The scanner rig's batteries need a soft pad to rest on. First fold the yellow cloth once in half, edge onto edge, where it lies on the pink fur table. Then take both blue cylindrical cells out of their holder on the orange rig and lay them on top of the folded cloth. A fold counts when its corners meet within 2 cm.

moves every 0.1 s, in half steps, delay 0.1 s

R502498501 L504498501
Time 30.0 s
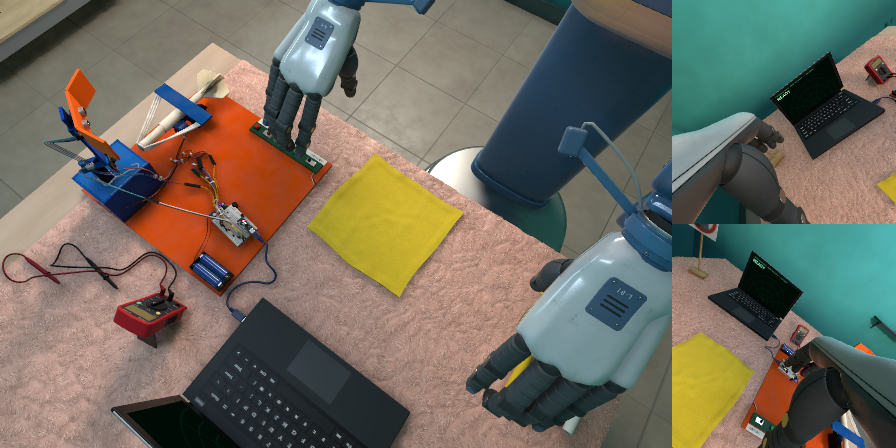C566 R498649370500600500440500420136t521485675i530648677m506649678r482650673l460647646e515606506 L560631271500600500559500581136t521515675i530352677m506351678r482350673l460353646e646653320

R504492501 L502494501
R504480501e499484497 L502482501e498482499
R504464499e499466497 L502464501e500464500
R503450499e497452497 L504448499e498450499
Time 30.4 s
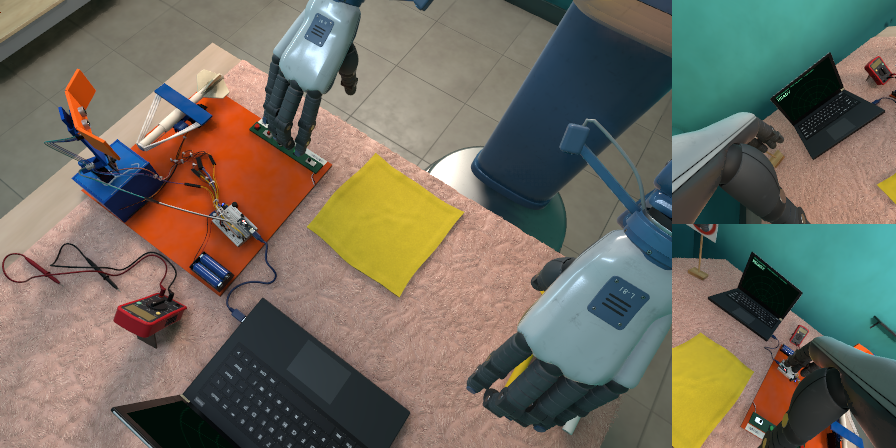C566 R498648370500600500440500420136t521485675i530648677m506649678r482650673l460647646e515605506 L560630271500600500559500581136t521515675i530352677m506351678r482350673l460353646e645652320

R504442501e492448497 L506442500e493448495
R504442501e492452497 L504444501e491450495
R502448501e495454496 L502448501e492454497
R500456500e497458497 L502456501e498456499
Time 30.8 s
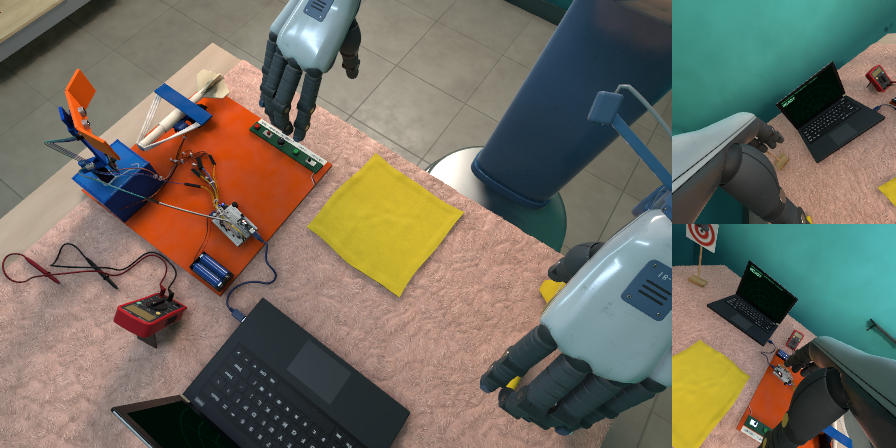C566 R498636370500600500440500420136t521485675i530648677m506649678r482650673l460647646e514595505 L561618271500600500559500581136t521515675i530352677m506351678r482350673l460353646e645642320

R502454501e497456497 L503454499e498456499
R504454501e499456497 L504456501e500456500
R504456501e501456498 L504458501e502456501
R502468501e503462499 L504468501e509462505
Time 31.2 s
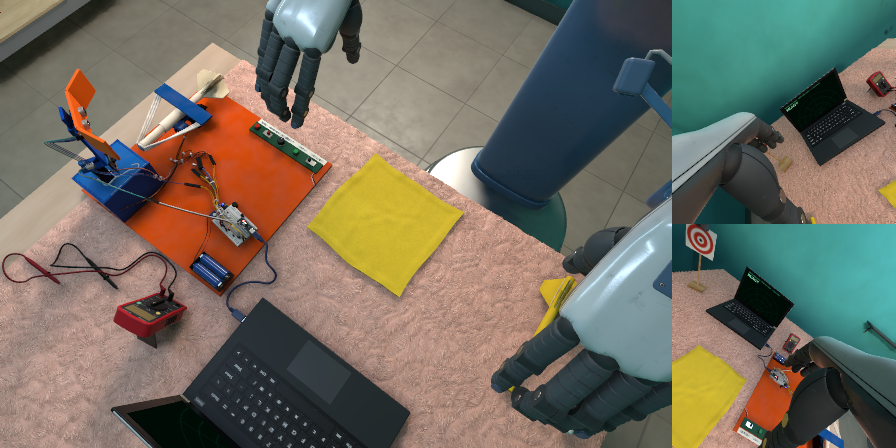C566 R498627370500600500440500420136t521485675i530648677m506649678r482650673l460647646e514586505 L560609271500600500559500581136t521515675i530352677m506351678r482350673l460353646e644633320

Re503478499 Le505476504
hold
hold
hold
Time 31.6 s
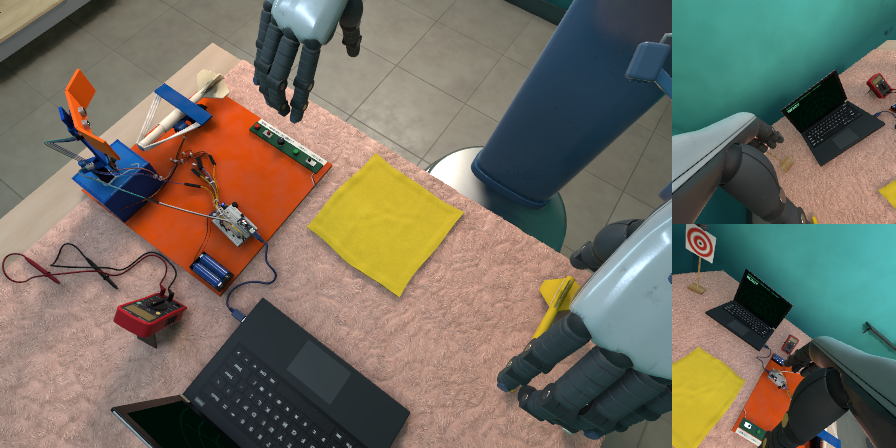C566 R498625370500600500440500420136t521484675i530648677m506649678r482650673l460647646e515581506 L561606271500600500559500581136t521515675i530352677m506351678r482350673l460353646e646628321

hold
hold
Li499500500m500507500r500501500
Li496500500m500540494r500526501l501508504
Li494500500m501575465r501568485l504544509
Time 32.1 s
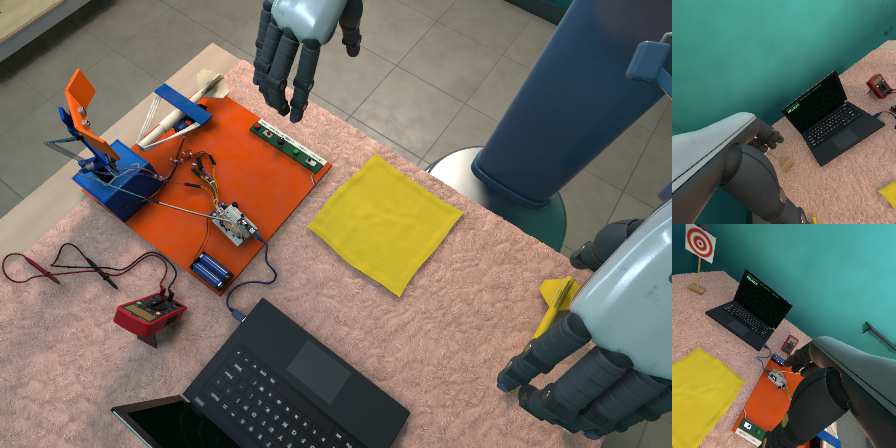C566 R498624370500600500440500420136t521484675i530648677m506649678r482650673l460647646e515581506 L560606271500600500559500581136t521515675i529351677m506356678r482351673l460353646e646628320

Li493500499m503572440r503587443l509584484
Lm504542438r503559428l509580443
R504496501 Lr503522442l506541435
Lr501502476l501506461
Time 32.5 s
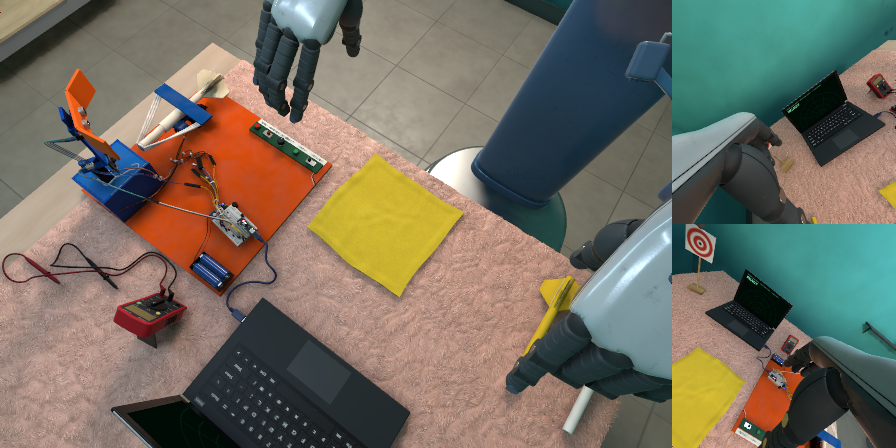C566 R498624370500600500440500420136t521484675i530648677m506649678r482650673l460647646e515581506 L560606271500600500559500581098t521516675i522356678m509437613r485442609l471446612e646628320

Lm500501496l500498485
Lr500500497l500499495
Ri499500500m500493500r500499500 Ll501500497
Ri496500500m500459494r500474501l501492504 Ll501500498
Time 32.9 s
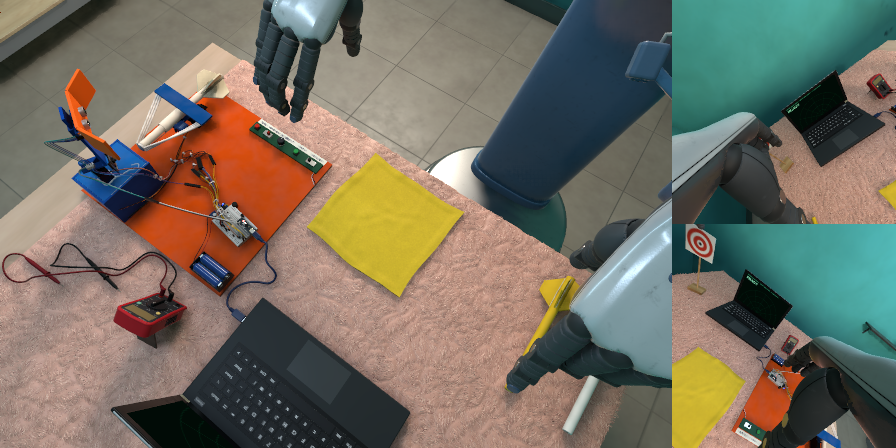C566 R498624370500600500440500420136t521485675i530648677m506649678r482650673l460647646e515581506 L560606271500600500559500581097t521516675i522357678m509438606r486443595l469444586e646628320

Ri493500500m501425465r501432485l504456509
Ri493500499m503428440r503413443l509416484 Ll500500499
Rm504459438r503441428l509420443
Rm502487463r502477446l506459435
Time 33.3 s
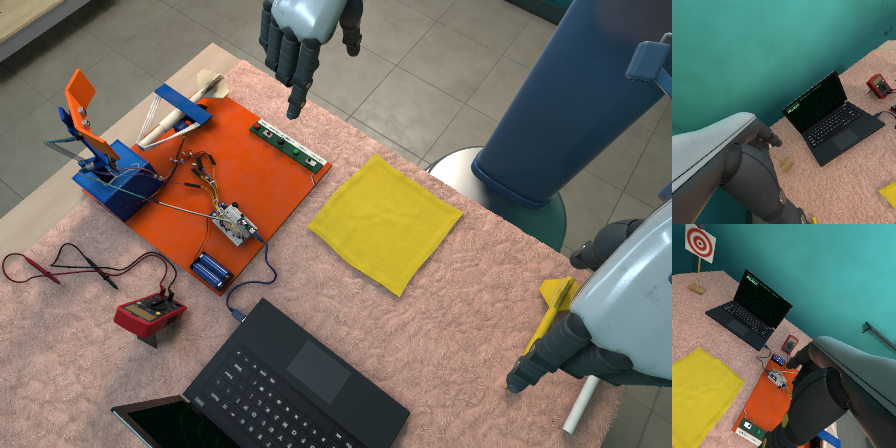C566 R498624370500600500440500420101t521484675i522646677m508568630r484564636l465576644e515581506 L560606271500600500559500581097t521516675i522357678m509438605r486443594l470445585e646628320

Rl501494461
Rm500499496r501499496l500502485
Rt500501500i499500500r501501494 L504498501t500499500i500499500
R508504501t500504501i500497500r500501494 L505500517t500496501i500503500e512502491
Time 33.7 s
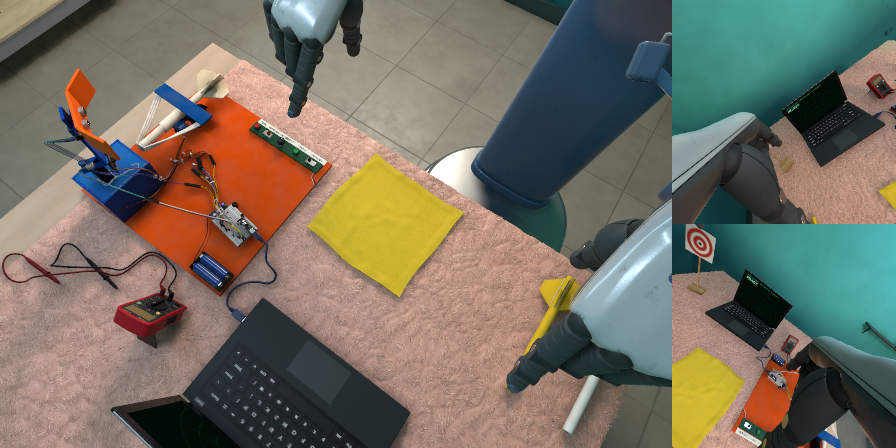C566 R498624370500600500440500420097t521484675i522643678m509562606r486556599l470555587e515581506 L560606271500600500559500581097t521516675i522357678m509438605r486443594l470445585e646628320

R514514503t500508501i500494500l500500498 L506506536t500492501i500507500e525504483
R522526504t500510501i500491500 L510512556t500490501i500510500e531508490
R526532505t500511501i500491500 L511516572500502500500t500489501i500509500e535510491
R528536505t500510500i500490500 L511518582t500490500i500510500e530512504
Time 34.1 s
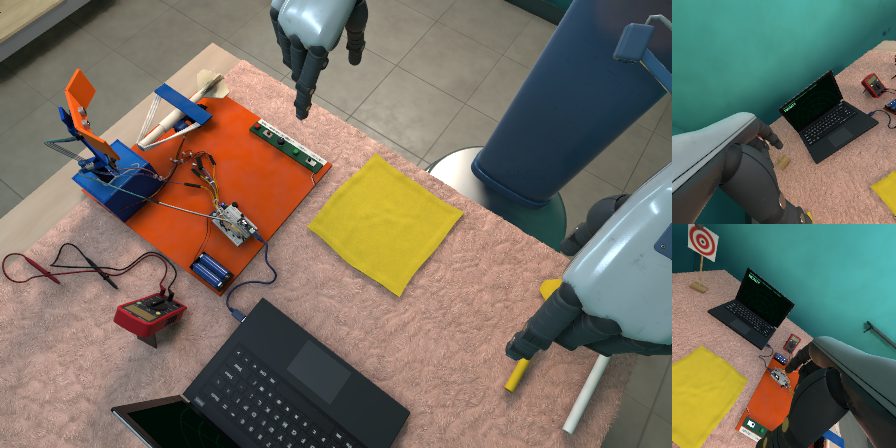C566 R501628370500600500440500420082t522494677i521634678m509562605r486557594l470555584e517583506 L561608280500600499559500581082t522506677i522366678m509438605r486443594l470445585e650629319

R528536505500502500500t500510500i500490500 L511520582t500490500i500510500e522514522
R528536504t500511500i500489500 L509520582t500489500i500511500
R528536505t500511500i500489500 L509520584t500489500i500510500
R528536505t500511500i500489500 L509524584503502499500t500489500i500510500
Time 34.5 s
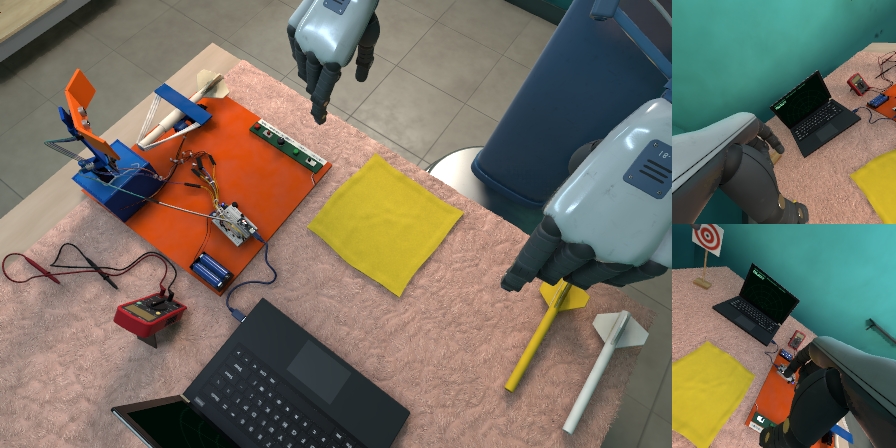C566 R506636371500600500439500421062t522507677i521621678m509562605r486557594l470555584e523587507 L563612296500600499560501580063t522493677i522379678m509438605r486443594l470445585e656632323

R528534505t500510500i500490500 L509524582t500490500i500511500
R528536504t500510500i500490500 L511528578t500490500i500511500
R528536504499502502500t500510500i500489500 L509532577t500490500i500511500
R528536505t500510500i500489500 L510536575t500490500i500510500
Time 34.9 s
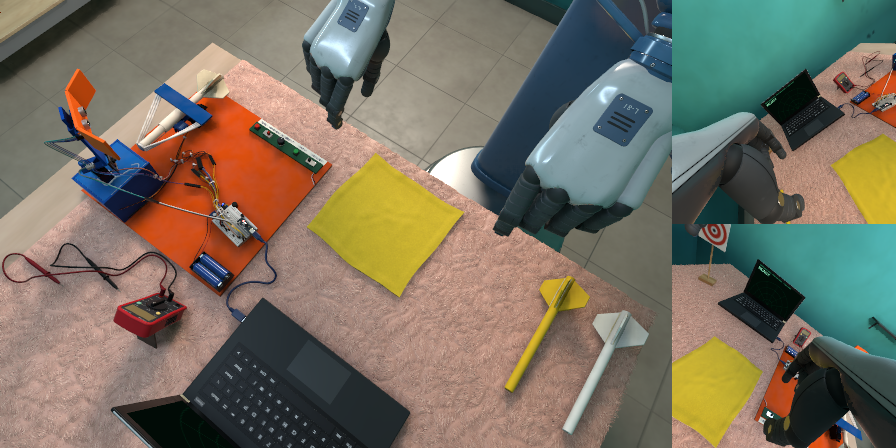C566 R511644372500600500439500421043t522520677i521608678m509562605r486557594l470555584e529591508 L564618313500600499560501580043t522480677i522393678m509438605r486443594l470445585e660635332

R528536505t500510500i500494500 L508542573502502501500t500490500i500505500e532512537
R528538505t500499500i500498500 L508550567t500501500i500501500e542512532
R528538504t500507499i501490498m500500499r500501498l501500499 L509558560t500493498i500510498m500500499r500500498l500500499
R527536503t500501500i500498500m500500501r500501500l501500500 L507564551500502500500t499499500i499501500m500499500r500500499l501500500
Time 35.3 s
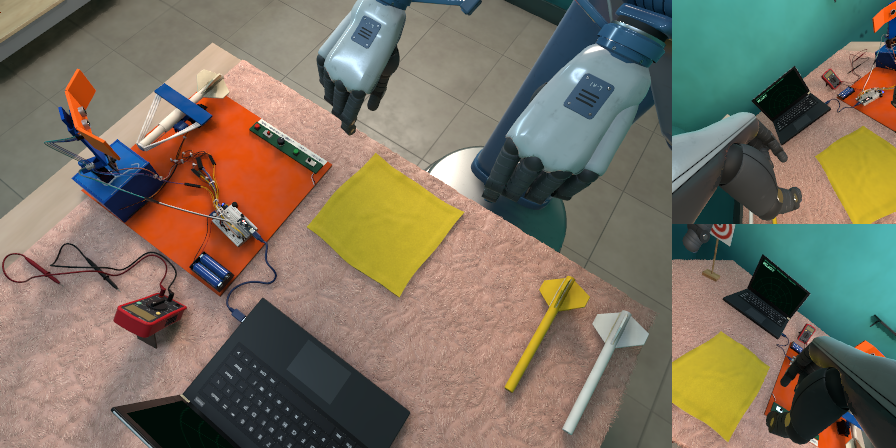C566 R515651373500600500439500421030t522529677i522600678m509562605r486557594l470555584e536596509 L565626326500600499561501579031t522471677i522399678m509439605r486443594l470445585e667638340

R526536505t499505500m500500501 L508570545t499495500i499501500r499500500
R526538505500502500500t500505499i500498499m500501500r500500501 L506576536t500497501m500500501r500500501
R526538505t500503500i499501500m500501500 L504578531502502501500t501490498i501510498m500500498r500500499l500500498
R524538504e527510503 L504580525t500499500i500499500m500500501r500499500l500500501e550502509
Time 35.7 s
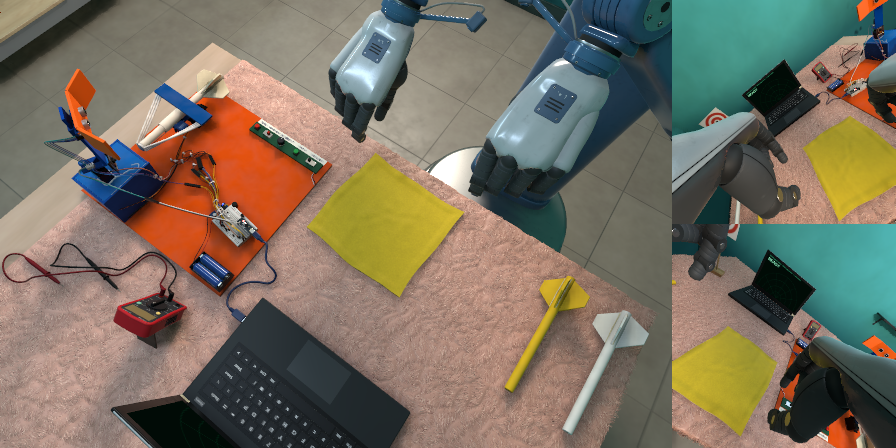C566 R521660374500600500438500422023t521534676i522596677m509562605r486557594l470555584e543599510 L566642336500600499562500579025t521466677i521402678m509438605r486443594l470445585e678640347

R522538504m500500501e524506504 L505580521t500501500i500498500m500500501l500500501e547500506
R522540504e527508503 L504580518r500500501l500500501e545500505
R520540503e529512502 L505582517e542500506
R520540505498502499500e529512502 L503582516e537500504
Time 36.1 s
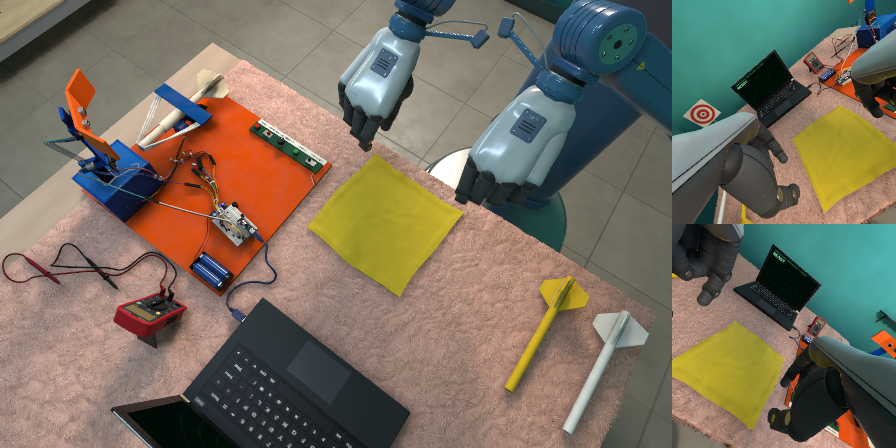C566 R524668375500600500438500422025t521534677i521598678m509562606r486557594l470555584e549601510 L567657340501600500562500578024t521465676i522402678m509438606r486443594l470445585e687640349

R520540505e527510501 L504580514
R516536503 L504570512501502503500
R515530501 L503558510
R510520501 L502544505
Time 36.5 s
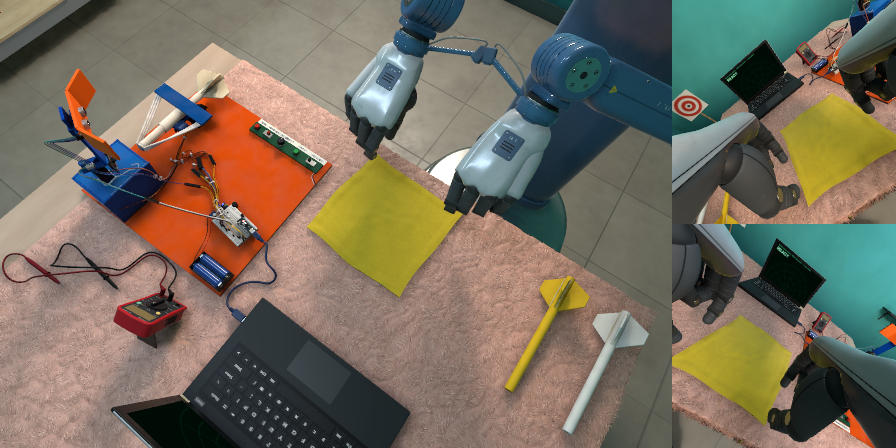C566 R528677375500600500437500422025t521534677i521598678m509562606r486557594l470555584e554604510 L567674344500600500563499578024t521466676i522402678m509438606r486443594l469445585e693640350

R510512501 L502532505
R506504502502502501500 L503516503
R504500501
hold
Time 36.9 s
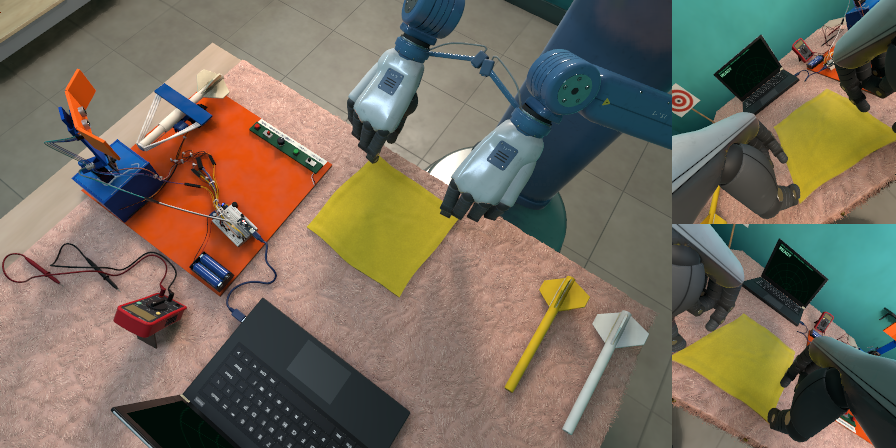C566 R529680376500600499438499422025t521534677i521599678m509562606r486557594l470555584e556604511 L567680345499600502563499577024t521466676i522402678m509438606r486443594l469445585e696640350

hold
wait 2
R506522502 L501522503
R507544505504504501500 L501544503496500499500
R505552504 L503552503e501500496
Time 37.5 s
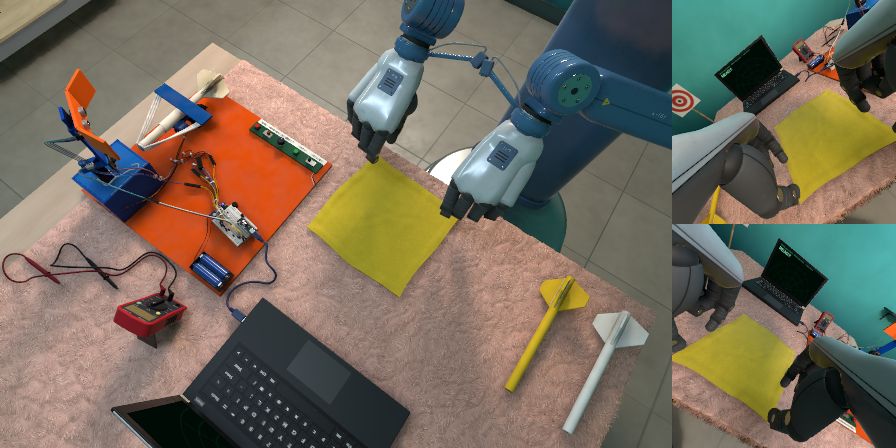C566 R529680375500600499438499422025t521534677i521599678m509562606r486557594l470555584e557604511 L567680345499600502563499577024t521466676i522402678m509438606r486443594l469445585e696640350

R504540499 L502542501
R504530499 L502532501
R504522499 L503524499
R502510501
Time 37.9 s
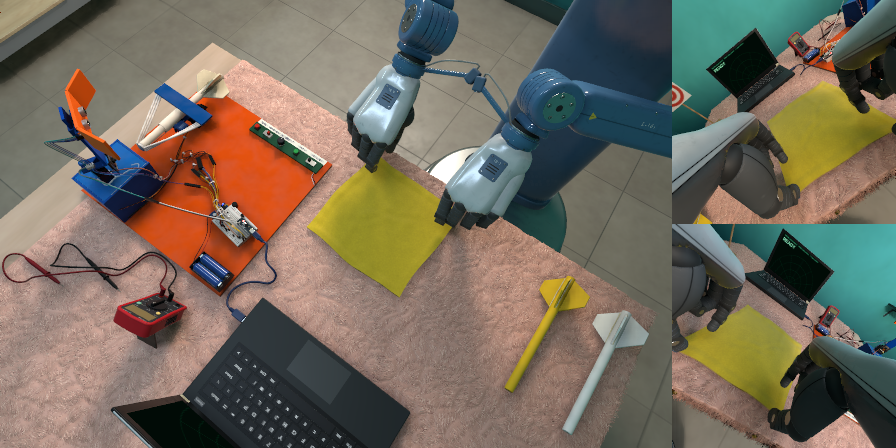C566 R530691376501600499438500422025t521534677i521599678m509562606r486557594l470555584e560606509 L567691345499600502564499577024t521466676i522402678m509438606r486443594l469445585e698640349

R502502501 L502504501
hold
hold
R503500499 L503502499
R503504499 L503506499
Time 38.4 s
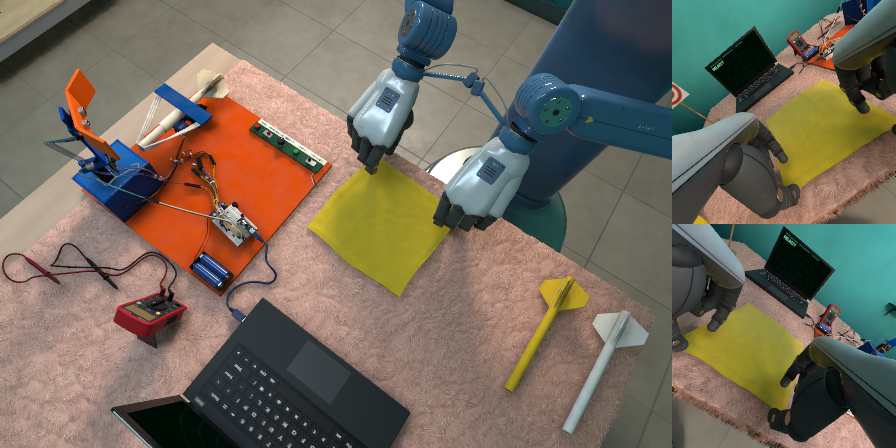C566 R530693376501600499438499422025t521534677i521599678m509562606r486557594l470555584e561607509 L567692345499600502564499577024t521466676i522402678m509438606r486443594l469445585e698640349

hold
hold
hold
R502502501 L502502501
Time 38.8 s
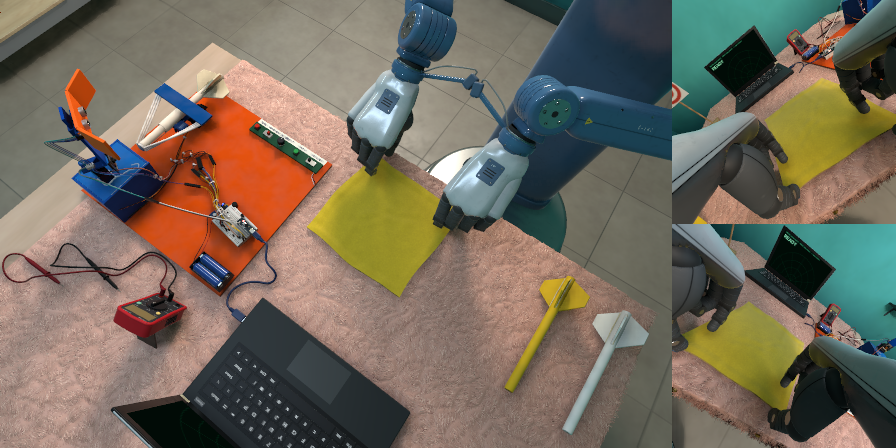C566 R530693376500600499438499422025t521534677i521599678m509562606r486557594l470555584e561607509 L567693345499600502564499577024t521466676i522402678m509438606r486443594l469445585e698640349

R502504501 L502506501
R502504501
R503500499
hold
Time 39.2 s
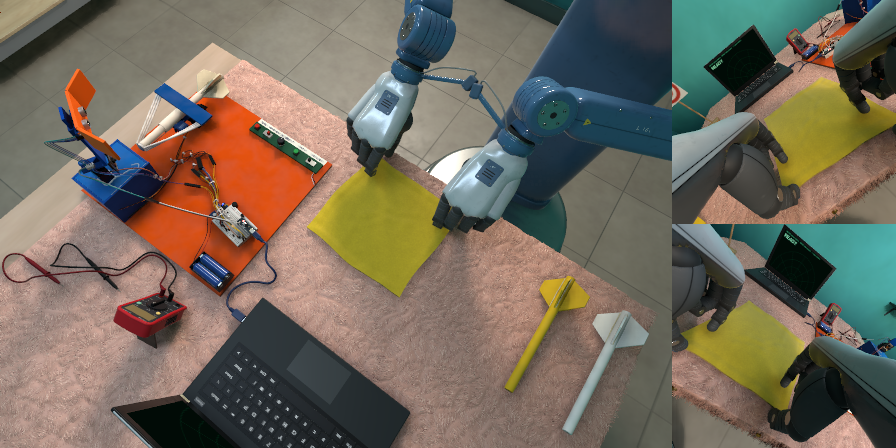C566 R530694376501600499438499422025t521534677i521599678m509562606r486557594l470555584e561607509 L567694345499600502564499577024t521466676i522402678m509438606r486443594l469445585e698640349

hold
R502502501 L502504501
R502504501 L502506501
R502504501
hold
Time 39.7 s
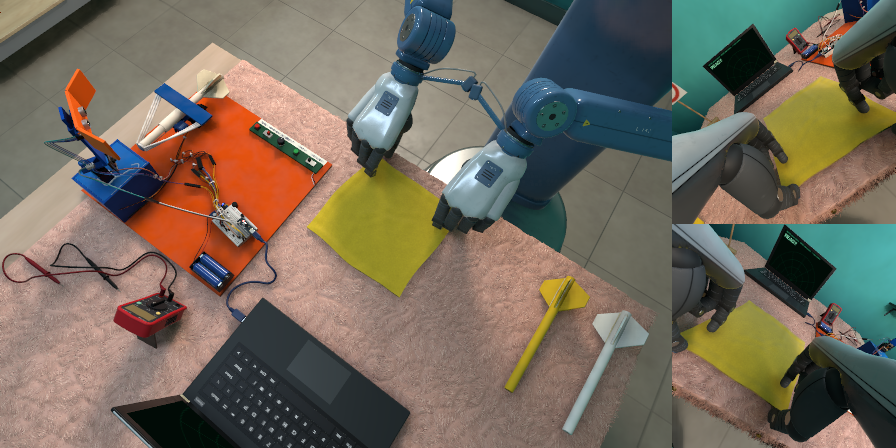C566 R530695376500600499438499422024t521534677i521598678m509562606r486557594l470555584e561608509 L567695345499600502564499577024t521466676i522402678m509438606r486443594l469445585e698640350

L502500501
Ri500501500
hold
L502504501i499499501
L502508501
hold
Ri499501500
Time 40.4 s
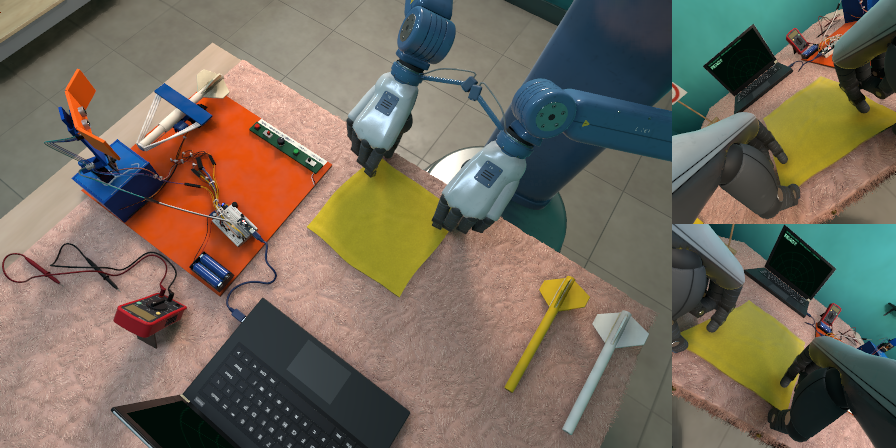C566 R530695376500600498438499422024t521534677i522598678m509562606r486557594l470555584e562608509 L567695345498600502564500577024t521466676i521402678m509438606r486443594l469445585e698640350

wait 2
R501500498t500503500i500498500 L503504499t500497500i500502500
R499500496t500505499i500497499m500500499r500500499 L501502496t500492499i501509499m500500498r500500499l501500499
R498500495t501516497i502486497m500500496r500500497l500501497 L499502496t502479495i503521494m500500496r500500496l501500496
R498500495t500502500i500499500m499500500r500500501l500500501 L499502496t503468490i505533489m500501495
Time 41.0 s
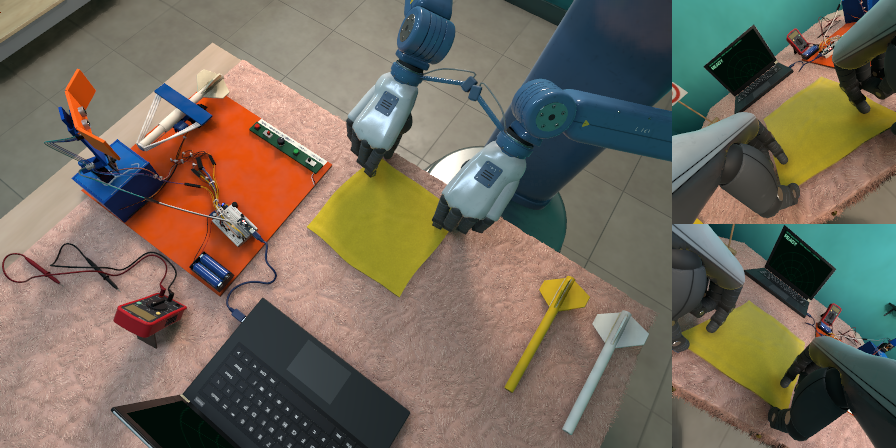C566 R530695376500600498438499422023t522536677i521597678m509562606r486557594l470555584e561608508 L566695345498600502564500577022t521464676i521403678m509438606r486443594l469445585e698640349

R499500496t500501501i500500501m500500501r500500501l500500501 L499500496t503469489i505531488m500500495r500500496l501499496
R499498496t499498502i499501502 L499498496t502480493i503519493m500500495r500500496l501499496
R498498493t499502501i499497502 L498500495t501479493i503519493m500500495r500500496
R498500493t500504500i500494501 L498500495t502478492i504520492m500500496r500499496l500499497
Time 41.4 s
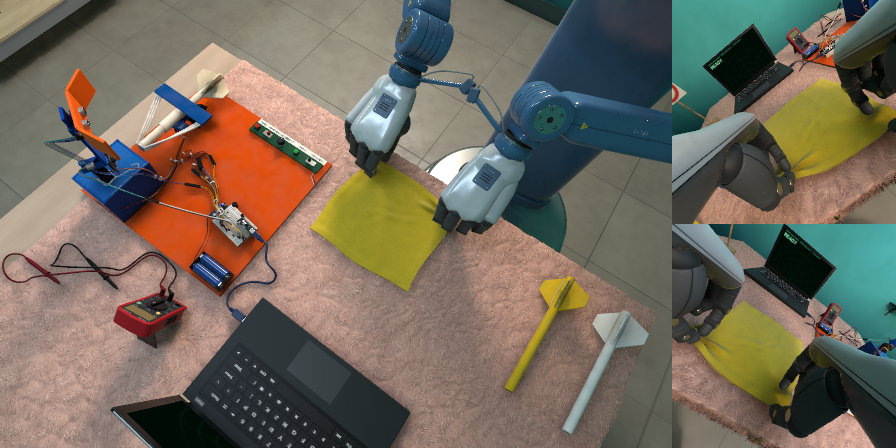C566 R529695375500600499437499422013t522542677i522591677m509562605r486557594l470555585e561609507 L566696344499600502564499577000t523445672i524424673m509439599r486443588l470444580e697640349

R498500495t500506500i500498501 L498500495t502476491i504523490m500500496r500499496l500499497
R498500495t500506500i500497501 L497500497t501475490i503524489m500500496r500499496l500499497
R499502496t500505500i500496501 L497500497t501474489i500524489m500499496r499499496l500499497
R499502496t500505499i500496500e497508490 L498500495i498519491m500499497l500499497
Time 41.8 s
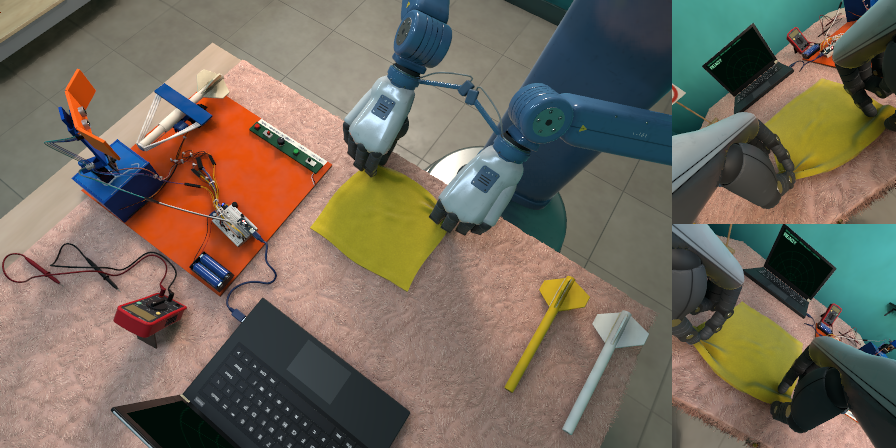C566 R528695374500600499437499422005t522546677i522584678m509562605r486557594l470555585e560609506 L565696343499600502564499577000t524444673i530427674m509439594r486443584l470443576e696640349

R499502496t500505500i501495500e498508489 L499502496t505477491i500520491m500498498r499498498l500499498
R498502495t500505500i501494500e500510489 L499502496t507476491i504522490m500498498
Rt500504500e503510491 Lt507475490i503522489r500498499l500499499
R503500499t500506499i501494499 L501500498t508473489i504524488r500498499
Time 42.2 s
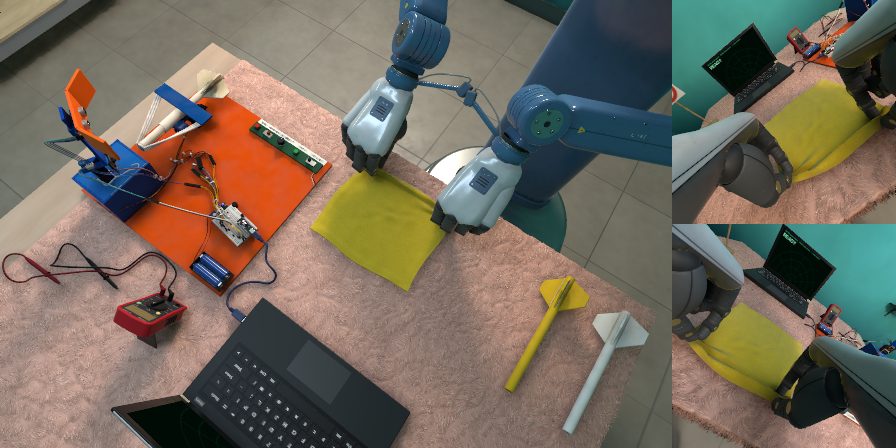C566 R527695373500600498437499422000t522552677i523578678m509562605r486557594l470555585e559609506 L564696342499600502564499577000t518441672i526429674m509437590r486441580l469441573e695640348

R503490499t499503499i501494499 L501490496t508473489
R499478496t500510497i501491497r500500499 L499478496e489500496
R496462492t502524491i504477491m500500496r500500496l501501497 L496462492
R495456490t503538485i506466484l501501496 L493456491t508473488
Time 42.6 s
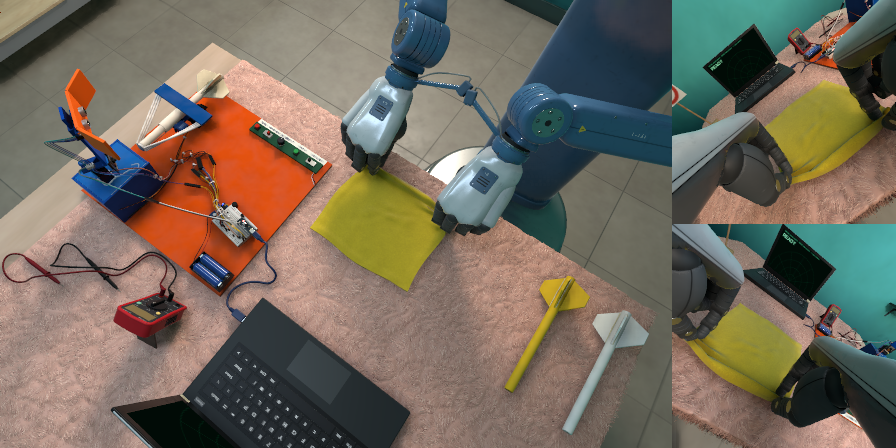C566 R527694372501600499437499422000t522551678i523575679m509562605r486557594l470555585e558609505 L564694342499600502564499577000t517441673i525429674m510436589r486439580l469440572e695640348

R496468492t504541482i508462481m500500495r500500496 L496468494
Rm500500495r500500496l501501496 Lt505506504i498490504m499502517r500504514l502504513
Rr500500496 Lt505502504i498493504
Rt504540483m500500496r500501496l501501497 Lt505501503i499495503l501503510
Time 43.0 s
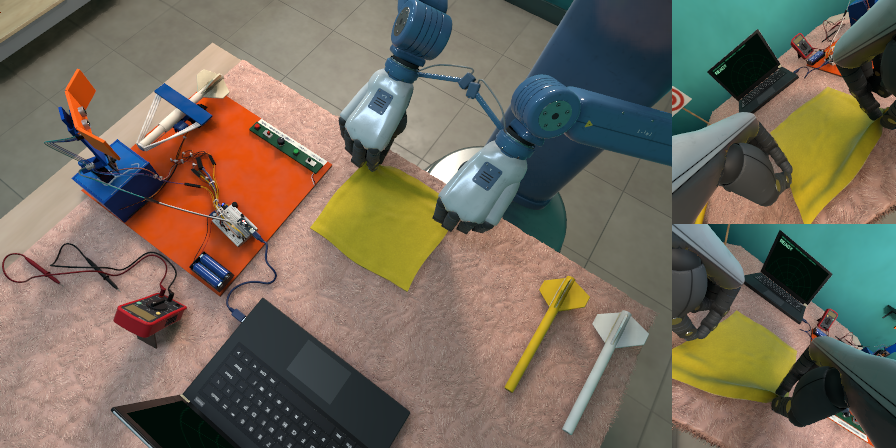C566 R525687371500600499438499422000t522553677i523574678m509562599r486557589l470557580e556609505 L563688340499600502564499577000t517442674i524428675m509437592r486441582l469442575e694640347

Rm500500496r500501496l500501497 Lt502496501i500502501
Rm500500496r500501496l500501497 Lt500501500i500501500
Rm500500496r499501496l500501497 L502500505t500506500i499496500
Rm500501496r499501497l500501497 L505502510t500509499i499492499
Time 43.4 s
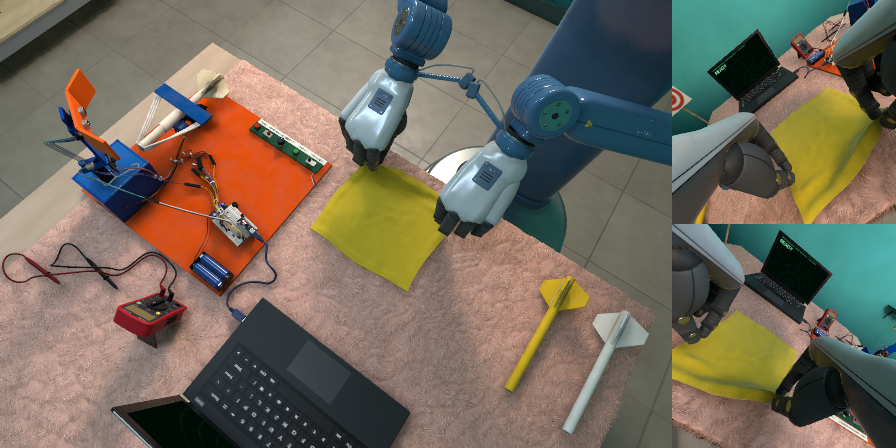C566 R525687371500600499438499422000t522553677i523574679m509562594r486558584l470558576e556609505 L563688340499600502564499577000t521443677i523423679m509438606r486443593l470445585e694640347

Rr499501497 L507504515t500511500i498489500
R502498501504504501500m500502498r500502498 L510504519t500511500i499489500
Rl500500499 L510506519t500511500i499488500
Rr500502499 L510506519t500511500i499488500
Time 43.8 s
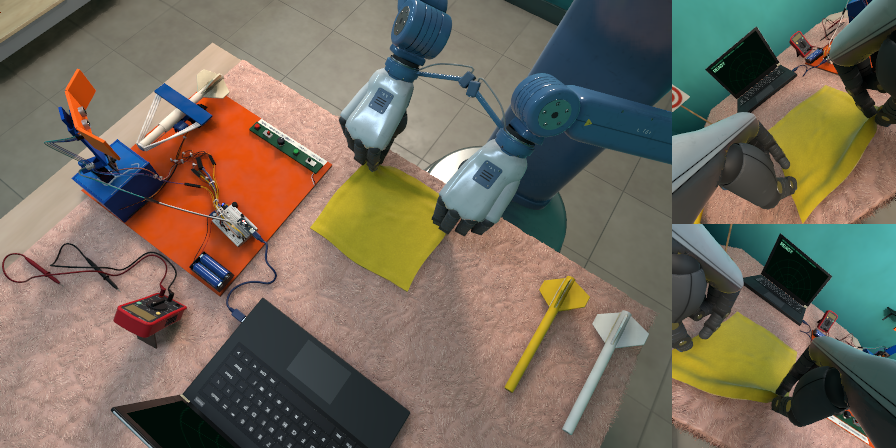C566 R526687370500600497439497421000t522553677i523574679m509563590r486559580l469559573e556608506 L564689342500600504564497577008t521455677i522413678m509437606r486443593l470445585e694640348

L512508519
L512508521
L512506521
R501498498 L509506516
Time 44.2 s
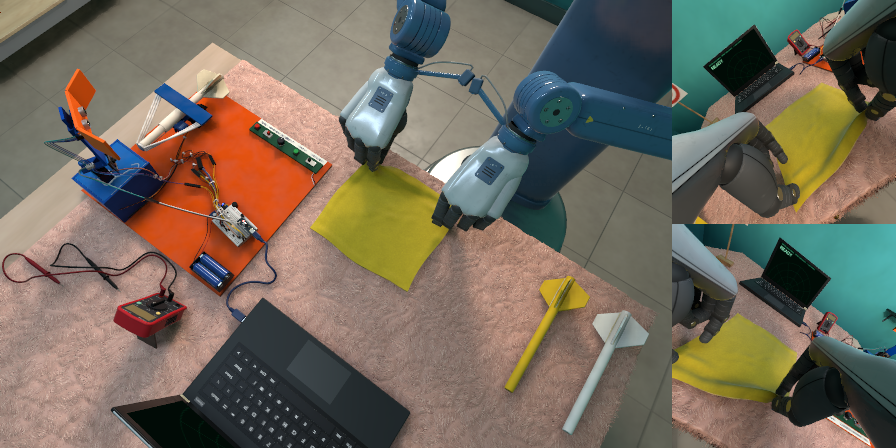C566 R526687371500600495439496421000t522553677i523574679m509564589r486561579l469559572e556607507 L566690345499600505564497577024t521465677i521402678m509438606r486443593l470445585e696640350

L506504513
L507504509e497502501
L506506506
L504514501
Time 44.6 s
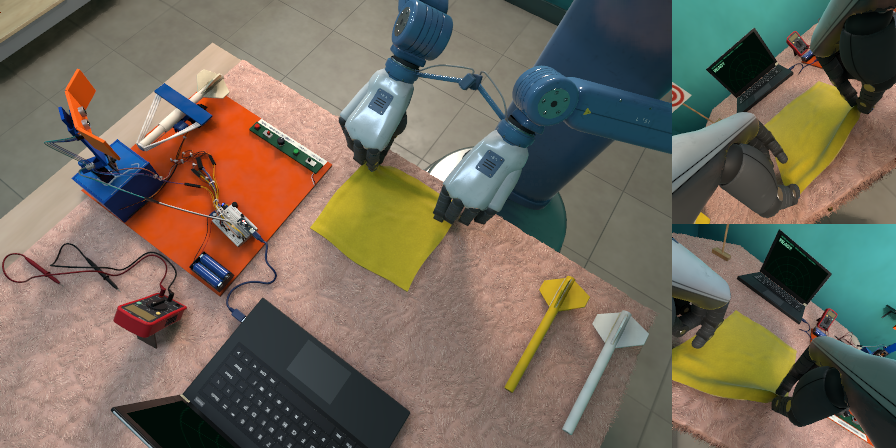C566 R525687371500600499437499422000t522553677i523574679m509564589r486561579l469559572e556609505 L567692348499600501564500577025t521465677i521402678m509438606r486443593l470445585e697640352

L502516501
L502514501
L502508501i501500500
L502504501i500499500
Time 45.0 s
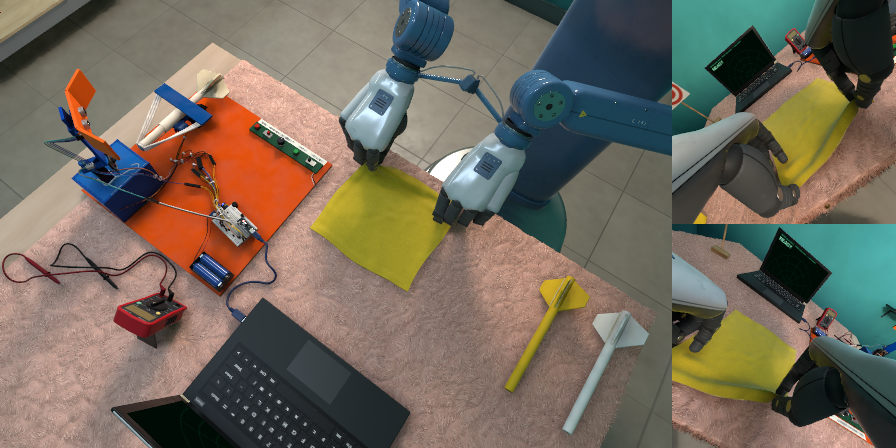C566 R525687371500600500437500423000t522553677i523574679m509564589r486561579l469559572e556610505 L567695348500600500563500577025t521465677i521402678m509438606r486443593l470445585e697640352

hold
L502502501i499499500
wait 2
L503502499500500500500t501499500
L501502496t501496500i500503500
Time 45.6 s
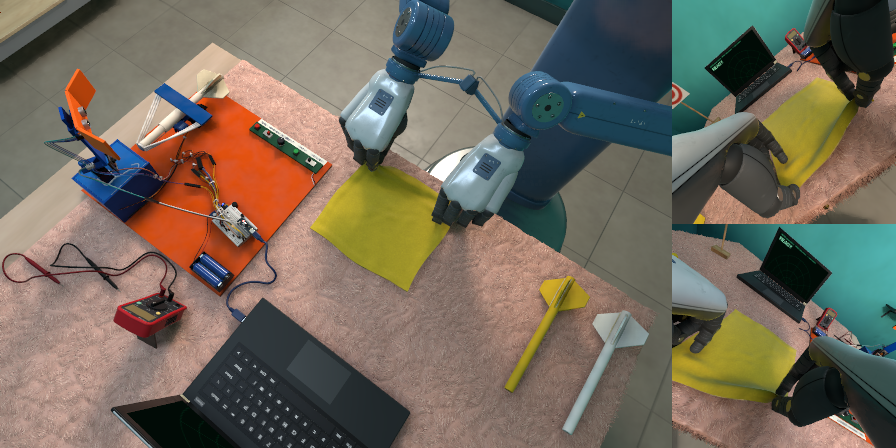C566 R525687371500600500437500423000t522553677i523574678m509564589r486561579l469559572e556610505 L567695348500600500563500577025t521466677i521402678m509438606r486443593l470445585e697640352

L499502496t501495500i500504500
L498502495t500495500
L498502495t500495500i500503501
L499502496t500495500i500503501
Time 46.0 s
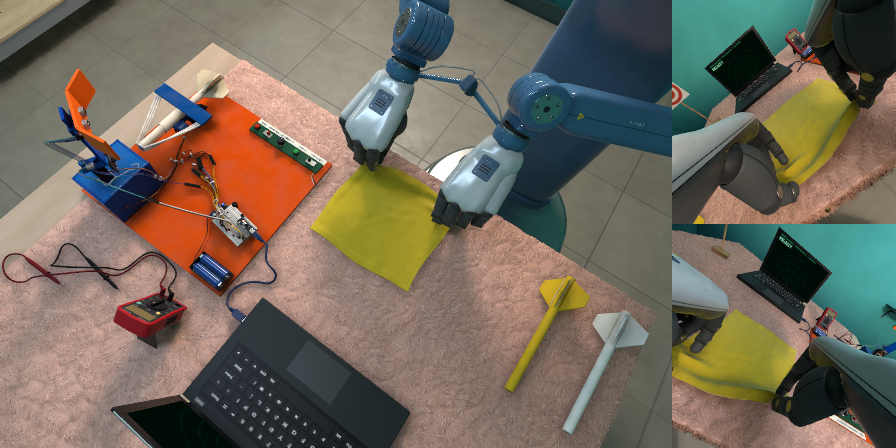C566 R525687371500600500437500423000t522553677i523574678m509564589r486561579l469559572e556610505 L566695347499600500563500577018t522461677i522406677m509438606r486443593l470445585e697640351

L499502496t500495500i500503501
L499502496t500495500i500505500
L498502495t499495500i500505500
L498504495t500493498i501507498m500500499r500500499l500500499
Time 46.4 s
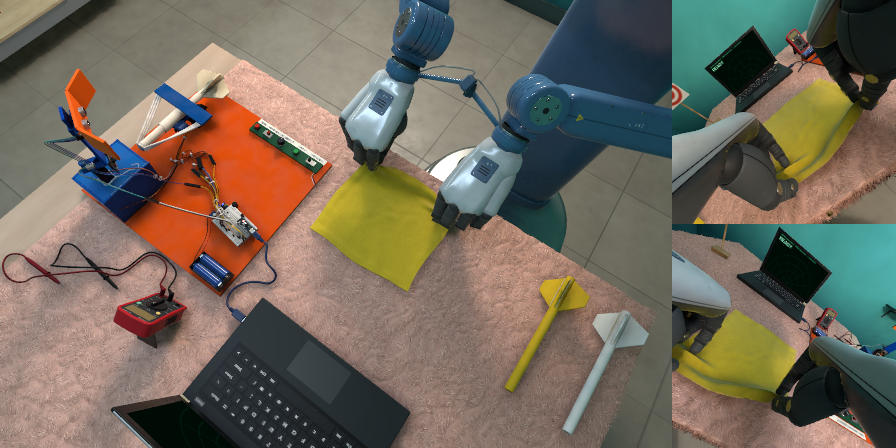C566 R525687371500600500437500423000t522553677i523574678m509564589r486561579l469559572e556610505 L565695346499600500563501577009t522455677i522412678m509438606r486443593l470445585e696640351

L499502496t501486496i502514496m500501495r500499496l501499497
L499502496t502481494i503518494r500500496l501499496
L499502496m500500495r500500496l501499496
L499500496t501489497m500500495r500500496l501499496
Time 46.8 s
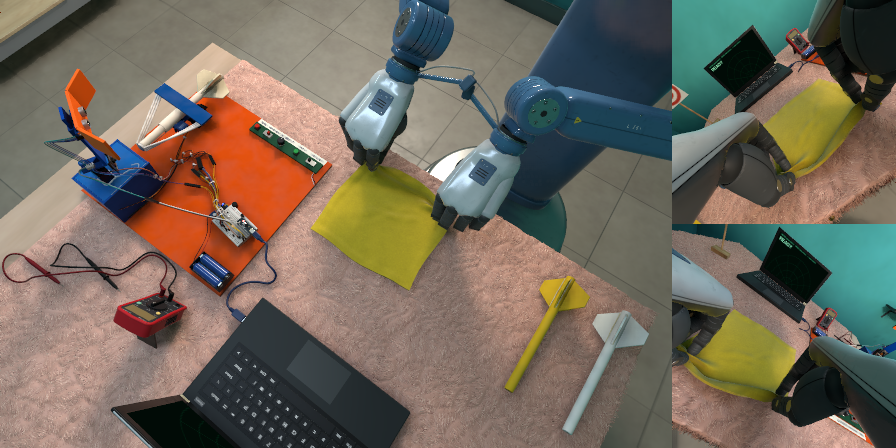C566 R525687371500600500437500423000t522553677i523574678m509564589r486561579l469559572e556610505 L565696346500600500563500577000t522445674i523422676m509439602r486443590l470444582e695640351

L498500495r500499496
L498500493m500500496r500499496l500499497
Lt501488496i502511496m500500496r500499496l500499497
Li502512496m500500496r500499496l500499497
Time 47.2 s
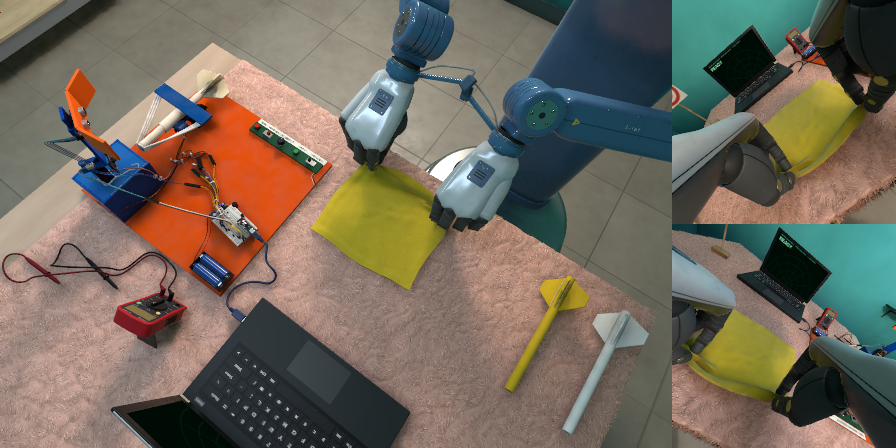C566 R525687371500600500437500423000t522553677i523574678m509564589r486561579l469559572e556610505 L564696345500600500564500577000t522445675i523422676m509438597r486442585l470443578e694640350

L501494498m500500496r500499496l500499497
L501490496m500499496l500499497
L499482496i502512496r499498498
L498476495t501487496m500499497
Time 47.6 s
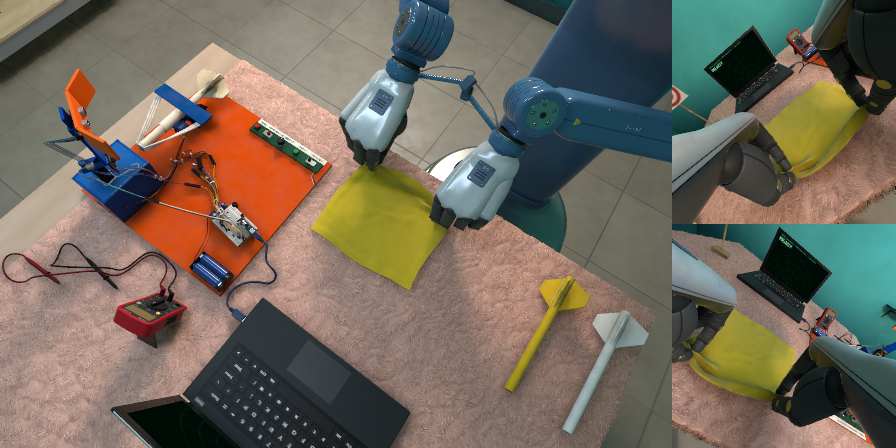C566 R525687371500600500437500423000t522553677i523574678m509564589r486561579l469559572e556610505 L564695344500600500563500577000t522445675i524422676m509437591r486441580l469441573e694640350

L494468492m500499498r499498499e487500489
L493464491i502512496
L494470492t501486495i502513495
hold
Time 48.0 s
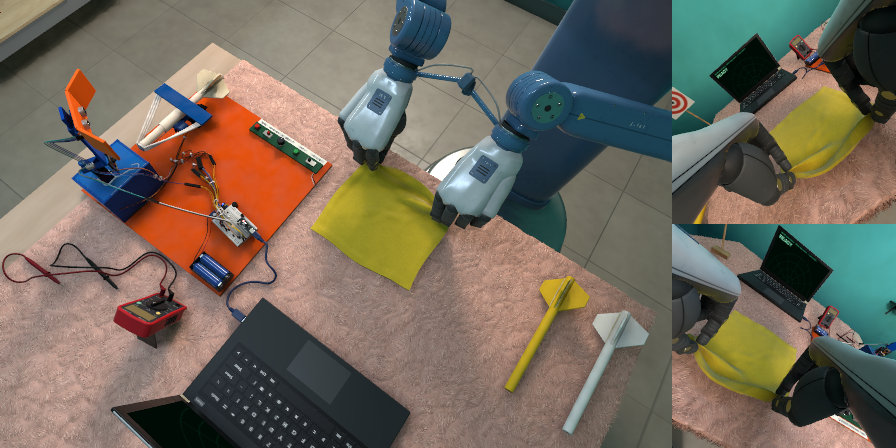C566 R525687370503600500436502423000t522553677i523574678m509564589r486561579l469559572e555609504 L562689342499600497564503577000t522445675i524423677m509436589r486440580l469441572e693640348

hold
hold
hold
R492484487 L494476487
R480468472 L484458473
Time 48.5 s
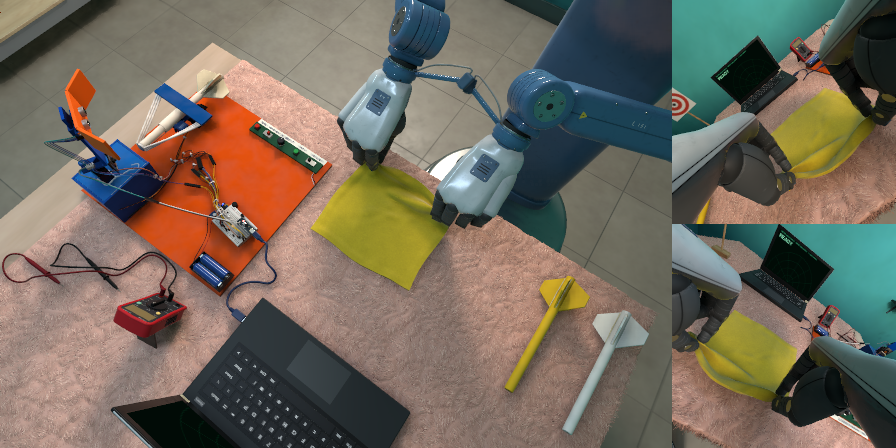C566 R525687371504600501436503423000t522553677i523574678m509564589r486561579l469559572e554609504 L562688342498600497564504576000t522445675i524423676m509436589r486440580l469441572e693640348

R469464455 L474454459
R464474447e473524457 L472466454
R459484441e472526448 L469478449
R457494441e475528445 L468490446
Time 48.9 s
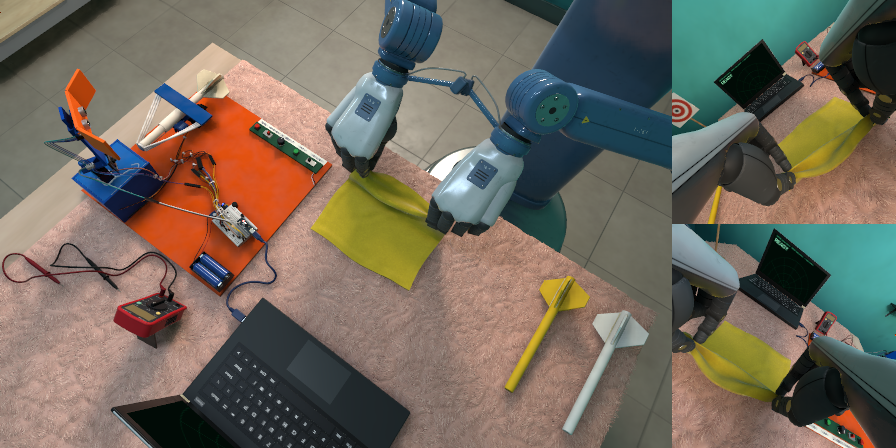C566 R518680361503600501436502423000t522553677i523574678m509564589r486561579l469559572e548613497 L557681334498600497564503577000t522445675i524423676m509436589r486439580l469441572e688640345

R461510442e482530443 L467506448
R462522444 L469518451
R464532447 L474532455e471494473
R469540455 L479538459
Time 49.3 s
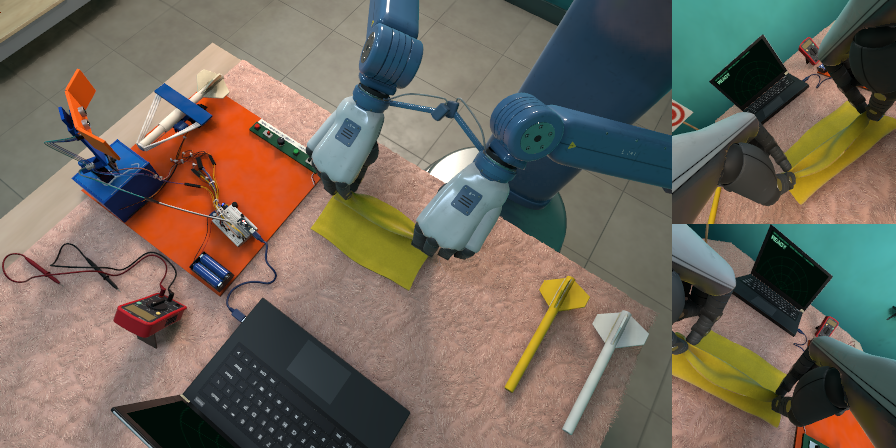C566 R510682351502600501437502423000t522553677i523574678m509564589r486561579l469559572e542618485 L551683324499600499564501577000t522445675i524423676m509436589r486439580l469441572e681639340

R478542467 L484540467
R483538475t504539483i507463482 L489538477
R493522485t502526489i504477489m500499503r500499502l501499502 L494524487t500494498i501505498m500500503r500501502l501501502
R496506492t500501497i500503498m500499505r500498505l501498505 L496506492t500509501i499490501m500503509r500501505l501501505
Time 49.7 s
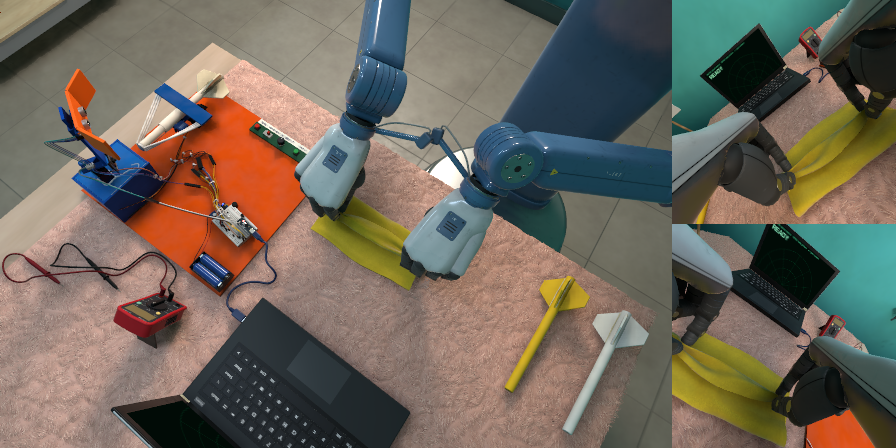C566 R504692342501600501437501423000t522553677i524574679m509564589r486561579l469559572e541622477 L546692317500600500564500577000t522445675i524423676m509436589r486440580l469441573e678639336

R498498495t497483499i495521500m500498513r500497511l502496509 L498498495t499520501i498480501m500502511r500501509l502504508
R496498494t496479500i488527500m500499509r500498507l501498509 L498498493t499522502i497479502r500502507l501502509
R496498492t499479501i493523499m500500508 L496498492t499514501i498487501r500501503
R495498490t500492500i497508499m500499504r500500503l500500503 L493498489t500504500m500500503r500500503l500500503
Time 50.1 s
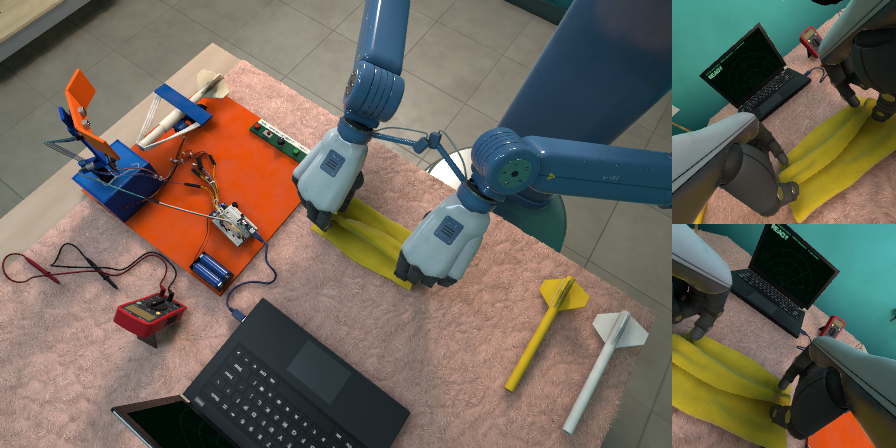C566 R503692341500600500437500423021t521537676i523596678m509562601r486557589l470556582e541623475 L545693316500600500564500577023t521464677i521403678m509438600r486442589l470444582e677638335

R490498486t500499500i499500500m499500503l500500502 L490498486m500500503r500500503l500500502
R486496480m499500502r500500503 L486498480m500500503
R480494474r500500503 L481496474i500501500m499500503r500500502
R477496469t500501500i500498500m500500501 L477494469m499500503r500501502e470492477
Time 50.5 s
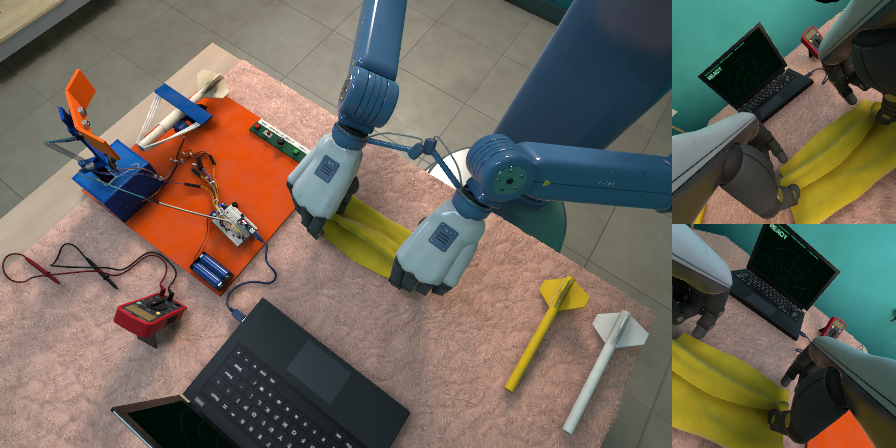C566 R500692337500600500437500423026t521533676i521600678m509562605r486557592l469556585e540624472 L542693312500600500564500577025t521466676i521400678m509438603r486442592l470444585e675638334

R474496465 L474494465
R473494463 L472494465
R474490465i500499500 L473490467
R476482471 L476482471
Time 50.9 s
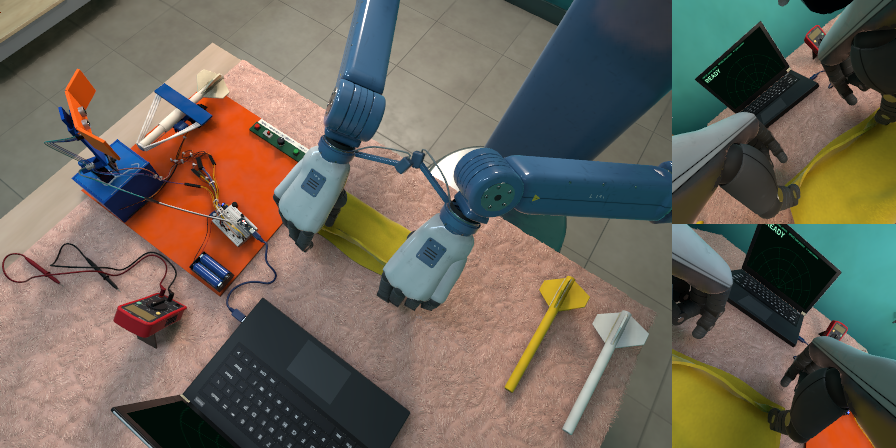C566 R495692331501600500437501423025t521534676i521599678m509561605r486557594l469556585e536625464 L537692306500600500564500577025t521466676i521401678m509439605r486443593l470444585e669636330

R486466480 L485466478
R492448487 L493448489
R504430501 L504428501e490496486
R514418514 L514418514e495498490
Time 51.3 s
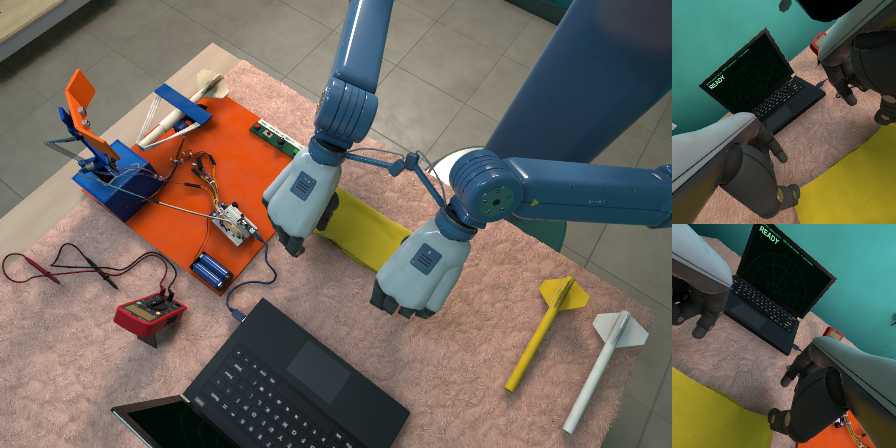C566 R491684326500600500436500423025t521534676i521600678m509561605r486557594l469556585e533625460 L533685301499600500564500577025t521466676i521401678m509439605r486443593l470444585e665635327

R524412528 L527414526e501500498
R530418534 L532420537e502502507
R522448527 L522448527
R511480510
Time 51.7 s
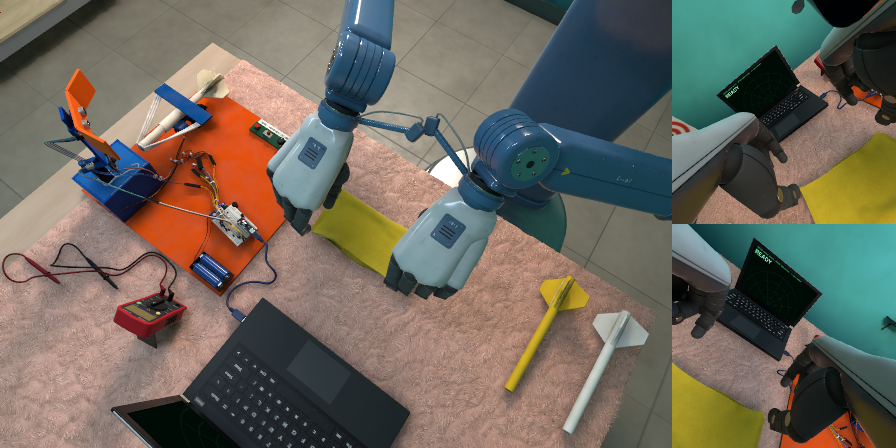C566 R496668332499600499436499423025t521534676i521599678m509561605r486557594l469556585e531622465 L538668307498600499563502577025t521466676i521401678m509439605r486443593l470444585e666636327

L502500501
L501500498
hold
hold
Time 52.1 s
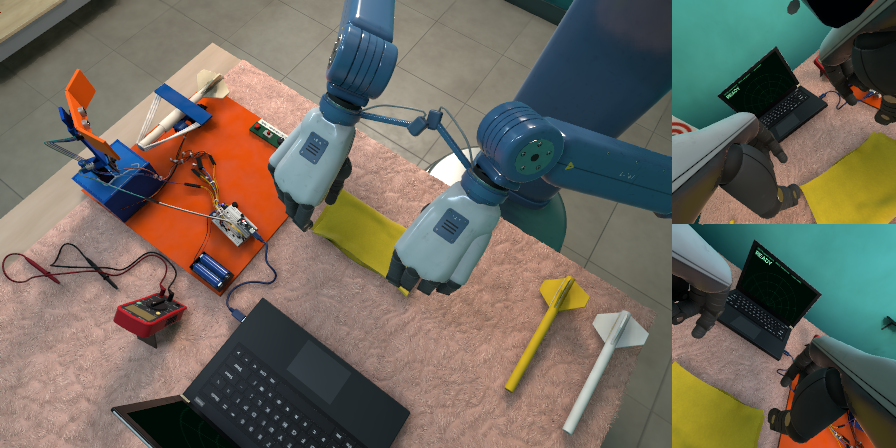C566 R496668332500600500437500423025t521534676i521600678m509561605r486557594l469556585e530621466 L538668307499600500563501577025t521466676i521401678m509439605r486443593l470444585e666636327

Rt500499501i500502501
R504496501t500489502i499514502
Rt500471503i500526502
Rt501463500i500539498
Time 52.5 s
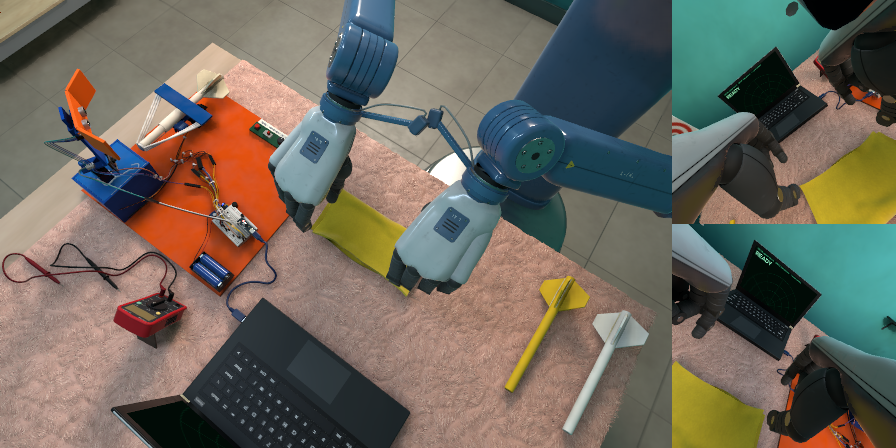C566 R496667332500600500437500423036t521528678i521608680m509562605r486557594l469556585e530621466 L538667307499600500564501577025t521466676i521401678m509439605r486443593l470444585e666636327

Rt501464497i501530497
Rt500477496i500521496
Ri500509498
hold
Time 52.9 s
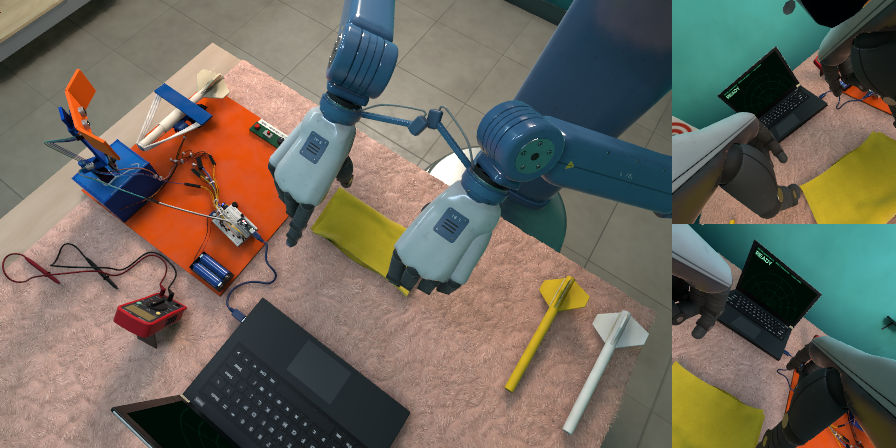C566 R496667332500600500437500423094t522488676i521645677m509562605r486557594l469556585e530621466 L538668307500600500564500577025t521466676i521401678m509439605r486443593l470444585e666636327

hold
R494494498501500503500t500503501i500498501 L515496495
R484490492502500505500t500506501i500495501 L529494489
R473484486502500507500t500509501i500492501e476492479 L546492482500498500500
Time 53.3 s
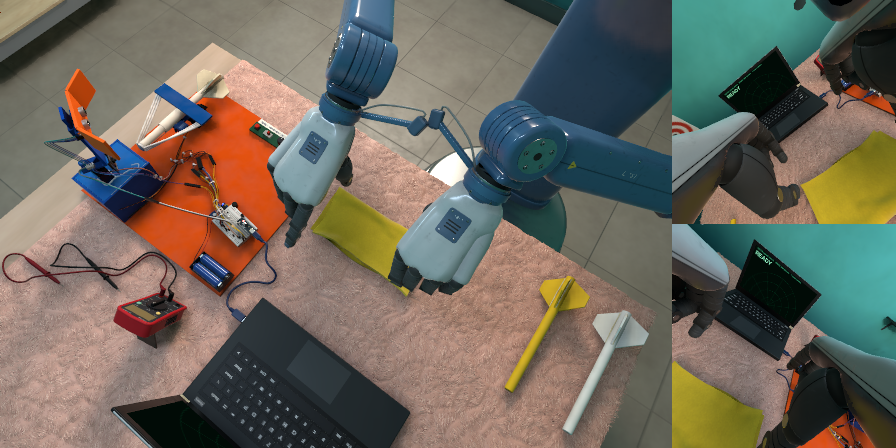C566 R496667332500600500437500423097t521485675i521646677m509562605r486557594l469556585e530621466 L539667307500600500563500577025t521466676i521401678m509439605r486443593l470444585e667636327

R468482482502500505500t500510500i500490500e473492476 L557492477
R462484482502498505500t500510500i500490500 L562492475
R462484482502498505500t500511500i500490500 L562490475500498500500e551496465
R462486482502500507500t500511500i500490500 L561490477e550492460
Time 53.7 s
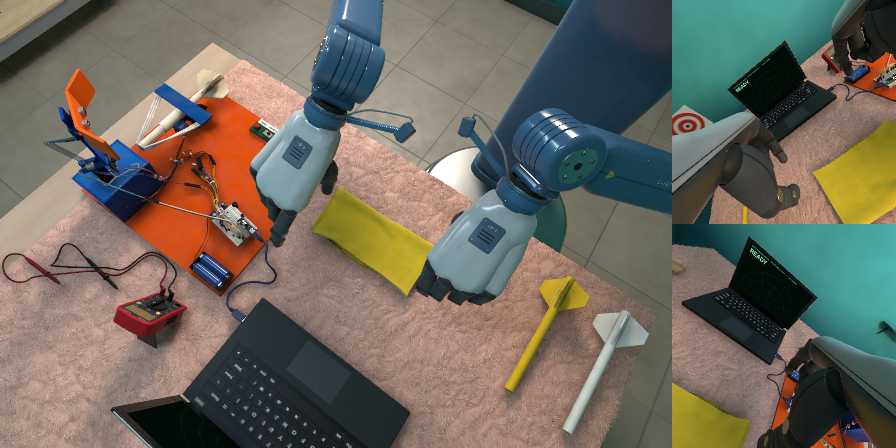C566 R488664328496600502437499422076t522499677i521632678m509562605r486557594l469556585e525620461 L550666302499600500563501578025t521466676i521401678m509439605r486443593l470444585e676636325

R462488482t500511500i500490500 L560490474e549492469
R462490480501500504500t500511500i500490500 L562490475503498499500e548494483
R460490482502498507500t500511500i500489500 L562490475e550494486
R460492482t500510498i500489495 L562490475e550492486
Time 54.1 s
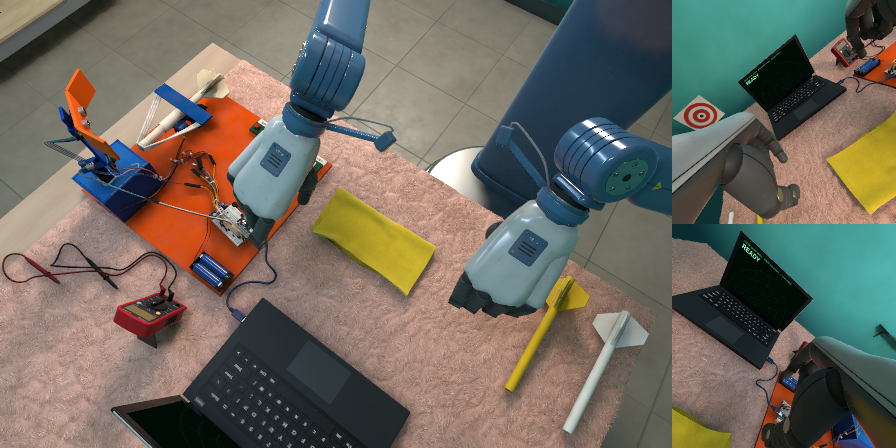C566 R480662325493600503437498422058t522511677i521621678m509562605r486557594l469556585e521619456 L561664298499600500562501579025t521466676i521401678m509439605r486443593l470444585e688635320

R460494482500500506500t500509493i500489488 L562490475e550490484
R460494480500500506500t500510485i501490483 L561490477501498498500e551490486
R462494480502500507500t501508485i502491484 L562490475e551488486
R460494480502500507500t500503492i501497491 L562492475e551488486
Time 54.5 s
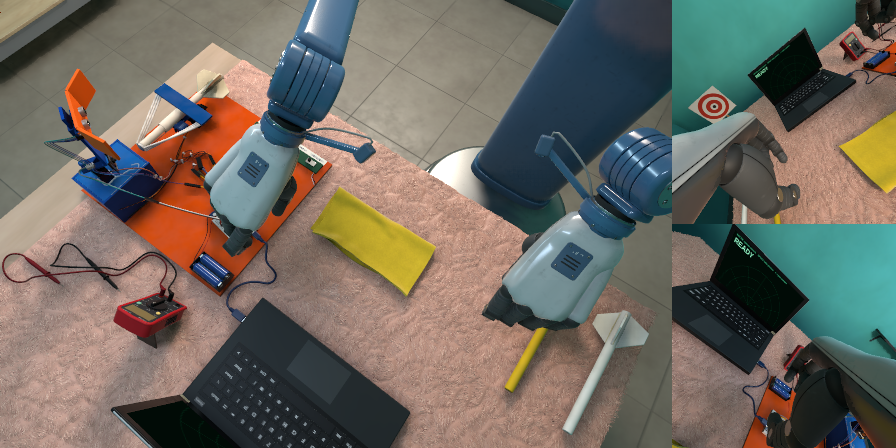C566 R470662320489599505438497422034t522527666i522603663m509562605r486557594l469556585e517617451 L574662292499600500561500579025t521466676i521401678m509439605r486443593l470444585e700633317

R462496482t501503492i501497496 L559492476500498500500e552486484
R462496482500498506500t501505494i500498499 L552492480
R460498482502500507500t501504495 L544492484
R460500480502500507500t501503498 L534494489
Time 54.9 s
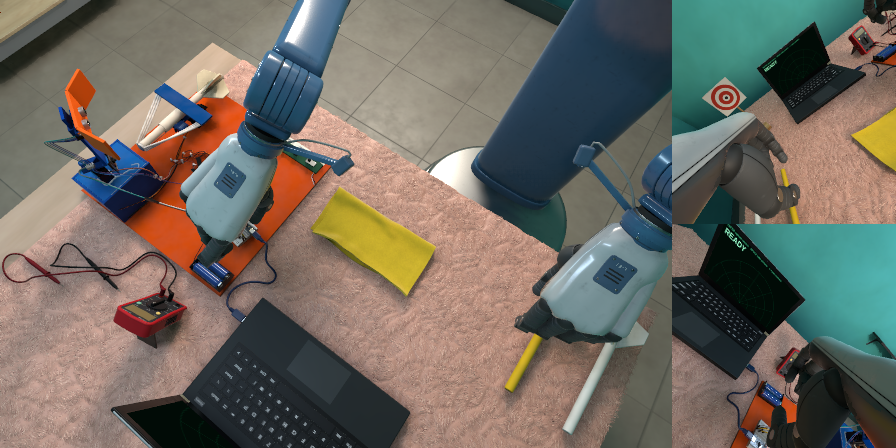C566 R462661317486599506438496421028t523532656i523600656m509562605r486557594l469556585e514616446 L584661288499600500560501580025t521466676i521401678m509439605r486443593l470444585e711630315

R462502480500500506500t500501501i501497499m500500499r500500499l501500499 L524496492
R462504482500498506500t500498500i500499500m500500501r499500500l501500500 L513498494
R462508482500498506500t500502500m500500501
R464514483500500506500t500501499m500500501 L502498501
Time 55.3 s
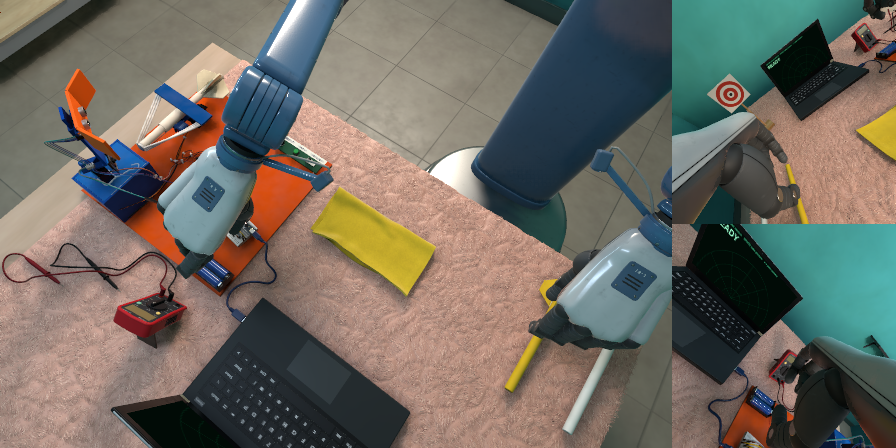C566 R453663313482598508439495421025t523533655i524597656m509562605r486557594l470556584e512615440 L589660286499600500560500580025t521466676i521401678m509439605r486443593l470444585e716629314

R469522485500500506500i500501500
R477530488502500507500r501500500
R484536490
R489540494500500506500
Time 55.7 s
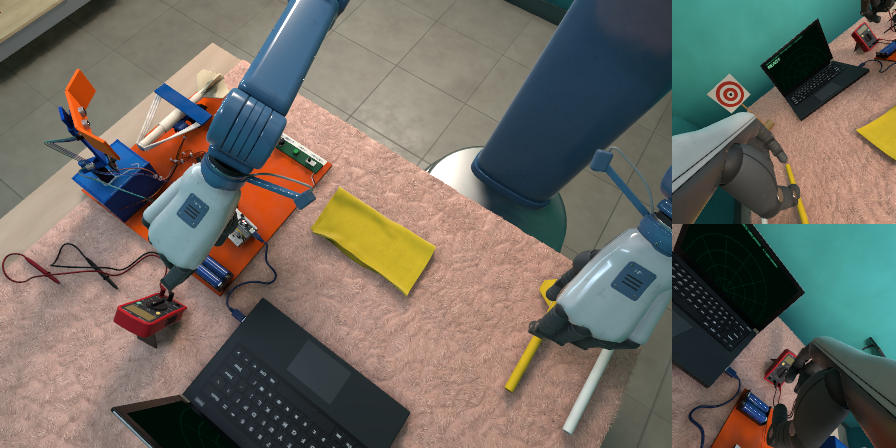C566 R446668309479597509439494421024t523535654i524598656m509562606r486557594l470556585e511615435 L589660286499600500560500580025t521466676i521401678m509439605r486443593l470444585e716629314

R494542498
R500544500
R504544501499500502500
R504538499
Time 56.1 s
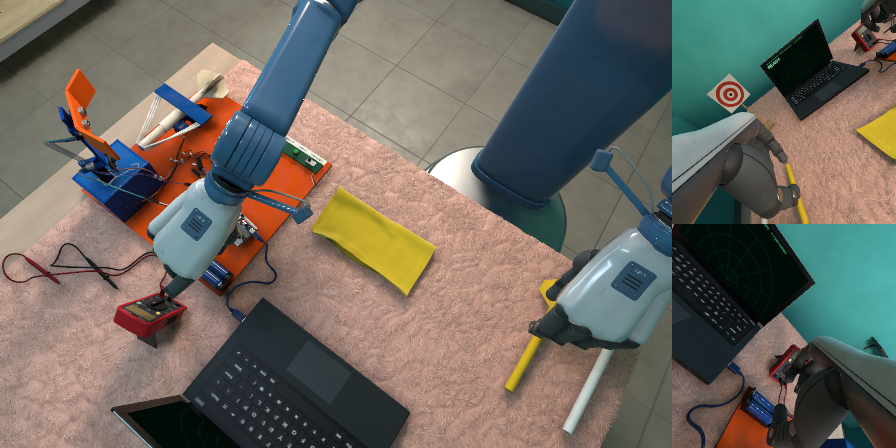C566 R444677309477597509440493421024t523535654i524598656m509562606r486557594l470556585e513617433 L589660286499600500560500580025t521466676i521401678m509439605r486443593l470444585e716629314

R504532501
R502522501
R504516501
R502514501
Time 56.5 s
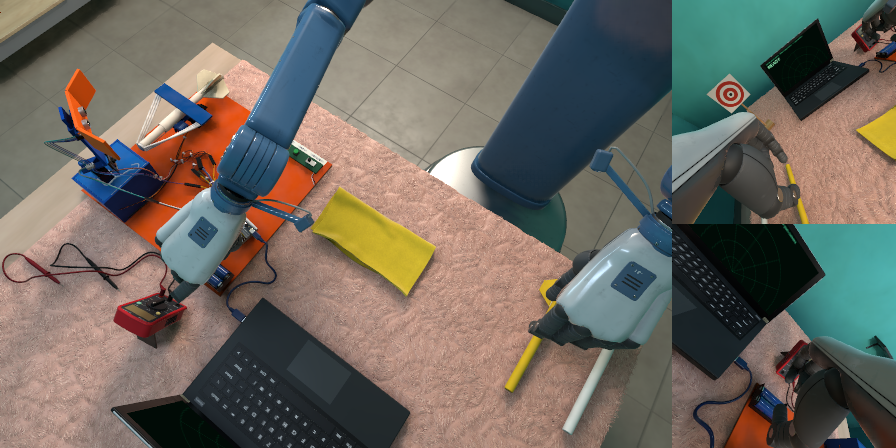C566 R444684309477597509440493421024t523535654i524598656m509562606r486557594l470556585e515618432 L589660286499600500560500580025t521466676i521401678m509439605r486443593l470444585e716629314

R504516501
R502514501
R502506501
hold
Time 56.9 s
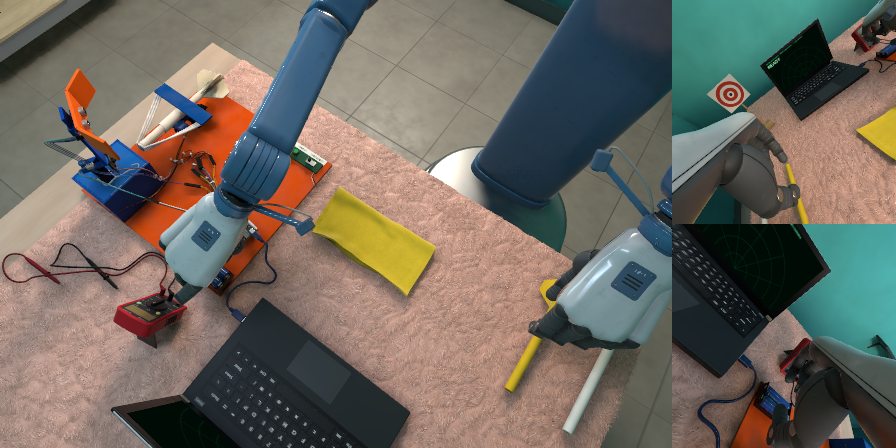C566 R444687309477597509440493421024t523535654i524598656m509562606r486557594l470556585e516619431 L589660286499600500560500580025t521466676i521401678m509439605r486443593l470444585e716629314

R502498501
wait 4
R503494503 L504498501
L506496502
hold
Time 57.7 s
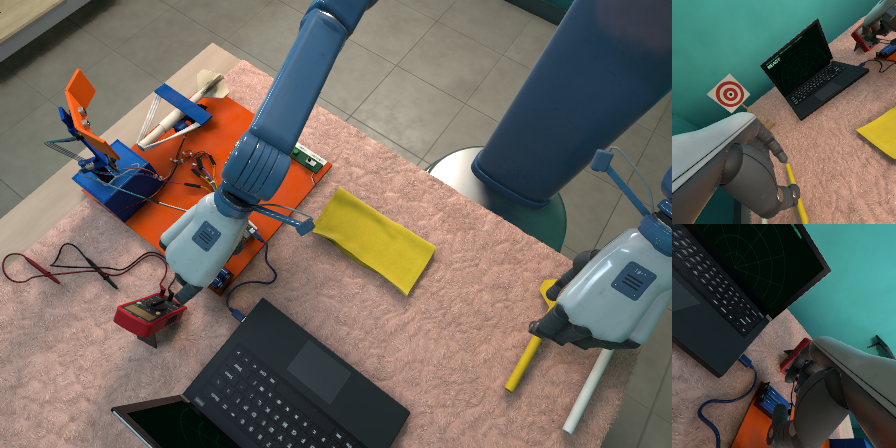C566 R444687309476597509440493421024t523535654i524598656m509562606r486557594l470556585e516619431 L589660286499600500560500580025t521466676i521401678m509439605r486443593l470444585e716629314

hold
R503496499
hold
R501504503500498500500
R498516506500494500500
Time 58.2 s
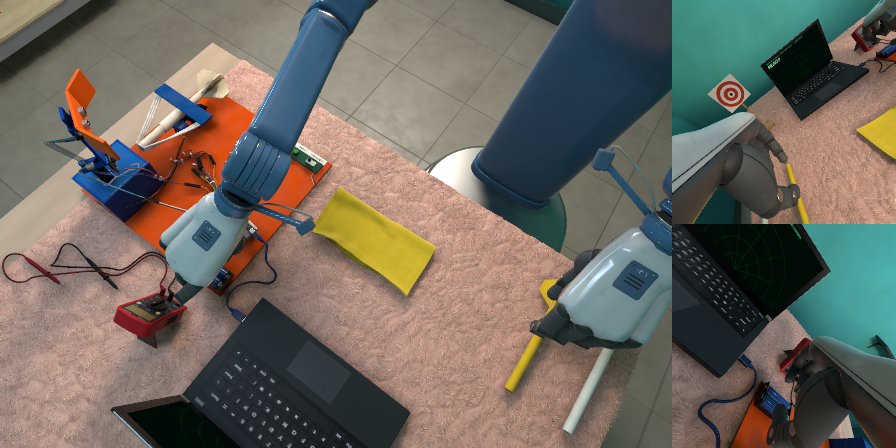C566 R444687309476597509440493421024t523535654i524598656m509562606r486557594l470556585e516619431 L590660286499600500560500580025t521466676i521401678m509439605r486443593l470444585e716629314

R498526506
R499528504
R504522501
R502516501
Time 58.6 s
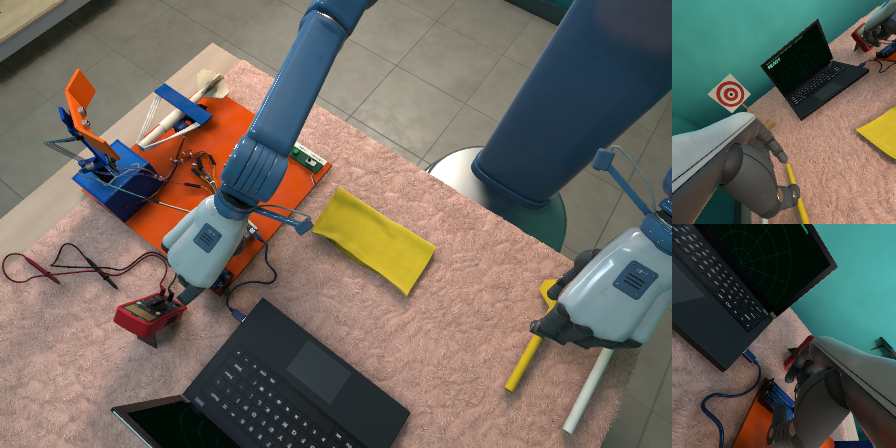C566 R444691309476597509442493419024t523535654i524598656m509562606r486557594l470556585e516619431 L590660286499600500560500580025t521466676i521401678m509439605r486443593l470444585e716629314

R502510501
R502506501
hold
hold
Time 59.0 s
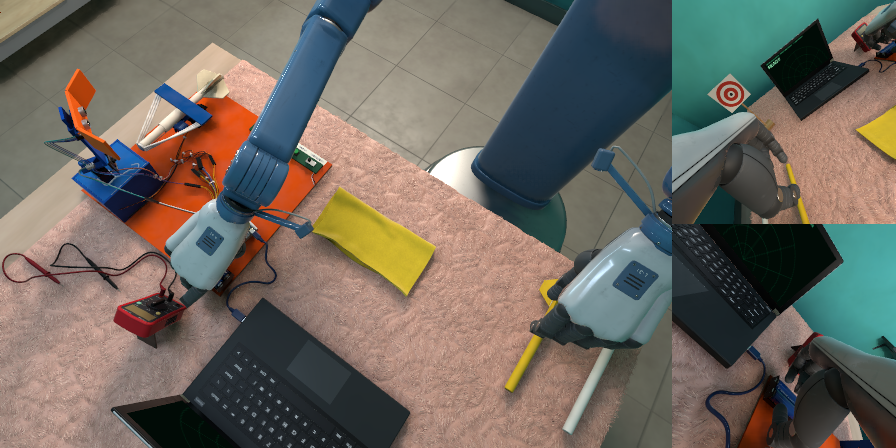C566 R444695309476597509442493419024t523535654i524598656m509562606r486557594l470556585e517620431 L590660286499600500560500580025t521466676i521401678m509439605r486443593l470444585e716629314

hold
R501498498
R499500497t500502500i500499500
R501500498t501506500i501495500
Ri501492500
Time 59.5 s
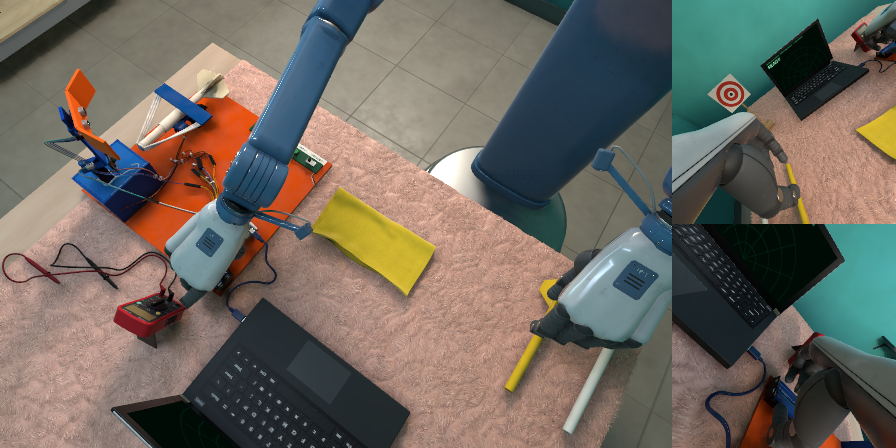C566 R443696309476597509442493419023t523535654i524598656m509562606r486557594l470556585e517620430 L590660286499600500560500580025t521466676i521401678m509439605r486443593l470444585e716629314

Rt500501500
Rt501502499i500501499m500500498r500500498l500500499
Rm500499495r500500496l500500496
Rt501506499i500500499r500500496
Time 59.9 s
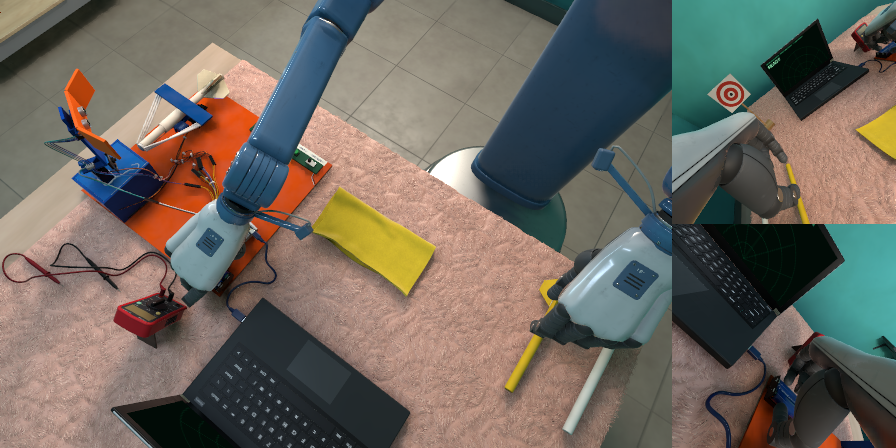C566 R444696309476597509442493419019t523536655i525592656m509562605r486557594l470556584e517620430 L590660286499600500560500580025t521466676i521401678m509439605r486443593l470444585e716629314

Rt501505499i500498500m500500495r500500496l501501496
Rm500500495r499500496l501501496
Ri500498500r499500496
Rm500501496r500501497l500501497
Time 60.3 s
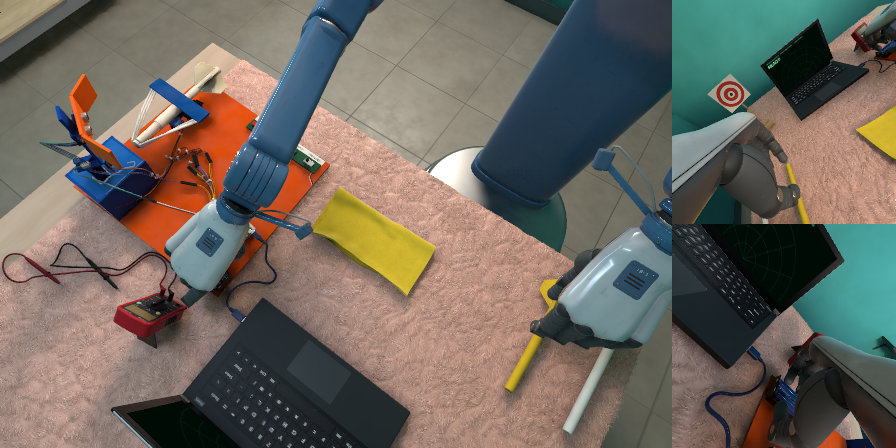C566 R443695309476597508442493419017t524539654i524594656m509561598r486557587l470557578e517620430 L590660286499600500560500580025t521466676i521401678m509439605r486443593l470444585e716629314

Rr500502498
Rr500502498
Rm500501499
Rt500503500
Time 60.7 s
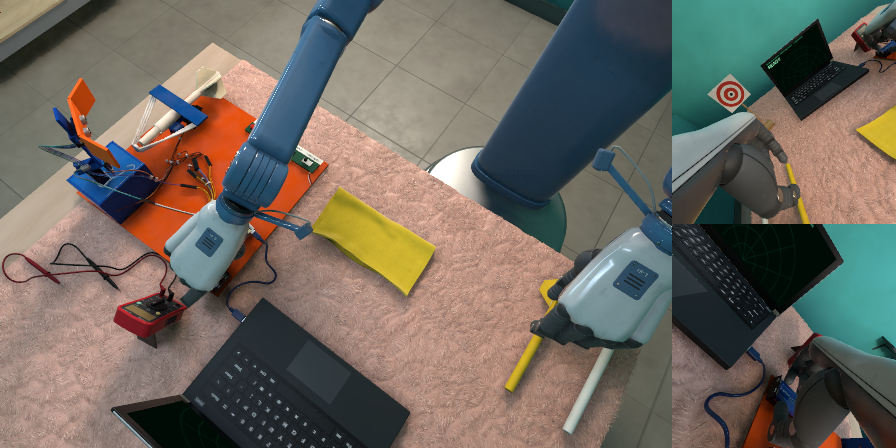C566 R443695309476597508442493419018t524539654i524594656m509562595r486559584l470558576e517620430 L590660286499600500560500580025t521466676i521401678m509439605r486443593l470444585e716629314

hold
hold
hold
R502502501t500501500i500499500
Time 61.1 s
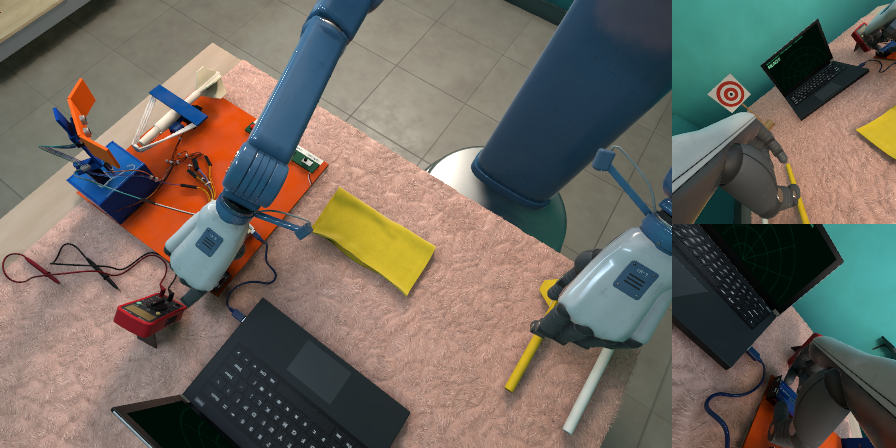C566 R443695309476597508442493419018t523539654i524594656m509563594r486559584l470558576e517620430 L590660286499600500560500580025t521466676i521401678m509439605r486443593l470444585e716629314

R502500501t500499500i500499500
R503496499497498501500i500501500
R503494499496498505500t500499500
R502492501494498504500t500499500i500502500
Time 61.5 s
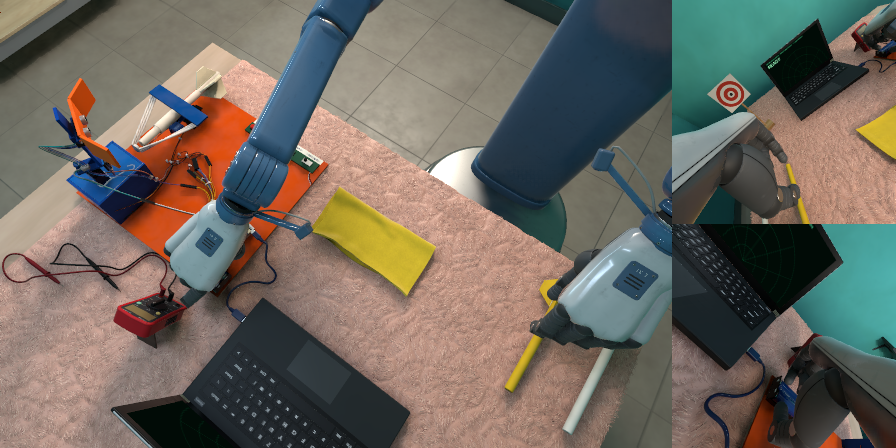C566 R443695309476597508442492419019t523538654i524594656m509563594r486559584l470558576e517620430 L590660286499600500560500580025t521466676i521401678m509439605r486443593l470444585e716629314

R502494501494500504500t500501500i500499500e500500506
R501496503i500499500m500500502r500499502l500499502e499498504
R503500503m500499506r500498504l501498504
Rt501501500m500499507r500498504
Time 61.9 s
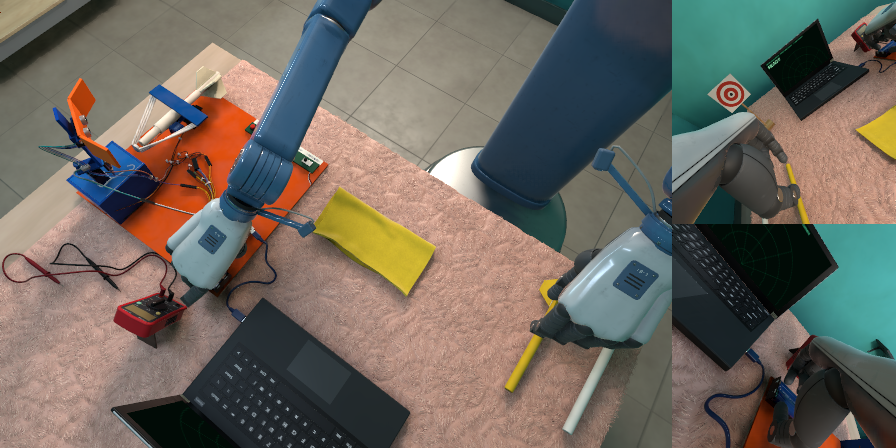C566 R443694308473596505443488419019t523538654i524594656m509563595r486559585l469557577e517620433 L590660286499600500560500580025t521466676i521401678m509439605r486443593l470444585e716629314

Rr500500503l500500502 L502500501
Rr500501502l500500502
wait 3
Rt500500501i500499501m500500504r500499504l501500503
Ri500496501
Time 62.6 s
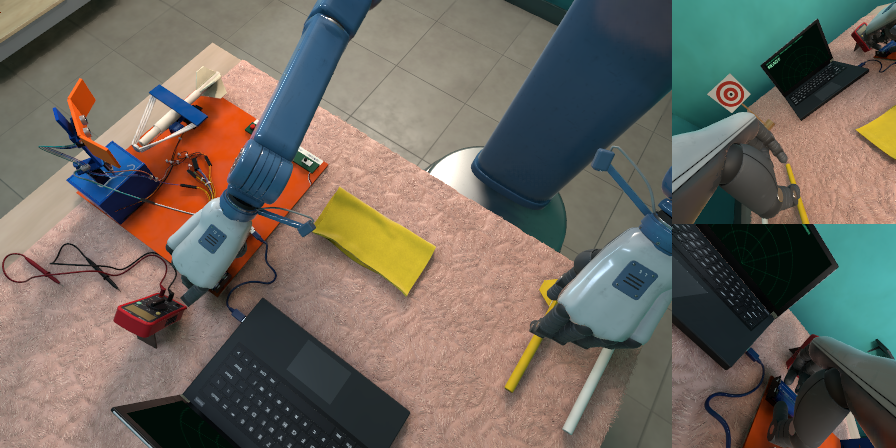C566 R443695309473596505443488419018t524538654i524594656m509562601r486558590l470556581e517620433 L590660286499600500560500580025t521466676i521401678m509439605r486443593l470444585e716629314

hold
Rt500501500i500499500l500500501
Rt501504499i501498498m500500499r499500499l500500499
Rt501506498i501496497m500500496r499500496l500500497
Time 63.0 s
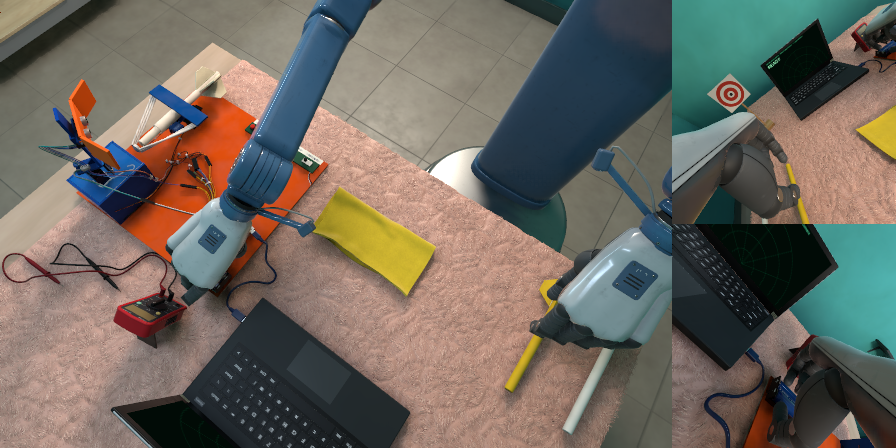C566 R443695309473596505443488419018t524538655i524593657m509562605r486557594l470556584e517620433 L590660286499600500560500580025t521466676i521401678m509439605r486443593l470444585e716629314

Rm500500495r500500496l501500496
Rt501506498i501494498m500500495r500500496l501501496
Rt501507498m500500496r500500496l501501496
Ri501493498m500500496r500500496
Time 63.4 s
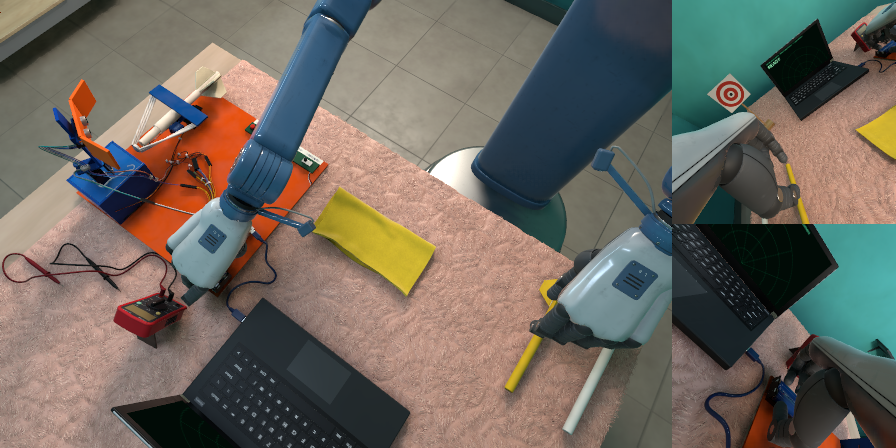C566 R443695309473596505443488419018t524538655i524593657m509562600r486557590l470556581e517620433 L589660286499600500560500580025t521466676i521401678m509439605r486443593l470444585e716629314

Rt501508497i501493497m500500496r500501496l500501497
Rt501509497i501492497m500500496r500501496l500501497
Rm500500496r500501496l500501497
Rm500500496r500501497l500501497
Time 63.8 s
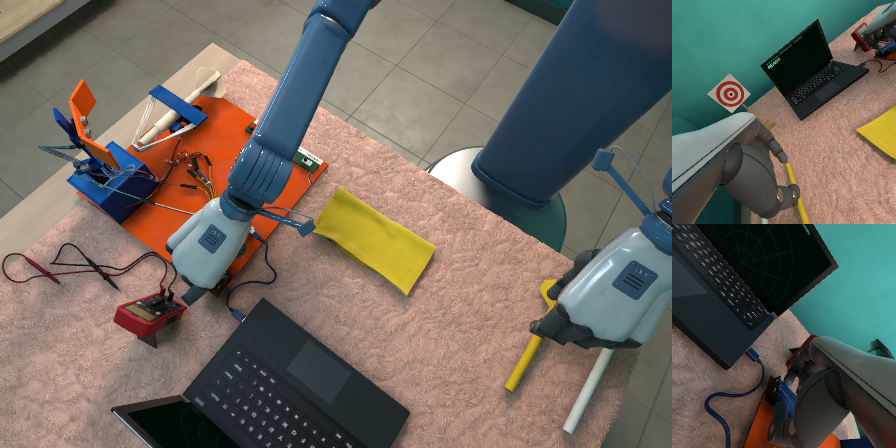C566 R443695309473596505443488419017t524539654i524593657m509562595r486557585l470558576e517620433 L590660286499600500560500580025t521466676i521401678m509439605r486443593l470444585e716629314

Rm500501497r500501497l500501497
Rm500501497r499502498l500501498
Rm500502498
Rr499502499
Rr500502499
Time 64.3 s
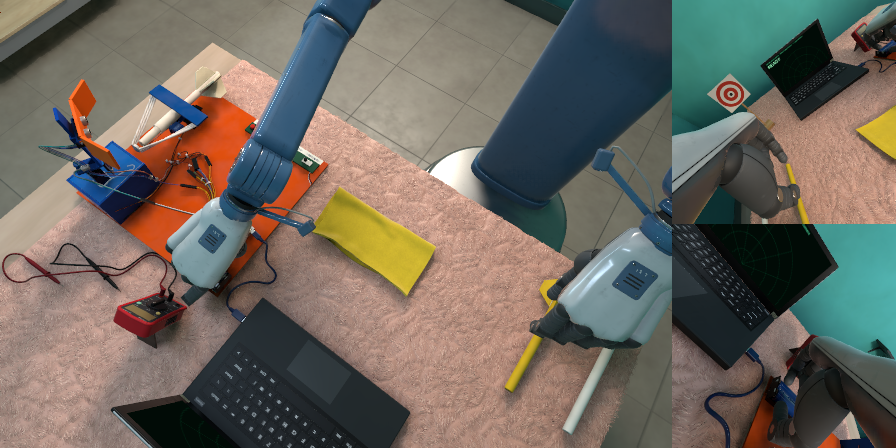C566 R443694309473596505443488419018t524539654i524593657m509564589r486559580l469559573e517620433 L590660286499600500560500580025t521466676i521401678m509439605r486443593l470444585e716629314

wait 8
Rl500500499
hold
hold
hold
hold
hold
Rl500500501
hold
hold
hold
hold
hold
hold
Rt501508498l501500500
hold
hold
hold
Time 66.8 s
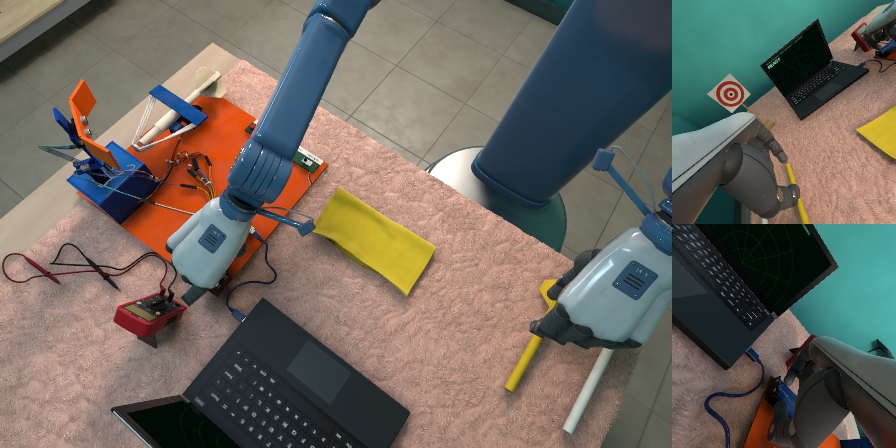C566 R443694309473596505443488419018t524539655i524593657m509564589r486561580l468559572e517620433 L590660286499600500560500580025t521466676i521401678m509439605r486443593l470444585e716629314

hold
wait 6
R502500501503500497500
R502498501508500494500
R502498501511500493500
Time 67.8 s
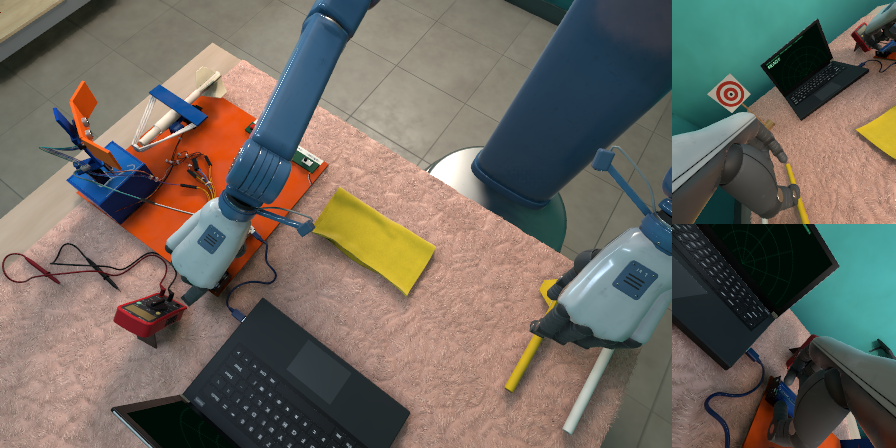C566 R443694309474596505443489419018t524539655i524593657m509564589r486561580l468559572e517620432 L590660286499600500560500580025t521466676i521401678m509439605r486443593l470444585e716629314

R502498501513500492500i501492497
R502496501512502491500t500507498
R502496501512500491500
R502496501514500490500
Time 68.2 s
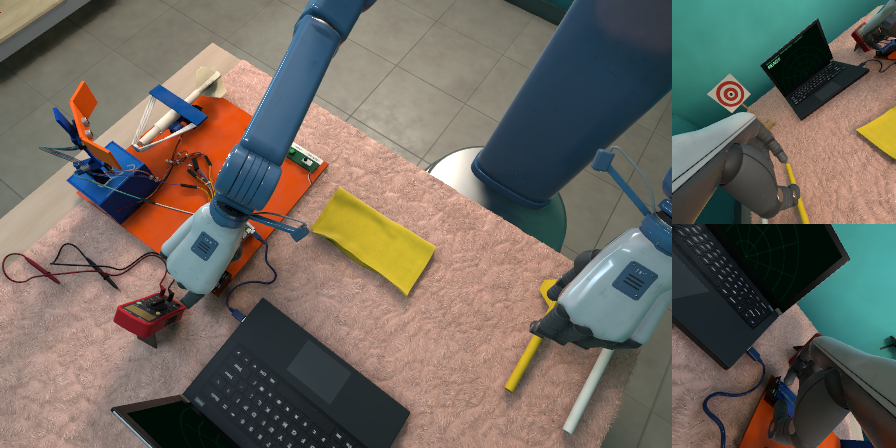C566 R444694309480597514442500418016t524541655i524592657m509564589r486561580l468559572e514617428 L589660286499600500560500580025t521466676i521401678m509439605r486443593l470444585e716629314

R502496501514500490500
R502496501514500490500t501506498
R502496501514500490500
hold
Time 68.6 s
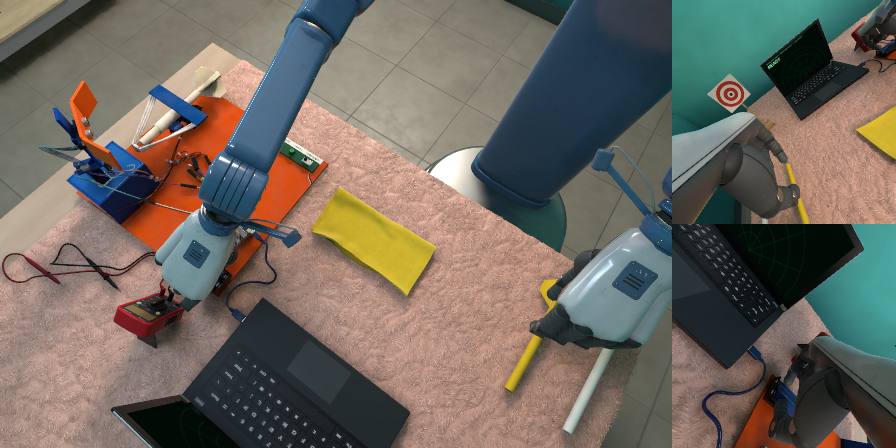C566 R444694309486596522443510419014t524542654i524592657m509564589r486561580l468559572e511615422 L590660286499600500560500580025t521466676i521401678m509439605r486443593l470444585e716629314

Rt501505498
R503498503t501505498i501494498
hold
hold
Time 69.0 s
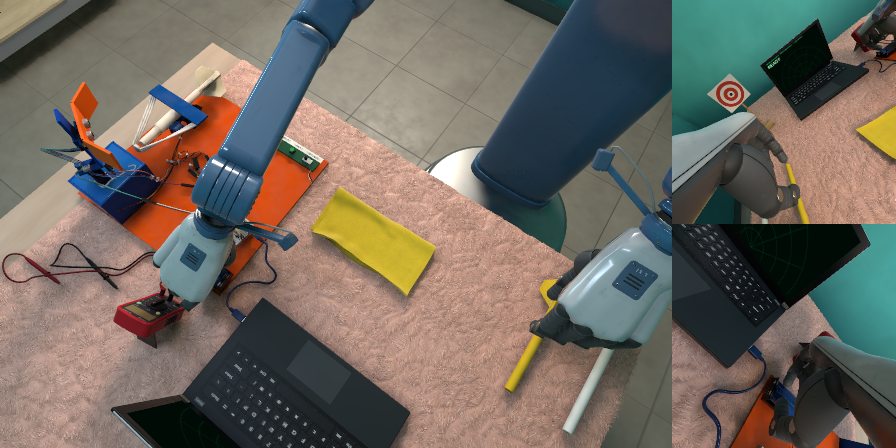C566 R444693309489596526443515419011t524544653i525590656m509564589r486561580l468559572e510614420 L590660286499600500560500580025t521466676i521401678m509439605r486443593l470444585e716629314

Rt500501500i500496499m500500501l500500501
Rm500499503r501499503l500499502
Rm500499505r501499504l501498504
Rt500501500i500497499m500499504r500499502l500500502
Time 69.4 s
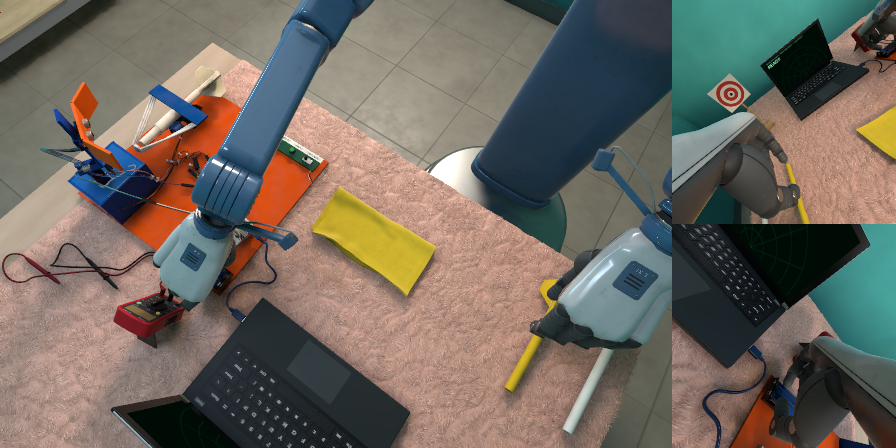C566 R444693309489596526443515419011t524544653i525590656m509563591r486560581l468559574e510614420 L590660286499600500560500580025t521466676i521401678m509439605r486443593l470444585e716629314

Rt500501500i500499500m500500499r500500499l500501500
Rt500499500i500501500m500501496r499501497l500501498
hold
Rt500498500i500501500
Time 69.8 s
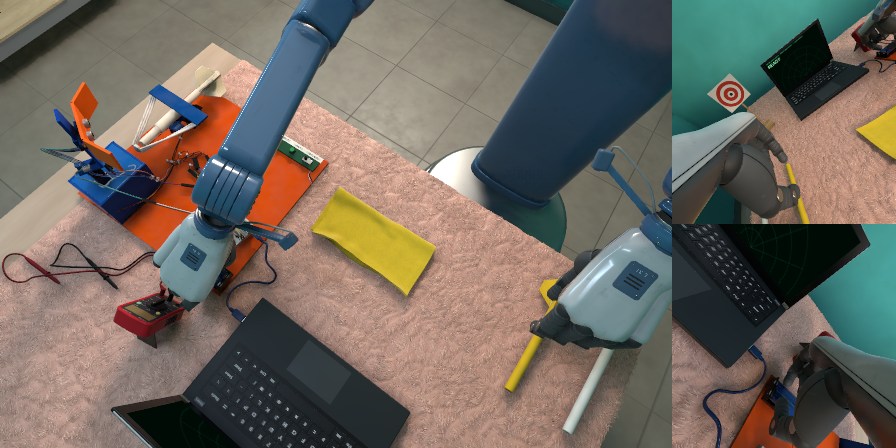C566 R444693309489596526443515419011t524544653i525590656m509563591r486560581l468559574e510614420 L590660286499600500560500580025t521466676i521401678m509439605r486443593l470444585e716629314

R502496501500500500500t500498500i500501500l500500499
R502496501t500497500i500502500
Rt500497500i500503500
Rm500499505r500498503l501498503
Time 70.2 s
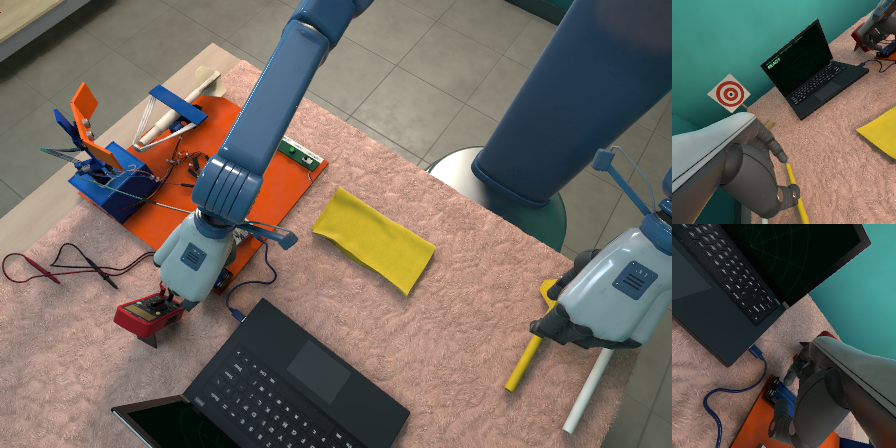C566 R444693309489596526443515419015t524542653i525592656m509564590r486561580l468559573e510614420 L589660286499600500560500580025t521466676i521401678m509439605r486443593l470444585e716629314

Rt500498501m500498510r500498506l501499505
Rt500498501m500498511l501499504
R502490501m500500508r500498509l501498508
R502482501t500502500i499499500m500500507r500498508l501498508
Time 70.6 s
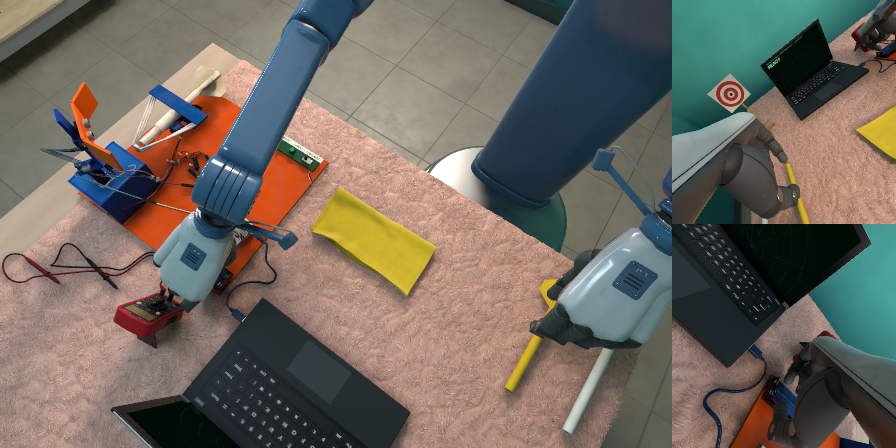C566 R444693309489596526443515419018t524539654i524595656m509562599r486559585l469557577e510614420 L590660286499600500560500580025t521466676i521401678m509439605r486443593l470444585e716629314

R503482503489500502500t500506500i500496500m500500504l501499506
R507490509473498503500i500495500
R509496516462498506500i500495500
R507496517459498507500i500496500
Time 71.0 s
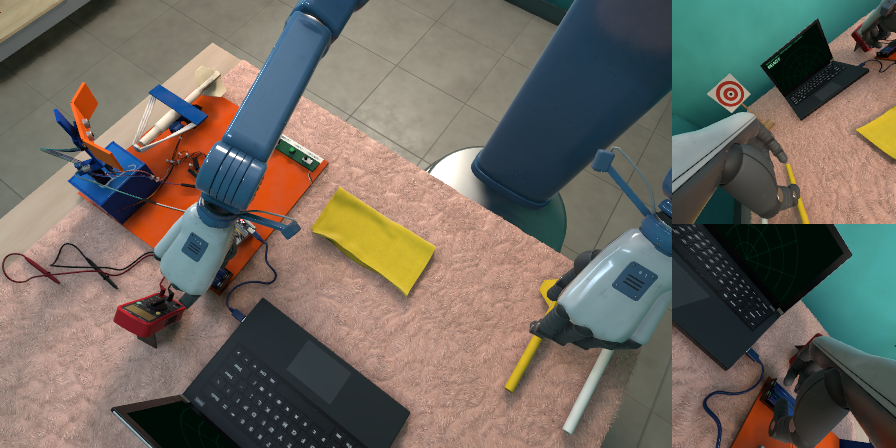C566 R444691309487598518443508418012t524543654i524592656m509562605r486557593l470555585e511615426 L589660286499600500560500580025t521466676i521401678m509439605r486443593l470444585e716629314

R507498515459498507500
R505500515459498507500t500498500i500499500
R508502513460500505500t500500499i500497499m500500499l501500499
R506502513460500505500t500499500i500499500m500500501l501500500
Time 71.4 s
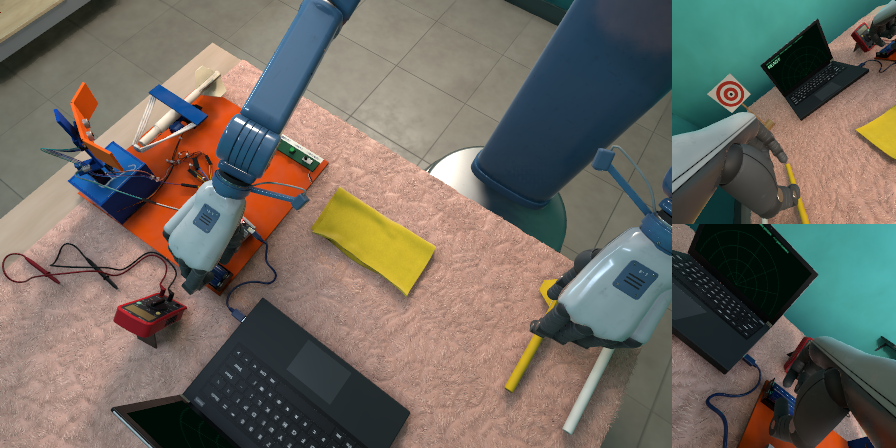C566 R445691311482598487445480419010t524544654i525589657m509561605r486557593l470556585e517619441 L590660286499600500560500580025t521466676i521401678m509439605r486443593l470444585e717629314

R506504508471500505500
R504508506t501503500i501497499m500500499r500501499l500500499
R503508499t500502501i500499500m500501500r500500501l500500501
Ri500501500r500500501l500500501
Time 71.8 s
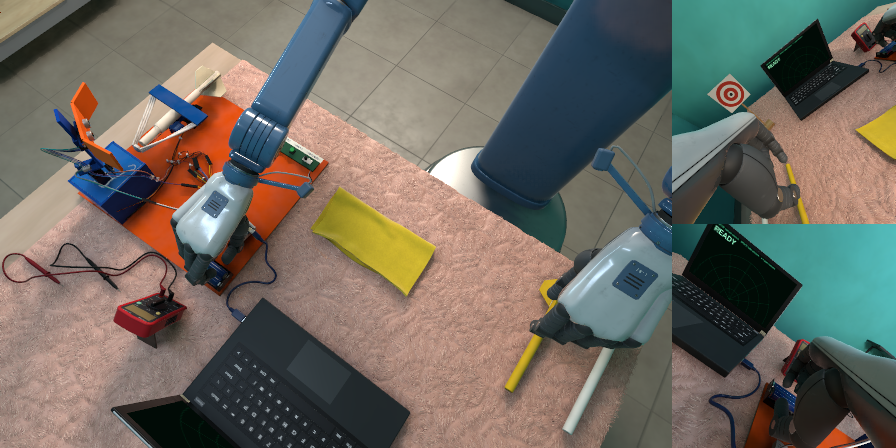C566 R446692311480594472446466423008t524545654i525587656m509561604r486557593l470556584e523622448 L590660286499600500560500580025t521466676i521401678m509439605r486443593l470444585e716629314

R502500501i500501500l500500501
hold
hold
hold
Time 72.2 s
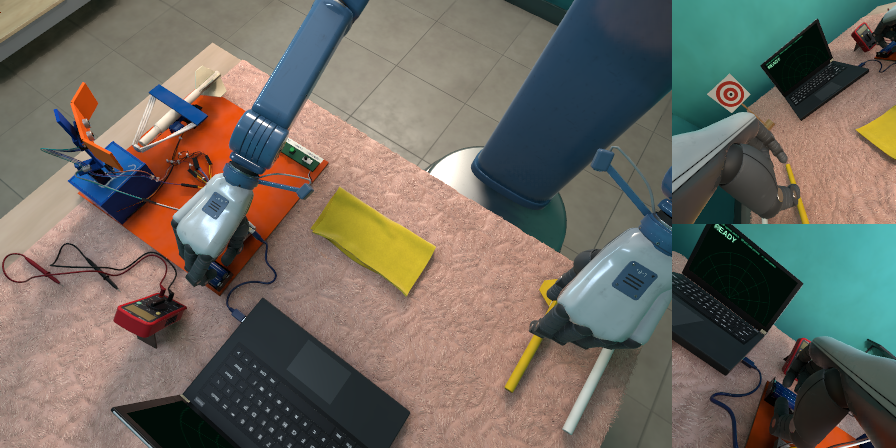C566 R446693311480594472446466423008t524546655i525588656m509562605r486557594l470555585e523622448 L589660286499600500560500580025t521466676i521401678m509439605r486443593l470444585e716629314

R503502499
R501504498
hold
hold
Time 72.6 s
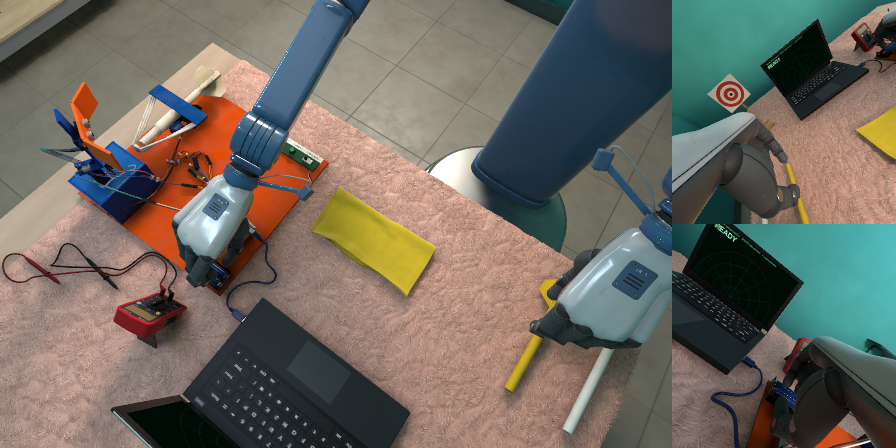C566 R446694311480594472446466423008t524546655i525588656m509562605r486557594l470555585e523622448 L589660286499600500560500580025t521466676i521401678m509439605r486443593l470444585e716629314

R502498501
hold
Rt500502499i499499500
Rt500505499i500496500
Rt500505500
Rt500504500i500495500
Ri500495500
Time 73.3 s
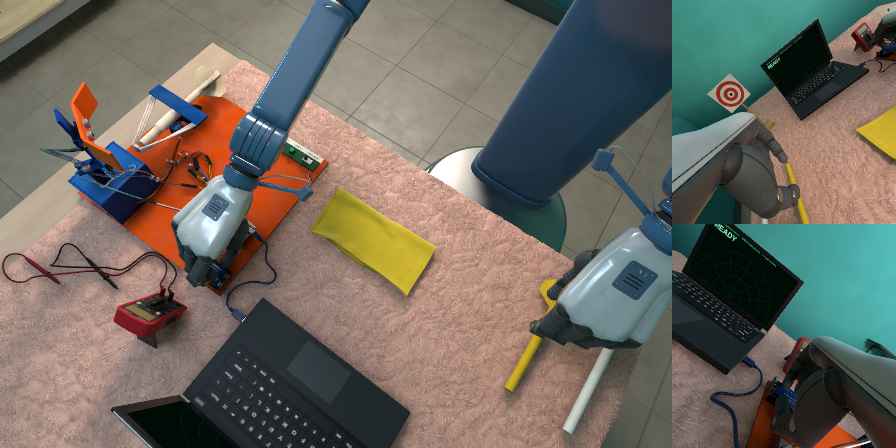C566 R445694311480594472446466423002t524550654i525585656m509562605r486557594l470555585e523622447 L589660286499600500560500580025t521466676i521401678m509439605r486443593l470444585e716629314

Rt500498500i500495500
Rt500499499i500499499
Rt501502498i501497498m500500498r500501498l500500498
Rt501503498m500500496r500500496l501500496
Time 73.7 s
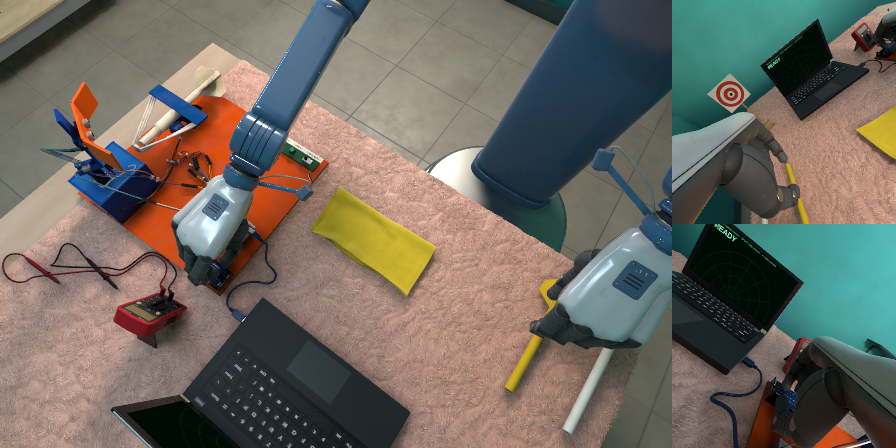C566 R445694311480594472446466423001t524549655i526581657m509562605r486557594l470555585e523622447 L590660286499600500560500580025t521466676i521401678m509439605r486443593l470444585e716629314

Rt501504499i501497499m500500495r500500496
Rt500504499m500500495r500500496l501501496
Rm500500496r500501496l500501497
Rm500500497l500501497
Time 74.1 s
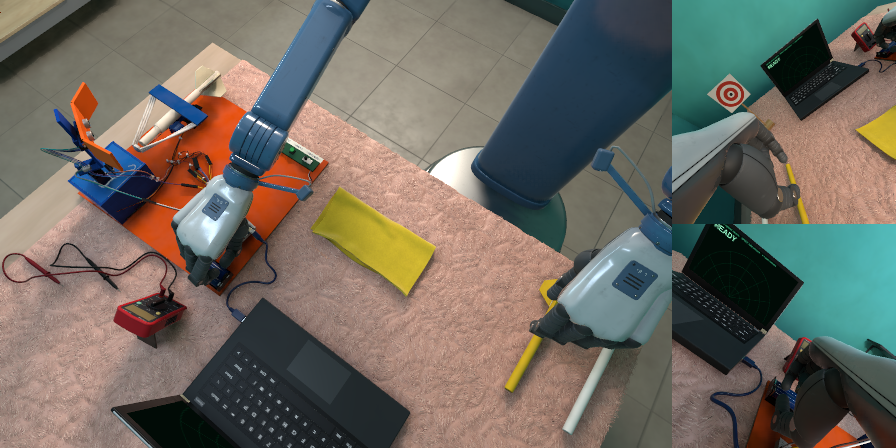C566 R445694311480594472446466423000t525550654i526581656m509562601r486557590l470556581e523622448 L589660286499600500560500580025t521466676i521401678m509439605r486443593l470444585e716629314

Ri500496498r499501498
hold
R502498501m500500501r500501500
R502496501l501500501
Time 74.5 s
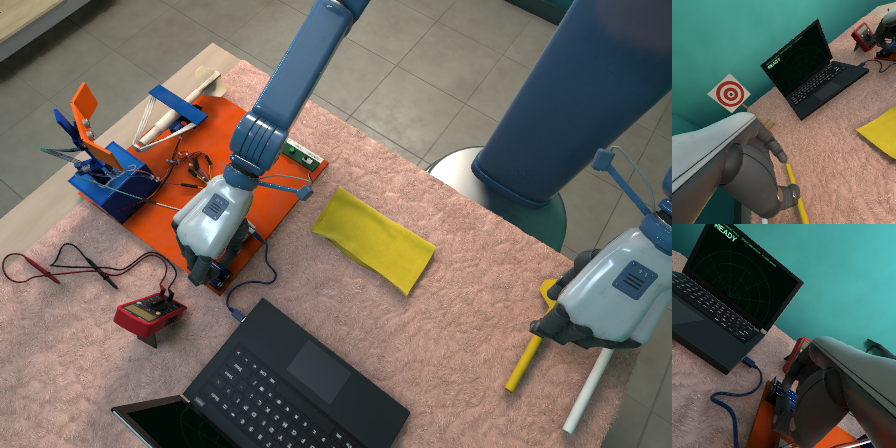C566 R445694311480594472446466423000t524551654i526581656m509562597r486558586l470557578e523622448 L590660286499600500560500580025t521466676i521401678m509439605r486443593l470444585e716629314

R502492501r500500501
R502490501
R502488501t500503499i500499500
R502486501t500502499i500498500
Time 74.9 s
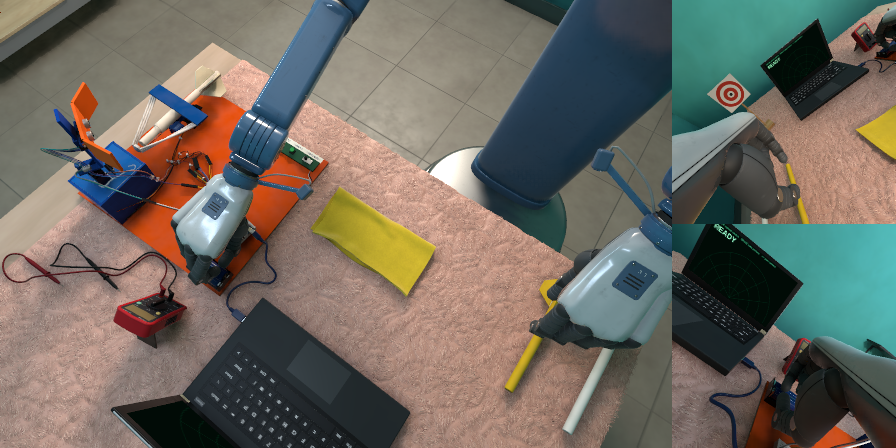C566 R445693311480594472446466423000t525553653i526578655m509562598r486558587l470557579e523622448 L589660286499600500560500580025t521466676i521401678m509439605r486443593l470444585e716629314

R502484501t500499502i500501502m499500508r500499507l500499506
R502482501t500502502i500498502
R504480501t500503501i500497501
R504472499t500505500i500495500r500500501
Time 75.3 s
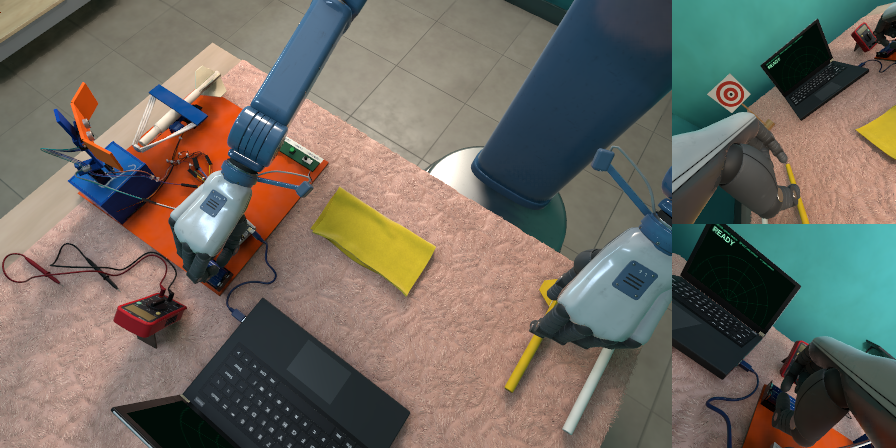C566 R445690311480594472446466423000t525554655i526578657m509562605r486557594l470556584e522621449 L589660286499600500560500580025t521466676i521401678m509439605r486443593l470444585e716629314

R504478499t500500499i500499499
Rt500504498i501495497m500500498r500500498l500500498
Rt501509496i502491495m500500495r500500496l501500496
Rt501511495i502489494r500500496
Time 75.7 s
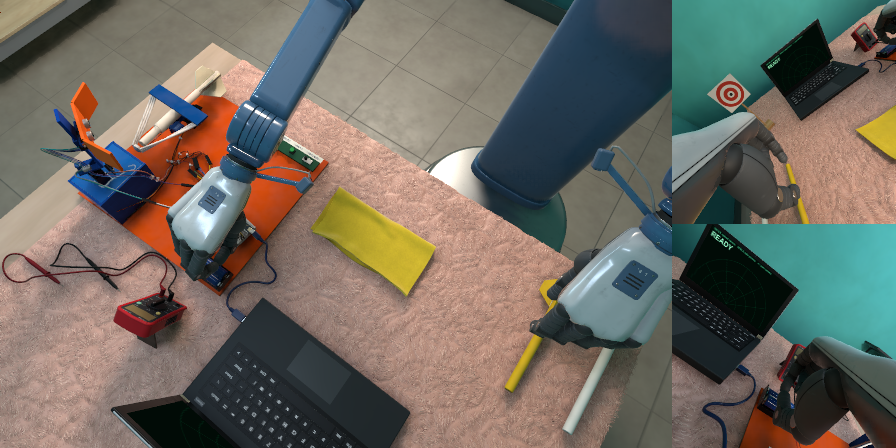C566 R446687311480594472446466423000t524557654i527575656m509562604r486557593l469556584e522621450 L590660286499600500560500580025t521466676i521401678m509439605r486443593l470444585e716629314

Rt501508496i501492496m500500497r500500497
R503500499506500502500t501502497i501498497
R501502498510502501500t500490502i499510500m500500502r500500502l500500502
R500504494514502503500t500481503i498520501m499500503r500500503
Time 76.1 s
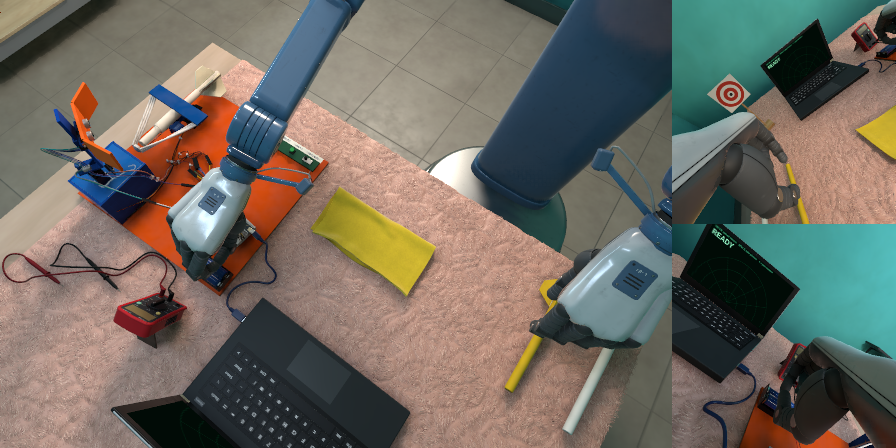C566 R446688311480594474446467423000t525558653i527575655m509562600r486557590l470556581e522621449 L589660286499600500560500580025t521466676i521401678m509439605r486443593l470444585e716629314

R498504495516504503500t499480504i497520502l500500503
R500504494516502503500m500500503r500500502
R501504496516502503500t500496499
R499504496516502503500t500500498m501500502
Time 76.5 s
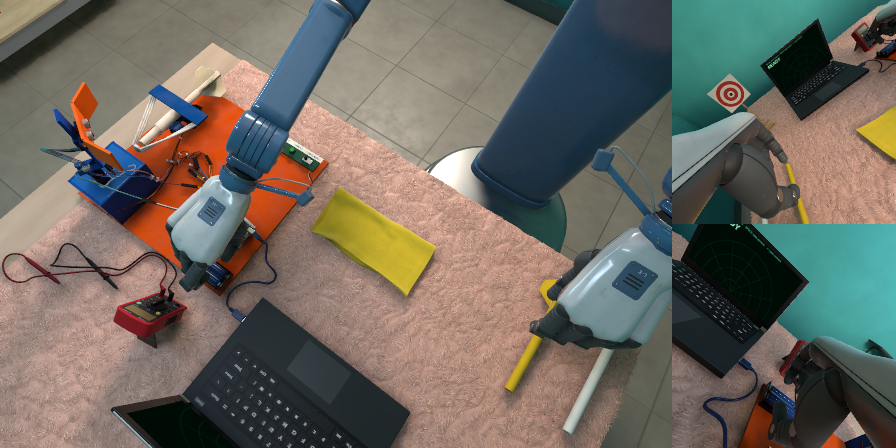C566 R445689310478596485445474421020t524537657i524596657m508562604r486557593l470556584e522622444 L589660286499600500560500580025t521466676i521401678m509439605r486443593l470444585e716629314

R499504496516504503500
R499506496516504503500
R502504494515502505500i500499500
R500504494515502505500
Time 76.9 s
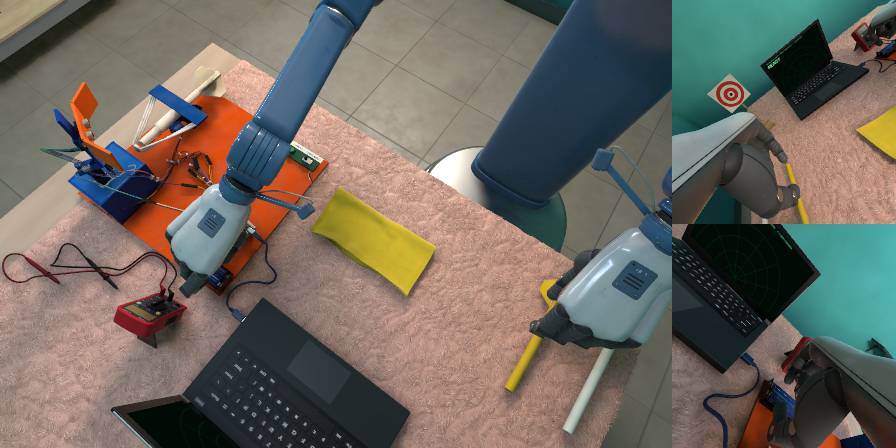C566 R444691310475597496443482420019t524538655i524596657m509562605r486557593l470556584e522622439 L589660286499600500560500580025t521466676i521401678m509439605r486443593l470444585e716629314

R499506496516502503500
R499506496510502501500
R503506499
R504506501
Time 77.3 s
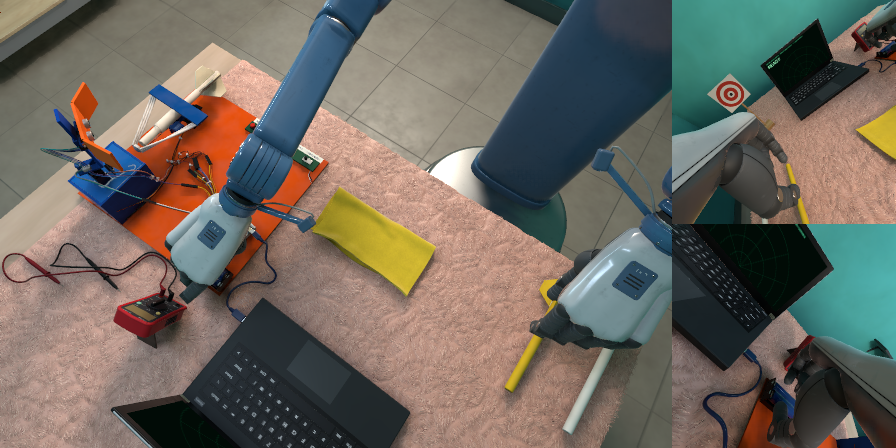C566 R444693309474596504443488419019t524538655i524595657m509562605r486557593l470556584e521622433 L589660286499600500560500580025t521466676i521401678m509439605r486443593l470444585e716629314

hold
hold
hold
R503500503504500499500
R503502503508500496500
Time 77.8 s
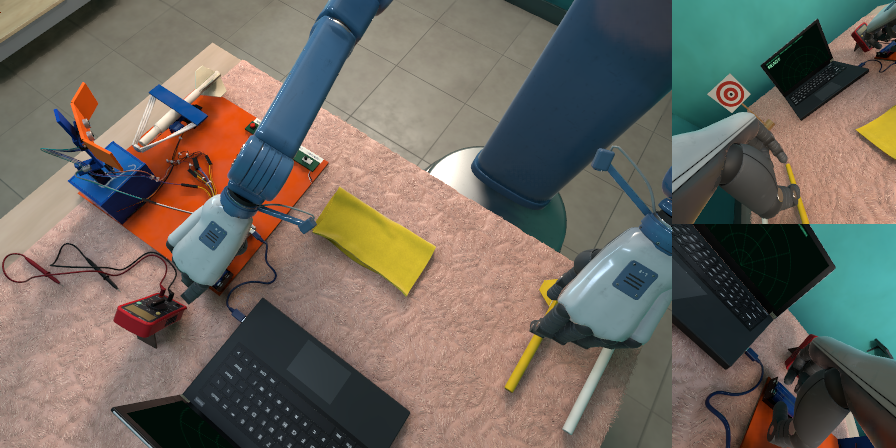C566 R444694309474596504443488419019t524538655i524595657m509562605r486557593l470556584e522623433 L590660286499600500560500580025t521466676i521401678m509439605r486443593l470444585e716629314

hold
hold
hold
Rt500501500i500498500
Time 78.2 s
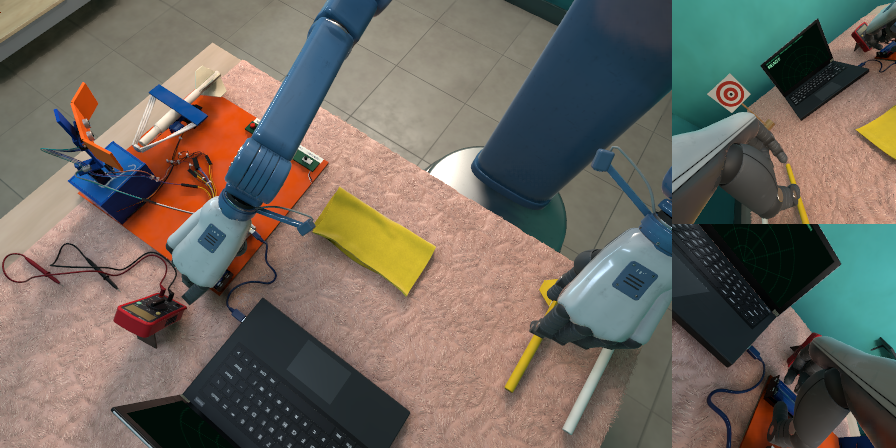C566 R444694310475597507442491419019t524538655i524595657m509562605r486557593l470556584e521622431 L589660286499600500560500580025t521466676i521401678m509439605r486443593l470444585e716629314

Rt501505500i501494500
hold
Rt500504500i500499499
hold
Rt499498499i500497498
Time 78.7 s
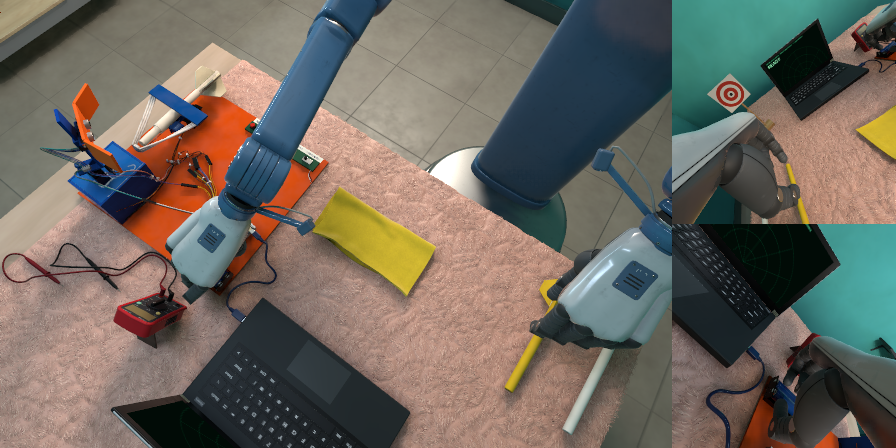C566 R444694310475597507442491419013t525542655i525592658m509562605r486557593l470556584e521622431 L590660286499600500560500580025t521466676i521401678m509439605r486443593l470444585e716629314

Rt500500499i501494499m500500498r500501498l500500499
Rt500503498i501491498m500499495r500500496l501500496
R503498503t501505498i502491497r500500496
Rt501506498i502491497m500500495r500500496l501501496
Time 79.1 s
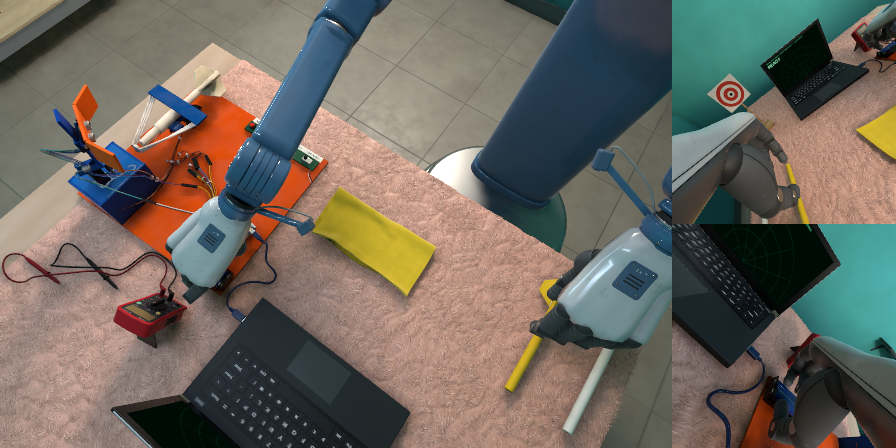C566 R444694310475597507442491419013t524542654i525591657m509561603r486557591l470556583e521622431 L590660286499600500560500580025t521466676i521401678m509439605r486443593l470444585e716629314

Rt501506498m500500495r499500496l501501496
Ri501491496r499500496
Rm500500496r500501496l500501497
Rm500500496r500501496l500501497
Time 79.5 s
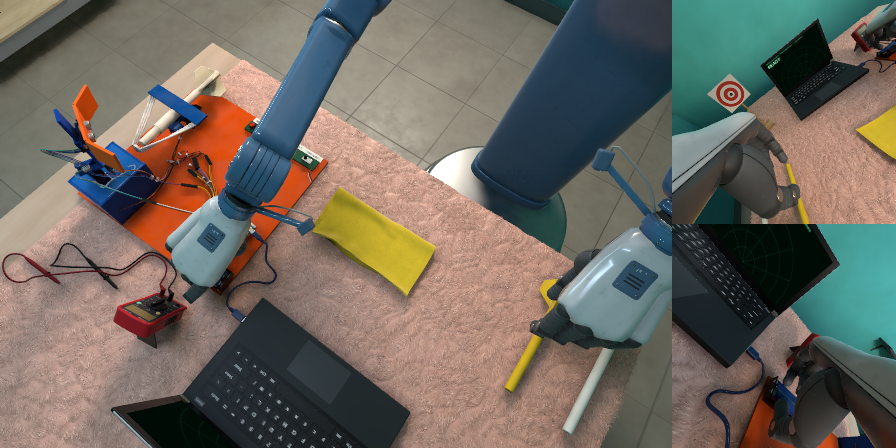C566 R444694310475597507442491419012t524542654i525591657m509561596r486557586l470557578e521622431 L590660286499600500560500580025t521466676i521401678m509439605r486443593l470444585e716629314

Rm500500496r500501496l500501497
Rm500501496r499501497l500501497
Rr499502498
Rm500502498r500502498l500501498
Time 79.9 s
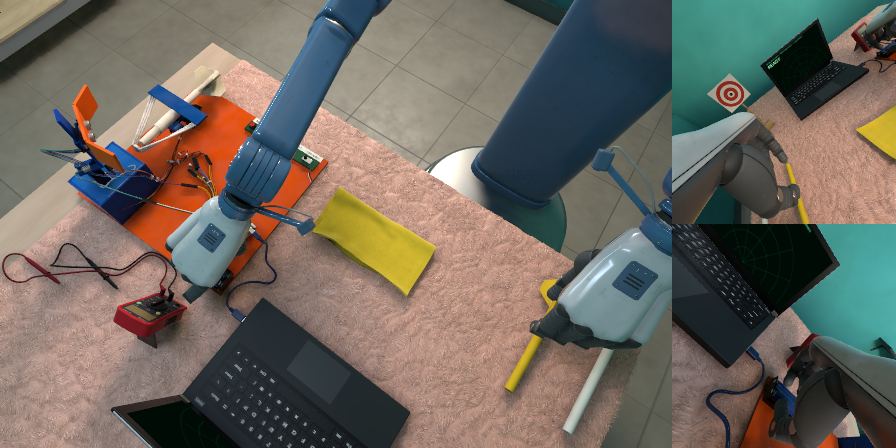C566 R444694310475597507442491419012t524542654i524591657m509561592r486558582l469558574e521622431 L590660286499600500560500580025t521466676i521401678m509439605r486443593l470444585e716629314

Rm500502498
Rr500502499
Rr499502499
hold
hold
Rr500501500l499500500
hold
hold
Rl501500500
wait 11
Ri502491496
hold
hold
hold
hold
hold
hold
hold
hold
Rr501500500
hold
hold
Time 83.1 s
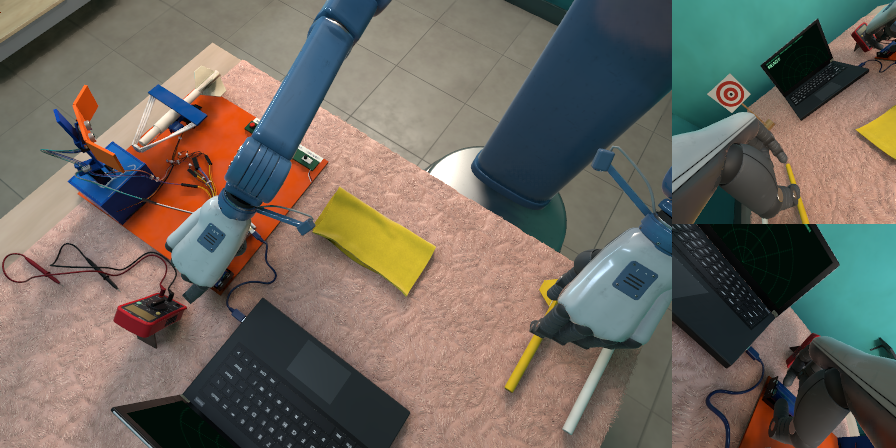C566 R444694310475597507442491419013t524542654i525591657m509564589r486562580l468559572e521622431 L590660286499600500560500580025t521466676i521401678m509439605r486443593l470444585e716629314

hold
R504500501503500497500r499500499
R504500501508500494500l501500500
R504498501511500493500
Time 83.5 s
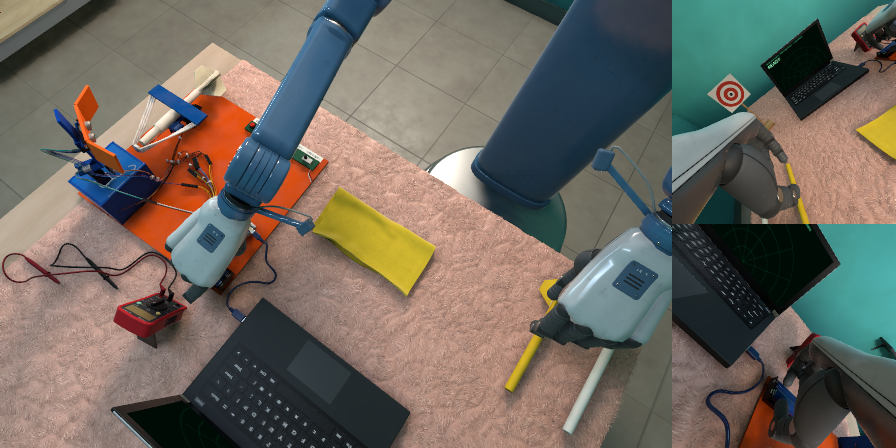C566 R444694310476597508442493419013t524542654i525590657m509564589r486562579l468559572e520622431 L590660286499600500560500580025t521466676i521401678m509439605r486443593l470444585e716629314

R504498501511498493500r499500500
R501498503512498491500
R501498503512500491500
R501498503513500492500r501500500l500500501
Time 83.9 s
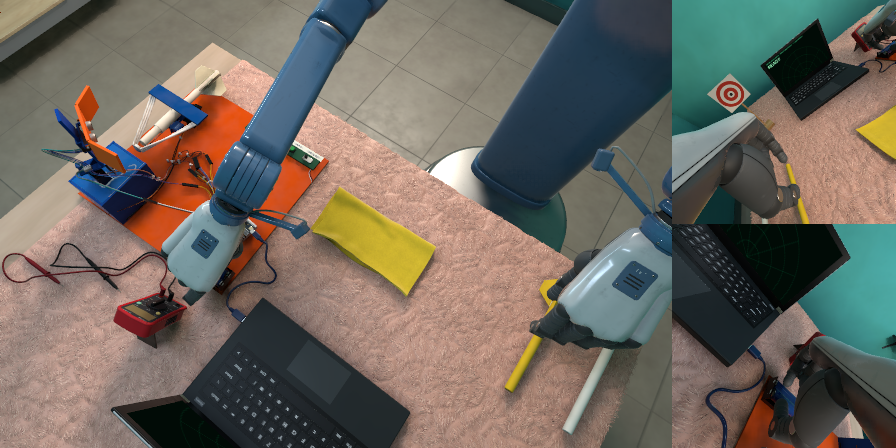C566 R444694310481597516442502418013t524542654i525590656m509564589r485562579l469559572e517620427 L590660286499600500560500580025t521466676i521401678m509439605r486443593l470444585e716629314

R502498501513500492500i501492497
R502498501514500490500
R501496503512500491500t501505499
R503498503506500494500t500501500i500497499m500500502r499499501
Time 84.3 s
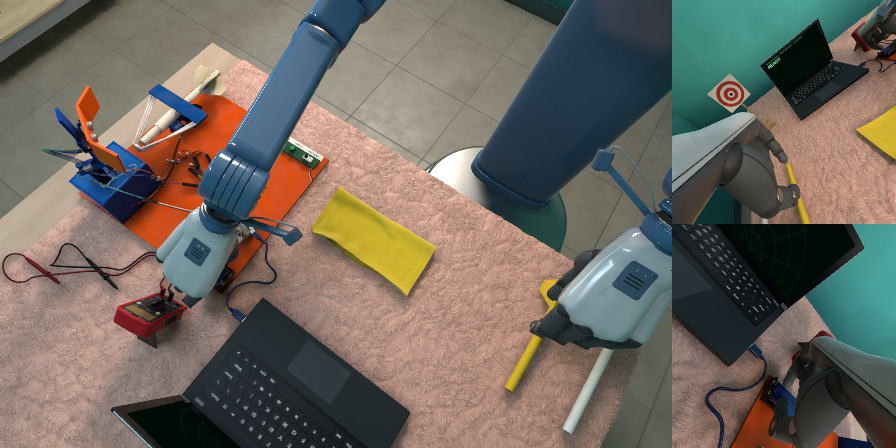C566 R444693310487596524443513419011t524544653i525588655m509564589r486562579l468559572e515618422 L590660286499600500560500580025t521466676i521401678m509439605r486443593l470444585e716629314

Ri500500501m500499504r499498503l502499502
Rt500501501i500500502m500499505r499498504l502498504
R502500501t500502500m500499504r500499504
Rt500498501i499507503m500500509r500499505l500498505
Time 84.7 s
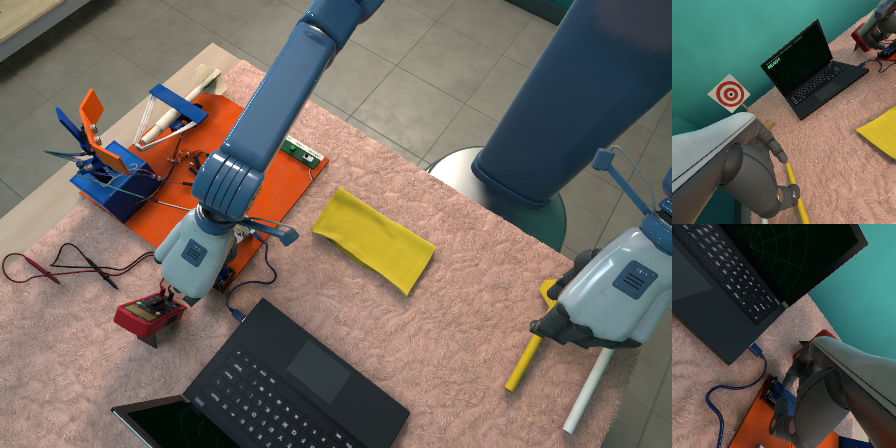C566 R444693311489596526443515419006t525545654i526584654m509563593r486560583l469558575e514617420 L590660286499600500560500580025t521466676i521401678m509439605r486443593l470444585e716629314

R504500501t500496501i498510503m500499506r501496506
R504496501i498511503m500500504r500497506
R502490501i499507502m500500503r500498505l501500502
R502482501497500501500t500503500i500499500m500500506r500501505l501499505
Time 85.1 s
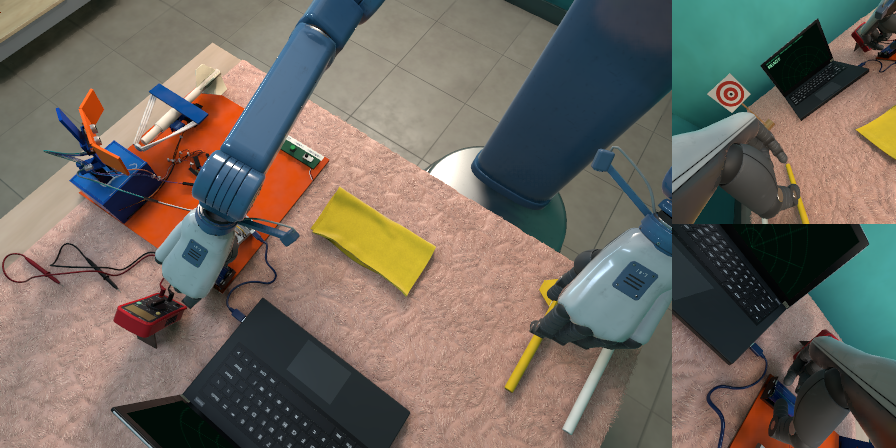C566 R445693311489596526443516419014t525542655i524594657m509562600r486556590l469556580e514617420 L590660286499600500560500580025t521466676i521401678m509439605r486443593l470444585e716629314

R504486506486500504500t500504500i500498499r500501503
R509492512471498505500t500506499i501495498m500500501r500501500l501500502
R509498516462498506500t500501500i501497500m499500501r499500500l500500501
R507496517459498507500t500497500i500499500
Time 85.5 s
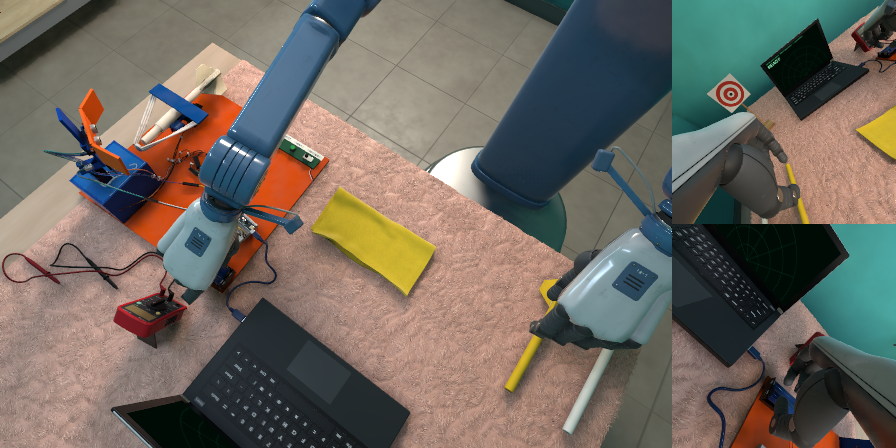C566 R445691311487598514443504418008t525547654i525591656m509562604r486557593l470555584e515618427 L590660286499600500560500580025t521466676i521401678m509439605r486443593l470444585e716629314

R507498515459498507500t500500499i500498499m500500499r500500499l500500499
R508500513459500507500t500499500i500498500m500500501r501500500l501500500
R508502513460500505500i500499500m500500501
R509502512462498506500t500502499i500496499m500500498r500501498l500500499
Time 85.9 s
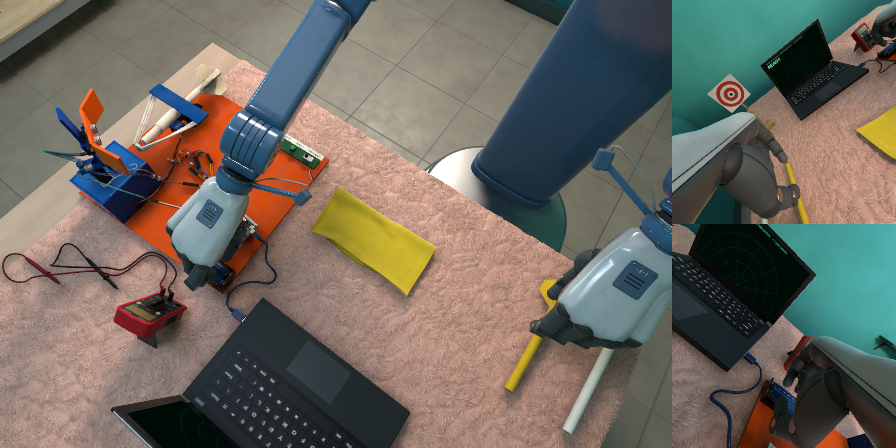C566 R446691312482597486444479420009t525545654i525589656m509562605r486557593l470555584e522622442 L590660286499600500560500580025t521466676i521401678m509439605r486443593l470444585e716629314

R503504510475500504500t500499500i499500500m500501500r499500500l500500501
R503508503489500502500t500502499i500497499m500500499r499500500l500501500
R501506498t500500501i500500501m500500502r500500502l500500501
R501504498t500501500i500498499m500500501r501500500
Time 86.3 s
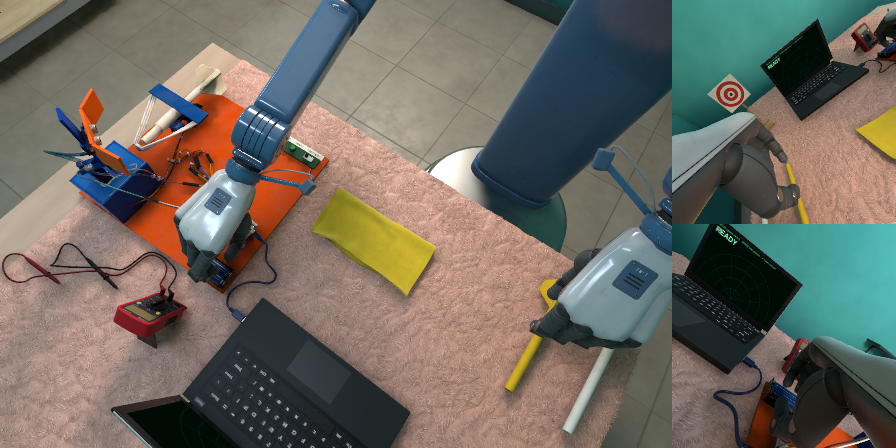C566 R447692313480594472446466423007t525546654i525588656m509562604r486557593l470556584e527624449 L590660286499600500560500580025t521466676i521401678m509439605r486443593l470444585e716629314

R502500501t500504499i501496498m500500497r500501497l501500497
Rt500500501i500499500m500500501r500500501l501500500
Rt500499501i500501501r500500501
Rl500500502
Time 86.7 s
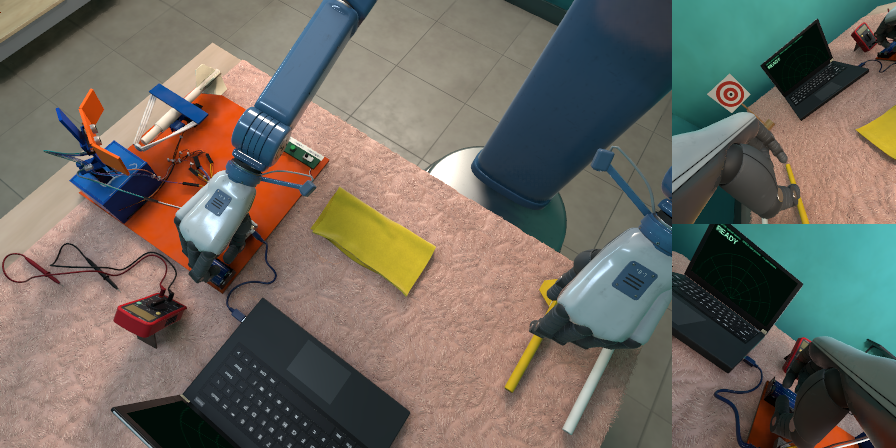C566 R447693313480594472446466423005t525548654i525586656m509561604r486557593l470555583e527624449 L589660286499600500560500580025t521466676i521401678m509439605r486443593l470444585e716629314

R502498501
R501502498
R501506498
R501504498
hold
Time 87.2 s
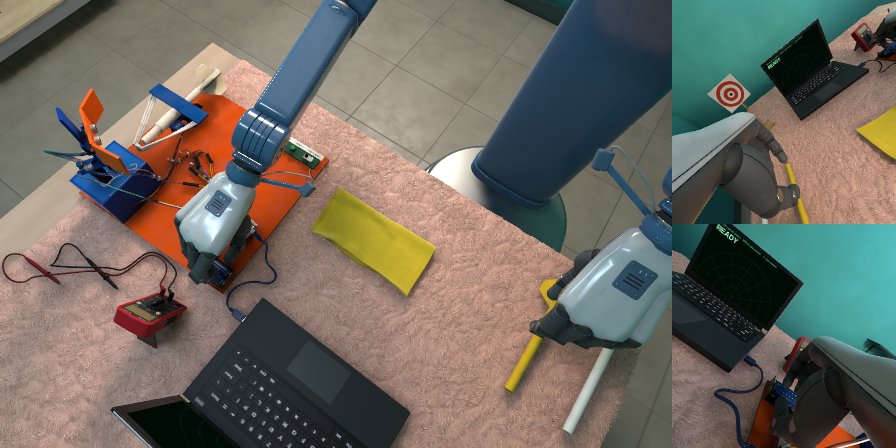C566 R447694312480594472446466423007t525546655i525588656m509561606r486557594l470555584e527624448 L590660286499600500560500580025t521466676i521401678m509439605r486443593l470444585e716629314

hold
hold
Rt499504500i500497500
Rt499506500i500495500
hold
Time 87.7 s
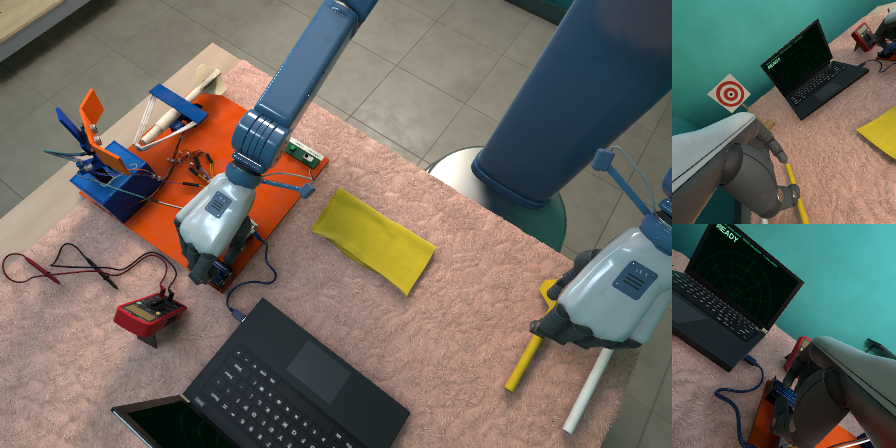C566 R446694312480594472446466423004t524548655i525587657m509561606r486557594l470555584e527624448 L590660286499600500560500580025t521466676i521401678m509439605r486443593l470444585e716629314

Rt500503500i500495500
Rt500497500i500499500
Rt501500498i501497498m500500499r500500499l500500499
Rt501503498i501495497m500500496r499500496l501501497
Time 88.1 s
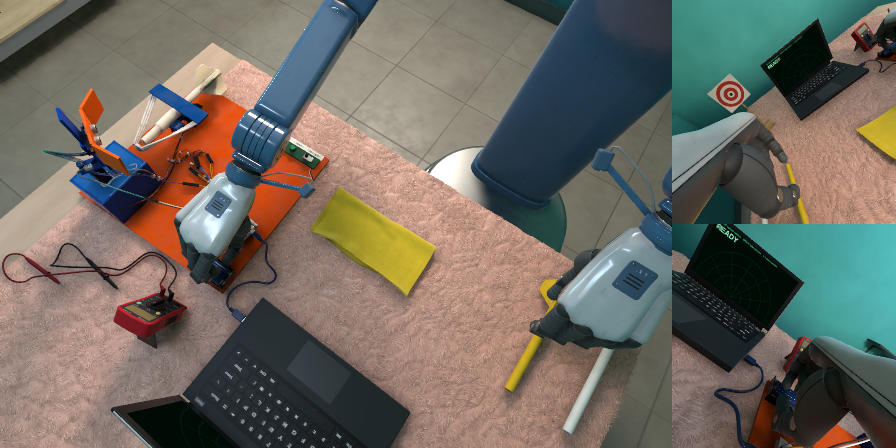C566 R446694312480594472446466423001t524550655i525584657m509561605r486557594l470555584e527624448 L590660286499600500560500580025t521466676i521401678m509439605r486443593l470444585e716629314

Rt501506498i501494497m500499495l501501496
Rt501505498m500500495r500500496l501501496
Rt501506497i501494497m500500495r500500496l501501496
Rm500500495r500501496
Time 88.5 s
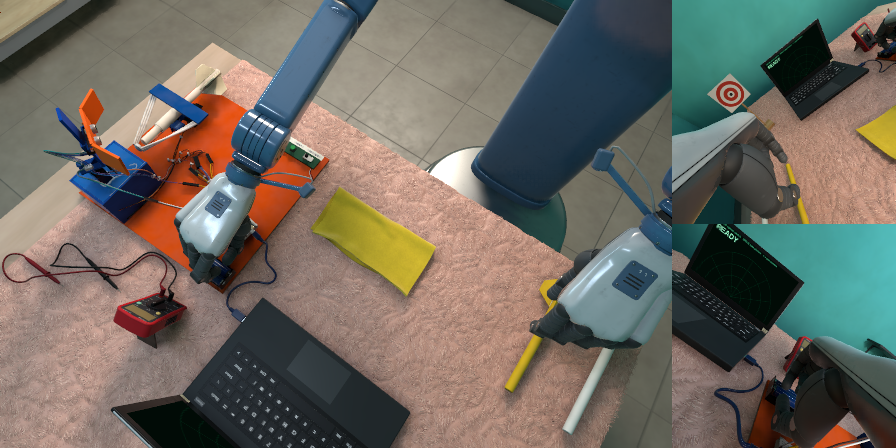C566 R446694312480594472446466423000t524551654i526583656m509561600r486557589l470557580e527624448 L589660286499600500560500580025t521466676i521401678m509439605r486443593l470444585e716629314

Rm500500496r500501496l500501497
Rm500500496r500501496l500501497
Rm500500496r500501496l500501497
Rm500500496r500501496l500501497
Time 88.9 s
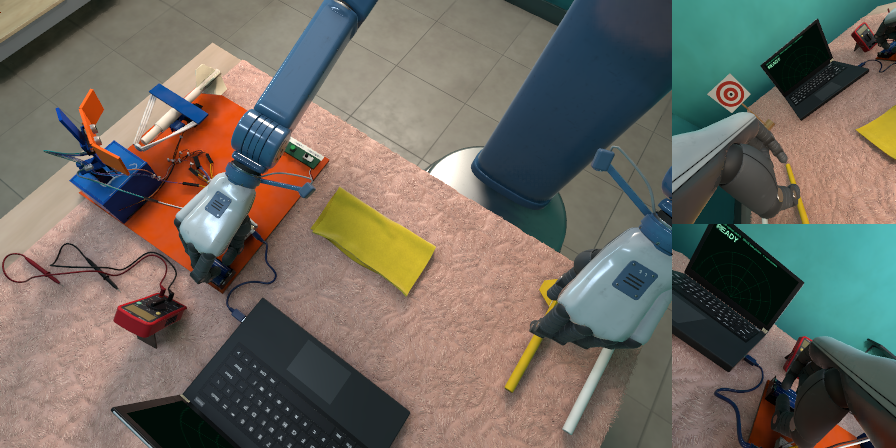C566 R446694312480594472446466423000t524551654i526583656m509561595r486558584l470558576e527624448 L589660286499600500560500580025t521466676i521401678m509439605r486443593l470444585e716629314

Rt501507497i501492497m500501497l500501497
R502494501t501508497m500502498r499502498
R502492501m500502498r499502498
R502490501
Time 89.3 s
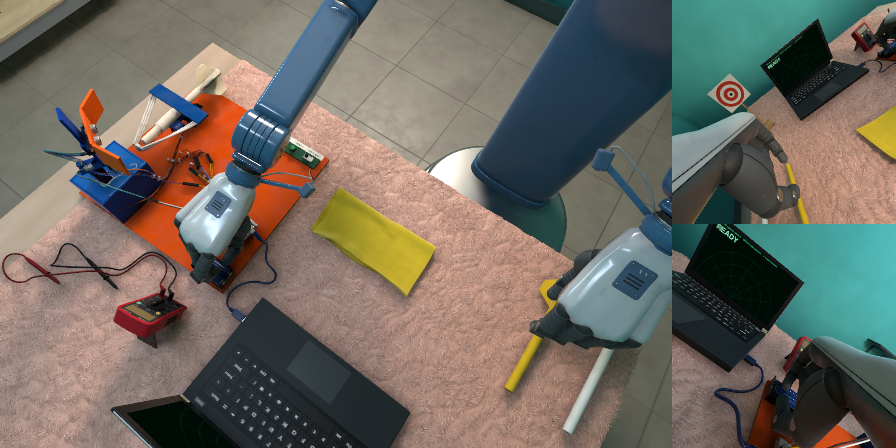C566 R446694312480594472446466423001t524550655i525583657m509563590r486560580l469559572e527624448 L589660286499600500560500580025t521466676i521401678m509439605r486443593l470444585e716629314

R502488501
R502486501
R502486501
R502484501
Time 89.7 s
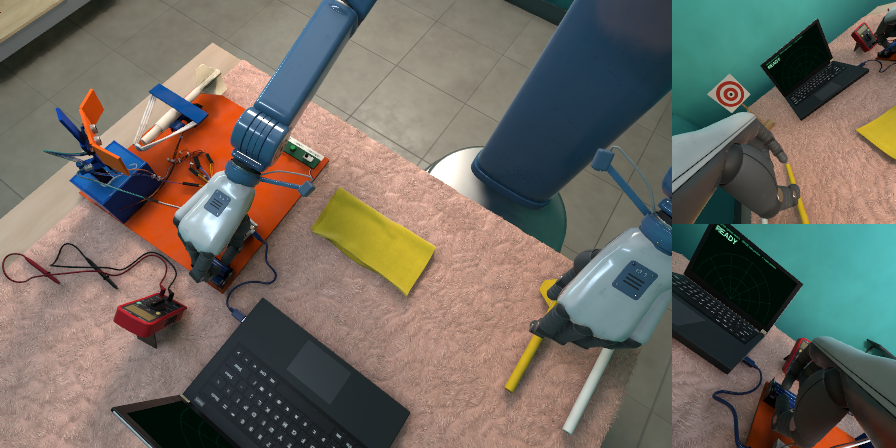C566 R446693312480594472446466423001t524550655i525583657m509564589r486560580l469559572e527624448 L589660286499600500560500580025t521466676i521401678m509439605r486443593l470444585e716629314

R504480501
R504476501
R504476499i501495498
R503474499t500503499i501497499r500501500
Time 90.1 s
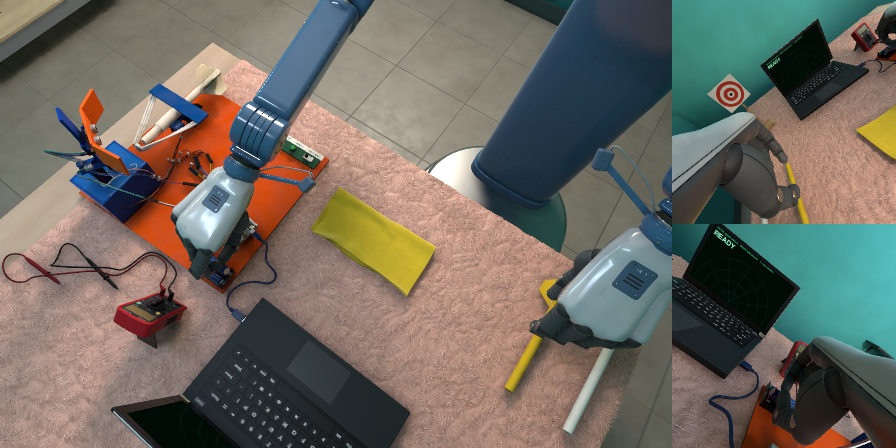C566 R447689312480594472446466423000t525557652i527576654m509563589r486560580l469559572e526624449 L589660286499600500560500580025t521466676i521401678m509439605r486443593l470444585e716629314

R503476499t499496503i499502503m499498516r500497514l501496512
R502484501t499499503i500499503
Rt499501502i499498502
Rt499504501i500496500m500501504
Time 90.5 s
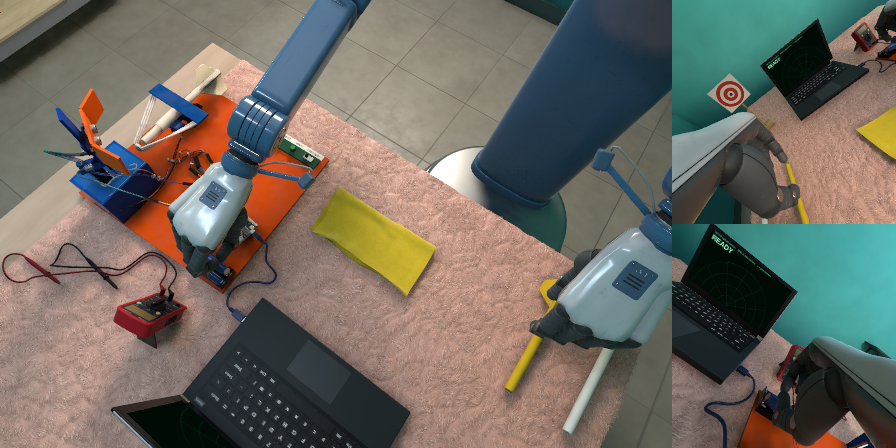C566 R446685312480594472446466423000t525556654i526577657m509561603r486557592l470555583e526623450 L590660286499600500560500580025t521466676i521401678m509439605r486443593l470444585e716629314

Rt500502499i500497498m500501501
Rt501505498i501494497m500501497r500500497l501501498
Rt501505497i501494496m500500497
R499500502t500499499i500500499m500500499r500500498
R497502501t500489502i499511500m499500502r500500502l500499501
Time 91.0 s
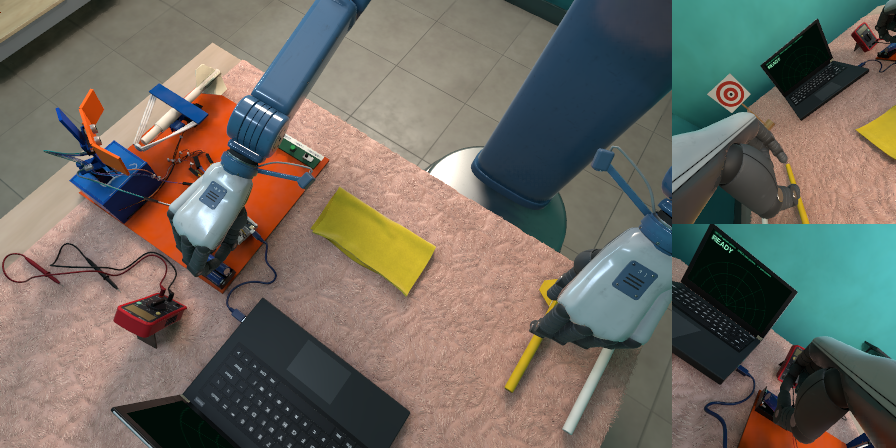C566 R447685312480594472446466423000t524558654i526575656m509562602r486557591l470556582e525623450 L589660286499600500560500580025t521466676i521401678m509439605r486443593l470444585e716629314

R497504501t500485501i499516500m499500503r500500503l500499502
R500504500t500487501m499500503
R502506501r500500501
R504508499i499502500
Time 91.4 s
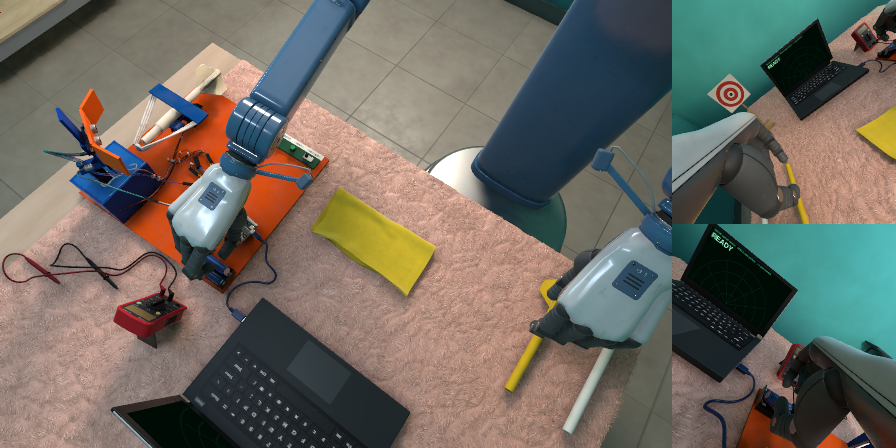C566 R446687312480594472446466423009t524545655i526589656m508561605r486557593l470555584e525623450 L589660286499600500560500580025t521466676i521401678m509439605r486443593l470444585e716629314

R504512501i499500500m501500500
R502514501
R502516501
R502516501
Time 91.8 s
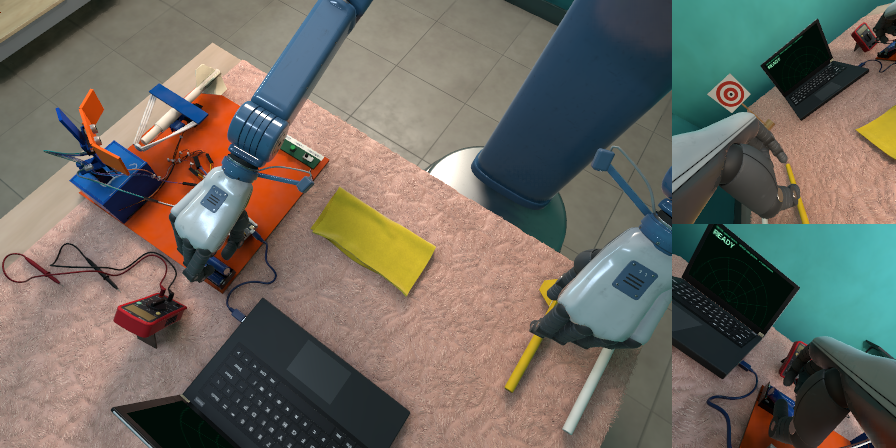C566 R446690312480594472446466423012t524542655i525591656m509561605r486557594l470555584e526623449 L590660286499600500560500580025t521466676i521401678m509439605r486443593l470444585e716629314

R502514501
R502510501
R504506501
R504504501
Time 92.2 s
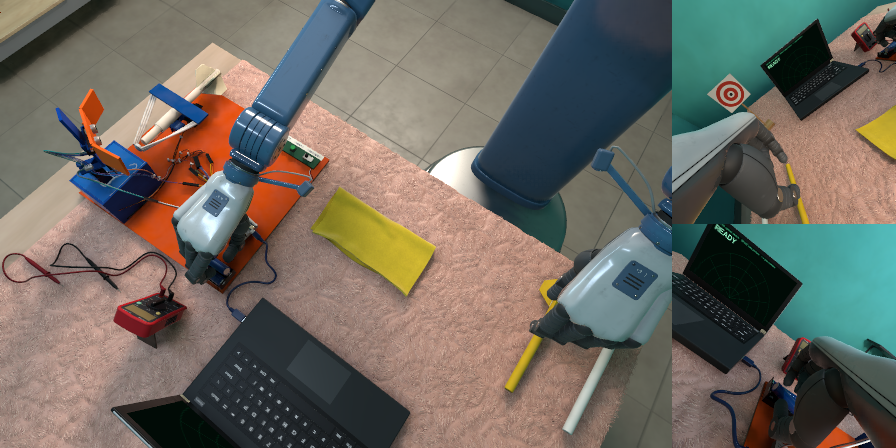C566 R446693312480594472446466423012t524543655i525591656m509561605r486557594l470555584e526624448 L589660286499600500560500580025t521466676i521401678m509439605r486443593l470444585e716629314

hold
hold
hold
hold
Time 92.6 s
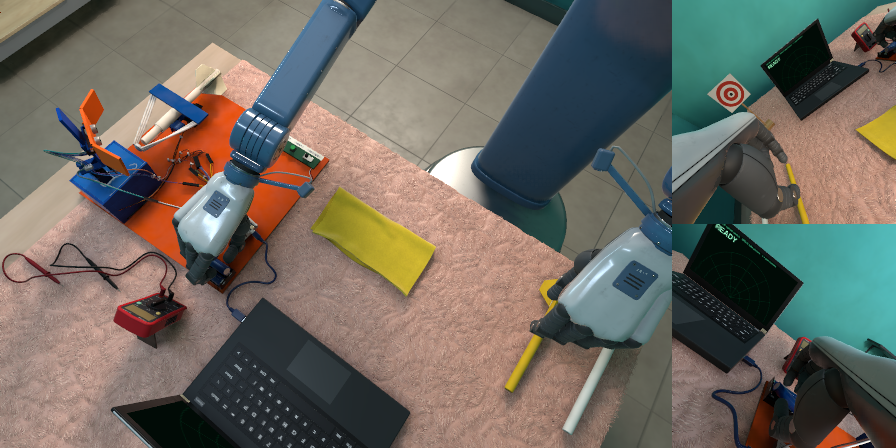C566 R446693312480594473446466423011t524543655i525591656m509561605r486557594l470555584e526624448 L590660286499600500560500580025t521466676i521401678m509439605r486443593l470444585e716629314

Rt500499499
hold
R501502503t500498500
R503506503t500499501
Rt500503501i500496500
Rt500504501
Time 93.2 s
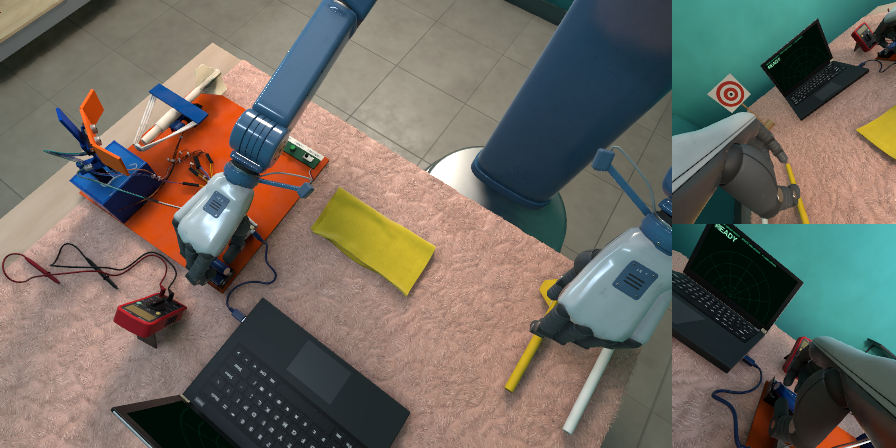C566 R446694312481594473445466423010t525544654i525591656m509561605r486557594l470555584e526624447 L590660286499600500560500580025t521466676i521401678m509439605r486443593l470444585e716629314

Ri500495500
Rt499502500i500495500
Rt499502500i501495500
Rt499498500i500500499
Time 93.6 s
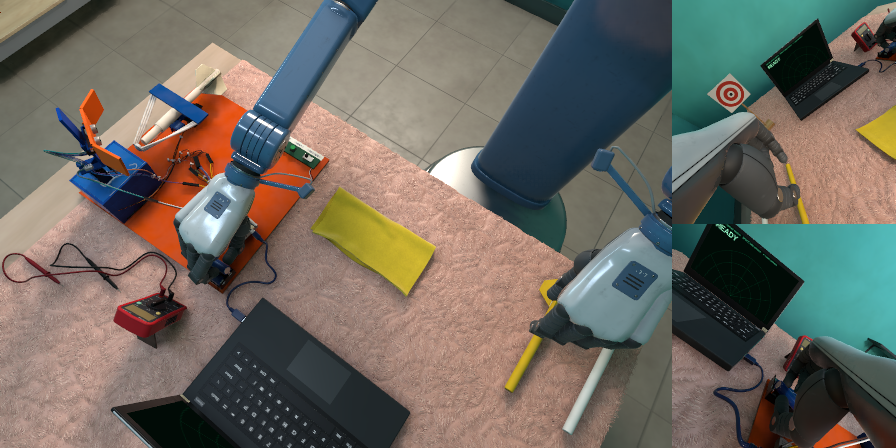C566 R446694312480594473445466423004t525548655i525586657m509561605r486557594l470555584e527624447 L589660286499600500560500580025t521466676i521401678m509439605r486443593l470444585e716629314

Rt500499499i501498498m500501499
Rt500502498i500496497m500500496r500500496l501501497
Rt501504498i501493498m500499495l501501496
Ri501494498m500500495r500500496
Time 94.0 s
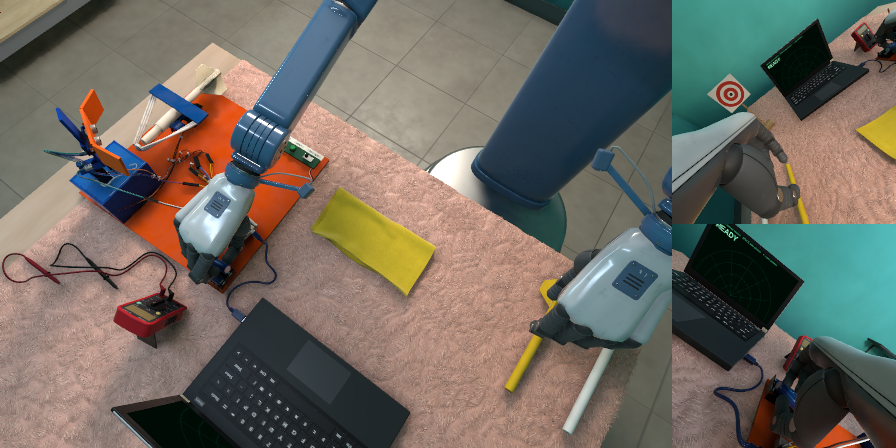C566 R446694312480594472446466423003t525549653i525585656m509562603r486557591l470556582e527624448 L589660286499600500560500580025t521466676i521401678m509439605r486443593l470444585e716629314

Rt501505498i501494498m500500495r500500496l501501496
Rm500500496r500500496
Rm500500496r500501496l501501497
Rm500500496r500501496l500501497
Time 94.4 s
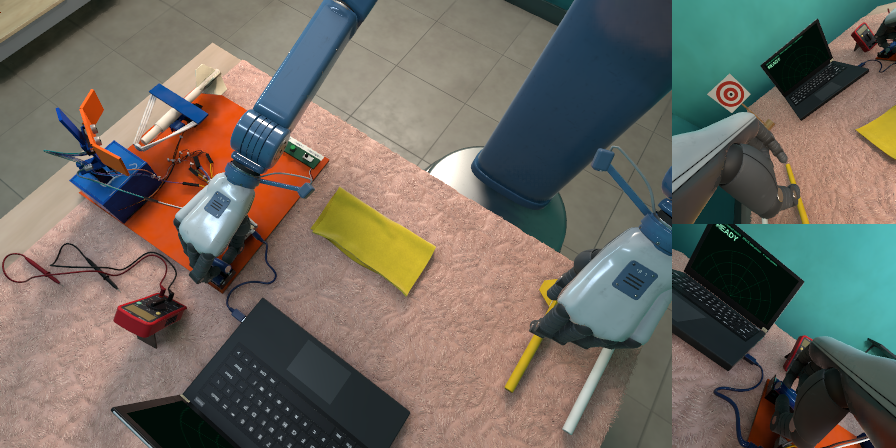C566 R446694312480594472446466423002t525549653i526584656m509561597r486557587l470557578e527624448 L589660286499600500560500580025t521466676i521401678m509439605r486443593l470444585e716629314

Rt501506499i501494498m500500496r500501496l500501497
R502496501t501508498i502492497m500500496r500501496l500501497
R502492501t501508497m500501497l500501497
R502488501t501505498i501495498m500501497r499501497
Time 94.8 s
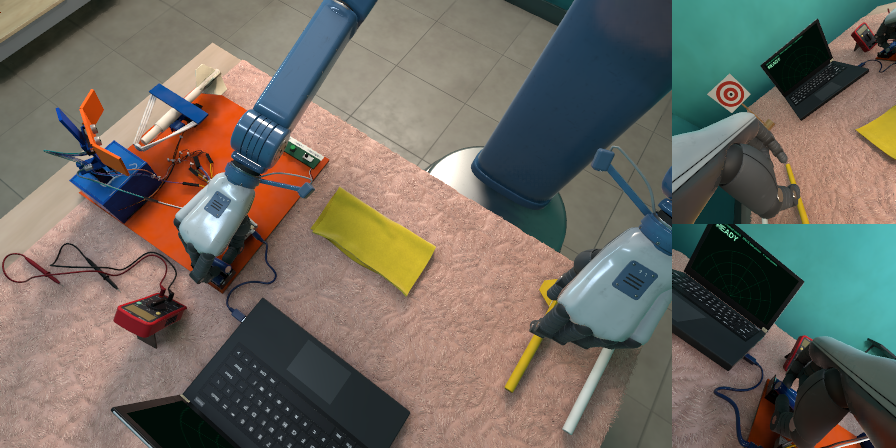C566 R446694313480594472446466423002t525550654i526584656m509562592r486559582l470558574e527624448 L589660286499600500560500580025t521466676i521401678m509439605r486443593l470444585e716629314

R502484501t500503499i500497499m500502498r499502498
R502482501
R502482501r500502499
R502476501i500496498
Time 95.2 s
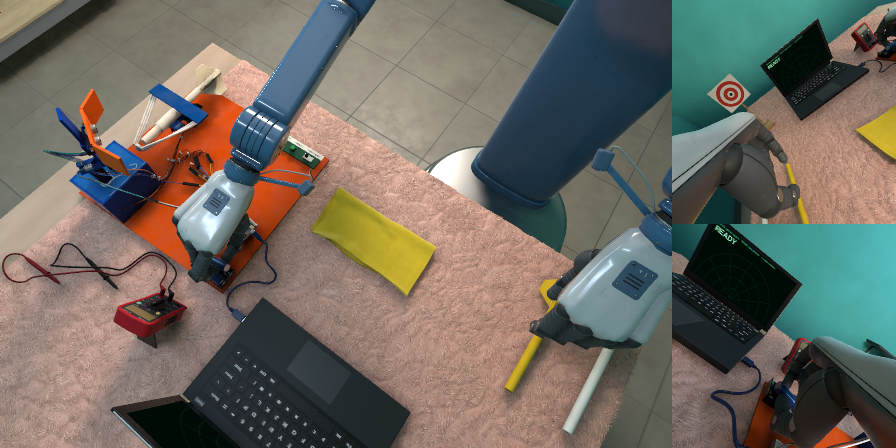C566 R446692313480594472446466423003t525549654i526584657m509564589r486560580l469559572e526624448 L589660286499600500560500580025t521466676i521401678m509439605r486443593l470444585e716629314

R503470499
R503462499
R504460501
R502466501t501504498
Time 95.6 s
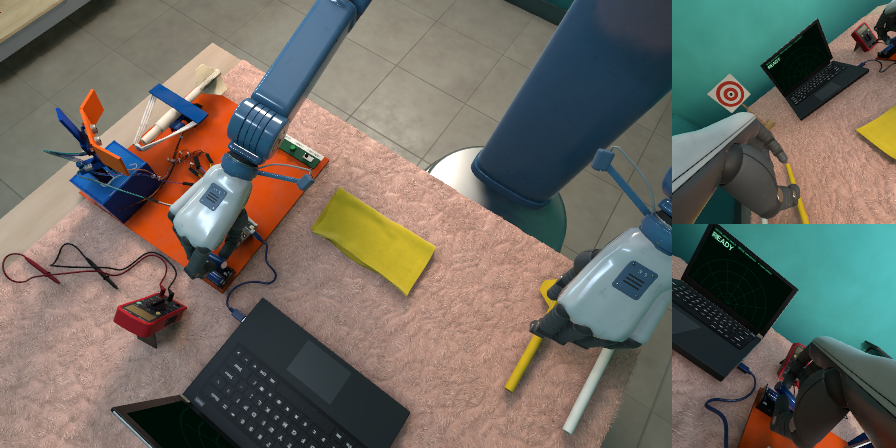C566 R446687312480594472446466423003t525549654i525584657m509564589r486561579l469559572e526623450 L589660286499600500560500580025t521466676i521401678m509439605r486443593l470444585e716629314

hold
hold
hold
R511478500502484505500
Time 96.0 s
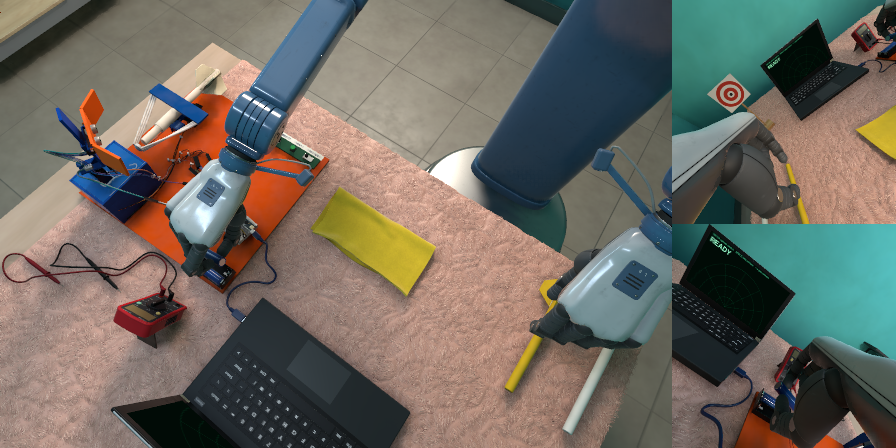C566 R446683312480594472446466423003t525549654i525584657m509564589r486561579l469559572e525623451 L590660286499600500560500580025t521466676i521401678m509439605r486443593l470444585e716629314

R523458500504470508500
R542438502506464508500
R564440505506462506500t501505498i501495497
R582450508506460508500t501506498i501494497
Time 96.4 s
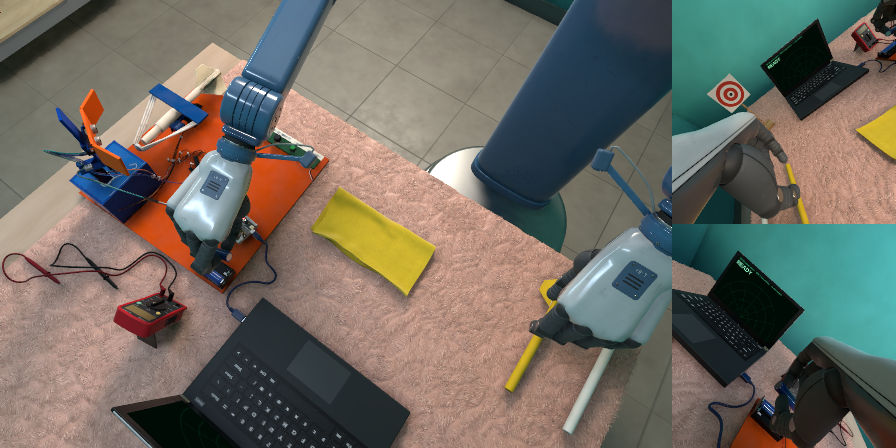C566 R452675312480594472463466413003t525549654i525584657m509564589r486561579l469559572e515614457 L589660286499600500560500580025t521466676i521401678m509439605r486443593l470444585e716629314

R591466513506460506500t500507497i501493497
R598480515506460506500t500508497
R598486515506462506500t501509496i502492496
R600492516507462505500
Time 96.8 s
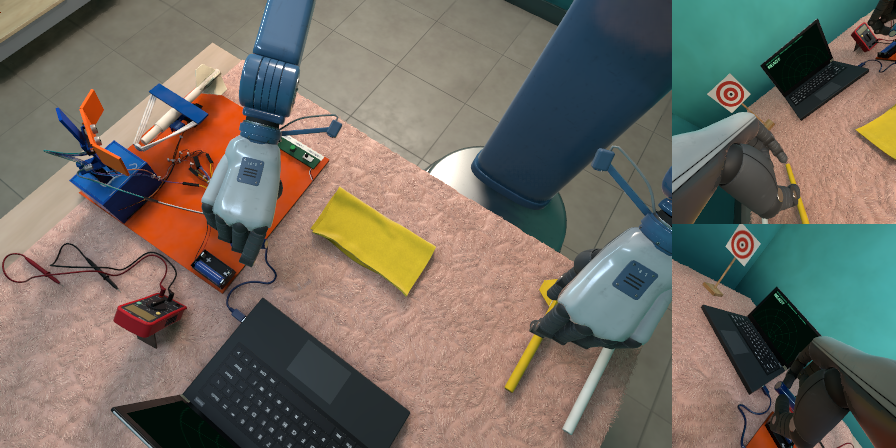C566 R469669315481594471490469406003t525549654i525584656m509564589r486561579l469559572e505602466 L590660286499600500560500580025t521466676i521401678m509439605r486443593l470444585e716629314

R600492516507460505500i502491496
R598494517506460506500t501509497
R600496518506460506500
R600498516507462505500
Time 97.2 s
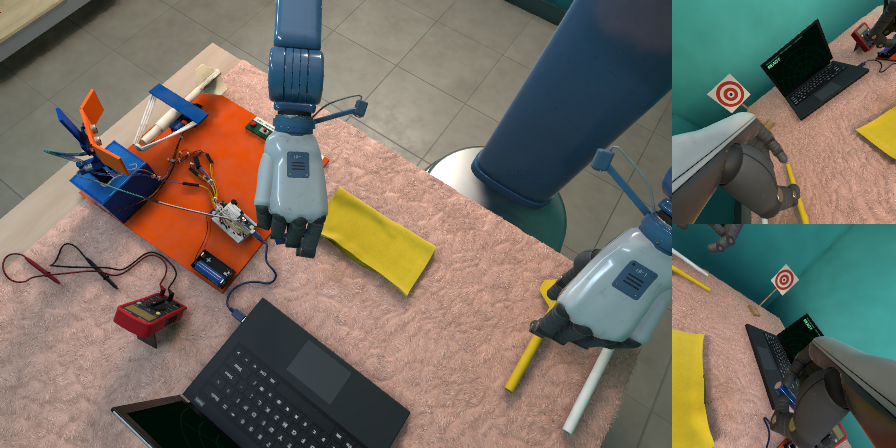C566 R489668318482594470517473405002t525550654i526583656m509564589r486561579l469559572e497592470 L589660286499600500560500580025t521466676i521401678m509439605r486443593l470444585e716629314

R600500516509462505500
R600504518508460507500
R600506516506460506500
R598512517506462506500
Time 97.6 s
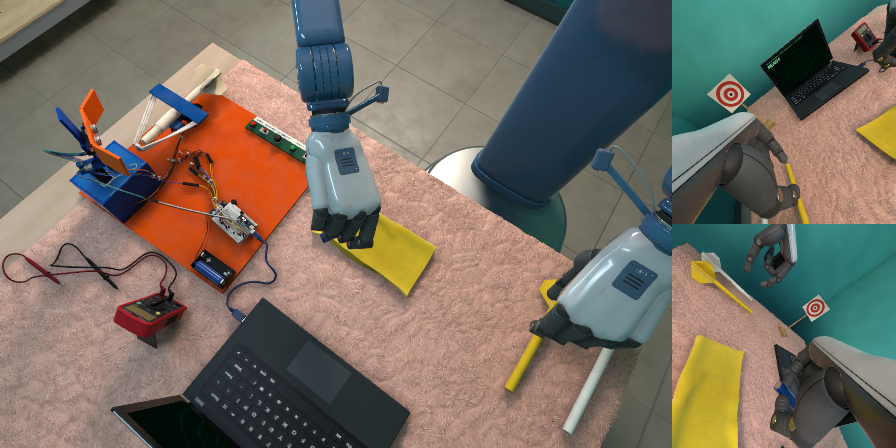C566 R506669321484594471540479411002t525550654i526584656m509564589r486561579l469559572e492586469 L589660286500600500560500580025t521466676i521401678m509439605r486443593l470444585e716629314

R597518515509462505500
R586536513508460507500
R573552511508460507500
R552572508508462507500
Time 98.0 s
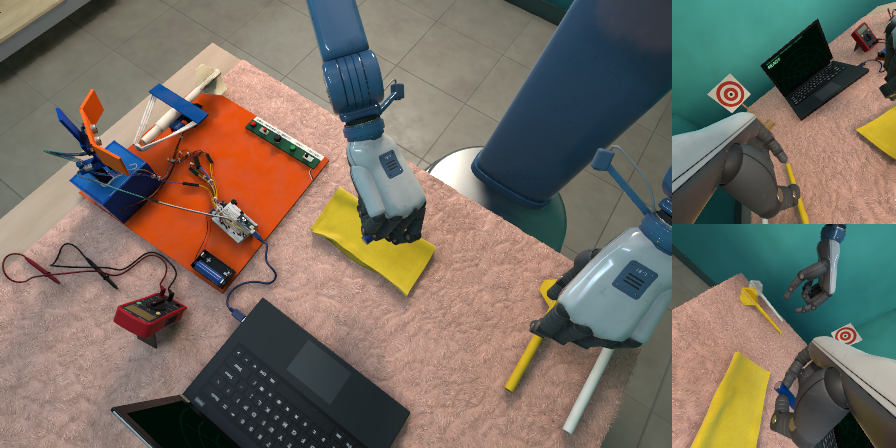C566 R524674324485595471563487424002t525550654i526584656m509564589r486561579l469559572e490585464 L590660286500600500560500580025t521466676i521401678m509439605r486443593l470444585e716629314

R535580504506464506500
R518576502505476504500
R510562501
R506542502501498498500
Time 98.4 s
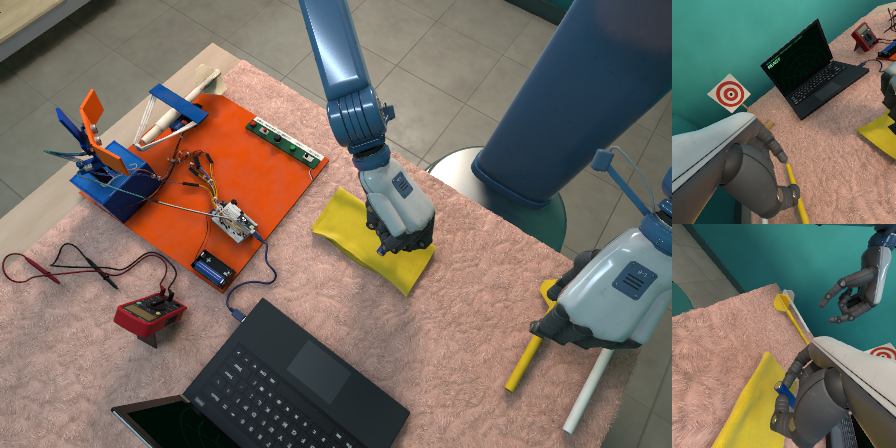C566 R532691325487595473580494441002t525550654i526584657m509564589r486561579l469559572e490589454 L589660286500600500560500580025t521466676i521401678m509439605r486443593l470444585e716629314

R503528503
R502518501
R504514499t502506497i501494497l500501500
Rt502504499i500496499
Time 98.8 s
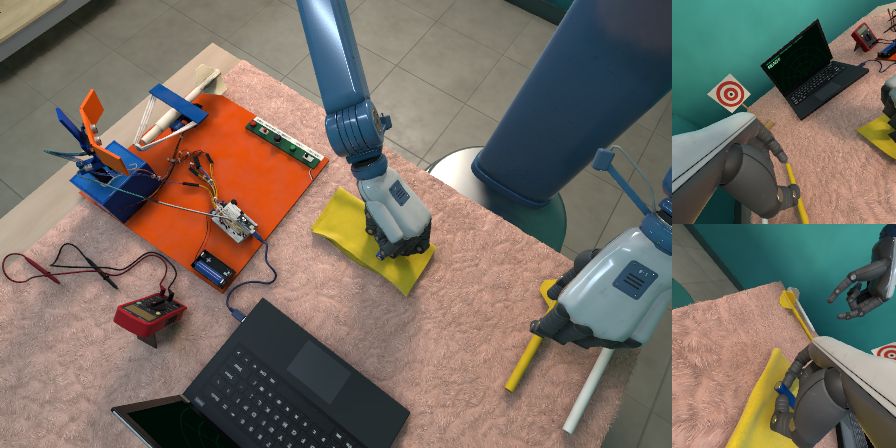C566 R532698325488595473580493441002t525550654i526584657m509564589r486561579l469559572e491592452 L590660286499600500560500580025t521466676i521401678m509439605r486443593l470444585e716629314

R502500501t499504499i500495498
hold
Rt499504498
R502500501
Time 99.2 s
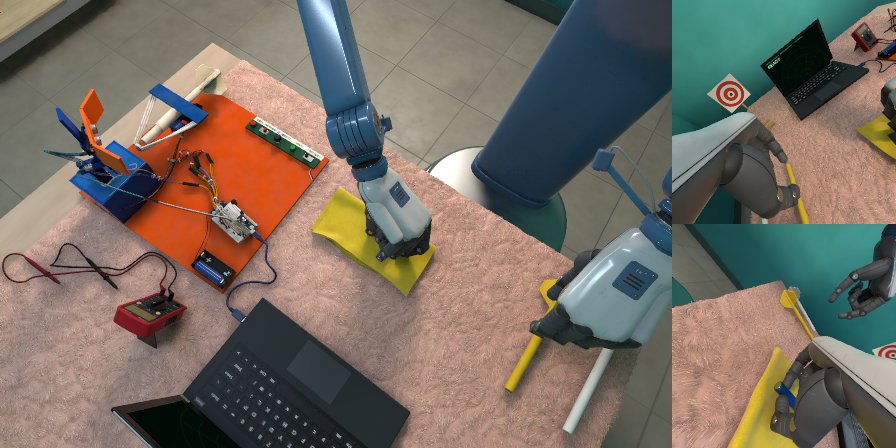C566 R532698325488595473580493441003t525549655i525584657m509564589r486561579l469560572e492593452 L590660286499600500560500580025t521466676i521401678m509439605r486443593l470444585e716629314

R502502501
R502506501l501499500
Rt500502499i500497498m500499504r500499502l501498503
Rt500498500i500502499m500499508r500497509l501499505
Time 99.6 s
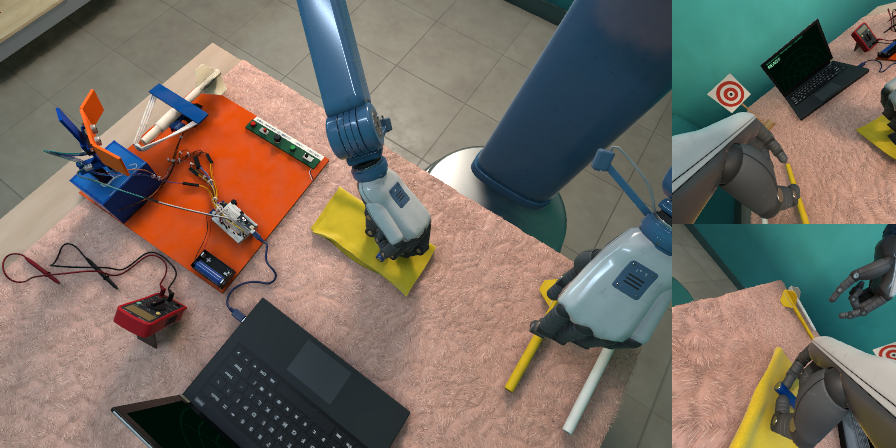C566 R532699325488595473580493441003t524549654i525584657m509564589r486561579l469559572e492593452 L590660286499600500560500580025t521466676i521401678m509439605r486443593l470444585e716629314

Rt500496501i499505500m500496512r500499509l501497510
Rt500495501i499505501m500498511r500499506l500498505
Rt500495501i499504501m500500507r500500503l500499503
Rt500495501i499503500m500502504r500500503l500500502
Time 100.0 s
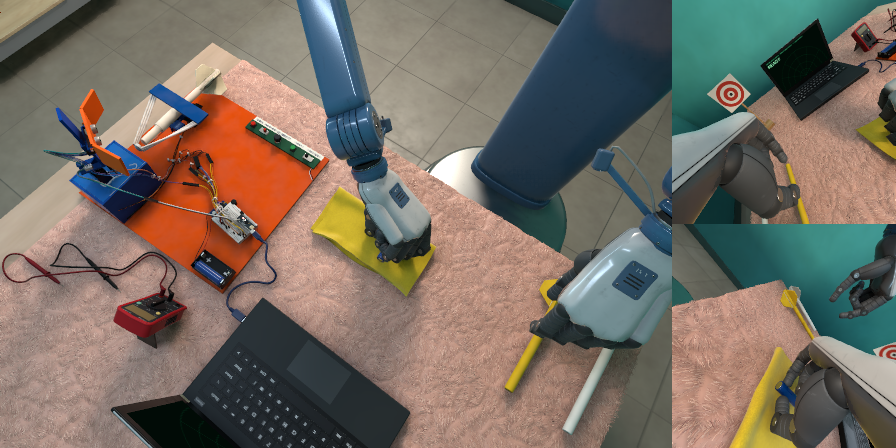C566 R532699325488595473580493441005t524547654i525588656m509560602r486559589l469556581e492593452 L590660286499600500560500580025t521466676i521401678m509439605r486443593l470444585e716629314

Rt501495501r500500503
Ri500502500r500500503l501500502
Rt500495502r500499502l501500502
hold
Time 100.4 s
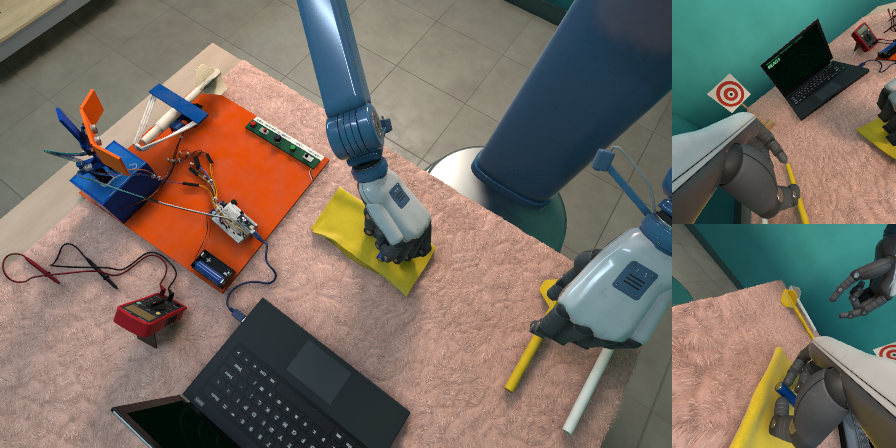C566 R532699325488595473580493441009t525545653i525590656m509562605r486559592l469556583e492593452 L590660286499600500560500580025t521466676i521401678m509439605r486443593l470444585e716629314

Ri500500501r500499501l500499501
Rt500498501
Rt500502500i500498499m500500499r500500499l500500499
Rt500505499i500496498m500500495r500500496l501501496
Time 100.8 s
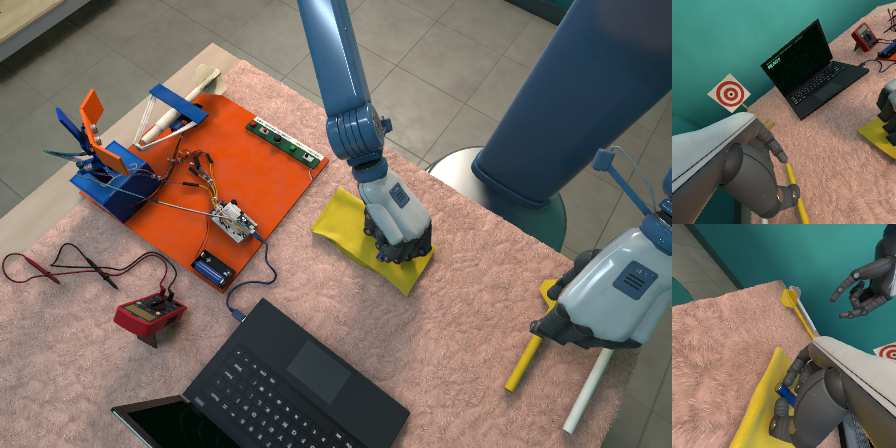C566 R532699325488595473580493441010t524544654i525590657m509562605r486557593l469555584e492593452 L590660286499600500560500580025t521466676i521401678m509439605r486443593l470444585e716629314

R500496500t501505499i501495498
R502484501m500500495r500500496l501501496
R502468501500504500500t500502500i500499500m500500496r500500496l501501497
R503456499501516498500t499498501i499503501m500500496r500500496l500501497
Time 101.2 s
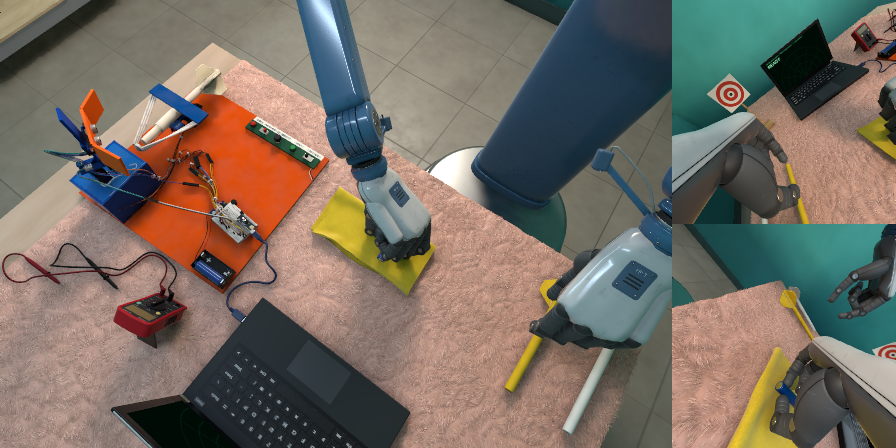C566 R532697325488595473580493441004t525549653i526586655m509562599r486557589l470557580e492593452 L589660286499600500560500580025t521466676i521401678m509439605r486443593l470444585e716629314

R503442499502528494500m500500498r499501498
R496426499503536492500i500501501m500500502r499501502l500499502
R484414497501536492500t500501500i500498500m500500505r500500504l500499504
R469418491500536494500t500500501i500500501m499500507r500499506l501498506
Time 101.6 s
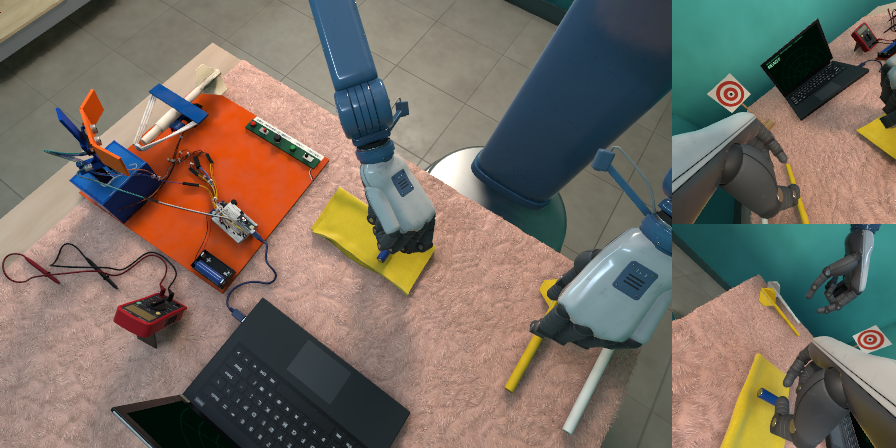C566 R531685325487596477566491426007t524547654i525588656m509562598r486558587l470557579e492591458 L590660286499600500560500580025t521466676i521401678m509439605r486443593l470444585e716629314

R451430489502536494500t500502501i500498501m499500507r500499506l501499505
R433450485502536494500t500502500i500498500m500500504r500500503
R419466482502536494500t500499500i500499500r500500502l500500501
R414480480502536494500t500499499i500499499
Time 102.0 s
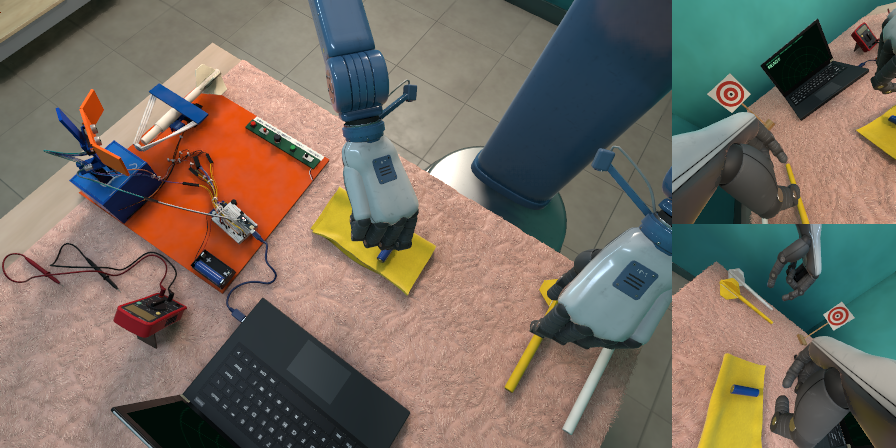C566 R520672323487597481545489411004t524549655i525587657m509561605r486557593l470555585e493589464 L590660286499600500560500580025t521466676i521401678m509439605r486443593l470444585e716629314

R409486481502536494500t501503498i501496498m500500499r500500498l500500499
R412490480502536494500t500501500i500498500m499500501r499500500l501500500
R410494479502536494500t500502500i500497499m499500500r500500499l500500499
R410496479501536496500t500498501i500501501r500500501l500500501
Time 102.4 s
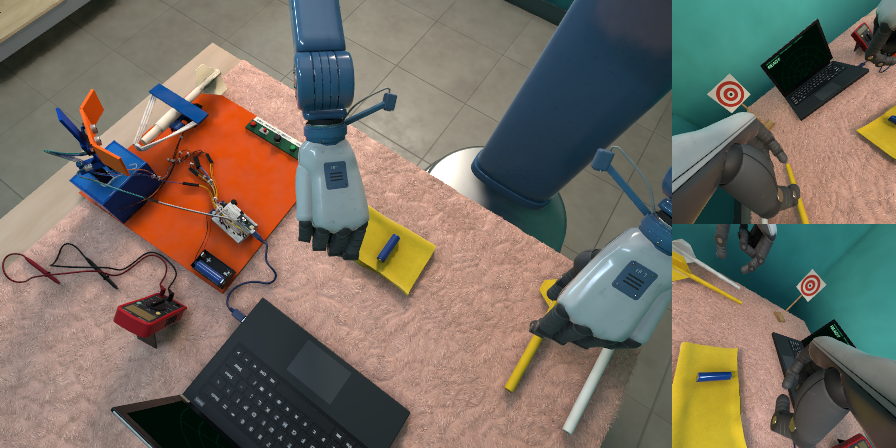C566 R503670319488598486523489403002t525550653i526584656m509561604r486557593l470555584e493590464 L589660286499600500560500580025t521466676i521401678m509439605r486443593l470444585e716629314

R409496481501536496500t500499501m500501501
R411498482501536496500i500500501
R409498481501536496500
R409500481501536496500
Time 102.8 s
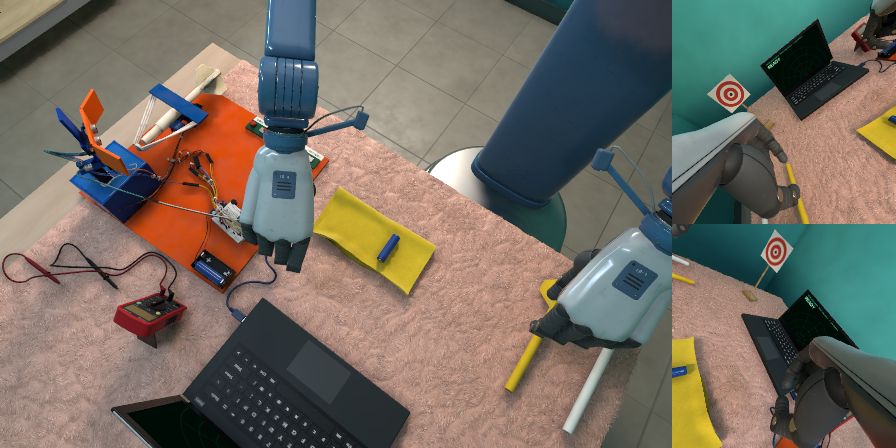C566 R482670315491599491494490401004t524548655i526585657m509562605r486557594l469555585e494593460 L589660286499600500560500580025t521466676i521401678m509439605r486443593l470444585e716629314

R410502479501536496500
R435502486501526496500
R471500492
R498498499501502504500
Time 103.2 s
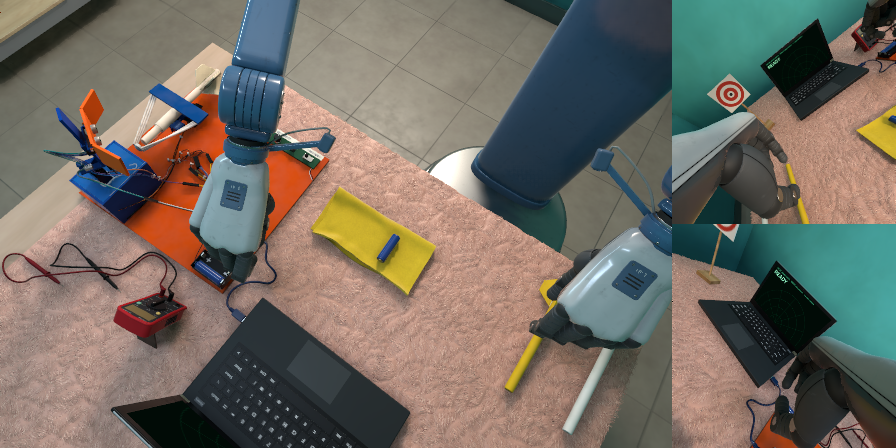C566 R466670312494600493473492404004t524548655i526585657m509562606r486557594l469555585e496597454 L589660286499600500560500580025t521466676i521401678m509439605r486443593l470444585e716629314

R506498502
hold
hold
R486500497501508498500
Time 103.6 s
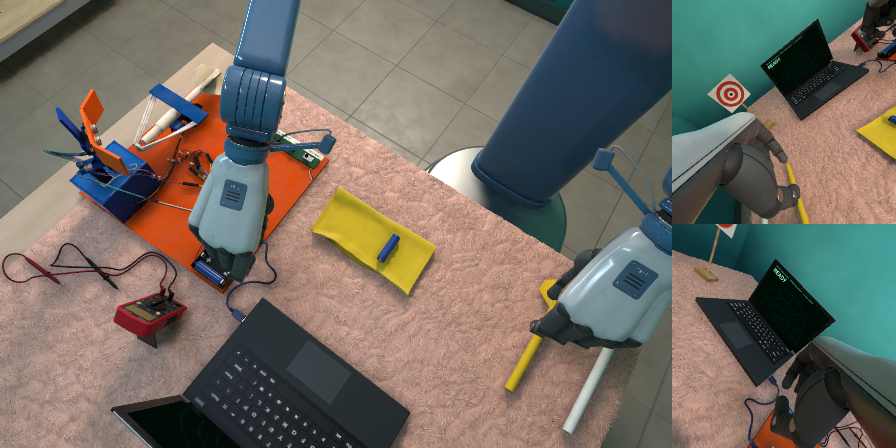C566 R466670312492600494473492404004t524548655i526585657m509562606r486557594l469555585e496597454 L590660286499600500560500580025t521466676i521401678m509439605r486443593l470444585e716629314

R468504493501516496500
R447506488501520496500
R437510486501522496500
R433518487501522496500
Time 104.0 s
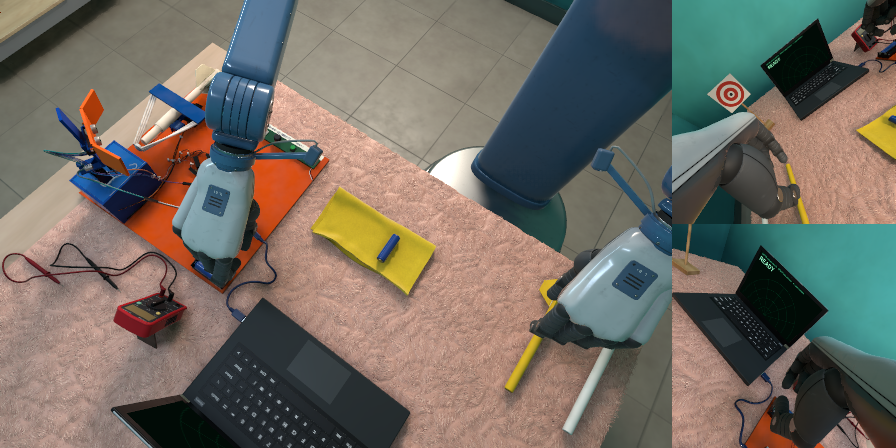C566 R458672310495600495462494408004t524548655i526585657m509562606r486557594l469555585e496599450 L589660286499600500560500580025t521466676i521401678m509439605r486443593l470444585e716629314

R438528489501522498500
R451544494501520498500
R467554497500520500500
R483558500500518500500
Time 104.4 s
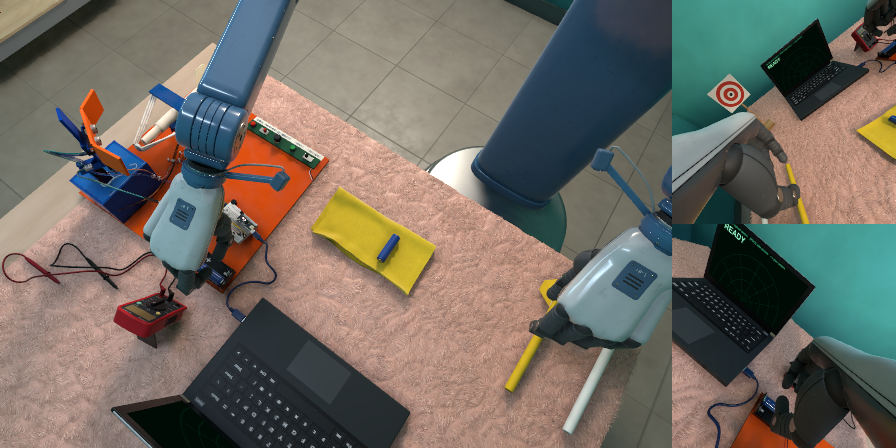C566 R447678309498600497450496413004t524548655i526585657m509562606r486557594l469555585e498602442 L589660286499600500560500580025t521466676i521401678m509439605r486443593l470444585e716629314

R493550502500514500500
R499536502
R502524501
R504518501
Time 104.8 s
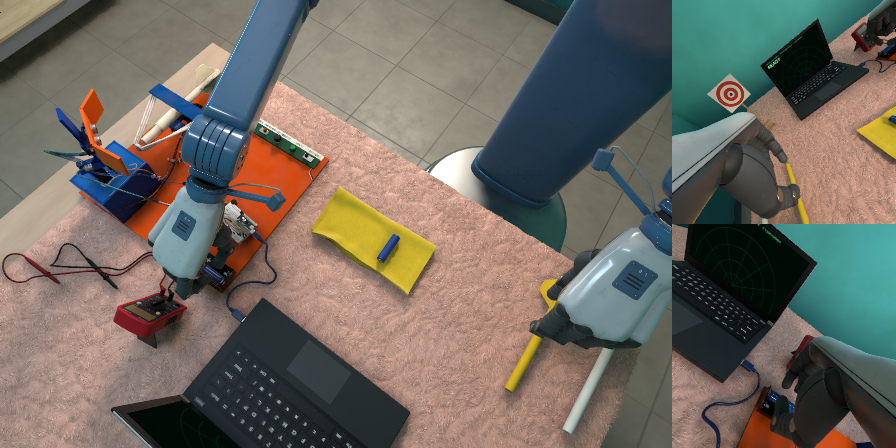C566 R444689308499600497442497418004t524548655i526585657m509562606r486557594l469555585e501606437 L589660286499600500560500580025t521466676i521401678m509439605r486443593l470444585e716629314

R502512501
R502506501
hold
hold
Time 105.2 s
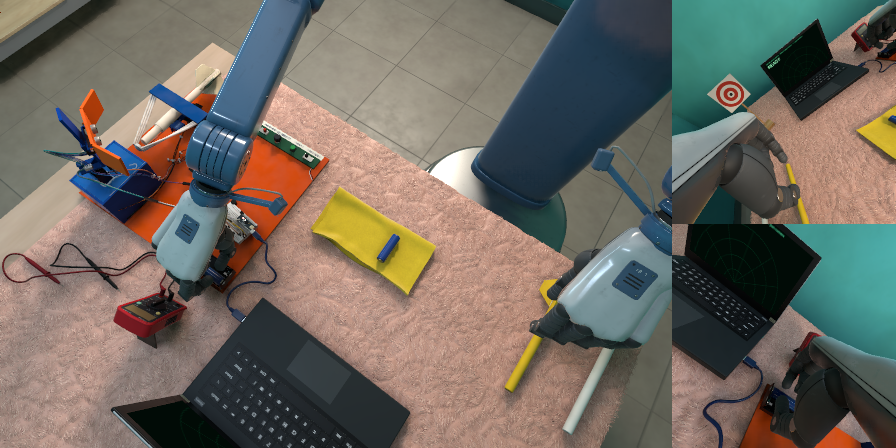C566 R444692309499600497442497418004t524548655i526585657m509562606r486557594l469555585e503608436 L589660286499600500560500580025t521466676i521401678m509439605r486443593l470444585e716629314

hold
R501504503496500505500
R499510502491500507500
R501514503
R501512503
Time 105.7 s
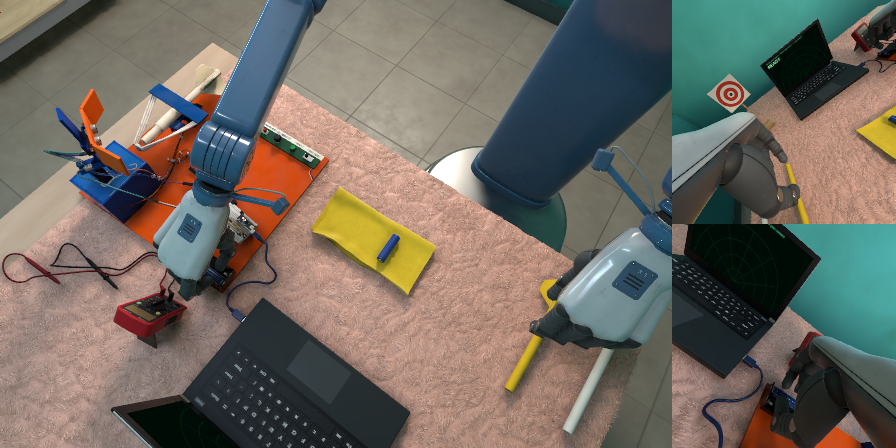C566 R444693309496600494443493418004t524548655i526585657m509562606r486557594l469555585e504609438 L589660286499600500560500580025t521466676i521401678m509439605r486443593l470444585e716629314

R504508501
R504506499
hold
hold
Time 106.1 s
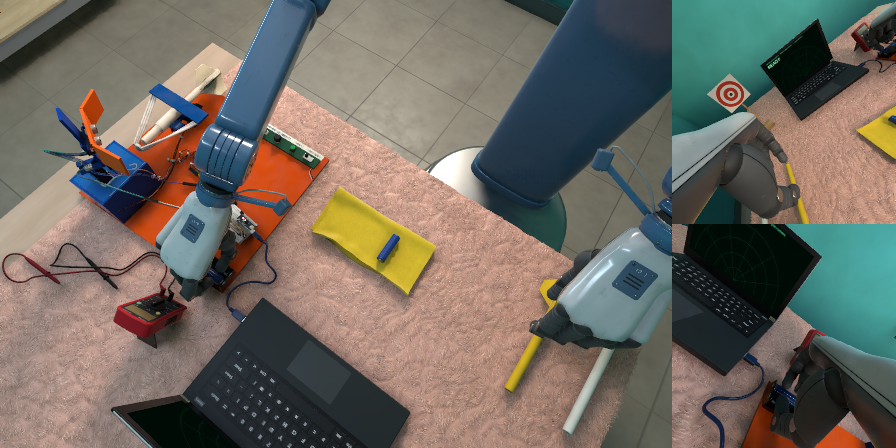C566 R444696309495600493443492419004t524548655i526585657m509562606r486557594l469555585e505610438 L589660286499600500560500580025t521466676i521401678m509439605r486443593l470444585e716629314

Ri500500499
hold
hold
R502498501i499499500
R502500501
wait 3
Rt500502500
Rt500505500
hold
Rt500501499i500498499m500500499l501500499
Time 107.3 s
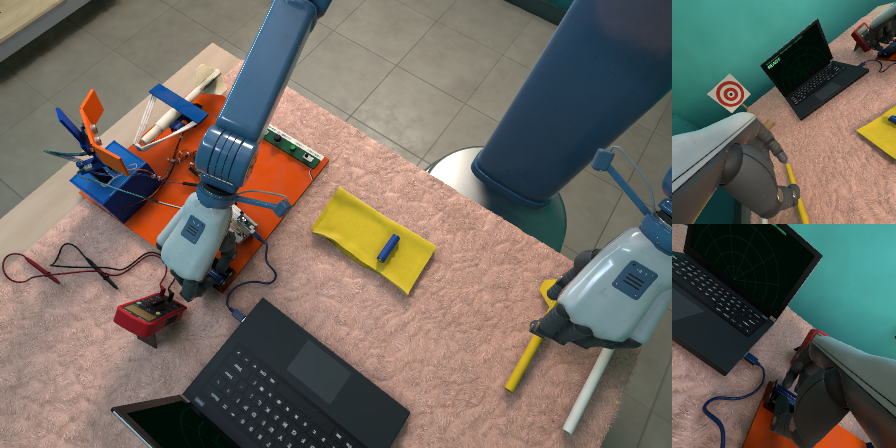C566 R444696309495600493443492419003t524549655i525585656m509562606r486557594l469555585e505610437 L589660286499600500560500580025t521466676i521401678m509439605r486443593l470444585e716629314

R502498501t501503497i501495498m500500496r500500497l501501497
Rt501506496i501493497m500499495r500500496l501501496
Rm500500495r500500496
Rm500500495r500500496l501501496
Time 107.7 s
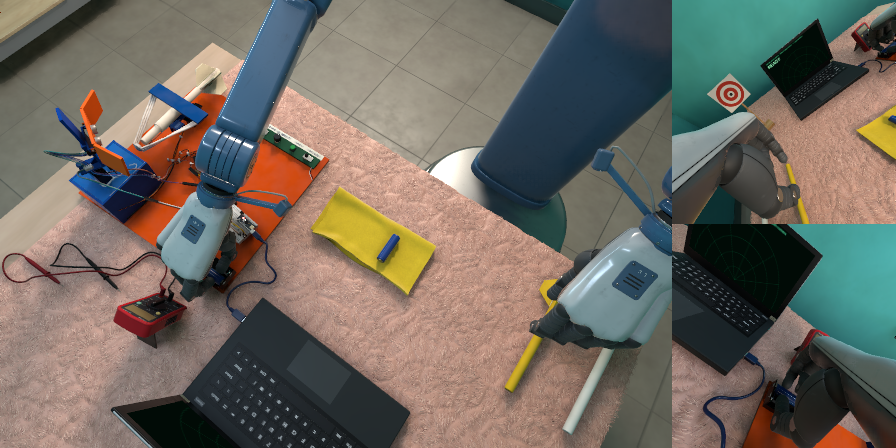C566 R444696309495600493443492419003t525549655i525585656m509562602r486557591l470556582e505610437 L589660286499600500560500580025t521466676i521401678m509439605r486443593l470444585e716629314

Rm500500496r500500496
Rm500500496r500501496l501501497
Rm500500496r500501496l500501497
Rt501508497i502493497m500500496r500501496l500501497
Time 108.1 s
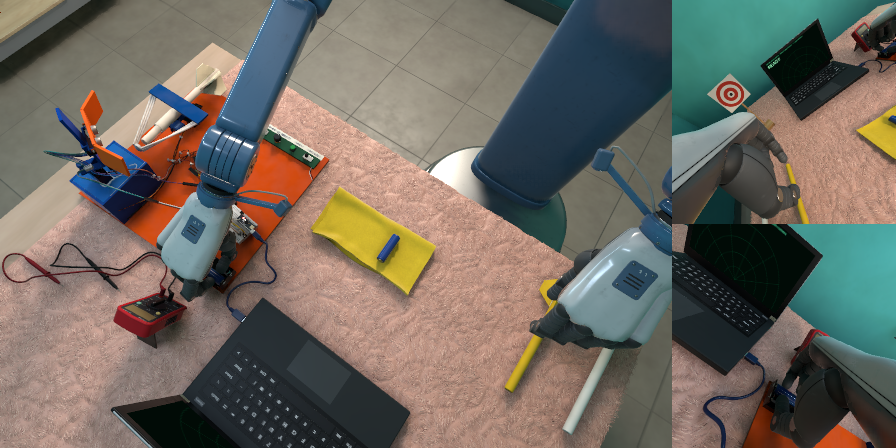C566 R444696309495600493443492419003t525549655i525585656m509562597r486557586l470557578e505610437 L589660286499600500560500580025t521466676i521401678m509439605r486443593l470444585e716629314

R502496501t501511495i502490495m500500496r500501496l500501497
R502494501m500501496r499501497l500501497
R502492501t501511495r499501497
R502490501i502489495m500502498r499502498l500501498
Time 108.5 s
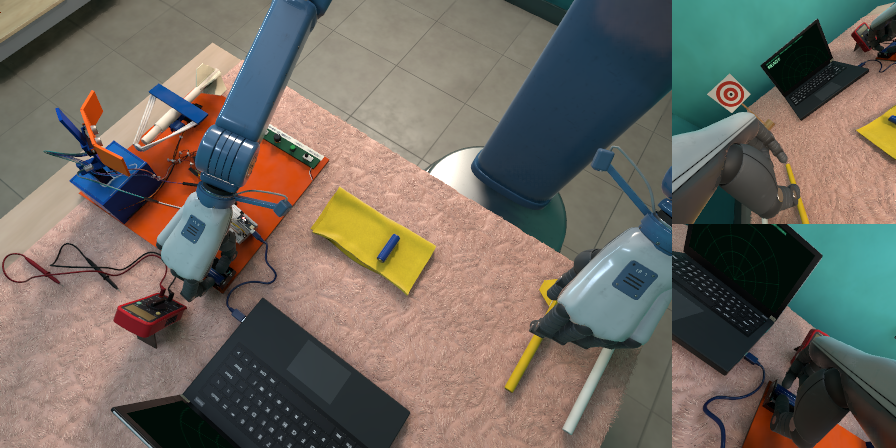C566 R444696309495600493443492419003t525549655i526585656m509562592r486558582l470559575e505610437 L589660286499600500560500580025t521466676i521401678m509439605r486443593l470444585e716629314

R502488501
R502486501r500502499
hold
hold
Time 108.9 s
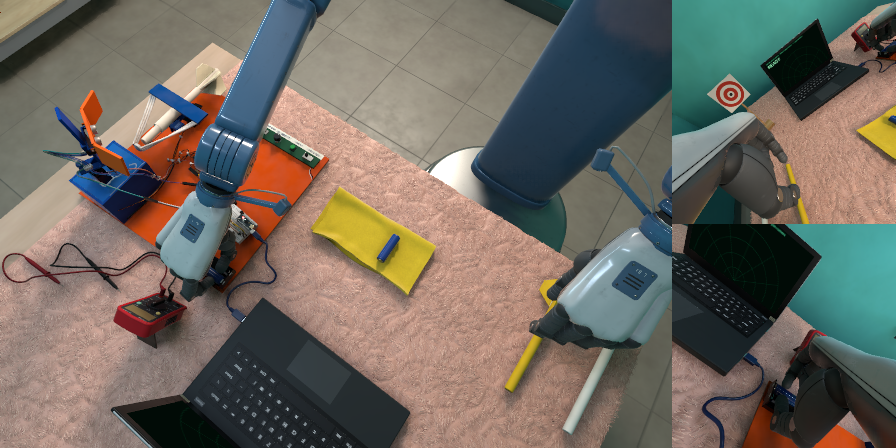C566 R444695309495600493443492419004t525549655i526584656m509564589r486560580l469560572e505610438 L589660286499600500560500580025t521466676i521401678m509439605r486443593l470444585e716629314

hold
Ri501490495
Rt500511495i501490496
R504496501497500503500
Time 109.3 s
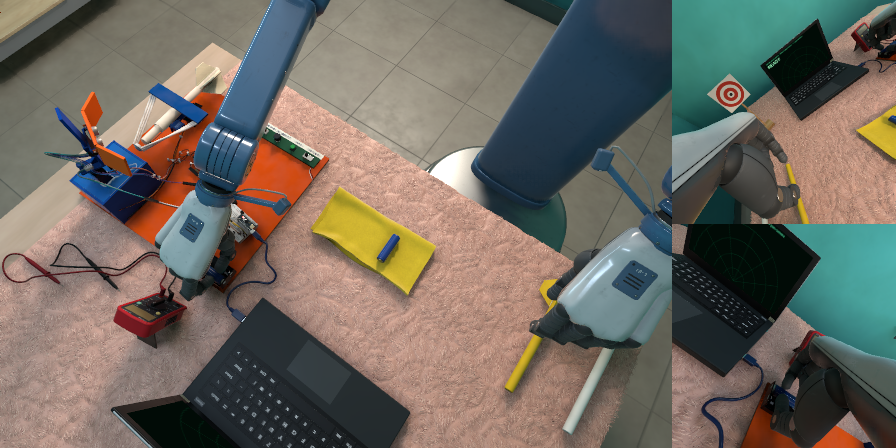C566 R444695309495600493443492419002t525550655i526583656m509564589r486561580l469560572e505609438 L589660286499600500560500580025t521466676i521401678m509439605r486443593l470444585e716629314

R504502501491500507500i502490495
R505504504488500511500
R505504504486500510500
R505500504487500508500
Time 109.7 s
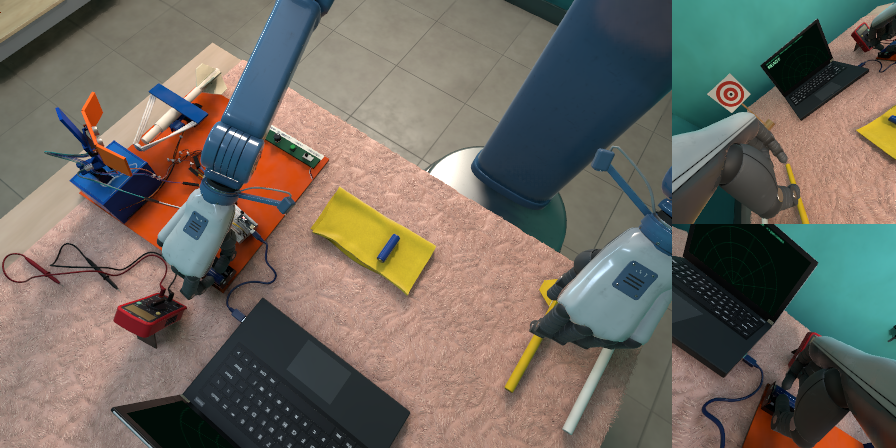C566 R444695308492599489443487419002t524550655i525583657m509564589r486561580l469560572e507611440 L589660286499600500560500580025t521466676i521401678m509439605r486443593l470444585e716629314

R505498504487500508500
R505496504488500509500
R505494504488500511500
R504494501488500509500
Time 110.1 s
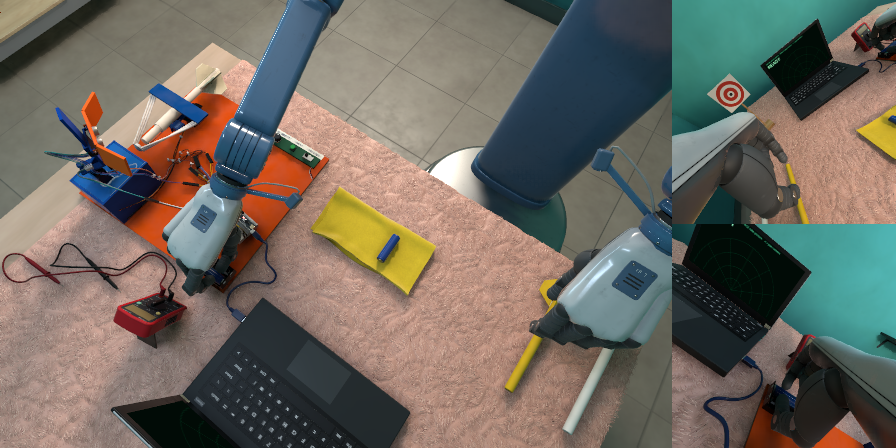C566 R444695309486597480444475421002t524550655i526583657m509564589r486561580l469560572e511614444 L589660286499600500560500580025t521466676i521401678m509439605r486443593l470444585e716629314

R504496501
hold
hold
hold
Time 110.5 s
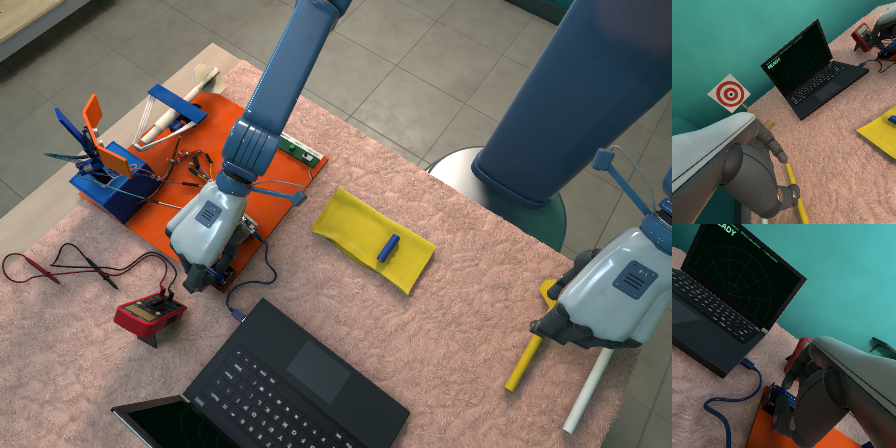C566 R444694308482595475445469422002t524550655i526583657m509564589r486561580l469560572e515617446 L590660286499600500560500580025t521466676i521401678m509439605r486443593l470444585e716629314

hold
R503496503494500504500
R505496504491500507500
R505494504488500509500
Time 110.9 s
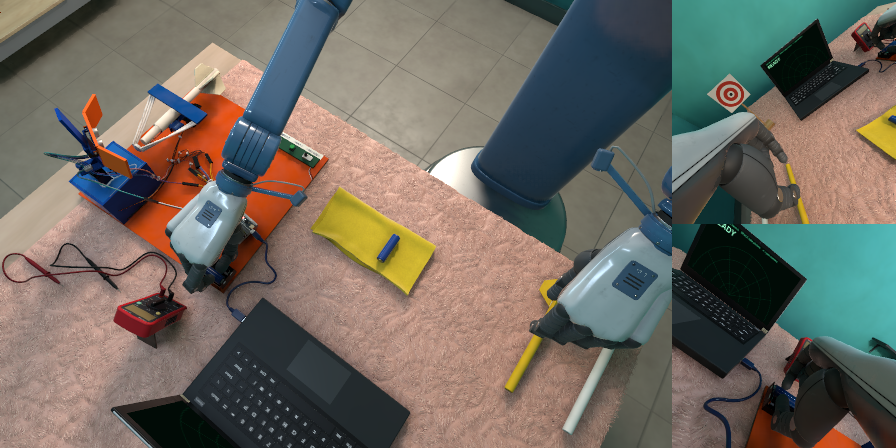C566 R444694308481595474446468422002t524550655i526583657m509564589r486561580l469560572e515617446 L589660286499600500560500580025t521466676i521401678m509439605r486443593l470444585e716629314

R503492503487500508500
R504492501487500508500
R505494504488502509500
R505494504488502509500
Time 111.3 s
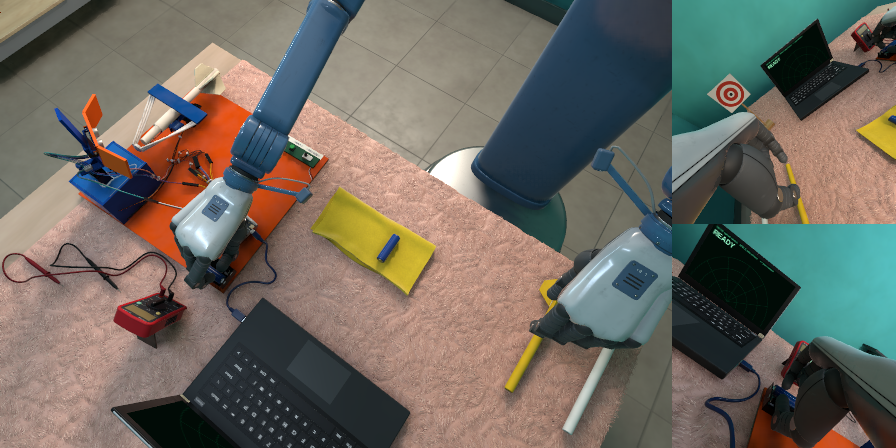C566 R444693309477591466448458425002t524550655i526583657m509564589r486561580l469560572e521621448 L589660286499600500560500580025t521466676i521401678m509439605r486443593l470444585e716629314

R505494504488500509500
hold
hold
hold
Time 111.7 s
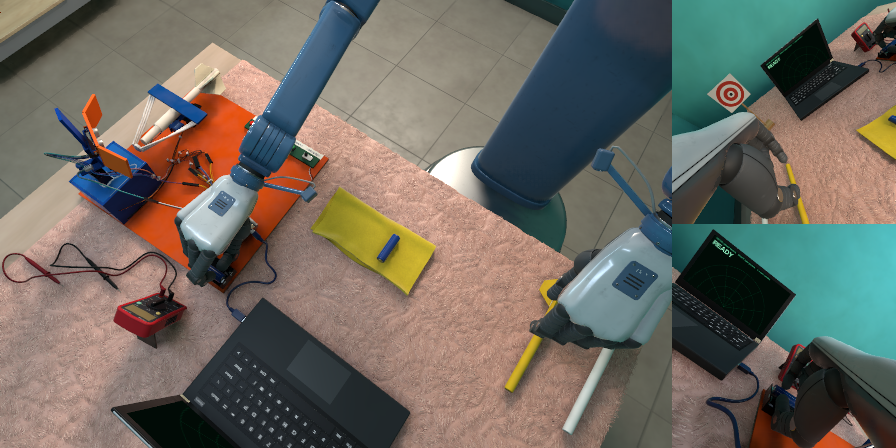C566 R444693309472587460450451429002t524550655i526583657m509564589r486561580l469560572e527624449 L590660286499600500560500580025t521466676i521401678m509439605r486443593l470444585e716629314

R502494501
R502492501
R502490501
R502490501
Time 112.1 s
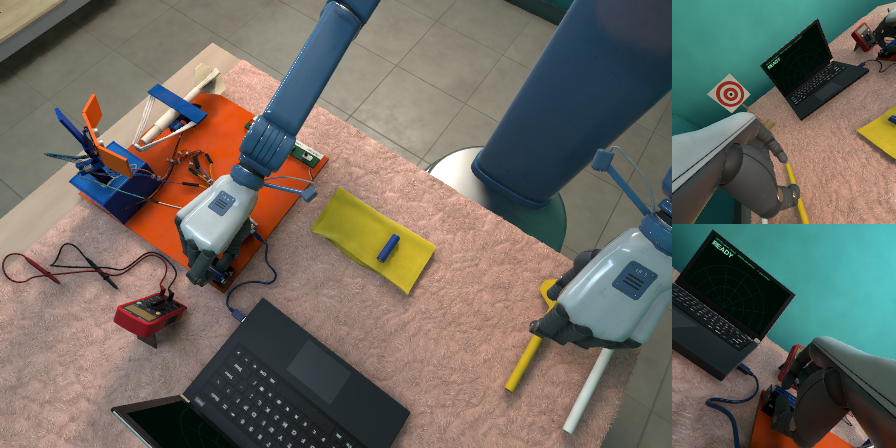C566 R444692309472587460450451429002t524550655i526583657m509564589r486561580l469560572e528625449 L589660286499600500560500580025t521466676i521401678m509439605r486443593l470444585e716629314

hold
R502494501
hold
hold
R502482501
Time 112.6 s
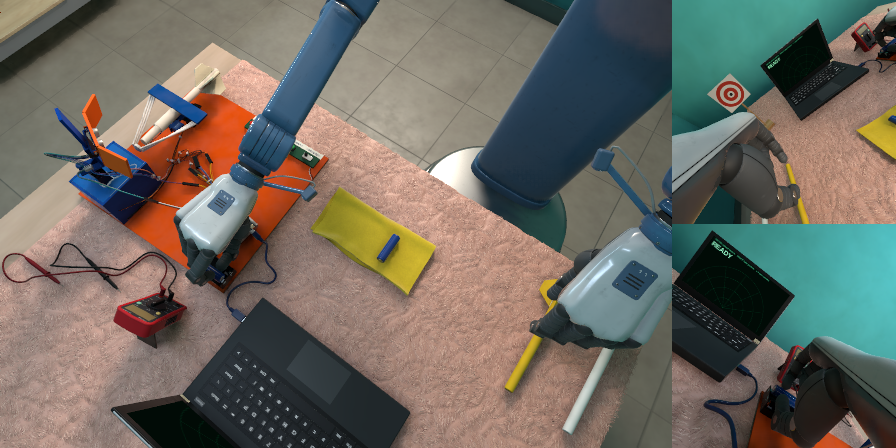C566 R444692309472587460450451429002t524550655i526583657m509564589r486561580l469560572e527624449 L589660286499600500560500580025t521466676i521401678m509439605r486443593l470444585e716629314

R502466501500498500500
R505454498504486501500
R511450498509472503500e393420534
R516436502512466502500e373394540
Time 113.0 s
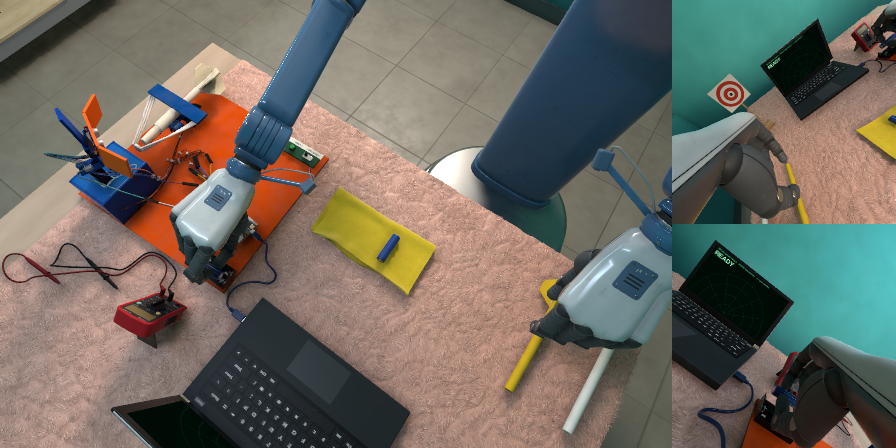C566 R445685308473587460455452425002t524550655i526583657m509564589r486561580l469560572e523621452 L590660286499600500560500580025t521466676i521401678m509439605r486443593l470444585e716629314

R527426507513464500500e374380539
R546430514511462498500e381372537
R564444523511462498500t502511495i502489494e390366529
R577464529511462498500e402366521
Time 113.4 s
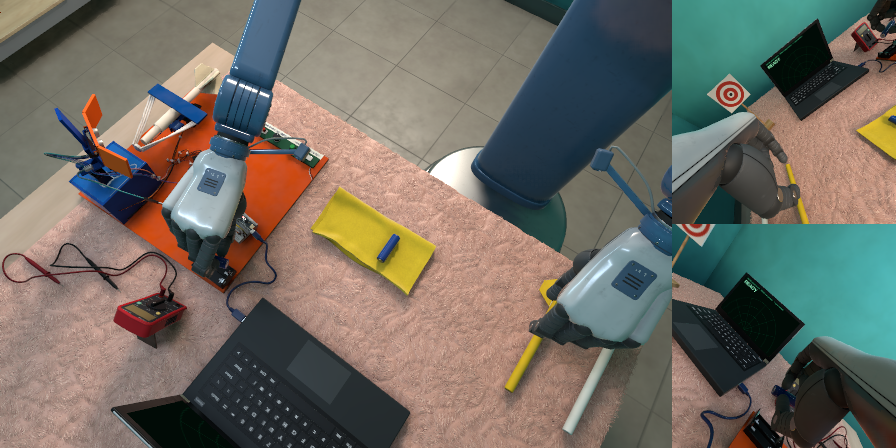C566 R451672310481590462476458413002t524550655i526583657m509564589r486561580l469560572e501601460 L589660286500600500560500580025t521466676i521401678m509439605r486443593l470444585e716629314

R580474532511462498500e413370508
R581486535511462498500e427382498
R580488532511464498500e436392488
R576492531511468498500e445404481
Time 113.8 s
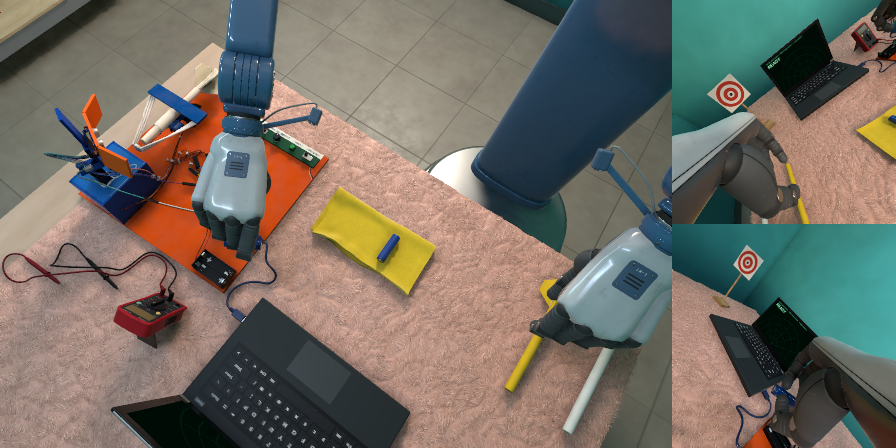C566 R467668316489593465499465406002t525550655i526583657m509564589r486561580l469560572e487579465 L589660286499600500560500580025t521466676i521401678m509439605r486443593l470444585e716629314

R572494530511470498500e457422478
R575494528511468498500e470442483
R582494527511466498500e482466485
R586492528513464500500
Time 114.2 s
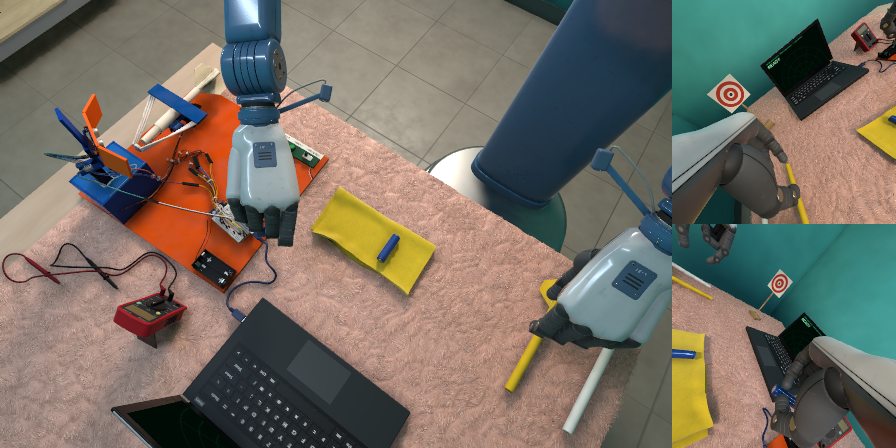C566 R481668322495595470519472406002t525550655i526583657m509564589r486561580l469560572e479565463 L589660286500600500560500580025t521466676i521401678m509439605r486443593l470444585e716629314

R587496529513462500500
R587500529513462498500
R586506528513464498500
R584510527513464500500
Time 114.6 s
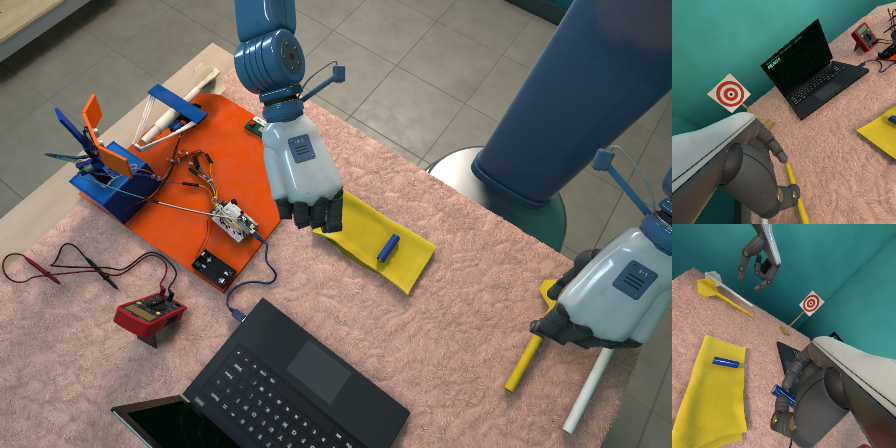C566 R498669329501598478543480412002t525550655i526583657m509564589r486561580l469560572e478563464 L590660286499600500560500580025t521466676i521401678m509439605r486443593l470444585e716629314

R581516528513464500500
R576528525513462500500
R565546521513462500500e501534454
R550564513513464500500e503542442
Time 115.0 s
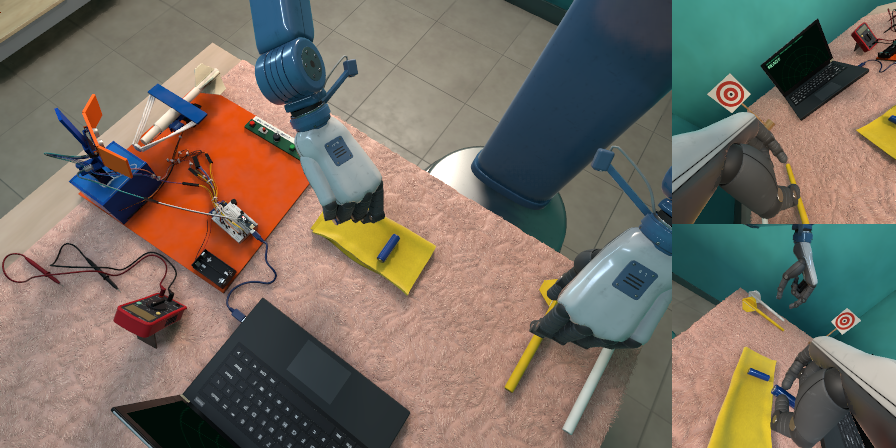C566 R513673335504599487564487424002t525550655i526583657m509564589r486561580l469560572e479566461 L590660286499600500560500580025t521466676i521401678m509439605r486443593l470444585e716629314

R532576507513466500500
R521576501511472500500
R511566500506484500500
R506550500
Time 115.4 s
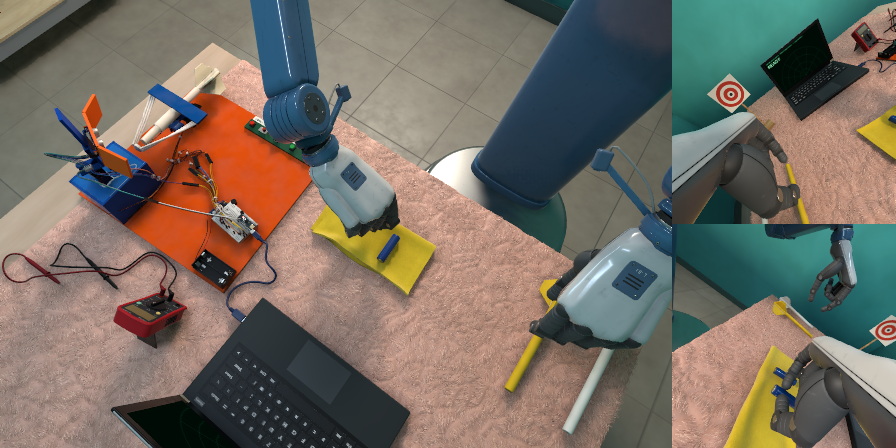C566 R519689336506600495579492439002t525550655i526583657m509564589r486561580l469560572e480575450 L589660286500600500560500580025t521466676i521401678m509439605r486443593l470444585e716629314

R503534503
R504522501
R500514500
R502510501
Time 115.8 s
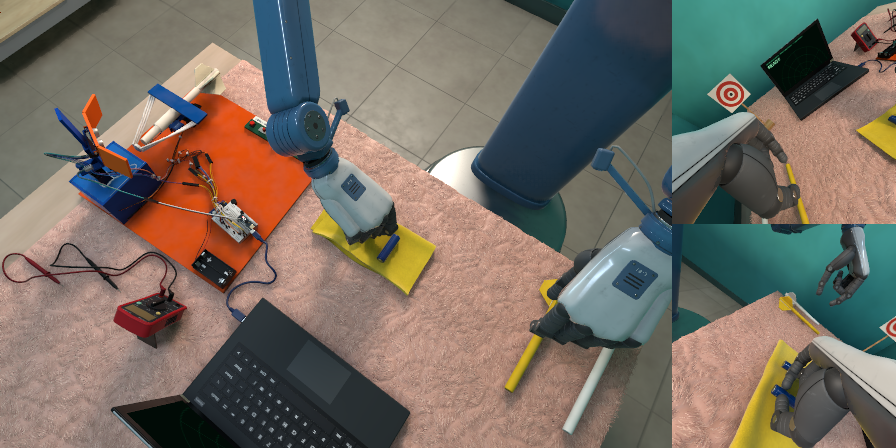C566 R519696336506600496579493440002t525550655i526583657m509564589r486561580l469560572e483580447 L590660286499600500560500580025t521466676i521401678m509439605r486443593l470444585e716629314

R502506501
hold
hold
Rt501510495i501491496
Rt501504498i501496498
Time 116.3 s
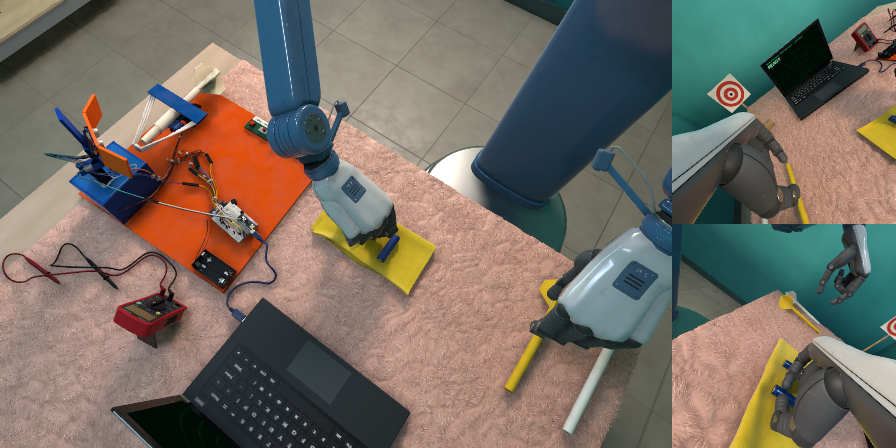C566 R519697336505600495579493440002t525550655i526583656m509564589r486561580l469560572e483581446 L590660286499600500560500580025t521466676i521401678m509439605r486443593l470444585e716629314

Rt500499500i501500500
Ri500501500
hold
Rt500498500i499502500
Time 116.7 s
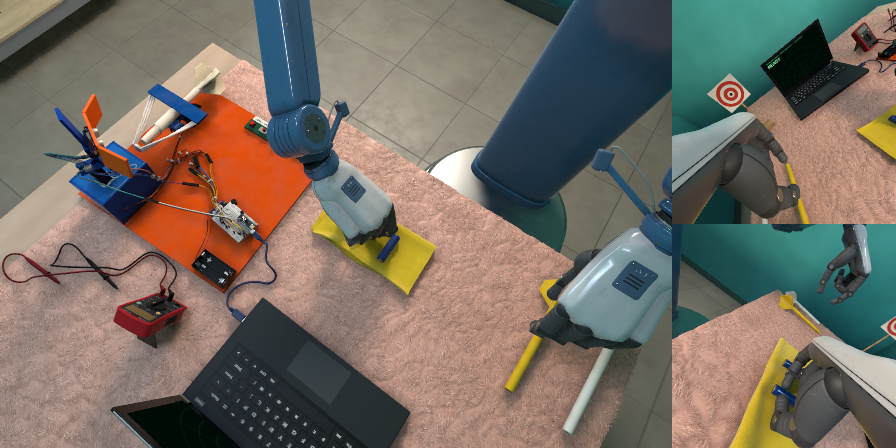C566 R519697336505600496579493440003t525549655i526583656m509564589r486561580l469560572e483581446 L589660286499600500560500580025t521466676i521401678m509439605r486443593l470444585e716629314

Rt500497500i500503500
Rt500495500i500505500
Rm500500501r500500501l500500501
Rt500498500i500501500m500499507r500497504l500499502
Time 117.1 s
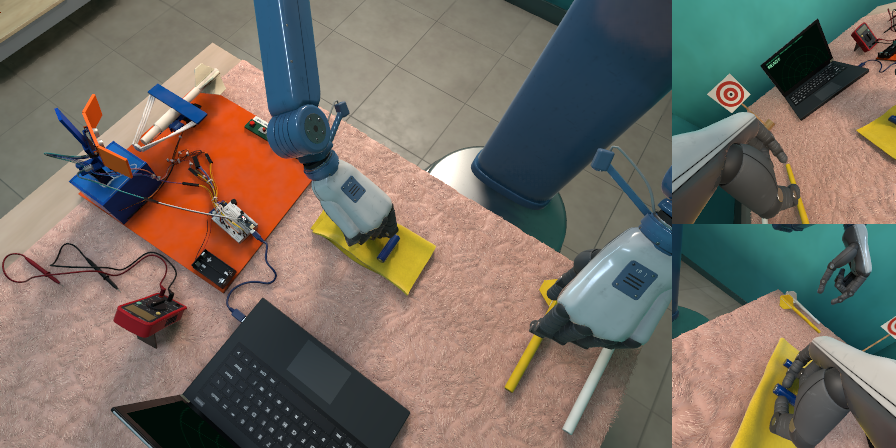C566 R519698336505600496579493440008t525546655i526587656m509564589r486561580l469560572e483581446 L589660286499600500560500580025t521466676i521401678m509439605r486443593l470444585e716629314

Rm500497511r500497509l501497507
R502486501i499499500m500498511r500499506l501497509
R502472501i499501500m500500508r500499504l500499505
R502458501t500496499i499504500m500500503r500500503l500500504e487476502
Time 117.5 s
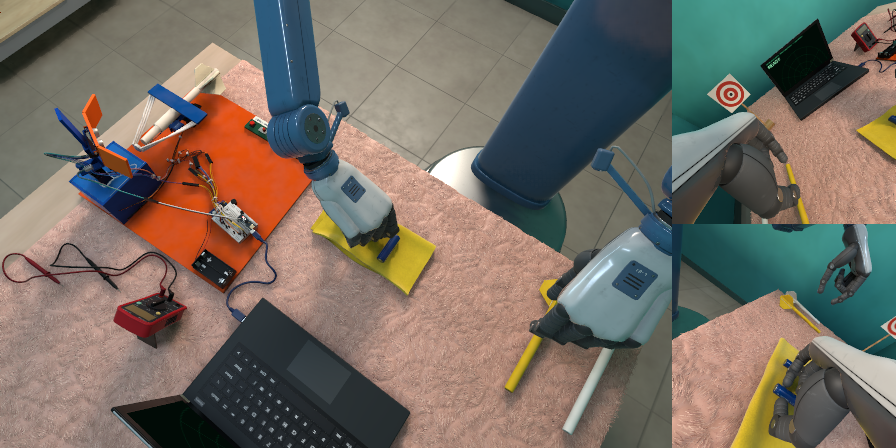C566 R519697336505600496579493440009t525544655i525588656m509561600r486558587l469557579e483581446 L589660286499600500560500580025t521466676i521401678m509439605r486443593l470444585e716629314

R504450501t499493499i499508500m500500503
R501434503t499490500i499510500r500500503
R499420508t498489503i498511503m500500502r500500503l501499502
R493414521t496491507i498509508r500500503
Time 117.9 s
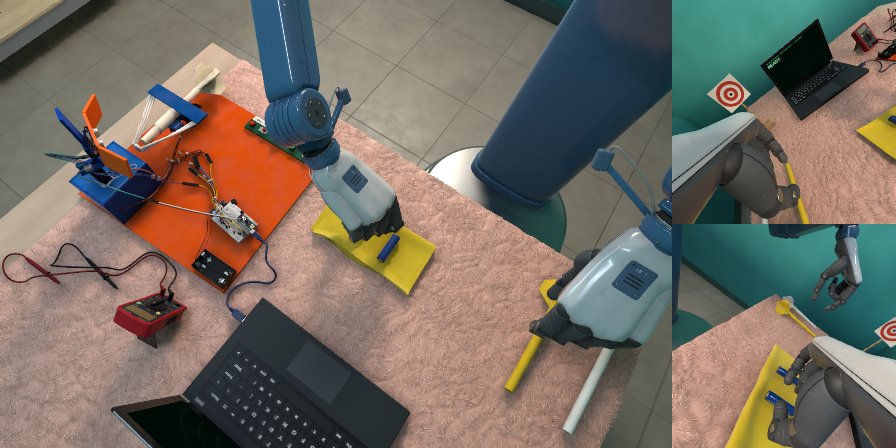C566 R519687337505600495579493440020t524538654i524596656m509561604r486558590l469557583e480575449 L589660286499600500560500580025t521466676i521401678m509439605r486443593l470444585e716629314

R489418538i498506508r500500503
R483426554t497498504
R479434560t499499502
R479446559t499499502
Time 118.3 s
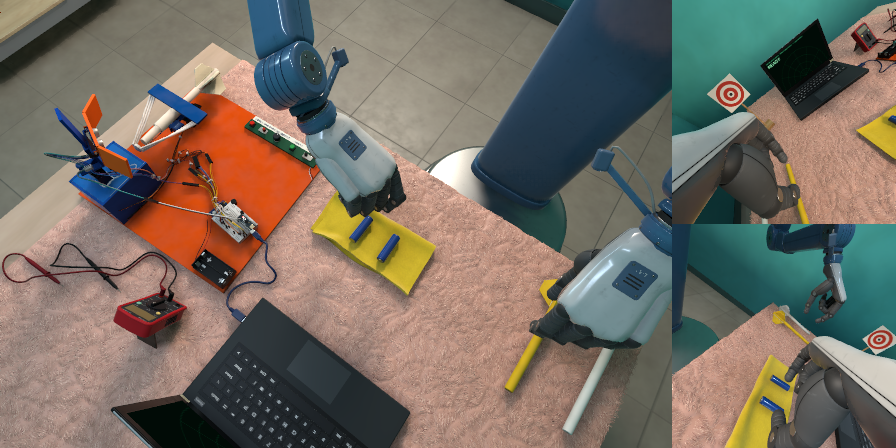C566 R517671344505600495579493440034t520529661i522606665m509562605r486557594l470556584e478564459 L589660286499600500560500580025t521466676i521401678m509439605r486443593l470444585e716629314

R482456551t500499501
R489468538t502499501
R491476526
R497488514
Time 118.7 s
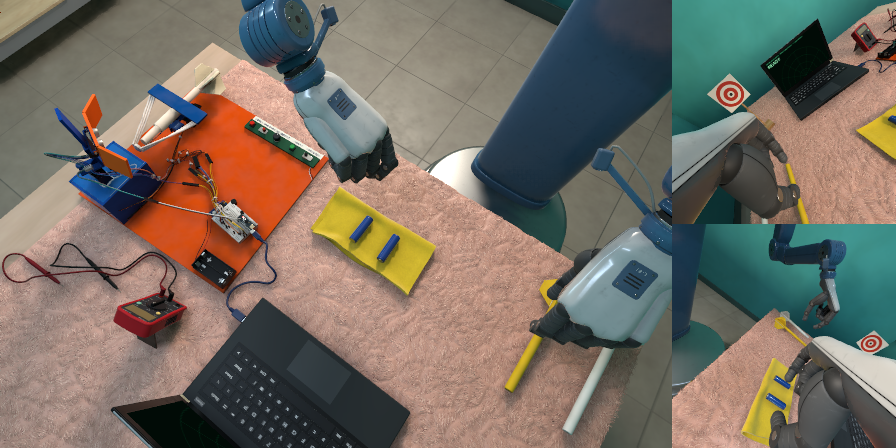C566 R512661354505600495579493439035t520528663i521606665m509562605r486557594l470556584e478555470 L589660286499600500560500580025t521466676i521401678m509439605r486443593l470444585e716629314

R501494504
hold
hold
R502498501503528499500e500484513
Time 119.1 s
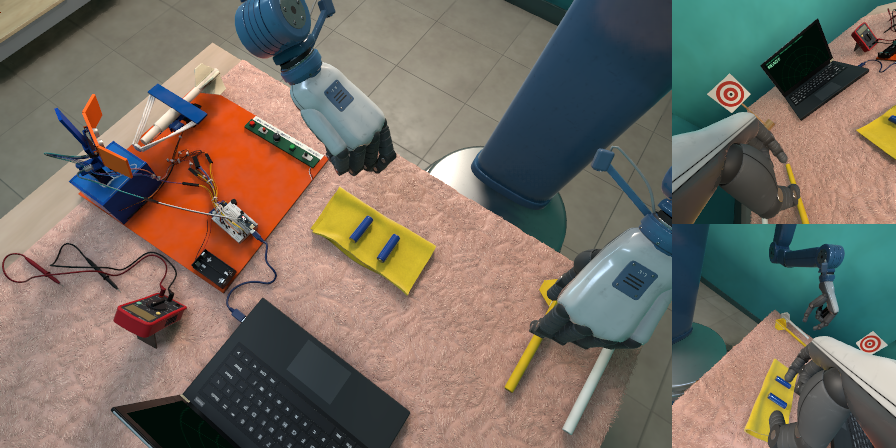C566 R512660356505600495579493440035t522527664i521606665m509562605r486557594l470556584e478554471 L589660286499600500560500580025t521466676i521401678m509439605r486443593l470444585e716629314

R501498503505556498500
R503498503503562499500
R506496502501550498500
R504496499500542500500
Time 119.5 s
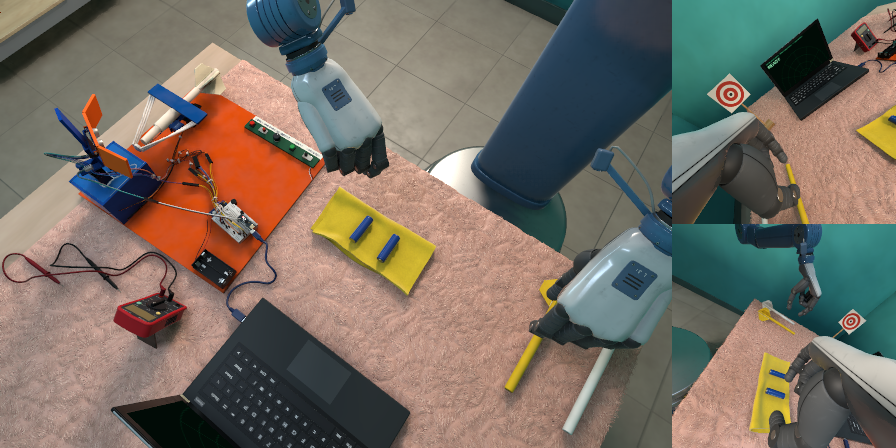C566 R511660356506600497558494419035t522527664i521606665m509562605r486557594l470556584e479550476 L589660286499600500560500580025t521466676i521401678m509439605r486443593l470444585e716629314

R503496499500540500500
R504498499500540500500e512504521
R506496502500540500500
R506496502502538501500e515518522
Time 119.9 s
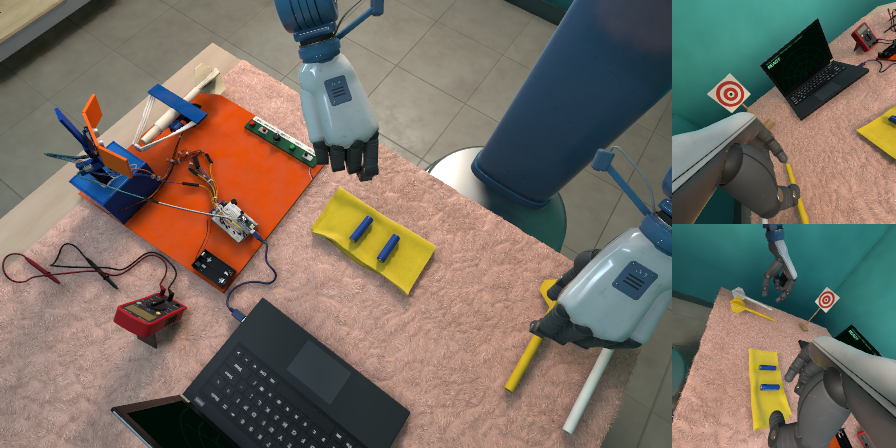C566 R512660356506600496532495406035t522527664i521606665m509562605r486557594l470556584e480548480 L589660286499600500560500580025t521466676i521401678m509439605r486443593l470444585e716629314

R502496501502538501500
R504498501503540499500
R503498499500540500500
R503498499502542501500
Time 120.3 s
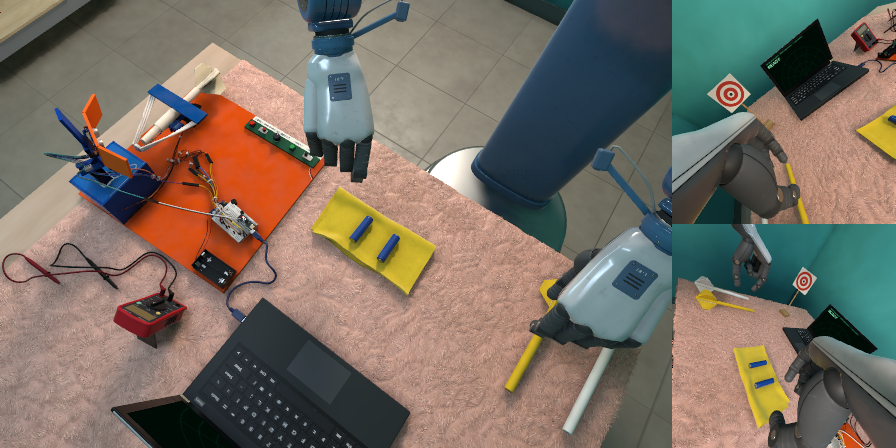C566 R512660356506600497509496400035t522527664i521606665m509562605r486557594l470556584e483551484 L590660286499600500560500580025t521466676i521401678m509439605r486443593l470444585e716629314

R504498499502550501500
R504498499504558501500
R504498499504564501500
R501498498504570499500
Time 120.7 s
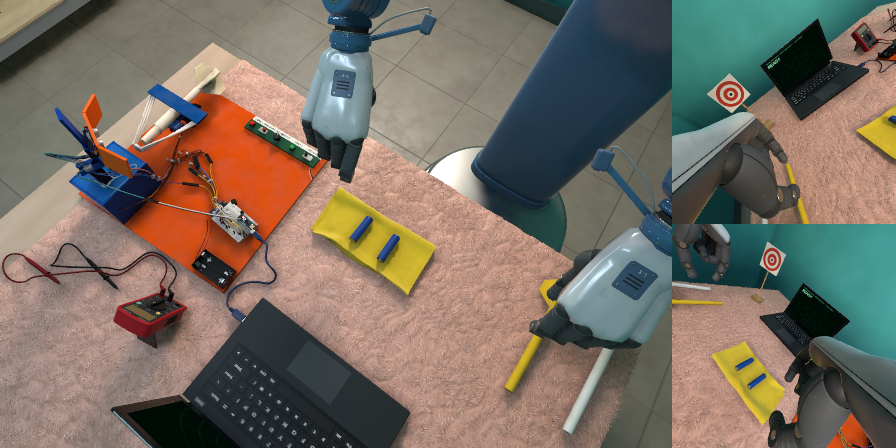C566 R512660356507600496471498404035t522527664i521606665m509562605r486557594l470556584e486557486 L589660286499600500560500580025t521466676i521401678m509439605r486443593l470444585e716629314

R502498501504576499500
R502498501504556501500
hold
hold
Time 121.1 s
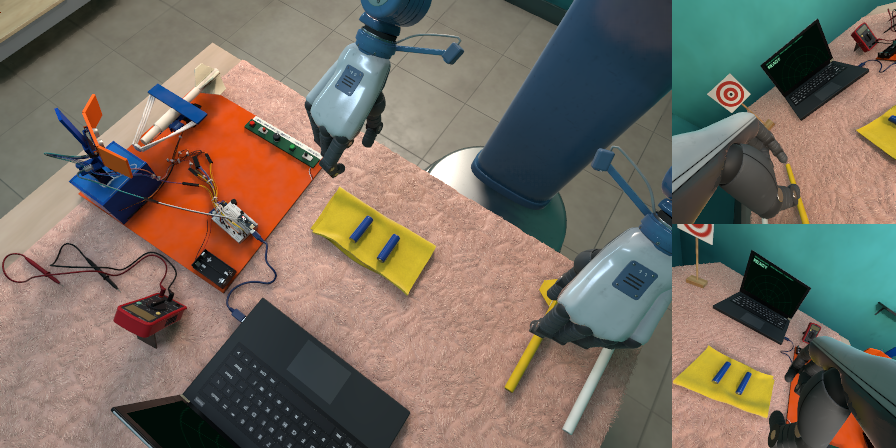C566 R512660356507600494430501428035t522527664i521606665m509562605r486557594l470556584e490570484 L589660286499600500560500580025t521466676i521401678m509439605r486443593l470444585e716629314

hold
R504498499502500501500
hold
R504498501502510501500
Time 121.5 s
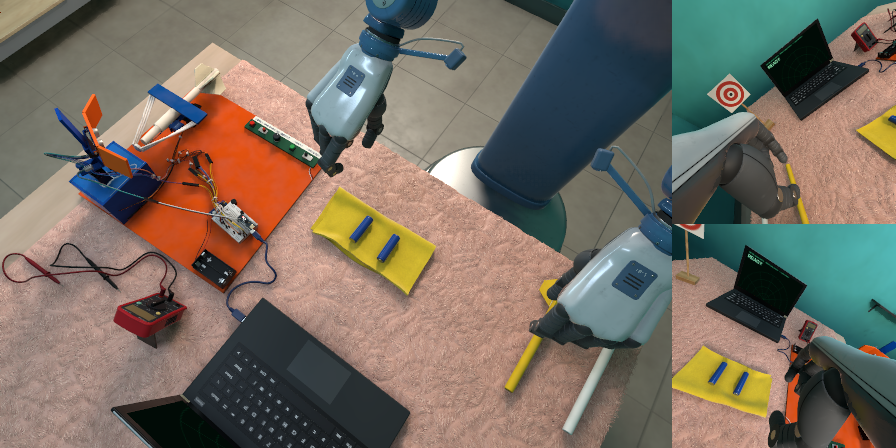C566 R512660356506600495429501430035t522527664i521606665m509562605r486557594l470556584e491571483 L589660286499600500560500580025t521466676i521401678m509439605r486443593l470444585e716629314

R502498501503534499500
R504498501503552499500e521568465
R504498499504552499500
R503498499504540499500
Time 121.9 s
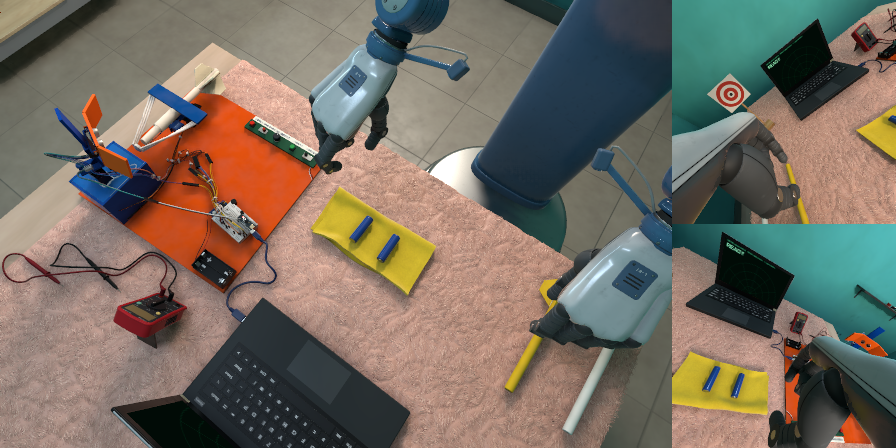C566 R512660356506600495416503445035t522527664i521606665m509562605r486557594l470556584e493578480 L590660286499600500560500580025t521466676i521401678m509439605r486443593l470444585e716629314

hold
hold
R501498503501500503500
hold
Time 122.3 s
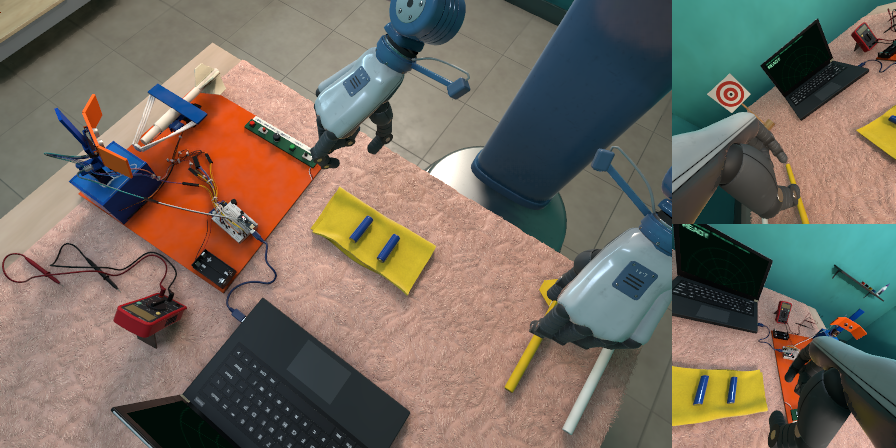C566 R512660356506600495408504461035t522527664i521606665m509562605r486557594l470556584e495586476 L589660286499600500560500580025t521466676i521401678m509439605r486443593l470444585e716629314

hold
R487484495506494506500t501503494i501498495
R467466491513486511500t502506491i502494491
R446446485516482514500t502509492i502492492
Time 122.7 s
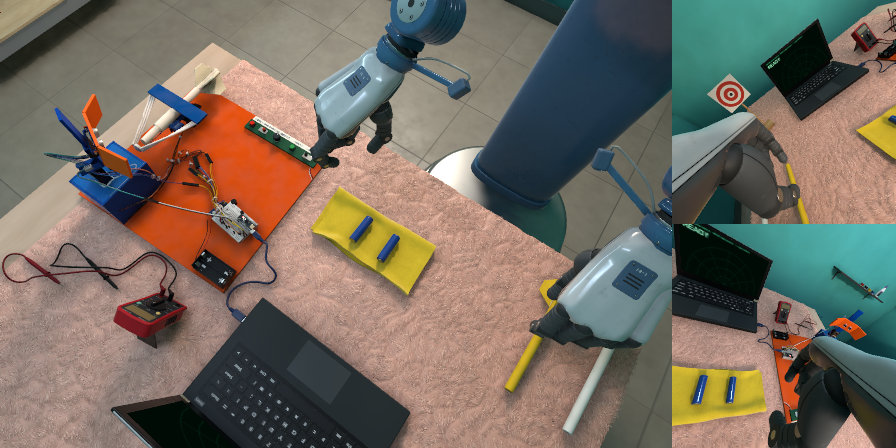C566 R511659356504600497408503460034t522528662i522605664m509562605r486557594l470556584e495586476 L590660286499600500560500580025t521466676i521401678m509439605r486443593l470444585e716629314

R432436482516482514500t502510497i502491497
R424432482516482514500t501508499i501495500
R423434479517482512500i501495500
R417442477514482514500t500503500i500495500e470462477
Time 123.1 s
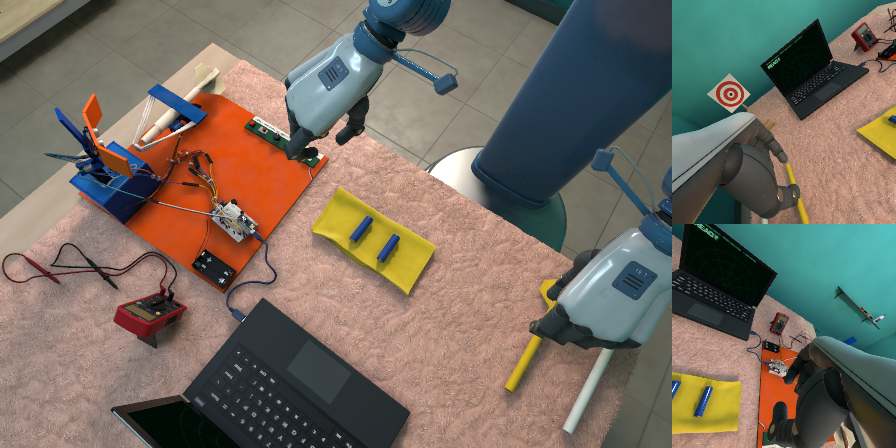C566 R497648353494599508414499449017t524539655i524595657m509562605r486557594l470556584e489580471 L589660286499600500560500580025t521466676i521401678m509439605r486443593l470444585e716629314

R414452474514482514500t500501500e473466476
R411464471514480514500t500501500i500497500
R408472468514482514500t500497500i500499500
R406478465514482515500t500501499i500496499m500500499r500500499
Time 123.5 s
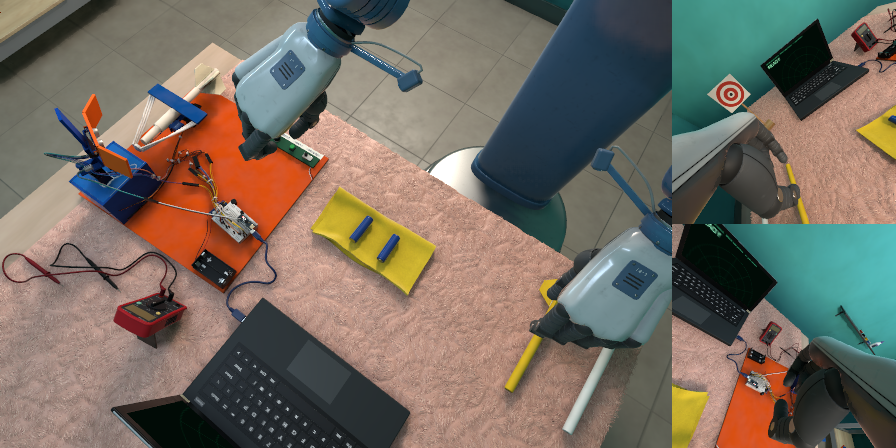C566 R478638348484597518422499438012t524542655i525590657m509561605r486557594l470556584e484573466 L589660286499600500560500580025t521466676i521401678m509439605r486443593l470444585e716629314

R406482465514482515500t500501500i500499500m500500501r500499500
R406486465512480515500i500499500m500500501
R406490465511482517500t500502500i500501500
R412492467511482517500t500501500e489494466
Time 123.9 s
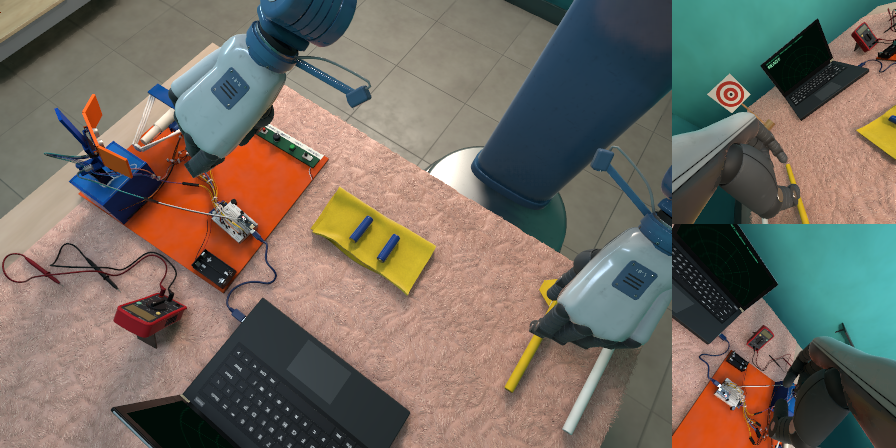C566 R458634341472592526431500428011t524543654i525589657m509561605r486557594l470556584e481571460 L589660286500600500560500580025t521466676i521401678m509439605r486443593l470444585e716629314

R418494467512482515500r500501500
R429492473507488511500
R445494481502494507500
R470494489
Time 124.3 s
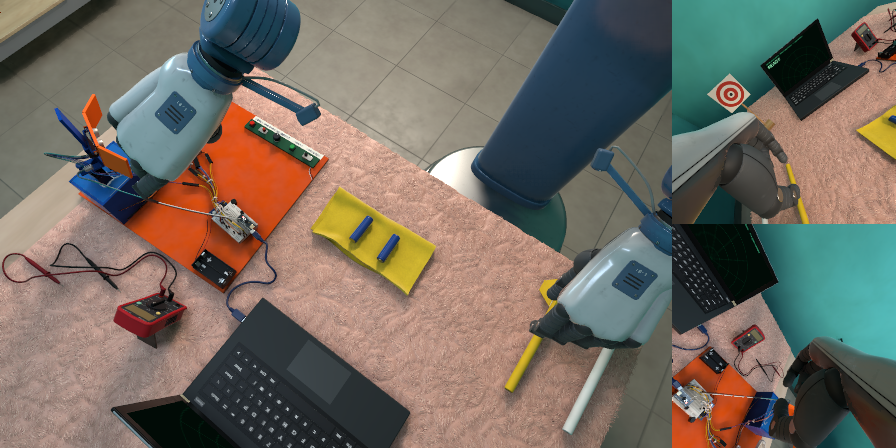C566 R441633336462587531439502421011t524543654i525589657m509561606r486557594l470556584e479570453 L589660286499600500560500580025t521466676i521401678m509439605r486443593l470444585e716629314

hold
hold
hold
hold
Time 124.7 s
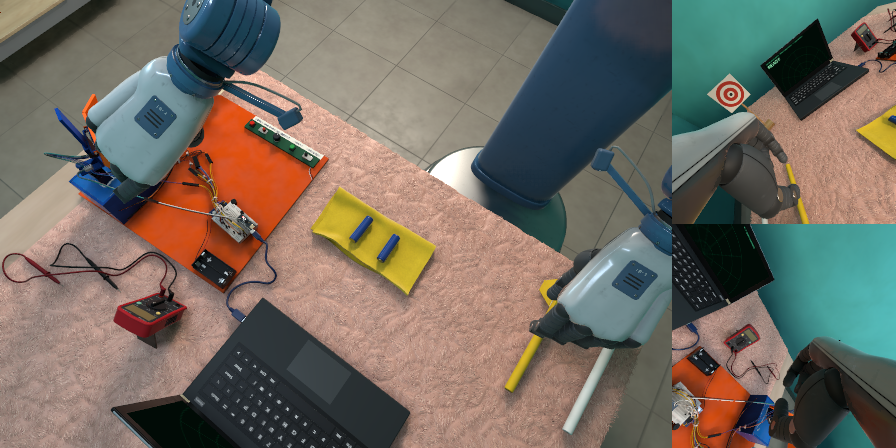C566 R435633334460587530440501420011t524543654i525589657m509561606r486557594l470556584e478570452 L589660286499600500560500580025t521466676i521401678m509439605r486443593l470444585e716629314

hold
hold
R504500499
hold
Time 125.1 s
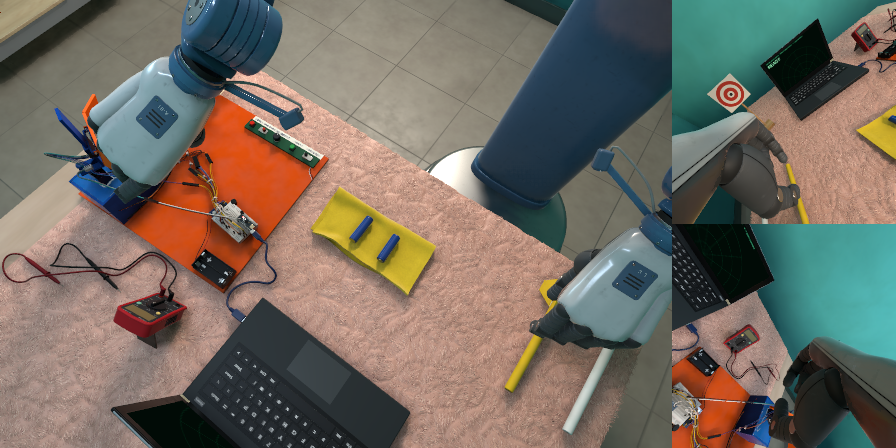C566 R435633334460587530440500420011t524543654i525589657m509561606r486557594l470556584e478570452 L589660286499600500560500580025t521466676i521401678m509439605r486443593l470444585e716629314

hold
hold
R489492483
R471488462
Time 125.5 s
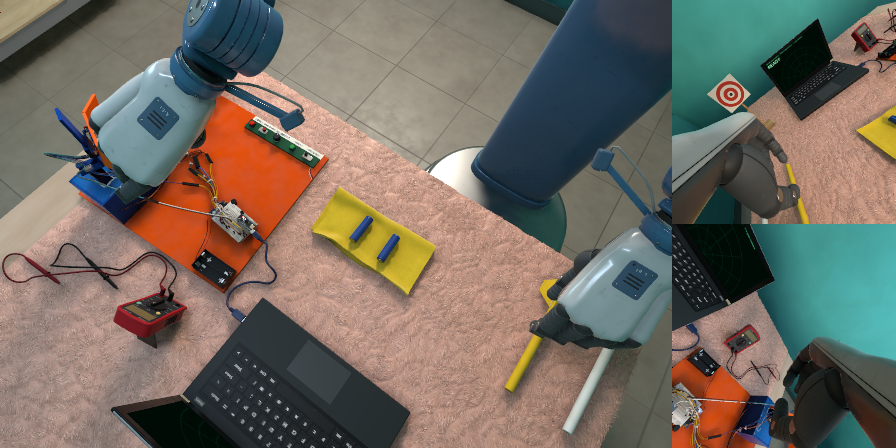C566 R435633334460587530440500420011t524543654i525589657m509561606r486557594l470556584e478571452 L589660286499600500560500580025t521466676i521401678m509439605r486443593l470444585e716629314

R454484439
R444482430
R449480435
R460482450e496500444
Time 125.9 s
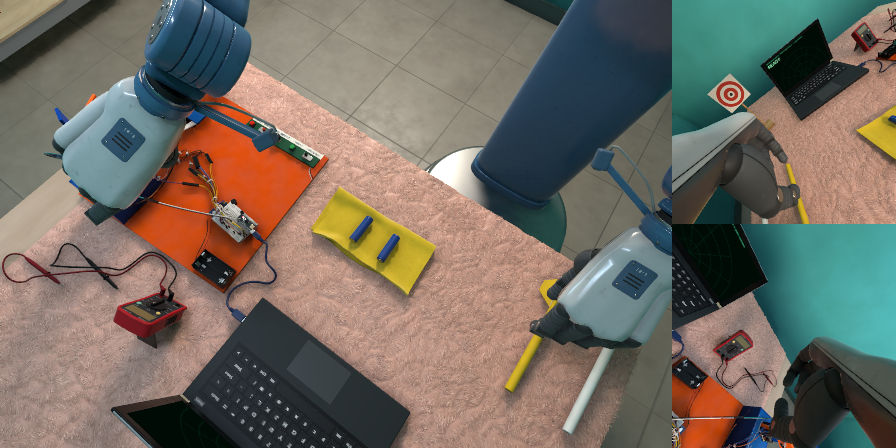C566 R428631325461587531440501420011t524543654i525589657m509561606r486557594l470556584e478573440 L589660286499600500560500580025t521466676i521401678m509439605r486443593l470444585e716629314

R481488474
R496492492
hold
hold
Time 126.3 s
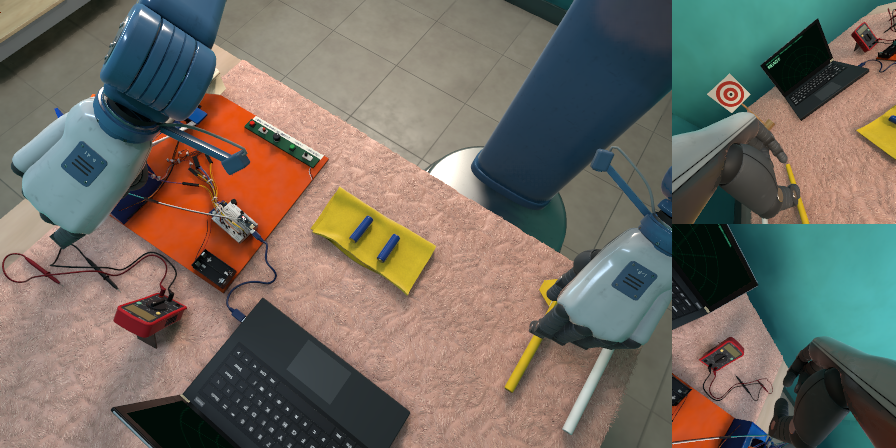C566 R421629316461587531440501420011t524543654i525589657m509561606r486557594l470556584e477573433 L589660286499600500560500580025t521466676i521401678m509439605r486443593l470444585e716629314

hold
hold
R501498522497492501500
R503498546494484504500
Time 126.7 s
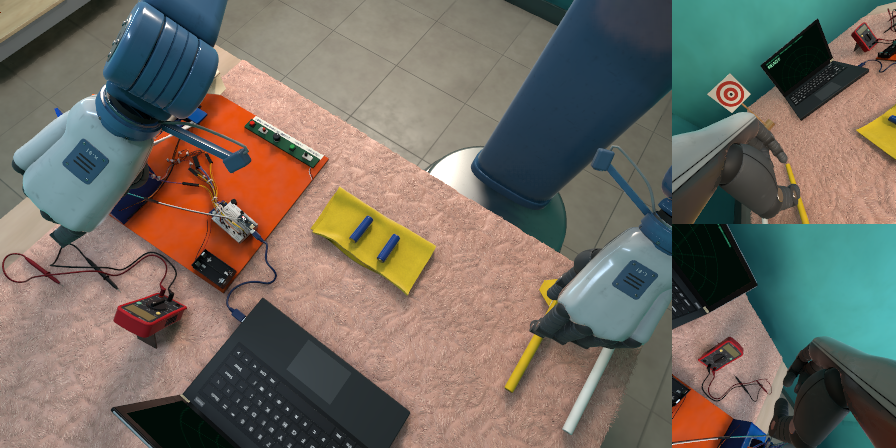C566 R421629316460587530440500420011t524543654i525589657m509561606r486557594l470556584e477573434 L590660286499600500560500580025t521466676i521401678m509439605r486443593l470444585e717629314

R503498577492482504500
R504500592492482504500
R499504599492482504500
R495512592493480502500
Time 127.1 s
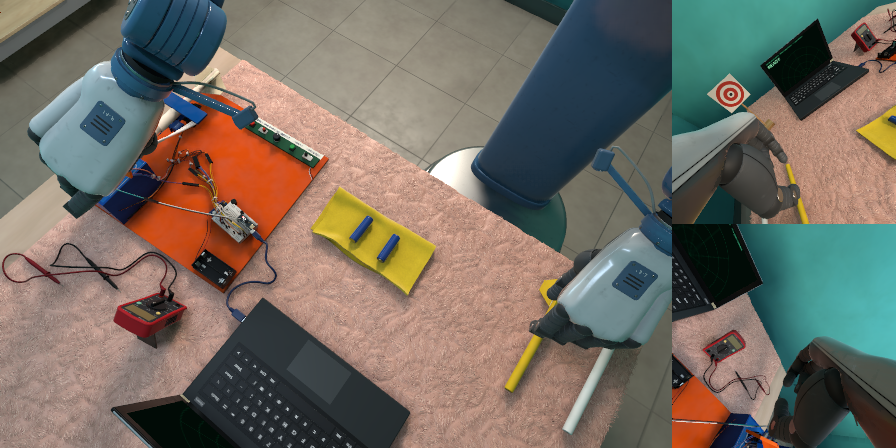C566 R421630329454586522450495414011t524543654i525590657m509561606r486557594l470556584e477568453 L589660286499600500560500580025t521466676i521401678m509439605r486443593l470444585e717629314

R489522573493482502500
R485534554493482502500
R487536531496486501500
R487528519497490501500
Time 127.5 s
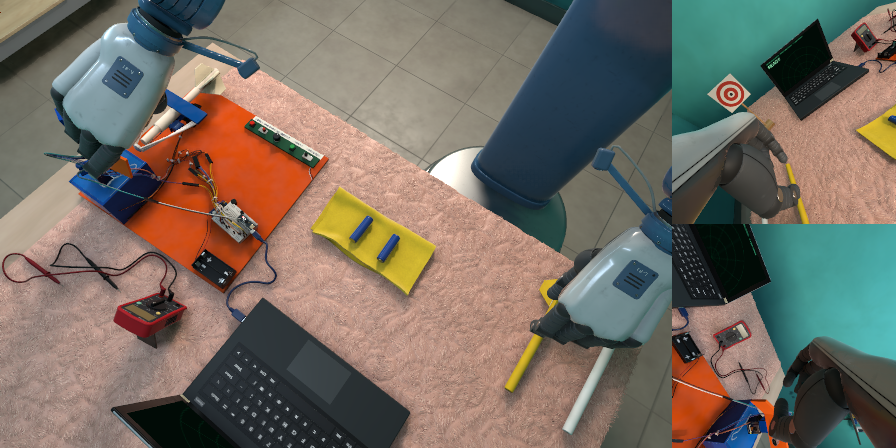C566 R419633342450586512460490409011t524543654i525590657m509561606r486557594l470556584e479558471 L590660286499600500560500580025t521466676i521401678m509439605r486443593l470444585e717629314

R495514507497494501500
hold
R504496501 L504498501
hold
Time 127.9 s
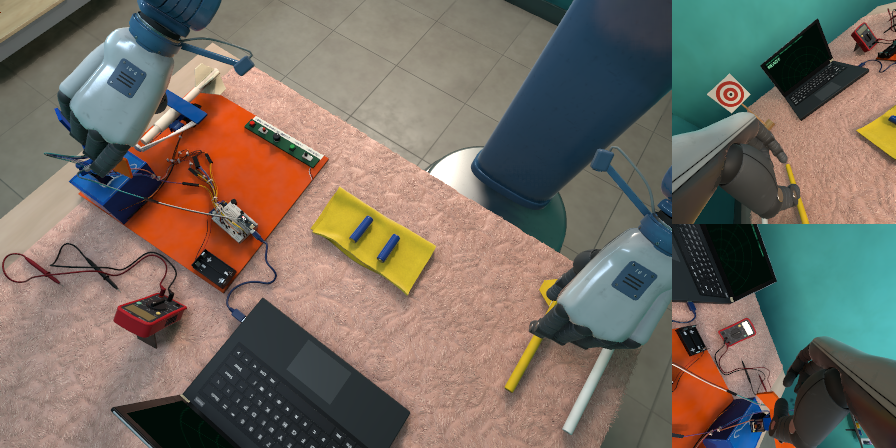C566 R416638345449586507467488406011t524543654i525590657m509561606r486557594l470556584e480557474 L589660286499600500560500580025t521466676i521401678m509439605r486443593l470444585e716629314

hold
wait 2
R503496499
hold
hold
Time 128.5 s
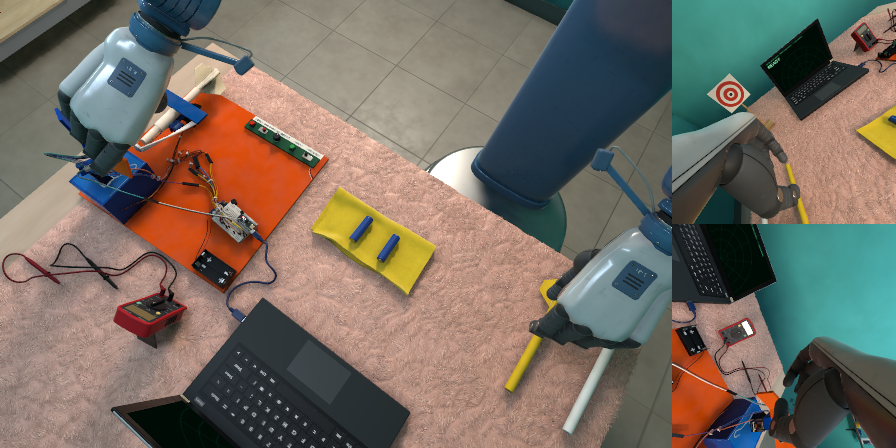C566 R416638345449586507467488406011t524543654i525590657m509561606r486557594l470556584e480557474 L589660286499600500560500580025t521466676i521401678m509439605r486443593l470444585e716629314

hold
R496508505
R487522508
R482530509
R483530505
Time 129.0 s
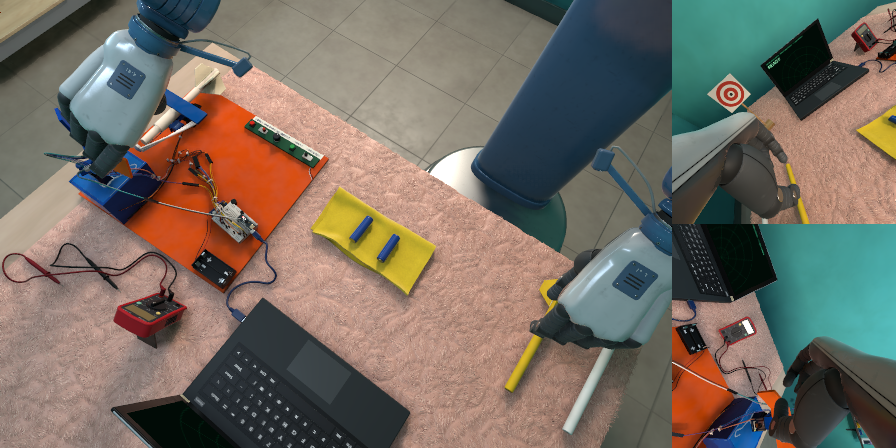C566 R415641346449586507467488406011t524543654i525590657m509561606r486557594l470556584e480558474 L590660286499600500560500580025t521466676i521401678m509439605r486443593l470444585e716629314

R486524504
R489520502e498510487
R491512501
R496508501
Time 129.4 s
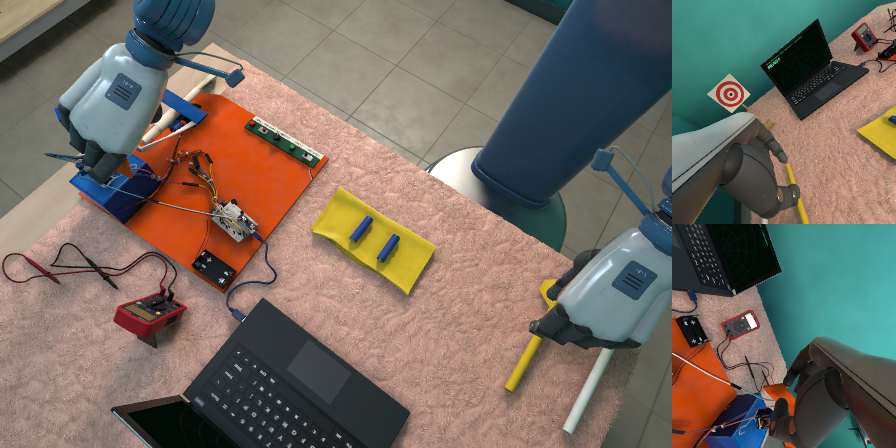C566 R411647347449586507467488406011t524543654i525590657m509561606r486557594l470556584e481561472 L589660286499600500560500580025t521466676i521401678m509439605r486443593l470444585e716629314

hold
hold
hold
hold
hold
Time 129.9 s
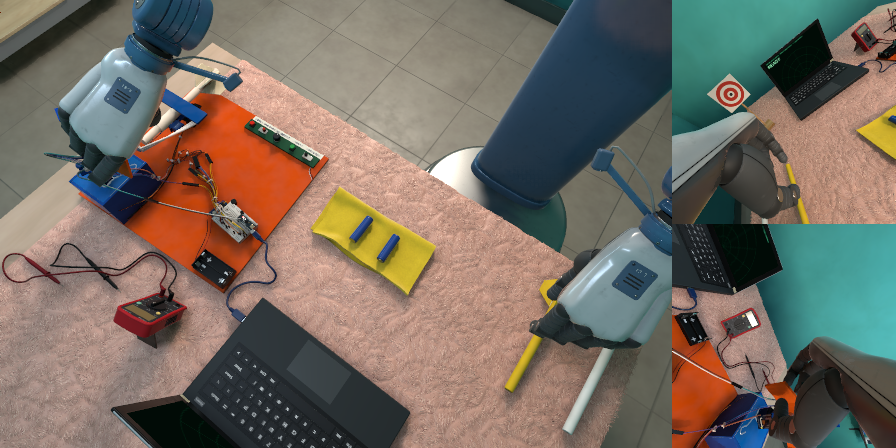C566 R410648347449586507467488406011t524543654i525590657m509561606r486557594l470556584e481561471 L589660286499600500560500580025t521466676i521401678m509439605r486443593l470444585e717629314

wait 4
Rt500503500i500497500
Rt500505500i500495500
hold
Rt500503500i501495500
Rt500502500i501495500
Rt500502500i501495500
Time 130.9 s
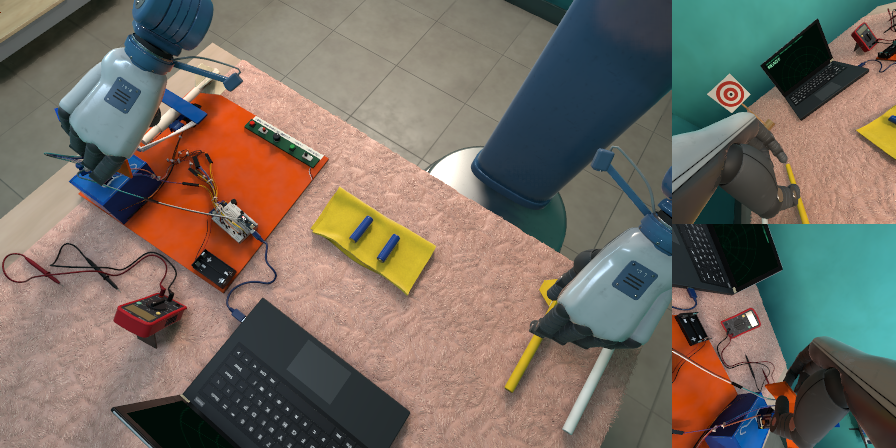C566 R410648347449586507467488406004t524548654i525585657m509561606r486557594l470556584e481561471 L589660286499600500560500580025t521466676i521401678m509439605r486443593l470444585e716629314

Rt500503500i500495500
Rt500504500i499500500
Rt500504500
Rt500504500
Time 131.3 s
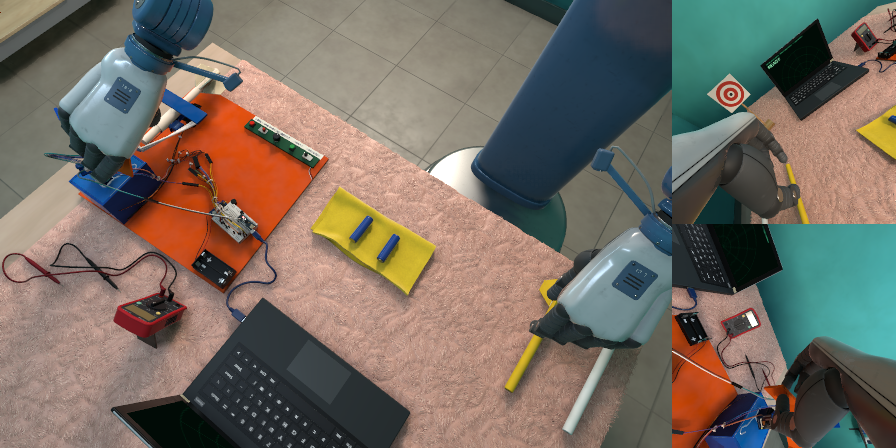C566 R410648347449586507467488406000t524551655i526580657m509561606r486557594l470556584e481561471 L589660286499600500560500580025t521466676i521401678m509439605r486443593l470444585e716629314

Rt500504500i500501500
Rt500504500
Rt500504500
Rt500500499i500497499m500500499r500500499
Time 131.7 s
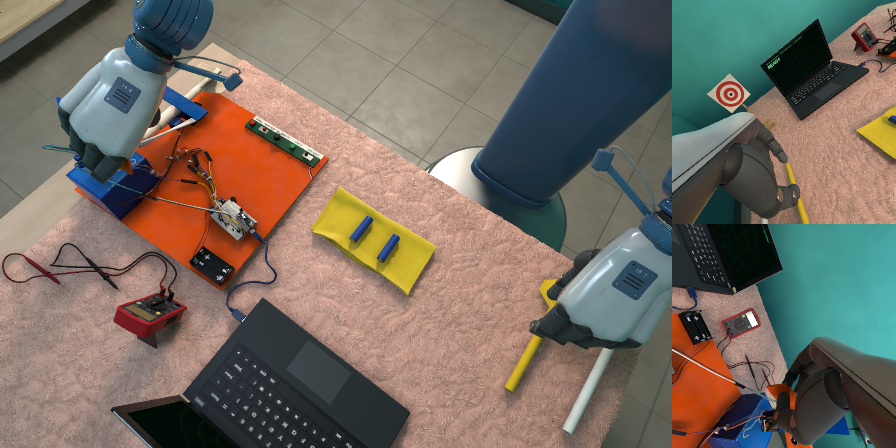C566 R410648347449586507467488406000t524555655i526581657m509561606r486557594l470556584e481561471 L589660286499600500560500580025t521466676i521401678m509439605r486443593l470444585e716629314

Rt501502498i501495498m500500496r500500497l501500498
Rt501504497i501493497m500499495r500500496l501501496
R504496501m500500495r500500496
Rm500500495r500500496l501501496
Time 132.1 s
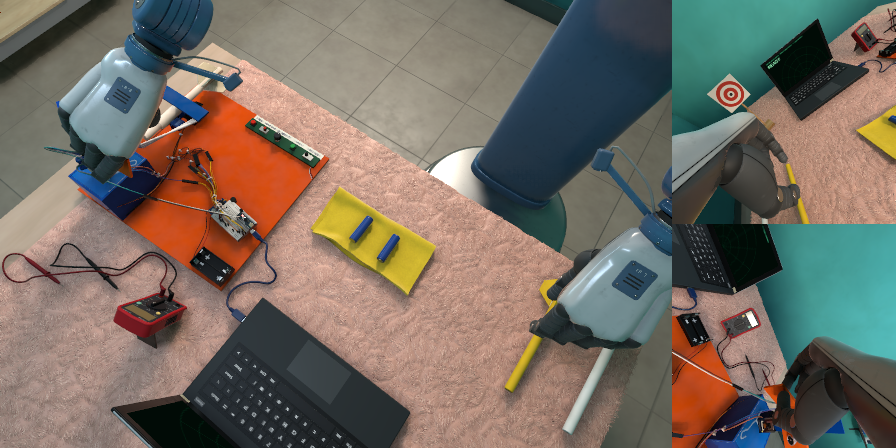C566 R410648347449586507467488406000t525556654i526579656m509561602r486557591l470556582e481561471 L589660286499600500560500580025t521466676i521401678m509439605r486443593l470444585e716629314

Rm500500495r500500496l501501497
Rt501505498m500500496r500500496l500501497
Rm500500496r499501496l500500497
Rm500500496r499501496l500501497
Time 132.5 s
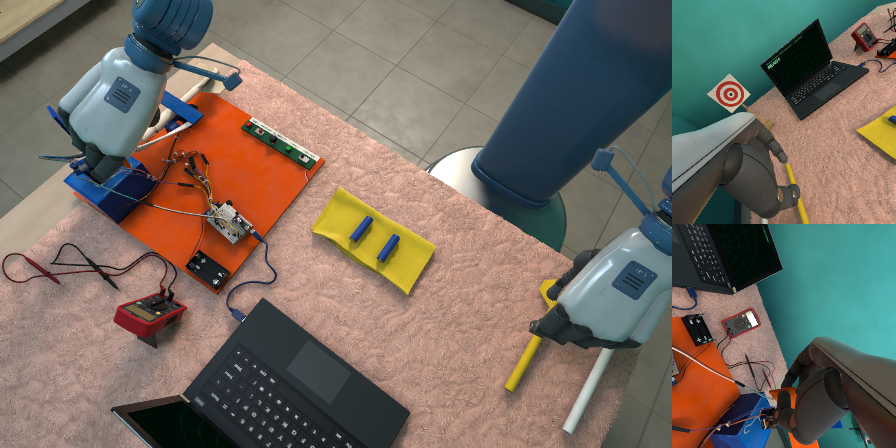C566 R410648347449586507467488406000t524557654i526579656m510561596r486557586l470558578e481561472 L589660286499600500560500580025t521466676i521401678m509439605r486443593l470444585e717629314

Rm500500496r500501496l500501497
R504494501i501495498m500501496r500501497l500501497
R504492501
R504490501m500502498r499502498l500501498
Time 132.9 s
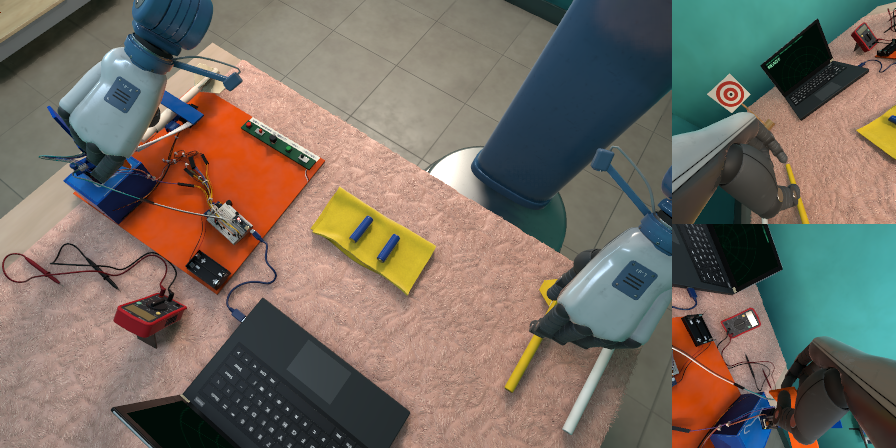C566 R410648347449586507467488406000t524557654i526579656m510562591r486558582l469559574e481561472 L589660286499600500560500580025t521466676i521401678m509439605r486443593l470444585e717629314

R504488499
R504488499
R504488499r500502499
R504490501
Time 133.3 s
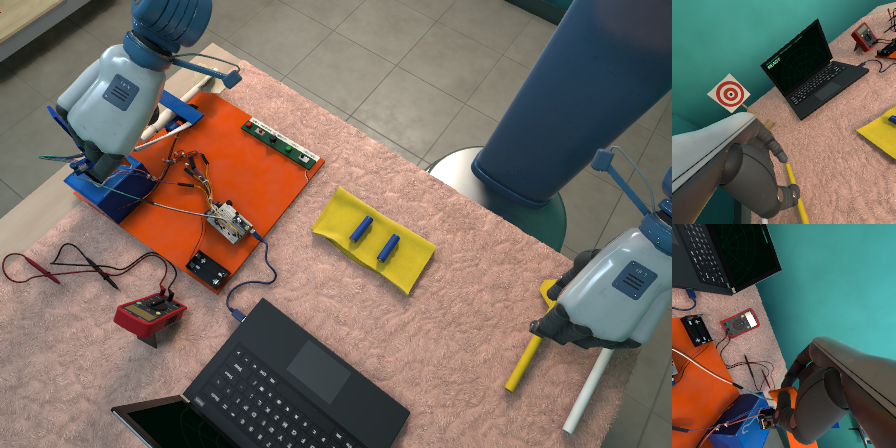C566 R410647347449586507467488406000t524557654i526579657m510564589r486560580l469560572e480560472 L589660286499600500560500580025t521466676i521401678m509439605r486443593l470444585e717629314

R504490501
hold
hold
hold
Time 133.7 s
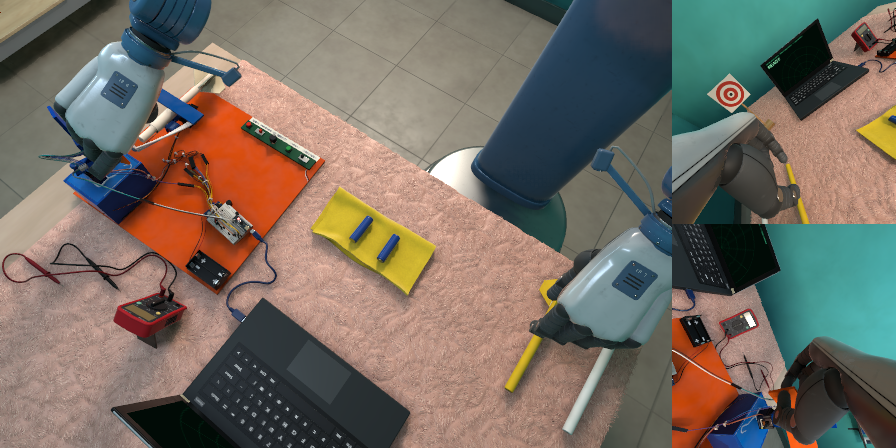C566 R410646347449586507467488406000t524557654i526579657m510564589r486561579l469560572e480560472 L589660286499600500560500580025t521466676i521401678m509439605r486443593l470444585e717629314

R504492499
R504488499
R504482499
R504478499
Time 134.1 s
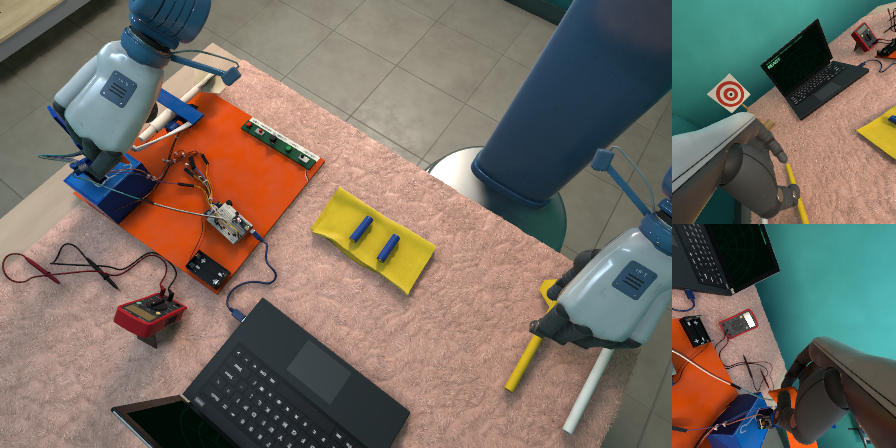C566 R410645347449586507467488406000t524557654i526579657m510564589r486561579l469560572e480560472 L589660286499600500560500580025t521466676i521401678m509439605r486443593l470444585e717629314

R504476501
R504476501
R504476501
R503476499
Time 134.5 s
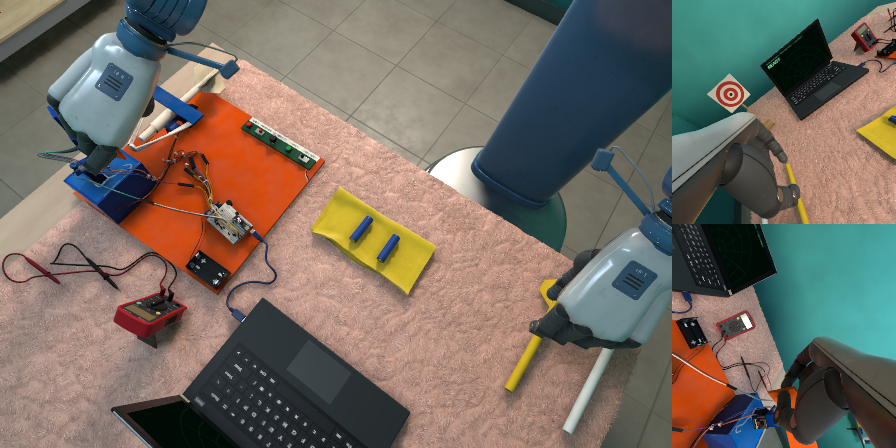C566 R410642347449586507467488406000t524557654i526579657m510564589r486561579l469560572e480558473 L589660286499600500560500580025t521466676i521401678m509439605r486443593l470444585e717629314

R503476499
R504478499
R504480501
R504480501
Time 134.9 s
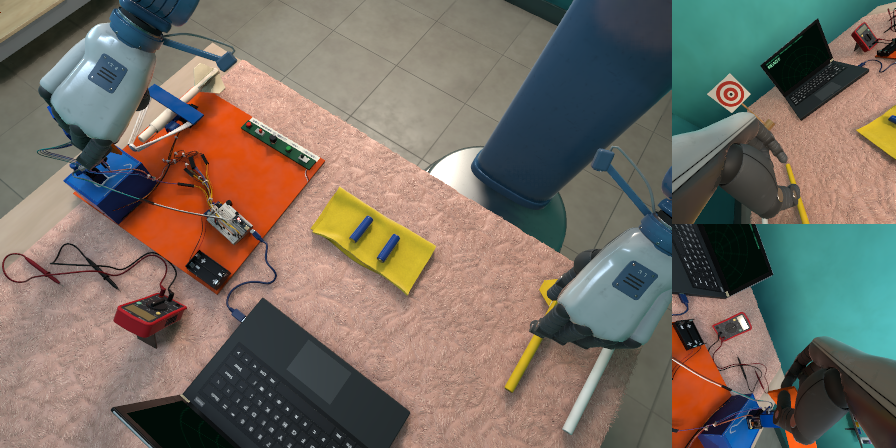C566 R410638347449586507467488406000t524557654i526579657m510564589r486561579l469560572e480556474 L589660286499600500560500580025t521466676i521401678m509439605r486443593l470444585e717629314

R504482501
R504484501
hold
hold
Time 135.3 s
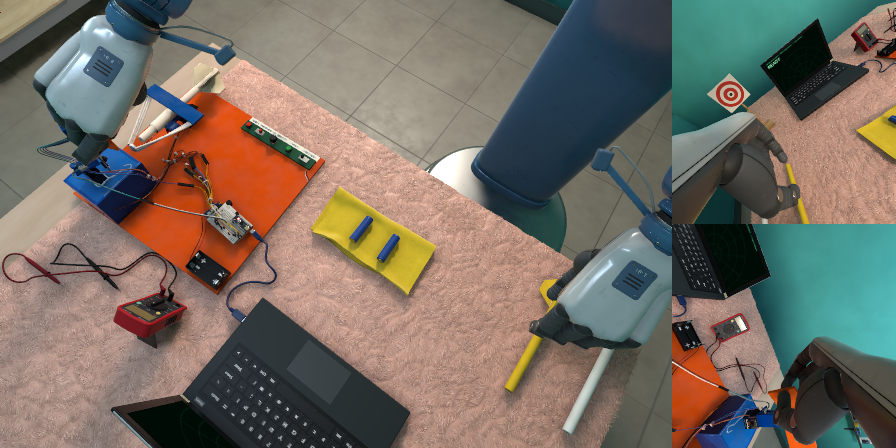C566 R410635347449586507467488406000t524557654i526579657m510564589r486561579l469560572e479555474 L589660286499600500560500580025t521466676i521401678m509439605r486443593l470444585e717629314

hold
Rt501504499i501496498
Rt500501499i500498499
Rt500499500i500501500
hold
Rt500499500i500501500
Rt500499500i500501500
Rt500497500i499503500
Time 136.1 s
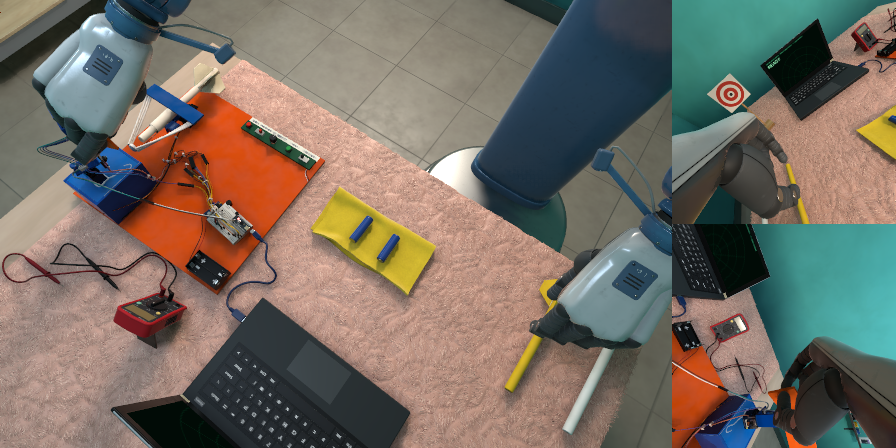C566 R410635347449586507467488406000t524556654i526581657m510564589r486561579l469560572e479555474 L589660286499600500560500580025t521466676i521401678m509439605r486443593l470444585e717629314

Rt500492500i499507499m500499505r500498503l501498503
Ri499505499m500498510r500499505l500498505
Rm499498511r500497510l501497508
Rt501498500m499500509l501498507
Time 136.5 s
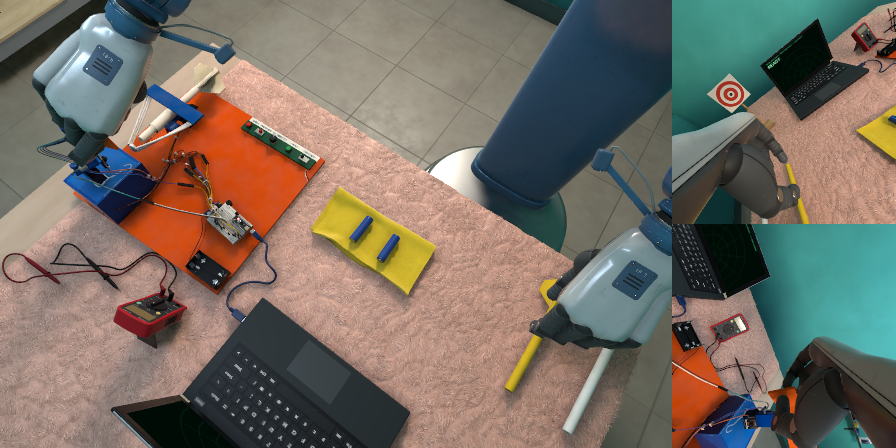C566 R410635347449586507467488406004t524549654i525586656m510562594r486560582l469558575e479555474 L589660286499600500560500580025t521466676i521401678m509439605r486443593l470444585e716629314

Rm500500503r500500505l500500504
Rm500500503r500500503l500500502
Rm500500503r500500503l500500502
Rl501499503
Rm500501502r500499502
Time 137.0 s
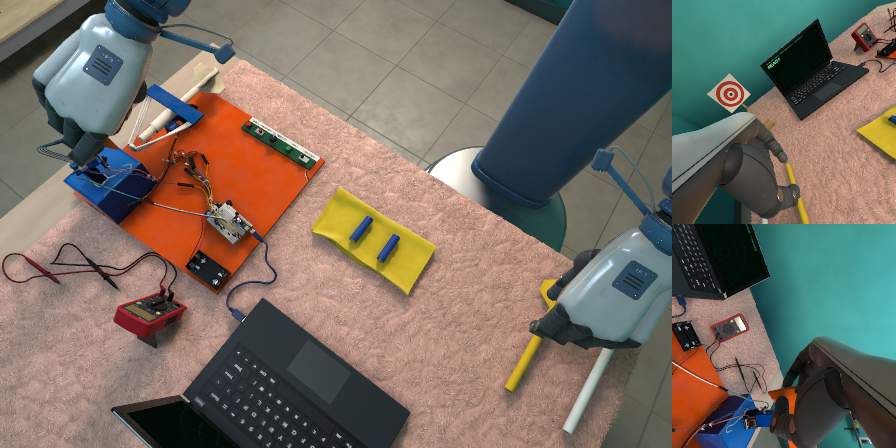C566 R410635347449586507467488406006t525547654i525587656m509561604r486558592l469556582e479555474 L589660286499600500560500580025t521466676i521401678m509439605r486443593l470444585e716629314

hold
R504496499t500498500i500502500r500499501
R510494497t500497500
R517492493i500502500
R525490490
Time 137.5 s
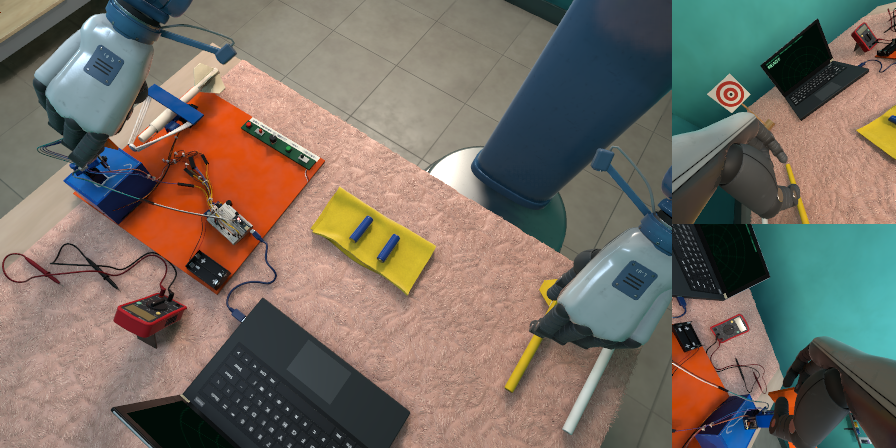C566 R411635347449586507467488406009t525545654i525589656m509562605r486557594l470556584e479555474 L589660286499600500560500580025t521466676i521401678m509439605r486443593l470444585e716629314

R532488486500502500500t500499500
R540486482498506495500t500495500i499504500
R552484480496510488500t499492500i499508500
R571484480495512485500t499489502i499510500
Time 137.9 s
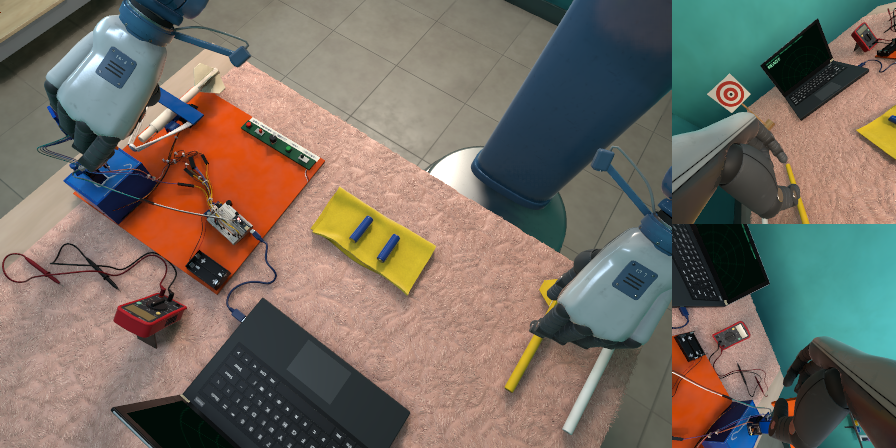C566 R417633344451587507464487408014t524542654i525592656m509562605r486557594l470556584e479556474 L589660286499600500560500580025t521466676i521401678m509439605r486443593l470444585e717629314

R591484483495512485500t498489505i498510504
R603490496496514486500t495490511i498510510e501504498
R606496507496514486500t497491514i498506512
R605500516496514486500t498496509
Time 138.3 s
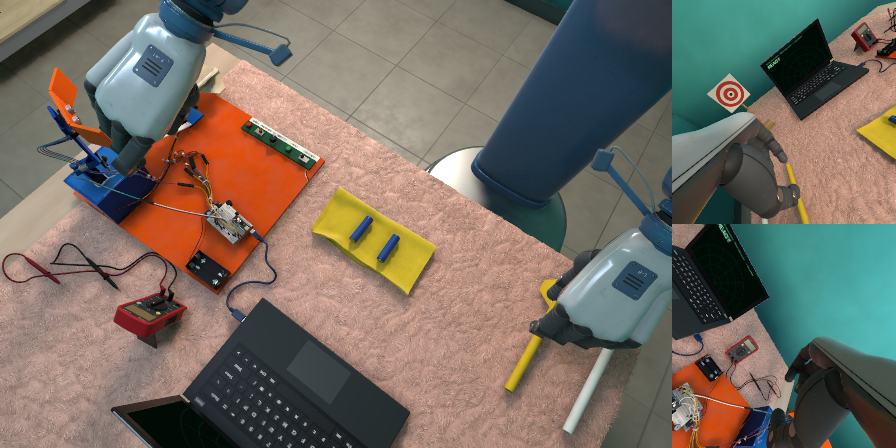C566 R433631341460591507456487411032t522529660i522604662m509562605r486557594l470556584e480557473 L589660286500600500560500580025t521466676i521401678m509439605r486443593l470444585e716629314

R605506520495512483500t500499504i499503505
R604506524495512483500t500498501
R601510525497512484500t500497501
R601514527497514484500t501499500
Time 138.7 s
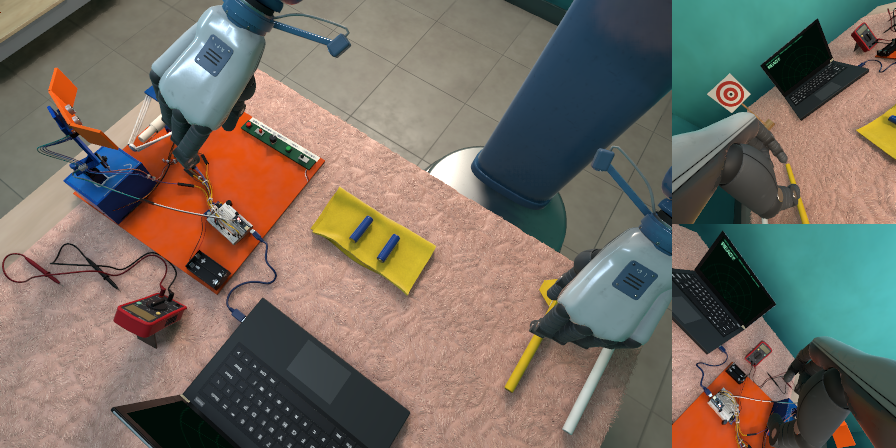C566 R457632345471595506445489417040t520524670i521609671m509562605r486557594l470556584e481556477 L589660286499600500560500580025t521466676i521401678m509439605r486443593l470444585e716629314

R601522527497514484500t501500500
R598528528497514484500
R596536529497512484500
R591544532497512484500
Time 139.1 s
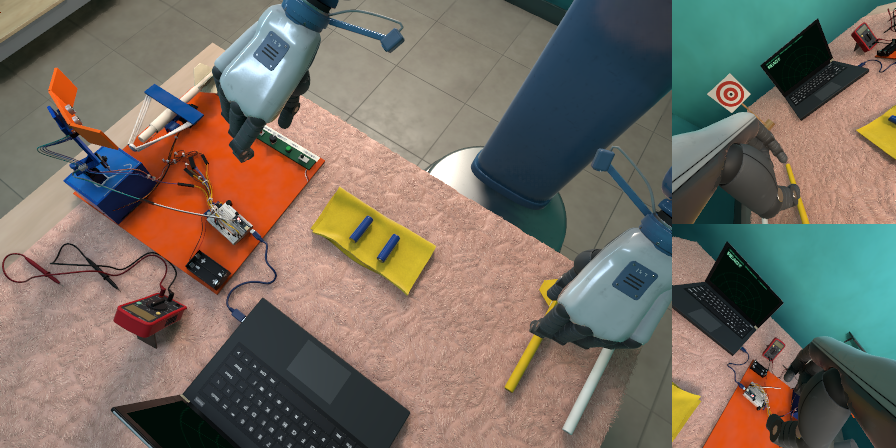C566 R477637350481598504437492423041t521523670i521610671m509562605r486557594l470556584e483558479 L589660286499600500560500580025t521466676i521401678m509439605r486443593l470444585e716629314

R586552532497512484500e511524504
R582558531497514484500e511528504
R579560530497514484500
R573558528496512486500
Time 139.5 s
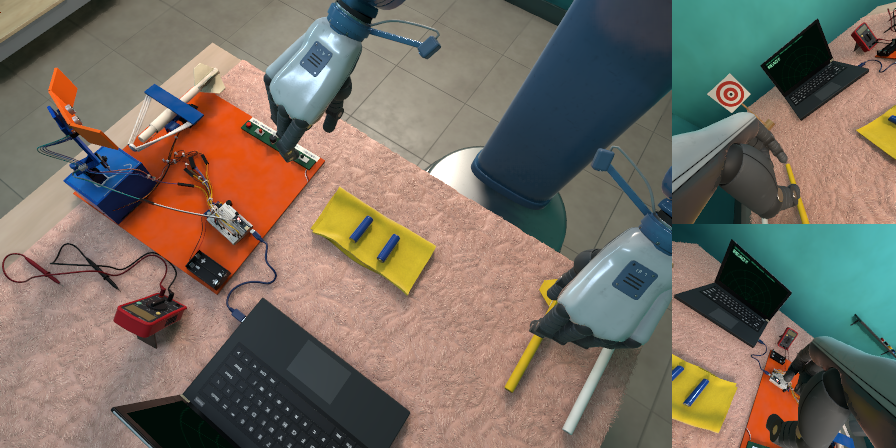C566 R495648357492600502429496430041t521523670i521610671m509562605r486557594l470556584e485562481 L589660286499600500560500580025t521466676i521401678m509439605r486443593l470444585e716629314

R565552527496510488500
R552540520496506492500
R540530514499502496500
R525516507
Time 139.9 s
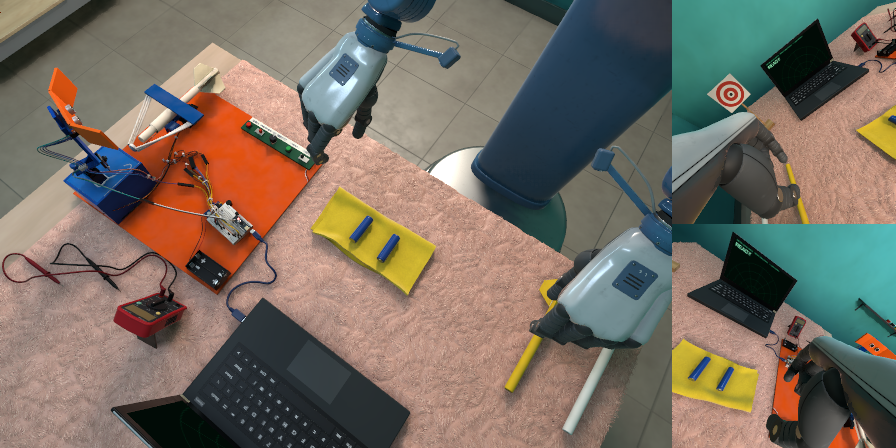C566 R507659361499600499425499434041t521523670i521610671m509562605r486557594l470556584e489568483 L589660286499600500560500580025t521466676i521401678m509439605r486443593l470444585e716629314

hold
hold
hold
hold
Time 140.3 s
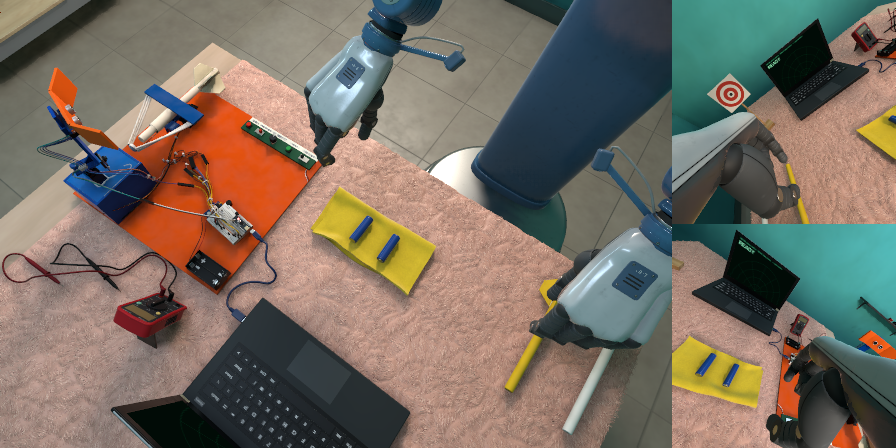C566 R509660362500600500425500434041t521523670i521610671m509562605r486557594l470556584e490570483 L589660286499600500560500580025t521466676i521401678m509439605r486443593l470444585e716629314

hold
hold
hold
hold
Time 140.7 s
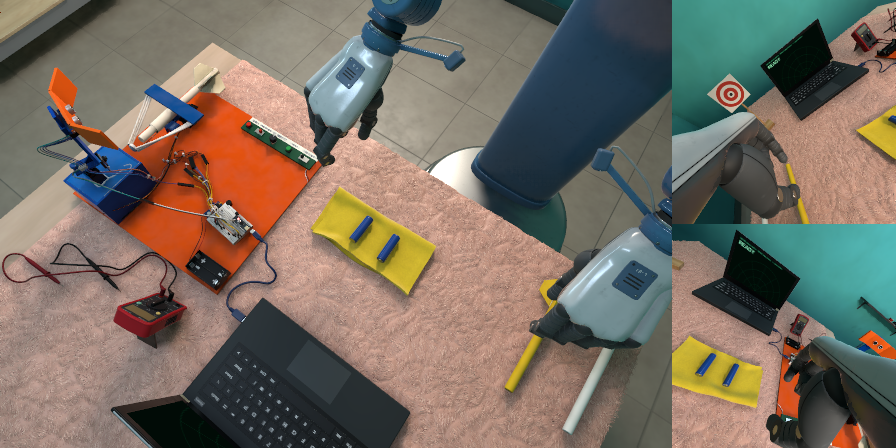C566 R509660362500600500425500434041t521523670i521610671m509562605r486557594l470556584e490570483 L589660286499600500560500580025t521466676i521401678m509439605r486443593l470444585e716629314

hold
hold
hold
hold
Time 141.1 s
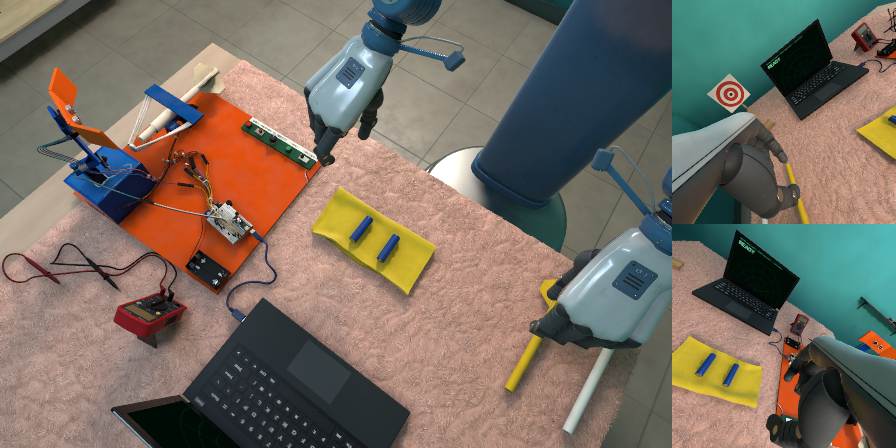C566 R509660362500600500425500434041t521523670i521610671m509562605r486557594l470556584e490570483 L589660286499600500560500580025t521466676i521401678m509439605r486443593l470444585e716629314

done
